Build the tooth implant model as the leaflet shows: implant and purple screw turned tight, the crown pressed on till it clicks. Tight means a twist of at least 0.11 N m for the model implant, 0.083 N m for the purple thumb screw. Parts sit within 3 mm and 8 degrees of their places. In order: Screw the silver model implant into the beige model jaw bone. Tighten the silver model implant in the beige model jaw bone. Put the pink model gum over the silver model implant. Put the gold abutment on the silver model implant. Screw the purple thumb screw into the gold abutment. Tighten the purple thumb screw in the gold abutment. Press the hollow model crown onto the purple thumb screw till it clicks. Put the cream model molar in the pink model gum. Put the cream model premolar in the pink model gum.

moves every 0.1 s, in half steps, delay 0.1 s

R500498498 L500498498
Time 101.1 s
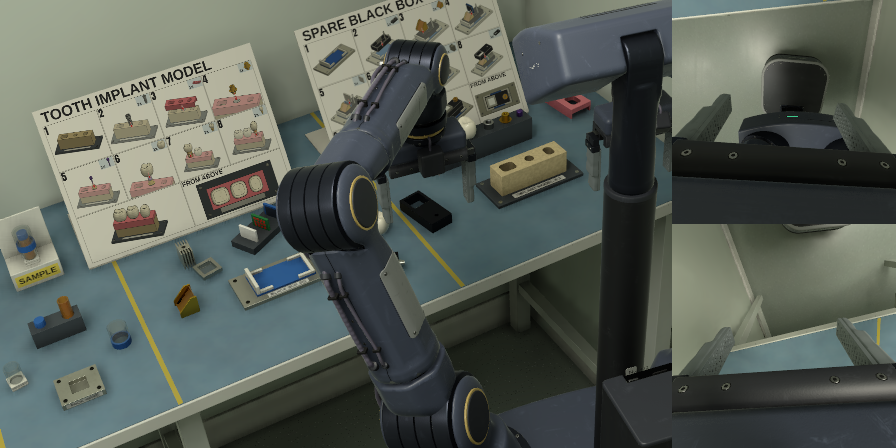C538 R583755581500600500403500474110e625680517 L506740555500600500597500526110e479678481

B503498504
B512491514
L500500500 B523483528
B534475542
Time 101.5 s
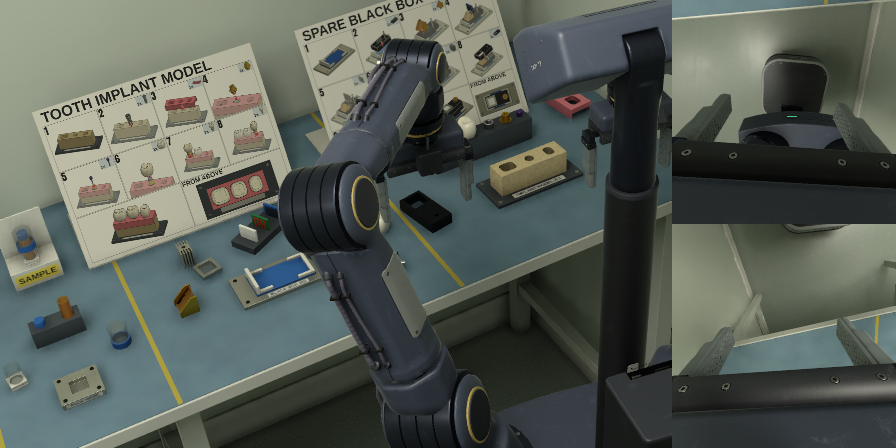C538 R581754585500600500404500471110e625680520 L505739556500600500596500529110e479678482

B543470551
B549467558
B551466561
B549466560
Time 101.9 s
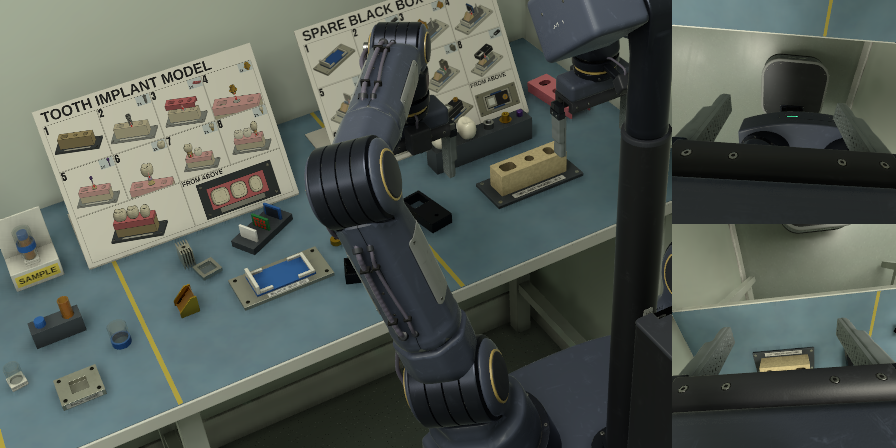C538 R569754614500600500411500455110e623680559 L499739572500600500589500545110e487678494

B545469554
B539473547
B529479535
B517487521
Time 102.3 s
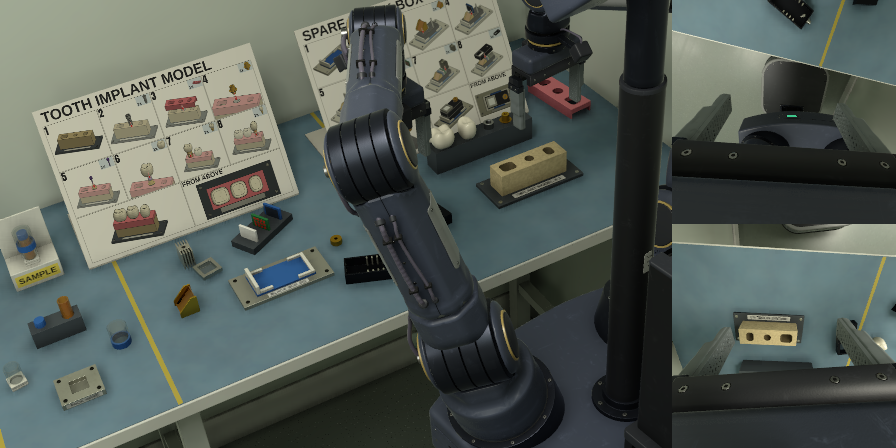C538 R557755633500600500417500444110e618680582 L492740582500600500583500556110e491678502

hold
hold
hold
hold
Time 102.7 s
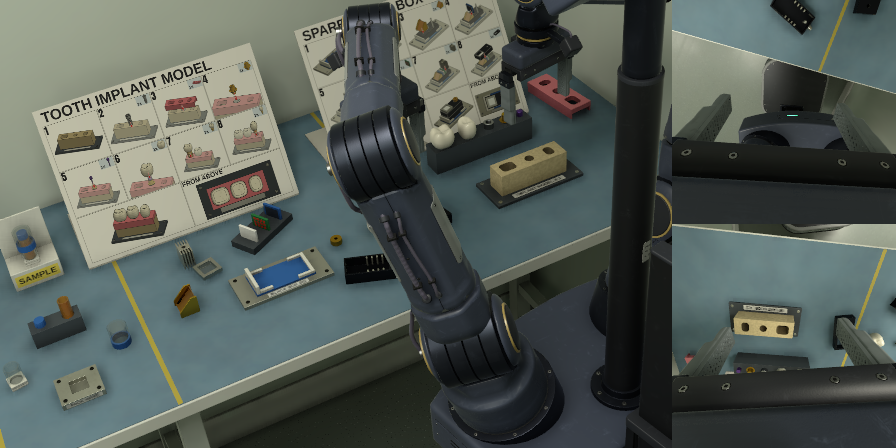C538 R554754634500600500419500442110e616680589 L491739582500600500581500558110e492678504

hold
hold
hold
R494506525500482500460 L460498467
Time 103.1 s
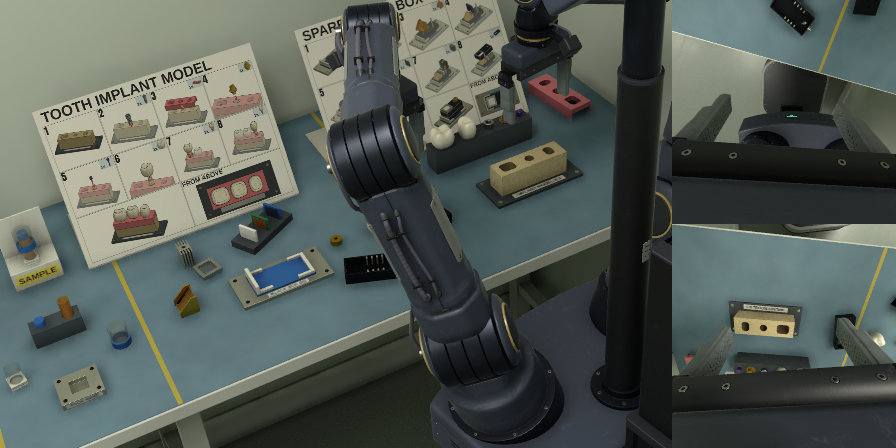C538 R554754635500600500419500442110e616680589 L491739583500600500581500558110e492678505

R489514555500462500460 L419500438
R480520580500446500460 L400500423
R479526596502434501460 L400498423
R478532605502428501460 L401498424
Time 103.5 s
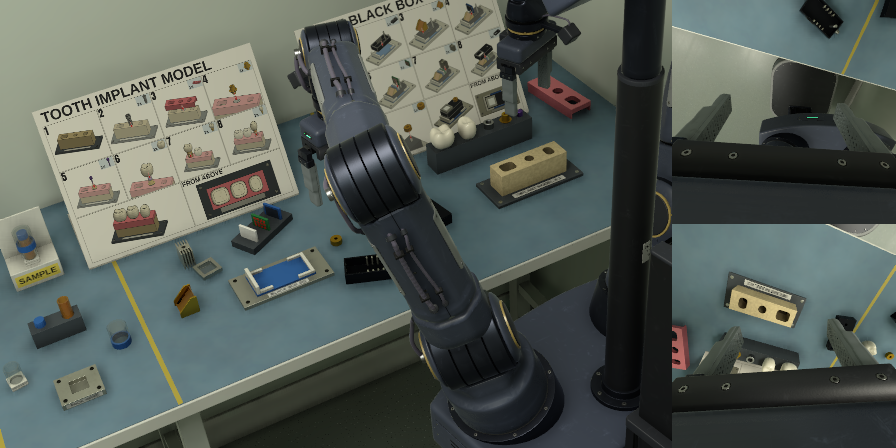C538 R551758648500600499440500420083e611682597 L475740571500600500581499558110e491679496

R478534605502426501462 L403498425
R477538602503426499500 L403498425
R477546602503426499500 L401498422
R478558593502426501500 L400500423
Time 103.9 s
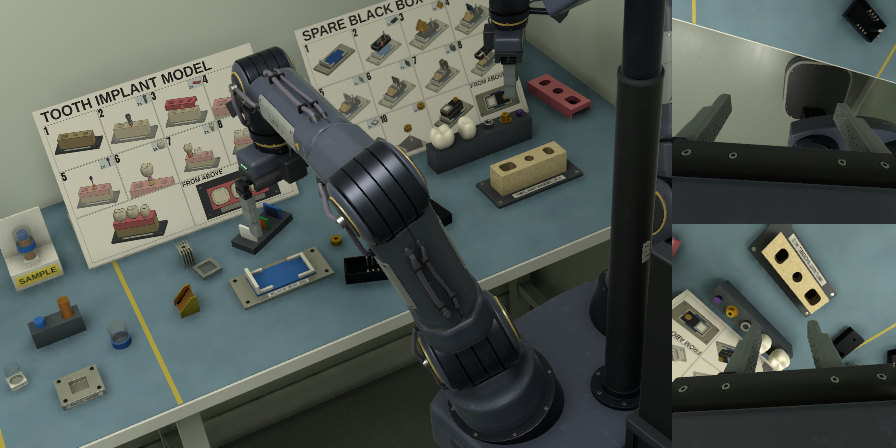C538 R546767673500600500496500400038e599693618 L451739554501600500581499558110e493680488

R482566583502428501500 L400500423
R488566559502440501500 L401498424
R494556532502456501500 L410498430
R498532511502476501500 L444498454
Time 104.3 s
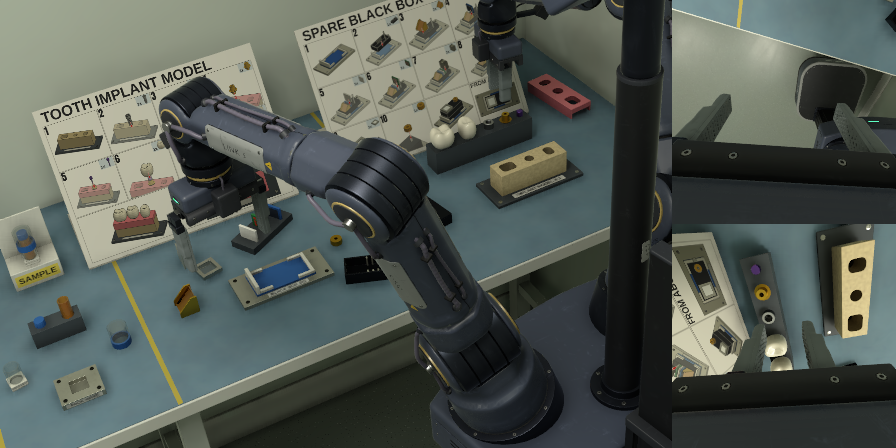C538 R543780686500600499536499407038e595702628 L432739540501600500581499558110e492680489

hold
R501498498502498501500
hold
hold
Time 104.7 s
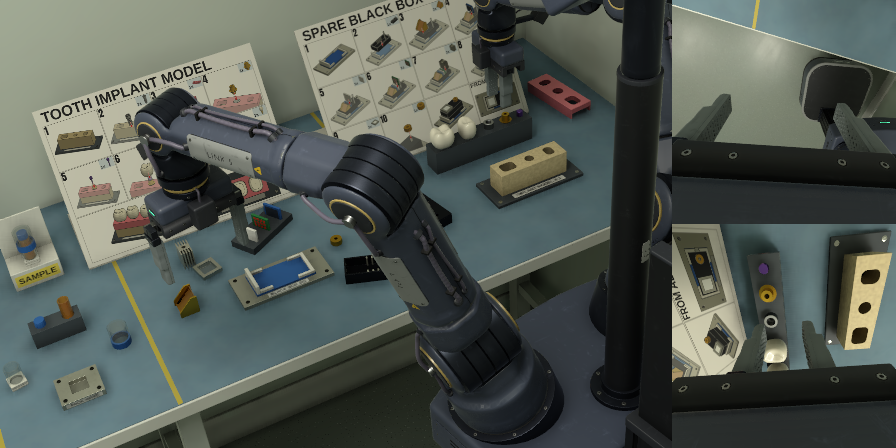C538 R543782687500600500543500410038e595704630 L427739536500600500581500558110e491680491

L501500498
L501500498
hold
R502496497
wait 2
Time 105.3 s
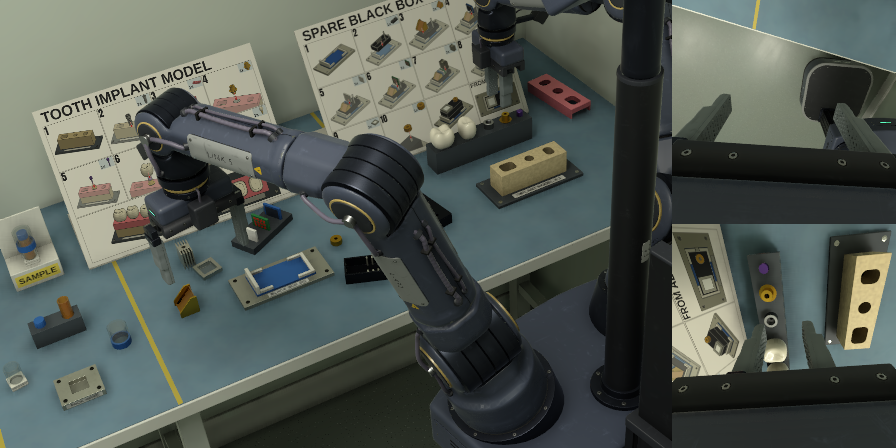C538 R543782687500600500543500410038e595704630 L427740536500600500581500558110e491680491

hold
R486520507
R474542514
R474558514
R482562510
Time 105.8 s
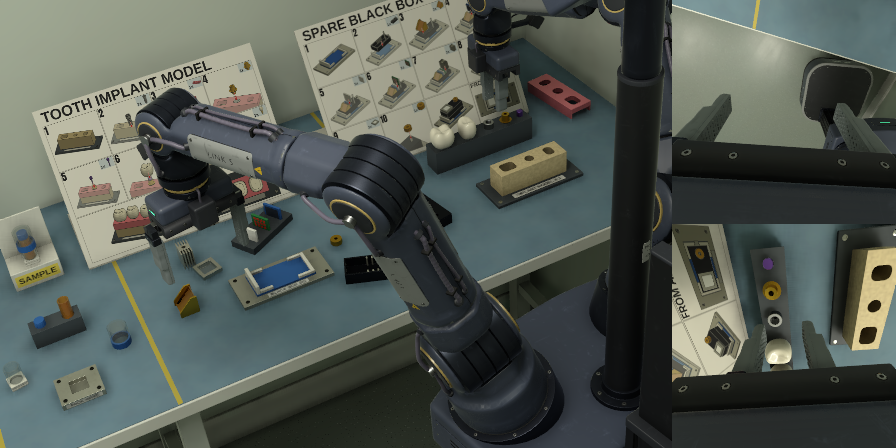C538 R540788689500600500543500410038e590709633 L427740536500600500581500558110e491680492

R492554505500500500500
R499540502
R503520499
hold
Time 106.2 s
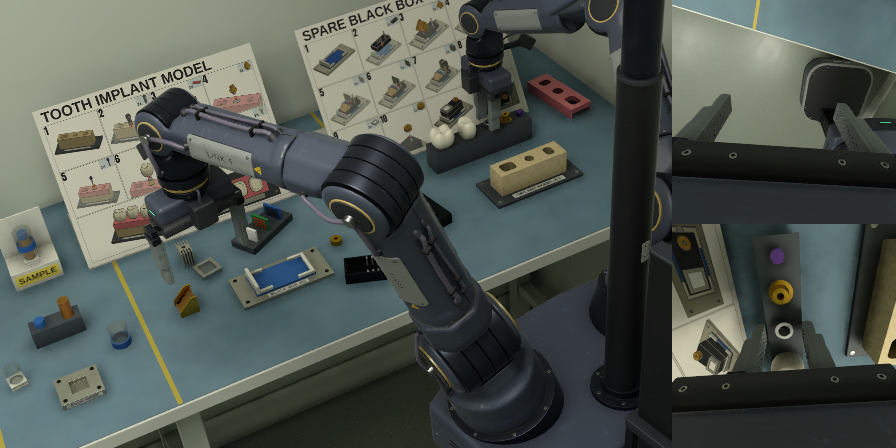C538 R538798690500600500543500410038e589713636 L427740536500600500581500558110e491680491

hold
hold
R501498498500500500462
hold
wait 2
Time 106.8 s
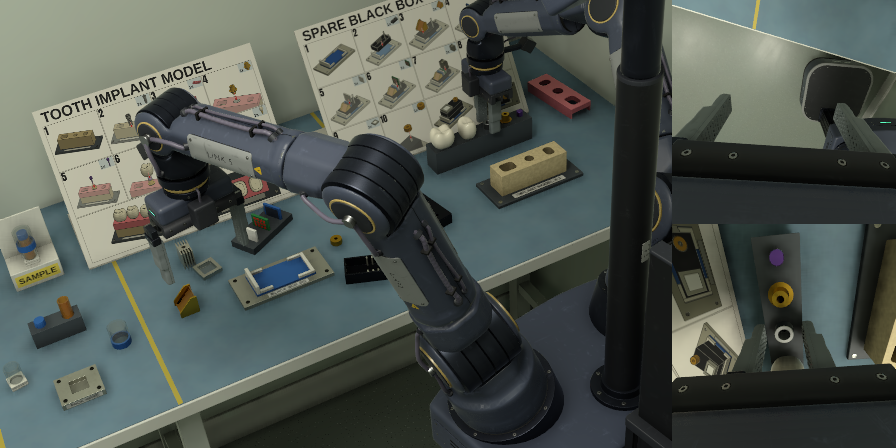C538 R538799690500600500543500410032e589713636 L427740536500600500581500558110e491680491

hold
hold
R501496498
R501480498
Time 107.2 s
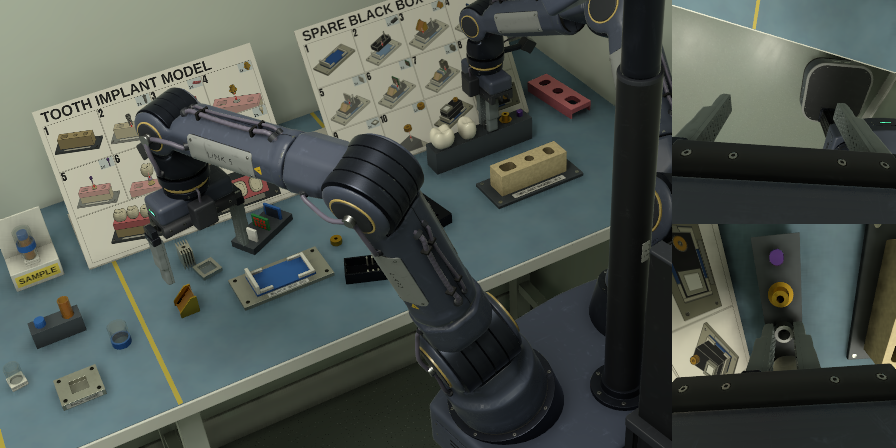C538 R538799690500600500543500410019e589713636 L427740536500600500581500558110e491680491

R501460498
R501438498
R503430495500496500500
R511446479500468500500
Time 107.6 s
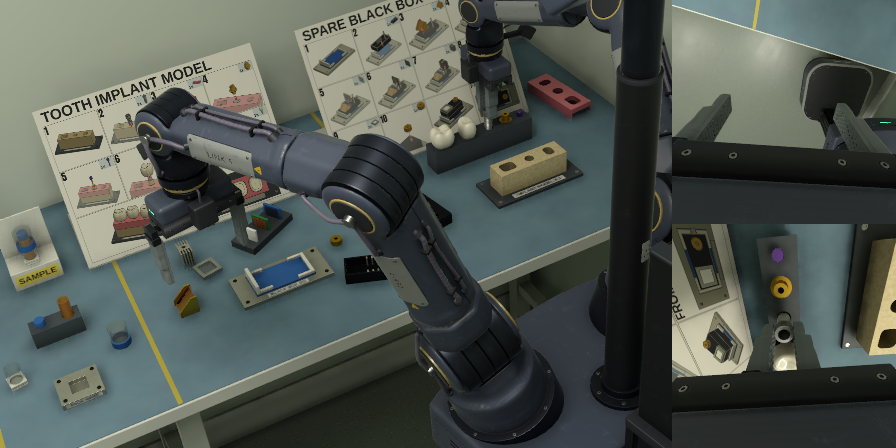C538 R538789690500600500543500410019e589710634 L427740536500600500581500558110e491680491

R523468460500436500500e540474483
R531482444500414500500e554472480
R538490434500402500500
R538496430500398500500
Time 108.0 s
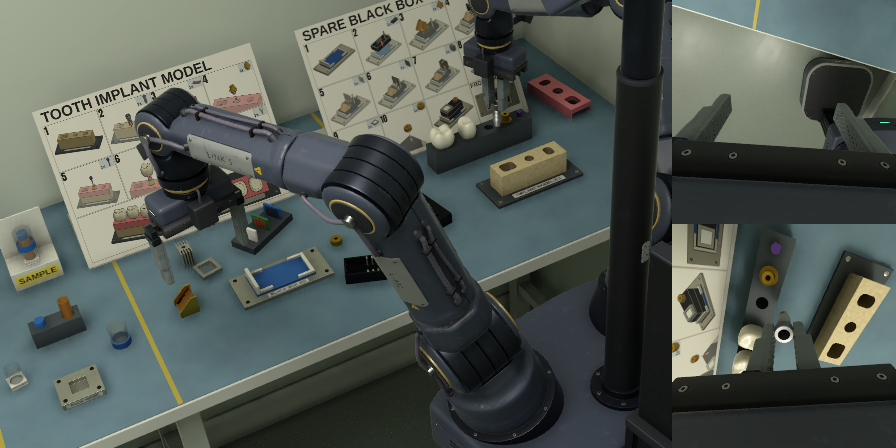C538 R543783681500600500580500441019e597704630 L427740536500600500581500558110e491680491

R538500430500398500500
R537504431498400499500
R535508435498404499500
R529514447500418500500
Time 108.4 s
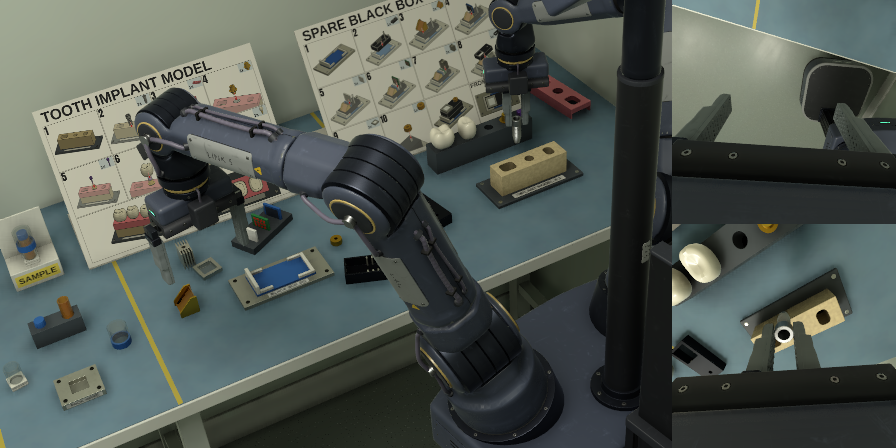C538 R550784666500600500599500511019e608698623 L427740536500600500581500558110e491680492

R521518464500438500500
R512512482498466499500
hold
hold
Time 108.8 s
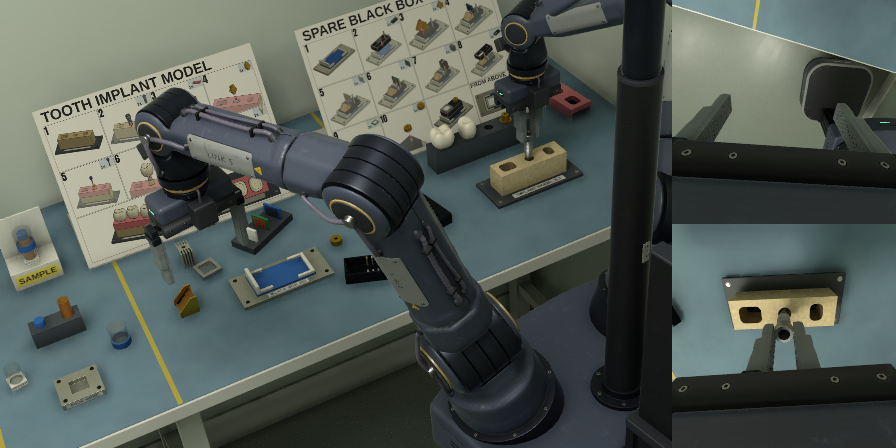C538 R554787660501600500588500547019e613696620 L427740537500600500581500558110e491680492

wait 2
R503500499
R503504499
R503508499
R501508498
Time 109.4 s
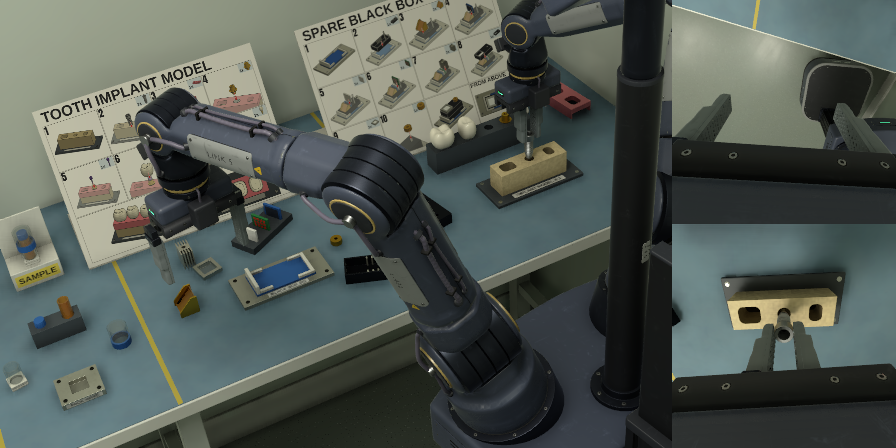C538 R554787660501600500588500547019e613697620 L427740536500600500581500558110e491680492

R501510498
R501510498
R501510498
R501510498
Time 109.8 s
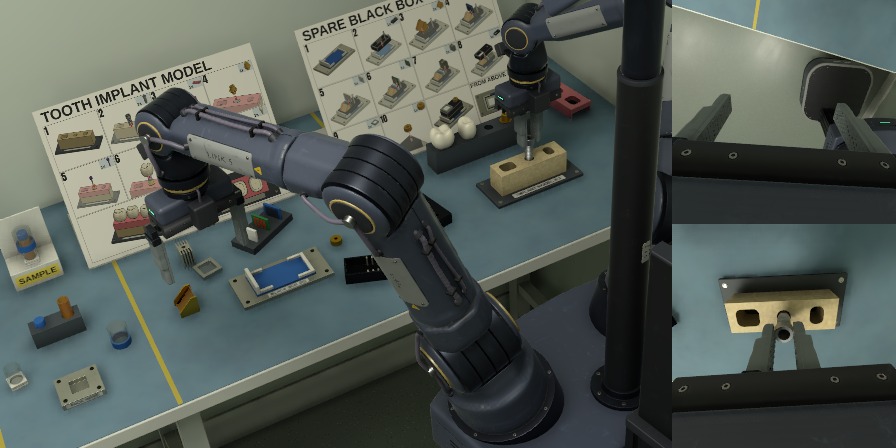C538 R554790660501600500588500547019e613697621 L427740536500600500581500558110e491680492

R501510498
R501510498
R501510498
R501510498
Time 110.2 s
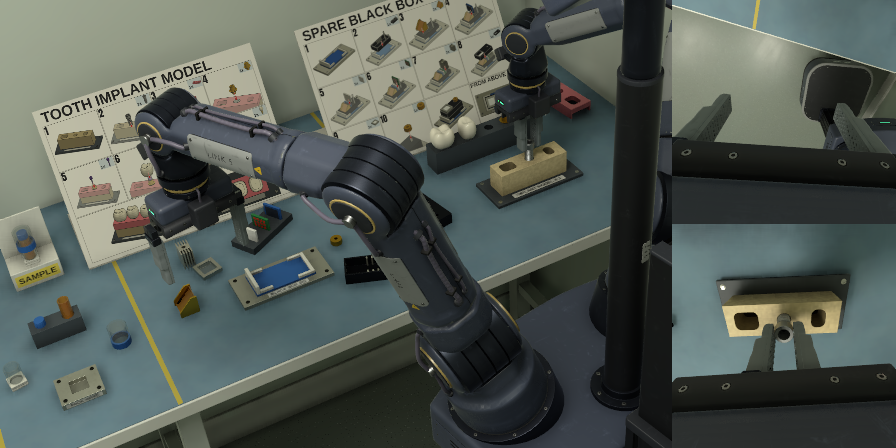C538 R554792660501600500588500547019e613698622 L427740536500600500581500558110e491680492

R503510499
R503510499
R501510498
R501510498
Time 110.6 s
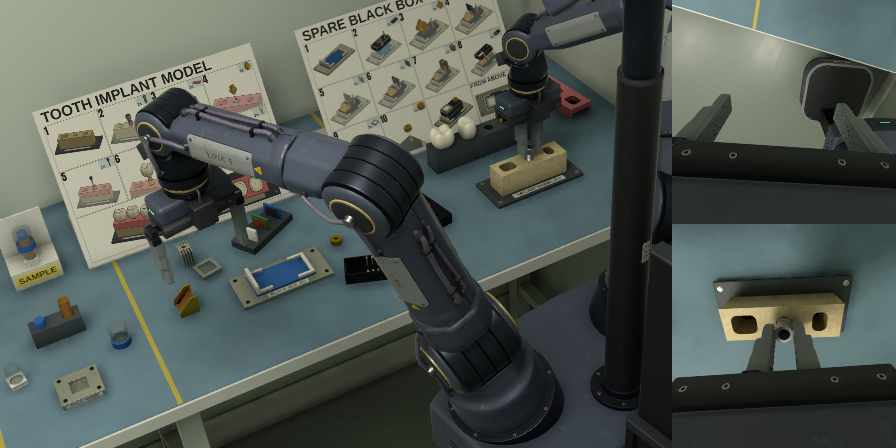C538 R554794660501600500588500547019e612699623 L427740536500600500581500558110e491680492

R501510498
R501498498
hold
hold
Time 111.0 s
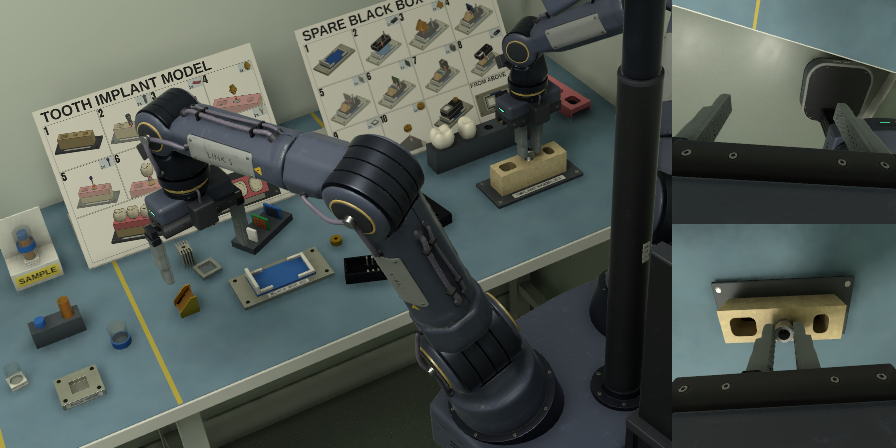C538 R554795660501600500588500547019e612699623 L427740536500600500581500558110e491680492

hold
hold
hold
R501498498500532500500
R501498498500568500500
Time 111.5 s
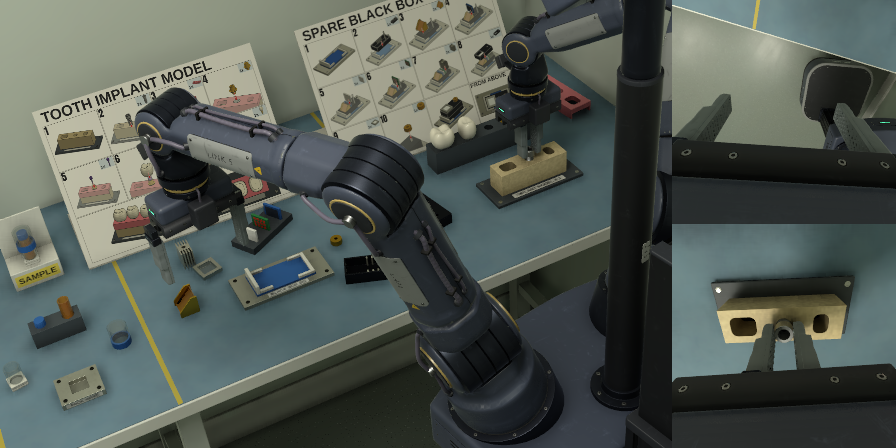C538 R554795660501600500592500539019e612699623 L427739536500600500581500558110e491680492

R501498498500594500500
R501498498500606500500
R501498498500616500500
R501498498500614500500
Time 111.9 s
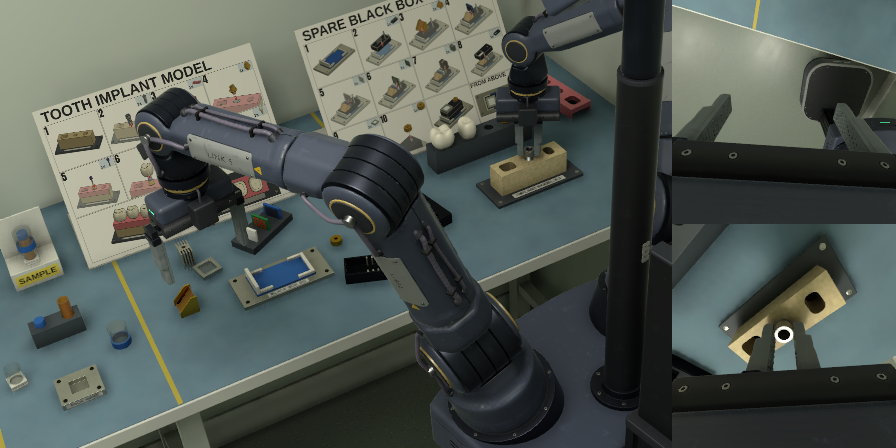C538 R554795660500600500597500475019e609697621 L427740536500600500581500558110e491680492

R501498498500614500500
R501498498500616500500
R501498498500618500500
R501498498500614500500
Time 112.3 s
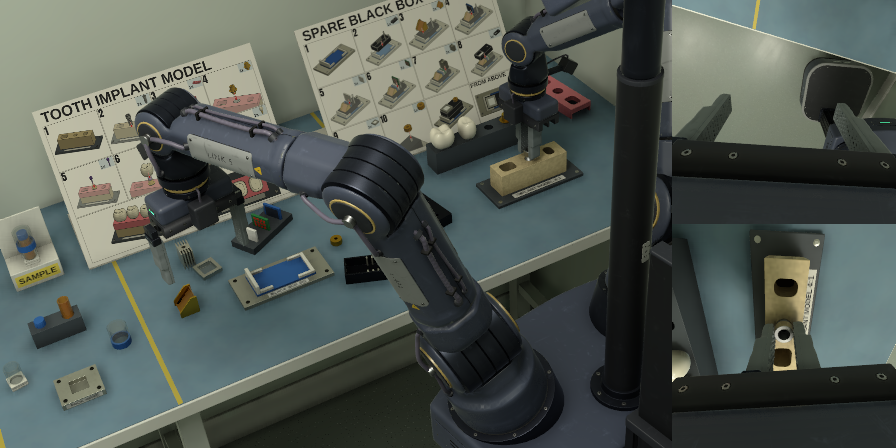C538 R554796660500600499545500411019e605694619 L427740536500600500581500558110e491680492

R501498498500616500500
R501498498500618500500
R501498498499614502500
R501498498499616502500
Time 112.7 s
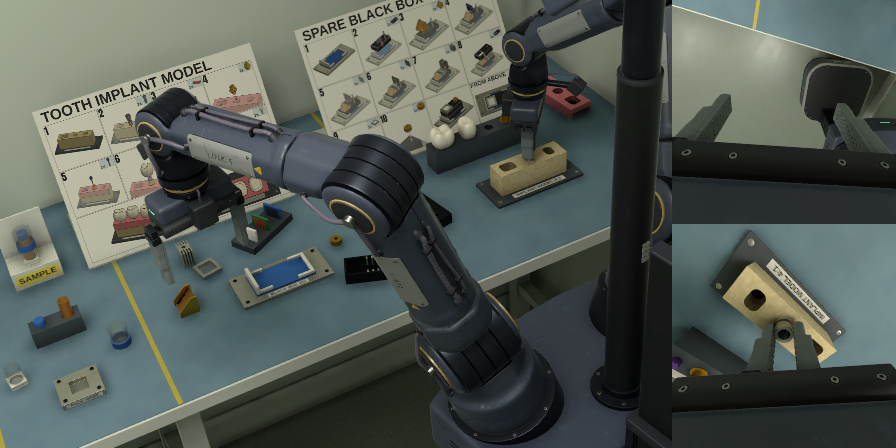C538 R554796660499600500463499407019e601692616 L427740536500600500581500558110e491680492

R501498498498614499500
R501498498498616499500
R501498498499614502500
R501498498499614502500
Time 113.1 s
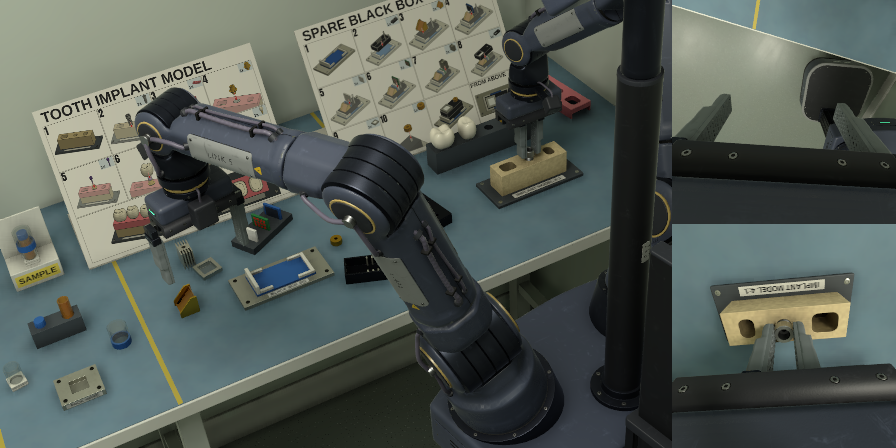C538 R554796660499600500406499467019e597690614 L427740536500600500581500558110e491680492

R501498498500614500500e484496492
R501498498500614500500
R501498498499616502500
R501498498500616500500
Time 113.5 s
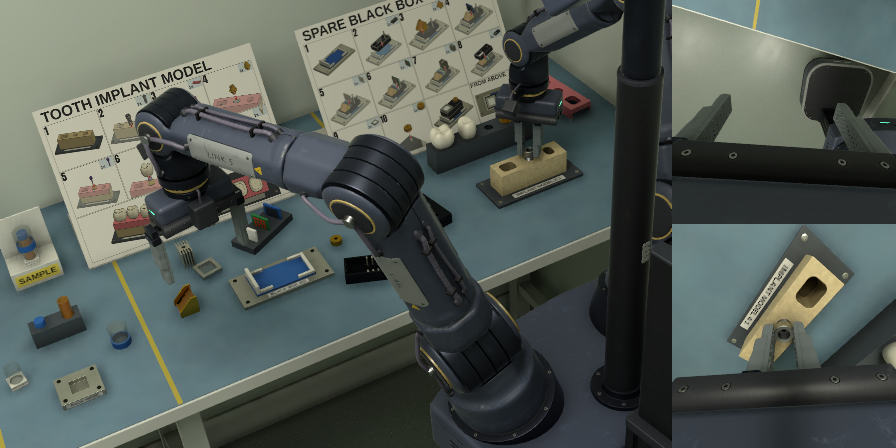C538 R554796660499600500413499548019e593689612 L427739536500600500581500558110e491680492

R501498498500616500500
R501500498500616500500
R501500498500614500500
R501500498499614502500
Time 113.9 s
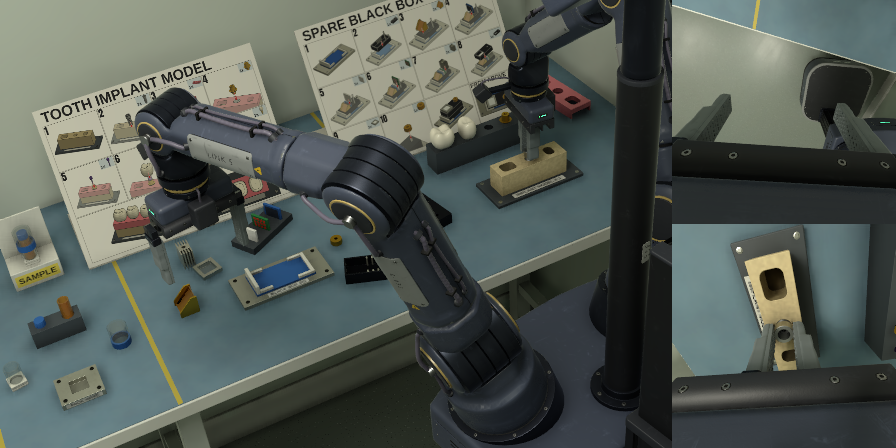C538 R554796660500600501479499598019e587687609 L427739536500600500581500558110e491680492

R501500498499616502500
R501500498498614499500
R501500498498616499500
R501500498498612499500e429506471
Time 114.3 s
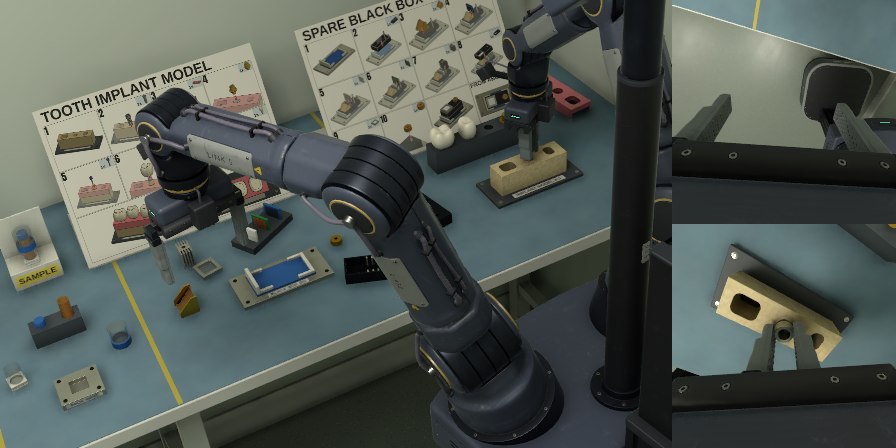C538 R554796660500600500568500573019e578687605 L427740536500600500581500558110e491680492

R501500498500600500500e406514461
R501500498501584498500e400522459
R501498498501550498500e432520473
hold
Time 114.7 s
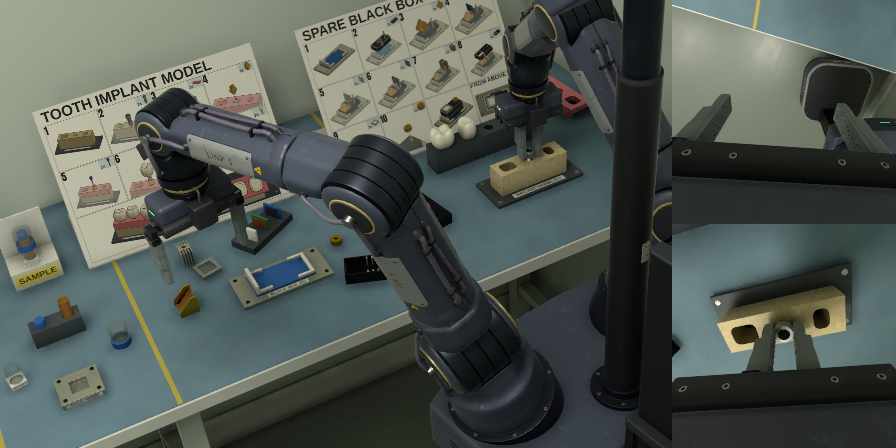C538 R554796660500600500597500523019e561690598 L427740536500600500581500558110e491680492

hold
hold
R501498498500498500510
R501498498500500500509
hold
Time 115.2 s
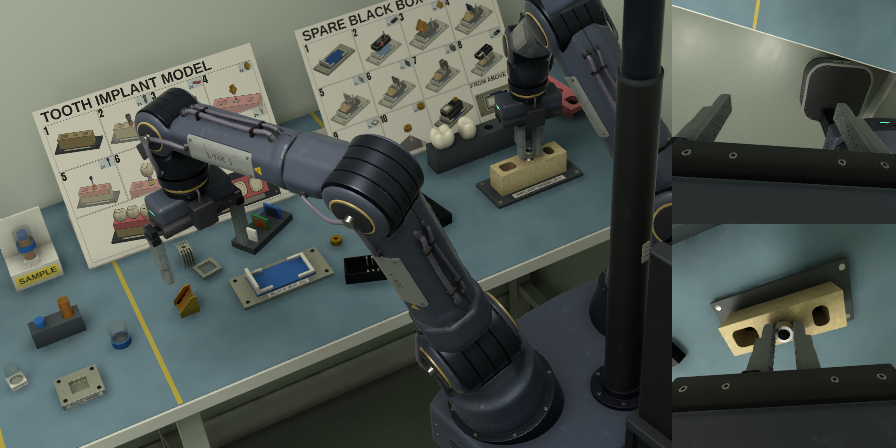C538 R554796660500600500598500522020e560690597 L427740536500600500581500558110e491680492

hold
R503500499500480500500e496502500
R503500499500448500500
R503500499500420500500
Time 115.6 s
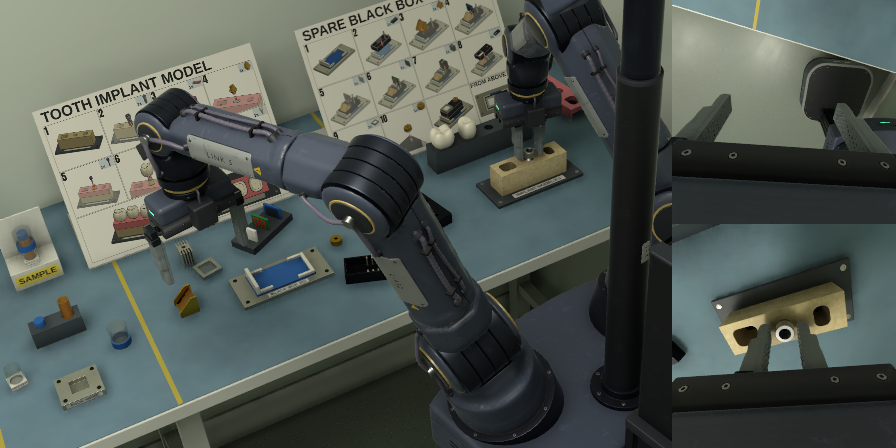C538 R554796660500600500596500527028e560690597 L427740536500600500581500558110e491680492

R503498499500398500500
R503498499499386502500
R503498499499384502500
R502500501502386501500
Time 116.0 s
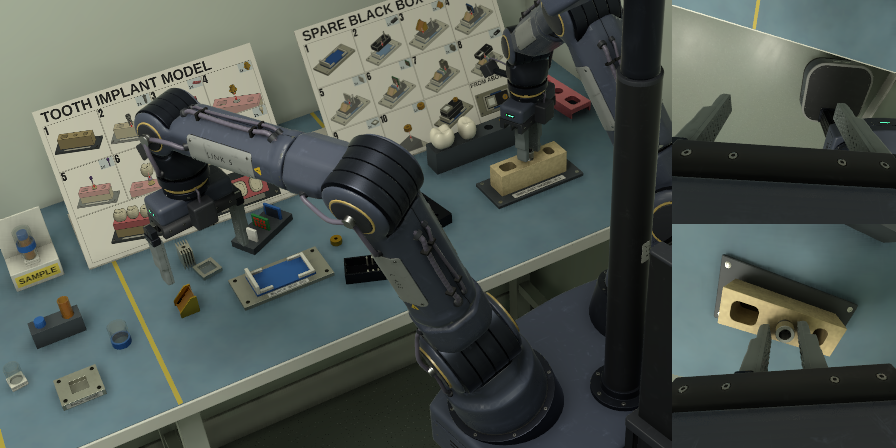C538 R554796660500600499546500589028e570688602 L427740536500600500581500558110e491680492

R500500500502384501500
R501498498499382502500
R501498498499382502500
R501498498500382500500
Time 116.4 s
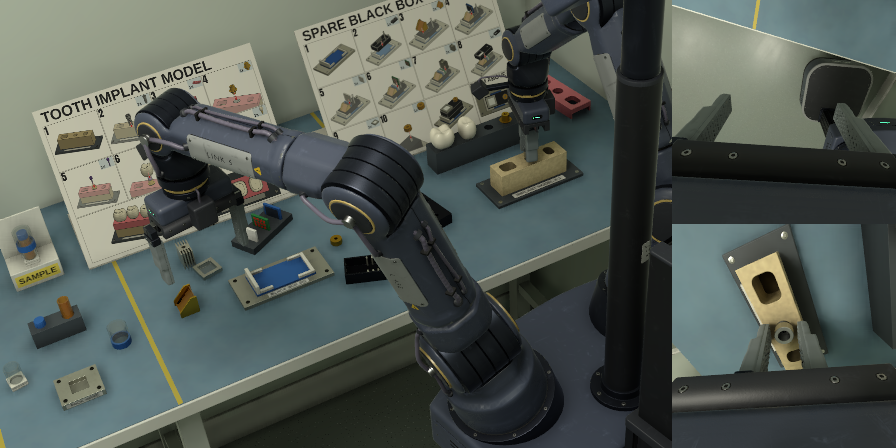C538 R554796660500600500474500597028e577687604 L427740536500600500581500558110e491680492

R503498499500384500500
R503498499500382500500
R501500498500384500500
R501500498500384500500
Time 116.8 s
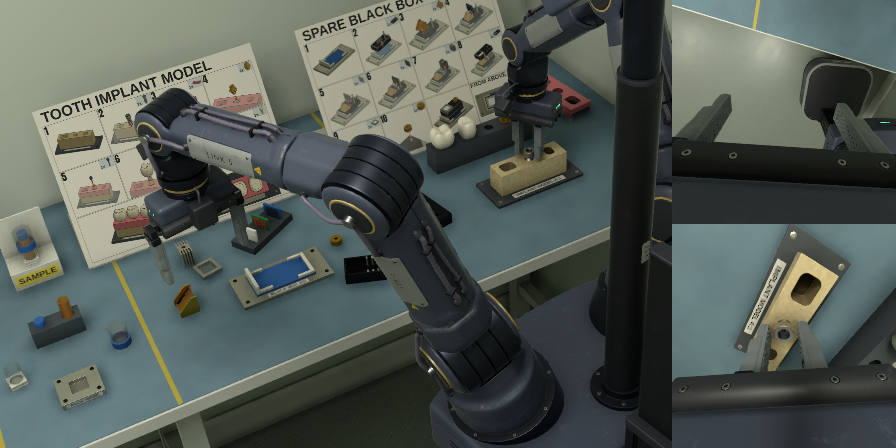C538 R554796660500600500409500542028e584687608 L427740536500600500581500558110e491680492

R503498499499382502500
R503498499499384502500
R501500498500384500500
R501500498500382500500
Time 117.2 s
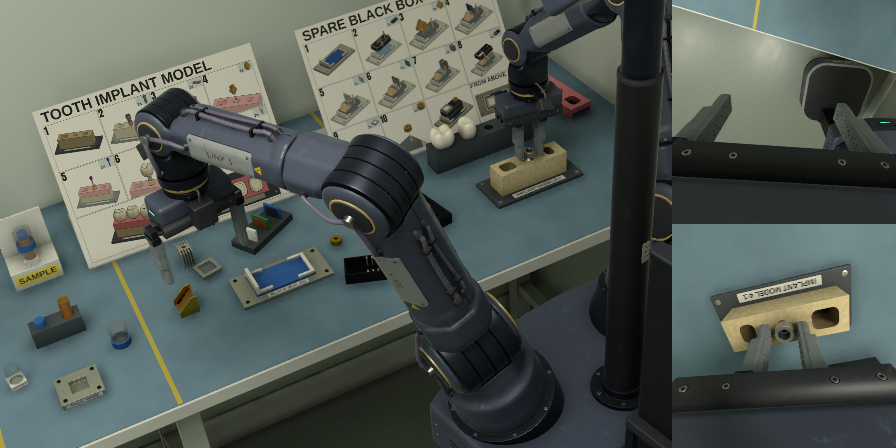C538 R554796660500600499409499459028e590688611 L427740536500600500581500558110e491680492

R501498498500384500500
R501498498501382503500
R501498498499382502500
R503498499500384500500
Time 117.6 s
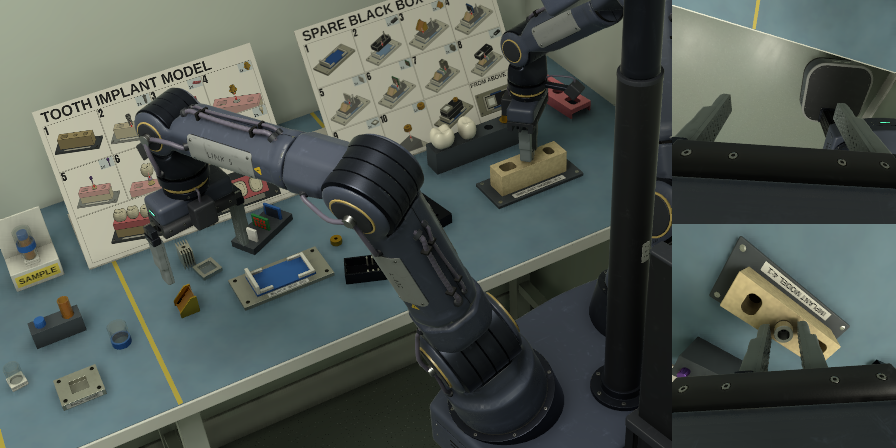C538 R554796660500600499483499401028e597690615 L427740536500600500581500558110e491680492

R503500499502384501500
R501500498502382501500
R501498498500382500500
R501498498500382500500
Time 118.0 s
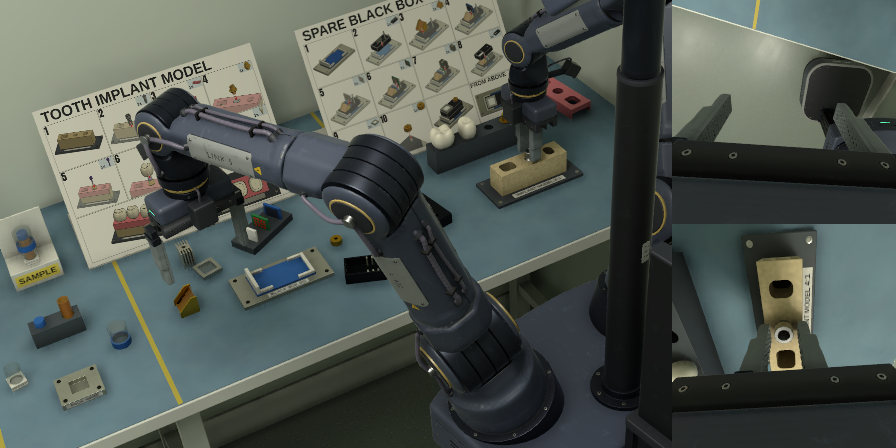C538 R554796660500600500555500416028e600692616 L427740536500600500581500558110e491680492

R501500498499382502500
R501500498500382500500
R500498500502382501500
R501498498501390503500
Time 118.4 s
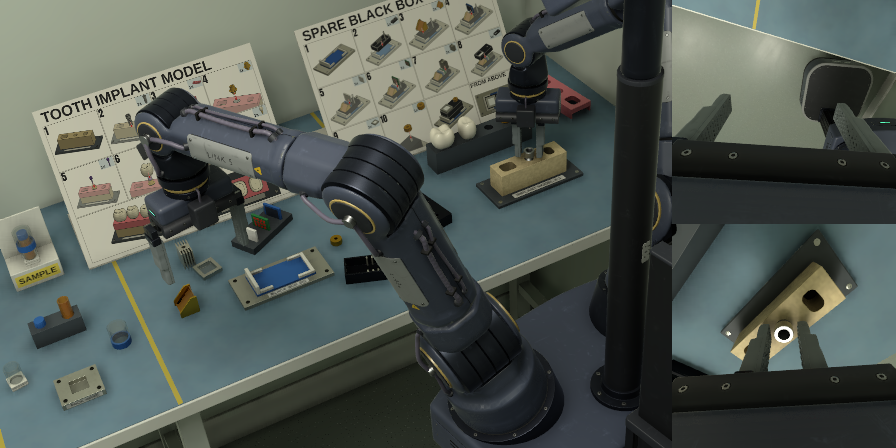C538 R554796660500600499599499487028e604694619 L427740536500600500581500558110e491680492

R503500499499406502500
R501500498500434500500
R501498498500468500500
R501498498
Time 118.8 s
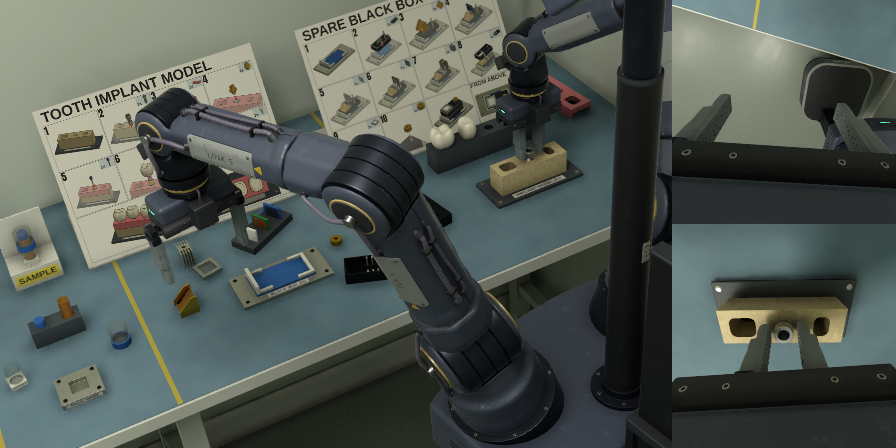C538 R554796660500600500585500553028e608696621 L427740536500600500581500558110e491680492

hold
R501500498500500500500
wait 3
R501498498500500500472
hold
hold
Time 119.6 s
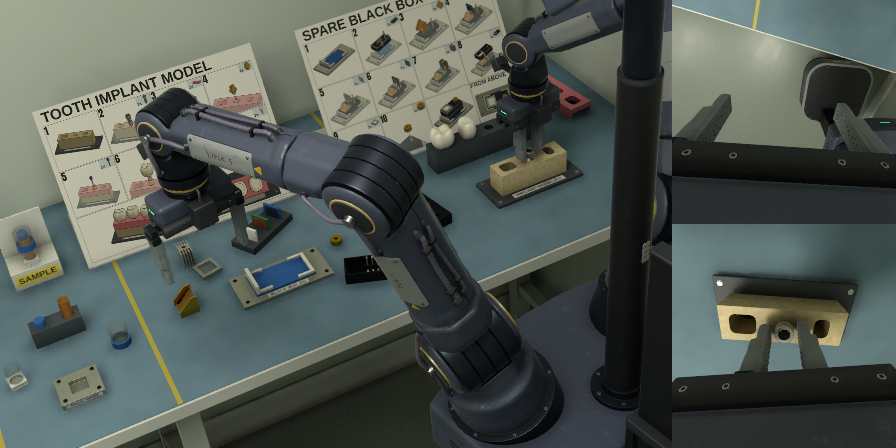C538 R554796660500600499583500556028e608696621 L427740536500600500581500558110e491680492

hold
hold
hold
R501498498500506500500
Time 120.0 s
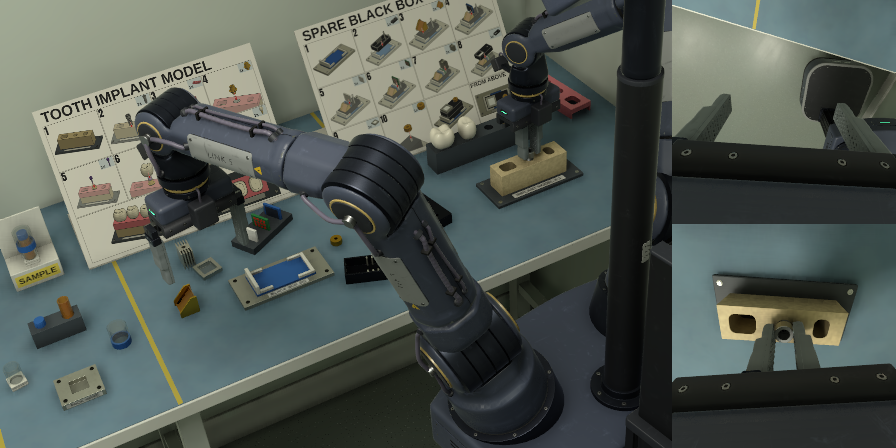C538 R554796660500600499583500556018e608696621 L427740536500600500581500558110e491680492

R501498498500534500500
R501498498502566501500
R501498498500590500500
R501500498500606500500
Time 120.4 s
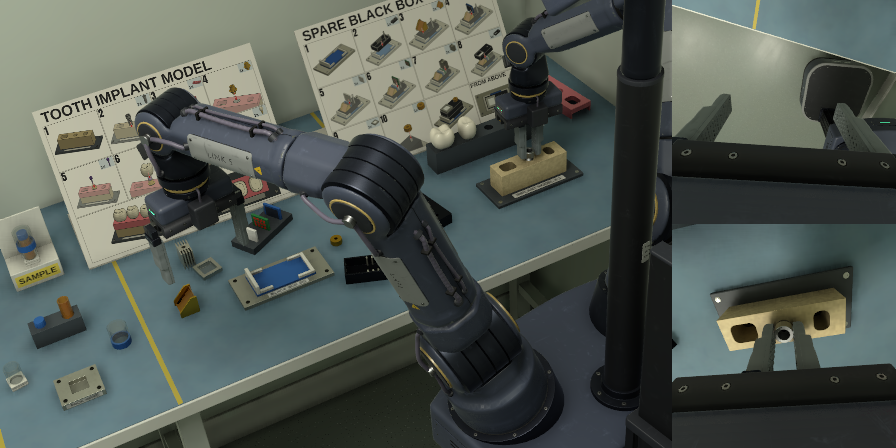C538 R554796660500600500596500526018e607695620 L427740536500600500581500558110e491680492

R501500498500614500500
R501500498500614500500
R501500498500618500500
R503500499500614500500
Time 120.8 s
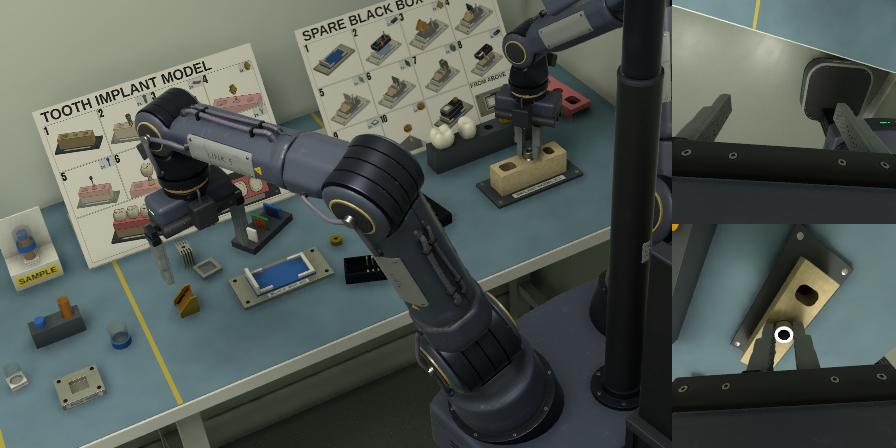C538 R554796660499600500578500437018e602692617 L427740536500600500581500558110e491680492

R503500499500614500500
R503500499500618500500
R503500499500616500500
R503500499500614500500
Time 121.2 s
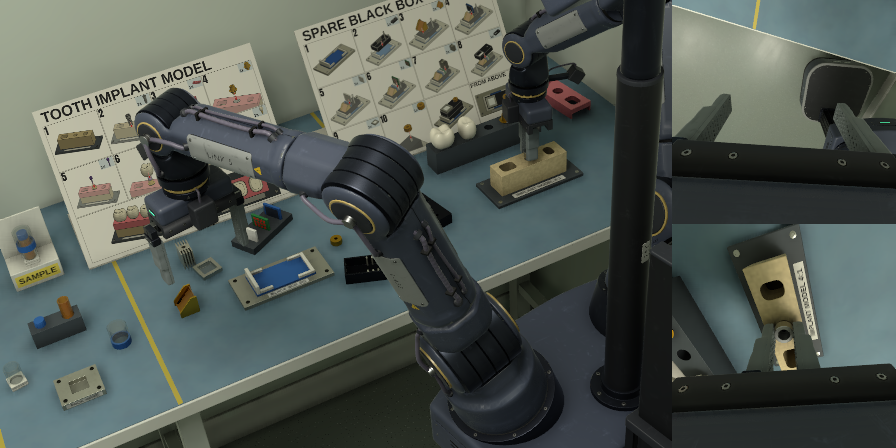C538 R554796660499600500516500401018e599691615 L427740536500600500581500558110e491680492

R501500498500616500500
R501500498500616500500
R501500498500618500500
R501500498500614500500
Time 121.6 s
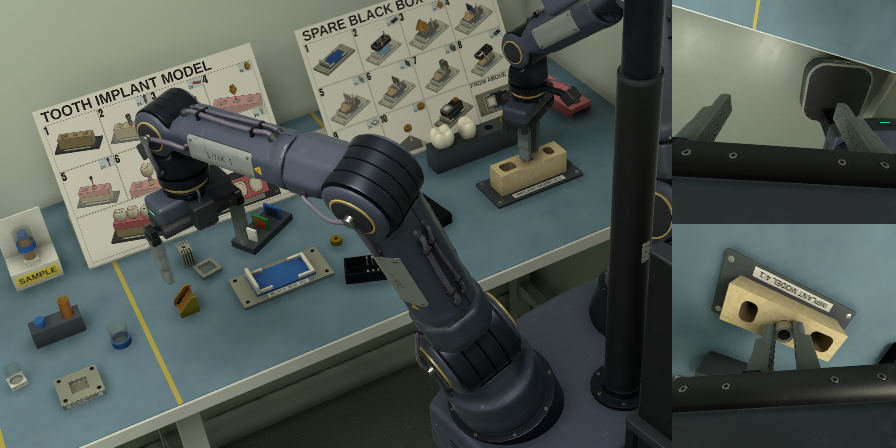C538 R554796660500600501436500423018e594689613 L427740536500600500581500558110e491680492

R501500498500616500500
R502500497500614500500
R502500497500614500500
R502500497500616500500
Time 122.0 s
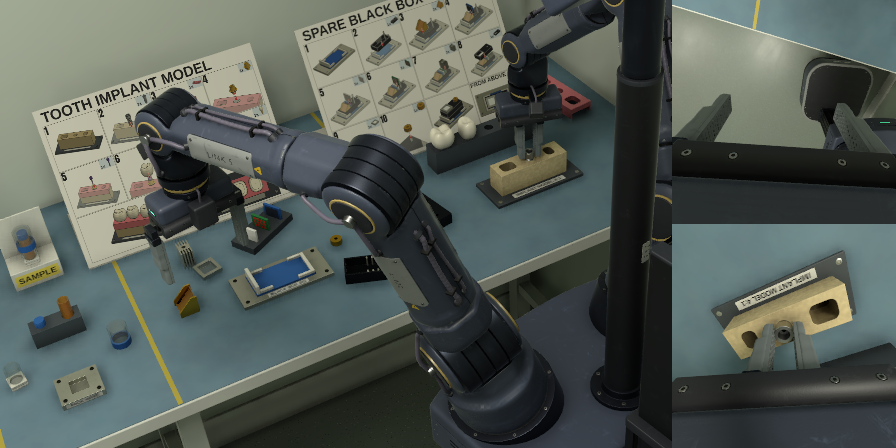C538 R554797660500600501400500509018e587688609 L427740537500600500581500558110e491680492

R501500498500616500500
R501500498500616500500
R501500498500616500500
R501500498500616500500
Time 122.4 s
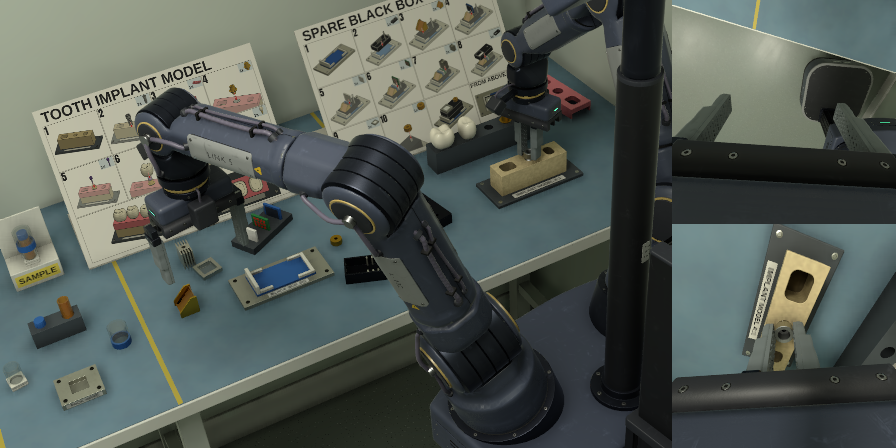C538 R554797660501600500433500574018e582687607 L427740536500600500581500558110e491680492

R501500498500614500500
R501500498500614500500
R501500498500616500500
R501500498500616500500
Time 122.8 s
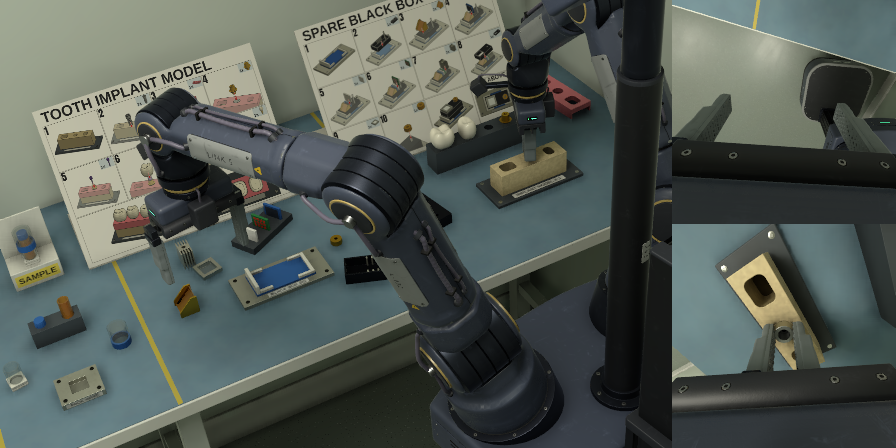C538 R554797660500600500511500599018e574687604 L427740536500600500581500558110e491680492

R501500498500614500500
R501500498500614500500
R501500498500602500500e451514480
R501500498500582500500e441520476
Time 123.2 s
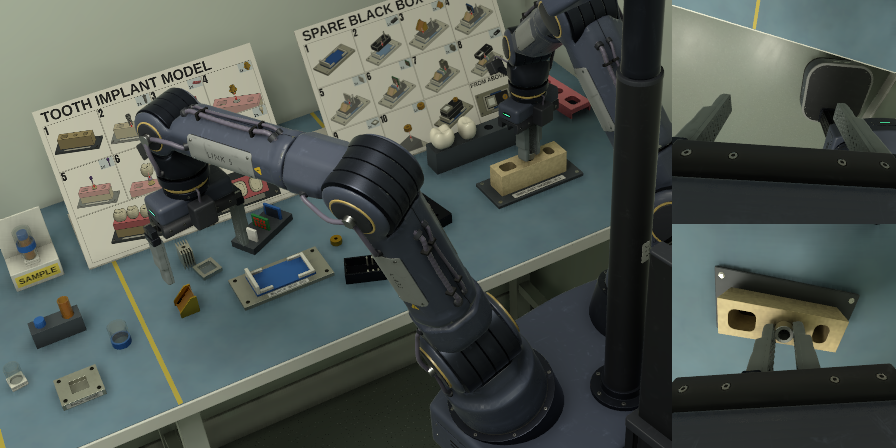C538 R554797660500600499581500559018e565689600 L427740536500600500581500558110e491680492

R501498498500548500500
R501498498500516500500
hold
hold
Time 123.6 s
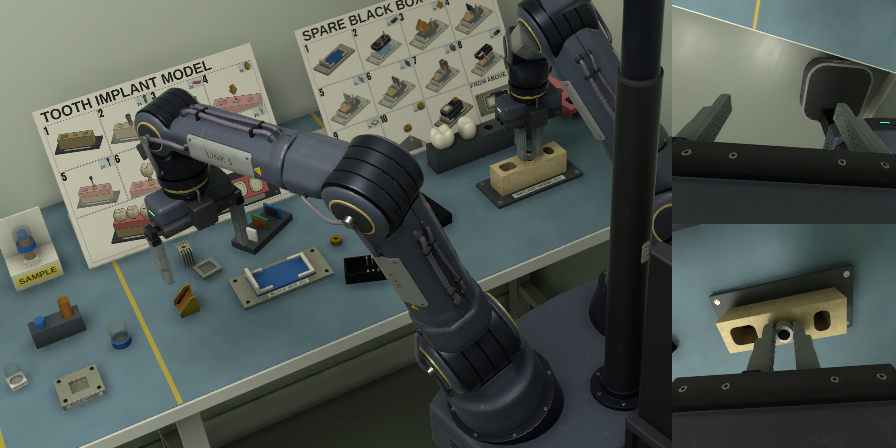C538 R554797660500600500595500532018e557692597 L427739536500600500581500558110e491680492

R501498498500500500510
hold
hold
hold
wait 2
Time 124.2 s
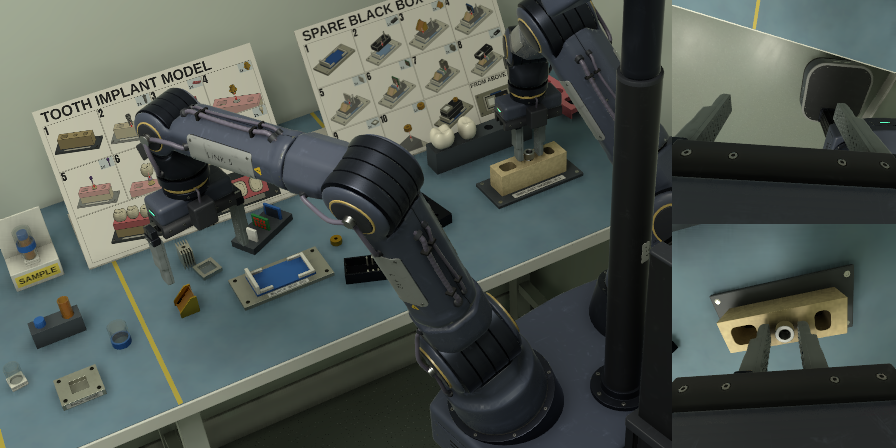C538 R554797660500600500595500532028e557692597 L427740536500600500581500558110e491680492

R503500499500494500500
R503500499500466500500
R503500499500434500500
R503498499500408500500
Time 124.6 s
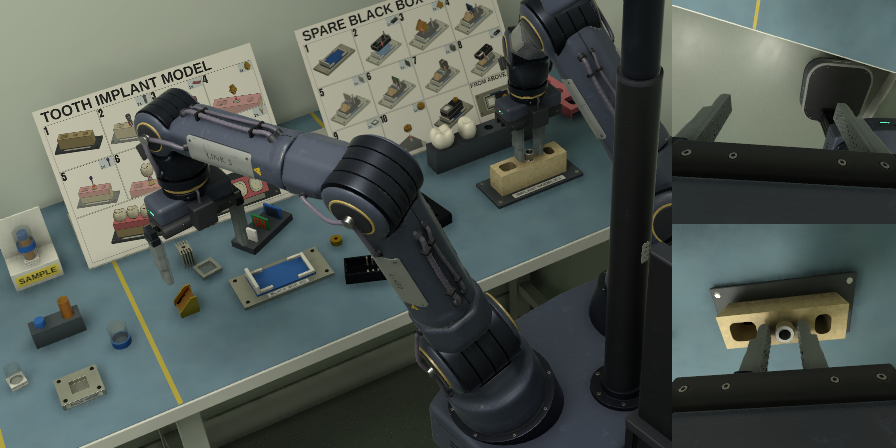C538 R554797660500600499588500547028e558691597 L427740536500600500581500558110e491680492

R503498499502392501500
R502498501501388503500
R503500499500384500500
R503500499500386500500
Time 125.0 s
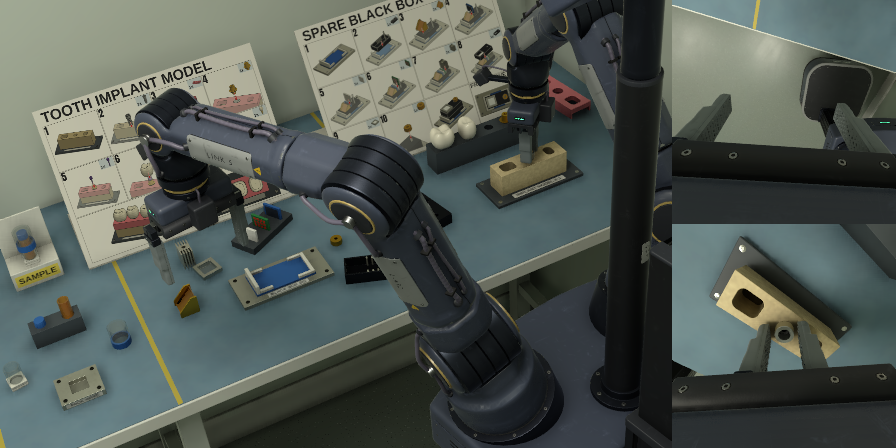C538 R554797660500600500519500598028e570688602 L427740536500600500581500558110e491680492

R501498498500384500500
R501498498500384500500
R501498498500384500500
R501500498500384500500
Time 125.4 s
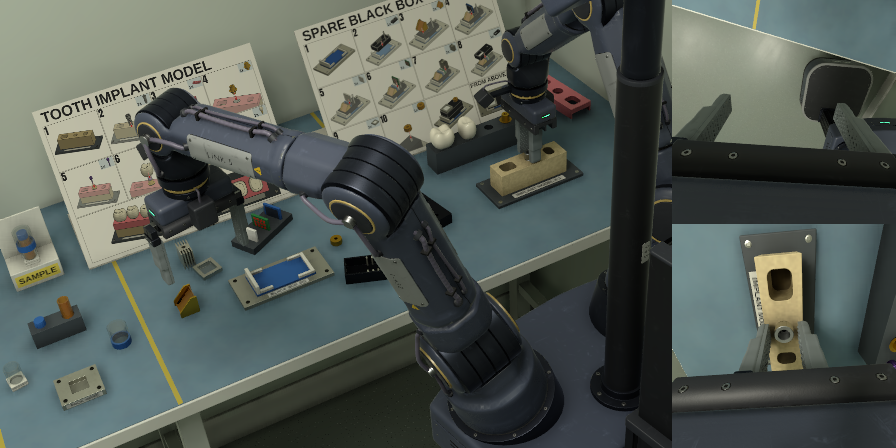C538 R554797660500600500447500585028e576687605 L427740536500600500581500558110e491680492

R503498499500384500500
R503498499500384500500
R501498498500386500500
R501500498498384499500
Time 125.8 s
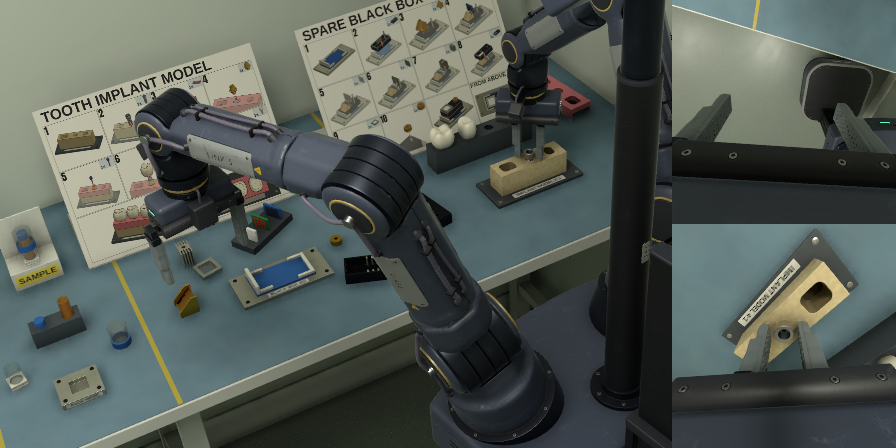C538 R554797660500600501401500516028e584687608 L427740536500600500581500558110e491680492

R501500498498386499500
R503498499500384500500
R501498498499384502500
R501500498500384500500
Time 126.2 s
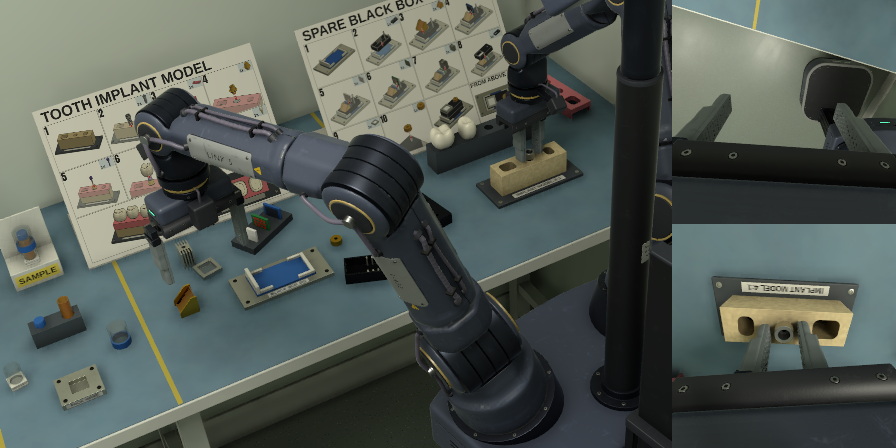C538 R554797660500600500422501437028e590688611 L427740536500600500581500558110e491680492

R500500500500384500500
R501498498500384500500
R503498499500384500500
R503498499500386500500
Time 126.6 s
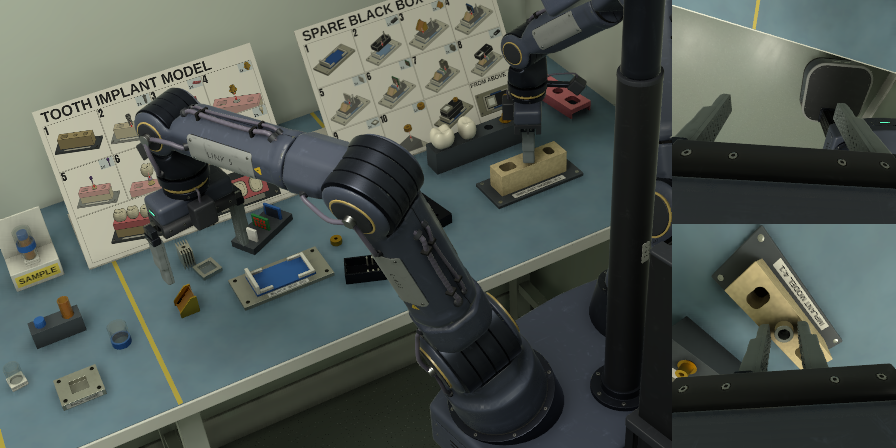C538 R554797660500600500497500400028e595690614 L427740536500600500581500558110e491680492

R501500498500384500500
R501500498500384500500
R501500498500386500500
R501498498500386500500
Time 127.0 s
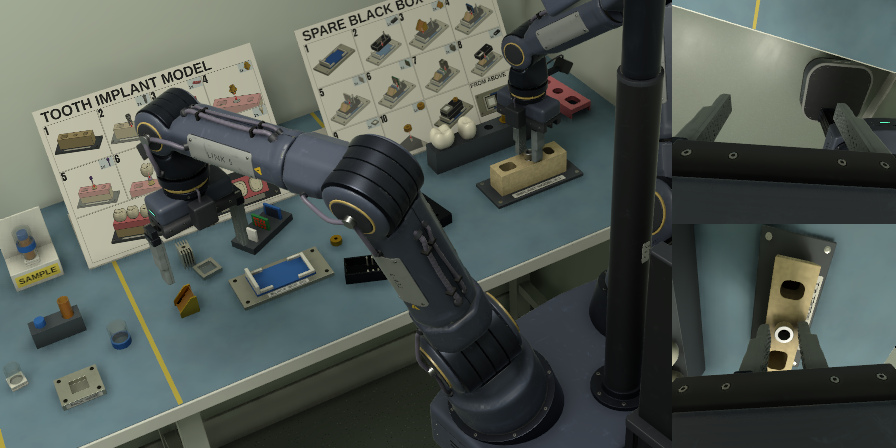C538 R554797660500600500574500432028e600692616 L427740536500600500581500558110e491680492

R501498498500386500500
R501498498500384500500
R503500499500386500500
R503500499500400500500
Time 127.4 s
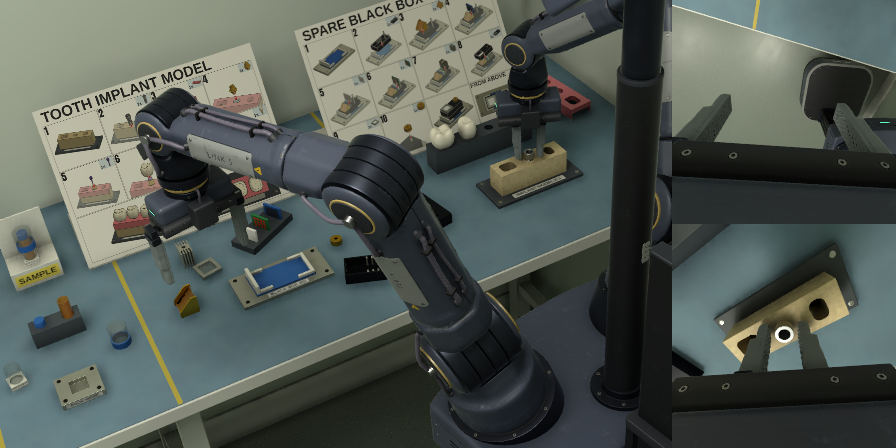C538 R554797660500600500598500519028e605695619 L427740536500600500581500558110e491680492

R501500498500416500500
R501498498500452500500
R501498498
hold
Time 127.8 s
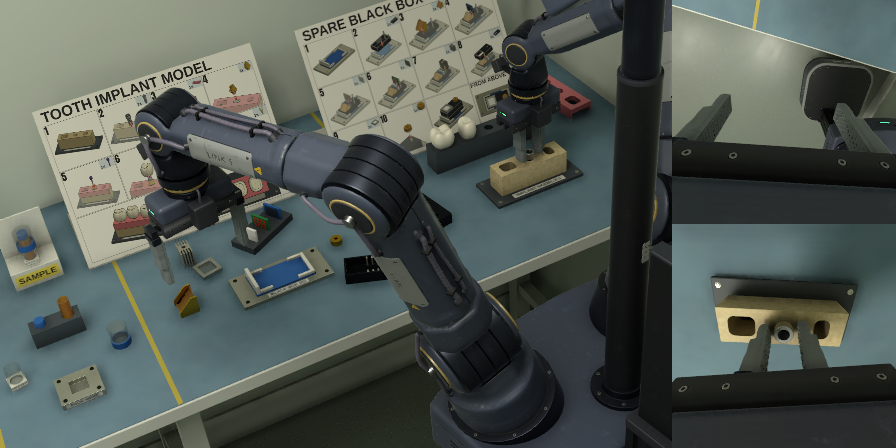C538 R554797660500600500583500556028e607696621 L427740536500600500581500558110e491680492

R501498498500500500500
hold
hold
R501500498499500502472
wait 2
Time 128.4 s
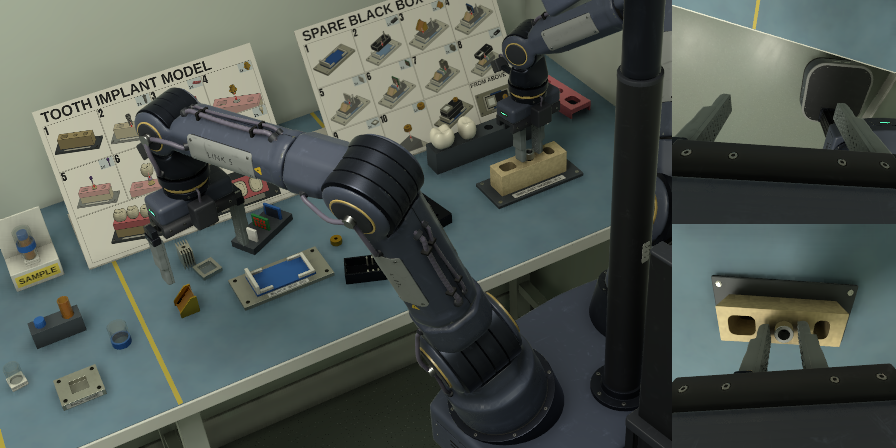C538 R554797660500600500583500556028e607696621 L427740536500600500581500558110e491680492

hold
hold
hold
R501498498500506500500
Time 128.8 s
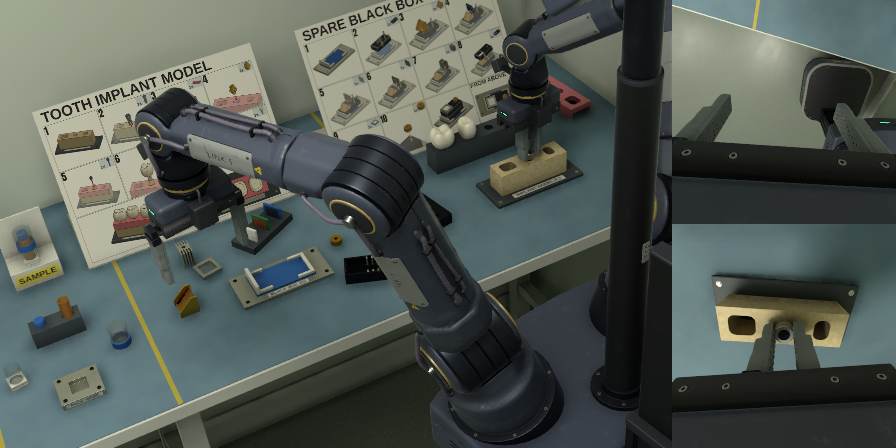C538 R554797660500600500583500556019e607696621 L427740536500600500581500558110e491680492

R501498498500534500500
R501498498501564498500
R501498498501590498500
R501498498500606500500
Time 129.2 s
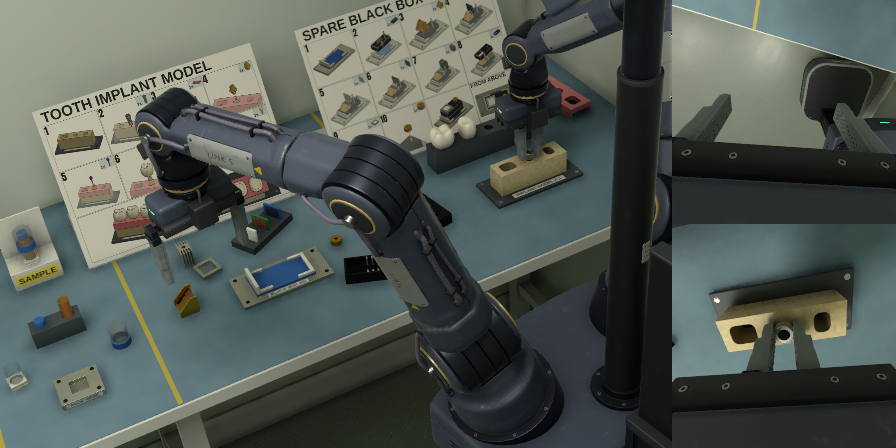C538 R554797660500600500598500518019e605695619 L427740536500600500581500558110e491680492

R501498498498614499500
R501498498498612499500
R501498498498614499500
R501498498499614497500
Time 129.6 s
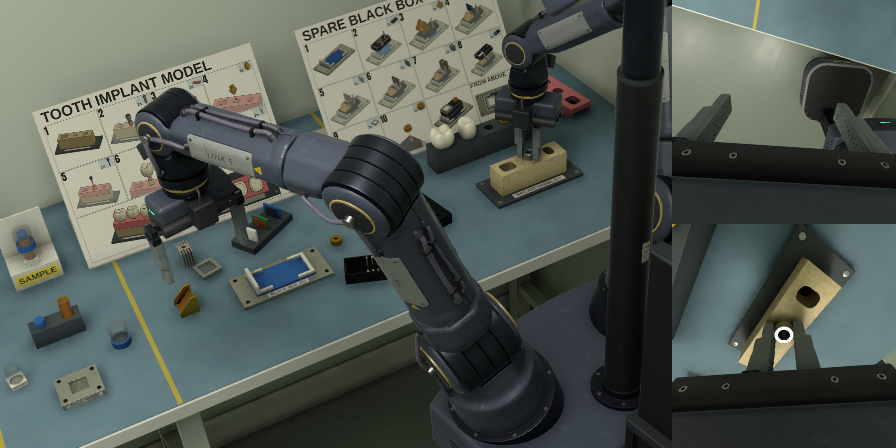C538 R554797660500600499585500448019e602693618 L427740536500600500581500558110e491680492

R501498498499614497500
R501498498498612499500
R501498498500614500500
R501498498498614499500
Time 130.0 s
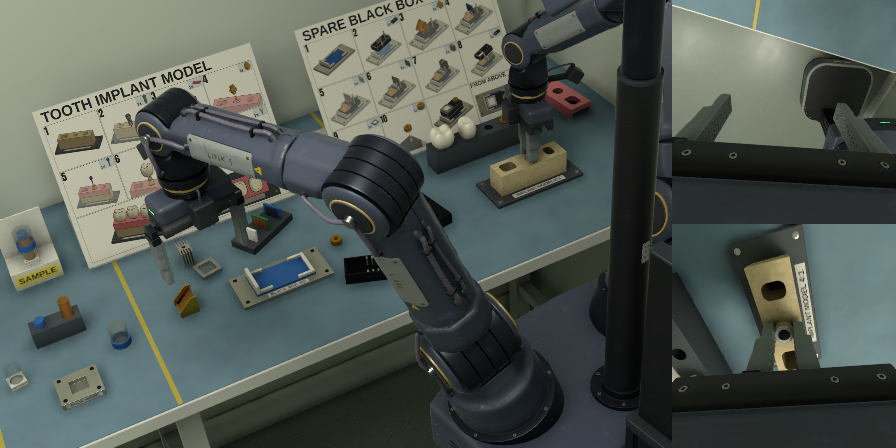C538 R554797660500600499519499402019e598691616 L427740536500600500581500558110e491680492

R501498498498614499500
R501498498500614500500
R501498498500614500500e469492485
R502498497498614499500
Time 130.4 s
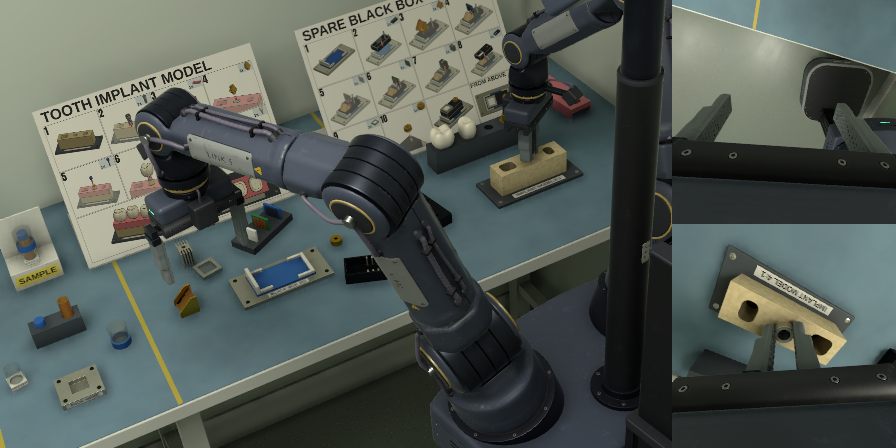C538 R554797660499600499440499420019e593690613 L427740536500600500581500558110e491680492

R501498498498612499500
R501498498498614499500
R501498498500614500500
R501498498500612500500
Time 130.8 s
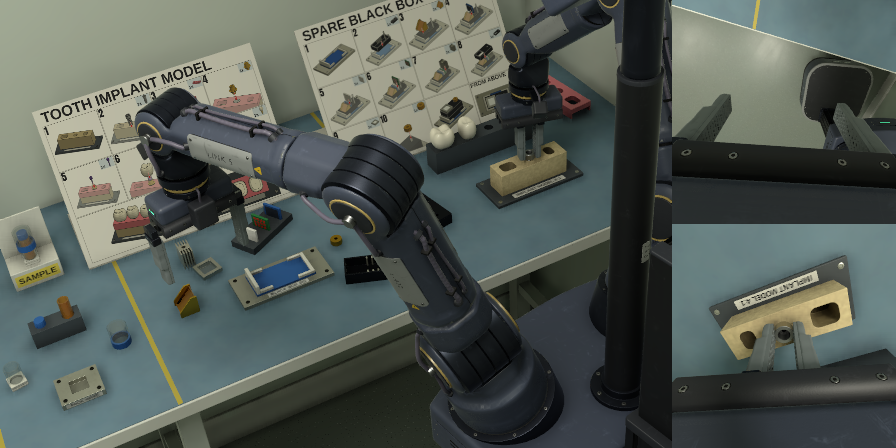C538 R554797660499600499400499502019e586688609 L427740536500600500581500558110e491680492

R501498498500612500500
R501498498499614497500
R501498498498612499500
R501500498500610500500
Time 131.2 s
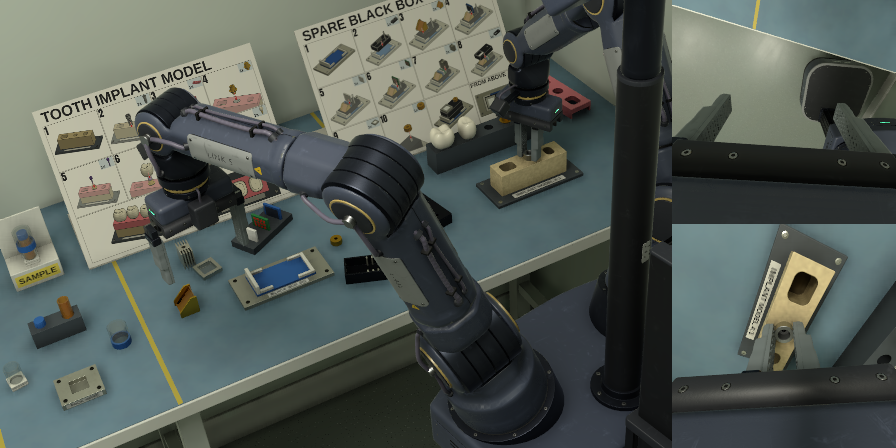C538 R554797660499600499427500569019e581687607 L427740536500600500581500558110e491680492

R501498498500592500500
R501498498500576500500
R501498498500564500500
R501498498498562499500
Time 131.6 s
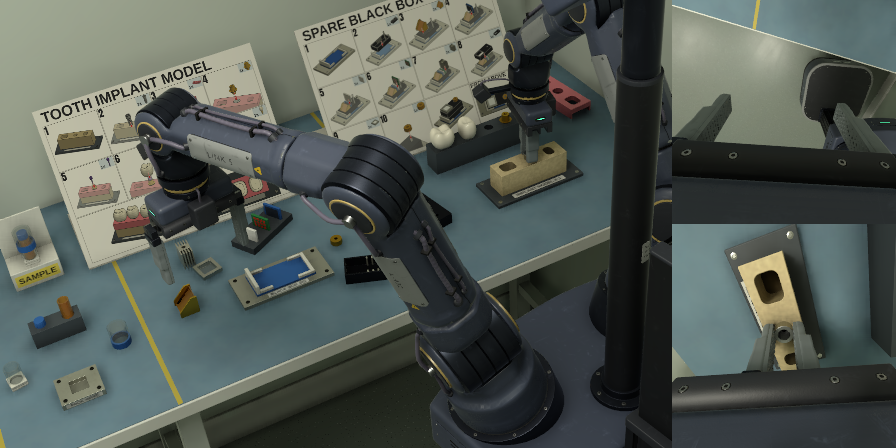C538 R554798660499600500489500599019e573688603 L427740536500600500581500558110e491680492

R501498498498562499500
R501498498500564500500
R501498498500564500500
R501498498500562500500
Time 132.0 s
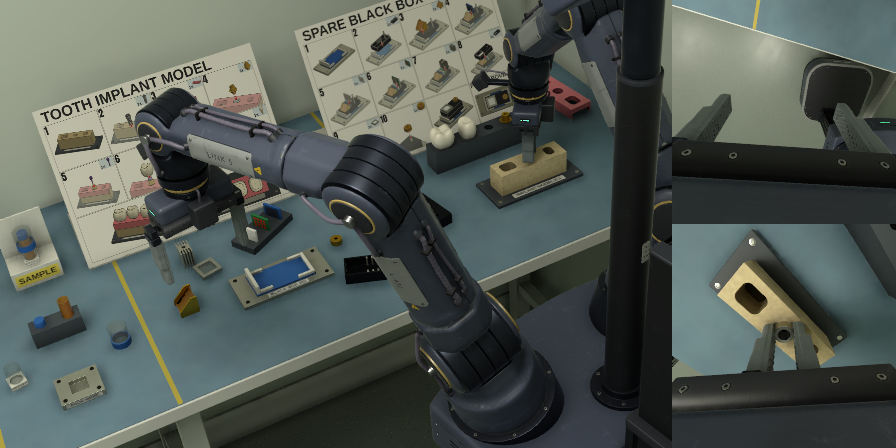C538 R554798660499600500535500594019e568689601 L427740536500600500581500558110e491680492

R501498498500500500500
hold
hold
hold
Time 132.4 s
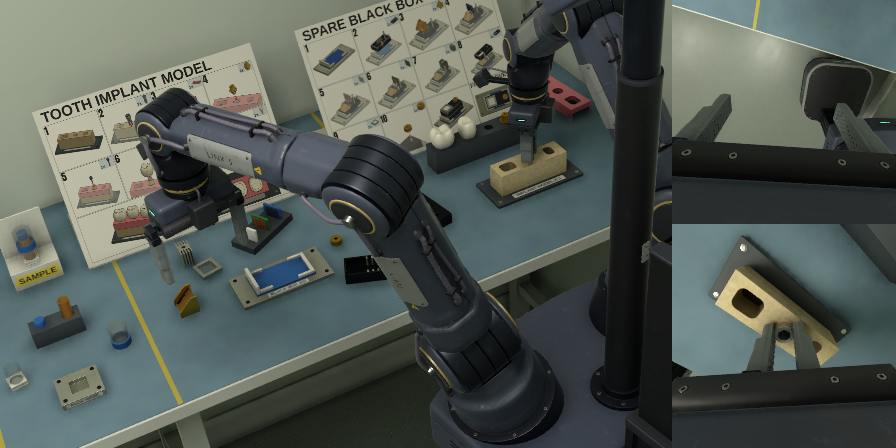C538 R554798660500600500535500594018e568689601 L427740536500600500581500558110e491680492

hold
R501498498500498500540
R501498498500498500540
R501498498500500500540
R503498499500500500540
R503498499500500500527
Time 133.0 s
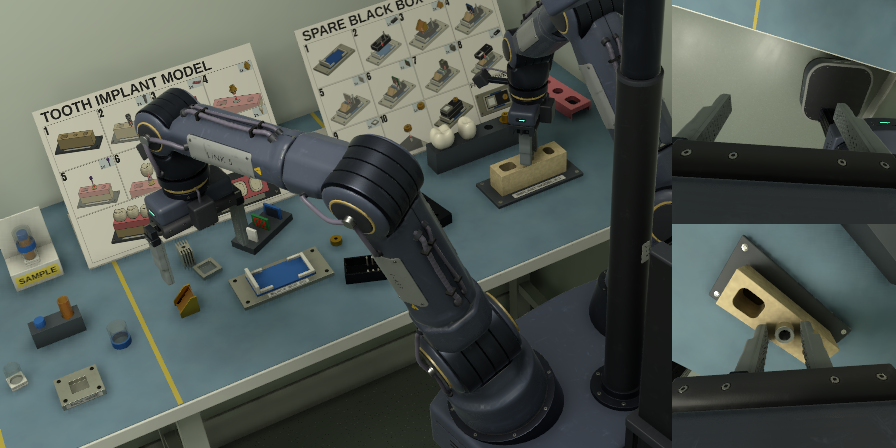C538 R554797660500600500535500594048e568689601 L427740536500600500581500558110e491680492

hold
hold
hold
hold
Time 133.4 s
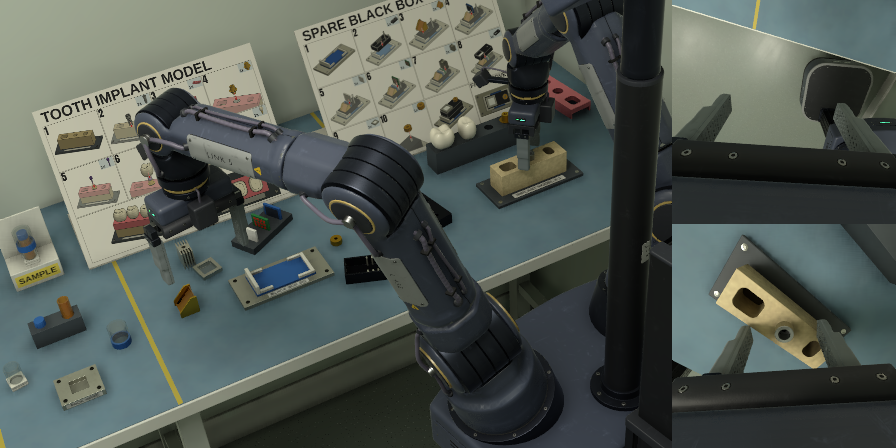C538 R554797660500600500535500594068e568689601 L427740536500600500581500558110e491680492

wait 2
R503490499
R503474499
R507462514500478500500
R517458537500446500500
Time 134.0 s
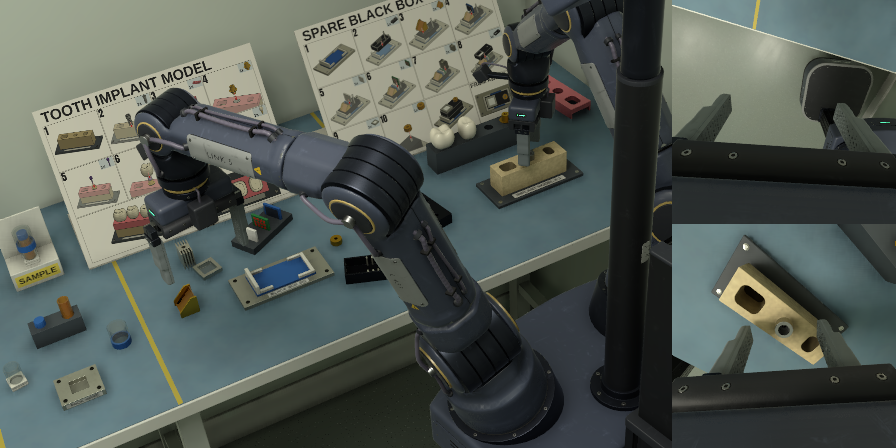C538 R554794660500600500534500594068e569688600 L427740536500600500581500558110e491680492

R528464561500418500500
R537476576499406502500
R540484585499400502500
R541488591500396500500
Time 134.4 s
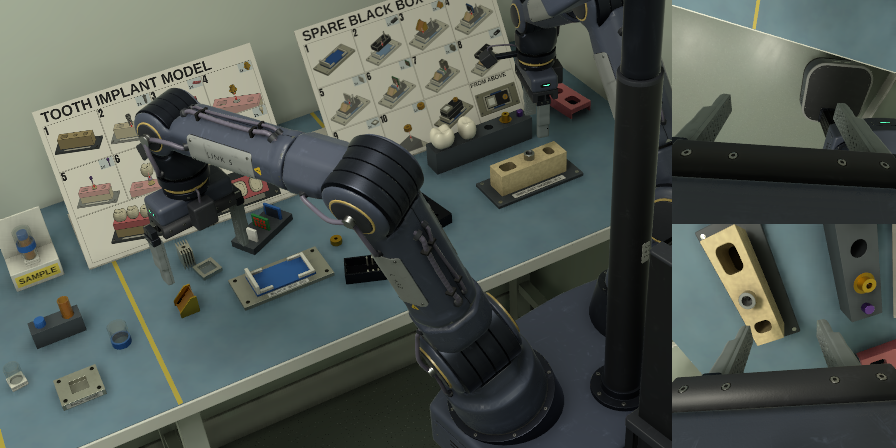C538 R561787676499600499464501593068e578690611 L427740536500600500581500558110e491680492

R539492587502398501500
R539494587502396501500
R541498588502396501500
R540502590500396500500
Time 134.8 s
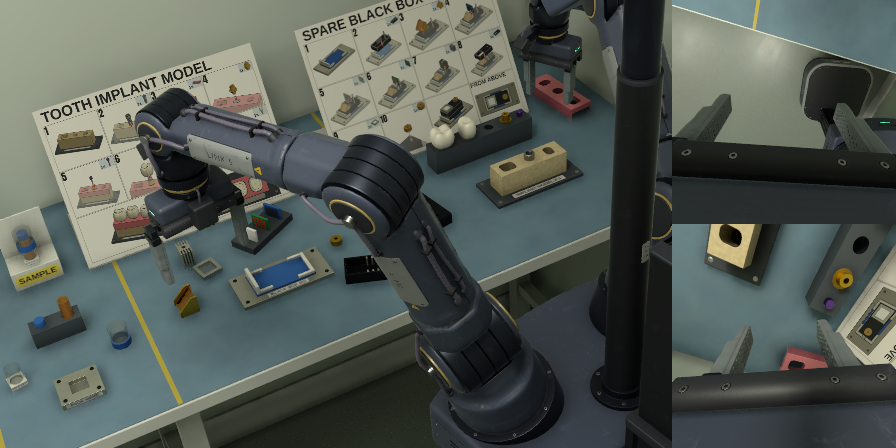C538 R568786693500600499414500551068e583697620 L427740536500600500581500558110e491680492

R540504590500398500500
R540508590502396501500
R536514578502404501500
R530520564502416501500
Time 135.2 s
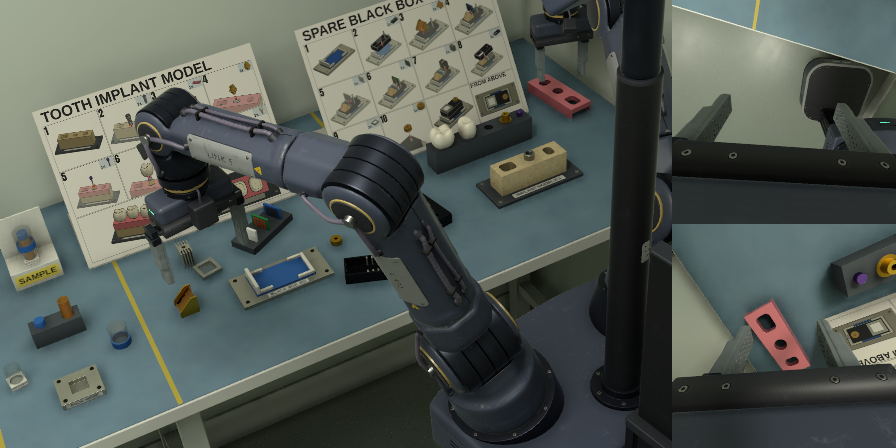C538 R578788714500600499404500472068e589716638 L427739537500600500581500558110e491680491

R520534544502442501500
R510552518503474499500
R502554501
R499542497
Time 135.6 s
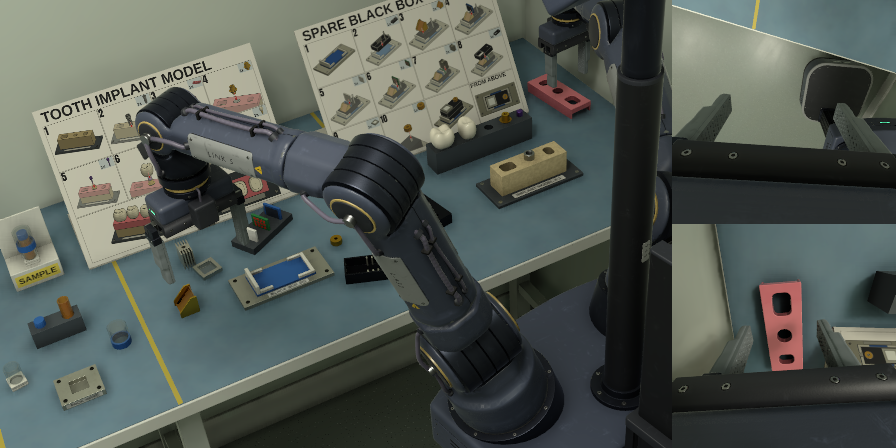C538 R580798719500600499415500447068e590726643 L427739537500600500581500558110e491680491

R499524497
hold
hold
R501502498
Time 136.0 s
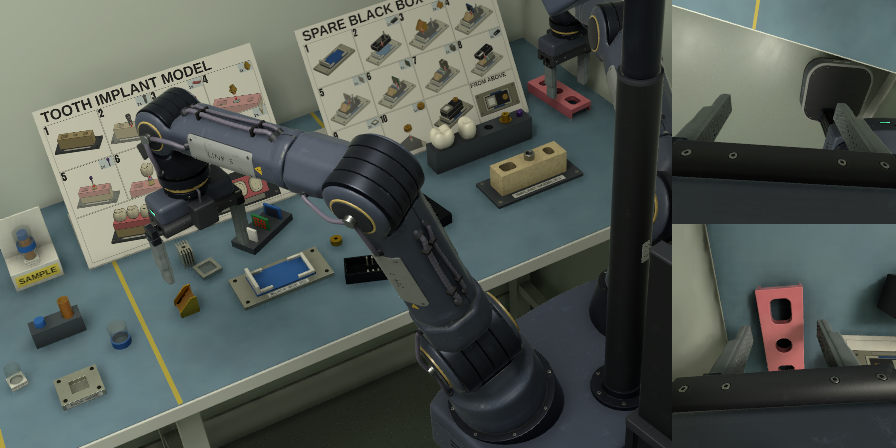C538 R580801719500600500415500448068e590727643 L427739537500600500581500558110e491680491

R503522499502502501500
R504540500
R504540498
R501530498
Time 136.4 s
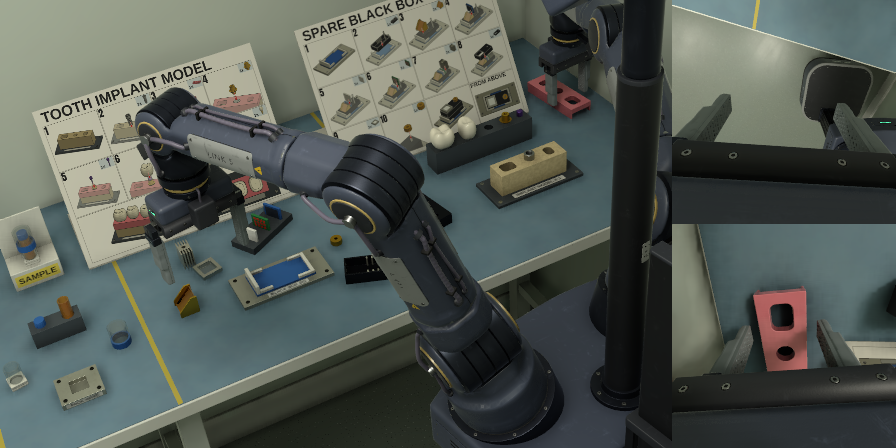C538 R581807720500600500414500448068e590728644 L427739537500600500581500558110e491680491

R501514498
R501504498
hold
hold
R501498498500500500460
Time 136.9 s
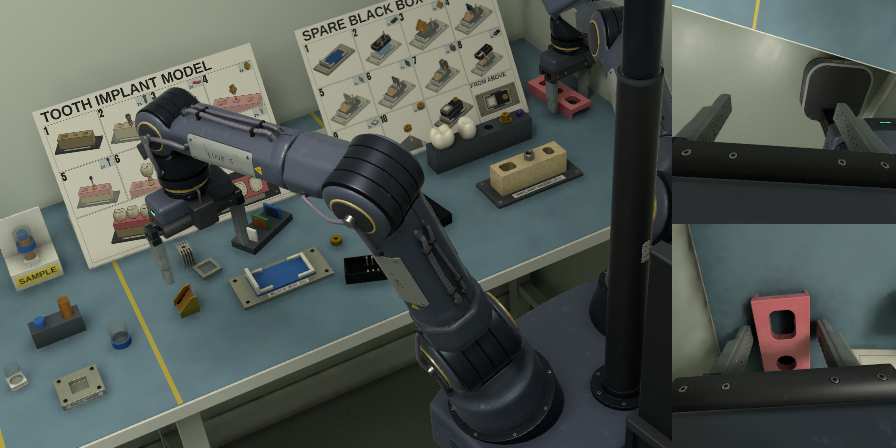C538 R581810720500600500414500448068e590729644 L427739537500600500581500558110e491680491

R501498498500500500460
R501498498500500500460
hold
R499498497500500500460
R499498497500500500460
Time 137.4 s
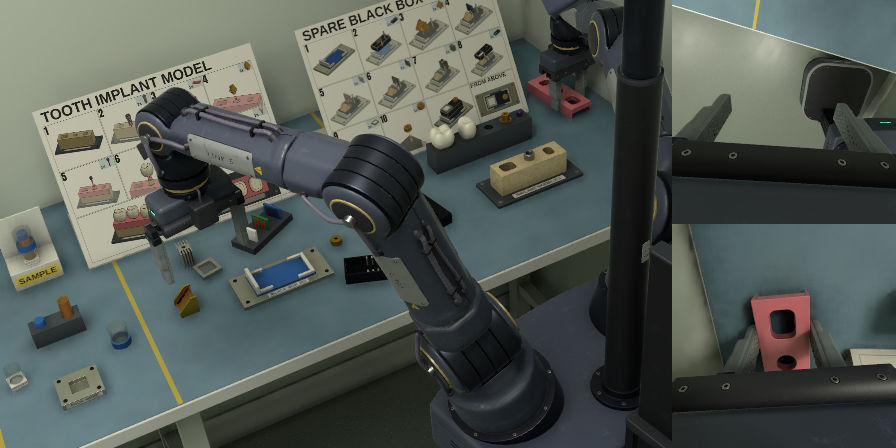C538 R581810720500600500414500448051e590730644 L427739537500600500581500558110e491680491

R501496498500500500490
R501484498500500500490
R501470498500500500490
R501456498
R501448498
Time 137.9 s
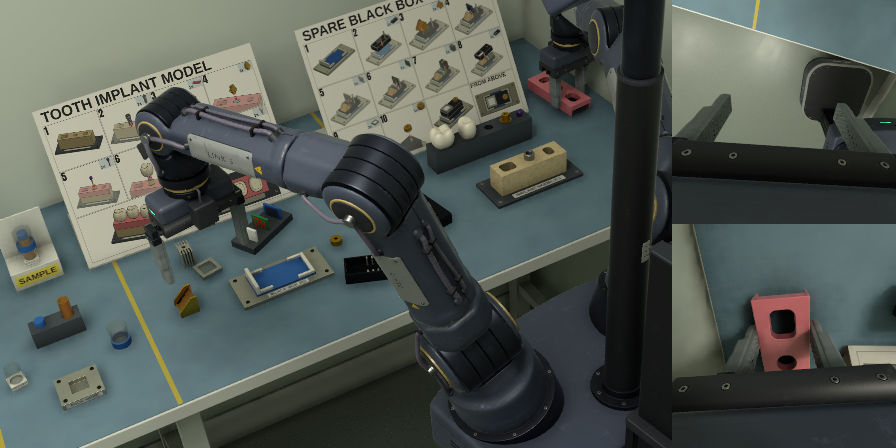C538 R581807720500600500414500448050e590729644 L427739537500600500581500558110e491680491

R501442498
R498442492500506500500
R486440470500528500500
R472438444500552500500
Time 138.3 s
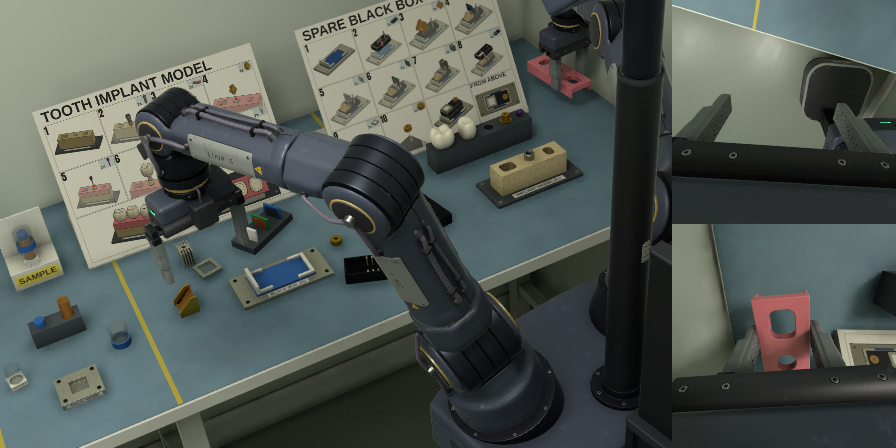C538 R580795719500600500412500452050e590721640 L427739537500600500581500558110e491680491

R455448414500568500500
R447462394500578500500
R442476387499582502500e473414421
R440482383499584502500
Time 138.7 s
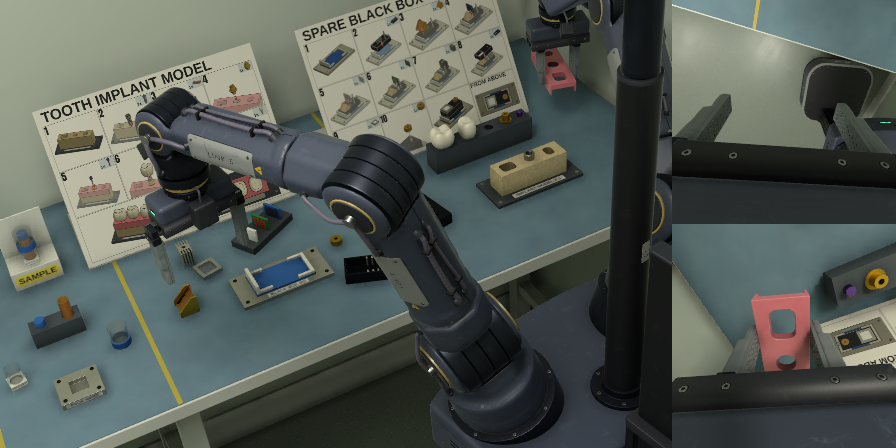C538 R570785700500600501400500502050e586700625 L427739536500600500581500558110e491680491

R442490384500582500500
R442496384498582499500
R440500383497582501500
R441506385499582502500
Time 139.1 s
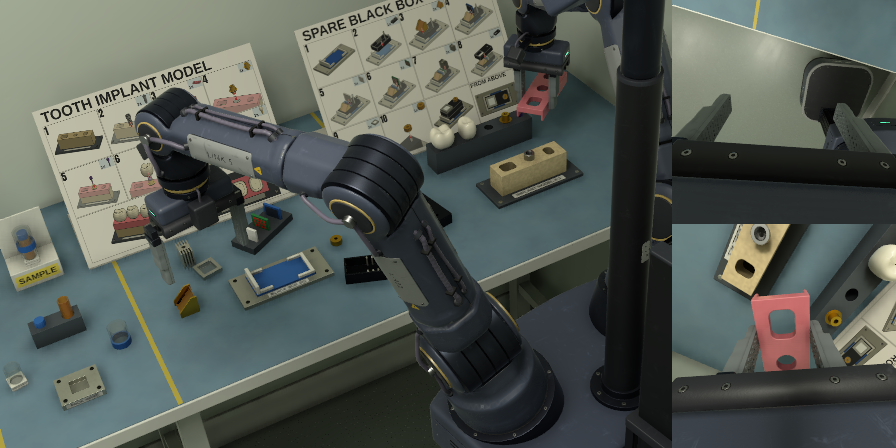C538 R559784679500600501414500552050e582690612 L427740536500600500581500558110e491680492

R451516402500572500500
R462526423500560500500
R479536455500536500500
R494538484500514500500
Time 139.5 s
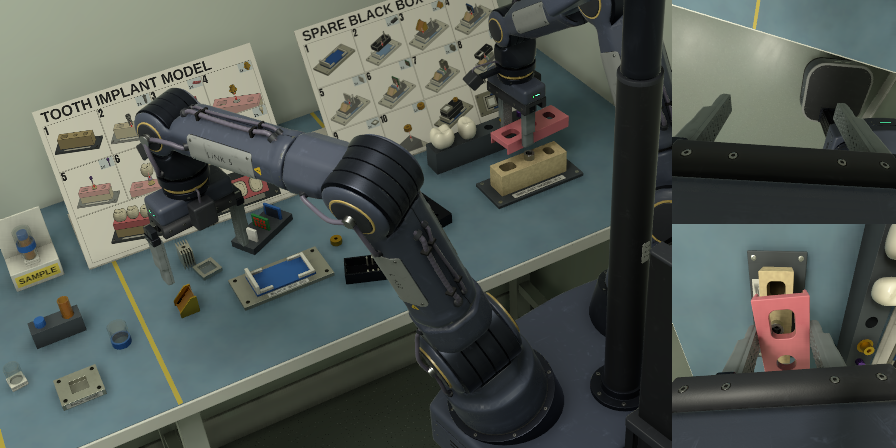C538 R547788657500600501455500589050e576685600 L427740536500600500581500558110e491680492

R501532498
R503524499
R503512499
hold
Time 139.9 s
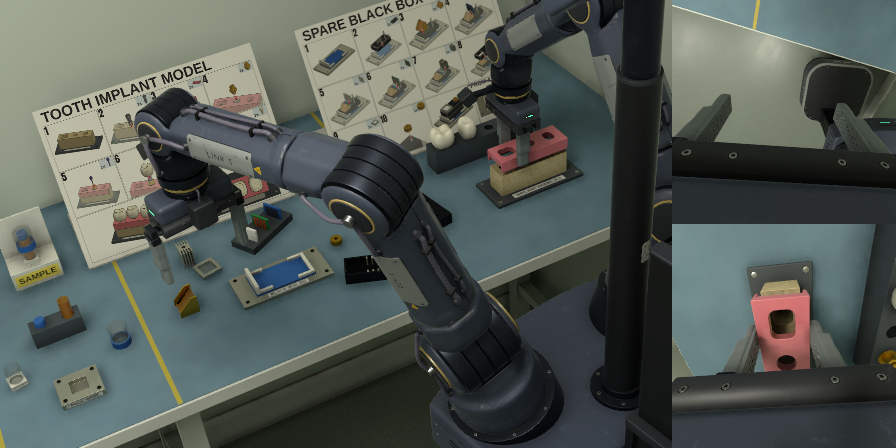C538 R546794657500600500458500591050e574686602 L427740537500600500581500558110e491680492

hold
hold
R503502499
R503506499
R503510499
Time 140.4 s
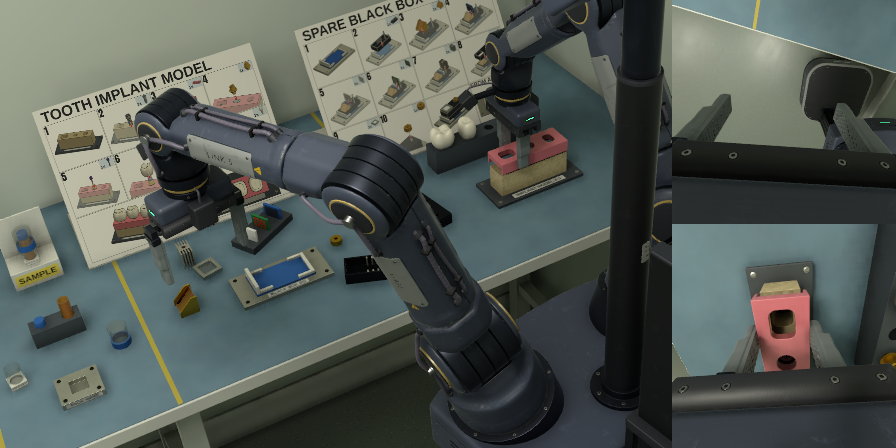C538 R547795657500600500458500591050e574687602 L427740536500600500581500558110e491680492

R503510499
R503510499
R501508498
R501510498
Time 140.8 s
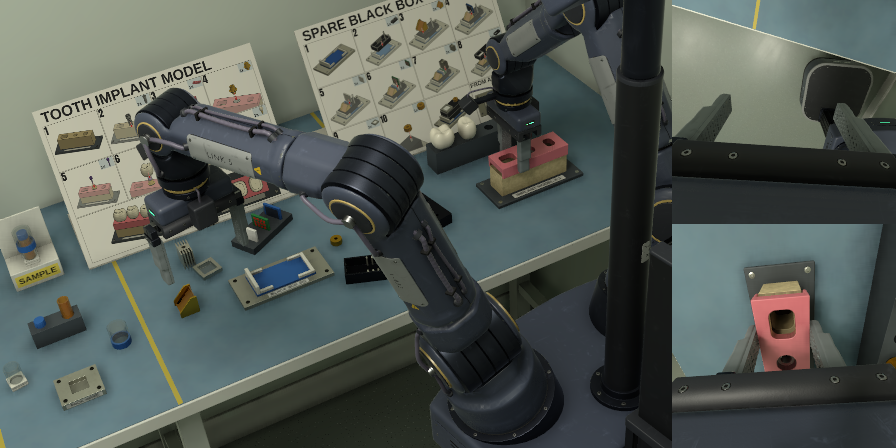C538 R547798657500600500458500591050e573688603 L427740536500600500581500558110e491680492

R501510498
R503510499
R503510499
R503498499
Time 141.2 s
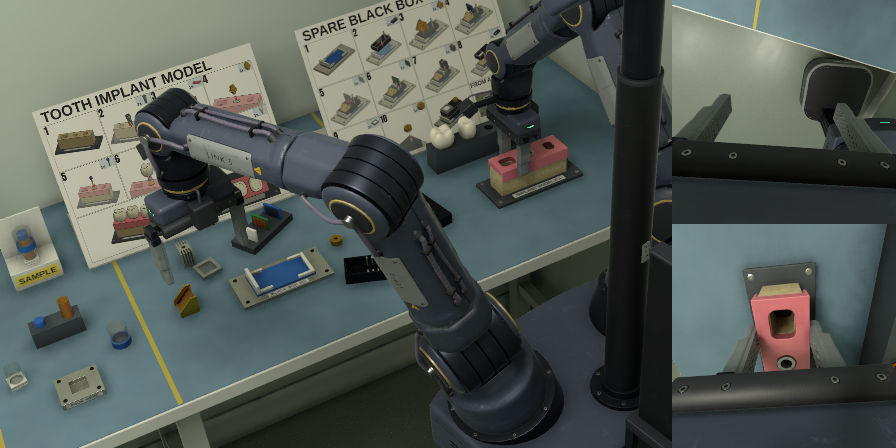C538 R547799657500600500458500591050e572688604 L427739536500600500581500558110e491680492

hold
hold
hold
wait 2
R503498499500498500512
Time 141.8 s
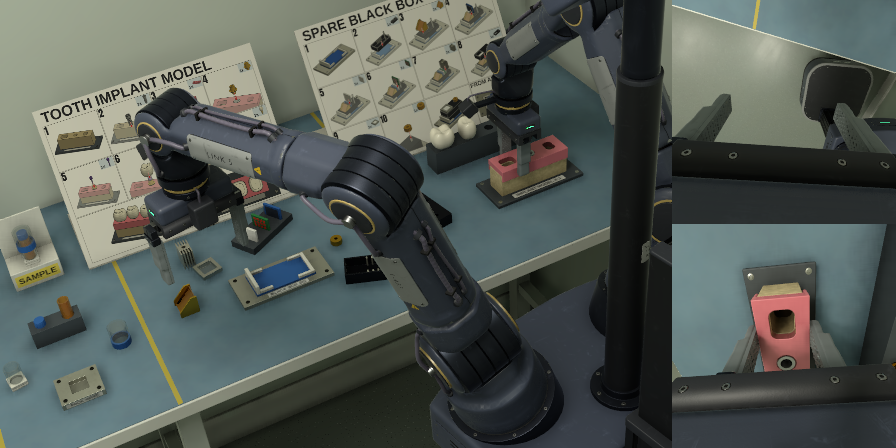C538 R547799657500600500458500591050e572688604 L427740536500600500581500558110e491680492

hold
hold
hold
R501500498
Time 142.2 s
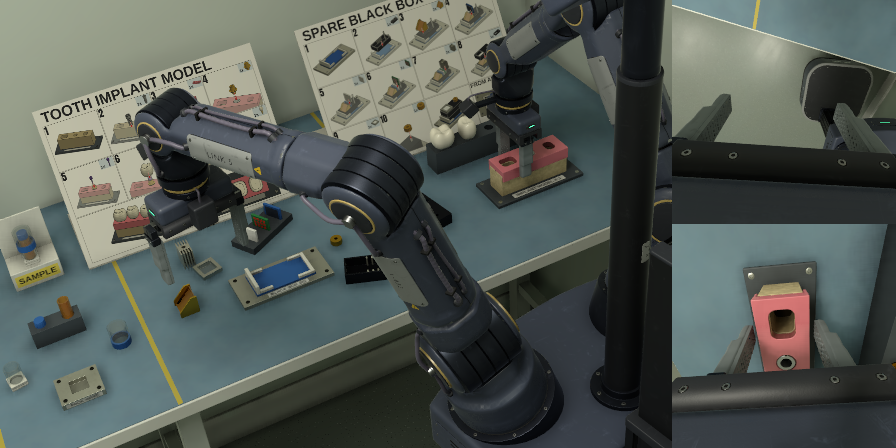C538 R547799657500600500457500590062e572688604 L427740536500600500581500558110e491680492

hold
R501496498
R503488499
R503478499
R501472498
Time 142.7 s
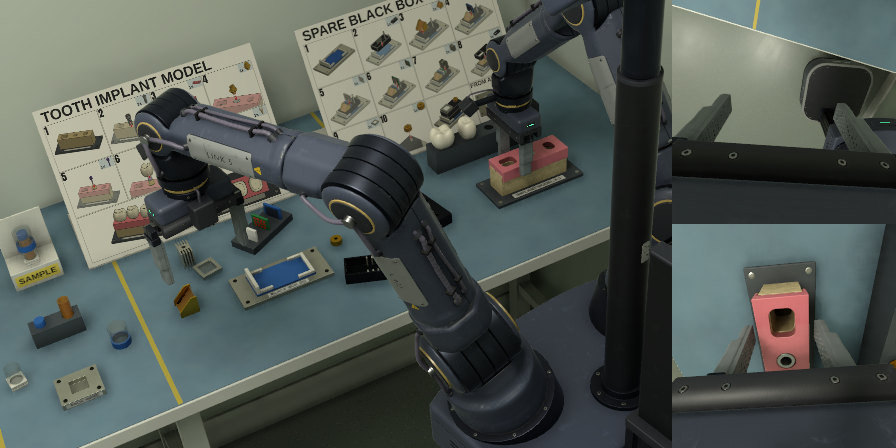C538 R547798657500600500457500590062e573688604 L427740536500600500581500558110e491680492

R500466512
R501460539
R502462568
R501474591
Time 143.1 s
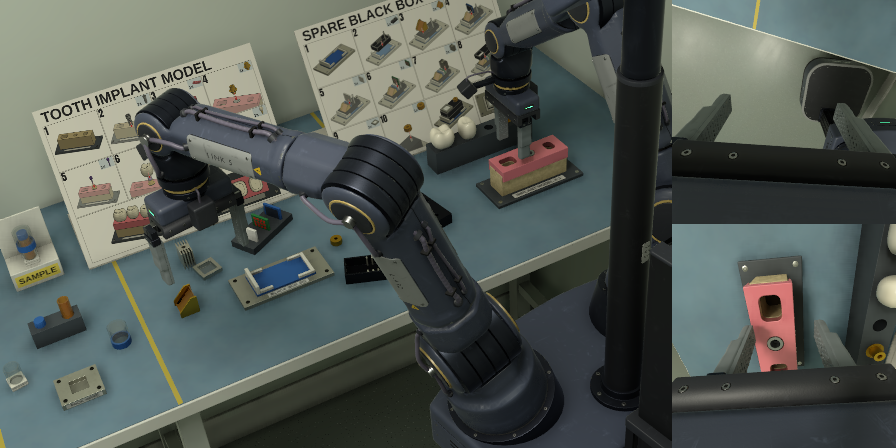C538 R547790664500600500457500590062e574688605 L427740536500600500581500558110e491680492

R501488605
R501500610
R501510598
R502522582500500500500
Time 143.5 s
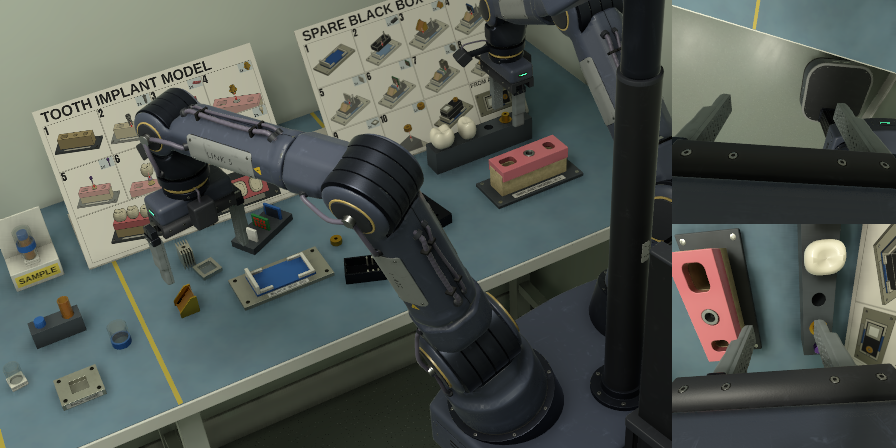C538 R547789684500600500457500590062e570696615 L427740537500600500581500558110e491680492

R502532556
R501534524
R500530504
R501522498
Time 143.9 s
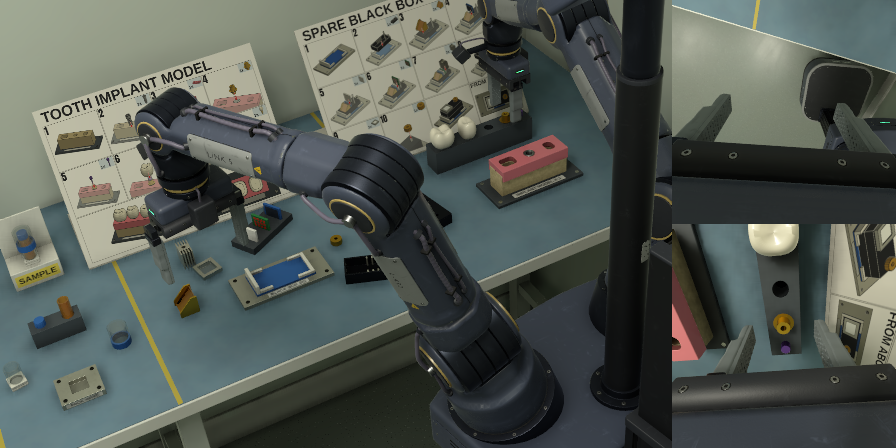C538 R547796694500600499457501590062e568707625 L427740536500600500581500558110e491680491

R501514498
R501506498
hold
R501498498
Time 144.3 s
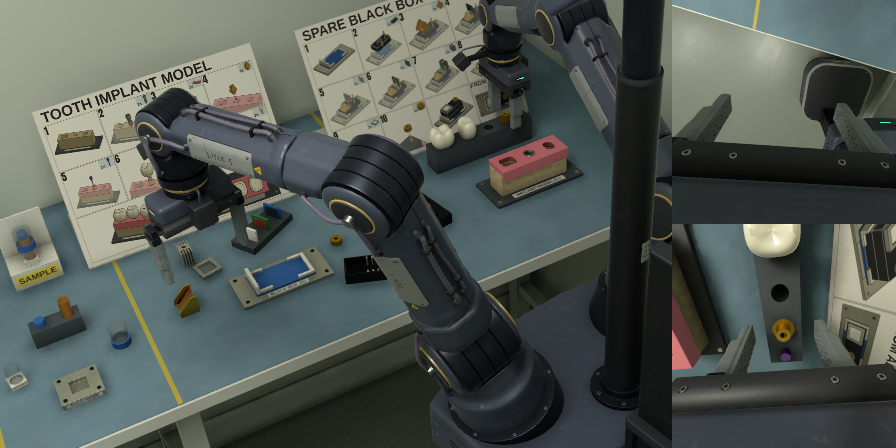C538 R547798694500600500457500590062e567708625 L427740536500600500581500558110e491680491

hold
R503498499500500500460
R501498498500500500460
R501498498500500500460
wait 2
R503500499500500500460
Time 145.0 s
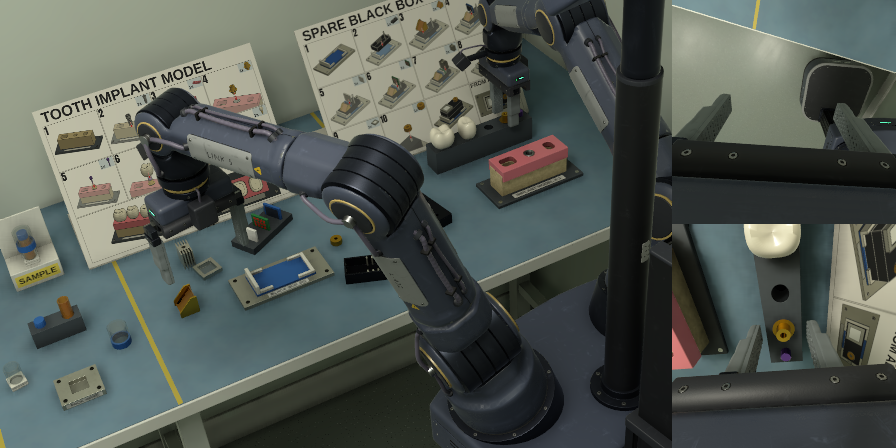C538 R547798694500600500457501590032e567708625 L427740536500600500581500558110e491680491

R503500499500500500467
hold
R501498498
hold
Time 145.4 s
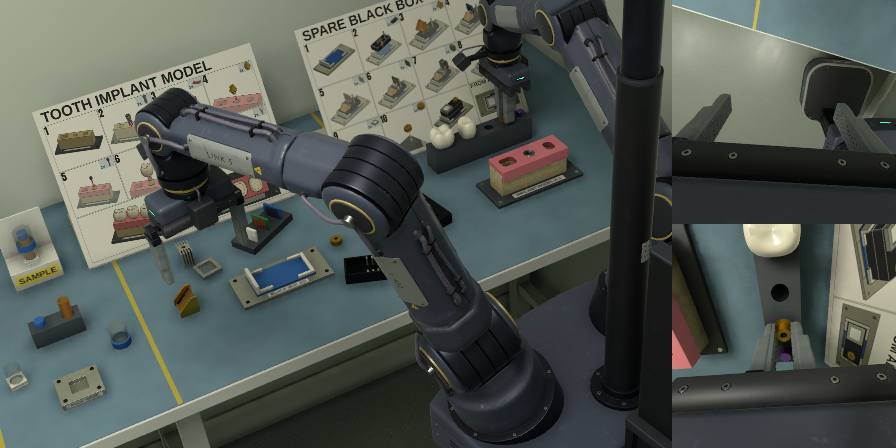C538 R547798694501600499457501590014e567708626 L427740536500600500581500558110e491680491

R501494498
R501488498
R501478498
R501472498
R505464489
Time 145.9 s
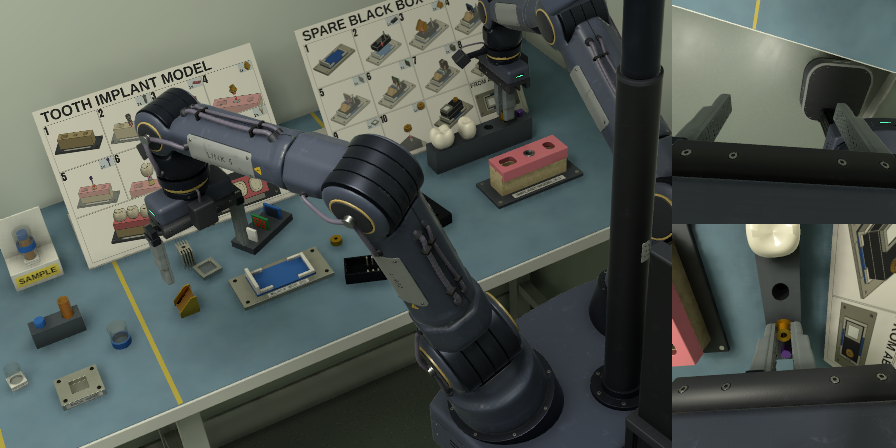C538 R547795694500600500457500590014e568706624 L427740536500600500581500558110e491680491

R511454464
R518454435
R521466409
R524484396500500500500
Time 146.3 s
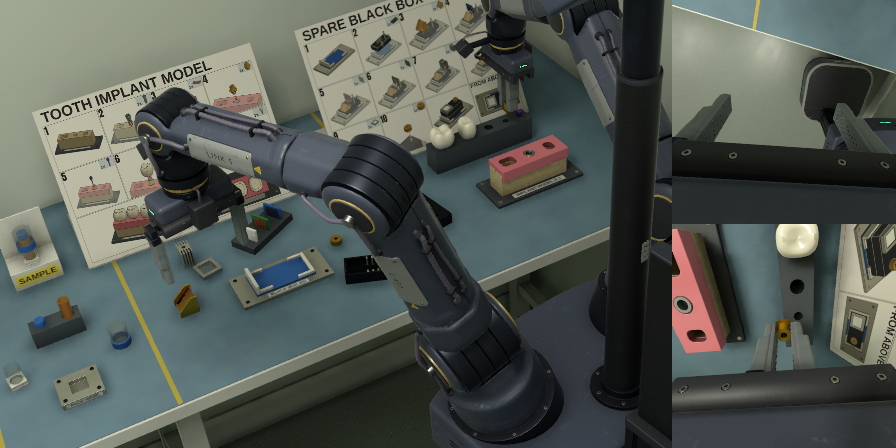C538 R548787687500600500457500590014e571698618 L427740536500600500581500558110e491680491

R526500393
R524514404
R518526428
R511528457
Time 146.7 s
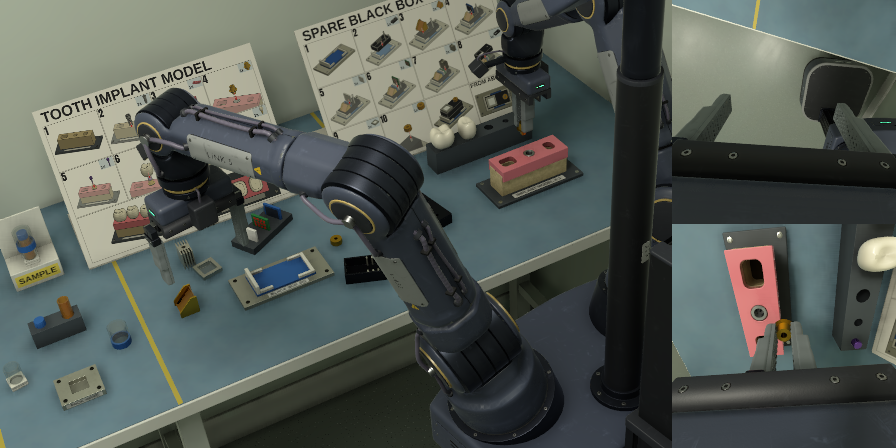C538 R553787666500600500457500590014e578686604 L427740536500600500581500558110e491680492

R507516481
hold
hold
hold
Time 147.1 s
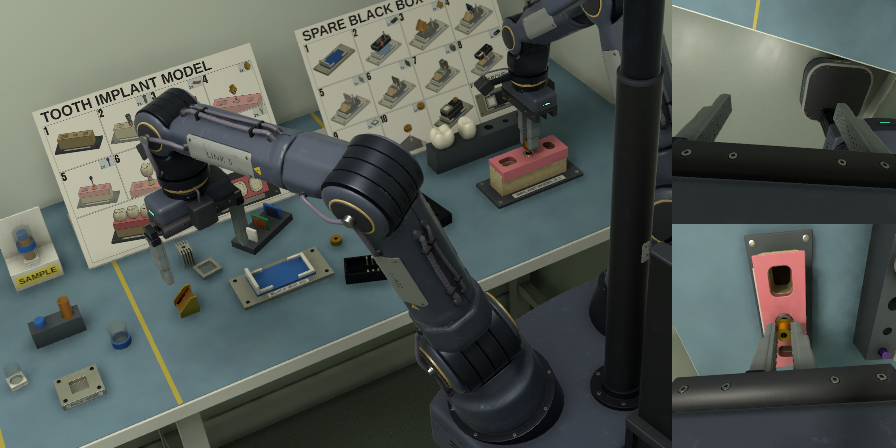C538 R554791660500600500457500590014e579685602 L427740536500600500581500558110e491680492

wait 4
R503502499
R503504499
R501508498
R500510500
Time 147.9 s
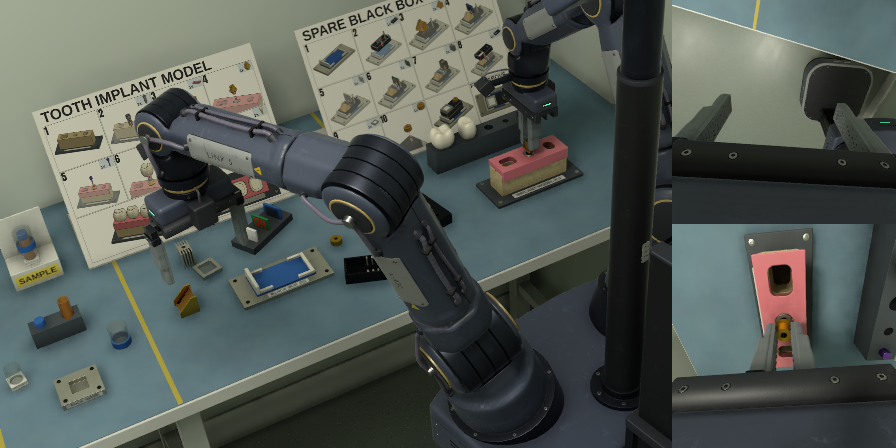C538 R554791660500600500457500590014e579685603 L427740536500600500581500558110e491680492

R500510500
R501510498
R503510499
R503510499
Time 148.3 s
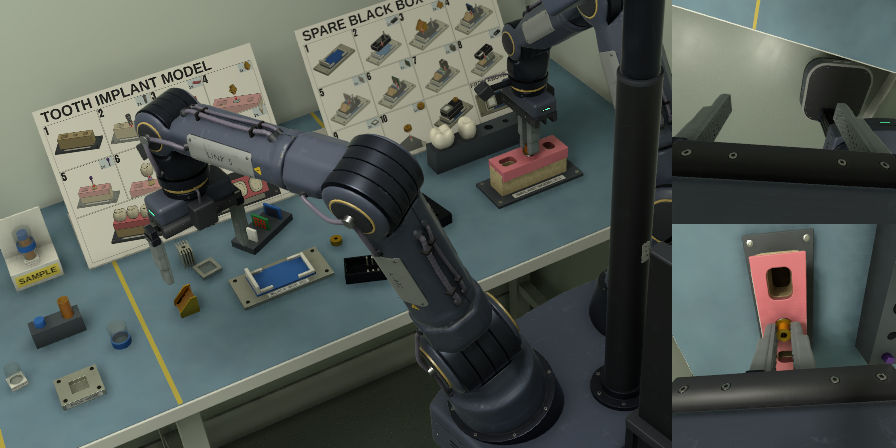C538 R554794660500600500457500590014e578686604 L427740536500600500581500558110e491680492

R501498498
hold
hold
R503500499
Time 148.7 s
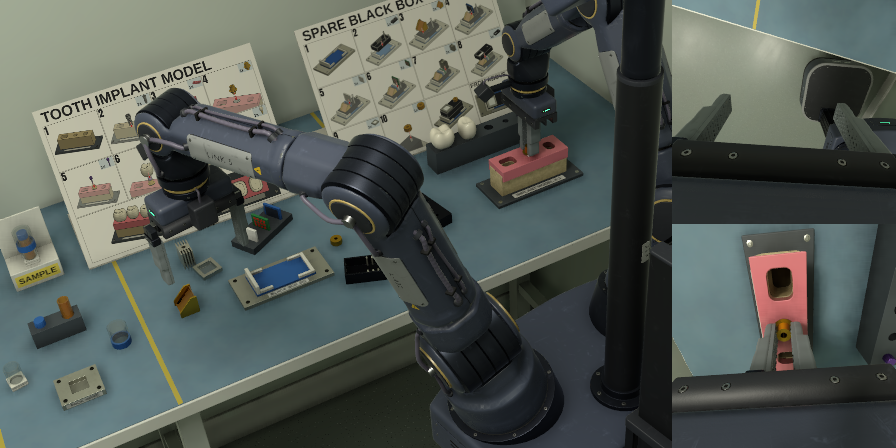C538 R554794660500600500457500590014e578686604 L427740536500600500581500558110e491680492

hold
hold
R503498499500500500516
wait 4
R501500498
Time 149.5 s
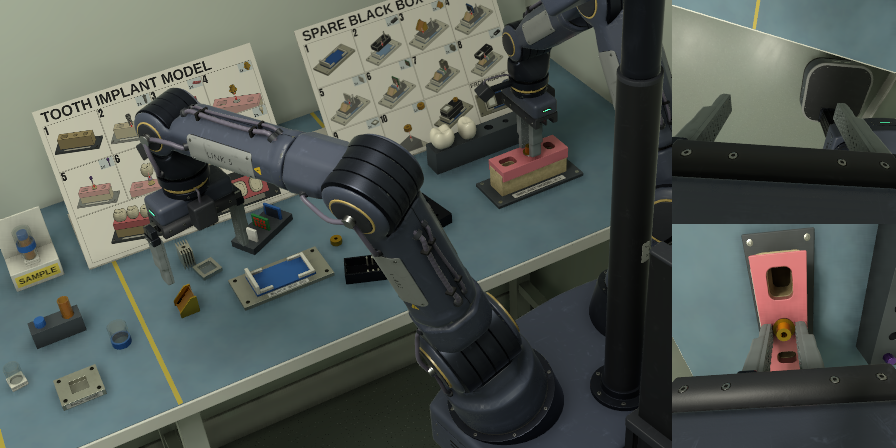C538 R554794660500600500457500590030e578686604 L427740536500600500581500558110e491680492

hold
R501490498
R501474498
R501466506502480501500
R501468517502448501500
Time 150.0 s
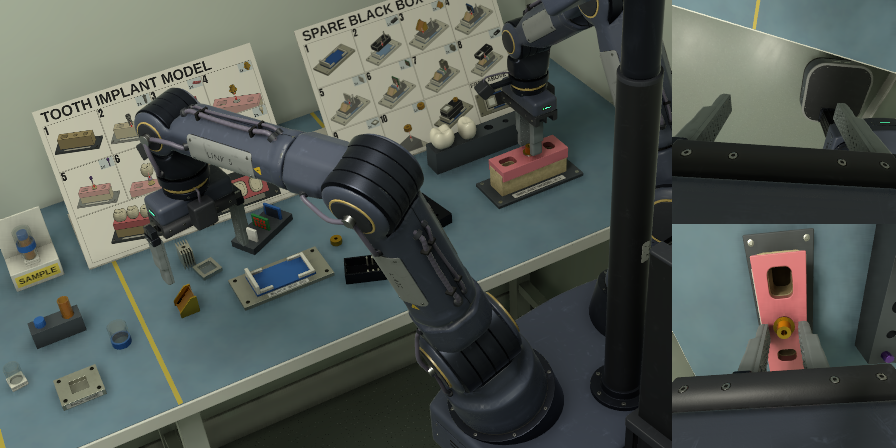C538 R554791660500600500455500590030e580685602 L427740536500600500581500558110e491680492

R502478527500422500500
R501484539500408500500
R502488544500400500500
R502492544500398500500
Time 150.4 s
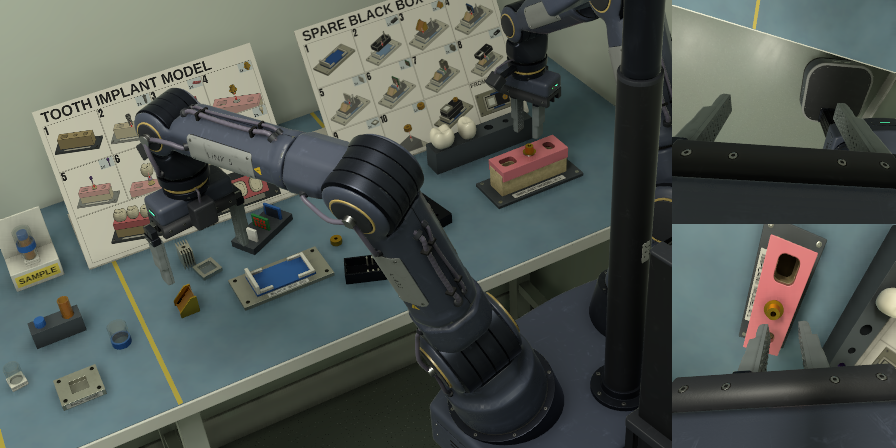C538 R554787666500600500419500558030e583686606 L427740536500600500581500558110e491680492

R502496544500398500500
R501498543500400500500
R500500545500400500500
R500500545500400500500
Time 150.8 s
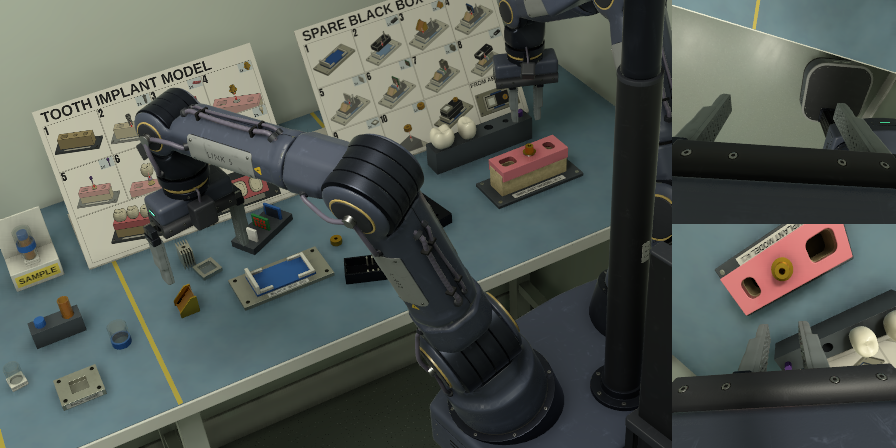C538 R554786677500600500402500478030e587692616 L427740536500600500581500558110e491680492

R501502543500400500500
R501504546502398501500
R501508543502400501500
R500510540500402500500
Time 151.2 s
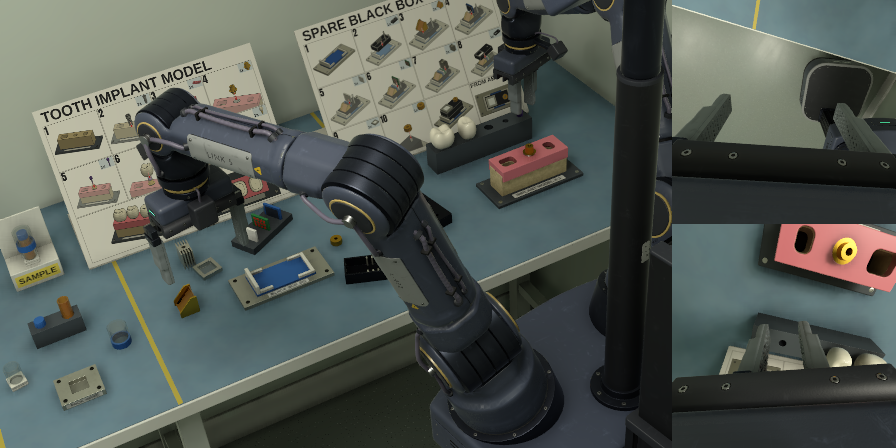C538 R554786685500600500436500424030e588697622 L427740536500600500581500558110e491680492

R502512542500400500500
R500518540502400501500
R501522532502408501500
R500526522502418501500
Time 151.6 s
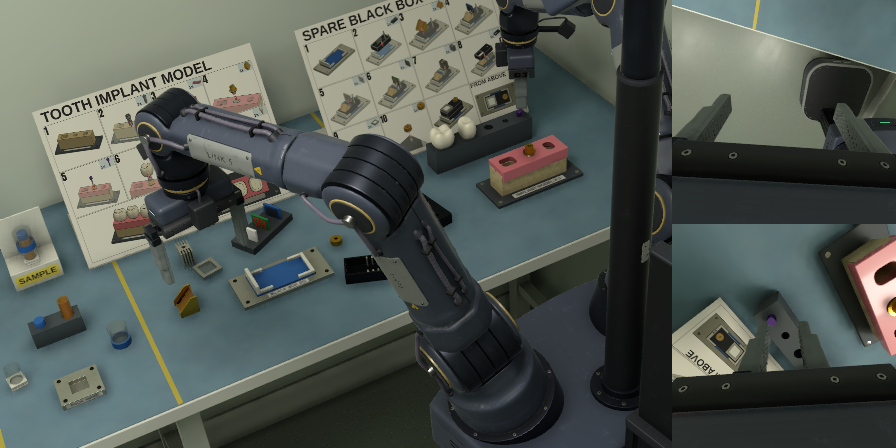C538 R554790694500600499503499400030e590704630 L427740536500600500581500558110e491680492

R501528510502444501500
R501530503500474500500
R501526498
R501522498
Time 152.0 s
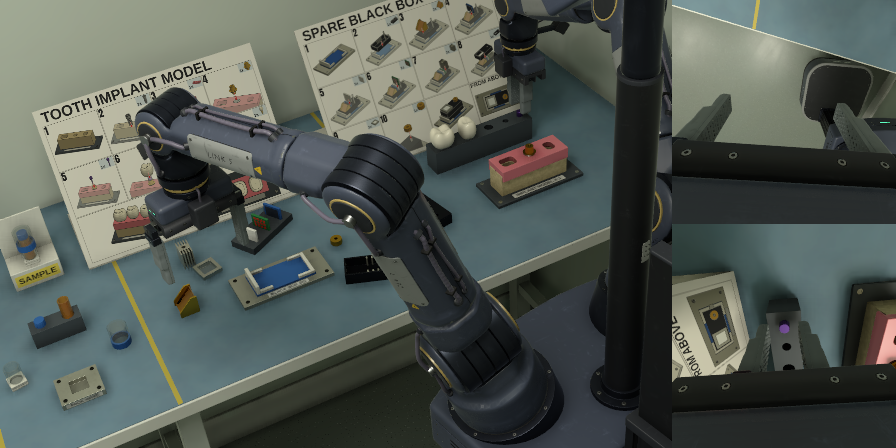C538 R554796698500600500543500410030e590709634 L427739536500600500581500558110e491680491

R501512498
hold
hold
hold
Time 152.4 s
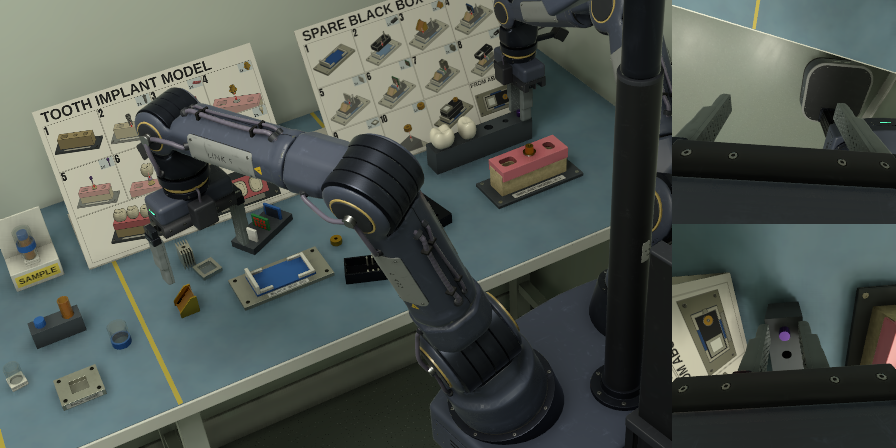C538 R554799697500600499543500410030e590711634 L427740536500600500581500558110e491680491

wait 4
R499498497502500501470
hold
hold
hold
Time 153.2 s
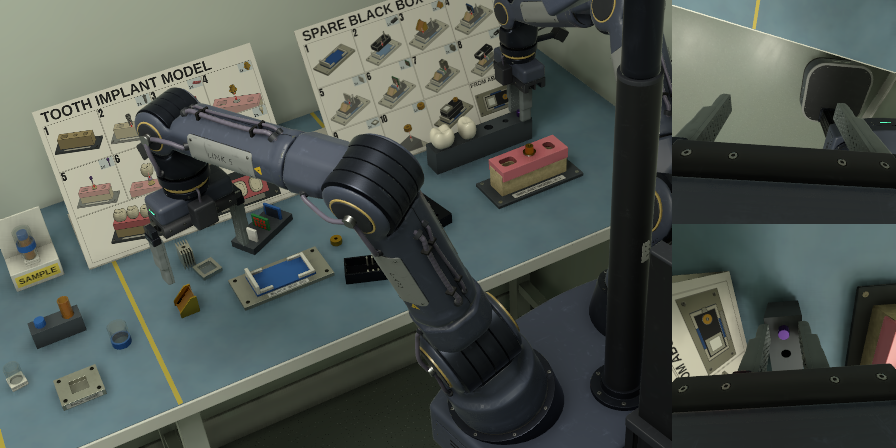C538 R554799697499600500543500410021e590710634 L427740536500600500581500558110e491680491

R503498499
hold
R501494498
R501480498
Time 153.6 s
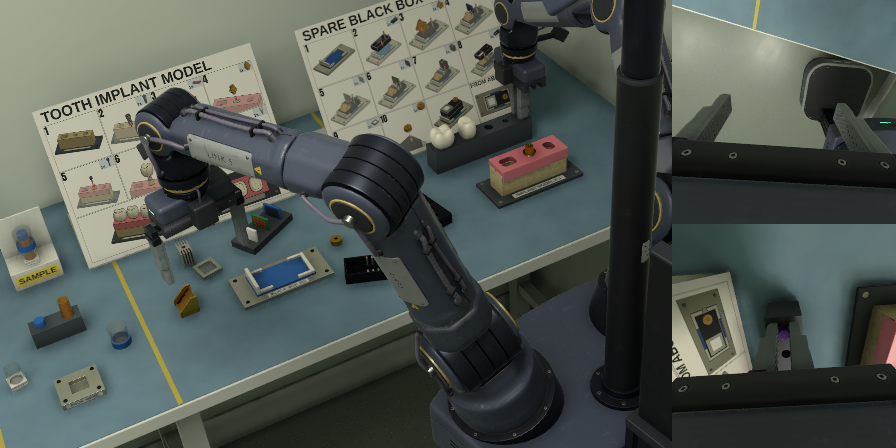C538 R554799697499600500543500410011e590710634 L427740536500600500581500558110e491680491

R501462498
R501444498
R502436494498492499500
R502436478500464500500
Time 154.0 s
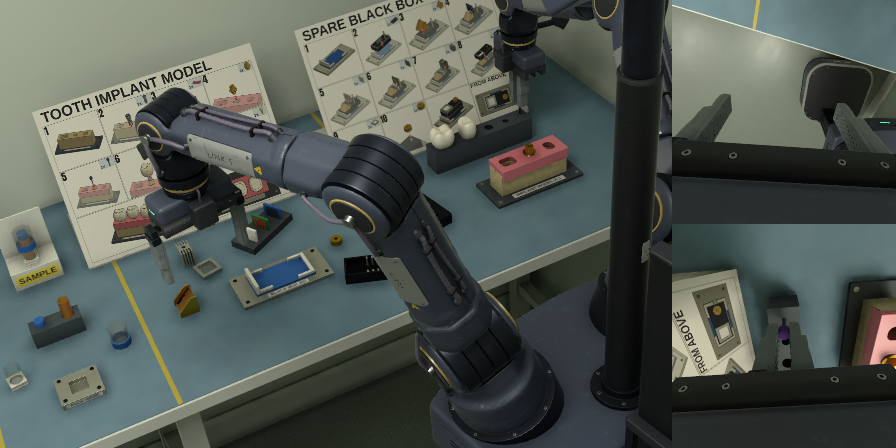C538 R554790697499600500544500410011e591708632 L427740536500600500581500558110e491680491

R501448458500434500500
R502460435501414498500
R502472420501404498500
R503482411500398500500
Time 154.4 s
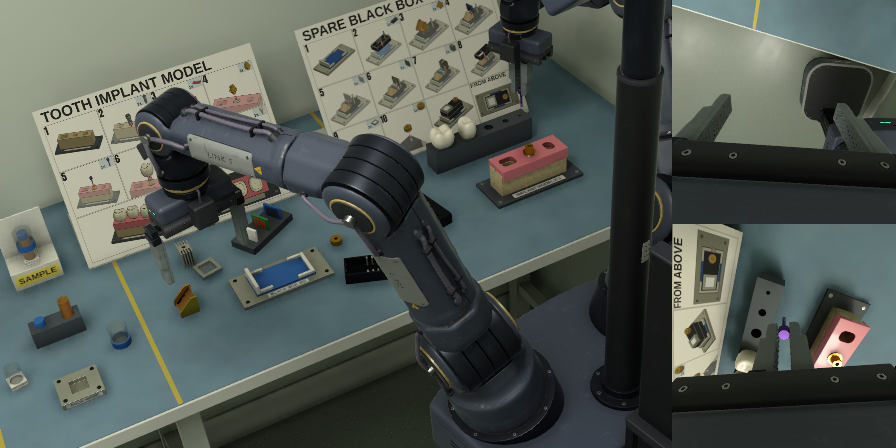C538 R554780687500600501582500443011e596700626 L427740536500600500581500558110e491680491

R503492411500400500500
R501500410498400499500
R500506415498406499500
R501514432500420500500
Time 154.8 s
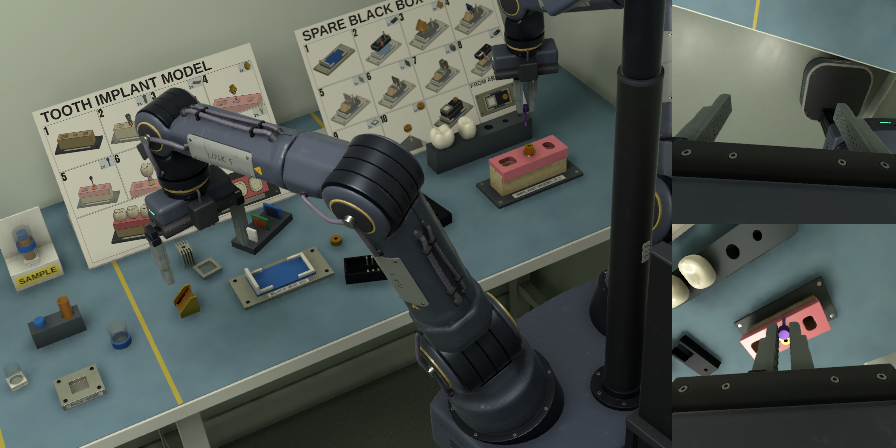C538 R554779666500600501598500521011e606691615 L427740536500600500581500558110e491680492

R503516452500440500500
R502510475497468501500
hold
hold
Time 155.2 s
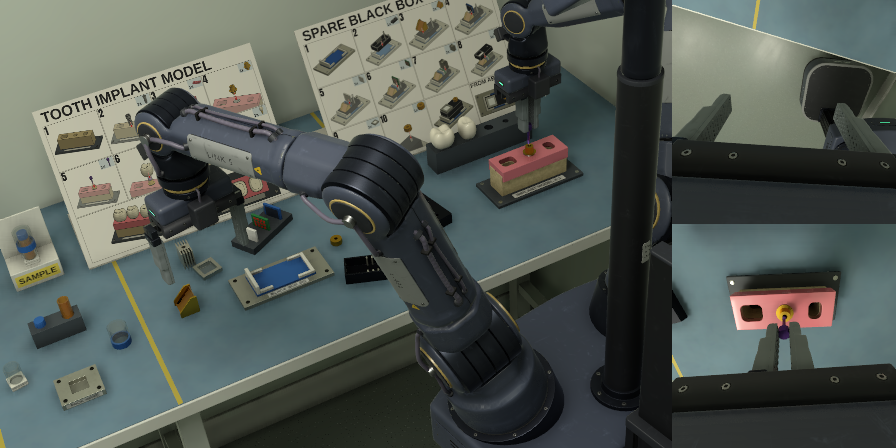C538 R554782660500600500588500548011e608690613 L427740536500600500581500558110e491680492

hold
hold
R503504499
R503508499
R503510499
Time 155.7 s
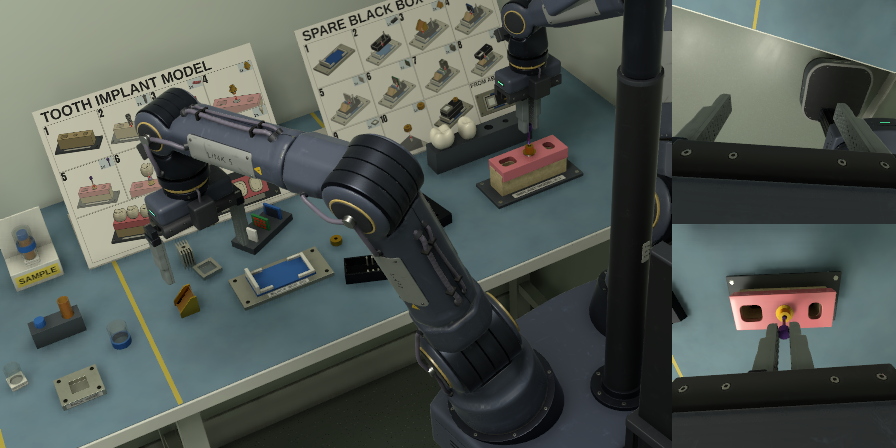C538 R554783660500600500588500547011e608691614 L427740536500600500581500558110e491680492

R501510498
R501510498
R501510498
R501510498502500501500
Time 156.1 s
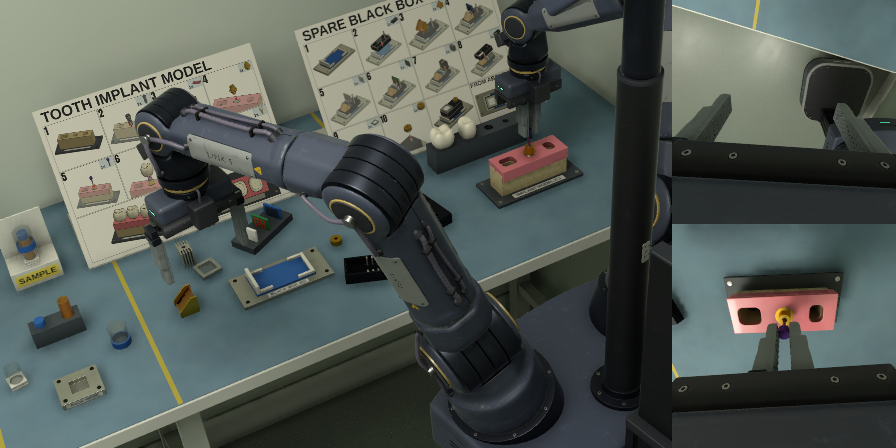C538 R554785660500600500588500547011e607691615 L427740536500600500581500558110e491680492

R501510498
R503510499
R503510499
R501510498
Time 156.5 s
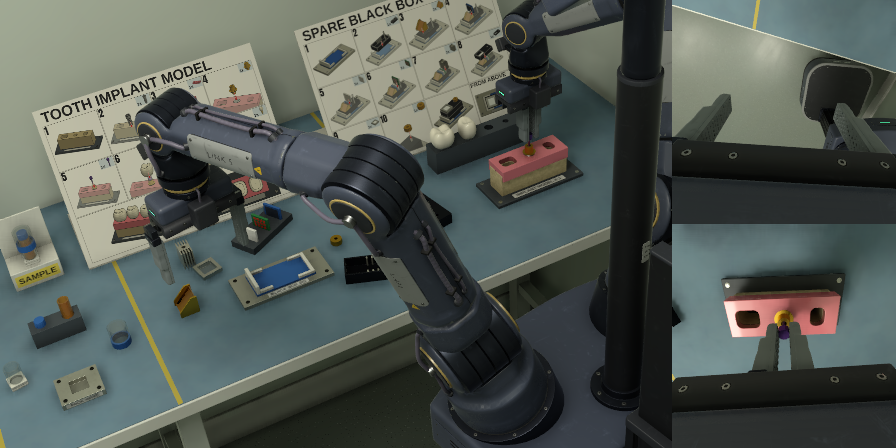C538 R554787660499600500588500547011e607692615 L427740536500600500581500558110e491680492

R501510498
R501510498
R501510498
R501512498
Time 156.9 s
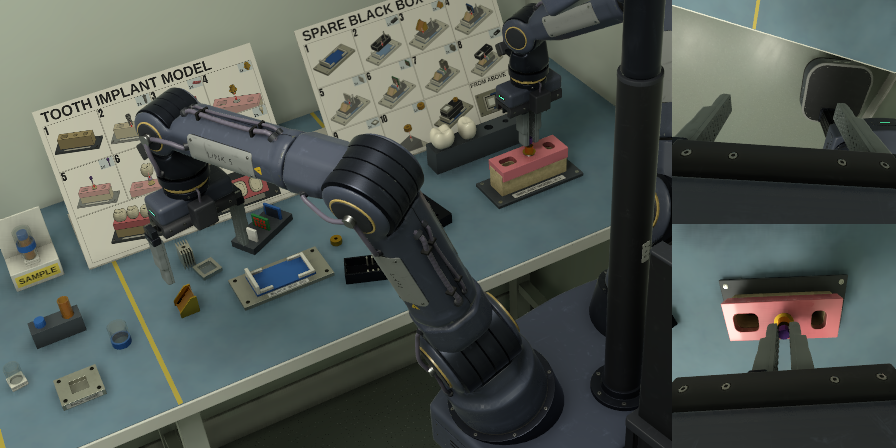C538 R554790660500600500588500547011e607692617 L427740536500600500581500558110e491680492

R502512501
R501498498
hold
hold
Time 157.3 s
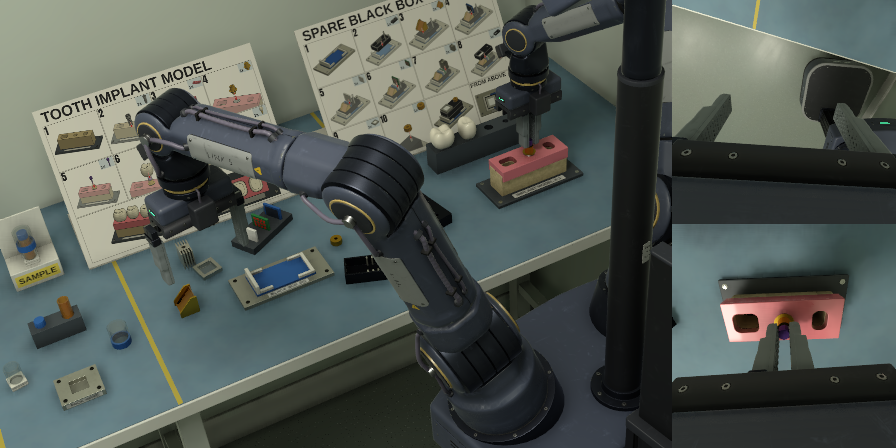C538 R554790660500600500588500547011e607692617 L427740537500600500581500558110e491680492

hold
hold
hold
R502498501500534500500
R502498501500568500500
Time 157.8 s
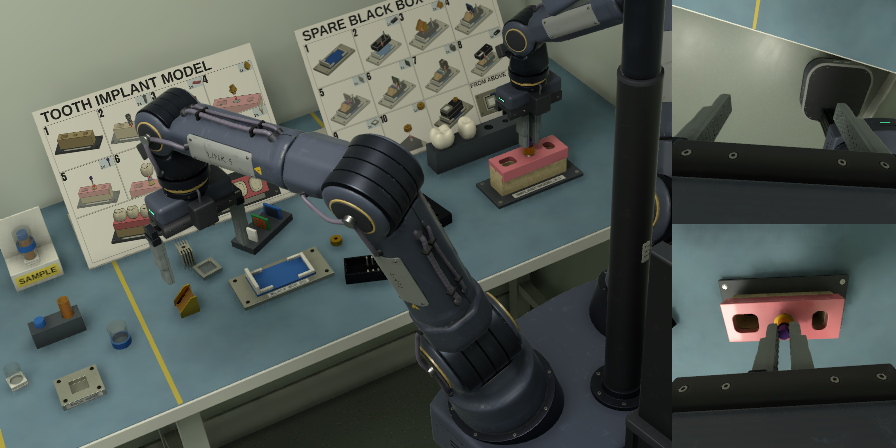C538 R554790660500600500588500547011e607692616 L427740536500600500581500558110e491680492

R502498501501594498500
R503498499501608498500
R503498499501614498500
R503498499500616500500
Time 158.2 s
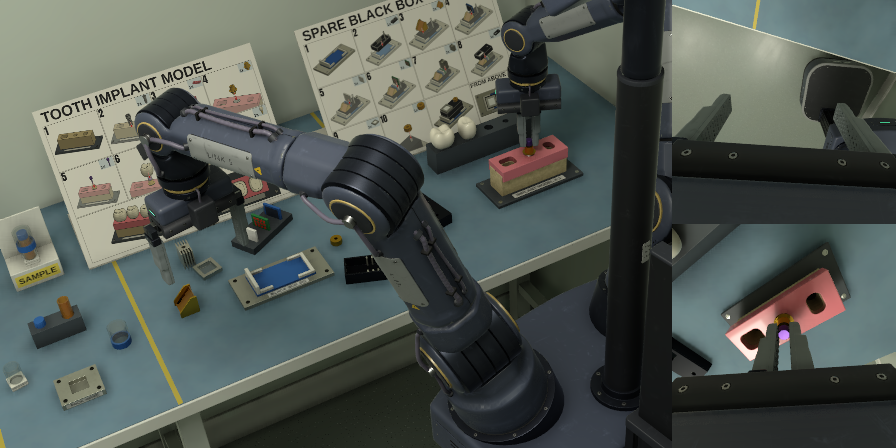C538 R554790660500600500597500476011e603690615 L427740536500600500581500558110e491680492

R503498499500616500500
R503498499501616498500
R503500499501616498500
R503500499501616498500
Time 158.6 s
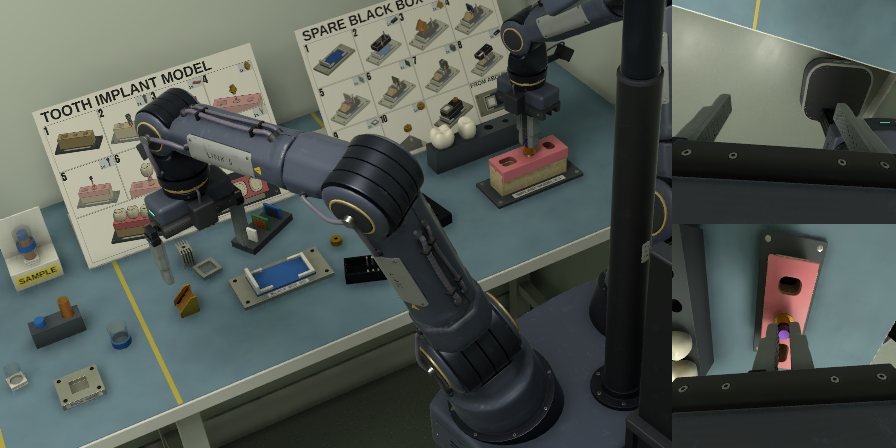C538 R554790660501600500546500411011e599689613 L427740536500600500581500558110e491680492

R503500499501616498500
R501500498500616500500
R501500498500616500500
R501500498500614500500
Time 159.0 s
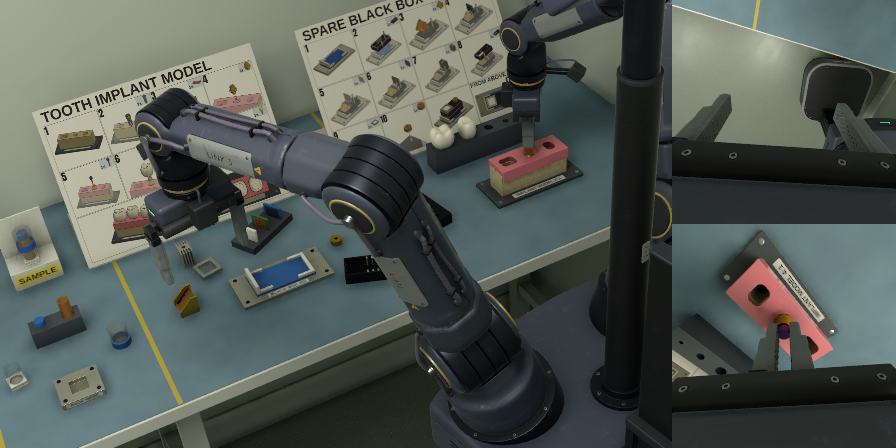C538 R554790660501600500472500404011e596688611 L427740536500600500581500558110e491680492

R501500498500616500500
R501500498500616500500
R501500498500616500500
R501500498500610500500
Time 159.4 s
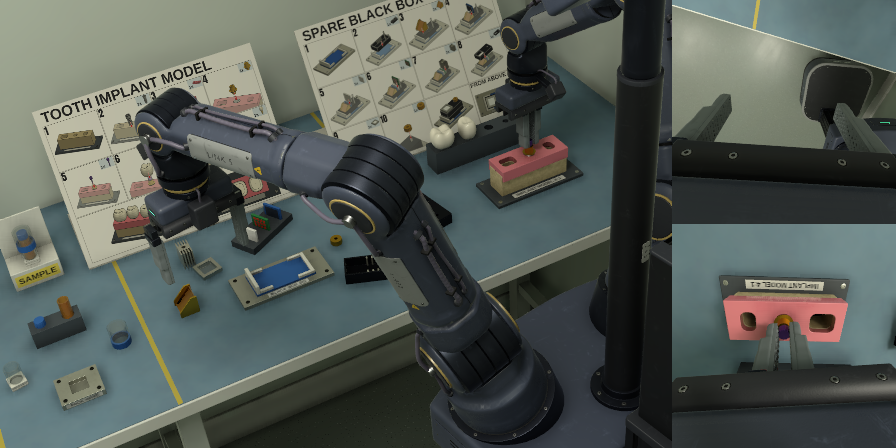C538 R554790660500600499406500466011e591686608 L427740536500600500581500558110e491680492

R501500498500586500500
R501500498500558500500
R501500498500540500500
R501500498500538500500
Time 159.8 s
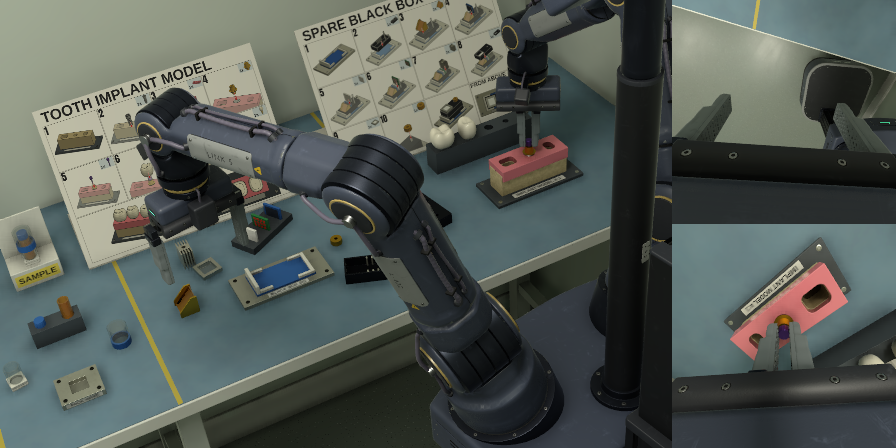C538 R554790660500600499402500522011e588686607 L427740536500600500581500558110e491680492

R501500498500538500500
R501500498500542500500
R501500498500568500500
R501500498500598500500
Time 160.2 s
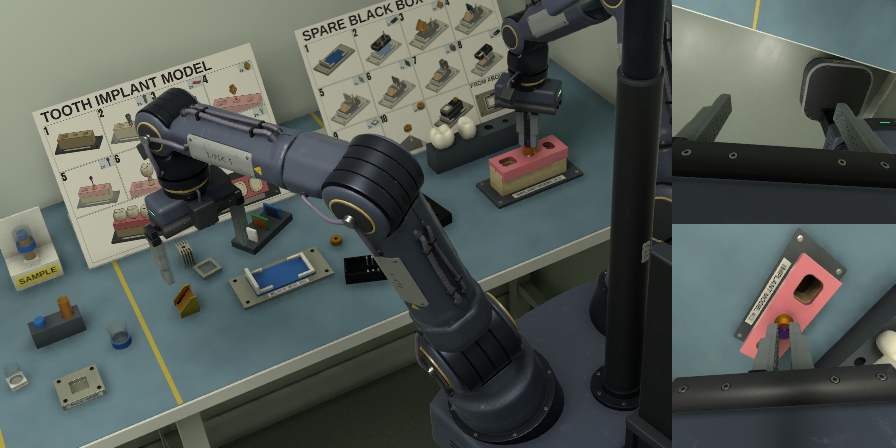C538 R554790660500600499414500551011e586686605 L427740536500600500581500558110e491680492

R501500498500612500500
R501500498500616500500
R500500500500616500500
R500500500500618500500
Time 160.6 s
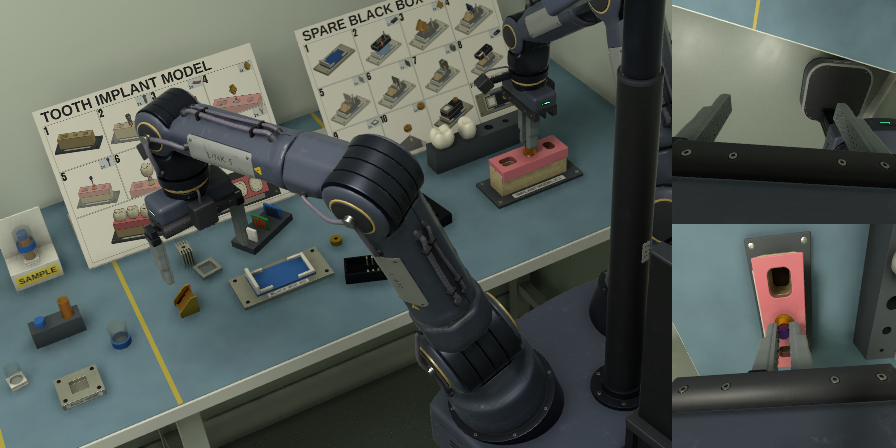C538 R554790660499600500468500595011e581685603 L427740536500600500581500558110e491680492

R500500500500616500500
R502500501500614500500
R503500499500614500500
R503500499501612498500e441512476
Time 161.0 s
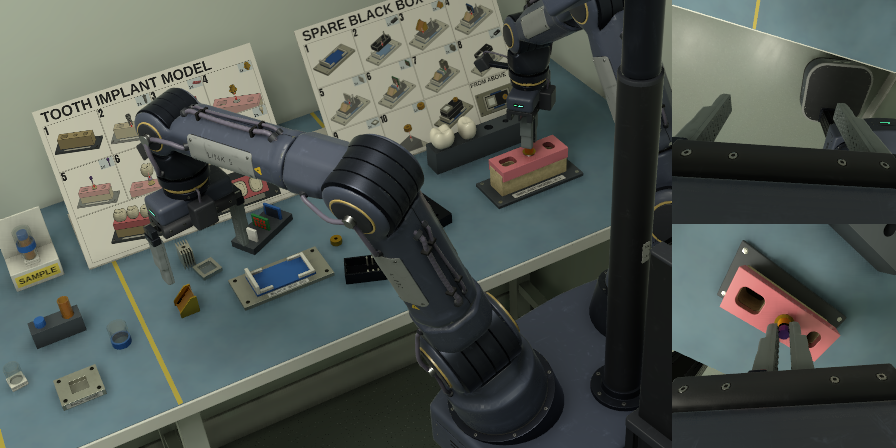C538 R554790660499600500559500580011e571686598 L427740536500600500581500558110e491680492

R503500499499602497500e419524471
R503500499500584500500e410534470
R502500501501548498500
R502500501501516498500
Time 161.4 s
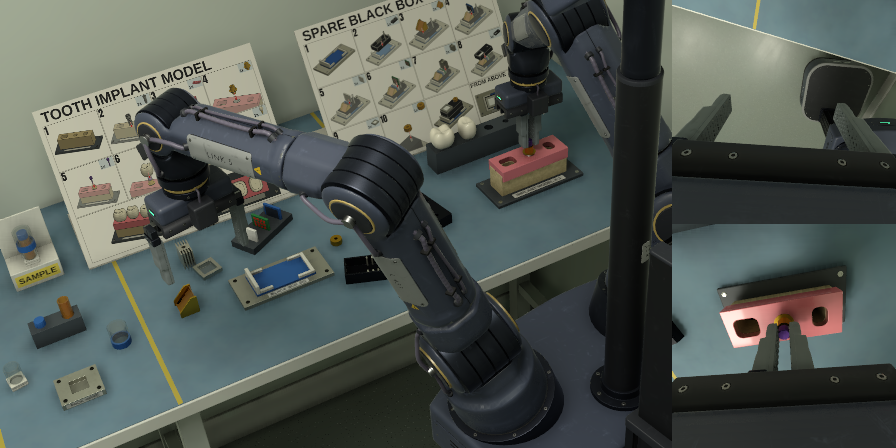C538 R554790660499600500596501529011e559690594 L427740536500600500581500558110e491680492

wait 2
R502500501500500500510
R502500501500500500509
hold
R502500501502498501500
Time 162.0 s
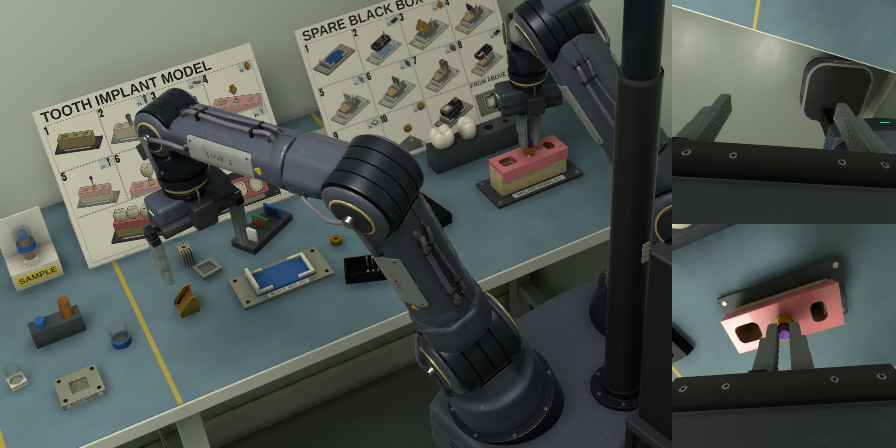C538 R554790660500600500598500521011e556691593 L427740536500600500581500558110e491680492

hold
hold
R502498497500494500500e492504497
R502498497500466500500e489504498
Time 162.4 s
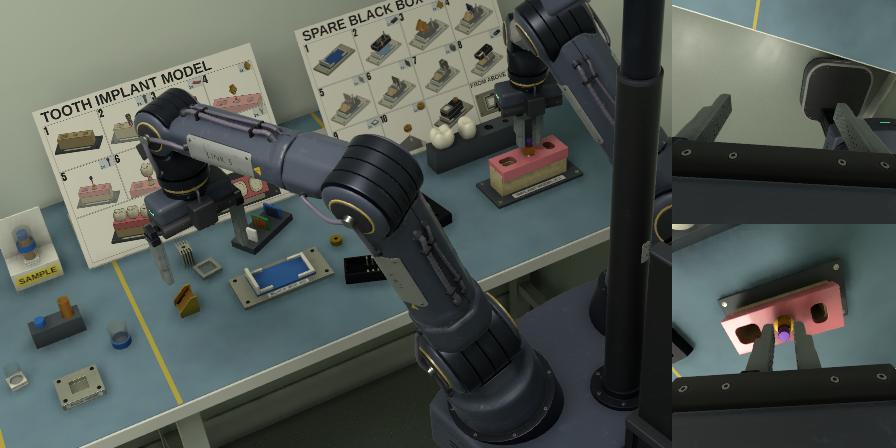C538 R554790660500600501598500522020e556691593 L427740536500600500581500558110e491680492

R501500498500434500500
R503500499500406500500
R504500500500390500500
R503498499500382500500e561480523
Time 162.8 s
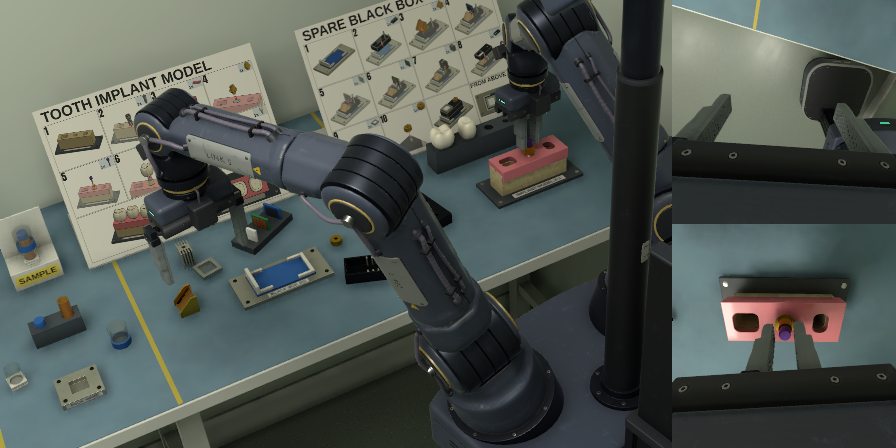C538 R554791660500600500573500568020e561689595 L427740536500600500581500558110e491680492

R501498498500382500500
R501498498499384502500
R503498499499382502500
R503498499500384500500
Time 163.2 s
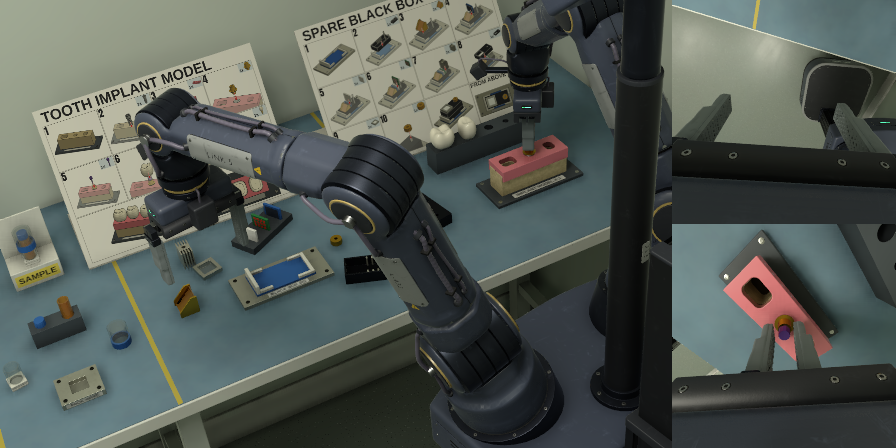C538 R554790660499600500496500600020e573686600 L427740536500600500581500558110e491680492

R501498498502380501500
R501500498499382502500
R503500499499384502500
R503498499500384500500
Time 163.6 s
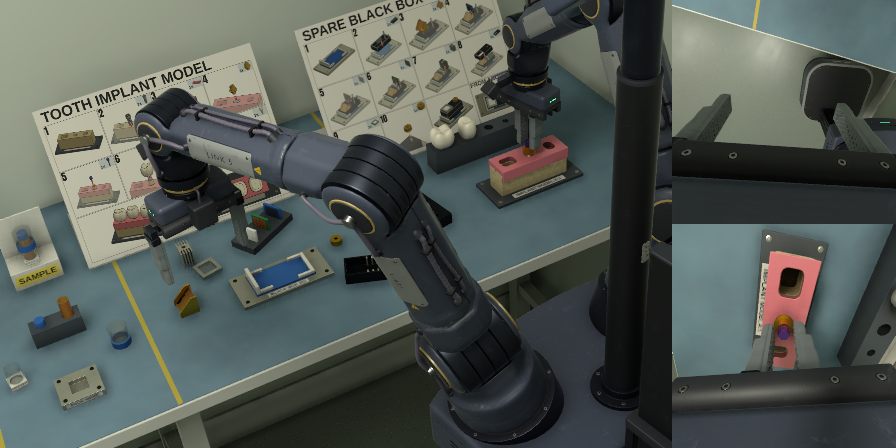C538 R554790660499600499427500569020e579685602 L427740536500600500581500558110e491680492

R501498498500382500500
R501498498500382500500
R501500498500384500500
R501500498499382502500
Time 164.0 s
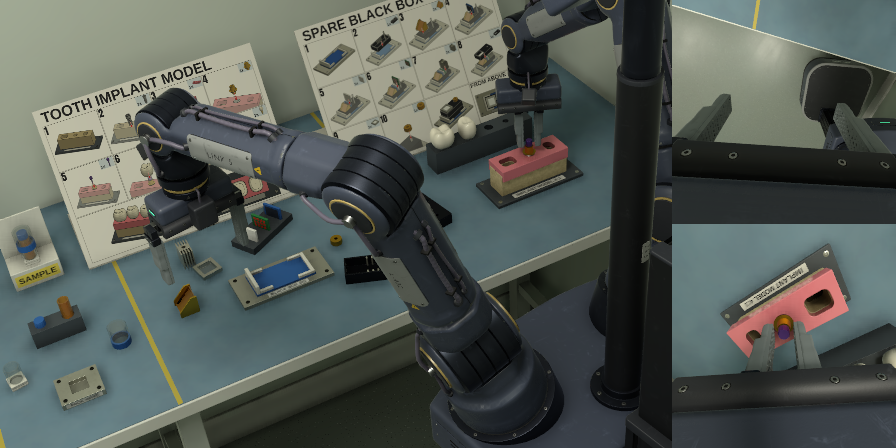C538 R554790660500600499400500491020e586686606 L427740536500600500581500558110e491680492

R503498499499382502500
R503498499502382501500
R501498498502380501500
R501500498500382500500
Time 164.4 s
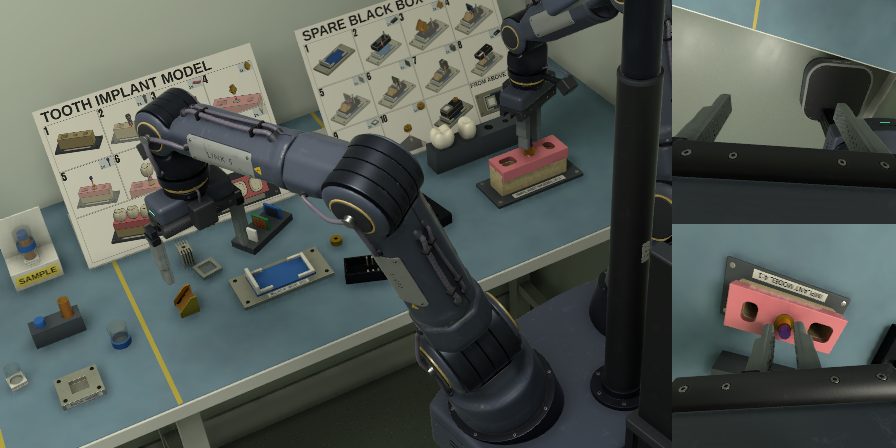C538 R554790660500600499452500412020e593687609 L427740536500600500581500558110e491680492

R503498499500382500500
R503498499499384502500
R501498498499384502500
R501500498502382501500
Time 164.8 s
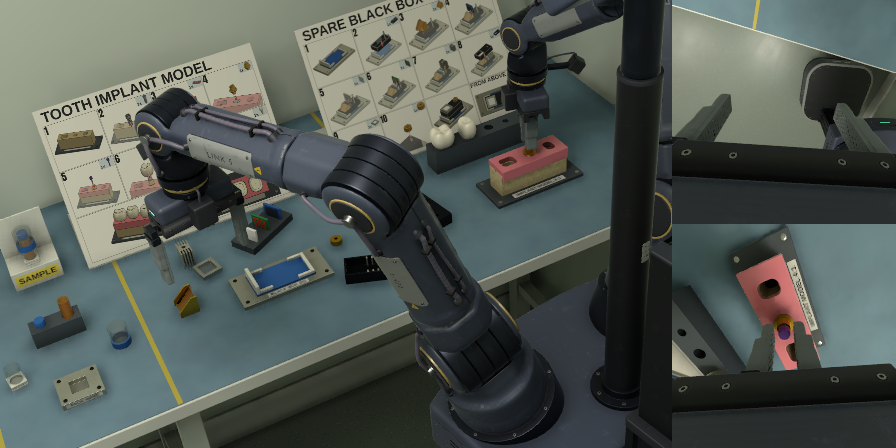C538 R554790660500600499536499407020e598688612 L427740536500600500581500558110e491680492

R501500498502384501500
R501500498500384500500e512506508
R503500499500382500500
R501498498499384502500
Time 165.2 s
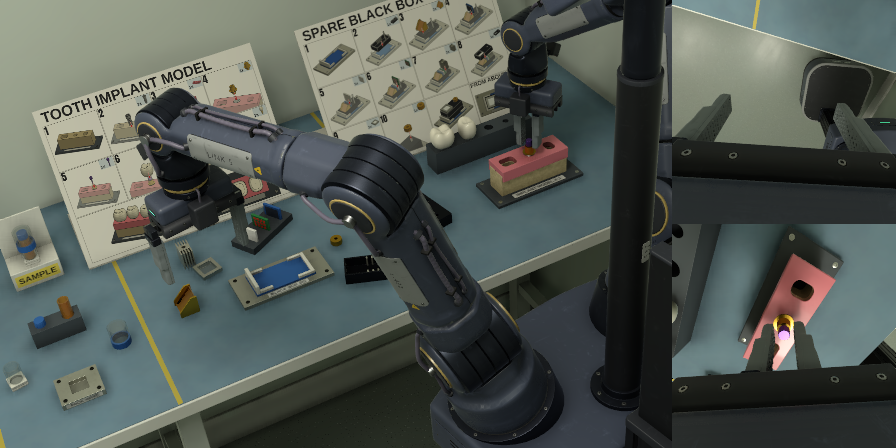C538 R554790660501600500590499457020e600689613 L427740536500600500581500558110e491680492

R501498498499386502500
R501498498501398503500
R501500498502414501500
R501500498500448500500
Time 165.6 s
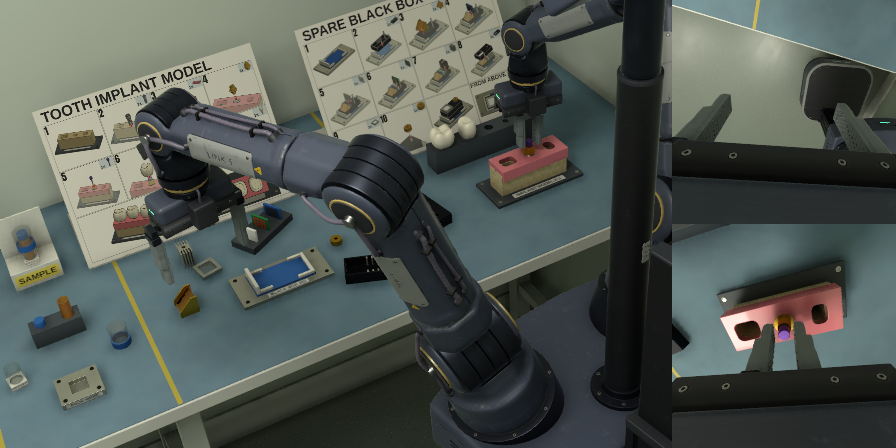C538 R554790660500600500590501544020e605691615 L427740536500600500581500558110e491680492

hold
hold
hold
R503498499502500501480
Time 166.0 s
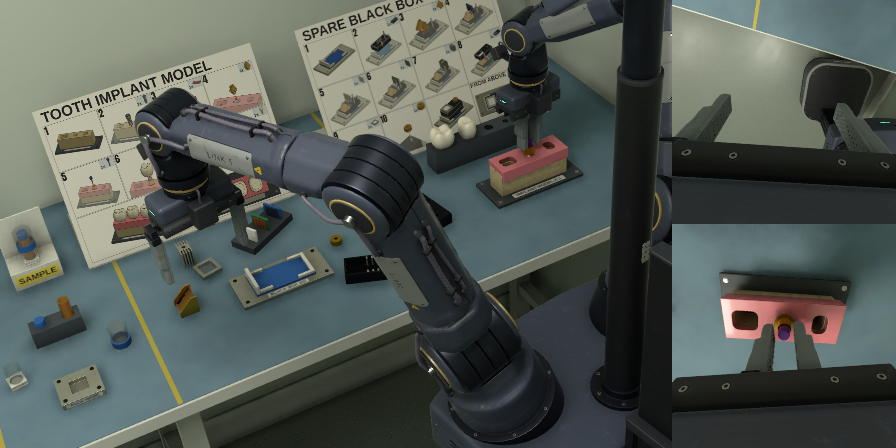C538 R554791660500600500583500556020e605692616 L427740536500600500581500558110e491680492

hold
R501498498
hold
hold
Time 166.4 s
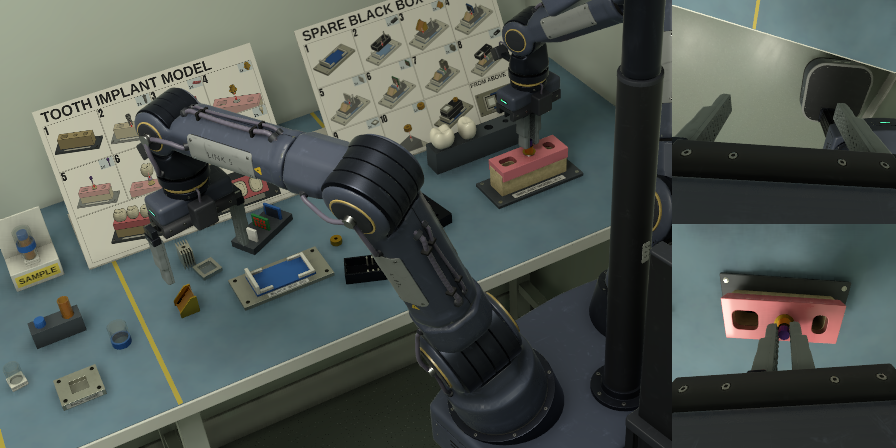C538 R554790660500600500583500556011e605691616 L427740536500600500581500558110e491680492

hold
R503498499500518500500
R503498499500550500500
R503498499500580500500
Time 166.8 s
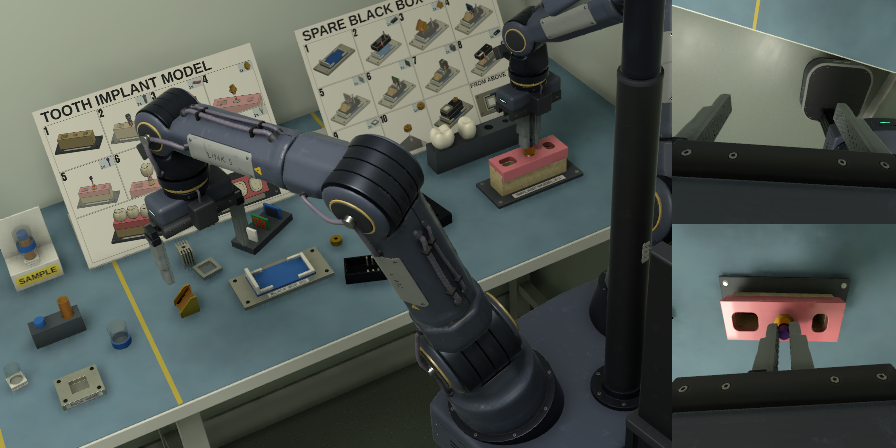C538 R554790660499600500591500542011e604691615 L427740536500600500581500558110e491680492

R503498499500602500500
R503498499500614500500
R503498499500616500500
R504498498500616500500
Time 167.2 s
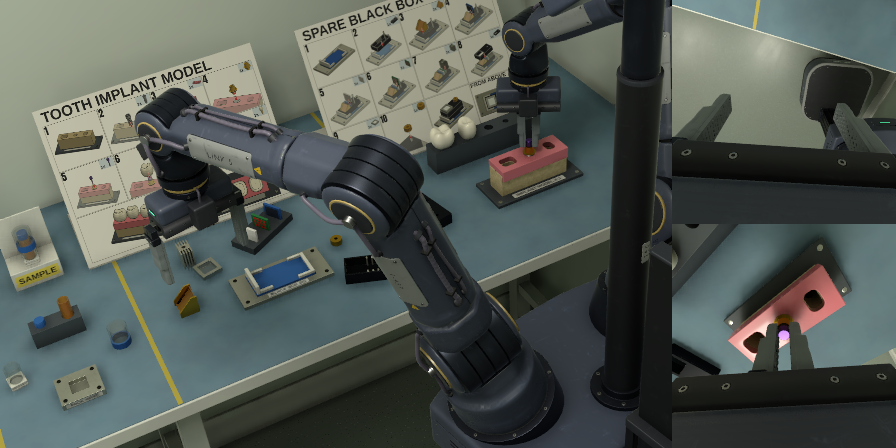C538 R554791660500600500594500465011e601689613 L427740536500600500581500558110e491680492

R504498498499616502500
R504498498499616502500
R502498497498618499500
R502498497498614499500
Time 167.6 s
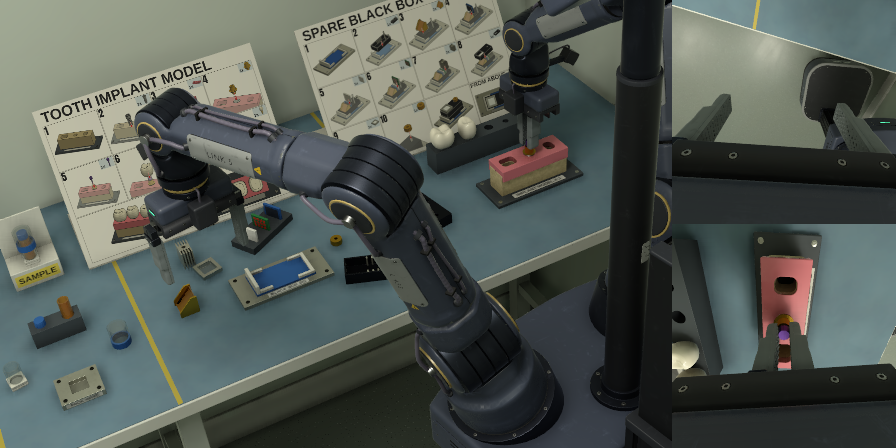C538 R554791660499600500535501406011e597688611 L427740536500600500581500558110e491680492

R502500497500614500500e473492487
R502500497500616500500
R502500497498616499500
R502500497498616499500
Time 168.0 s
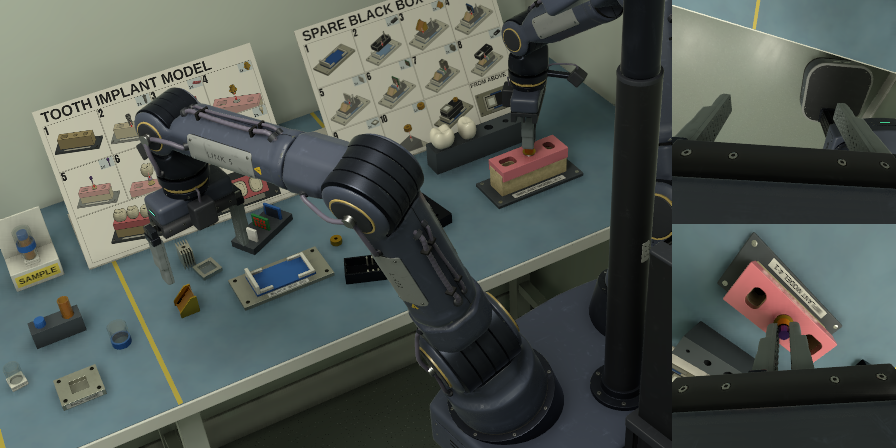C538 R554791660500600501453500411011e592686608 L427740536500600500581500558110e491680492

R502500497500616500500
R500500496499616502500
R500500496499614502500
R500500496498612499500
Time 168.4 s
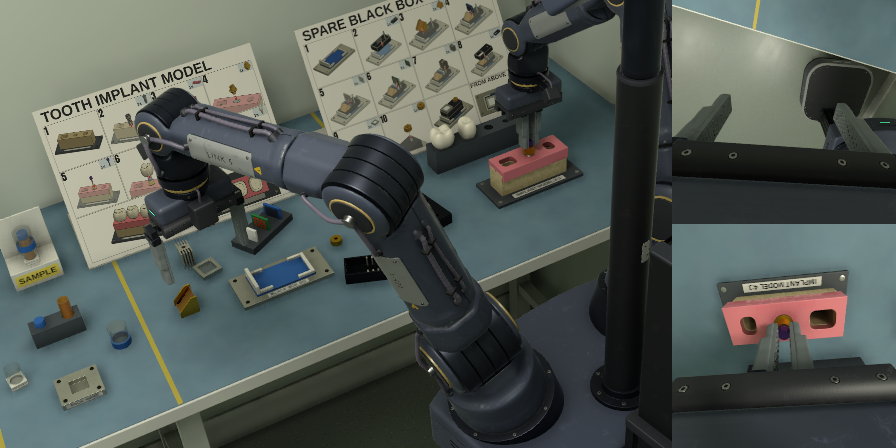C538 R554791660500600501405500467011e589686606 L427740536500600500581500558110e491680492

R500500496497614501500
R499500497499614502500
R499500497500618500500
R499500497500614500500
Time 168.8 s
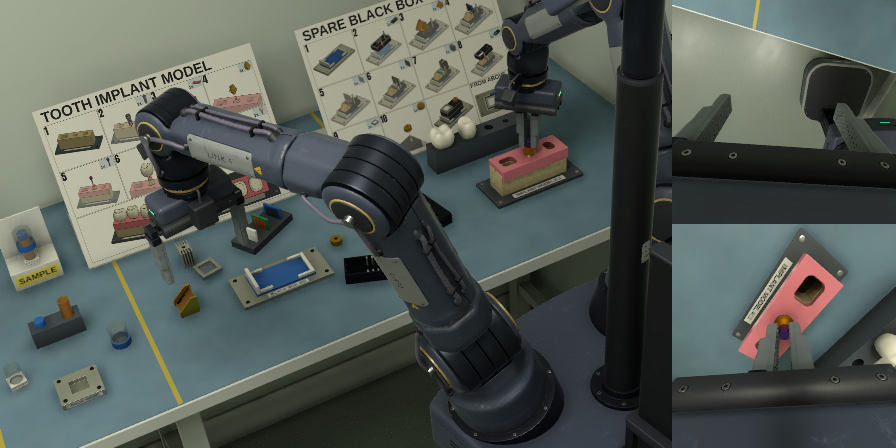C538 R554791660500600500418500558011e581685603 L427740536500600500581500558110e491680492

R501500498499616502500e456504483
R501500498499618502500
R501500498500616500500
R501500498500616500500
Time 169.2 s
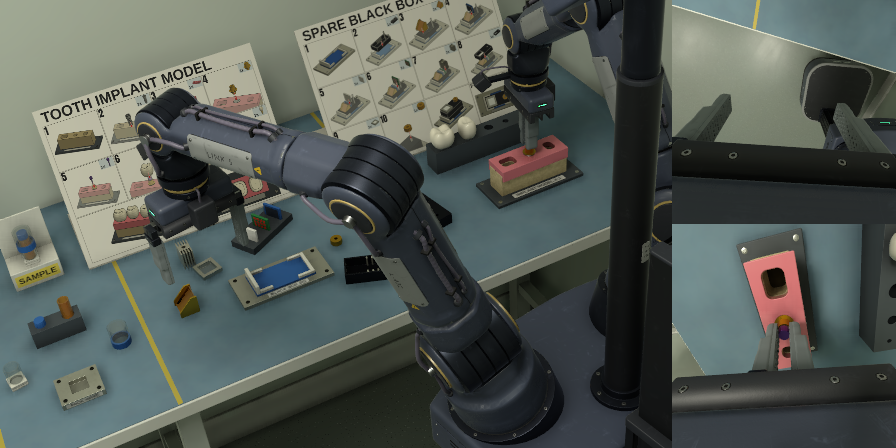C538 R554791660499600500479500598011e574686600 L427740536500600500581500558110e491680492

R501500498498614499500
R501500498498614499500
R503500499500616500500
R503500499500608500500
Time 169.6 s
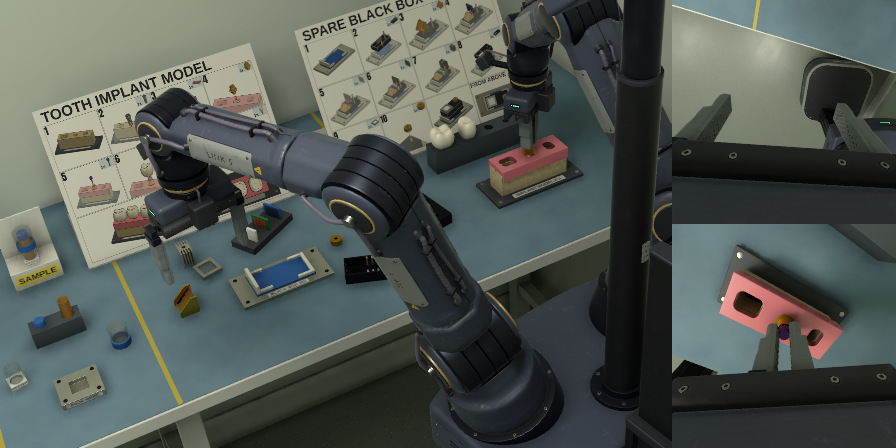C538 R554791660499600500568501573011e562688595 L427740536500600500581500558110e491680492

R503500499500594500500
R503500499500568500500
R503500499500532500500
hold
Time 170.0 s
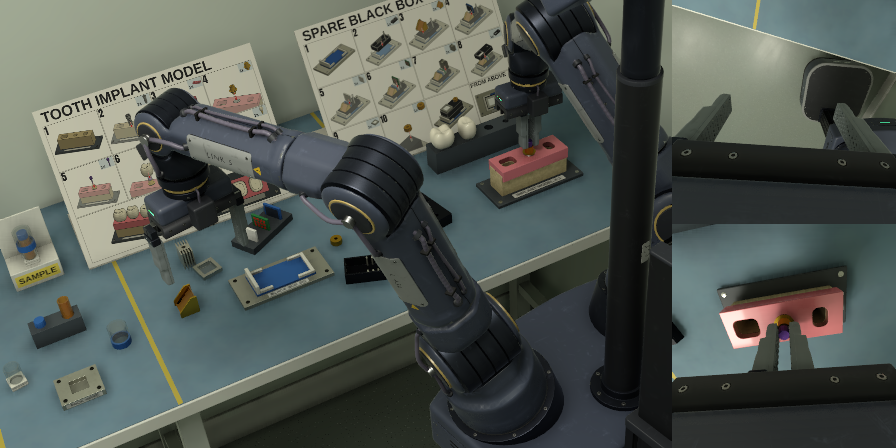C538 R554791660499600500594501533011e556691593 L427740536500600500581500558110e491680492

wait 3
R503500499500500500510
R503500499500500500509
hold
hold
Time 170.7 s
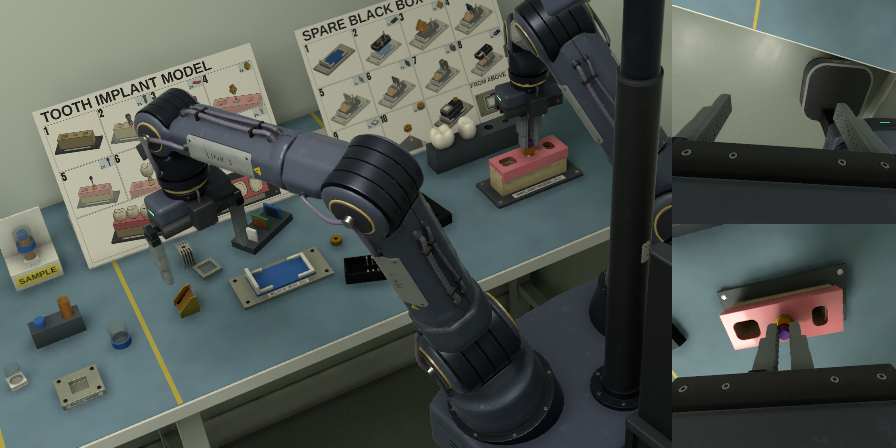C538 R554791660499600500595501532011e556691593 L427740536500600500581500558110e491680492

hold
hold
R501498498500482500500
R501498498500450500500
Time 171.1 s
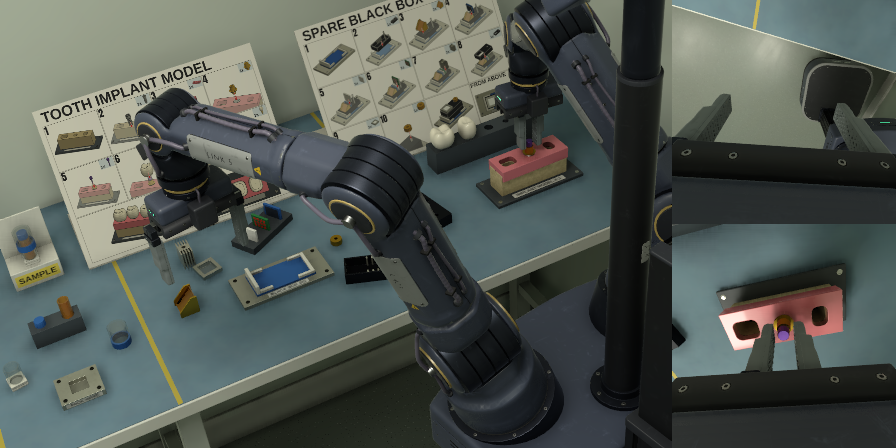C538 R554791660500600500594500533020e556691593 L427740536500600500581500558110e491680492

R503498499500420500500
R503500499500400500500
R501500498499390502500
R503498499499384502500
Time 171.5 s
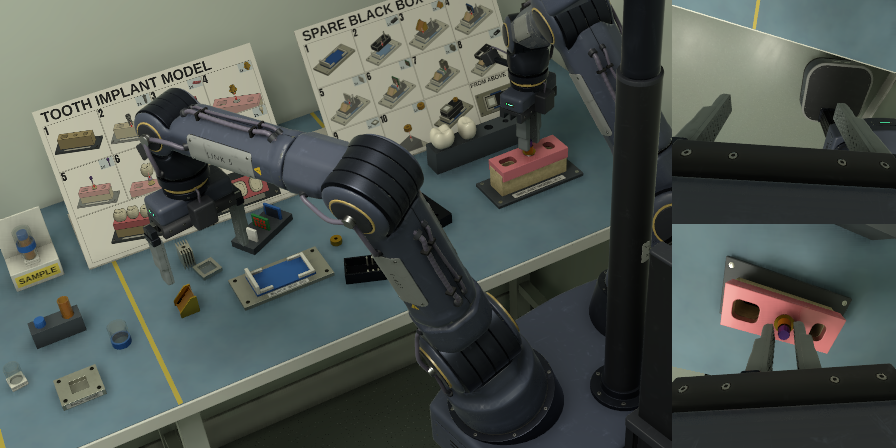C538 R554791660500600499549501587020e565688597 L427740536500600500581500558110e491680492

R503498499499384502500
R501498498500384500500
R501498498500384500500
R501498498499384502500
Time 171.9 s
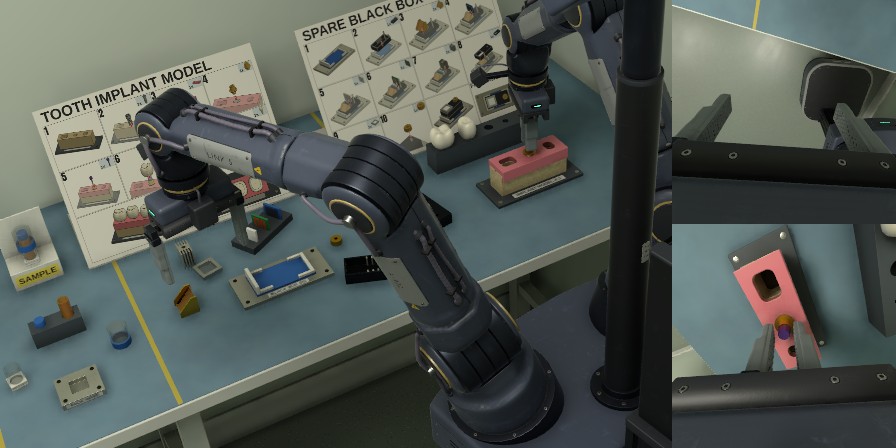C538 R554791660500600499477501597020e572686600 L427740536500600500581500558110e491680492

R503500499499382502500
R503500499499384502500
R501498498500386500500
R501498498500384500500
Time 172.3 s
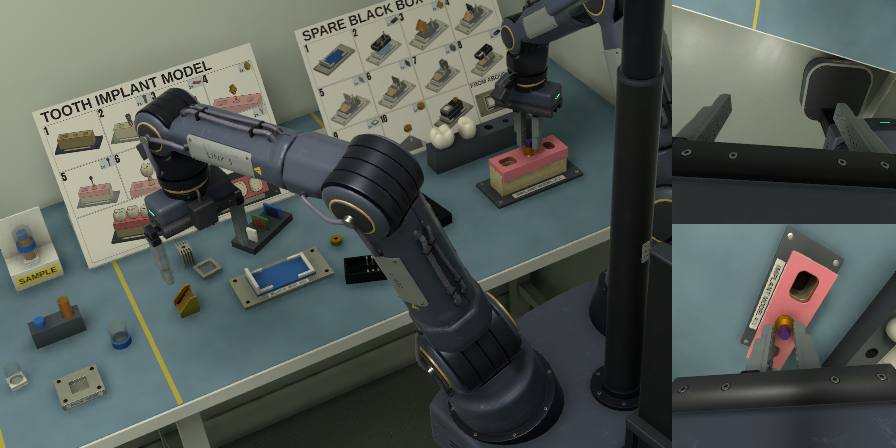C538 R554791660501600499407501537020e582686604 L427740536500600500581500558110e491680492

R503498499499384502500
R503500499499384502500
R503500499500386500500
R501498498500384500500
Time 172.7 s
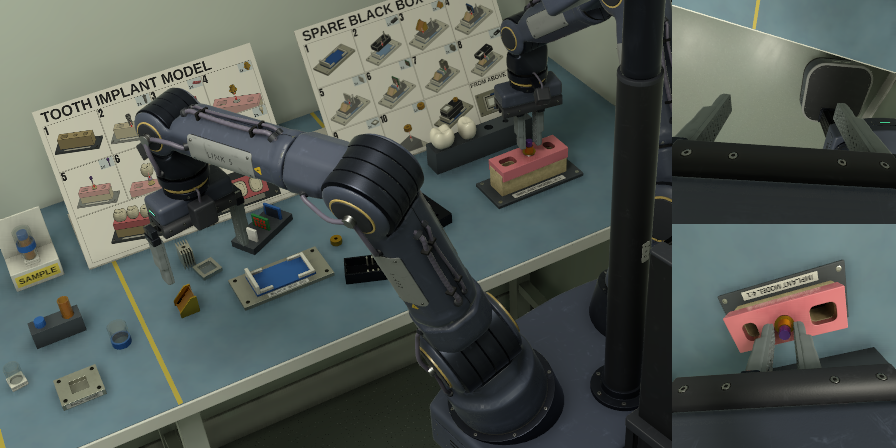C538 R554791660501600499411501454020e588686607 L427740536500600500581500558110e491680492

R501498498499384502500
R501500498499384502500
R501500498500386500500
R501498498500386500500
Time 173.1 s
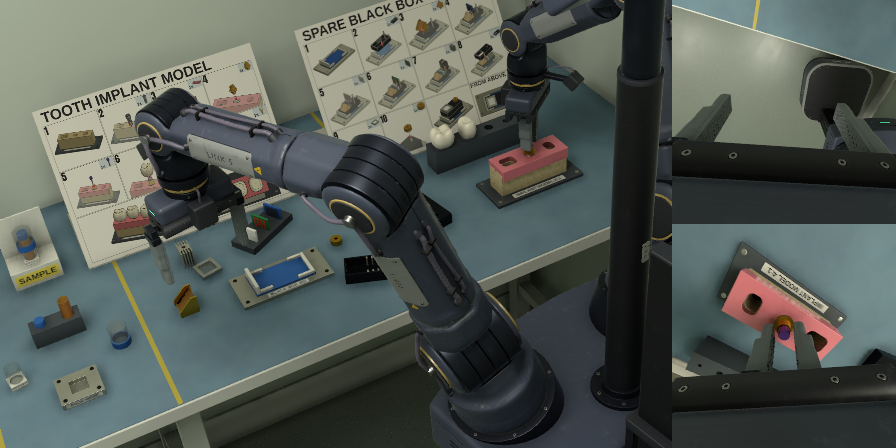C538 R554791660501600500465500406020e593687609 L427740536500600500581500558110e491680492

R503498499500384500500
R503498499499382502500
R501500498499384502500
R501500498500384500500
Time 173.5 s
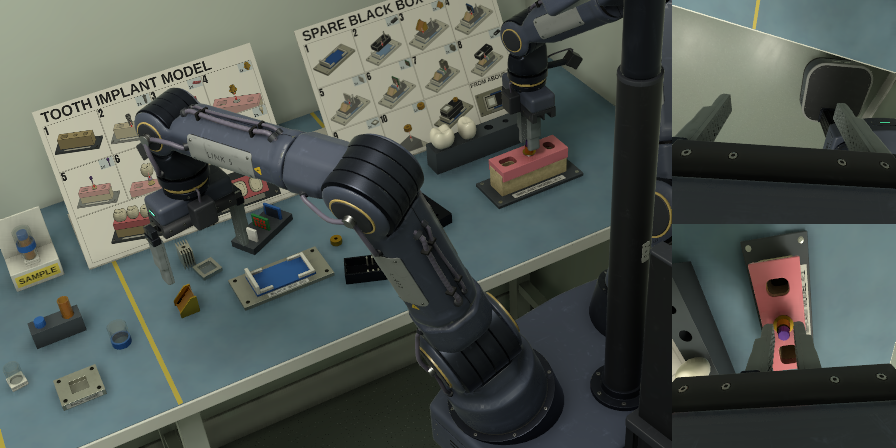C538 R554791660500600500556500417020e598689612 L427740536500600500581500558110e491680492

R501500498500384500500
R501498498499384502500
R501498498499384502500e512506508
R501498498500384500500
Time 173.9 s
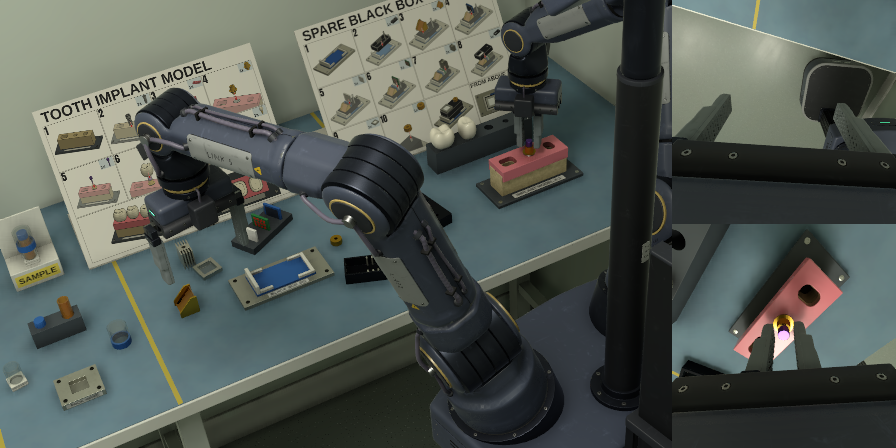C538 R554791660500600500598500478020e601690614 L427740536500600500581500558110e491680492

R501498498500394500500
R503500499499408502500
R501500498499432502500
R501498498500468500500
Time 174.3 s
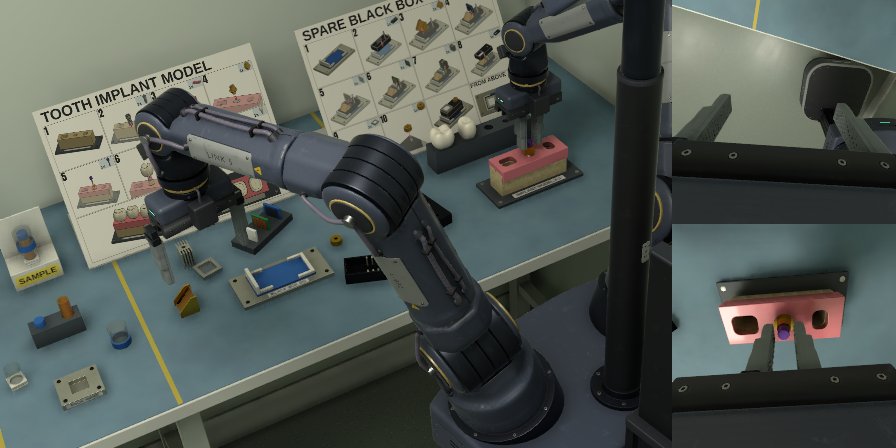C538 R554791660500600499587500549020e604691616 L427740536500600500581500558110e491680492

R501498498
hold
hold
R501500498500500500480
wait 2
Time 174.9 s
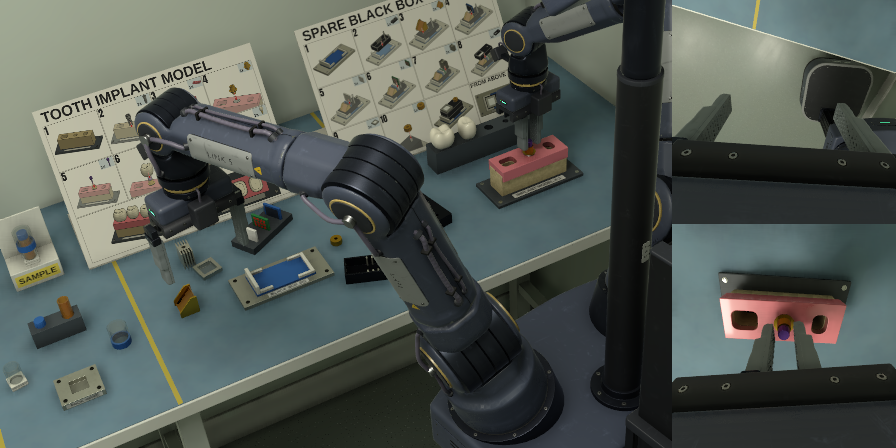C538 R554791660500600499583500556020e604692616 L427740536500600500581500558110e491680492

hold
hold
hold
R503498499500518500500
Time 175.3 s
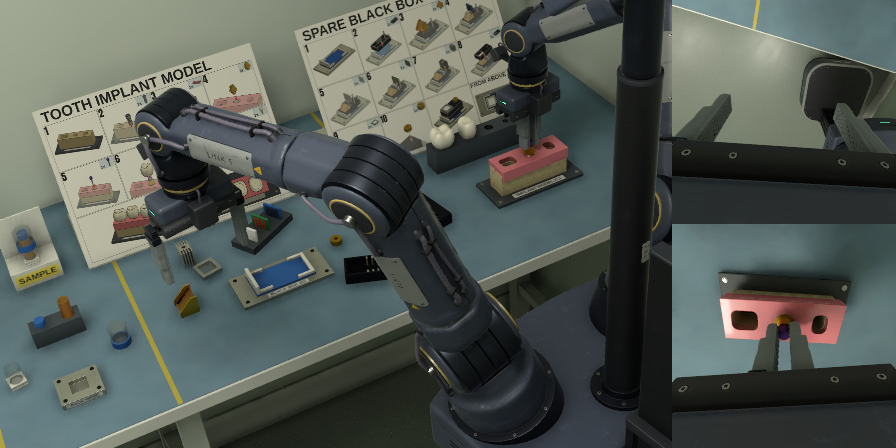C538 R554791660500600499583500556011e604692616 L427740536500600500581500558110e491680492

R503498499500548500500
R501498498500580500500
R502498497500600500500
R502498497500608500500
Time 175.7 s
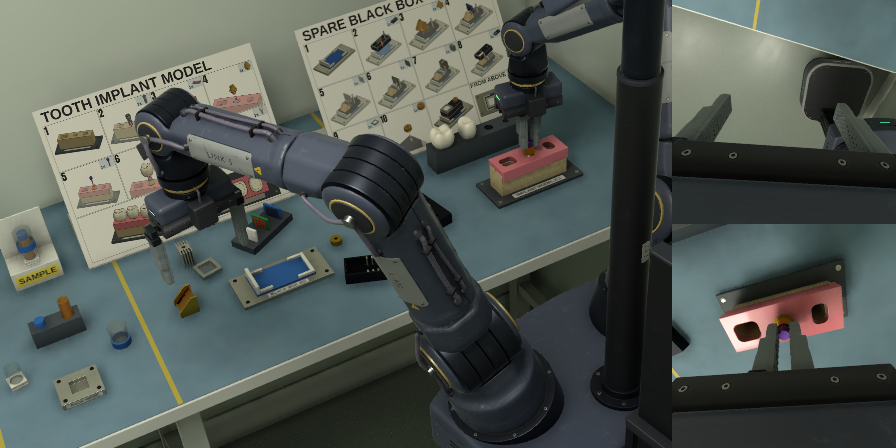C538 R554791660500600499598500518011e603691615 L427740536500600500581500558110e491680492

R502498497500614500500
R502498497500614500500
R502498497500612500500
R502498497498612499500
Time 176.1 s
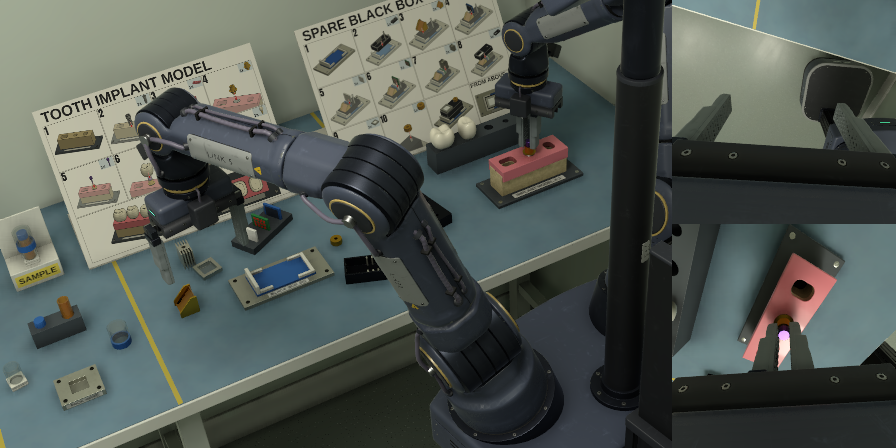C538 R554791660499600500573500432011e599689612 L427740537500600500581500558110e491680492

R502498497498614499500
R502498497498612499500
R502498497498614499500
R502498497498612499500
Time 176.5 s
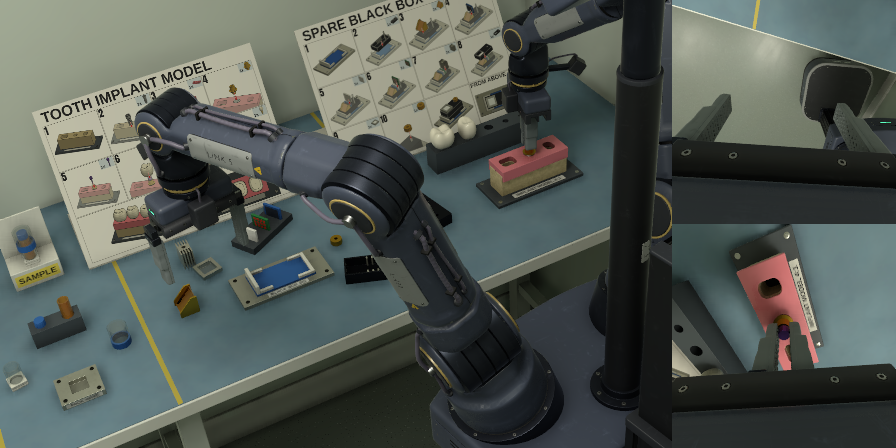C538 R554791660499600500498500400011e595687610 L427740536500600500581500558110e491680492

R500498496498612499500
R500498496498612499500
R500498496498612499500
R500498496500614500500e469494485
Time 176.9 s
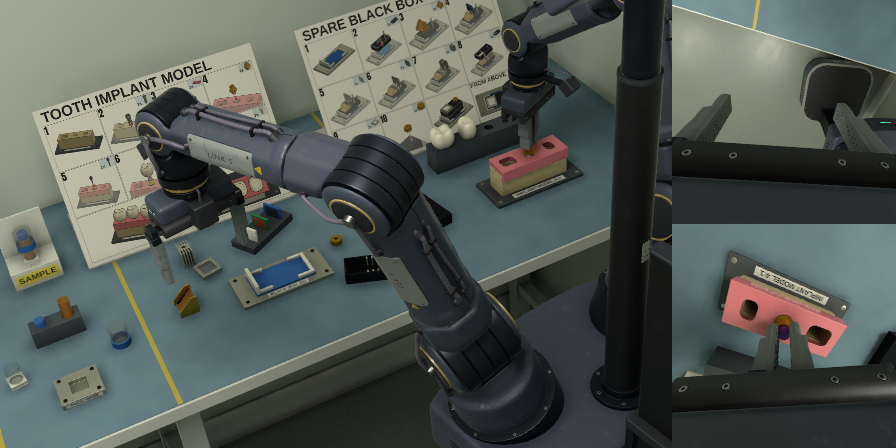C538 R554791660500600500432500427011e592687608 L427739537500600500581500558110e491680492

R500498496500614500500
R499498497498612499500
R499498497497612501500
R499498497500616500500
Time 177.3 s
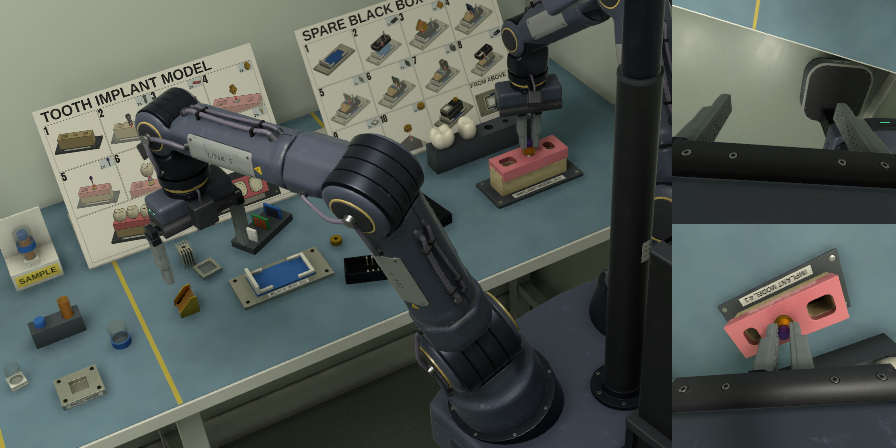C538 R554791660500600500401500512011e585685605 L427740536500600500581500558110e491680492

R501498498500612500500
R501498498500614500500
R501498498500614500500
R501498498500602500500
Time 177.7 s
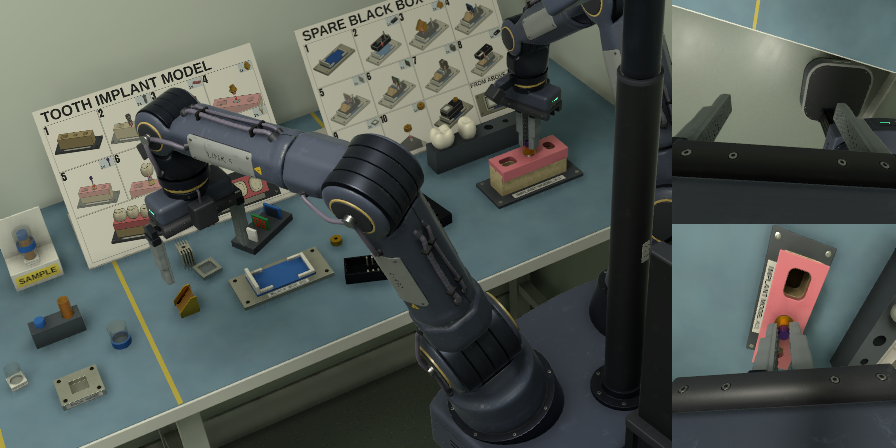C538 R554791660500600500434500575011e580685603 L427740536500600500581500558110e491680492

R501498498500582500500
R501498498500570500500
R501498498500564500500
R501498498500562500500
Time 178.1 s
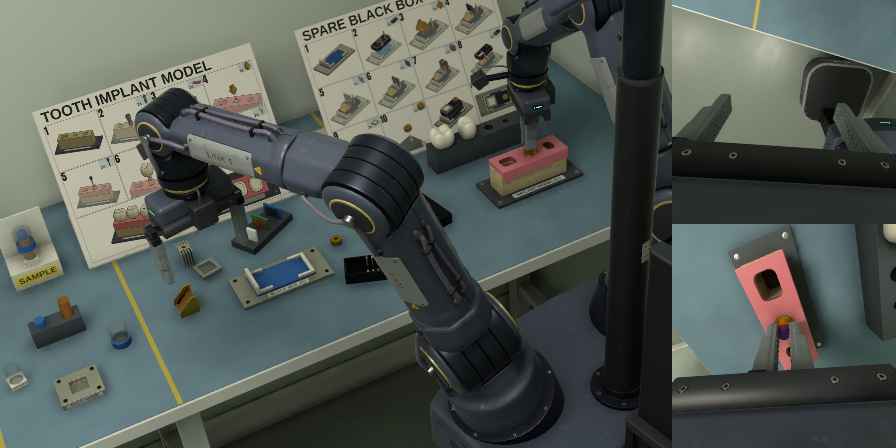C538 R554791660500600500489500599011e573686600 L427740536500600500581500558110e491680492

R501498498500562500500
R501498498500564500500e467508488
R501498498500564500500
R501498498500564500500
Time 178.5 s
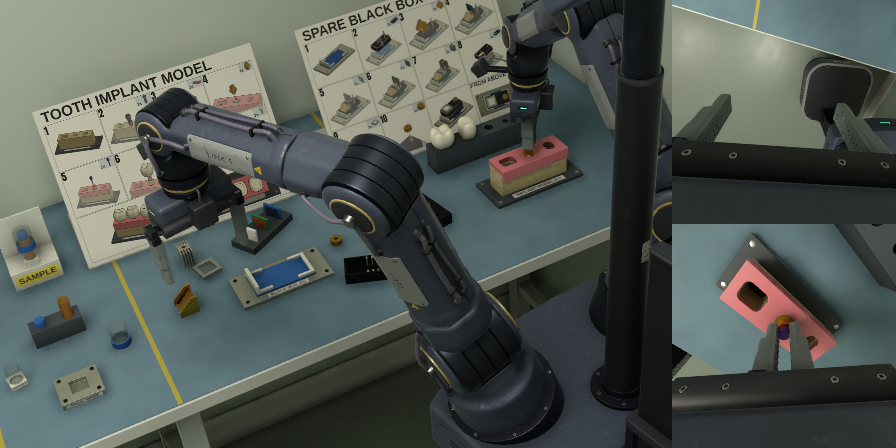C538 R554791660500600500535500594011e568687598 L427740536500600500581500558110e491680492

R503498499500562500500
R503498499500554500500
R503498499500538500500
R503498499500526500500
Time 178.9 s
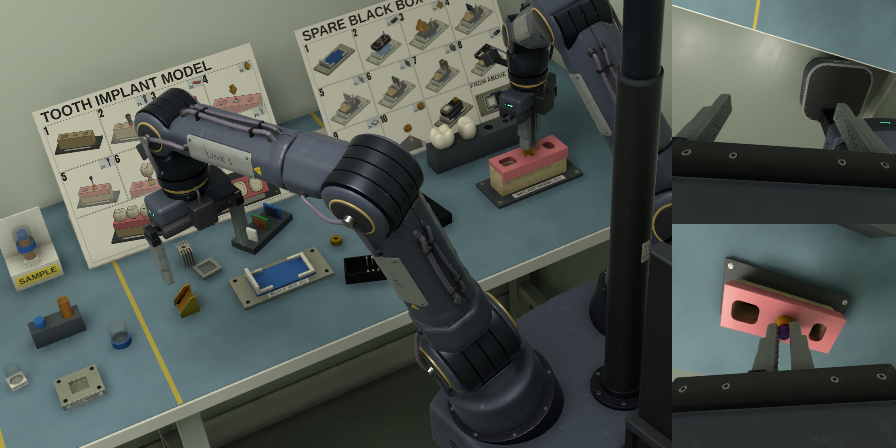C538 R554791660500600500571500570011e562689596 L427740536500600500581500558110e491680492

R503498499500490500500
hold
hold
hold
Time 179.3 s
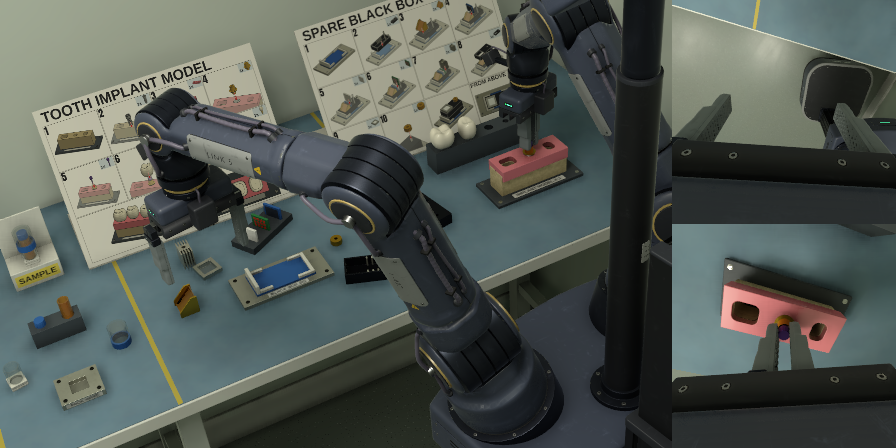C538 R554791660500600500568500573011e562689596 L427740536500600500581500558110e491680492

hold
R503498499500498500540
R503498499500498500540
R503498499500500500540
R503498499500500500540
R501498498500500500540
R501500498500500500528
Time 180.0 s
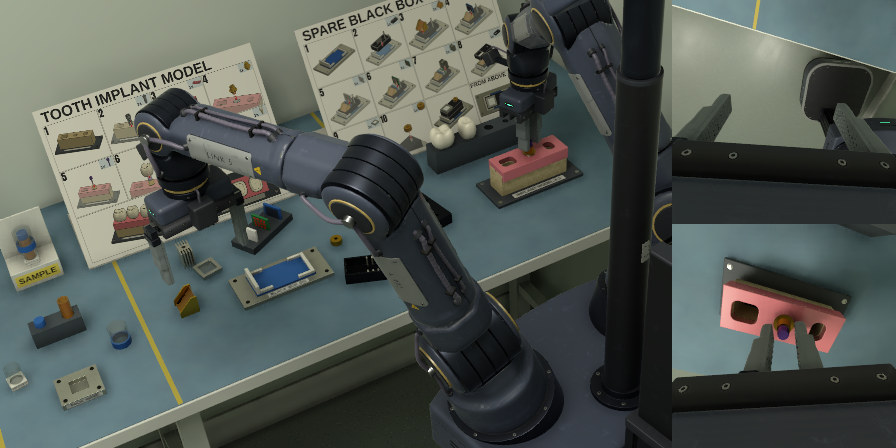C538 R554791660500600499568500573029e562688596 L427740536500600500581500558110e491680492

R501500498
hold
hold
hold
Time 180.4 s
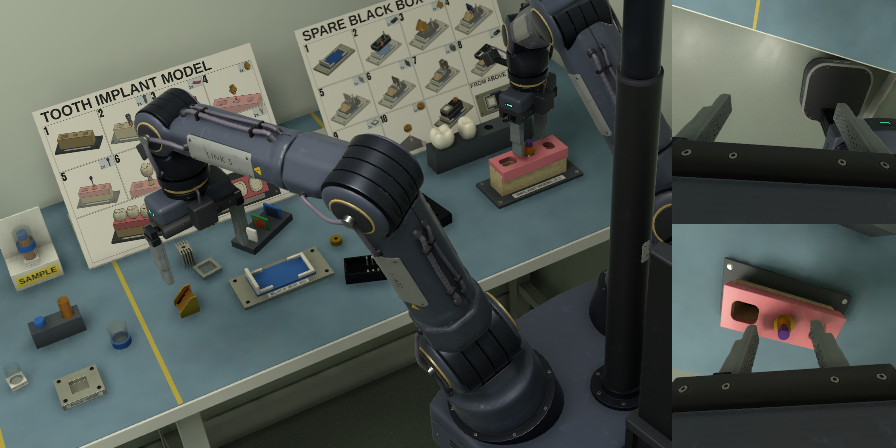C538 R554791660500600499568500573057e562689596 L427740536500600500581500558110e491680492

hold
R503498499
R503490499
R503476499
R484468492500486500500
R454466480500460500500
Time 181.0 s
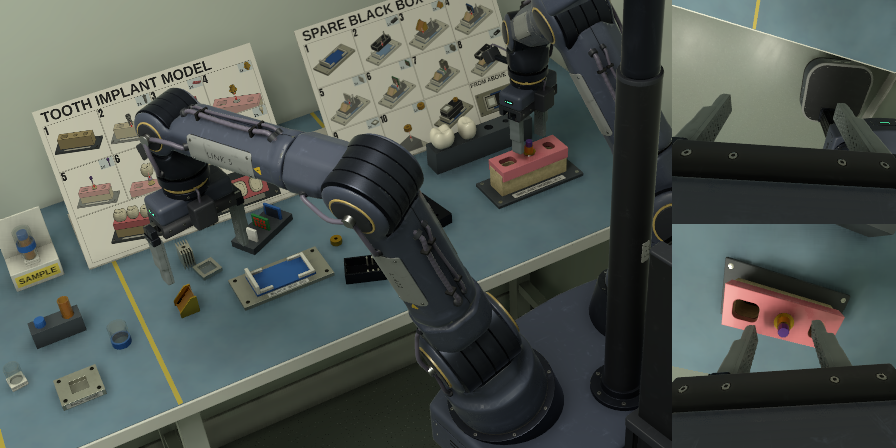C538 R554789660500600500568500573057e563688595 L427740536500600500581500558110e491680492

R424472470502438501500
R406482461500426500500
R397490457500422500500
R394494458499422502500
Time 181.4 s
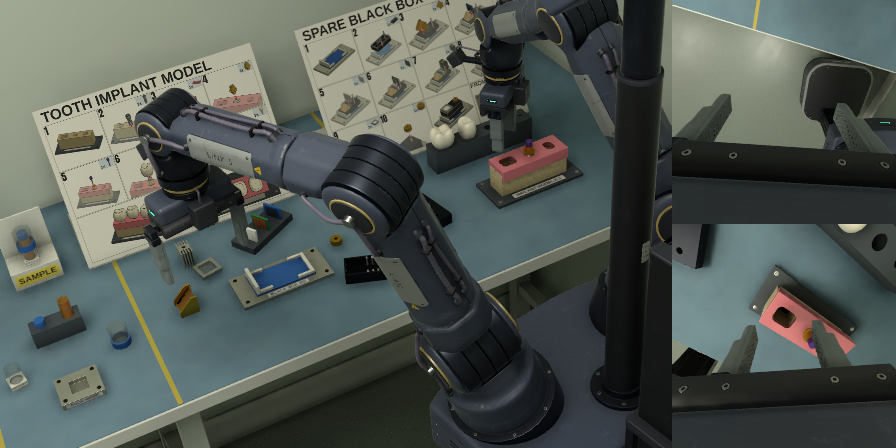C538 R539783655500600500535500594057e563686590 L427740536500600500581500558110e491680492

R394496458499420502500
R397500457500420500500
R397502457500420500500
R397506457499422502500
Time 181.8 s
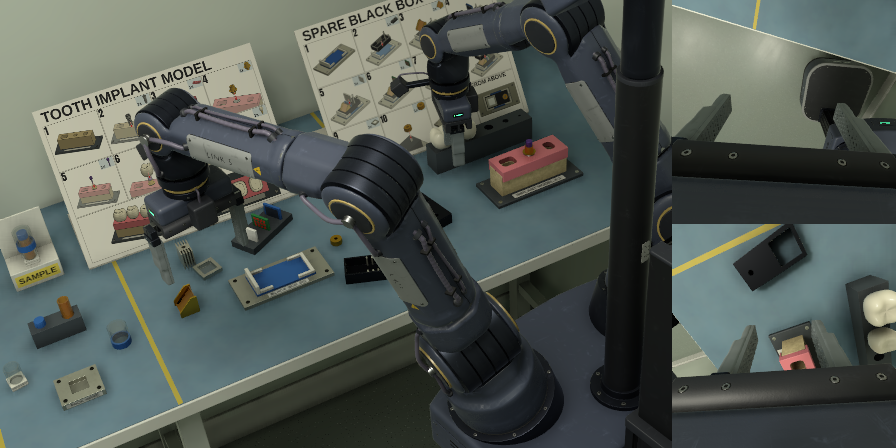C538 R514783645501600500469500595057e555690589 L427740536500600500581500558110e491680492

R397510460499422502500
R396514459499422502500
R408522462499426502500
R427532469501436503500
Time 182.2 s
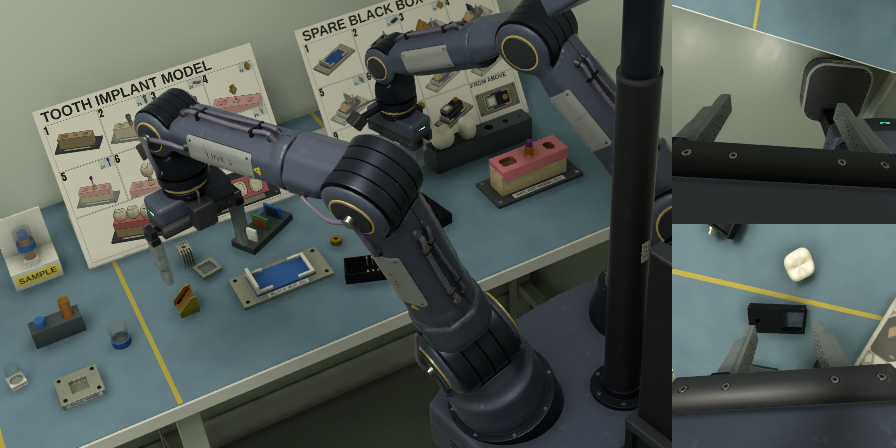C538 R491786636501600500422501563057e546697591 L427740536500600500581500558110e491680492

R452540479501454503500
R479542489499478502500
R497538498
R504530500
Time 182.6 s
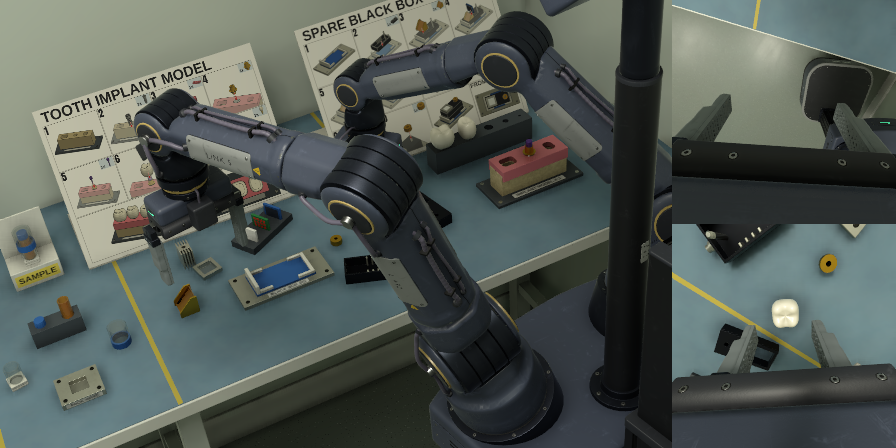C538 R482794633500600499408501539057e541703593 L427740536500600500581500558110e491680491

R504518500
R503508499
hold
hold
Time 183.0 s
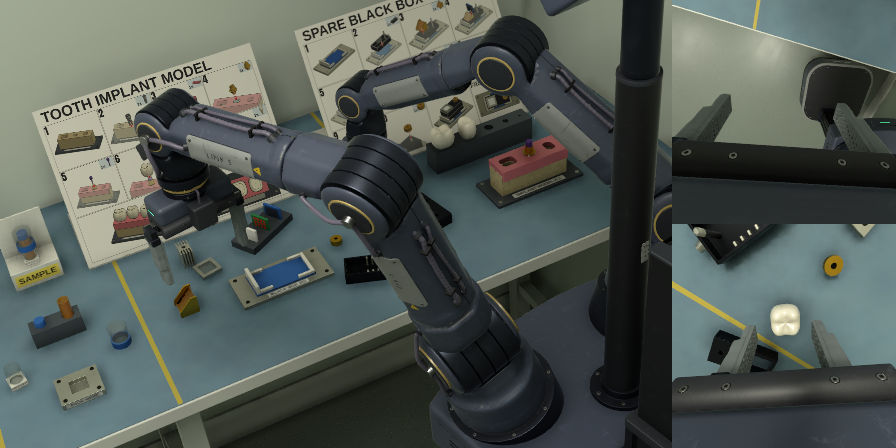C538 R482798633500600499408500539057e540704594 L427740536500600500581500558110e491680491

hold
hold
hold
R504498500
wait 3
R504518505502504501500
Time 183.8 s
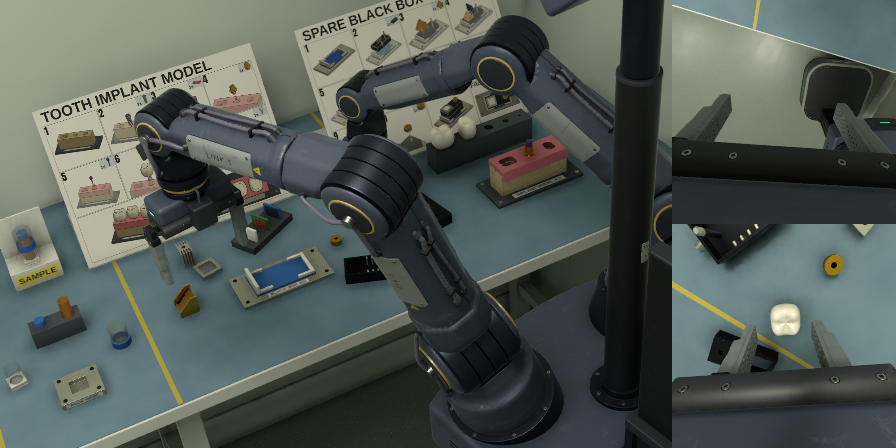C538 R482798633500600499408500540057e540703594 L427740536500600500581500558110e491680492

R505536508503506499500
R503544507
R501540503
R503534499
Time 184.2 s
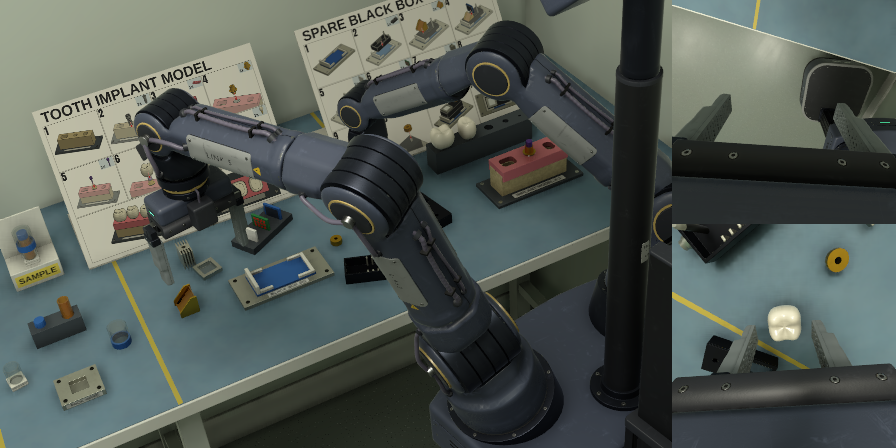C538 R482805634501600501409500542057e537707595 L427740536500600500581500558110e491680492

R504524498
hold
R503502499
hold
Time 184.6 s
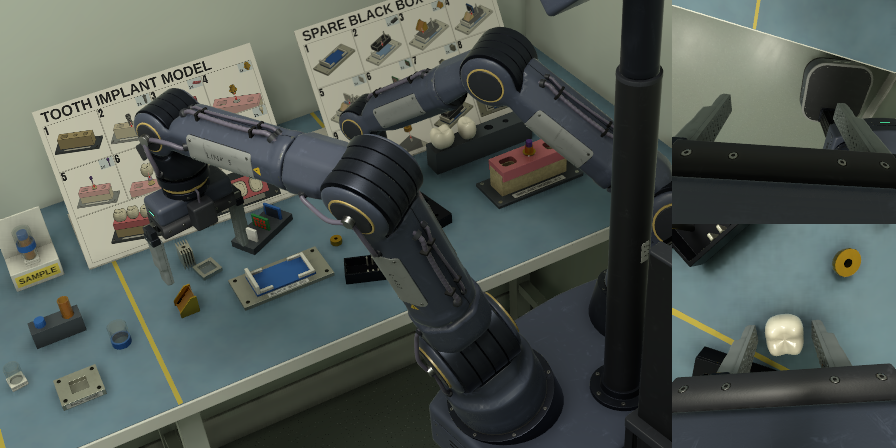C538 R483810634500600501409500542057e536709595 L427740536500600500581500558110e491680491

hold
R502498501500500500460
R502498501500500500460
R503498499500500500460
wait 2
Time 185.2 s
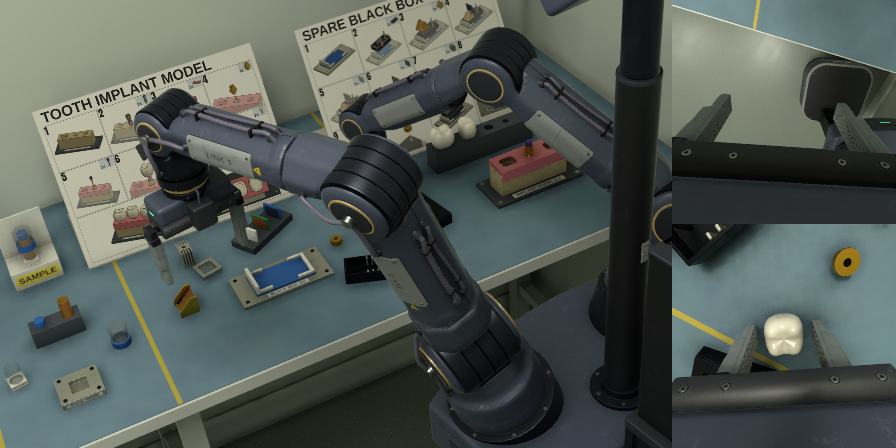C538 R482810634501600501409500542057e536709595 L427740536500600500581500558110e491680491

R503498499499500502460
R503498499499500502490
R503498499500500500490
R503492499500500500490
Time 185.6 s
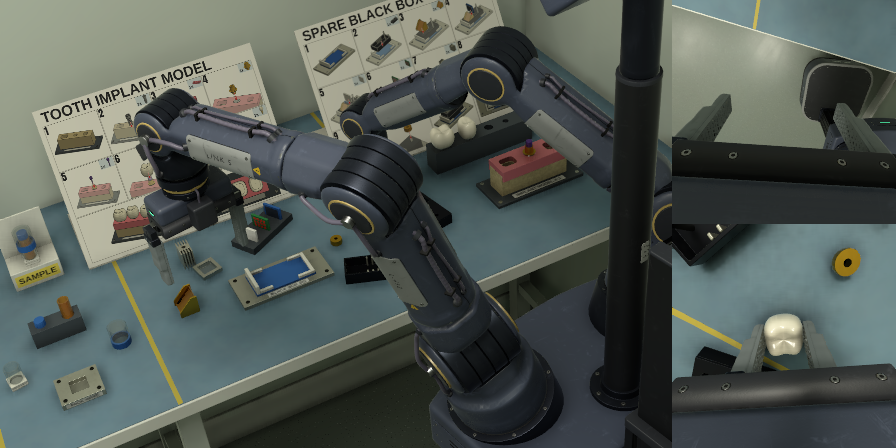C538 R483810634500600500409500542039e537709596 L427740536500600500581500558110e491680491

R502480501
R502464501
R503452499
R503444499
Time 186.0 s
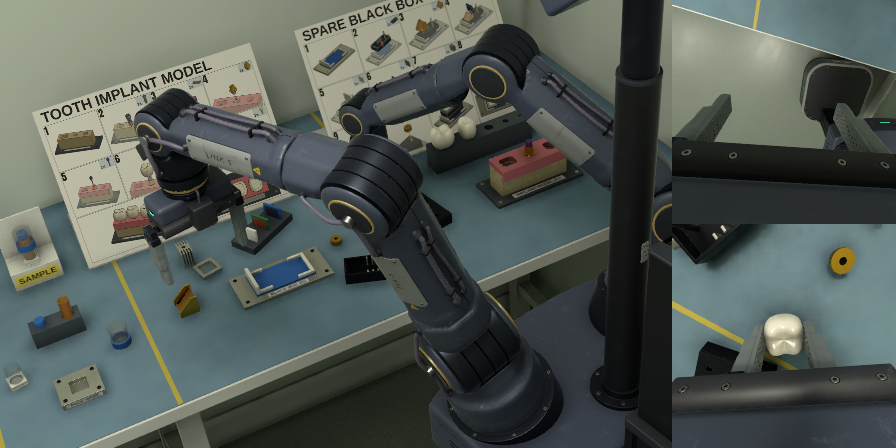C538 R482805634500600500409500542039e539706595 L427740536500600500581500558110e491680491

R501444498
R514440504500506500500
R537436512500514500500
R567438525500522500500
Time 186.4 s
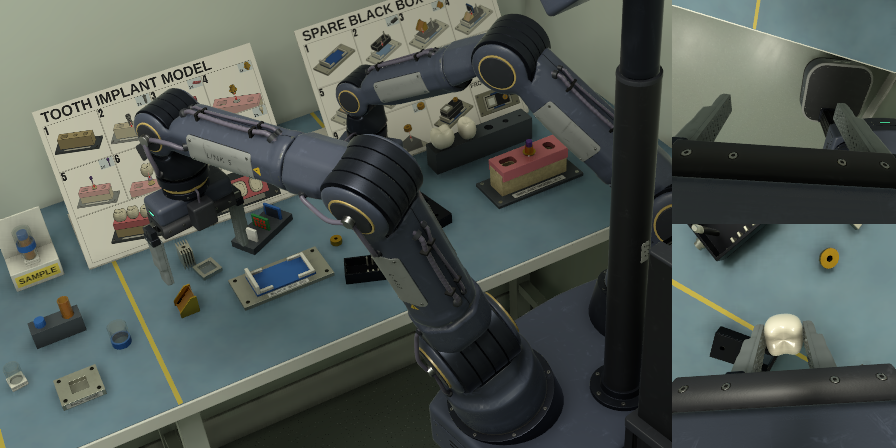C538 R483794634500600500410500543039e542702593 L426740536500600500581500558110e491680491

R591452532500528500500
R607464538500530500500
R613474542500530500500
R613482542498528499500
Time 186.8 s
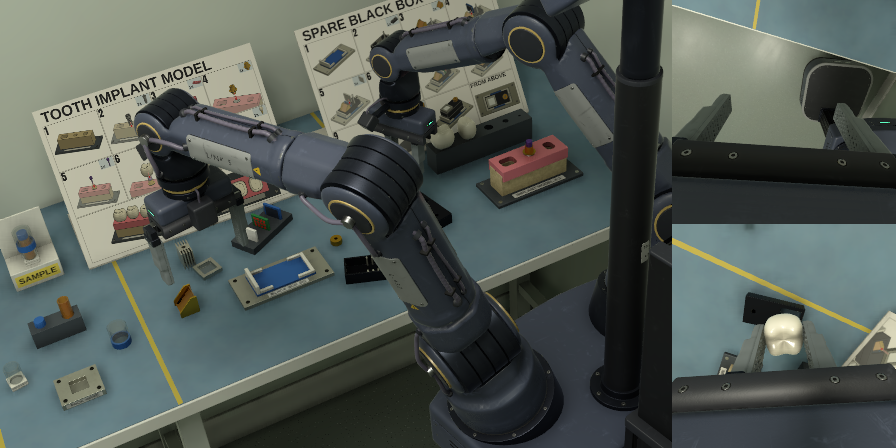C538 R504783642499600500421499562039e558690593 L427740536500600500581500558110e491680492

R618488543499530497500e553474503
R616492542501530498500e550478504
R616496542500530500500e549482508
R617502544500530500500
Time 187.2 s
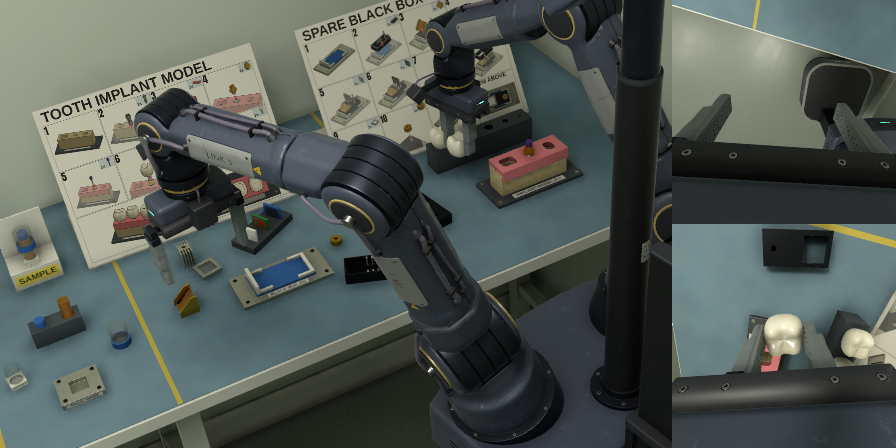C538 R528781651500600500437500577039e570685594 L427740536500600500581500558110e491680492

R617508544500530500500
R600516536500526500500
R578522527500520500500
R547520516501512498500
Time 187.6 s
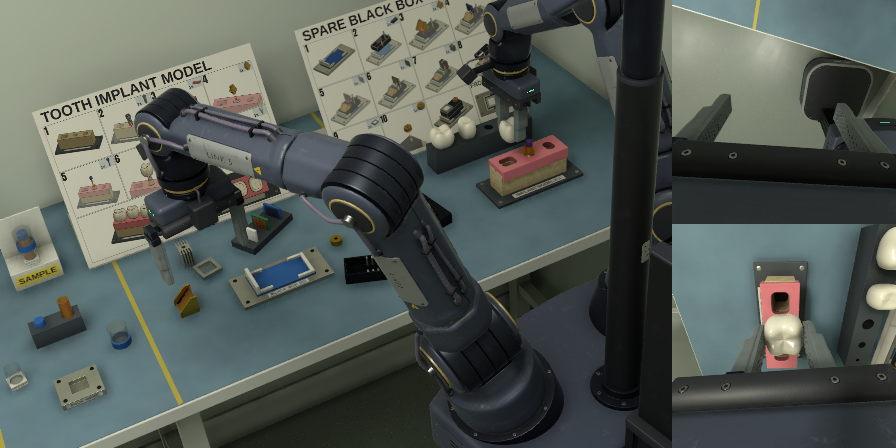C538 R550783659499600500453500589039e577684598 L427740536500600500581500558110e491680492

R522510507501506498500
hold
hold
hold
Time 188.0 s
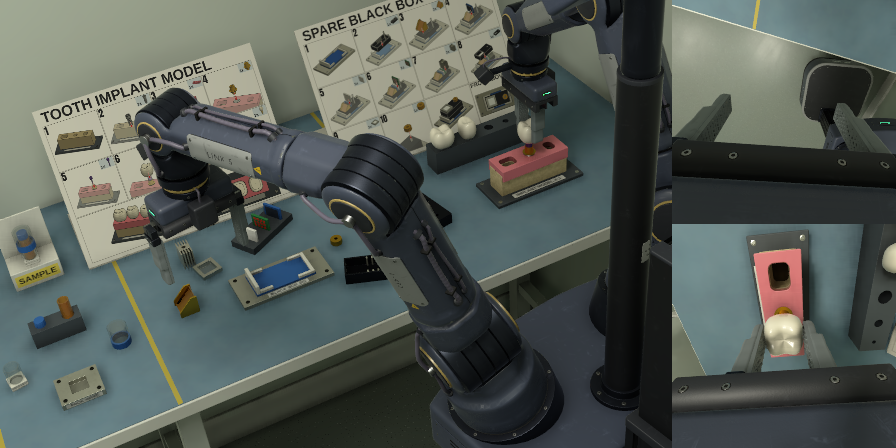C538 R554786660500600500457500590039e577684599 L427740536500600500581500558110e491680492

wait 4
R501500498
R501504498
R502508497
R502510497
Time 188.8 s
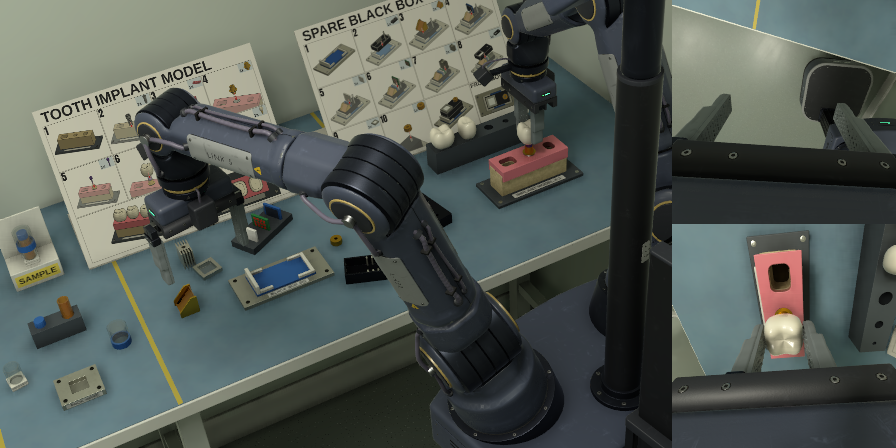C538 R554786660500600500457500590039e577684599 L427740536500600500581500558110e491680492

R501510498
R501510498
R501510498
R503512499
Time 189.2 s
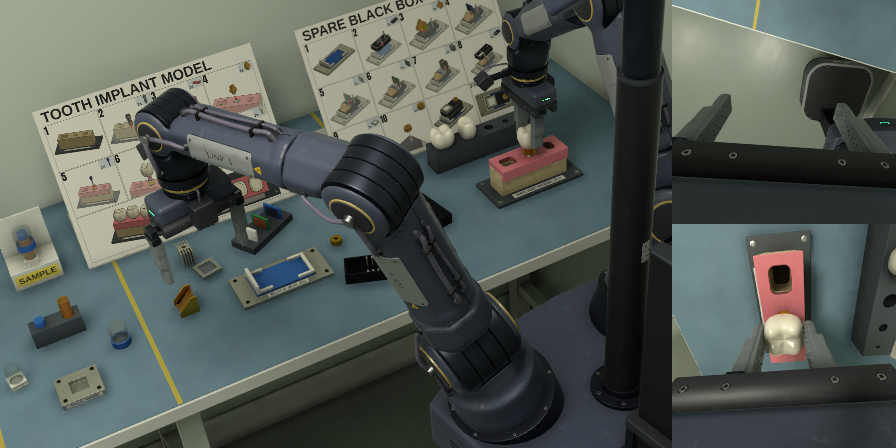C538 R554789660500600500457500590039e576685600 L427740536500600500581500558110e491680492

R503512499
R501510498
R501510498
R503510499
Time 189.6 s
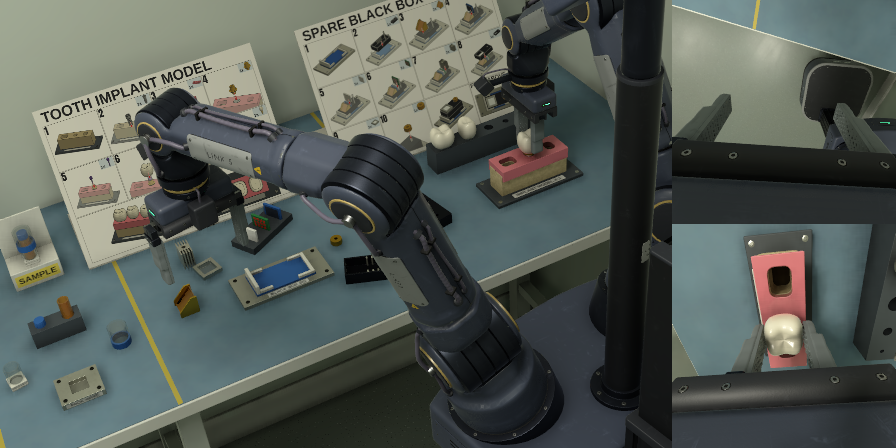C538 R554791660500600500457500590039e575685601 L427740536500600500581500558110e491680492

R503510499
R501510498
R501516498
R503500499
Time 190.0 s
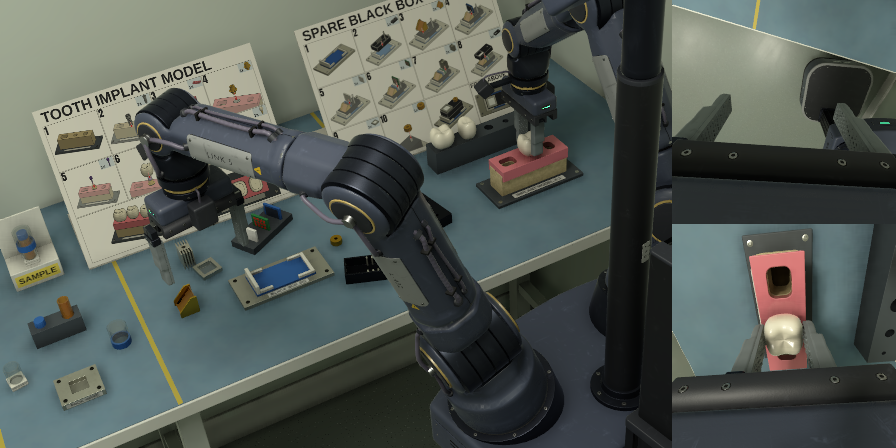C538 R554792660500600500457500590039e574686601 L427740536500600500581500558110e491680492

hold
hold
hold
R501500498
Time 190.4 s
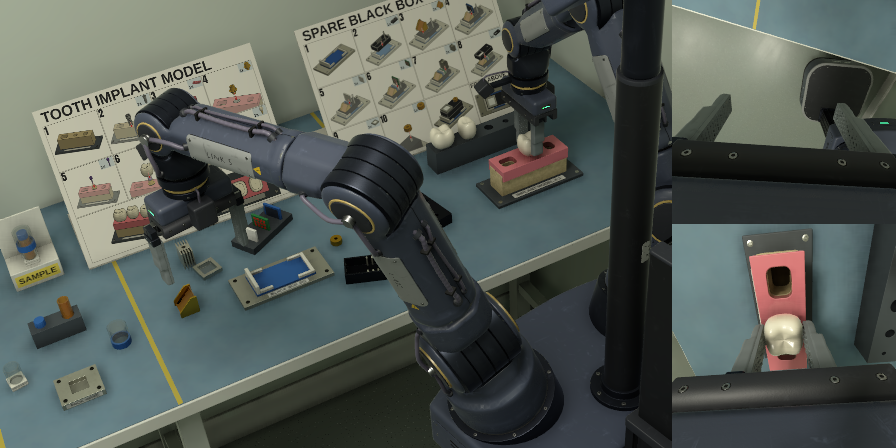C538 R554792660500600500457500590039e575686601 L427740536500600500581500558110e491680492

hold
hold
R501498498
R501496498
hold
hold
R501496498499500502517
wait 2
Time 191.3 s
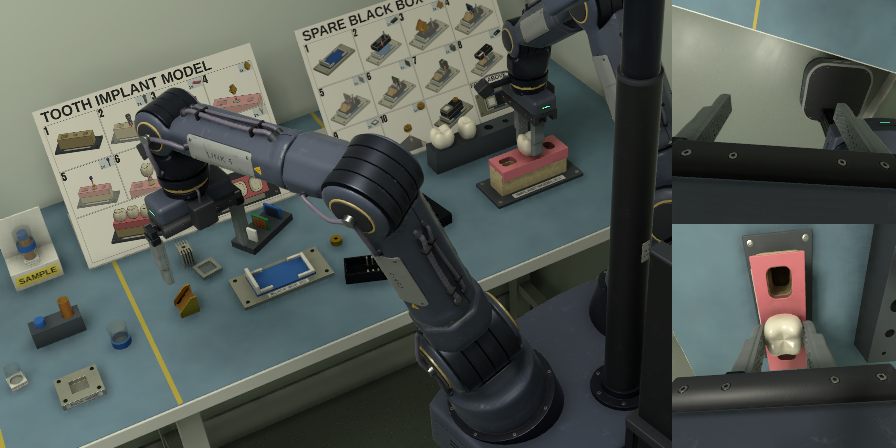C538 R554792660500600500457500590039e575686601 L427740536500600500581500558110e491680492

hold
R503498499
hold
R503496499
R501486498
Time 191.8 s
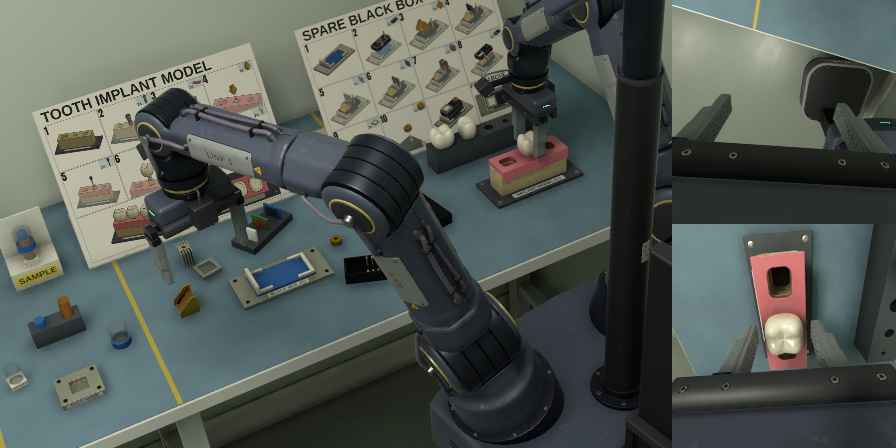C538 R554792660500600500457500590056e575686601 L427740536500600500581500558110e491680492

R501472498
R503460499
R493454503
R462458518
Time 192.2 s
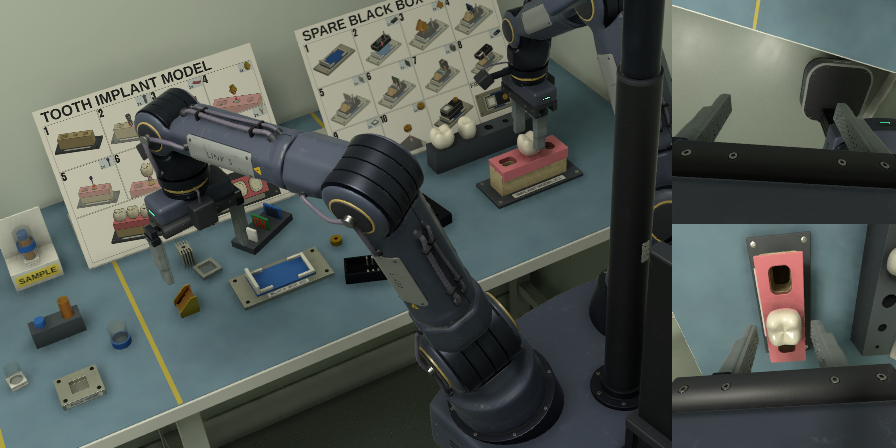C538 R554787660500600500457500590056e577684599 L427740536500600500581500558110e491680492

R429466533
R405480544
R391494551
R390508553
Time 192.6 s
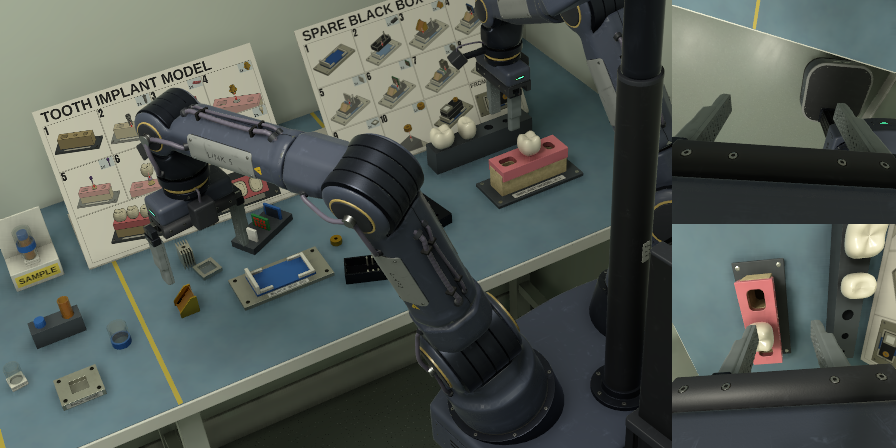C538 R538779668500600499457501590056e565691604 L427740536500600500581500558110e491680492

R395520549
R417536537
R442548527
R471556515
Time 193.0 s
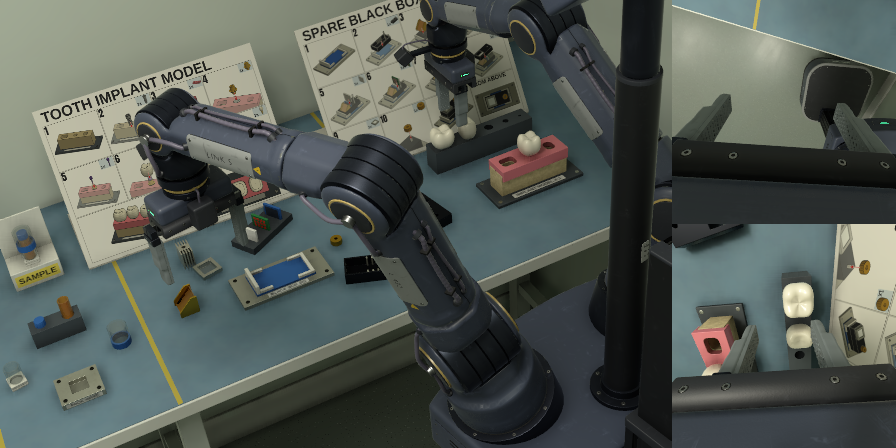C538 R517785678500600499457501590056e553705613 L427740536500600500581500558110e491680491

R492556505
R503544499
R504530498
R504516498
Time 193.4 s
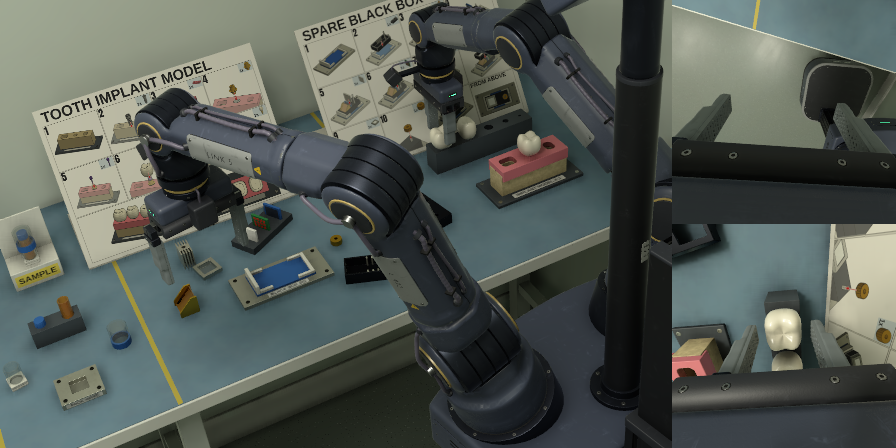C538 R515795679500600499457501590056e551709615 L427740536500600500581500558110e491680491

R503504499
hold
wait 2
R503498499500500500460
R503498499500500500460
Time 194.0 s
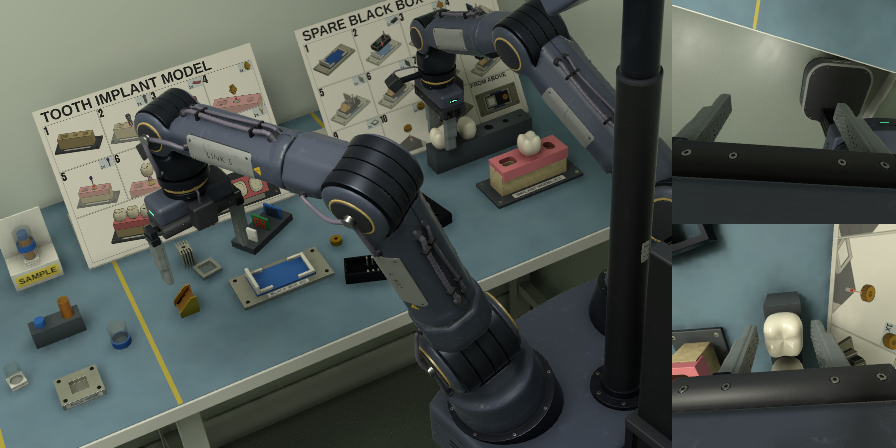C538 R515797679500600500457500590056e550709615 L427740536500600500581500558110e491680491

R503498499500500500460
R503500499500500500460
R503500499502500501461
hold
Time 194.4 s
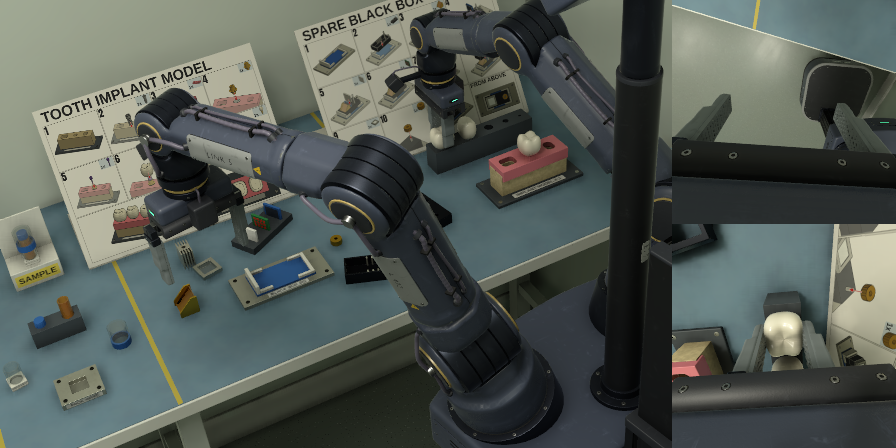C538 R515797679500600499457500590036e550709615 L427740536500600500581500558110e491680491

hold
R501490498
R501478498
R501462498
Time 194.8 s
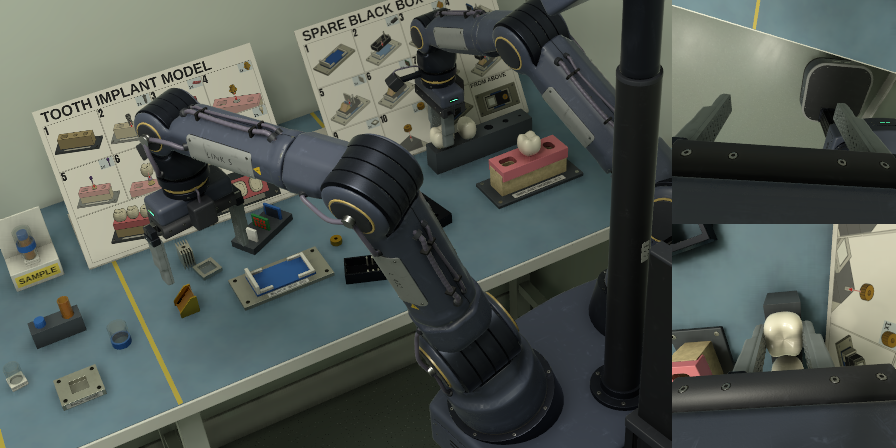C538 R515795679500600500457500590036e551708614 L427740536500600500581500558110e491680491

R503450499
R503446499
R503444499
R519452486
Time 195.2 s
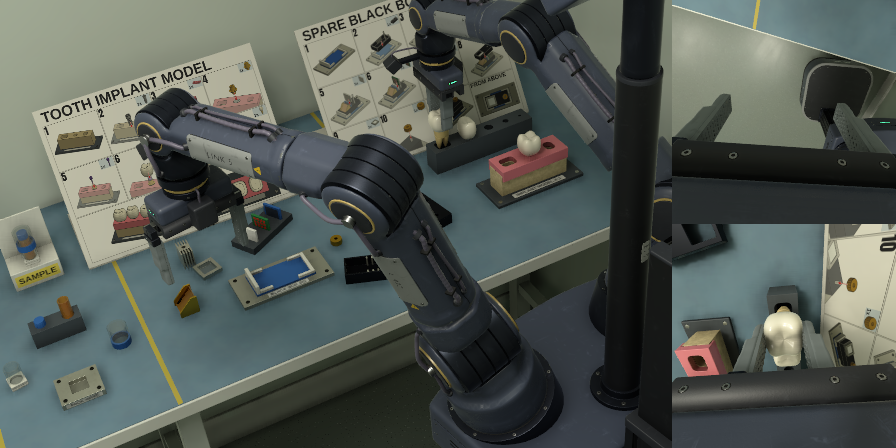C538 R515784679500600500457500590036e553705613 L427740536500600500581500558110e491680491

R542454468
R565466447
R580478435
R586492429
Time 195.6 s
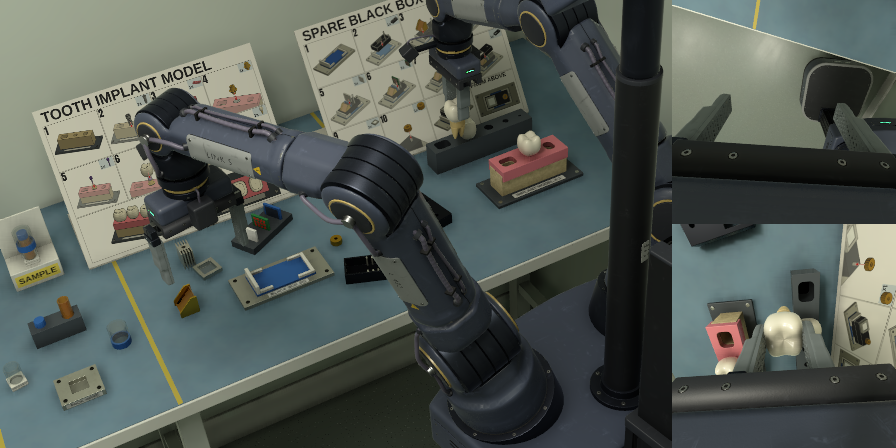C538 R525778671499600501457499590036e559696607 L427740536500600500581500558110e491680491

R590502427
R576512437499500497500
R558518454e530478472
R533516474
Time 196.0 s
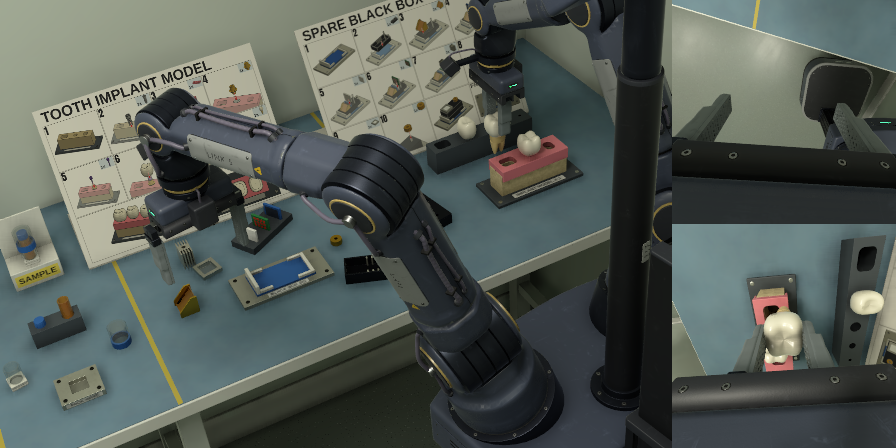C538 R542779656500600501457499590036e574683595 L427739536500600500581500558110e491680492

hold
hold
hold
R503508499
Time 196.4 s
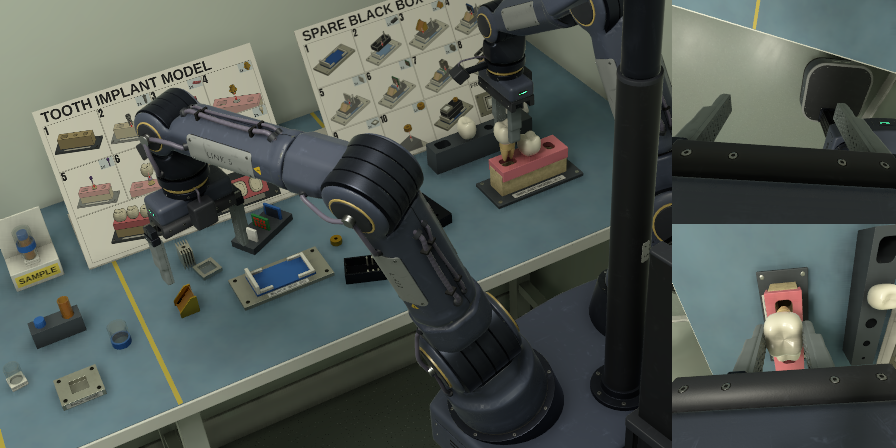C538 R544781655500600500457500590036e574683594 L427740536500600500581500558110e491680492

R503520499
R502528501
R500532500
R501532498
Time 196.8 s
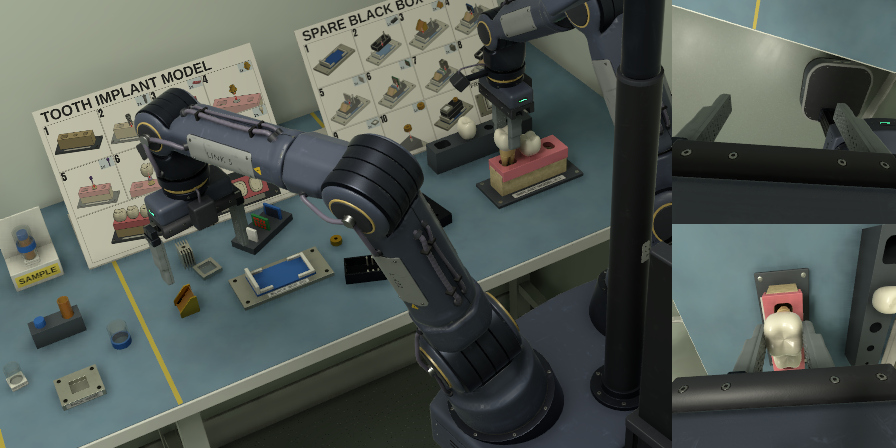C538 R544786655500600500457500590036e572684596 L427740536500600500581500558110e491680492

R504530498
R503524499
R503518499
R501512498
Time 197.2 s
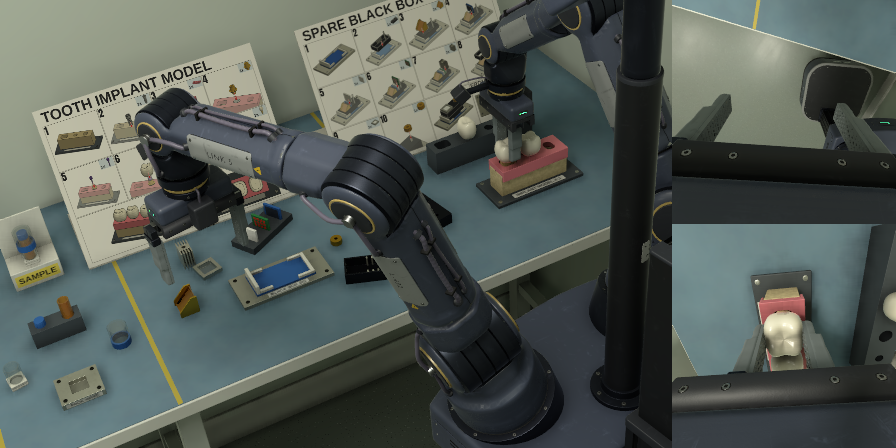C538 R544792655500600500457500590036e570686598 L427740536500600500581500558110e491680492

R501508498
hold
R503500499
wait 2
R503500499500500500518
hold
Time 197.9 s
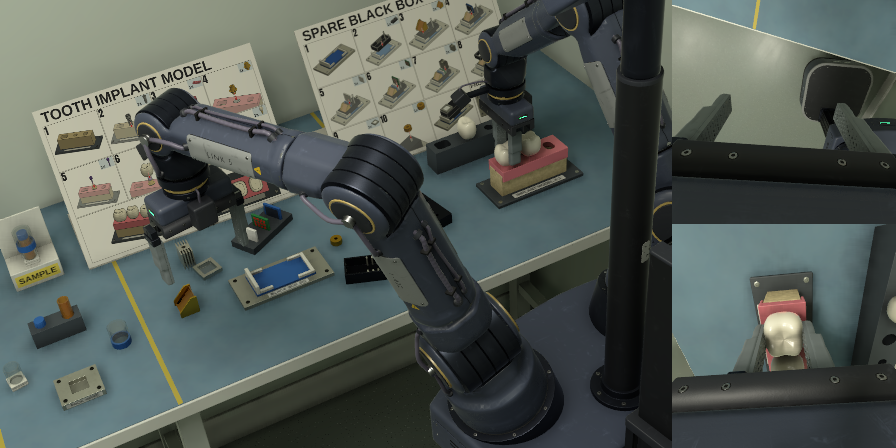C538 R544793655500600500457500590036e570686599 L427740536500600500581500558110e491680492

hold
hold
hold
hold
R501492498
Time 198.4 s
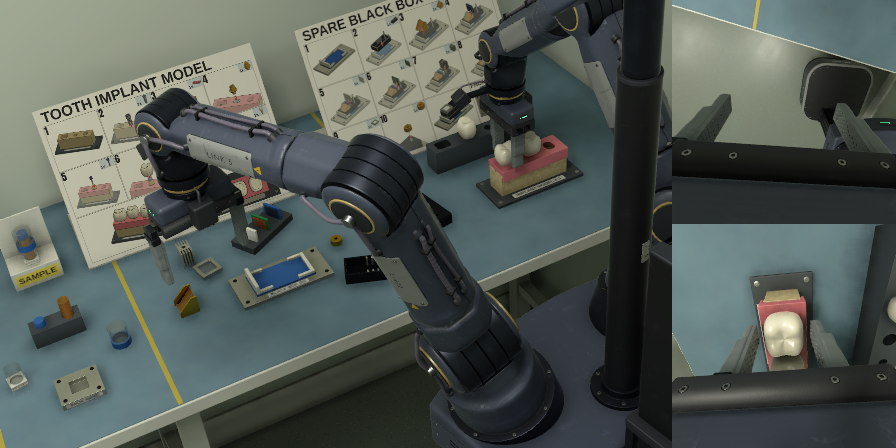C538 R544793655500600500457500590054e570686599 L427740536500600500581500558110e491680492

R501482498
R503468499
R503458499
R494454513
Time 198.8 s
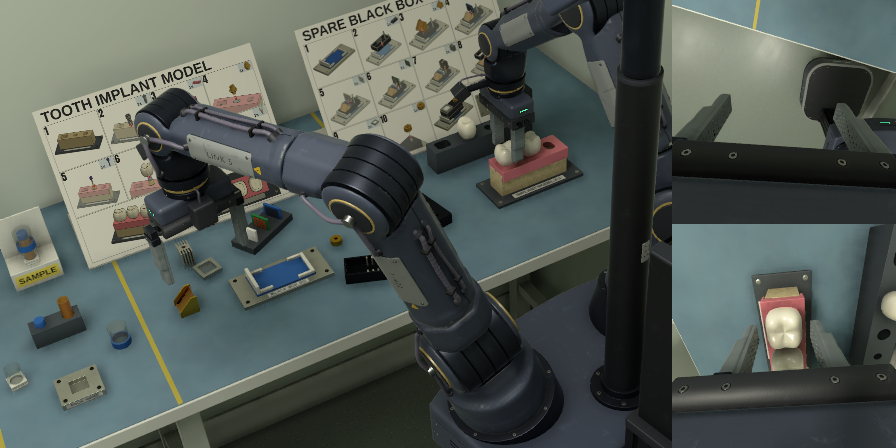C538 R544787655500600500457500590054e572685596 L427740536500600500581500558110e491680492

R482460536
R466472559
R457484577
R454498587
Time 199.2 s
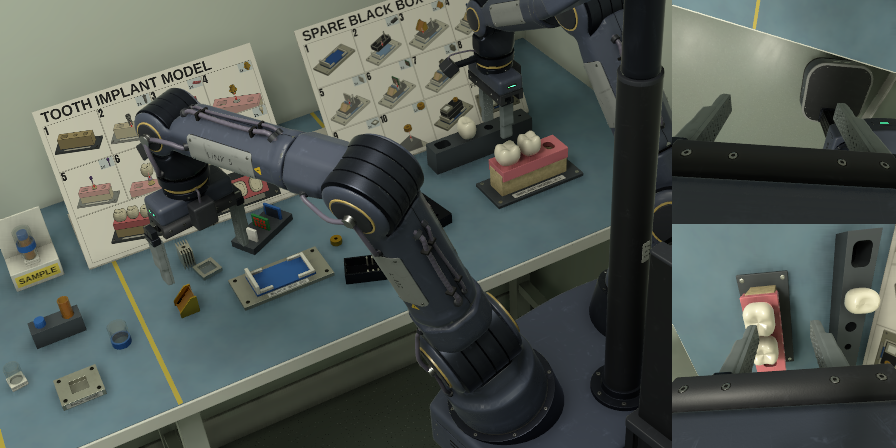C538 R538781664500600500457500590054e570687599 L427740536500600500581500558110e491680492

R455510585
R458524576
R468536558
R482546536
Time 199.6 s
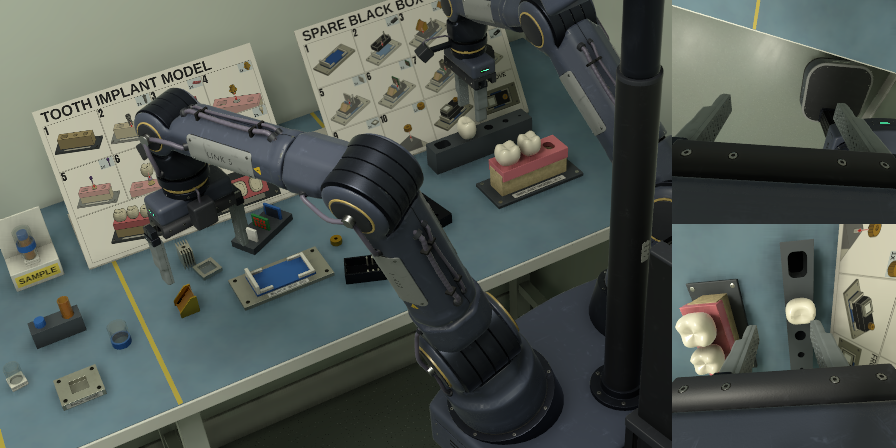C538 R528785683501600500457501590054e558702615 L427740536500600500581500558110e491680491

R493554515
R501552503
R501542498
R501524498
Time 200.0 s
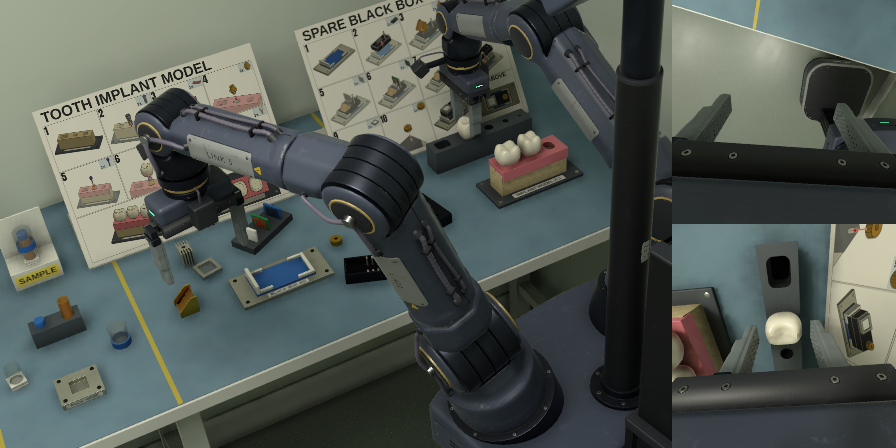C538 R527796685500600500457500590054e556707618 L427740536500600500581500558110e491680491

hold
R503500499
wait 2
R503500499500500500460
R503500499500500500460
R503498499500500500460
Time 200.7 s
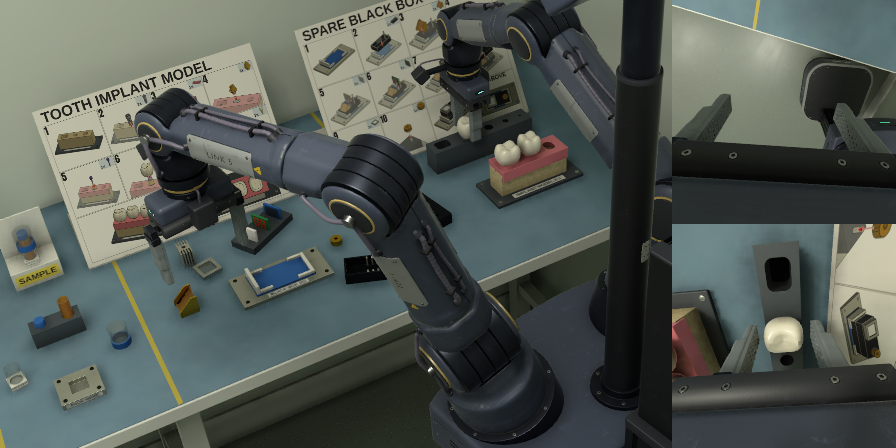C538 R527798685500600500457500590054e556708618 L427740536500600500581500558110e491680491

R501498498
R501498498500500500460
R501498498500500500463
hold
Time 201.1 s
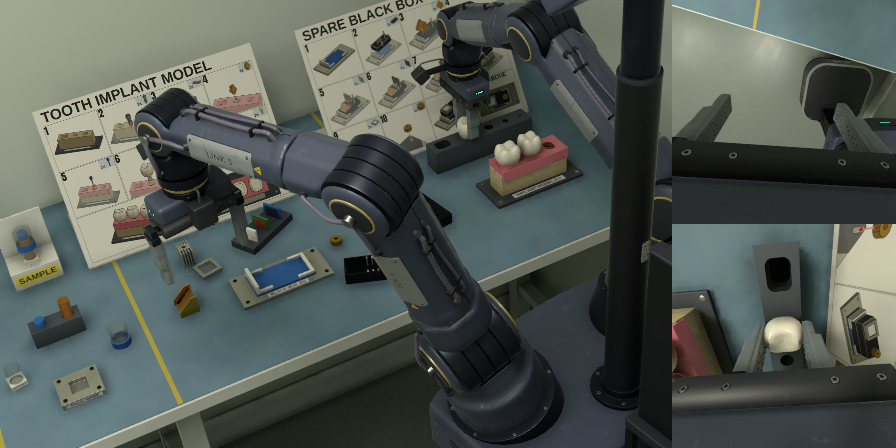C538 R527797685501600500457500590036e556708618 L427740536500600500581500558110e491680491

hold
R503492499
R503480499
R503464499
R501454498
R501448498
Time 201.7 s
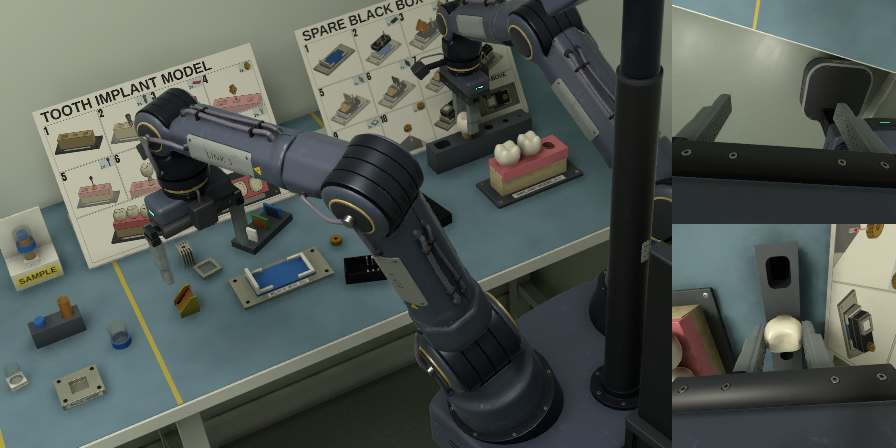C538 R527794685500600500457500590036e556706618 L427740536500600500581500558110e491680491

R501446498
R522450495
R555458488
R588468478
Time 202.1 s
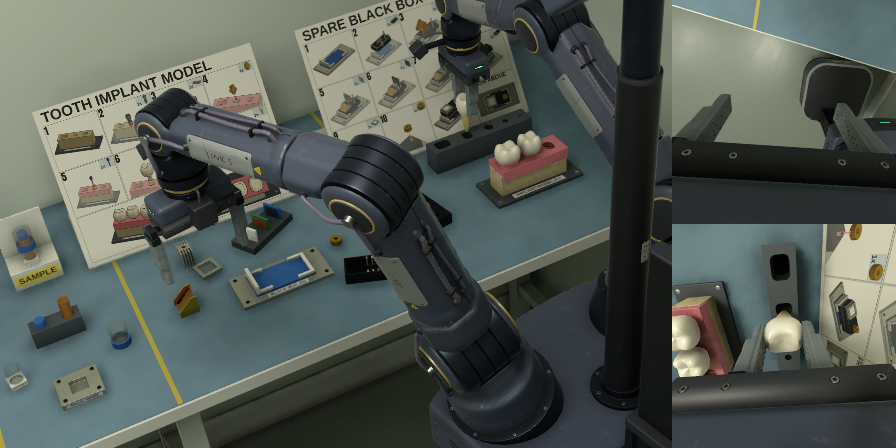C538 R529783685501600500457500590036e559703615 L427740536500600500581500558110e491680491

R610480466
R613494454
R610504440
R591510433
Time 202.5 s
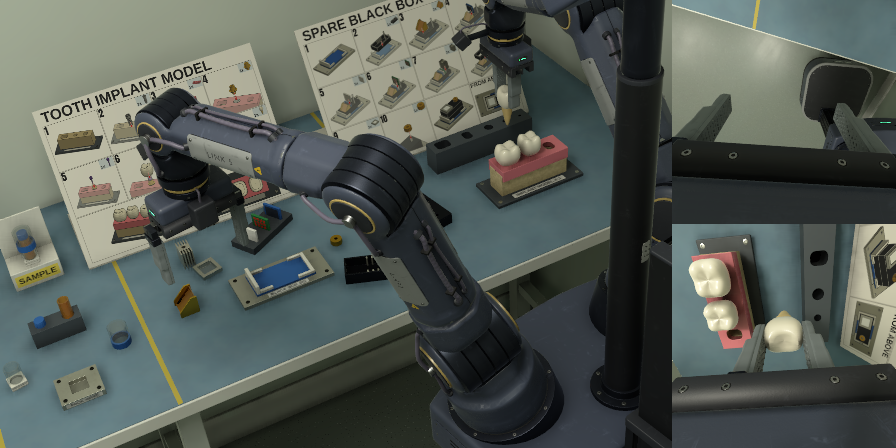C538 R549779678500600500457500590036e572691608 L427740536500600500581500558110e491680491

R563512436
R536508452498500499500
R512502477
R503500495
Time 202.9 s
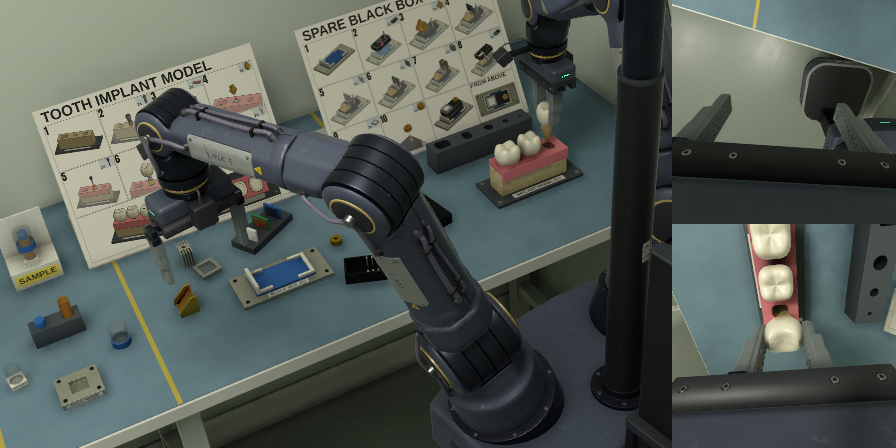C538 R564781664500600500457500590036e584683600 L427740536500600500581500558110e491680492

hold
hold
R502508501
R502518501
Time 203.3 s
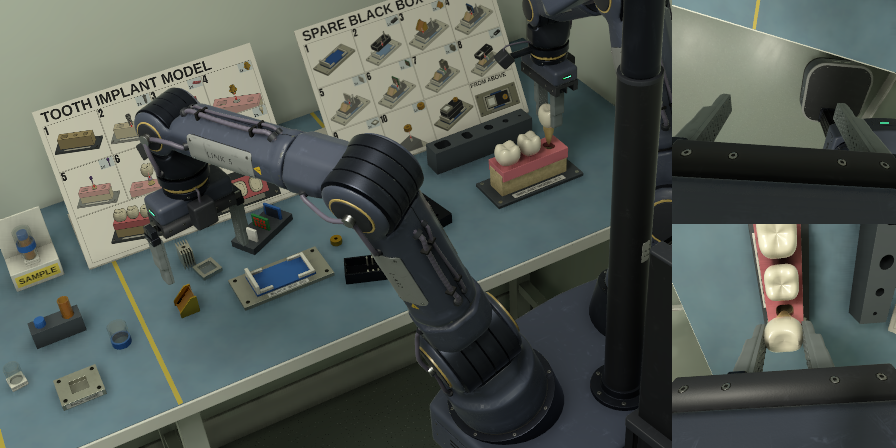C538 R564781664500600500457501590036e583683600 L427740536500600500581500558110e491680492

R503528499
R501532498
R501532498e481510511
R501530498
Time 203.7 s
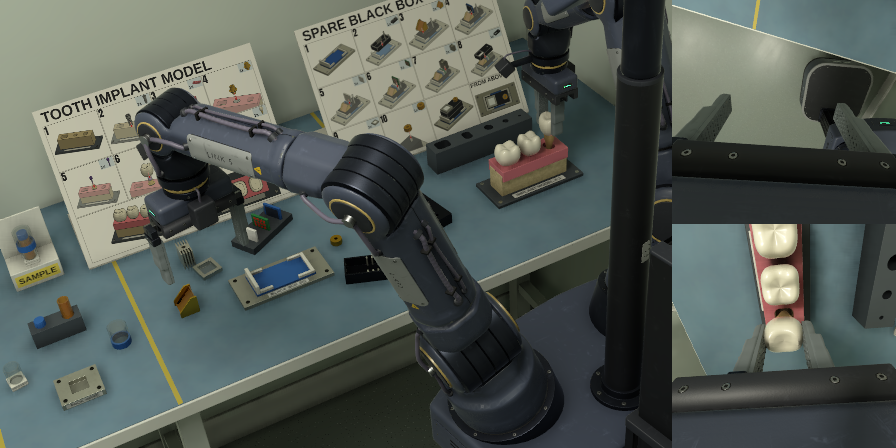C538 R564788665500600499457501590036e580685603 L427740536500600500581500558110e491680492

R501524498
R501518498
R501512498
R501508498
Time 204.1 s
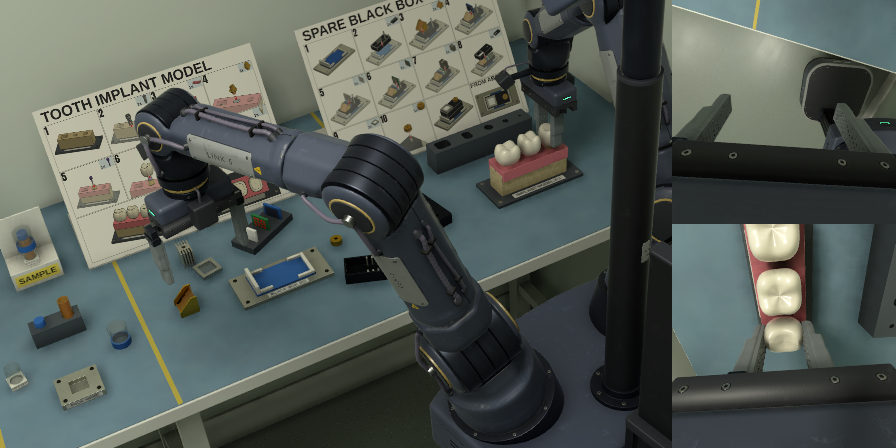C538 R564792665500600500457501590036e579686604 L427740536500600500581500558110e491680492

hold
R503500499
hold
hold
R501500498500500500524
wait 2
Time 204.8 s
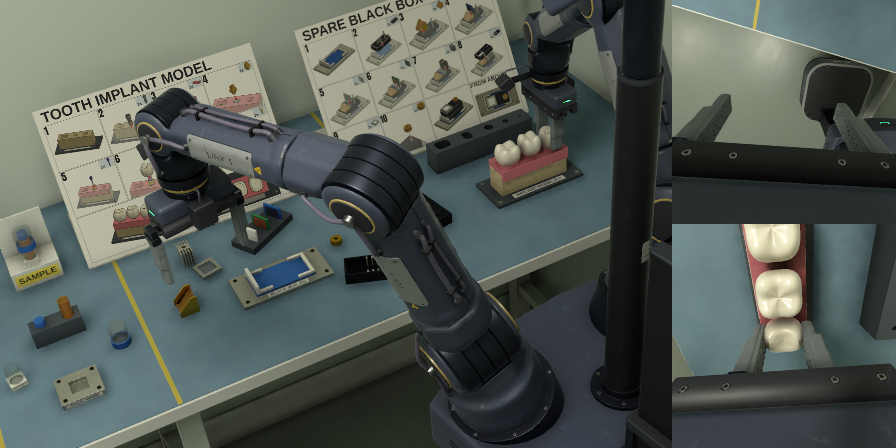C538 R564794665500600500457501590036e578687605 L427740536500600500581500558110e491680492

hold
hold
hold
R503496499
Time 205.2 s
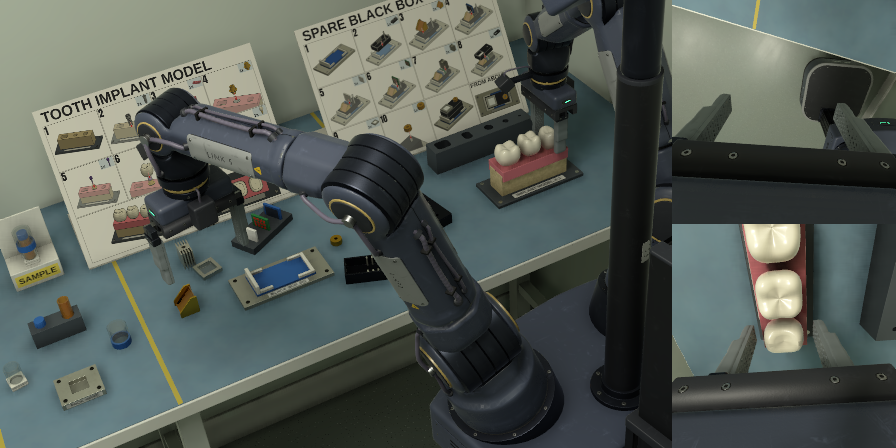C538 R563794665500600500457501590060e578687605 L427740536500600500581500558110e491680492

R503484499
R501472498
R501458498
R501450498
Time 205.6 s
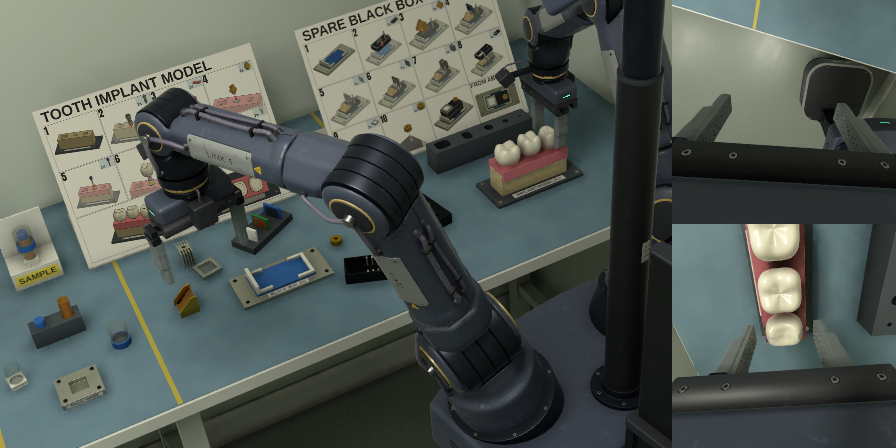C538 R564790665500600500457501590060e579686604 L427740536500600500581500558110e491680492

R506436494
R510430485
R518430464
R526436445
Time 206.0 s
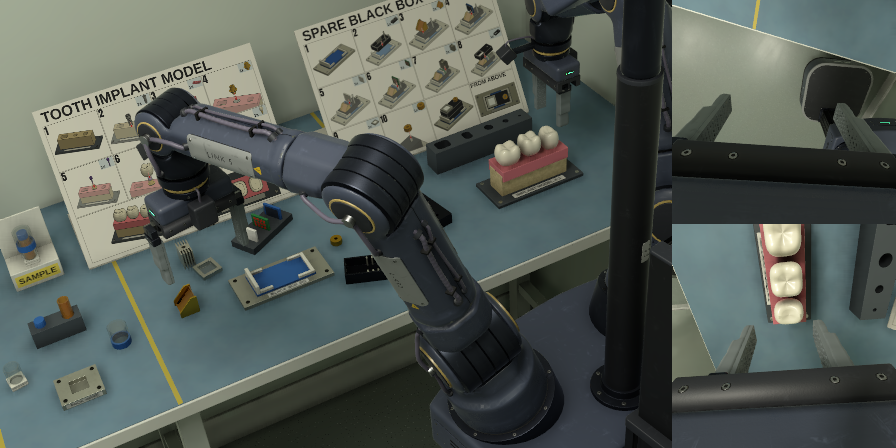C538 R565776662500600500457500590060e585682598 L427740536500600500581500558110e491680492

R528458442
R524480451500500500500
R516494472
R508498488
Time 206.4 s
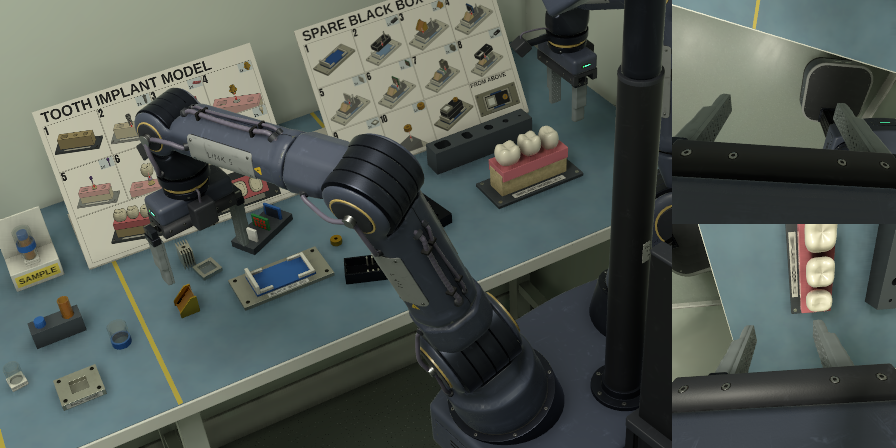C538 R570769652500600500457500590060e599677588 L427740536500600500581500558110e491680492

hold
hold
hold
hold
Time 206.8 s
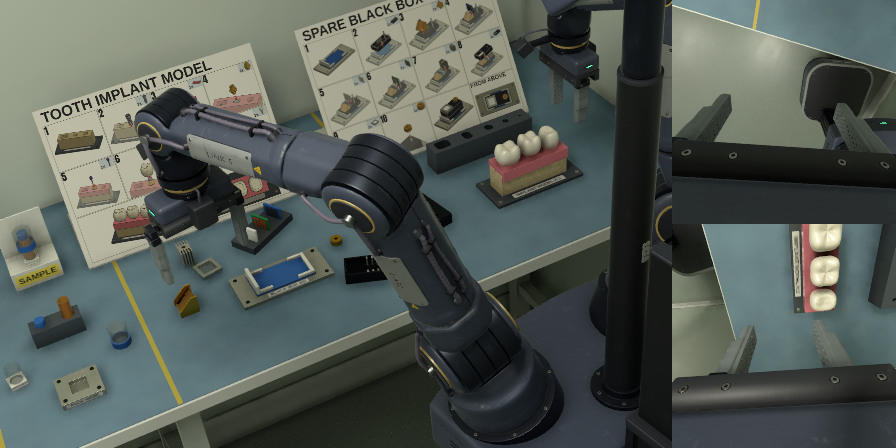C538 R570769651500600500457500590060e601677587 L427740536500600500581500558110e491680492

hold
hold
hold
hold
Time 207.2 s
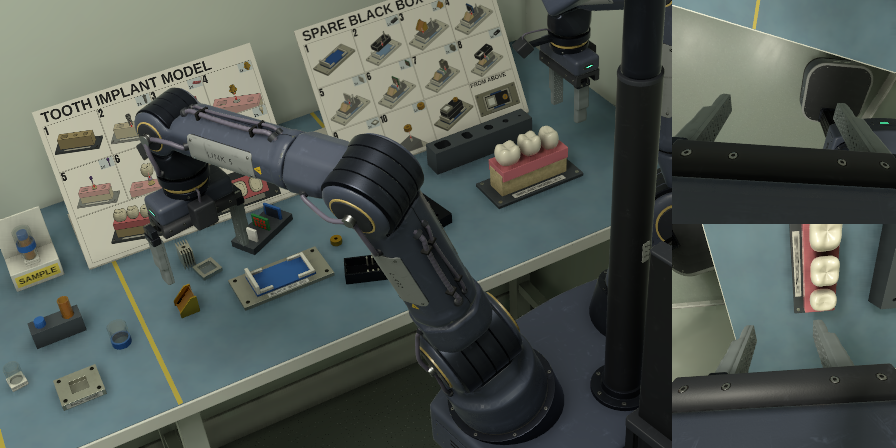C538 R570769651500600500457500590060e601677587 L427740536500600500581500558110e491680492

hold
hold
hold
hold
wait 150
done
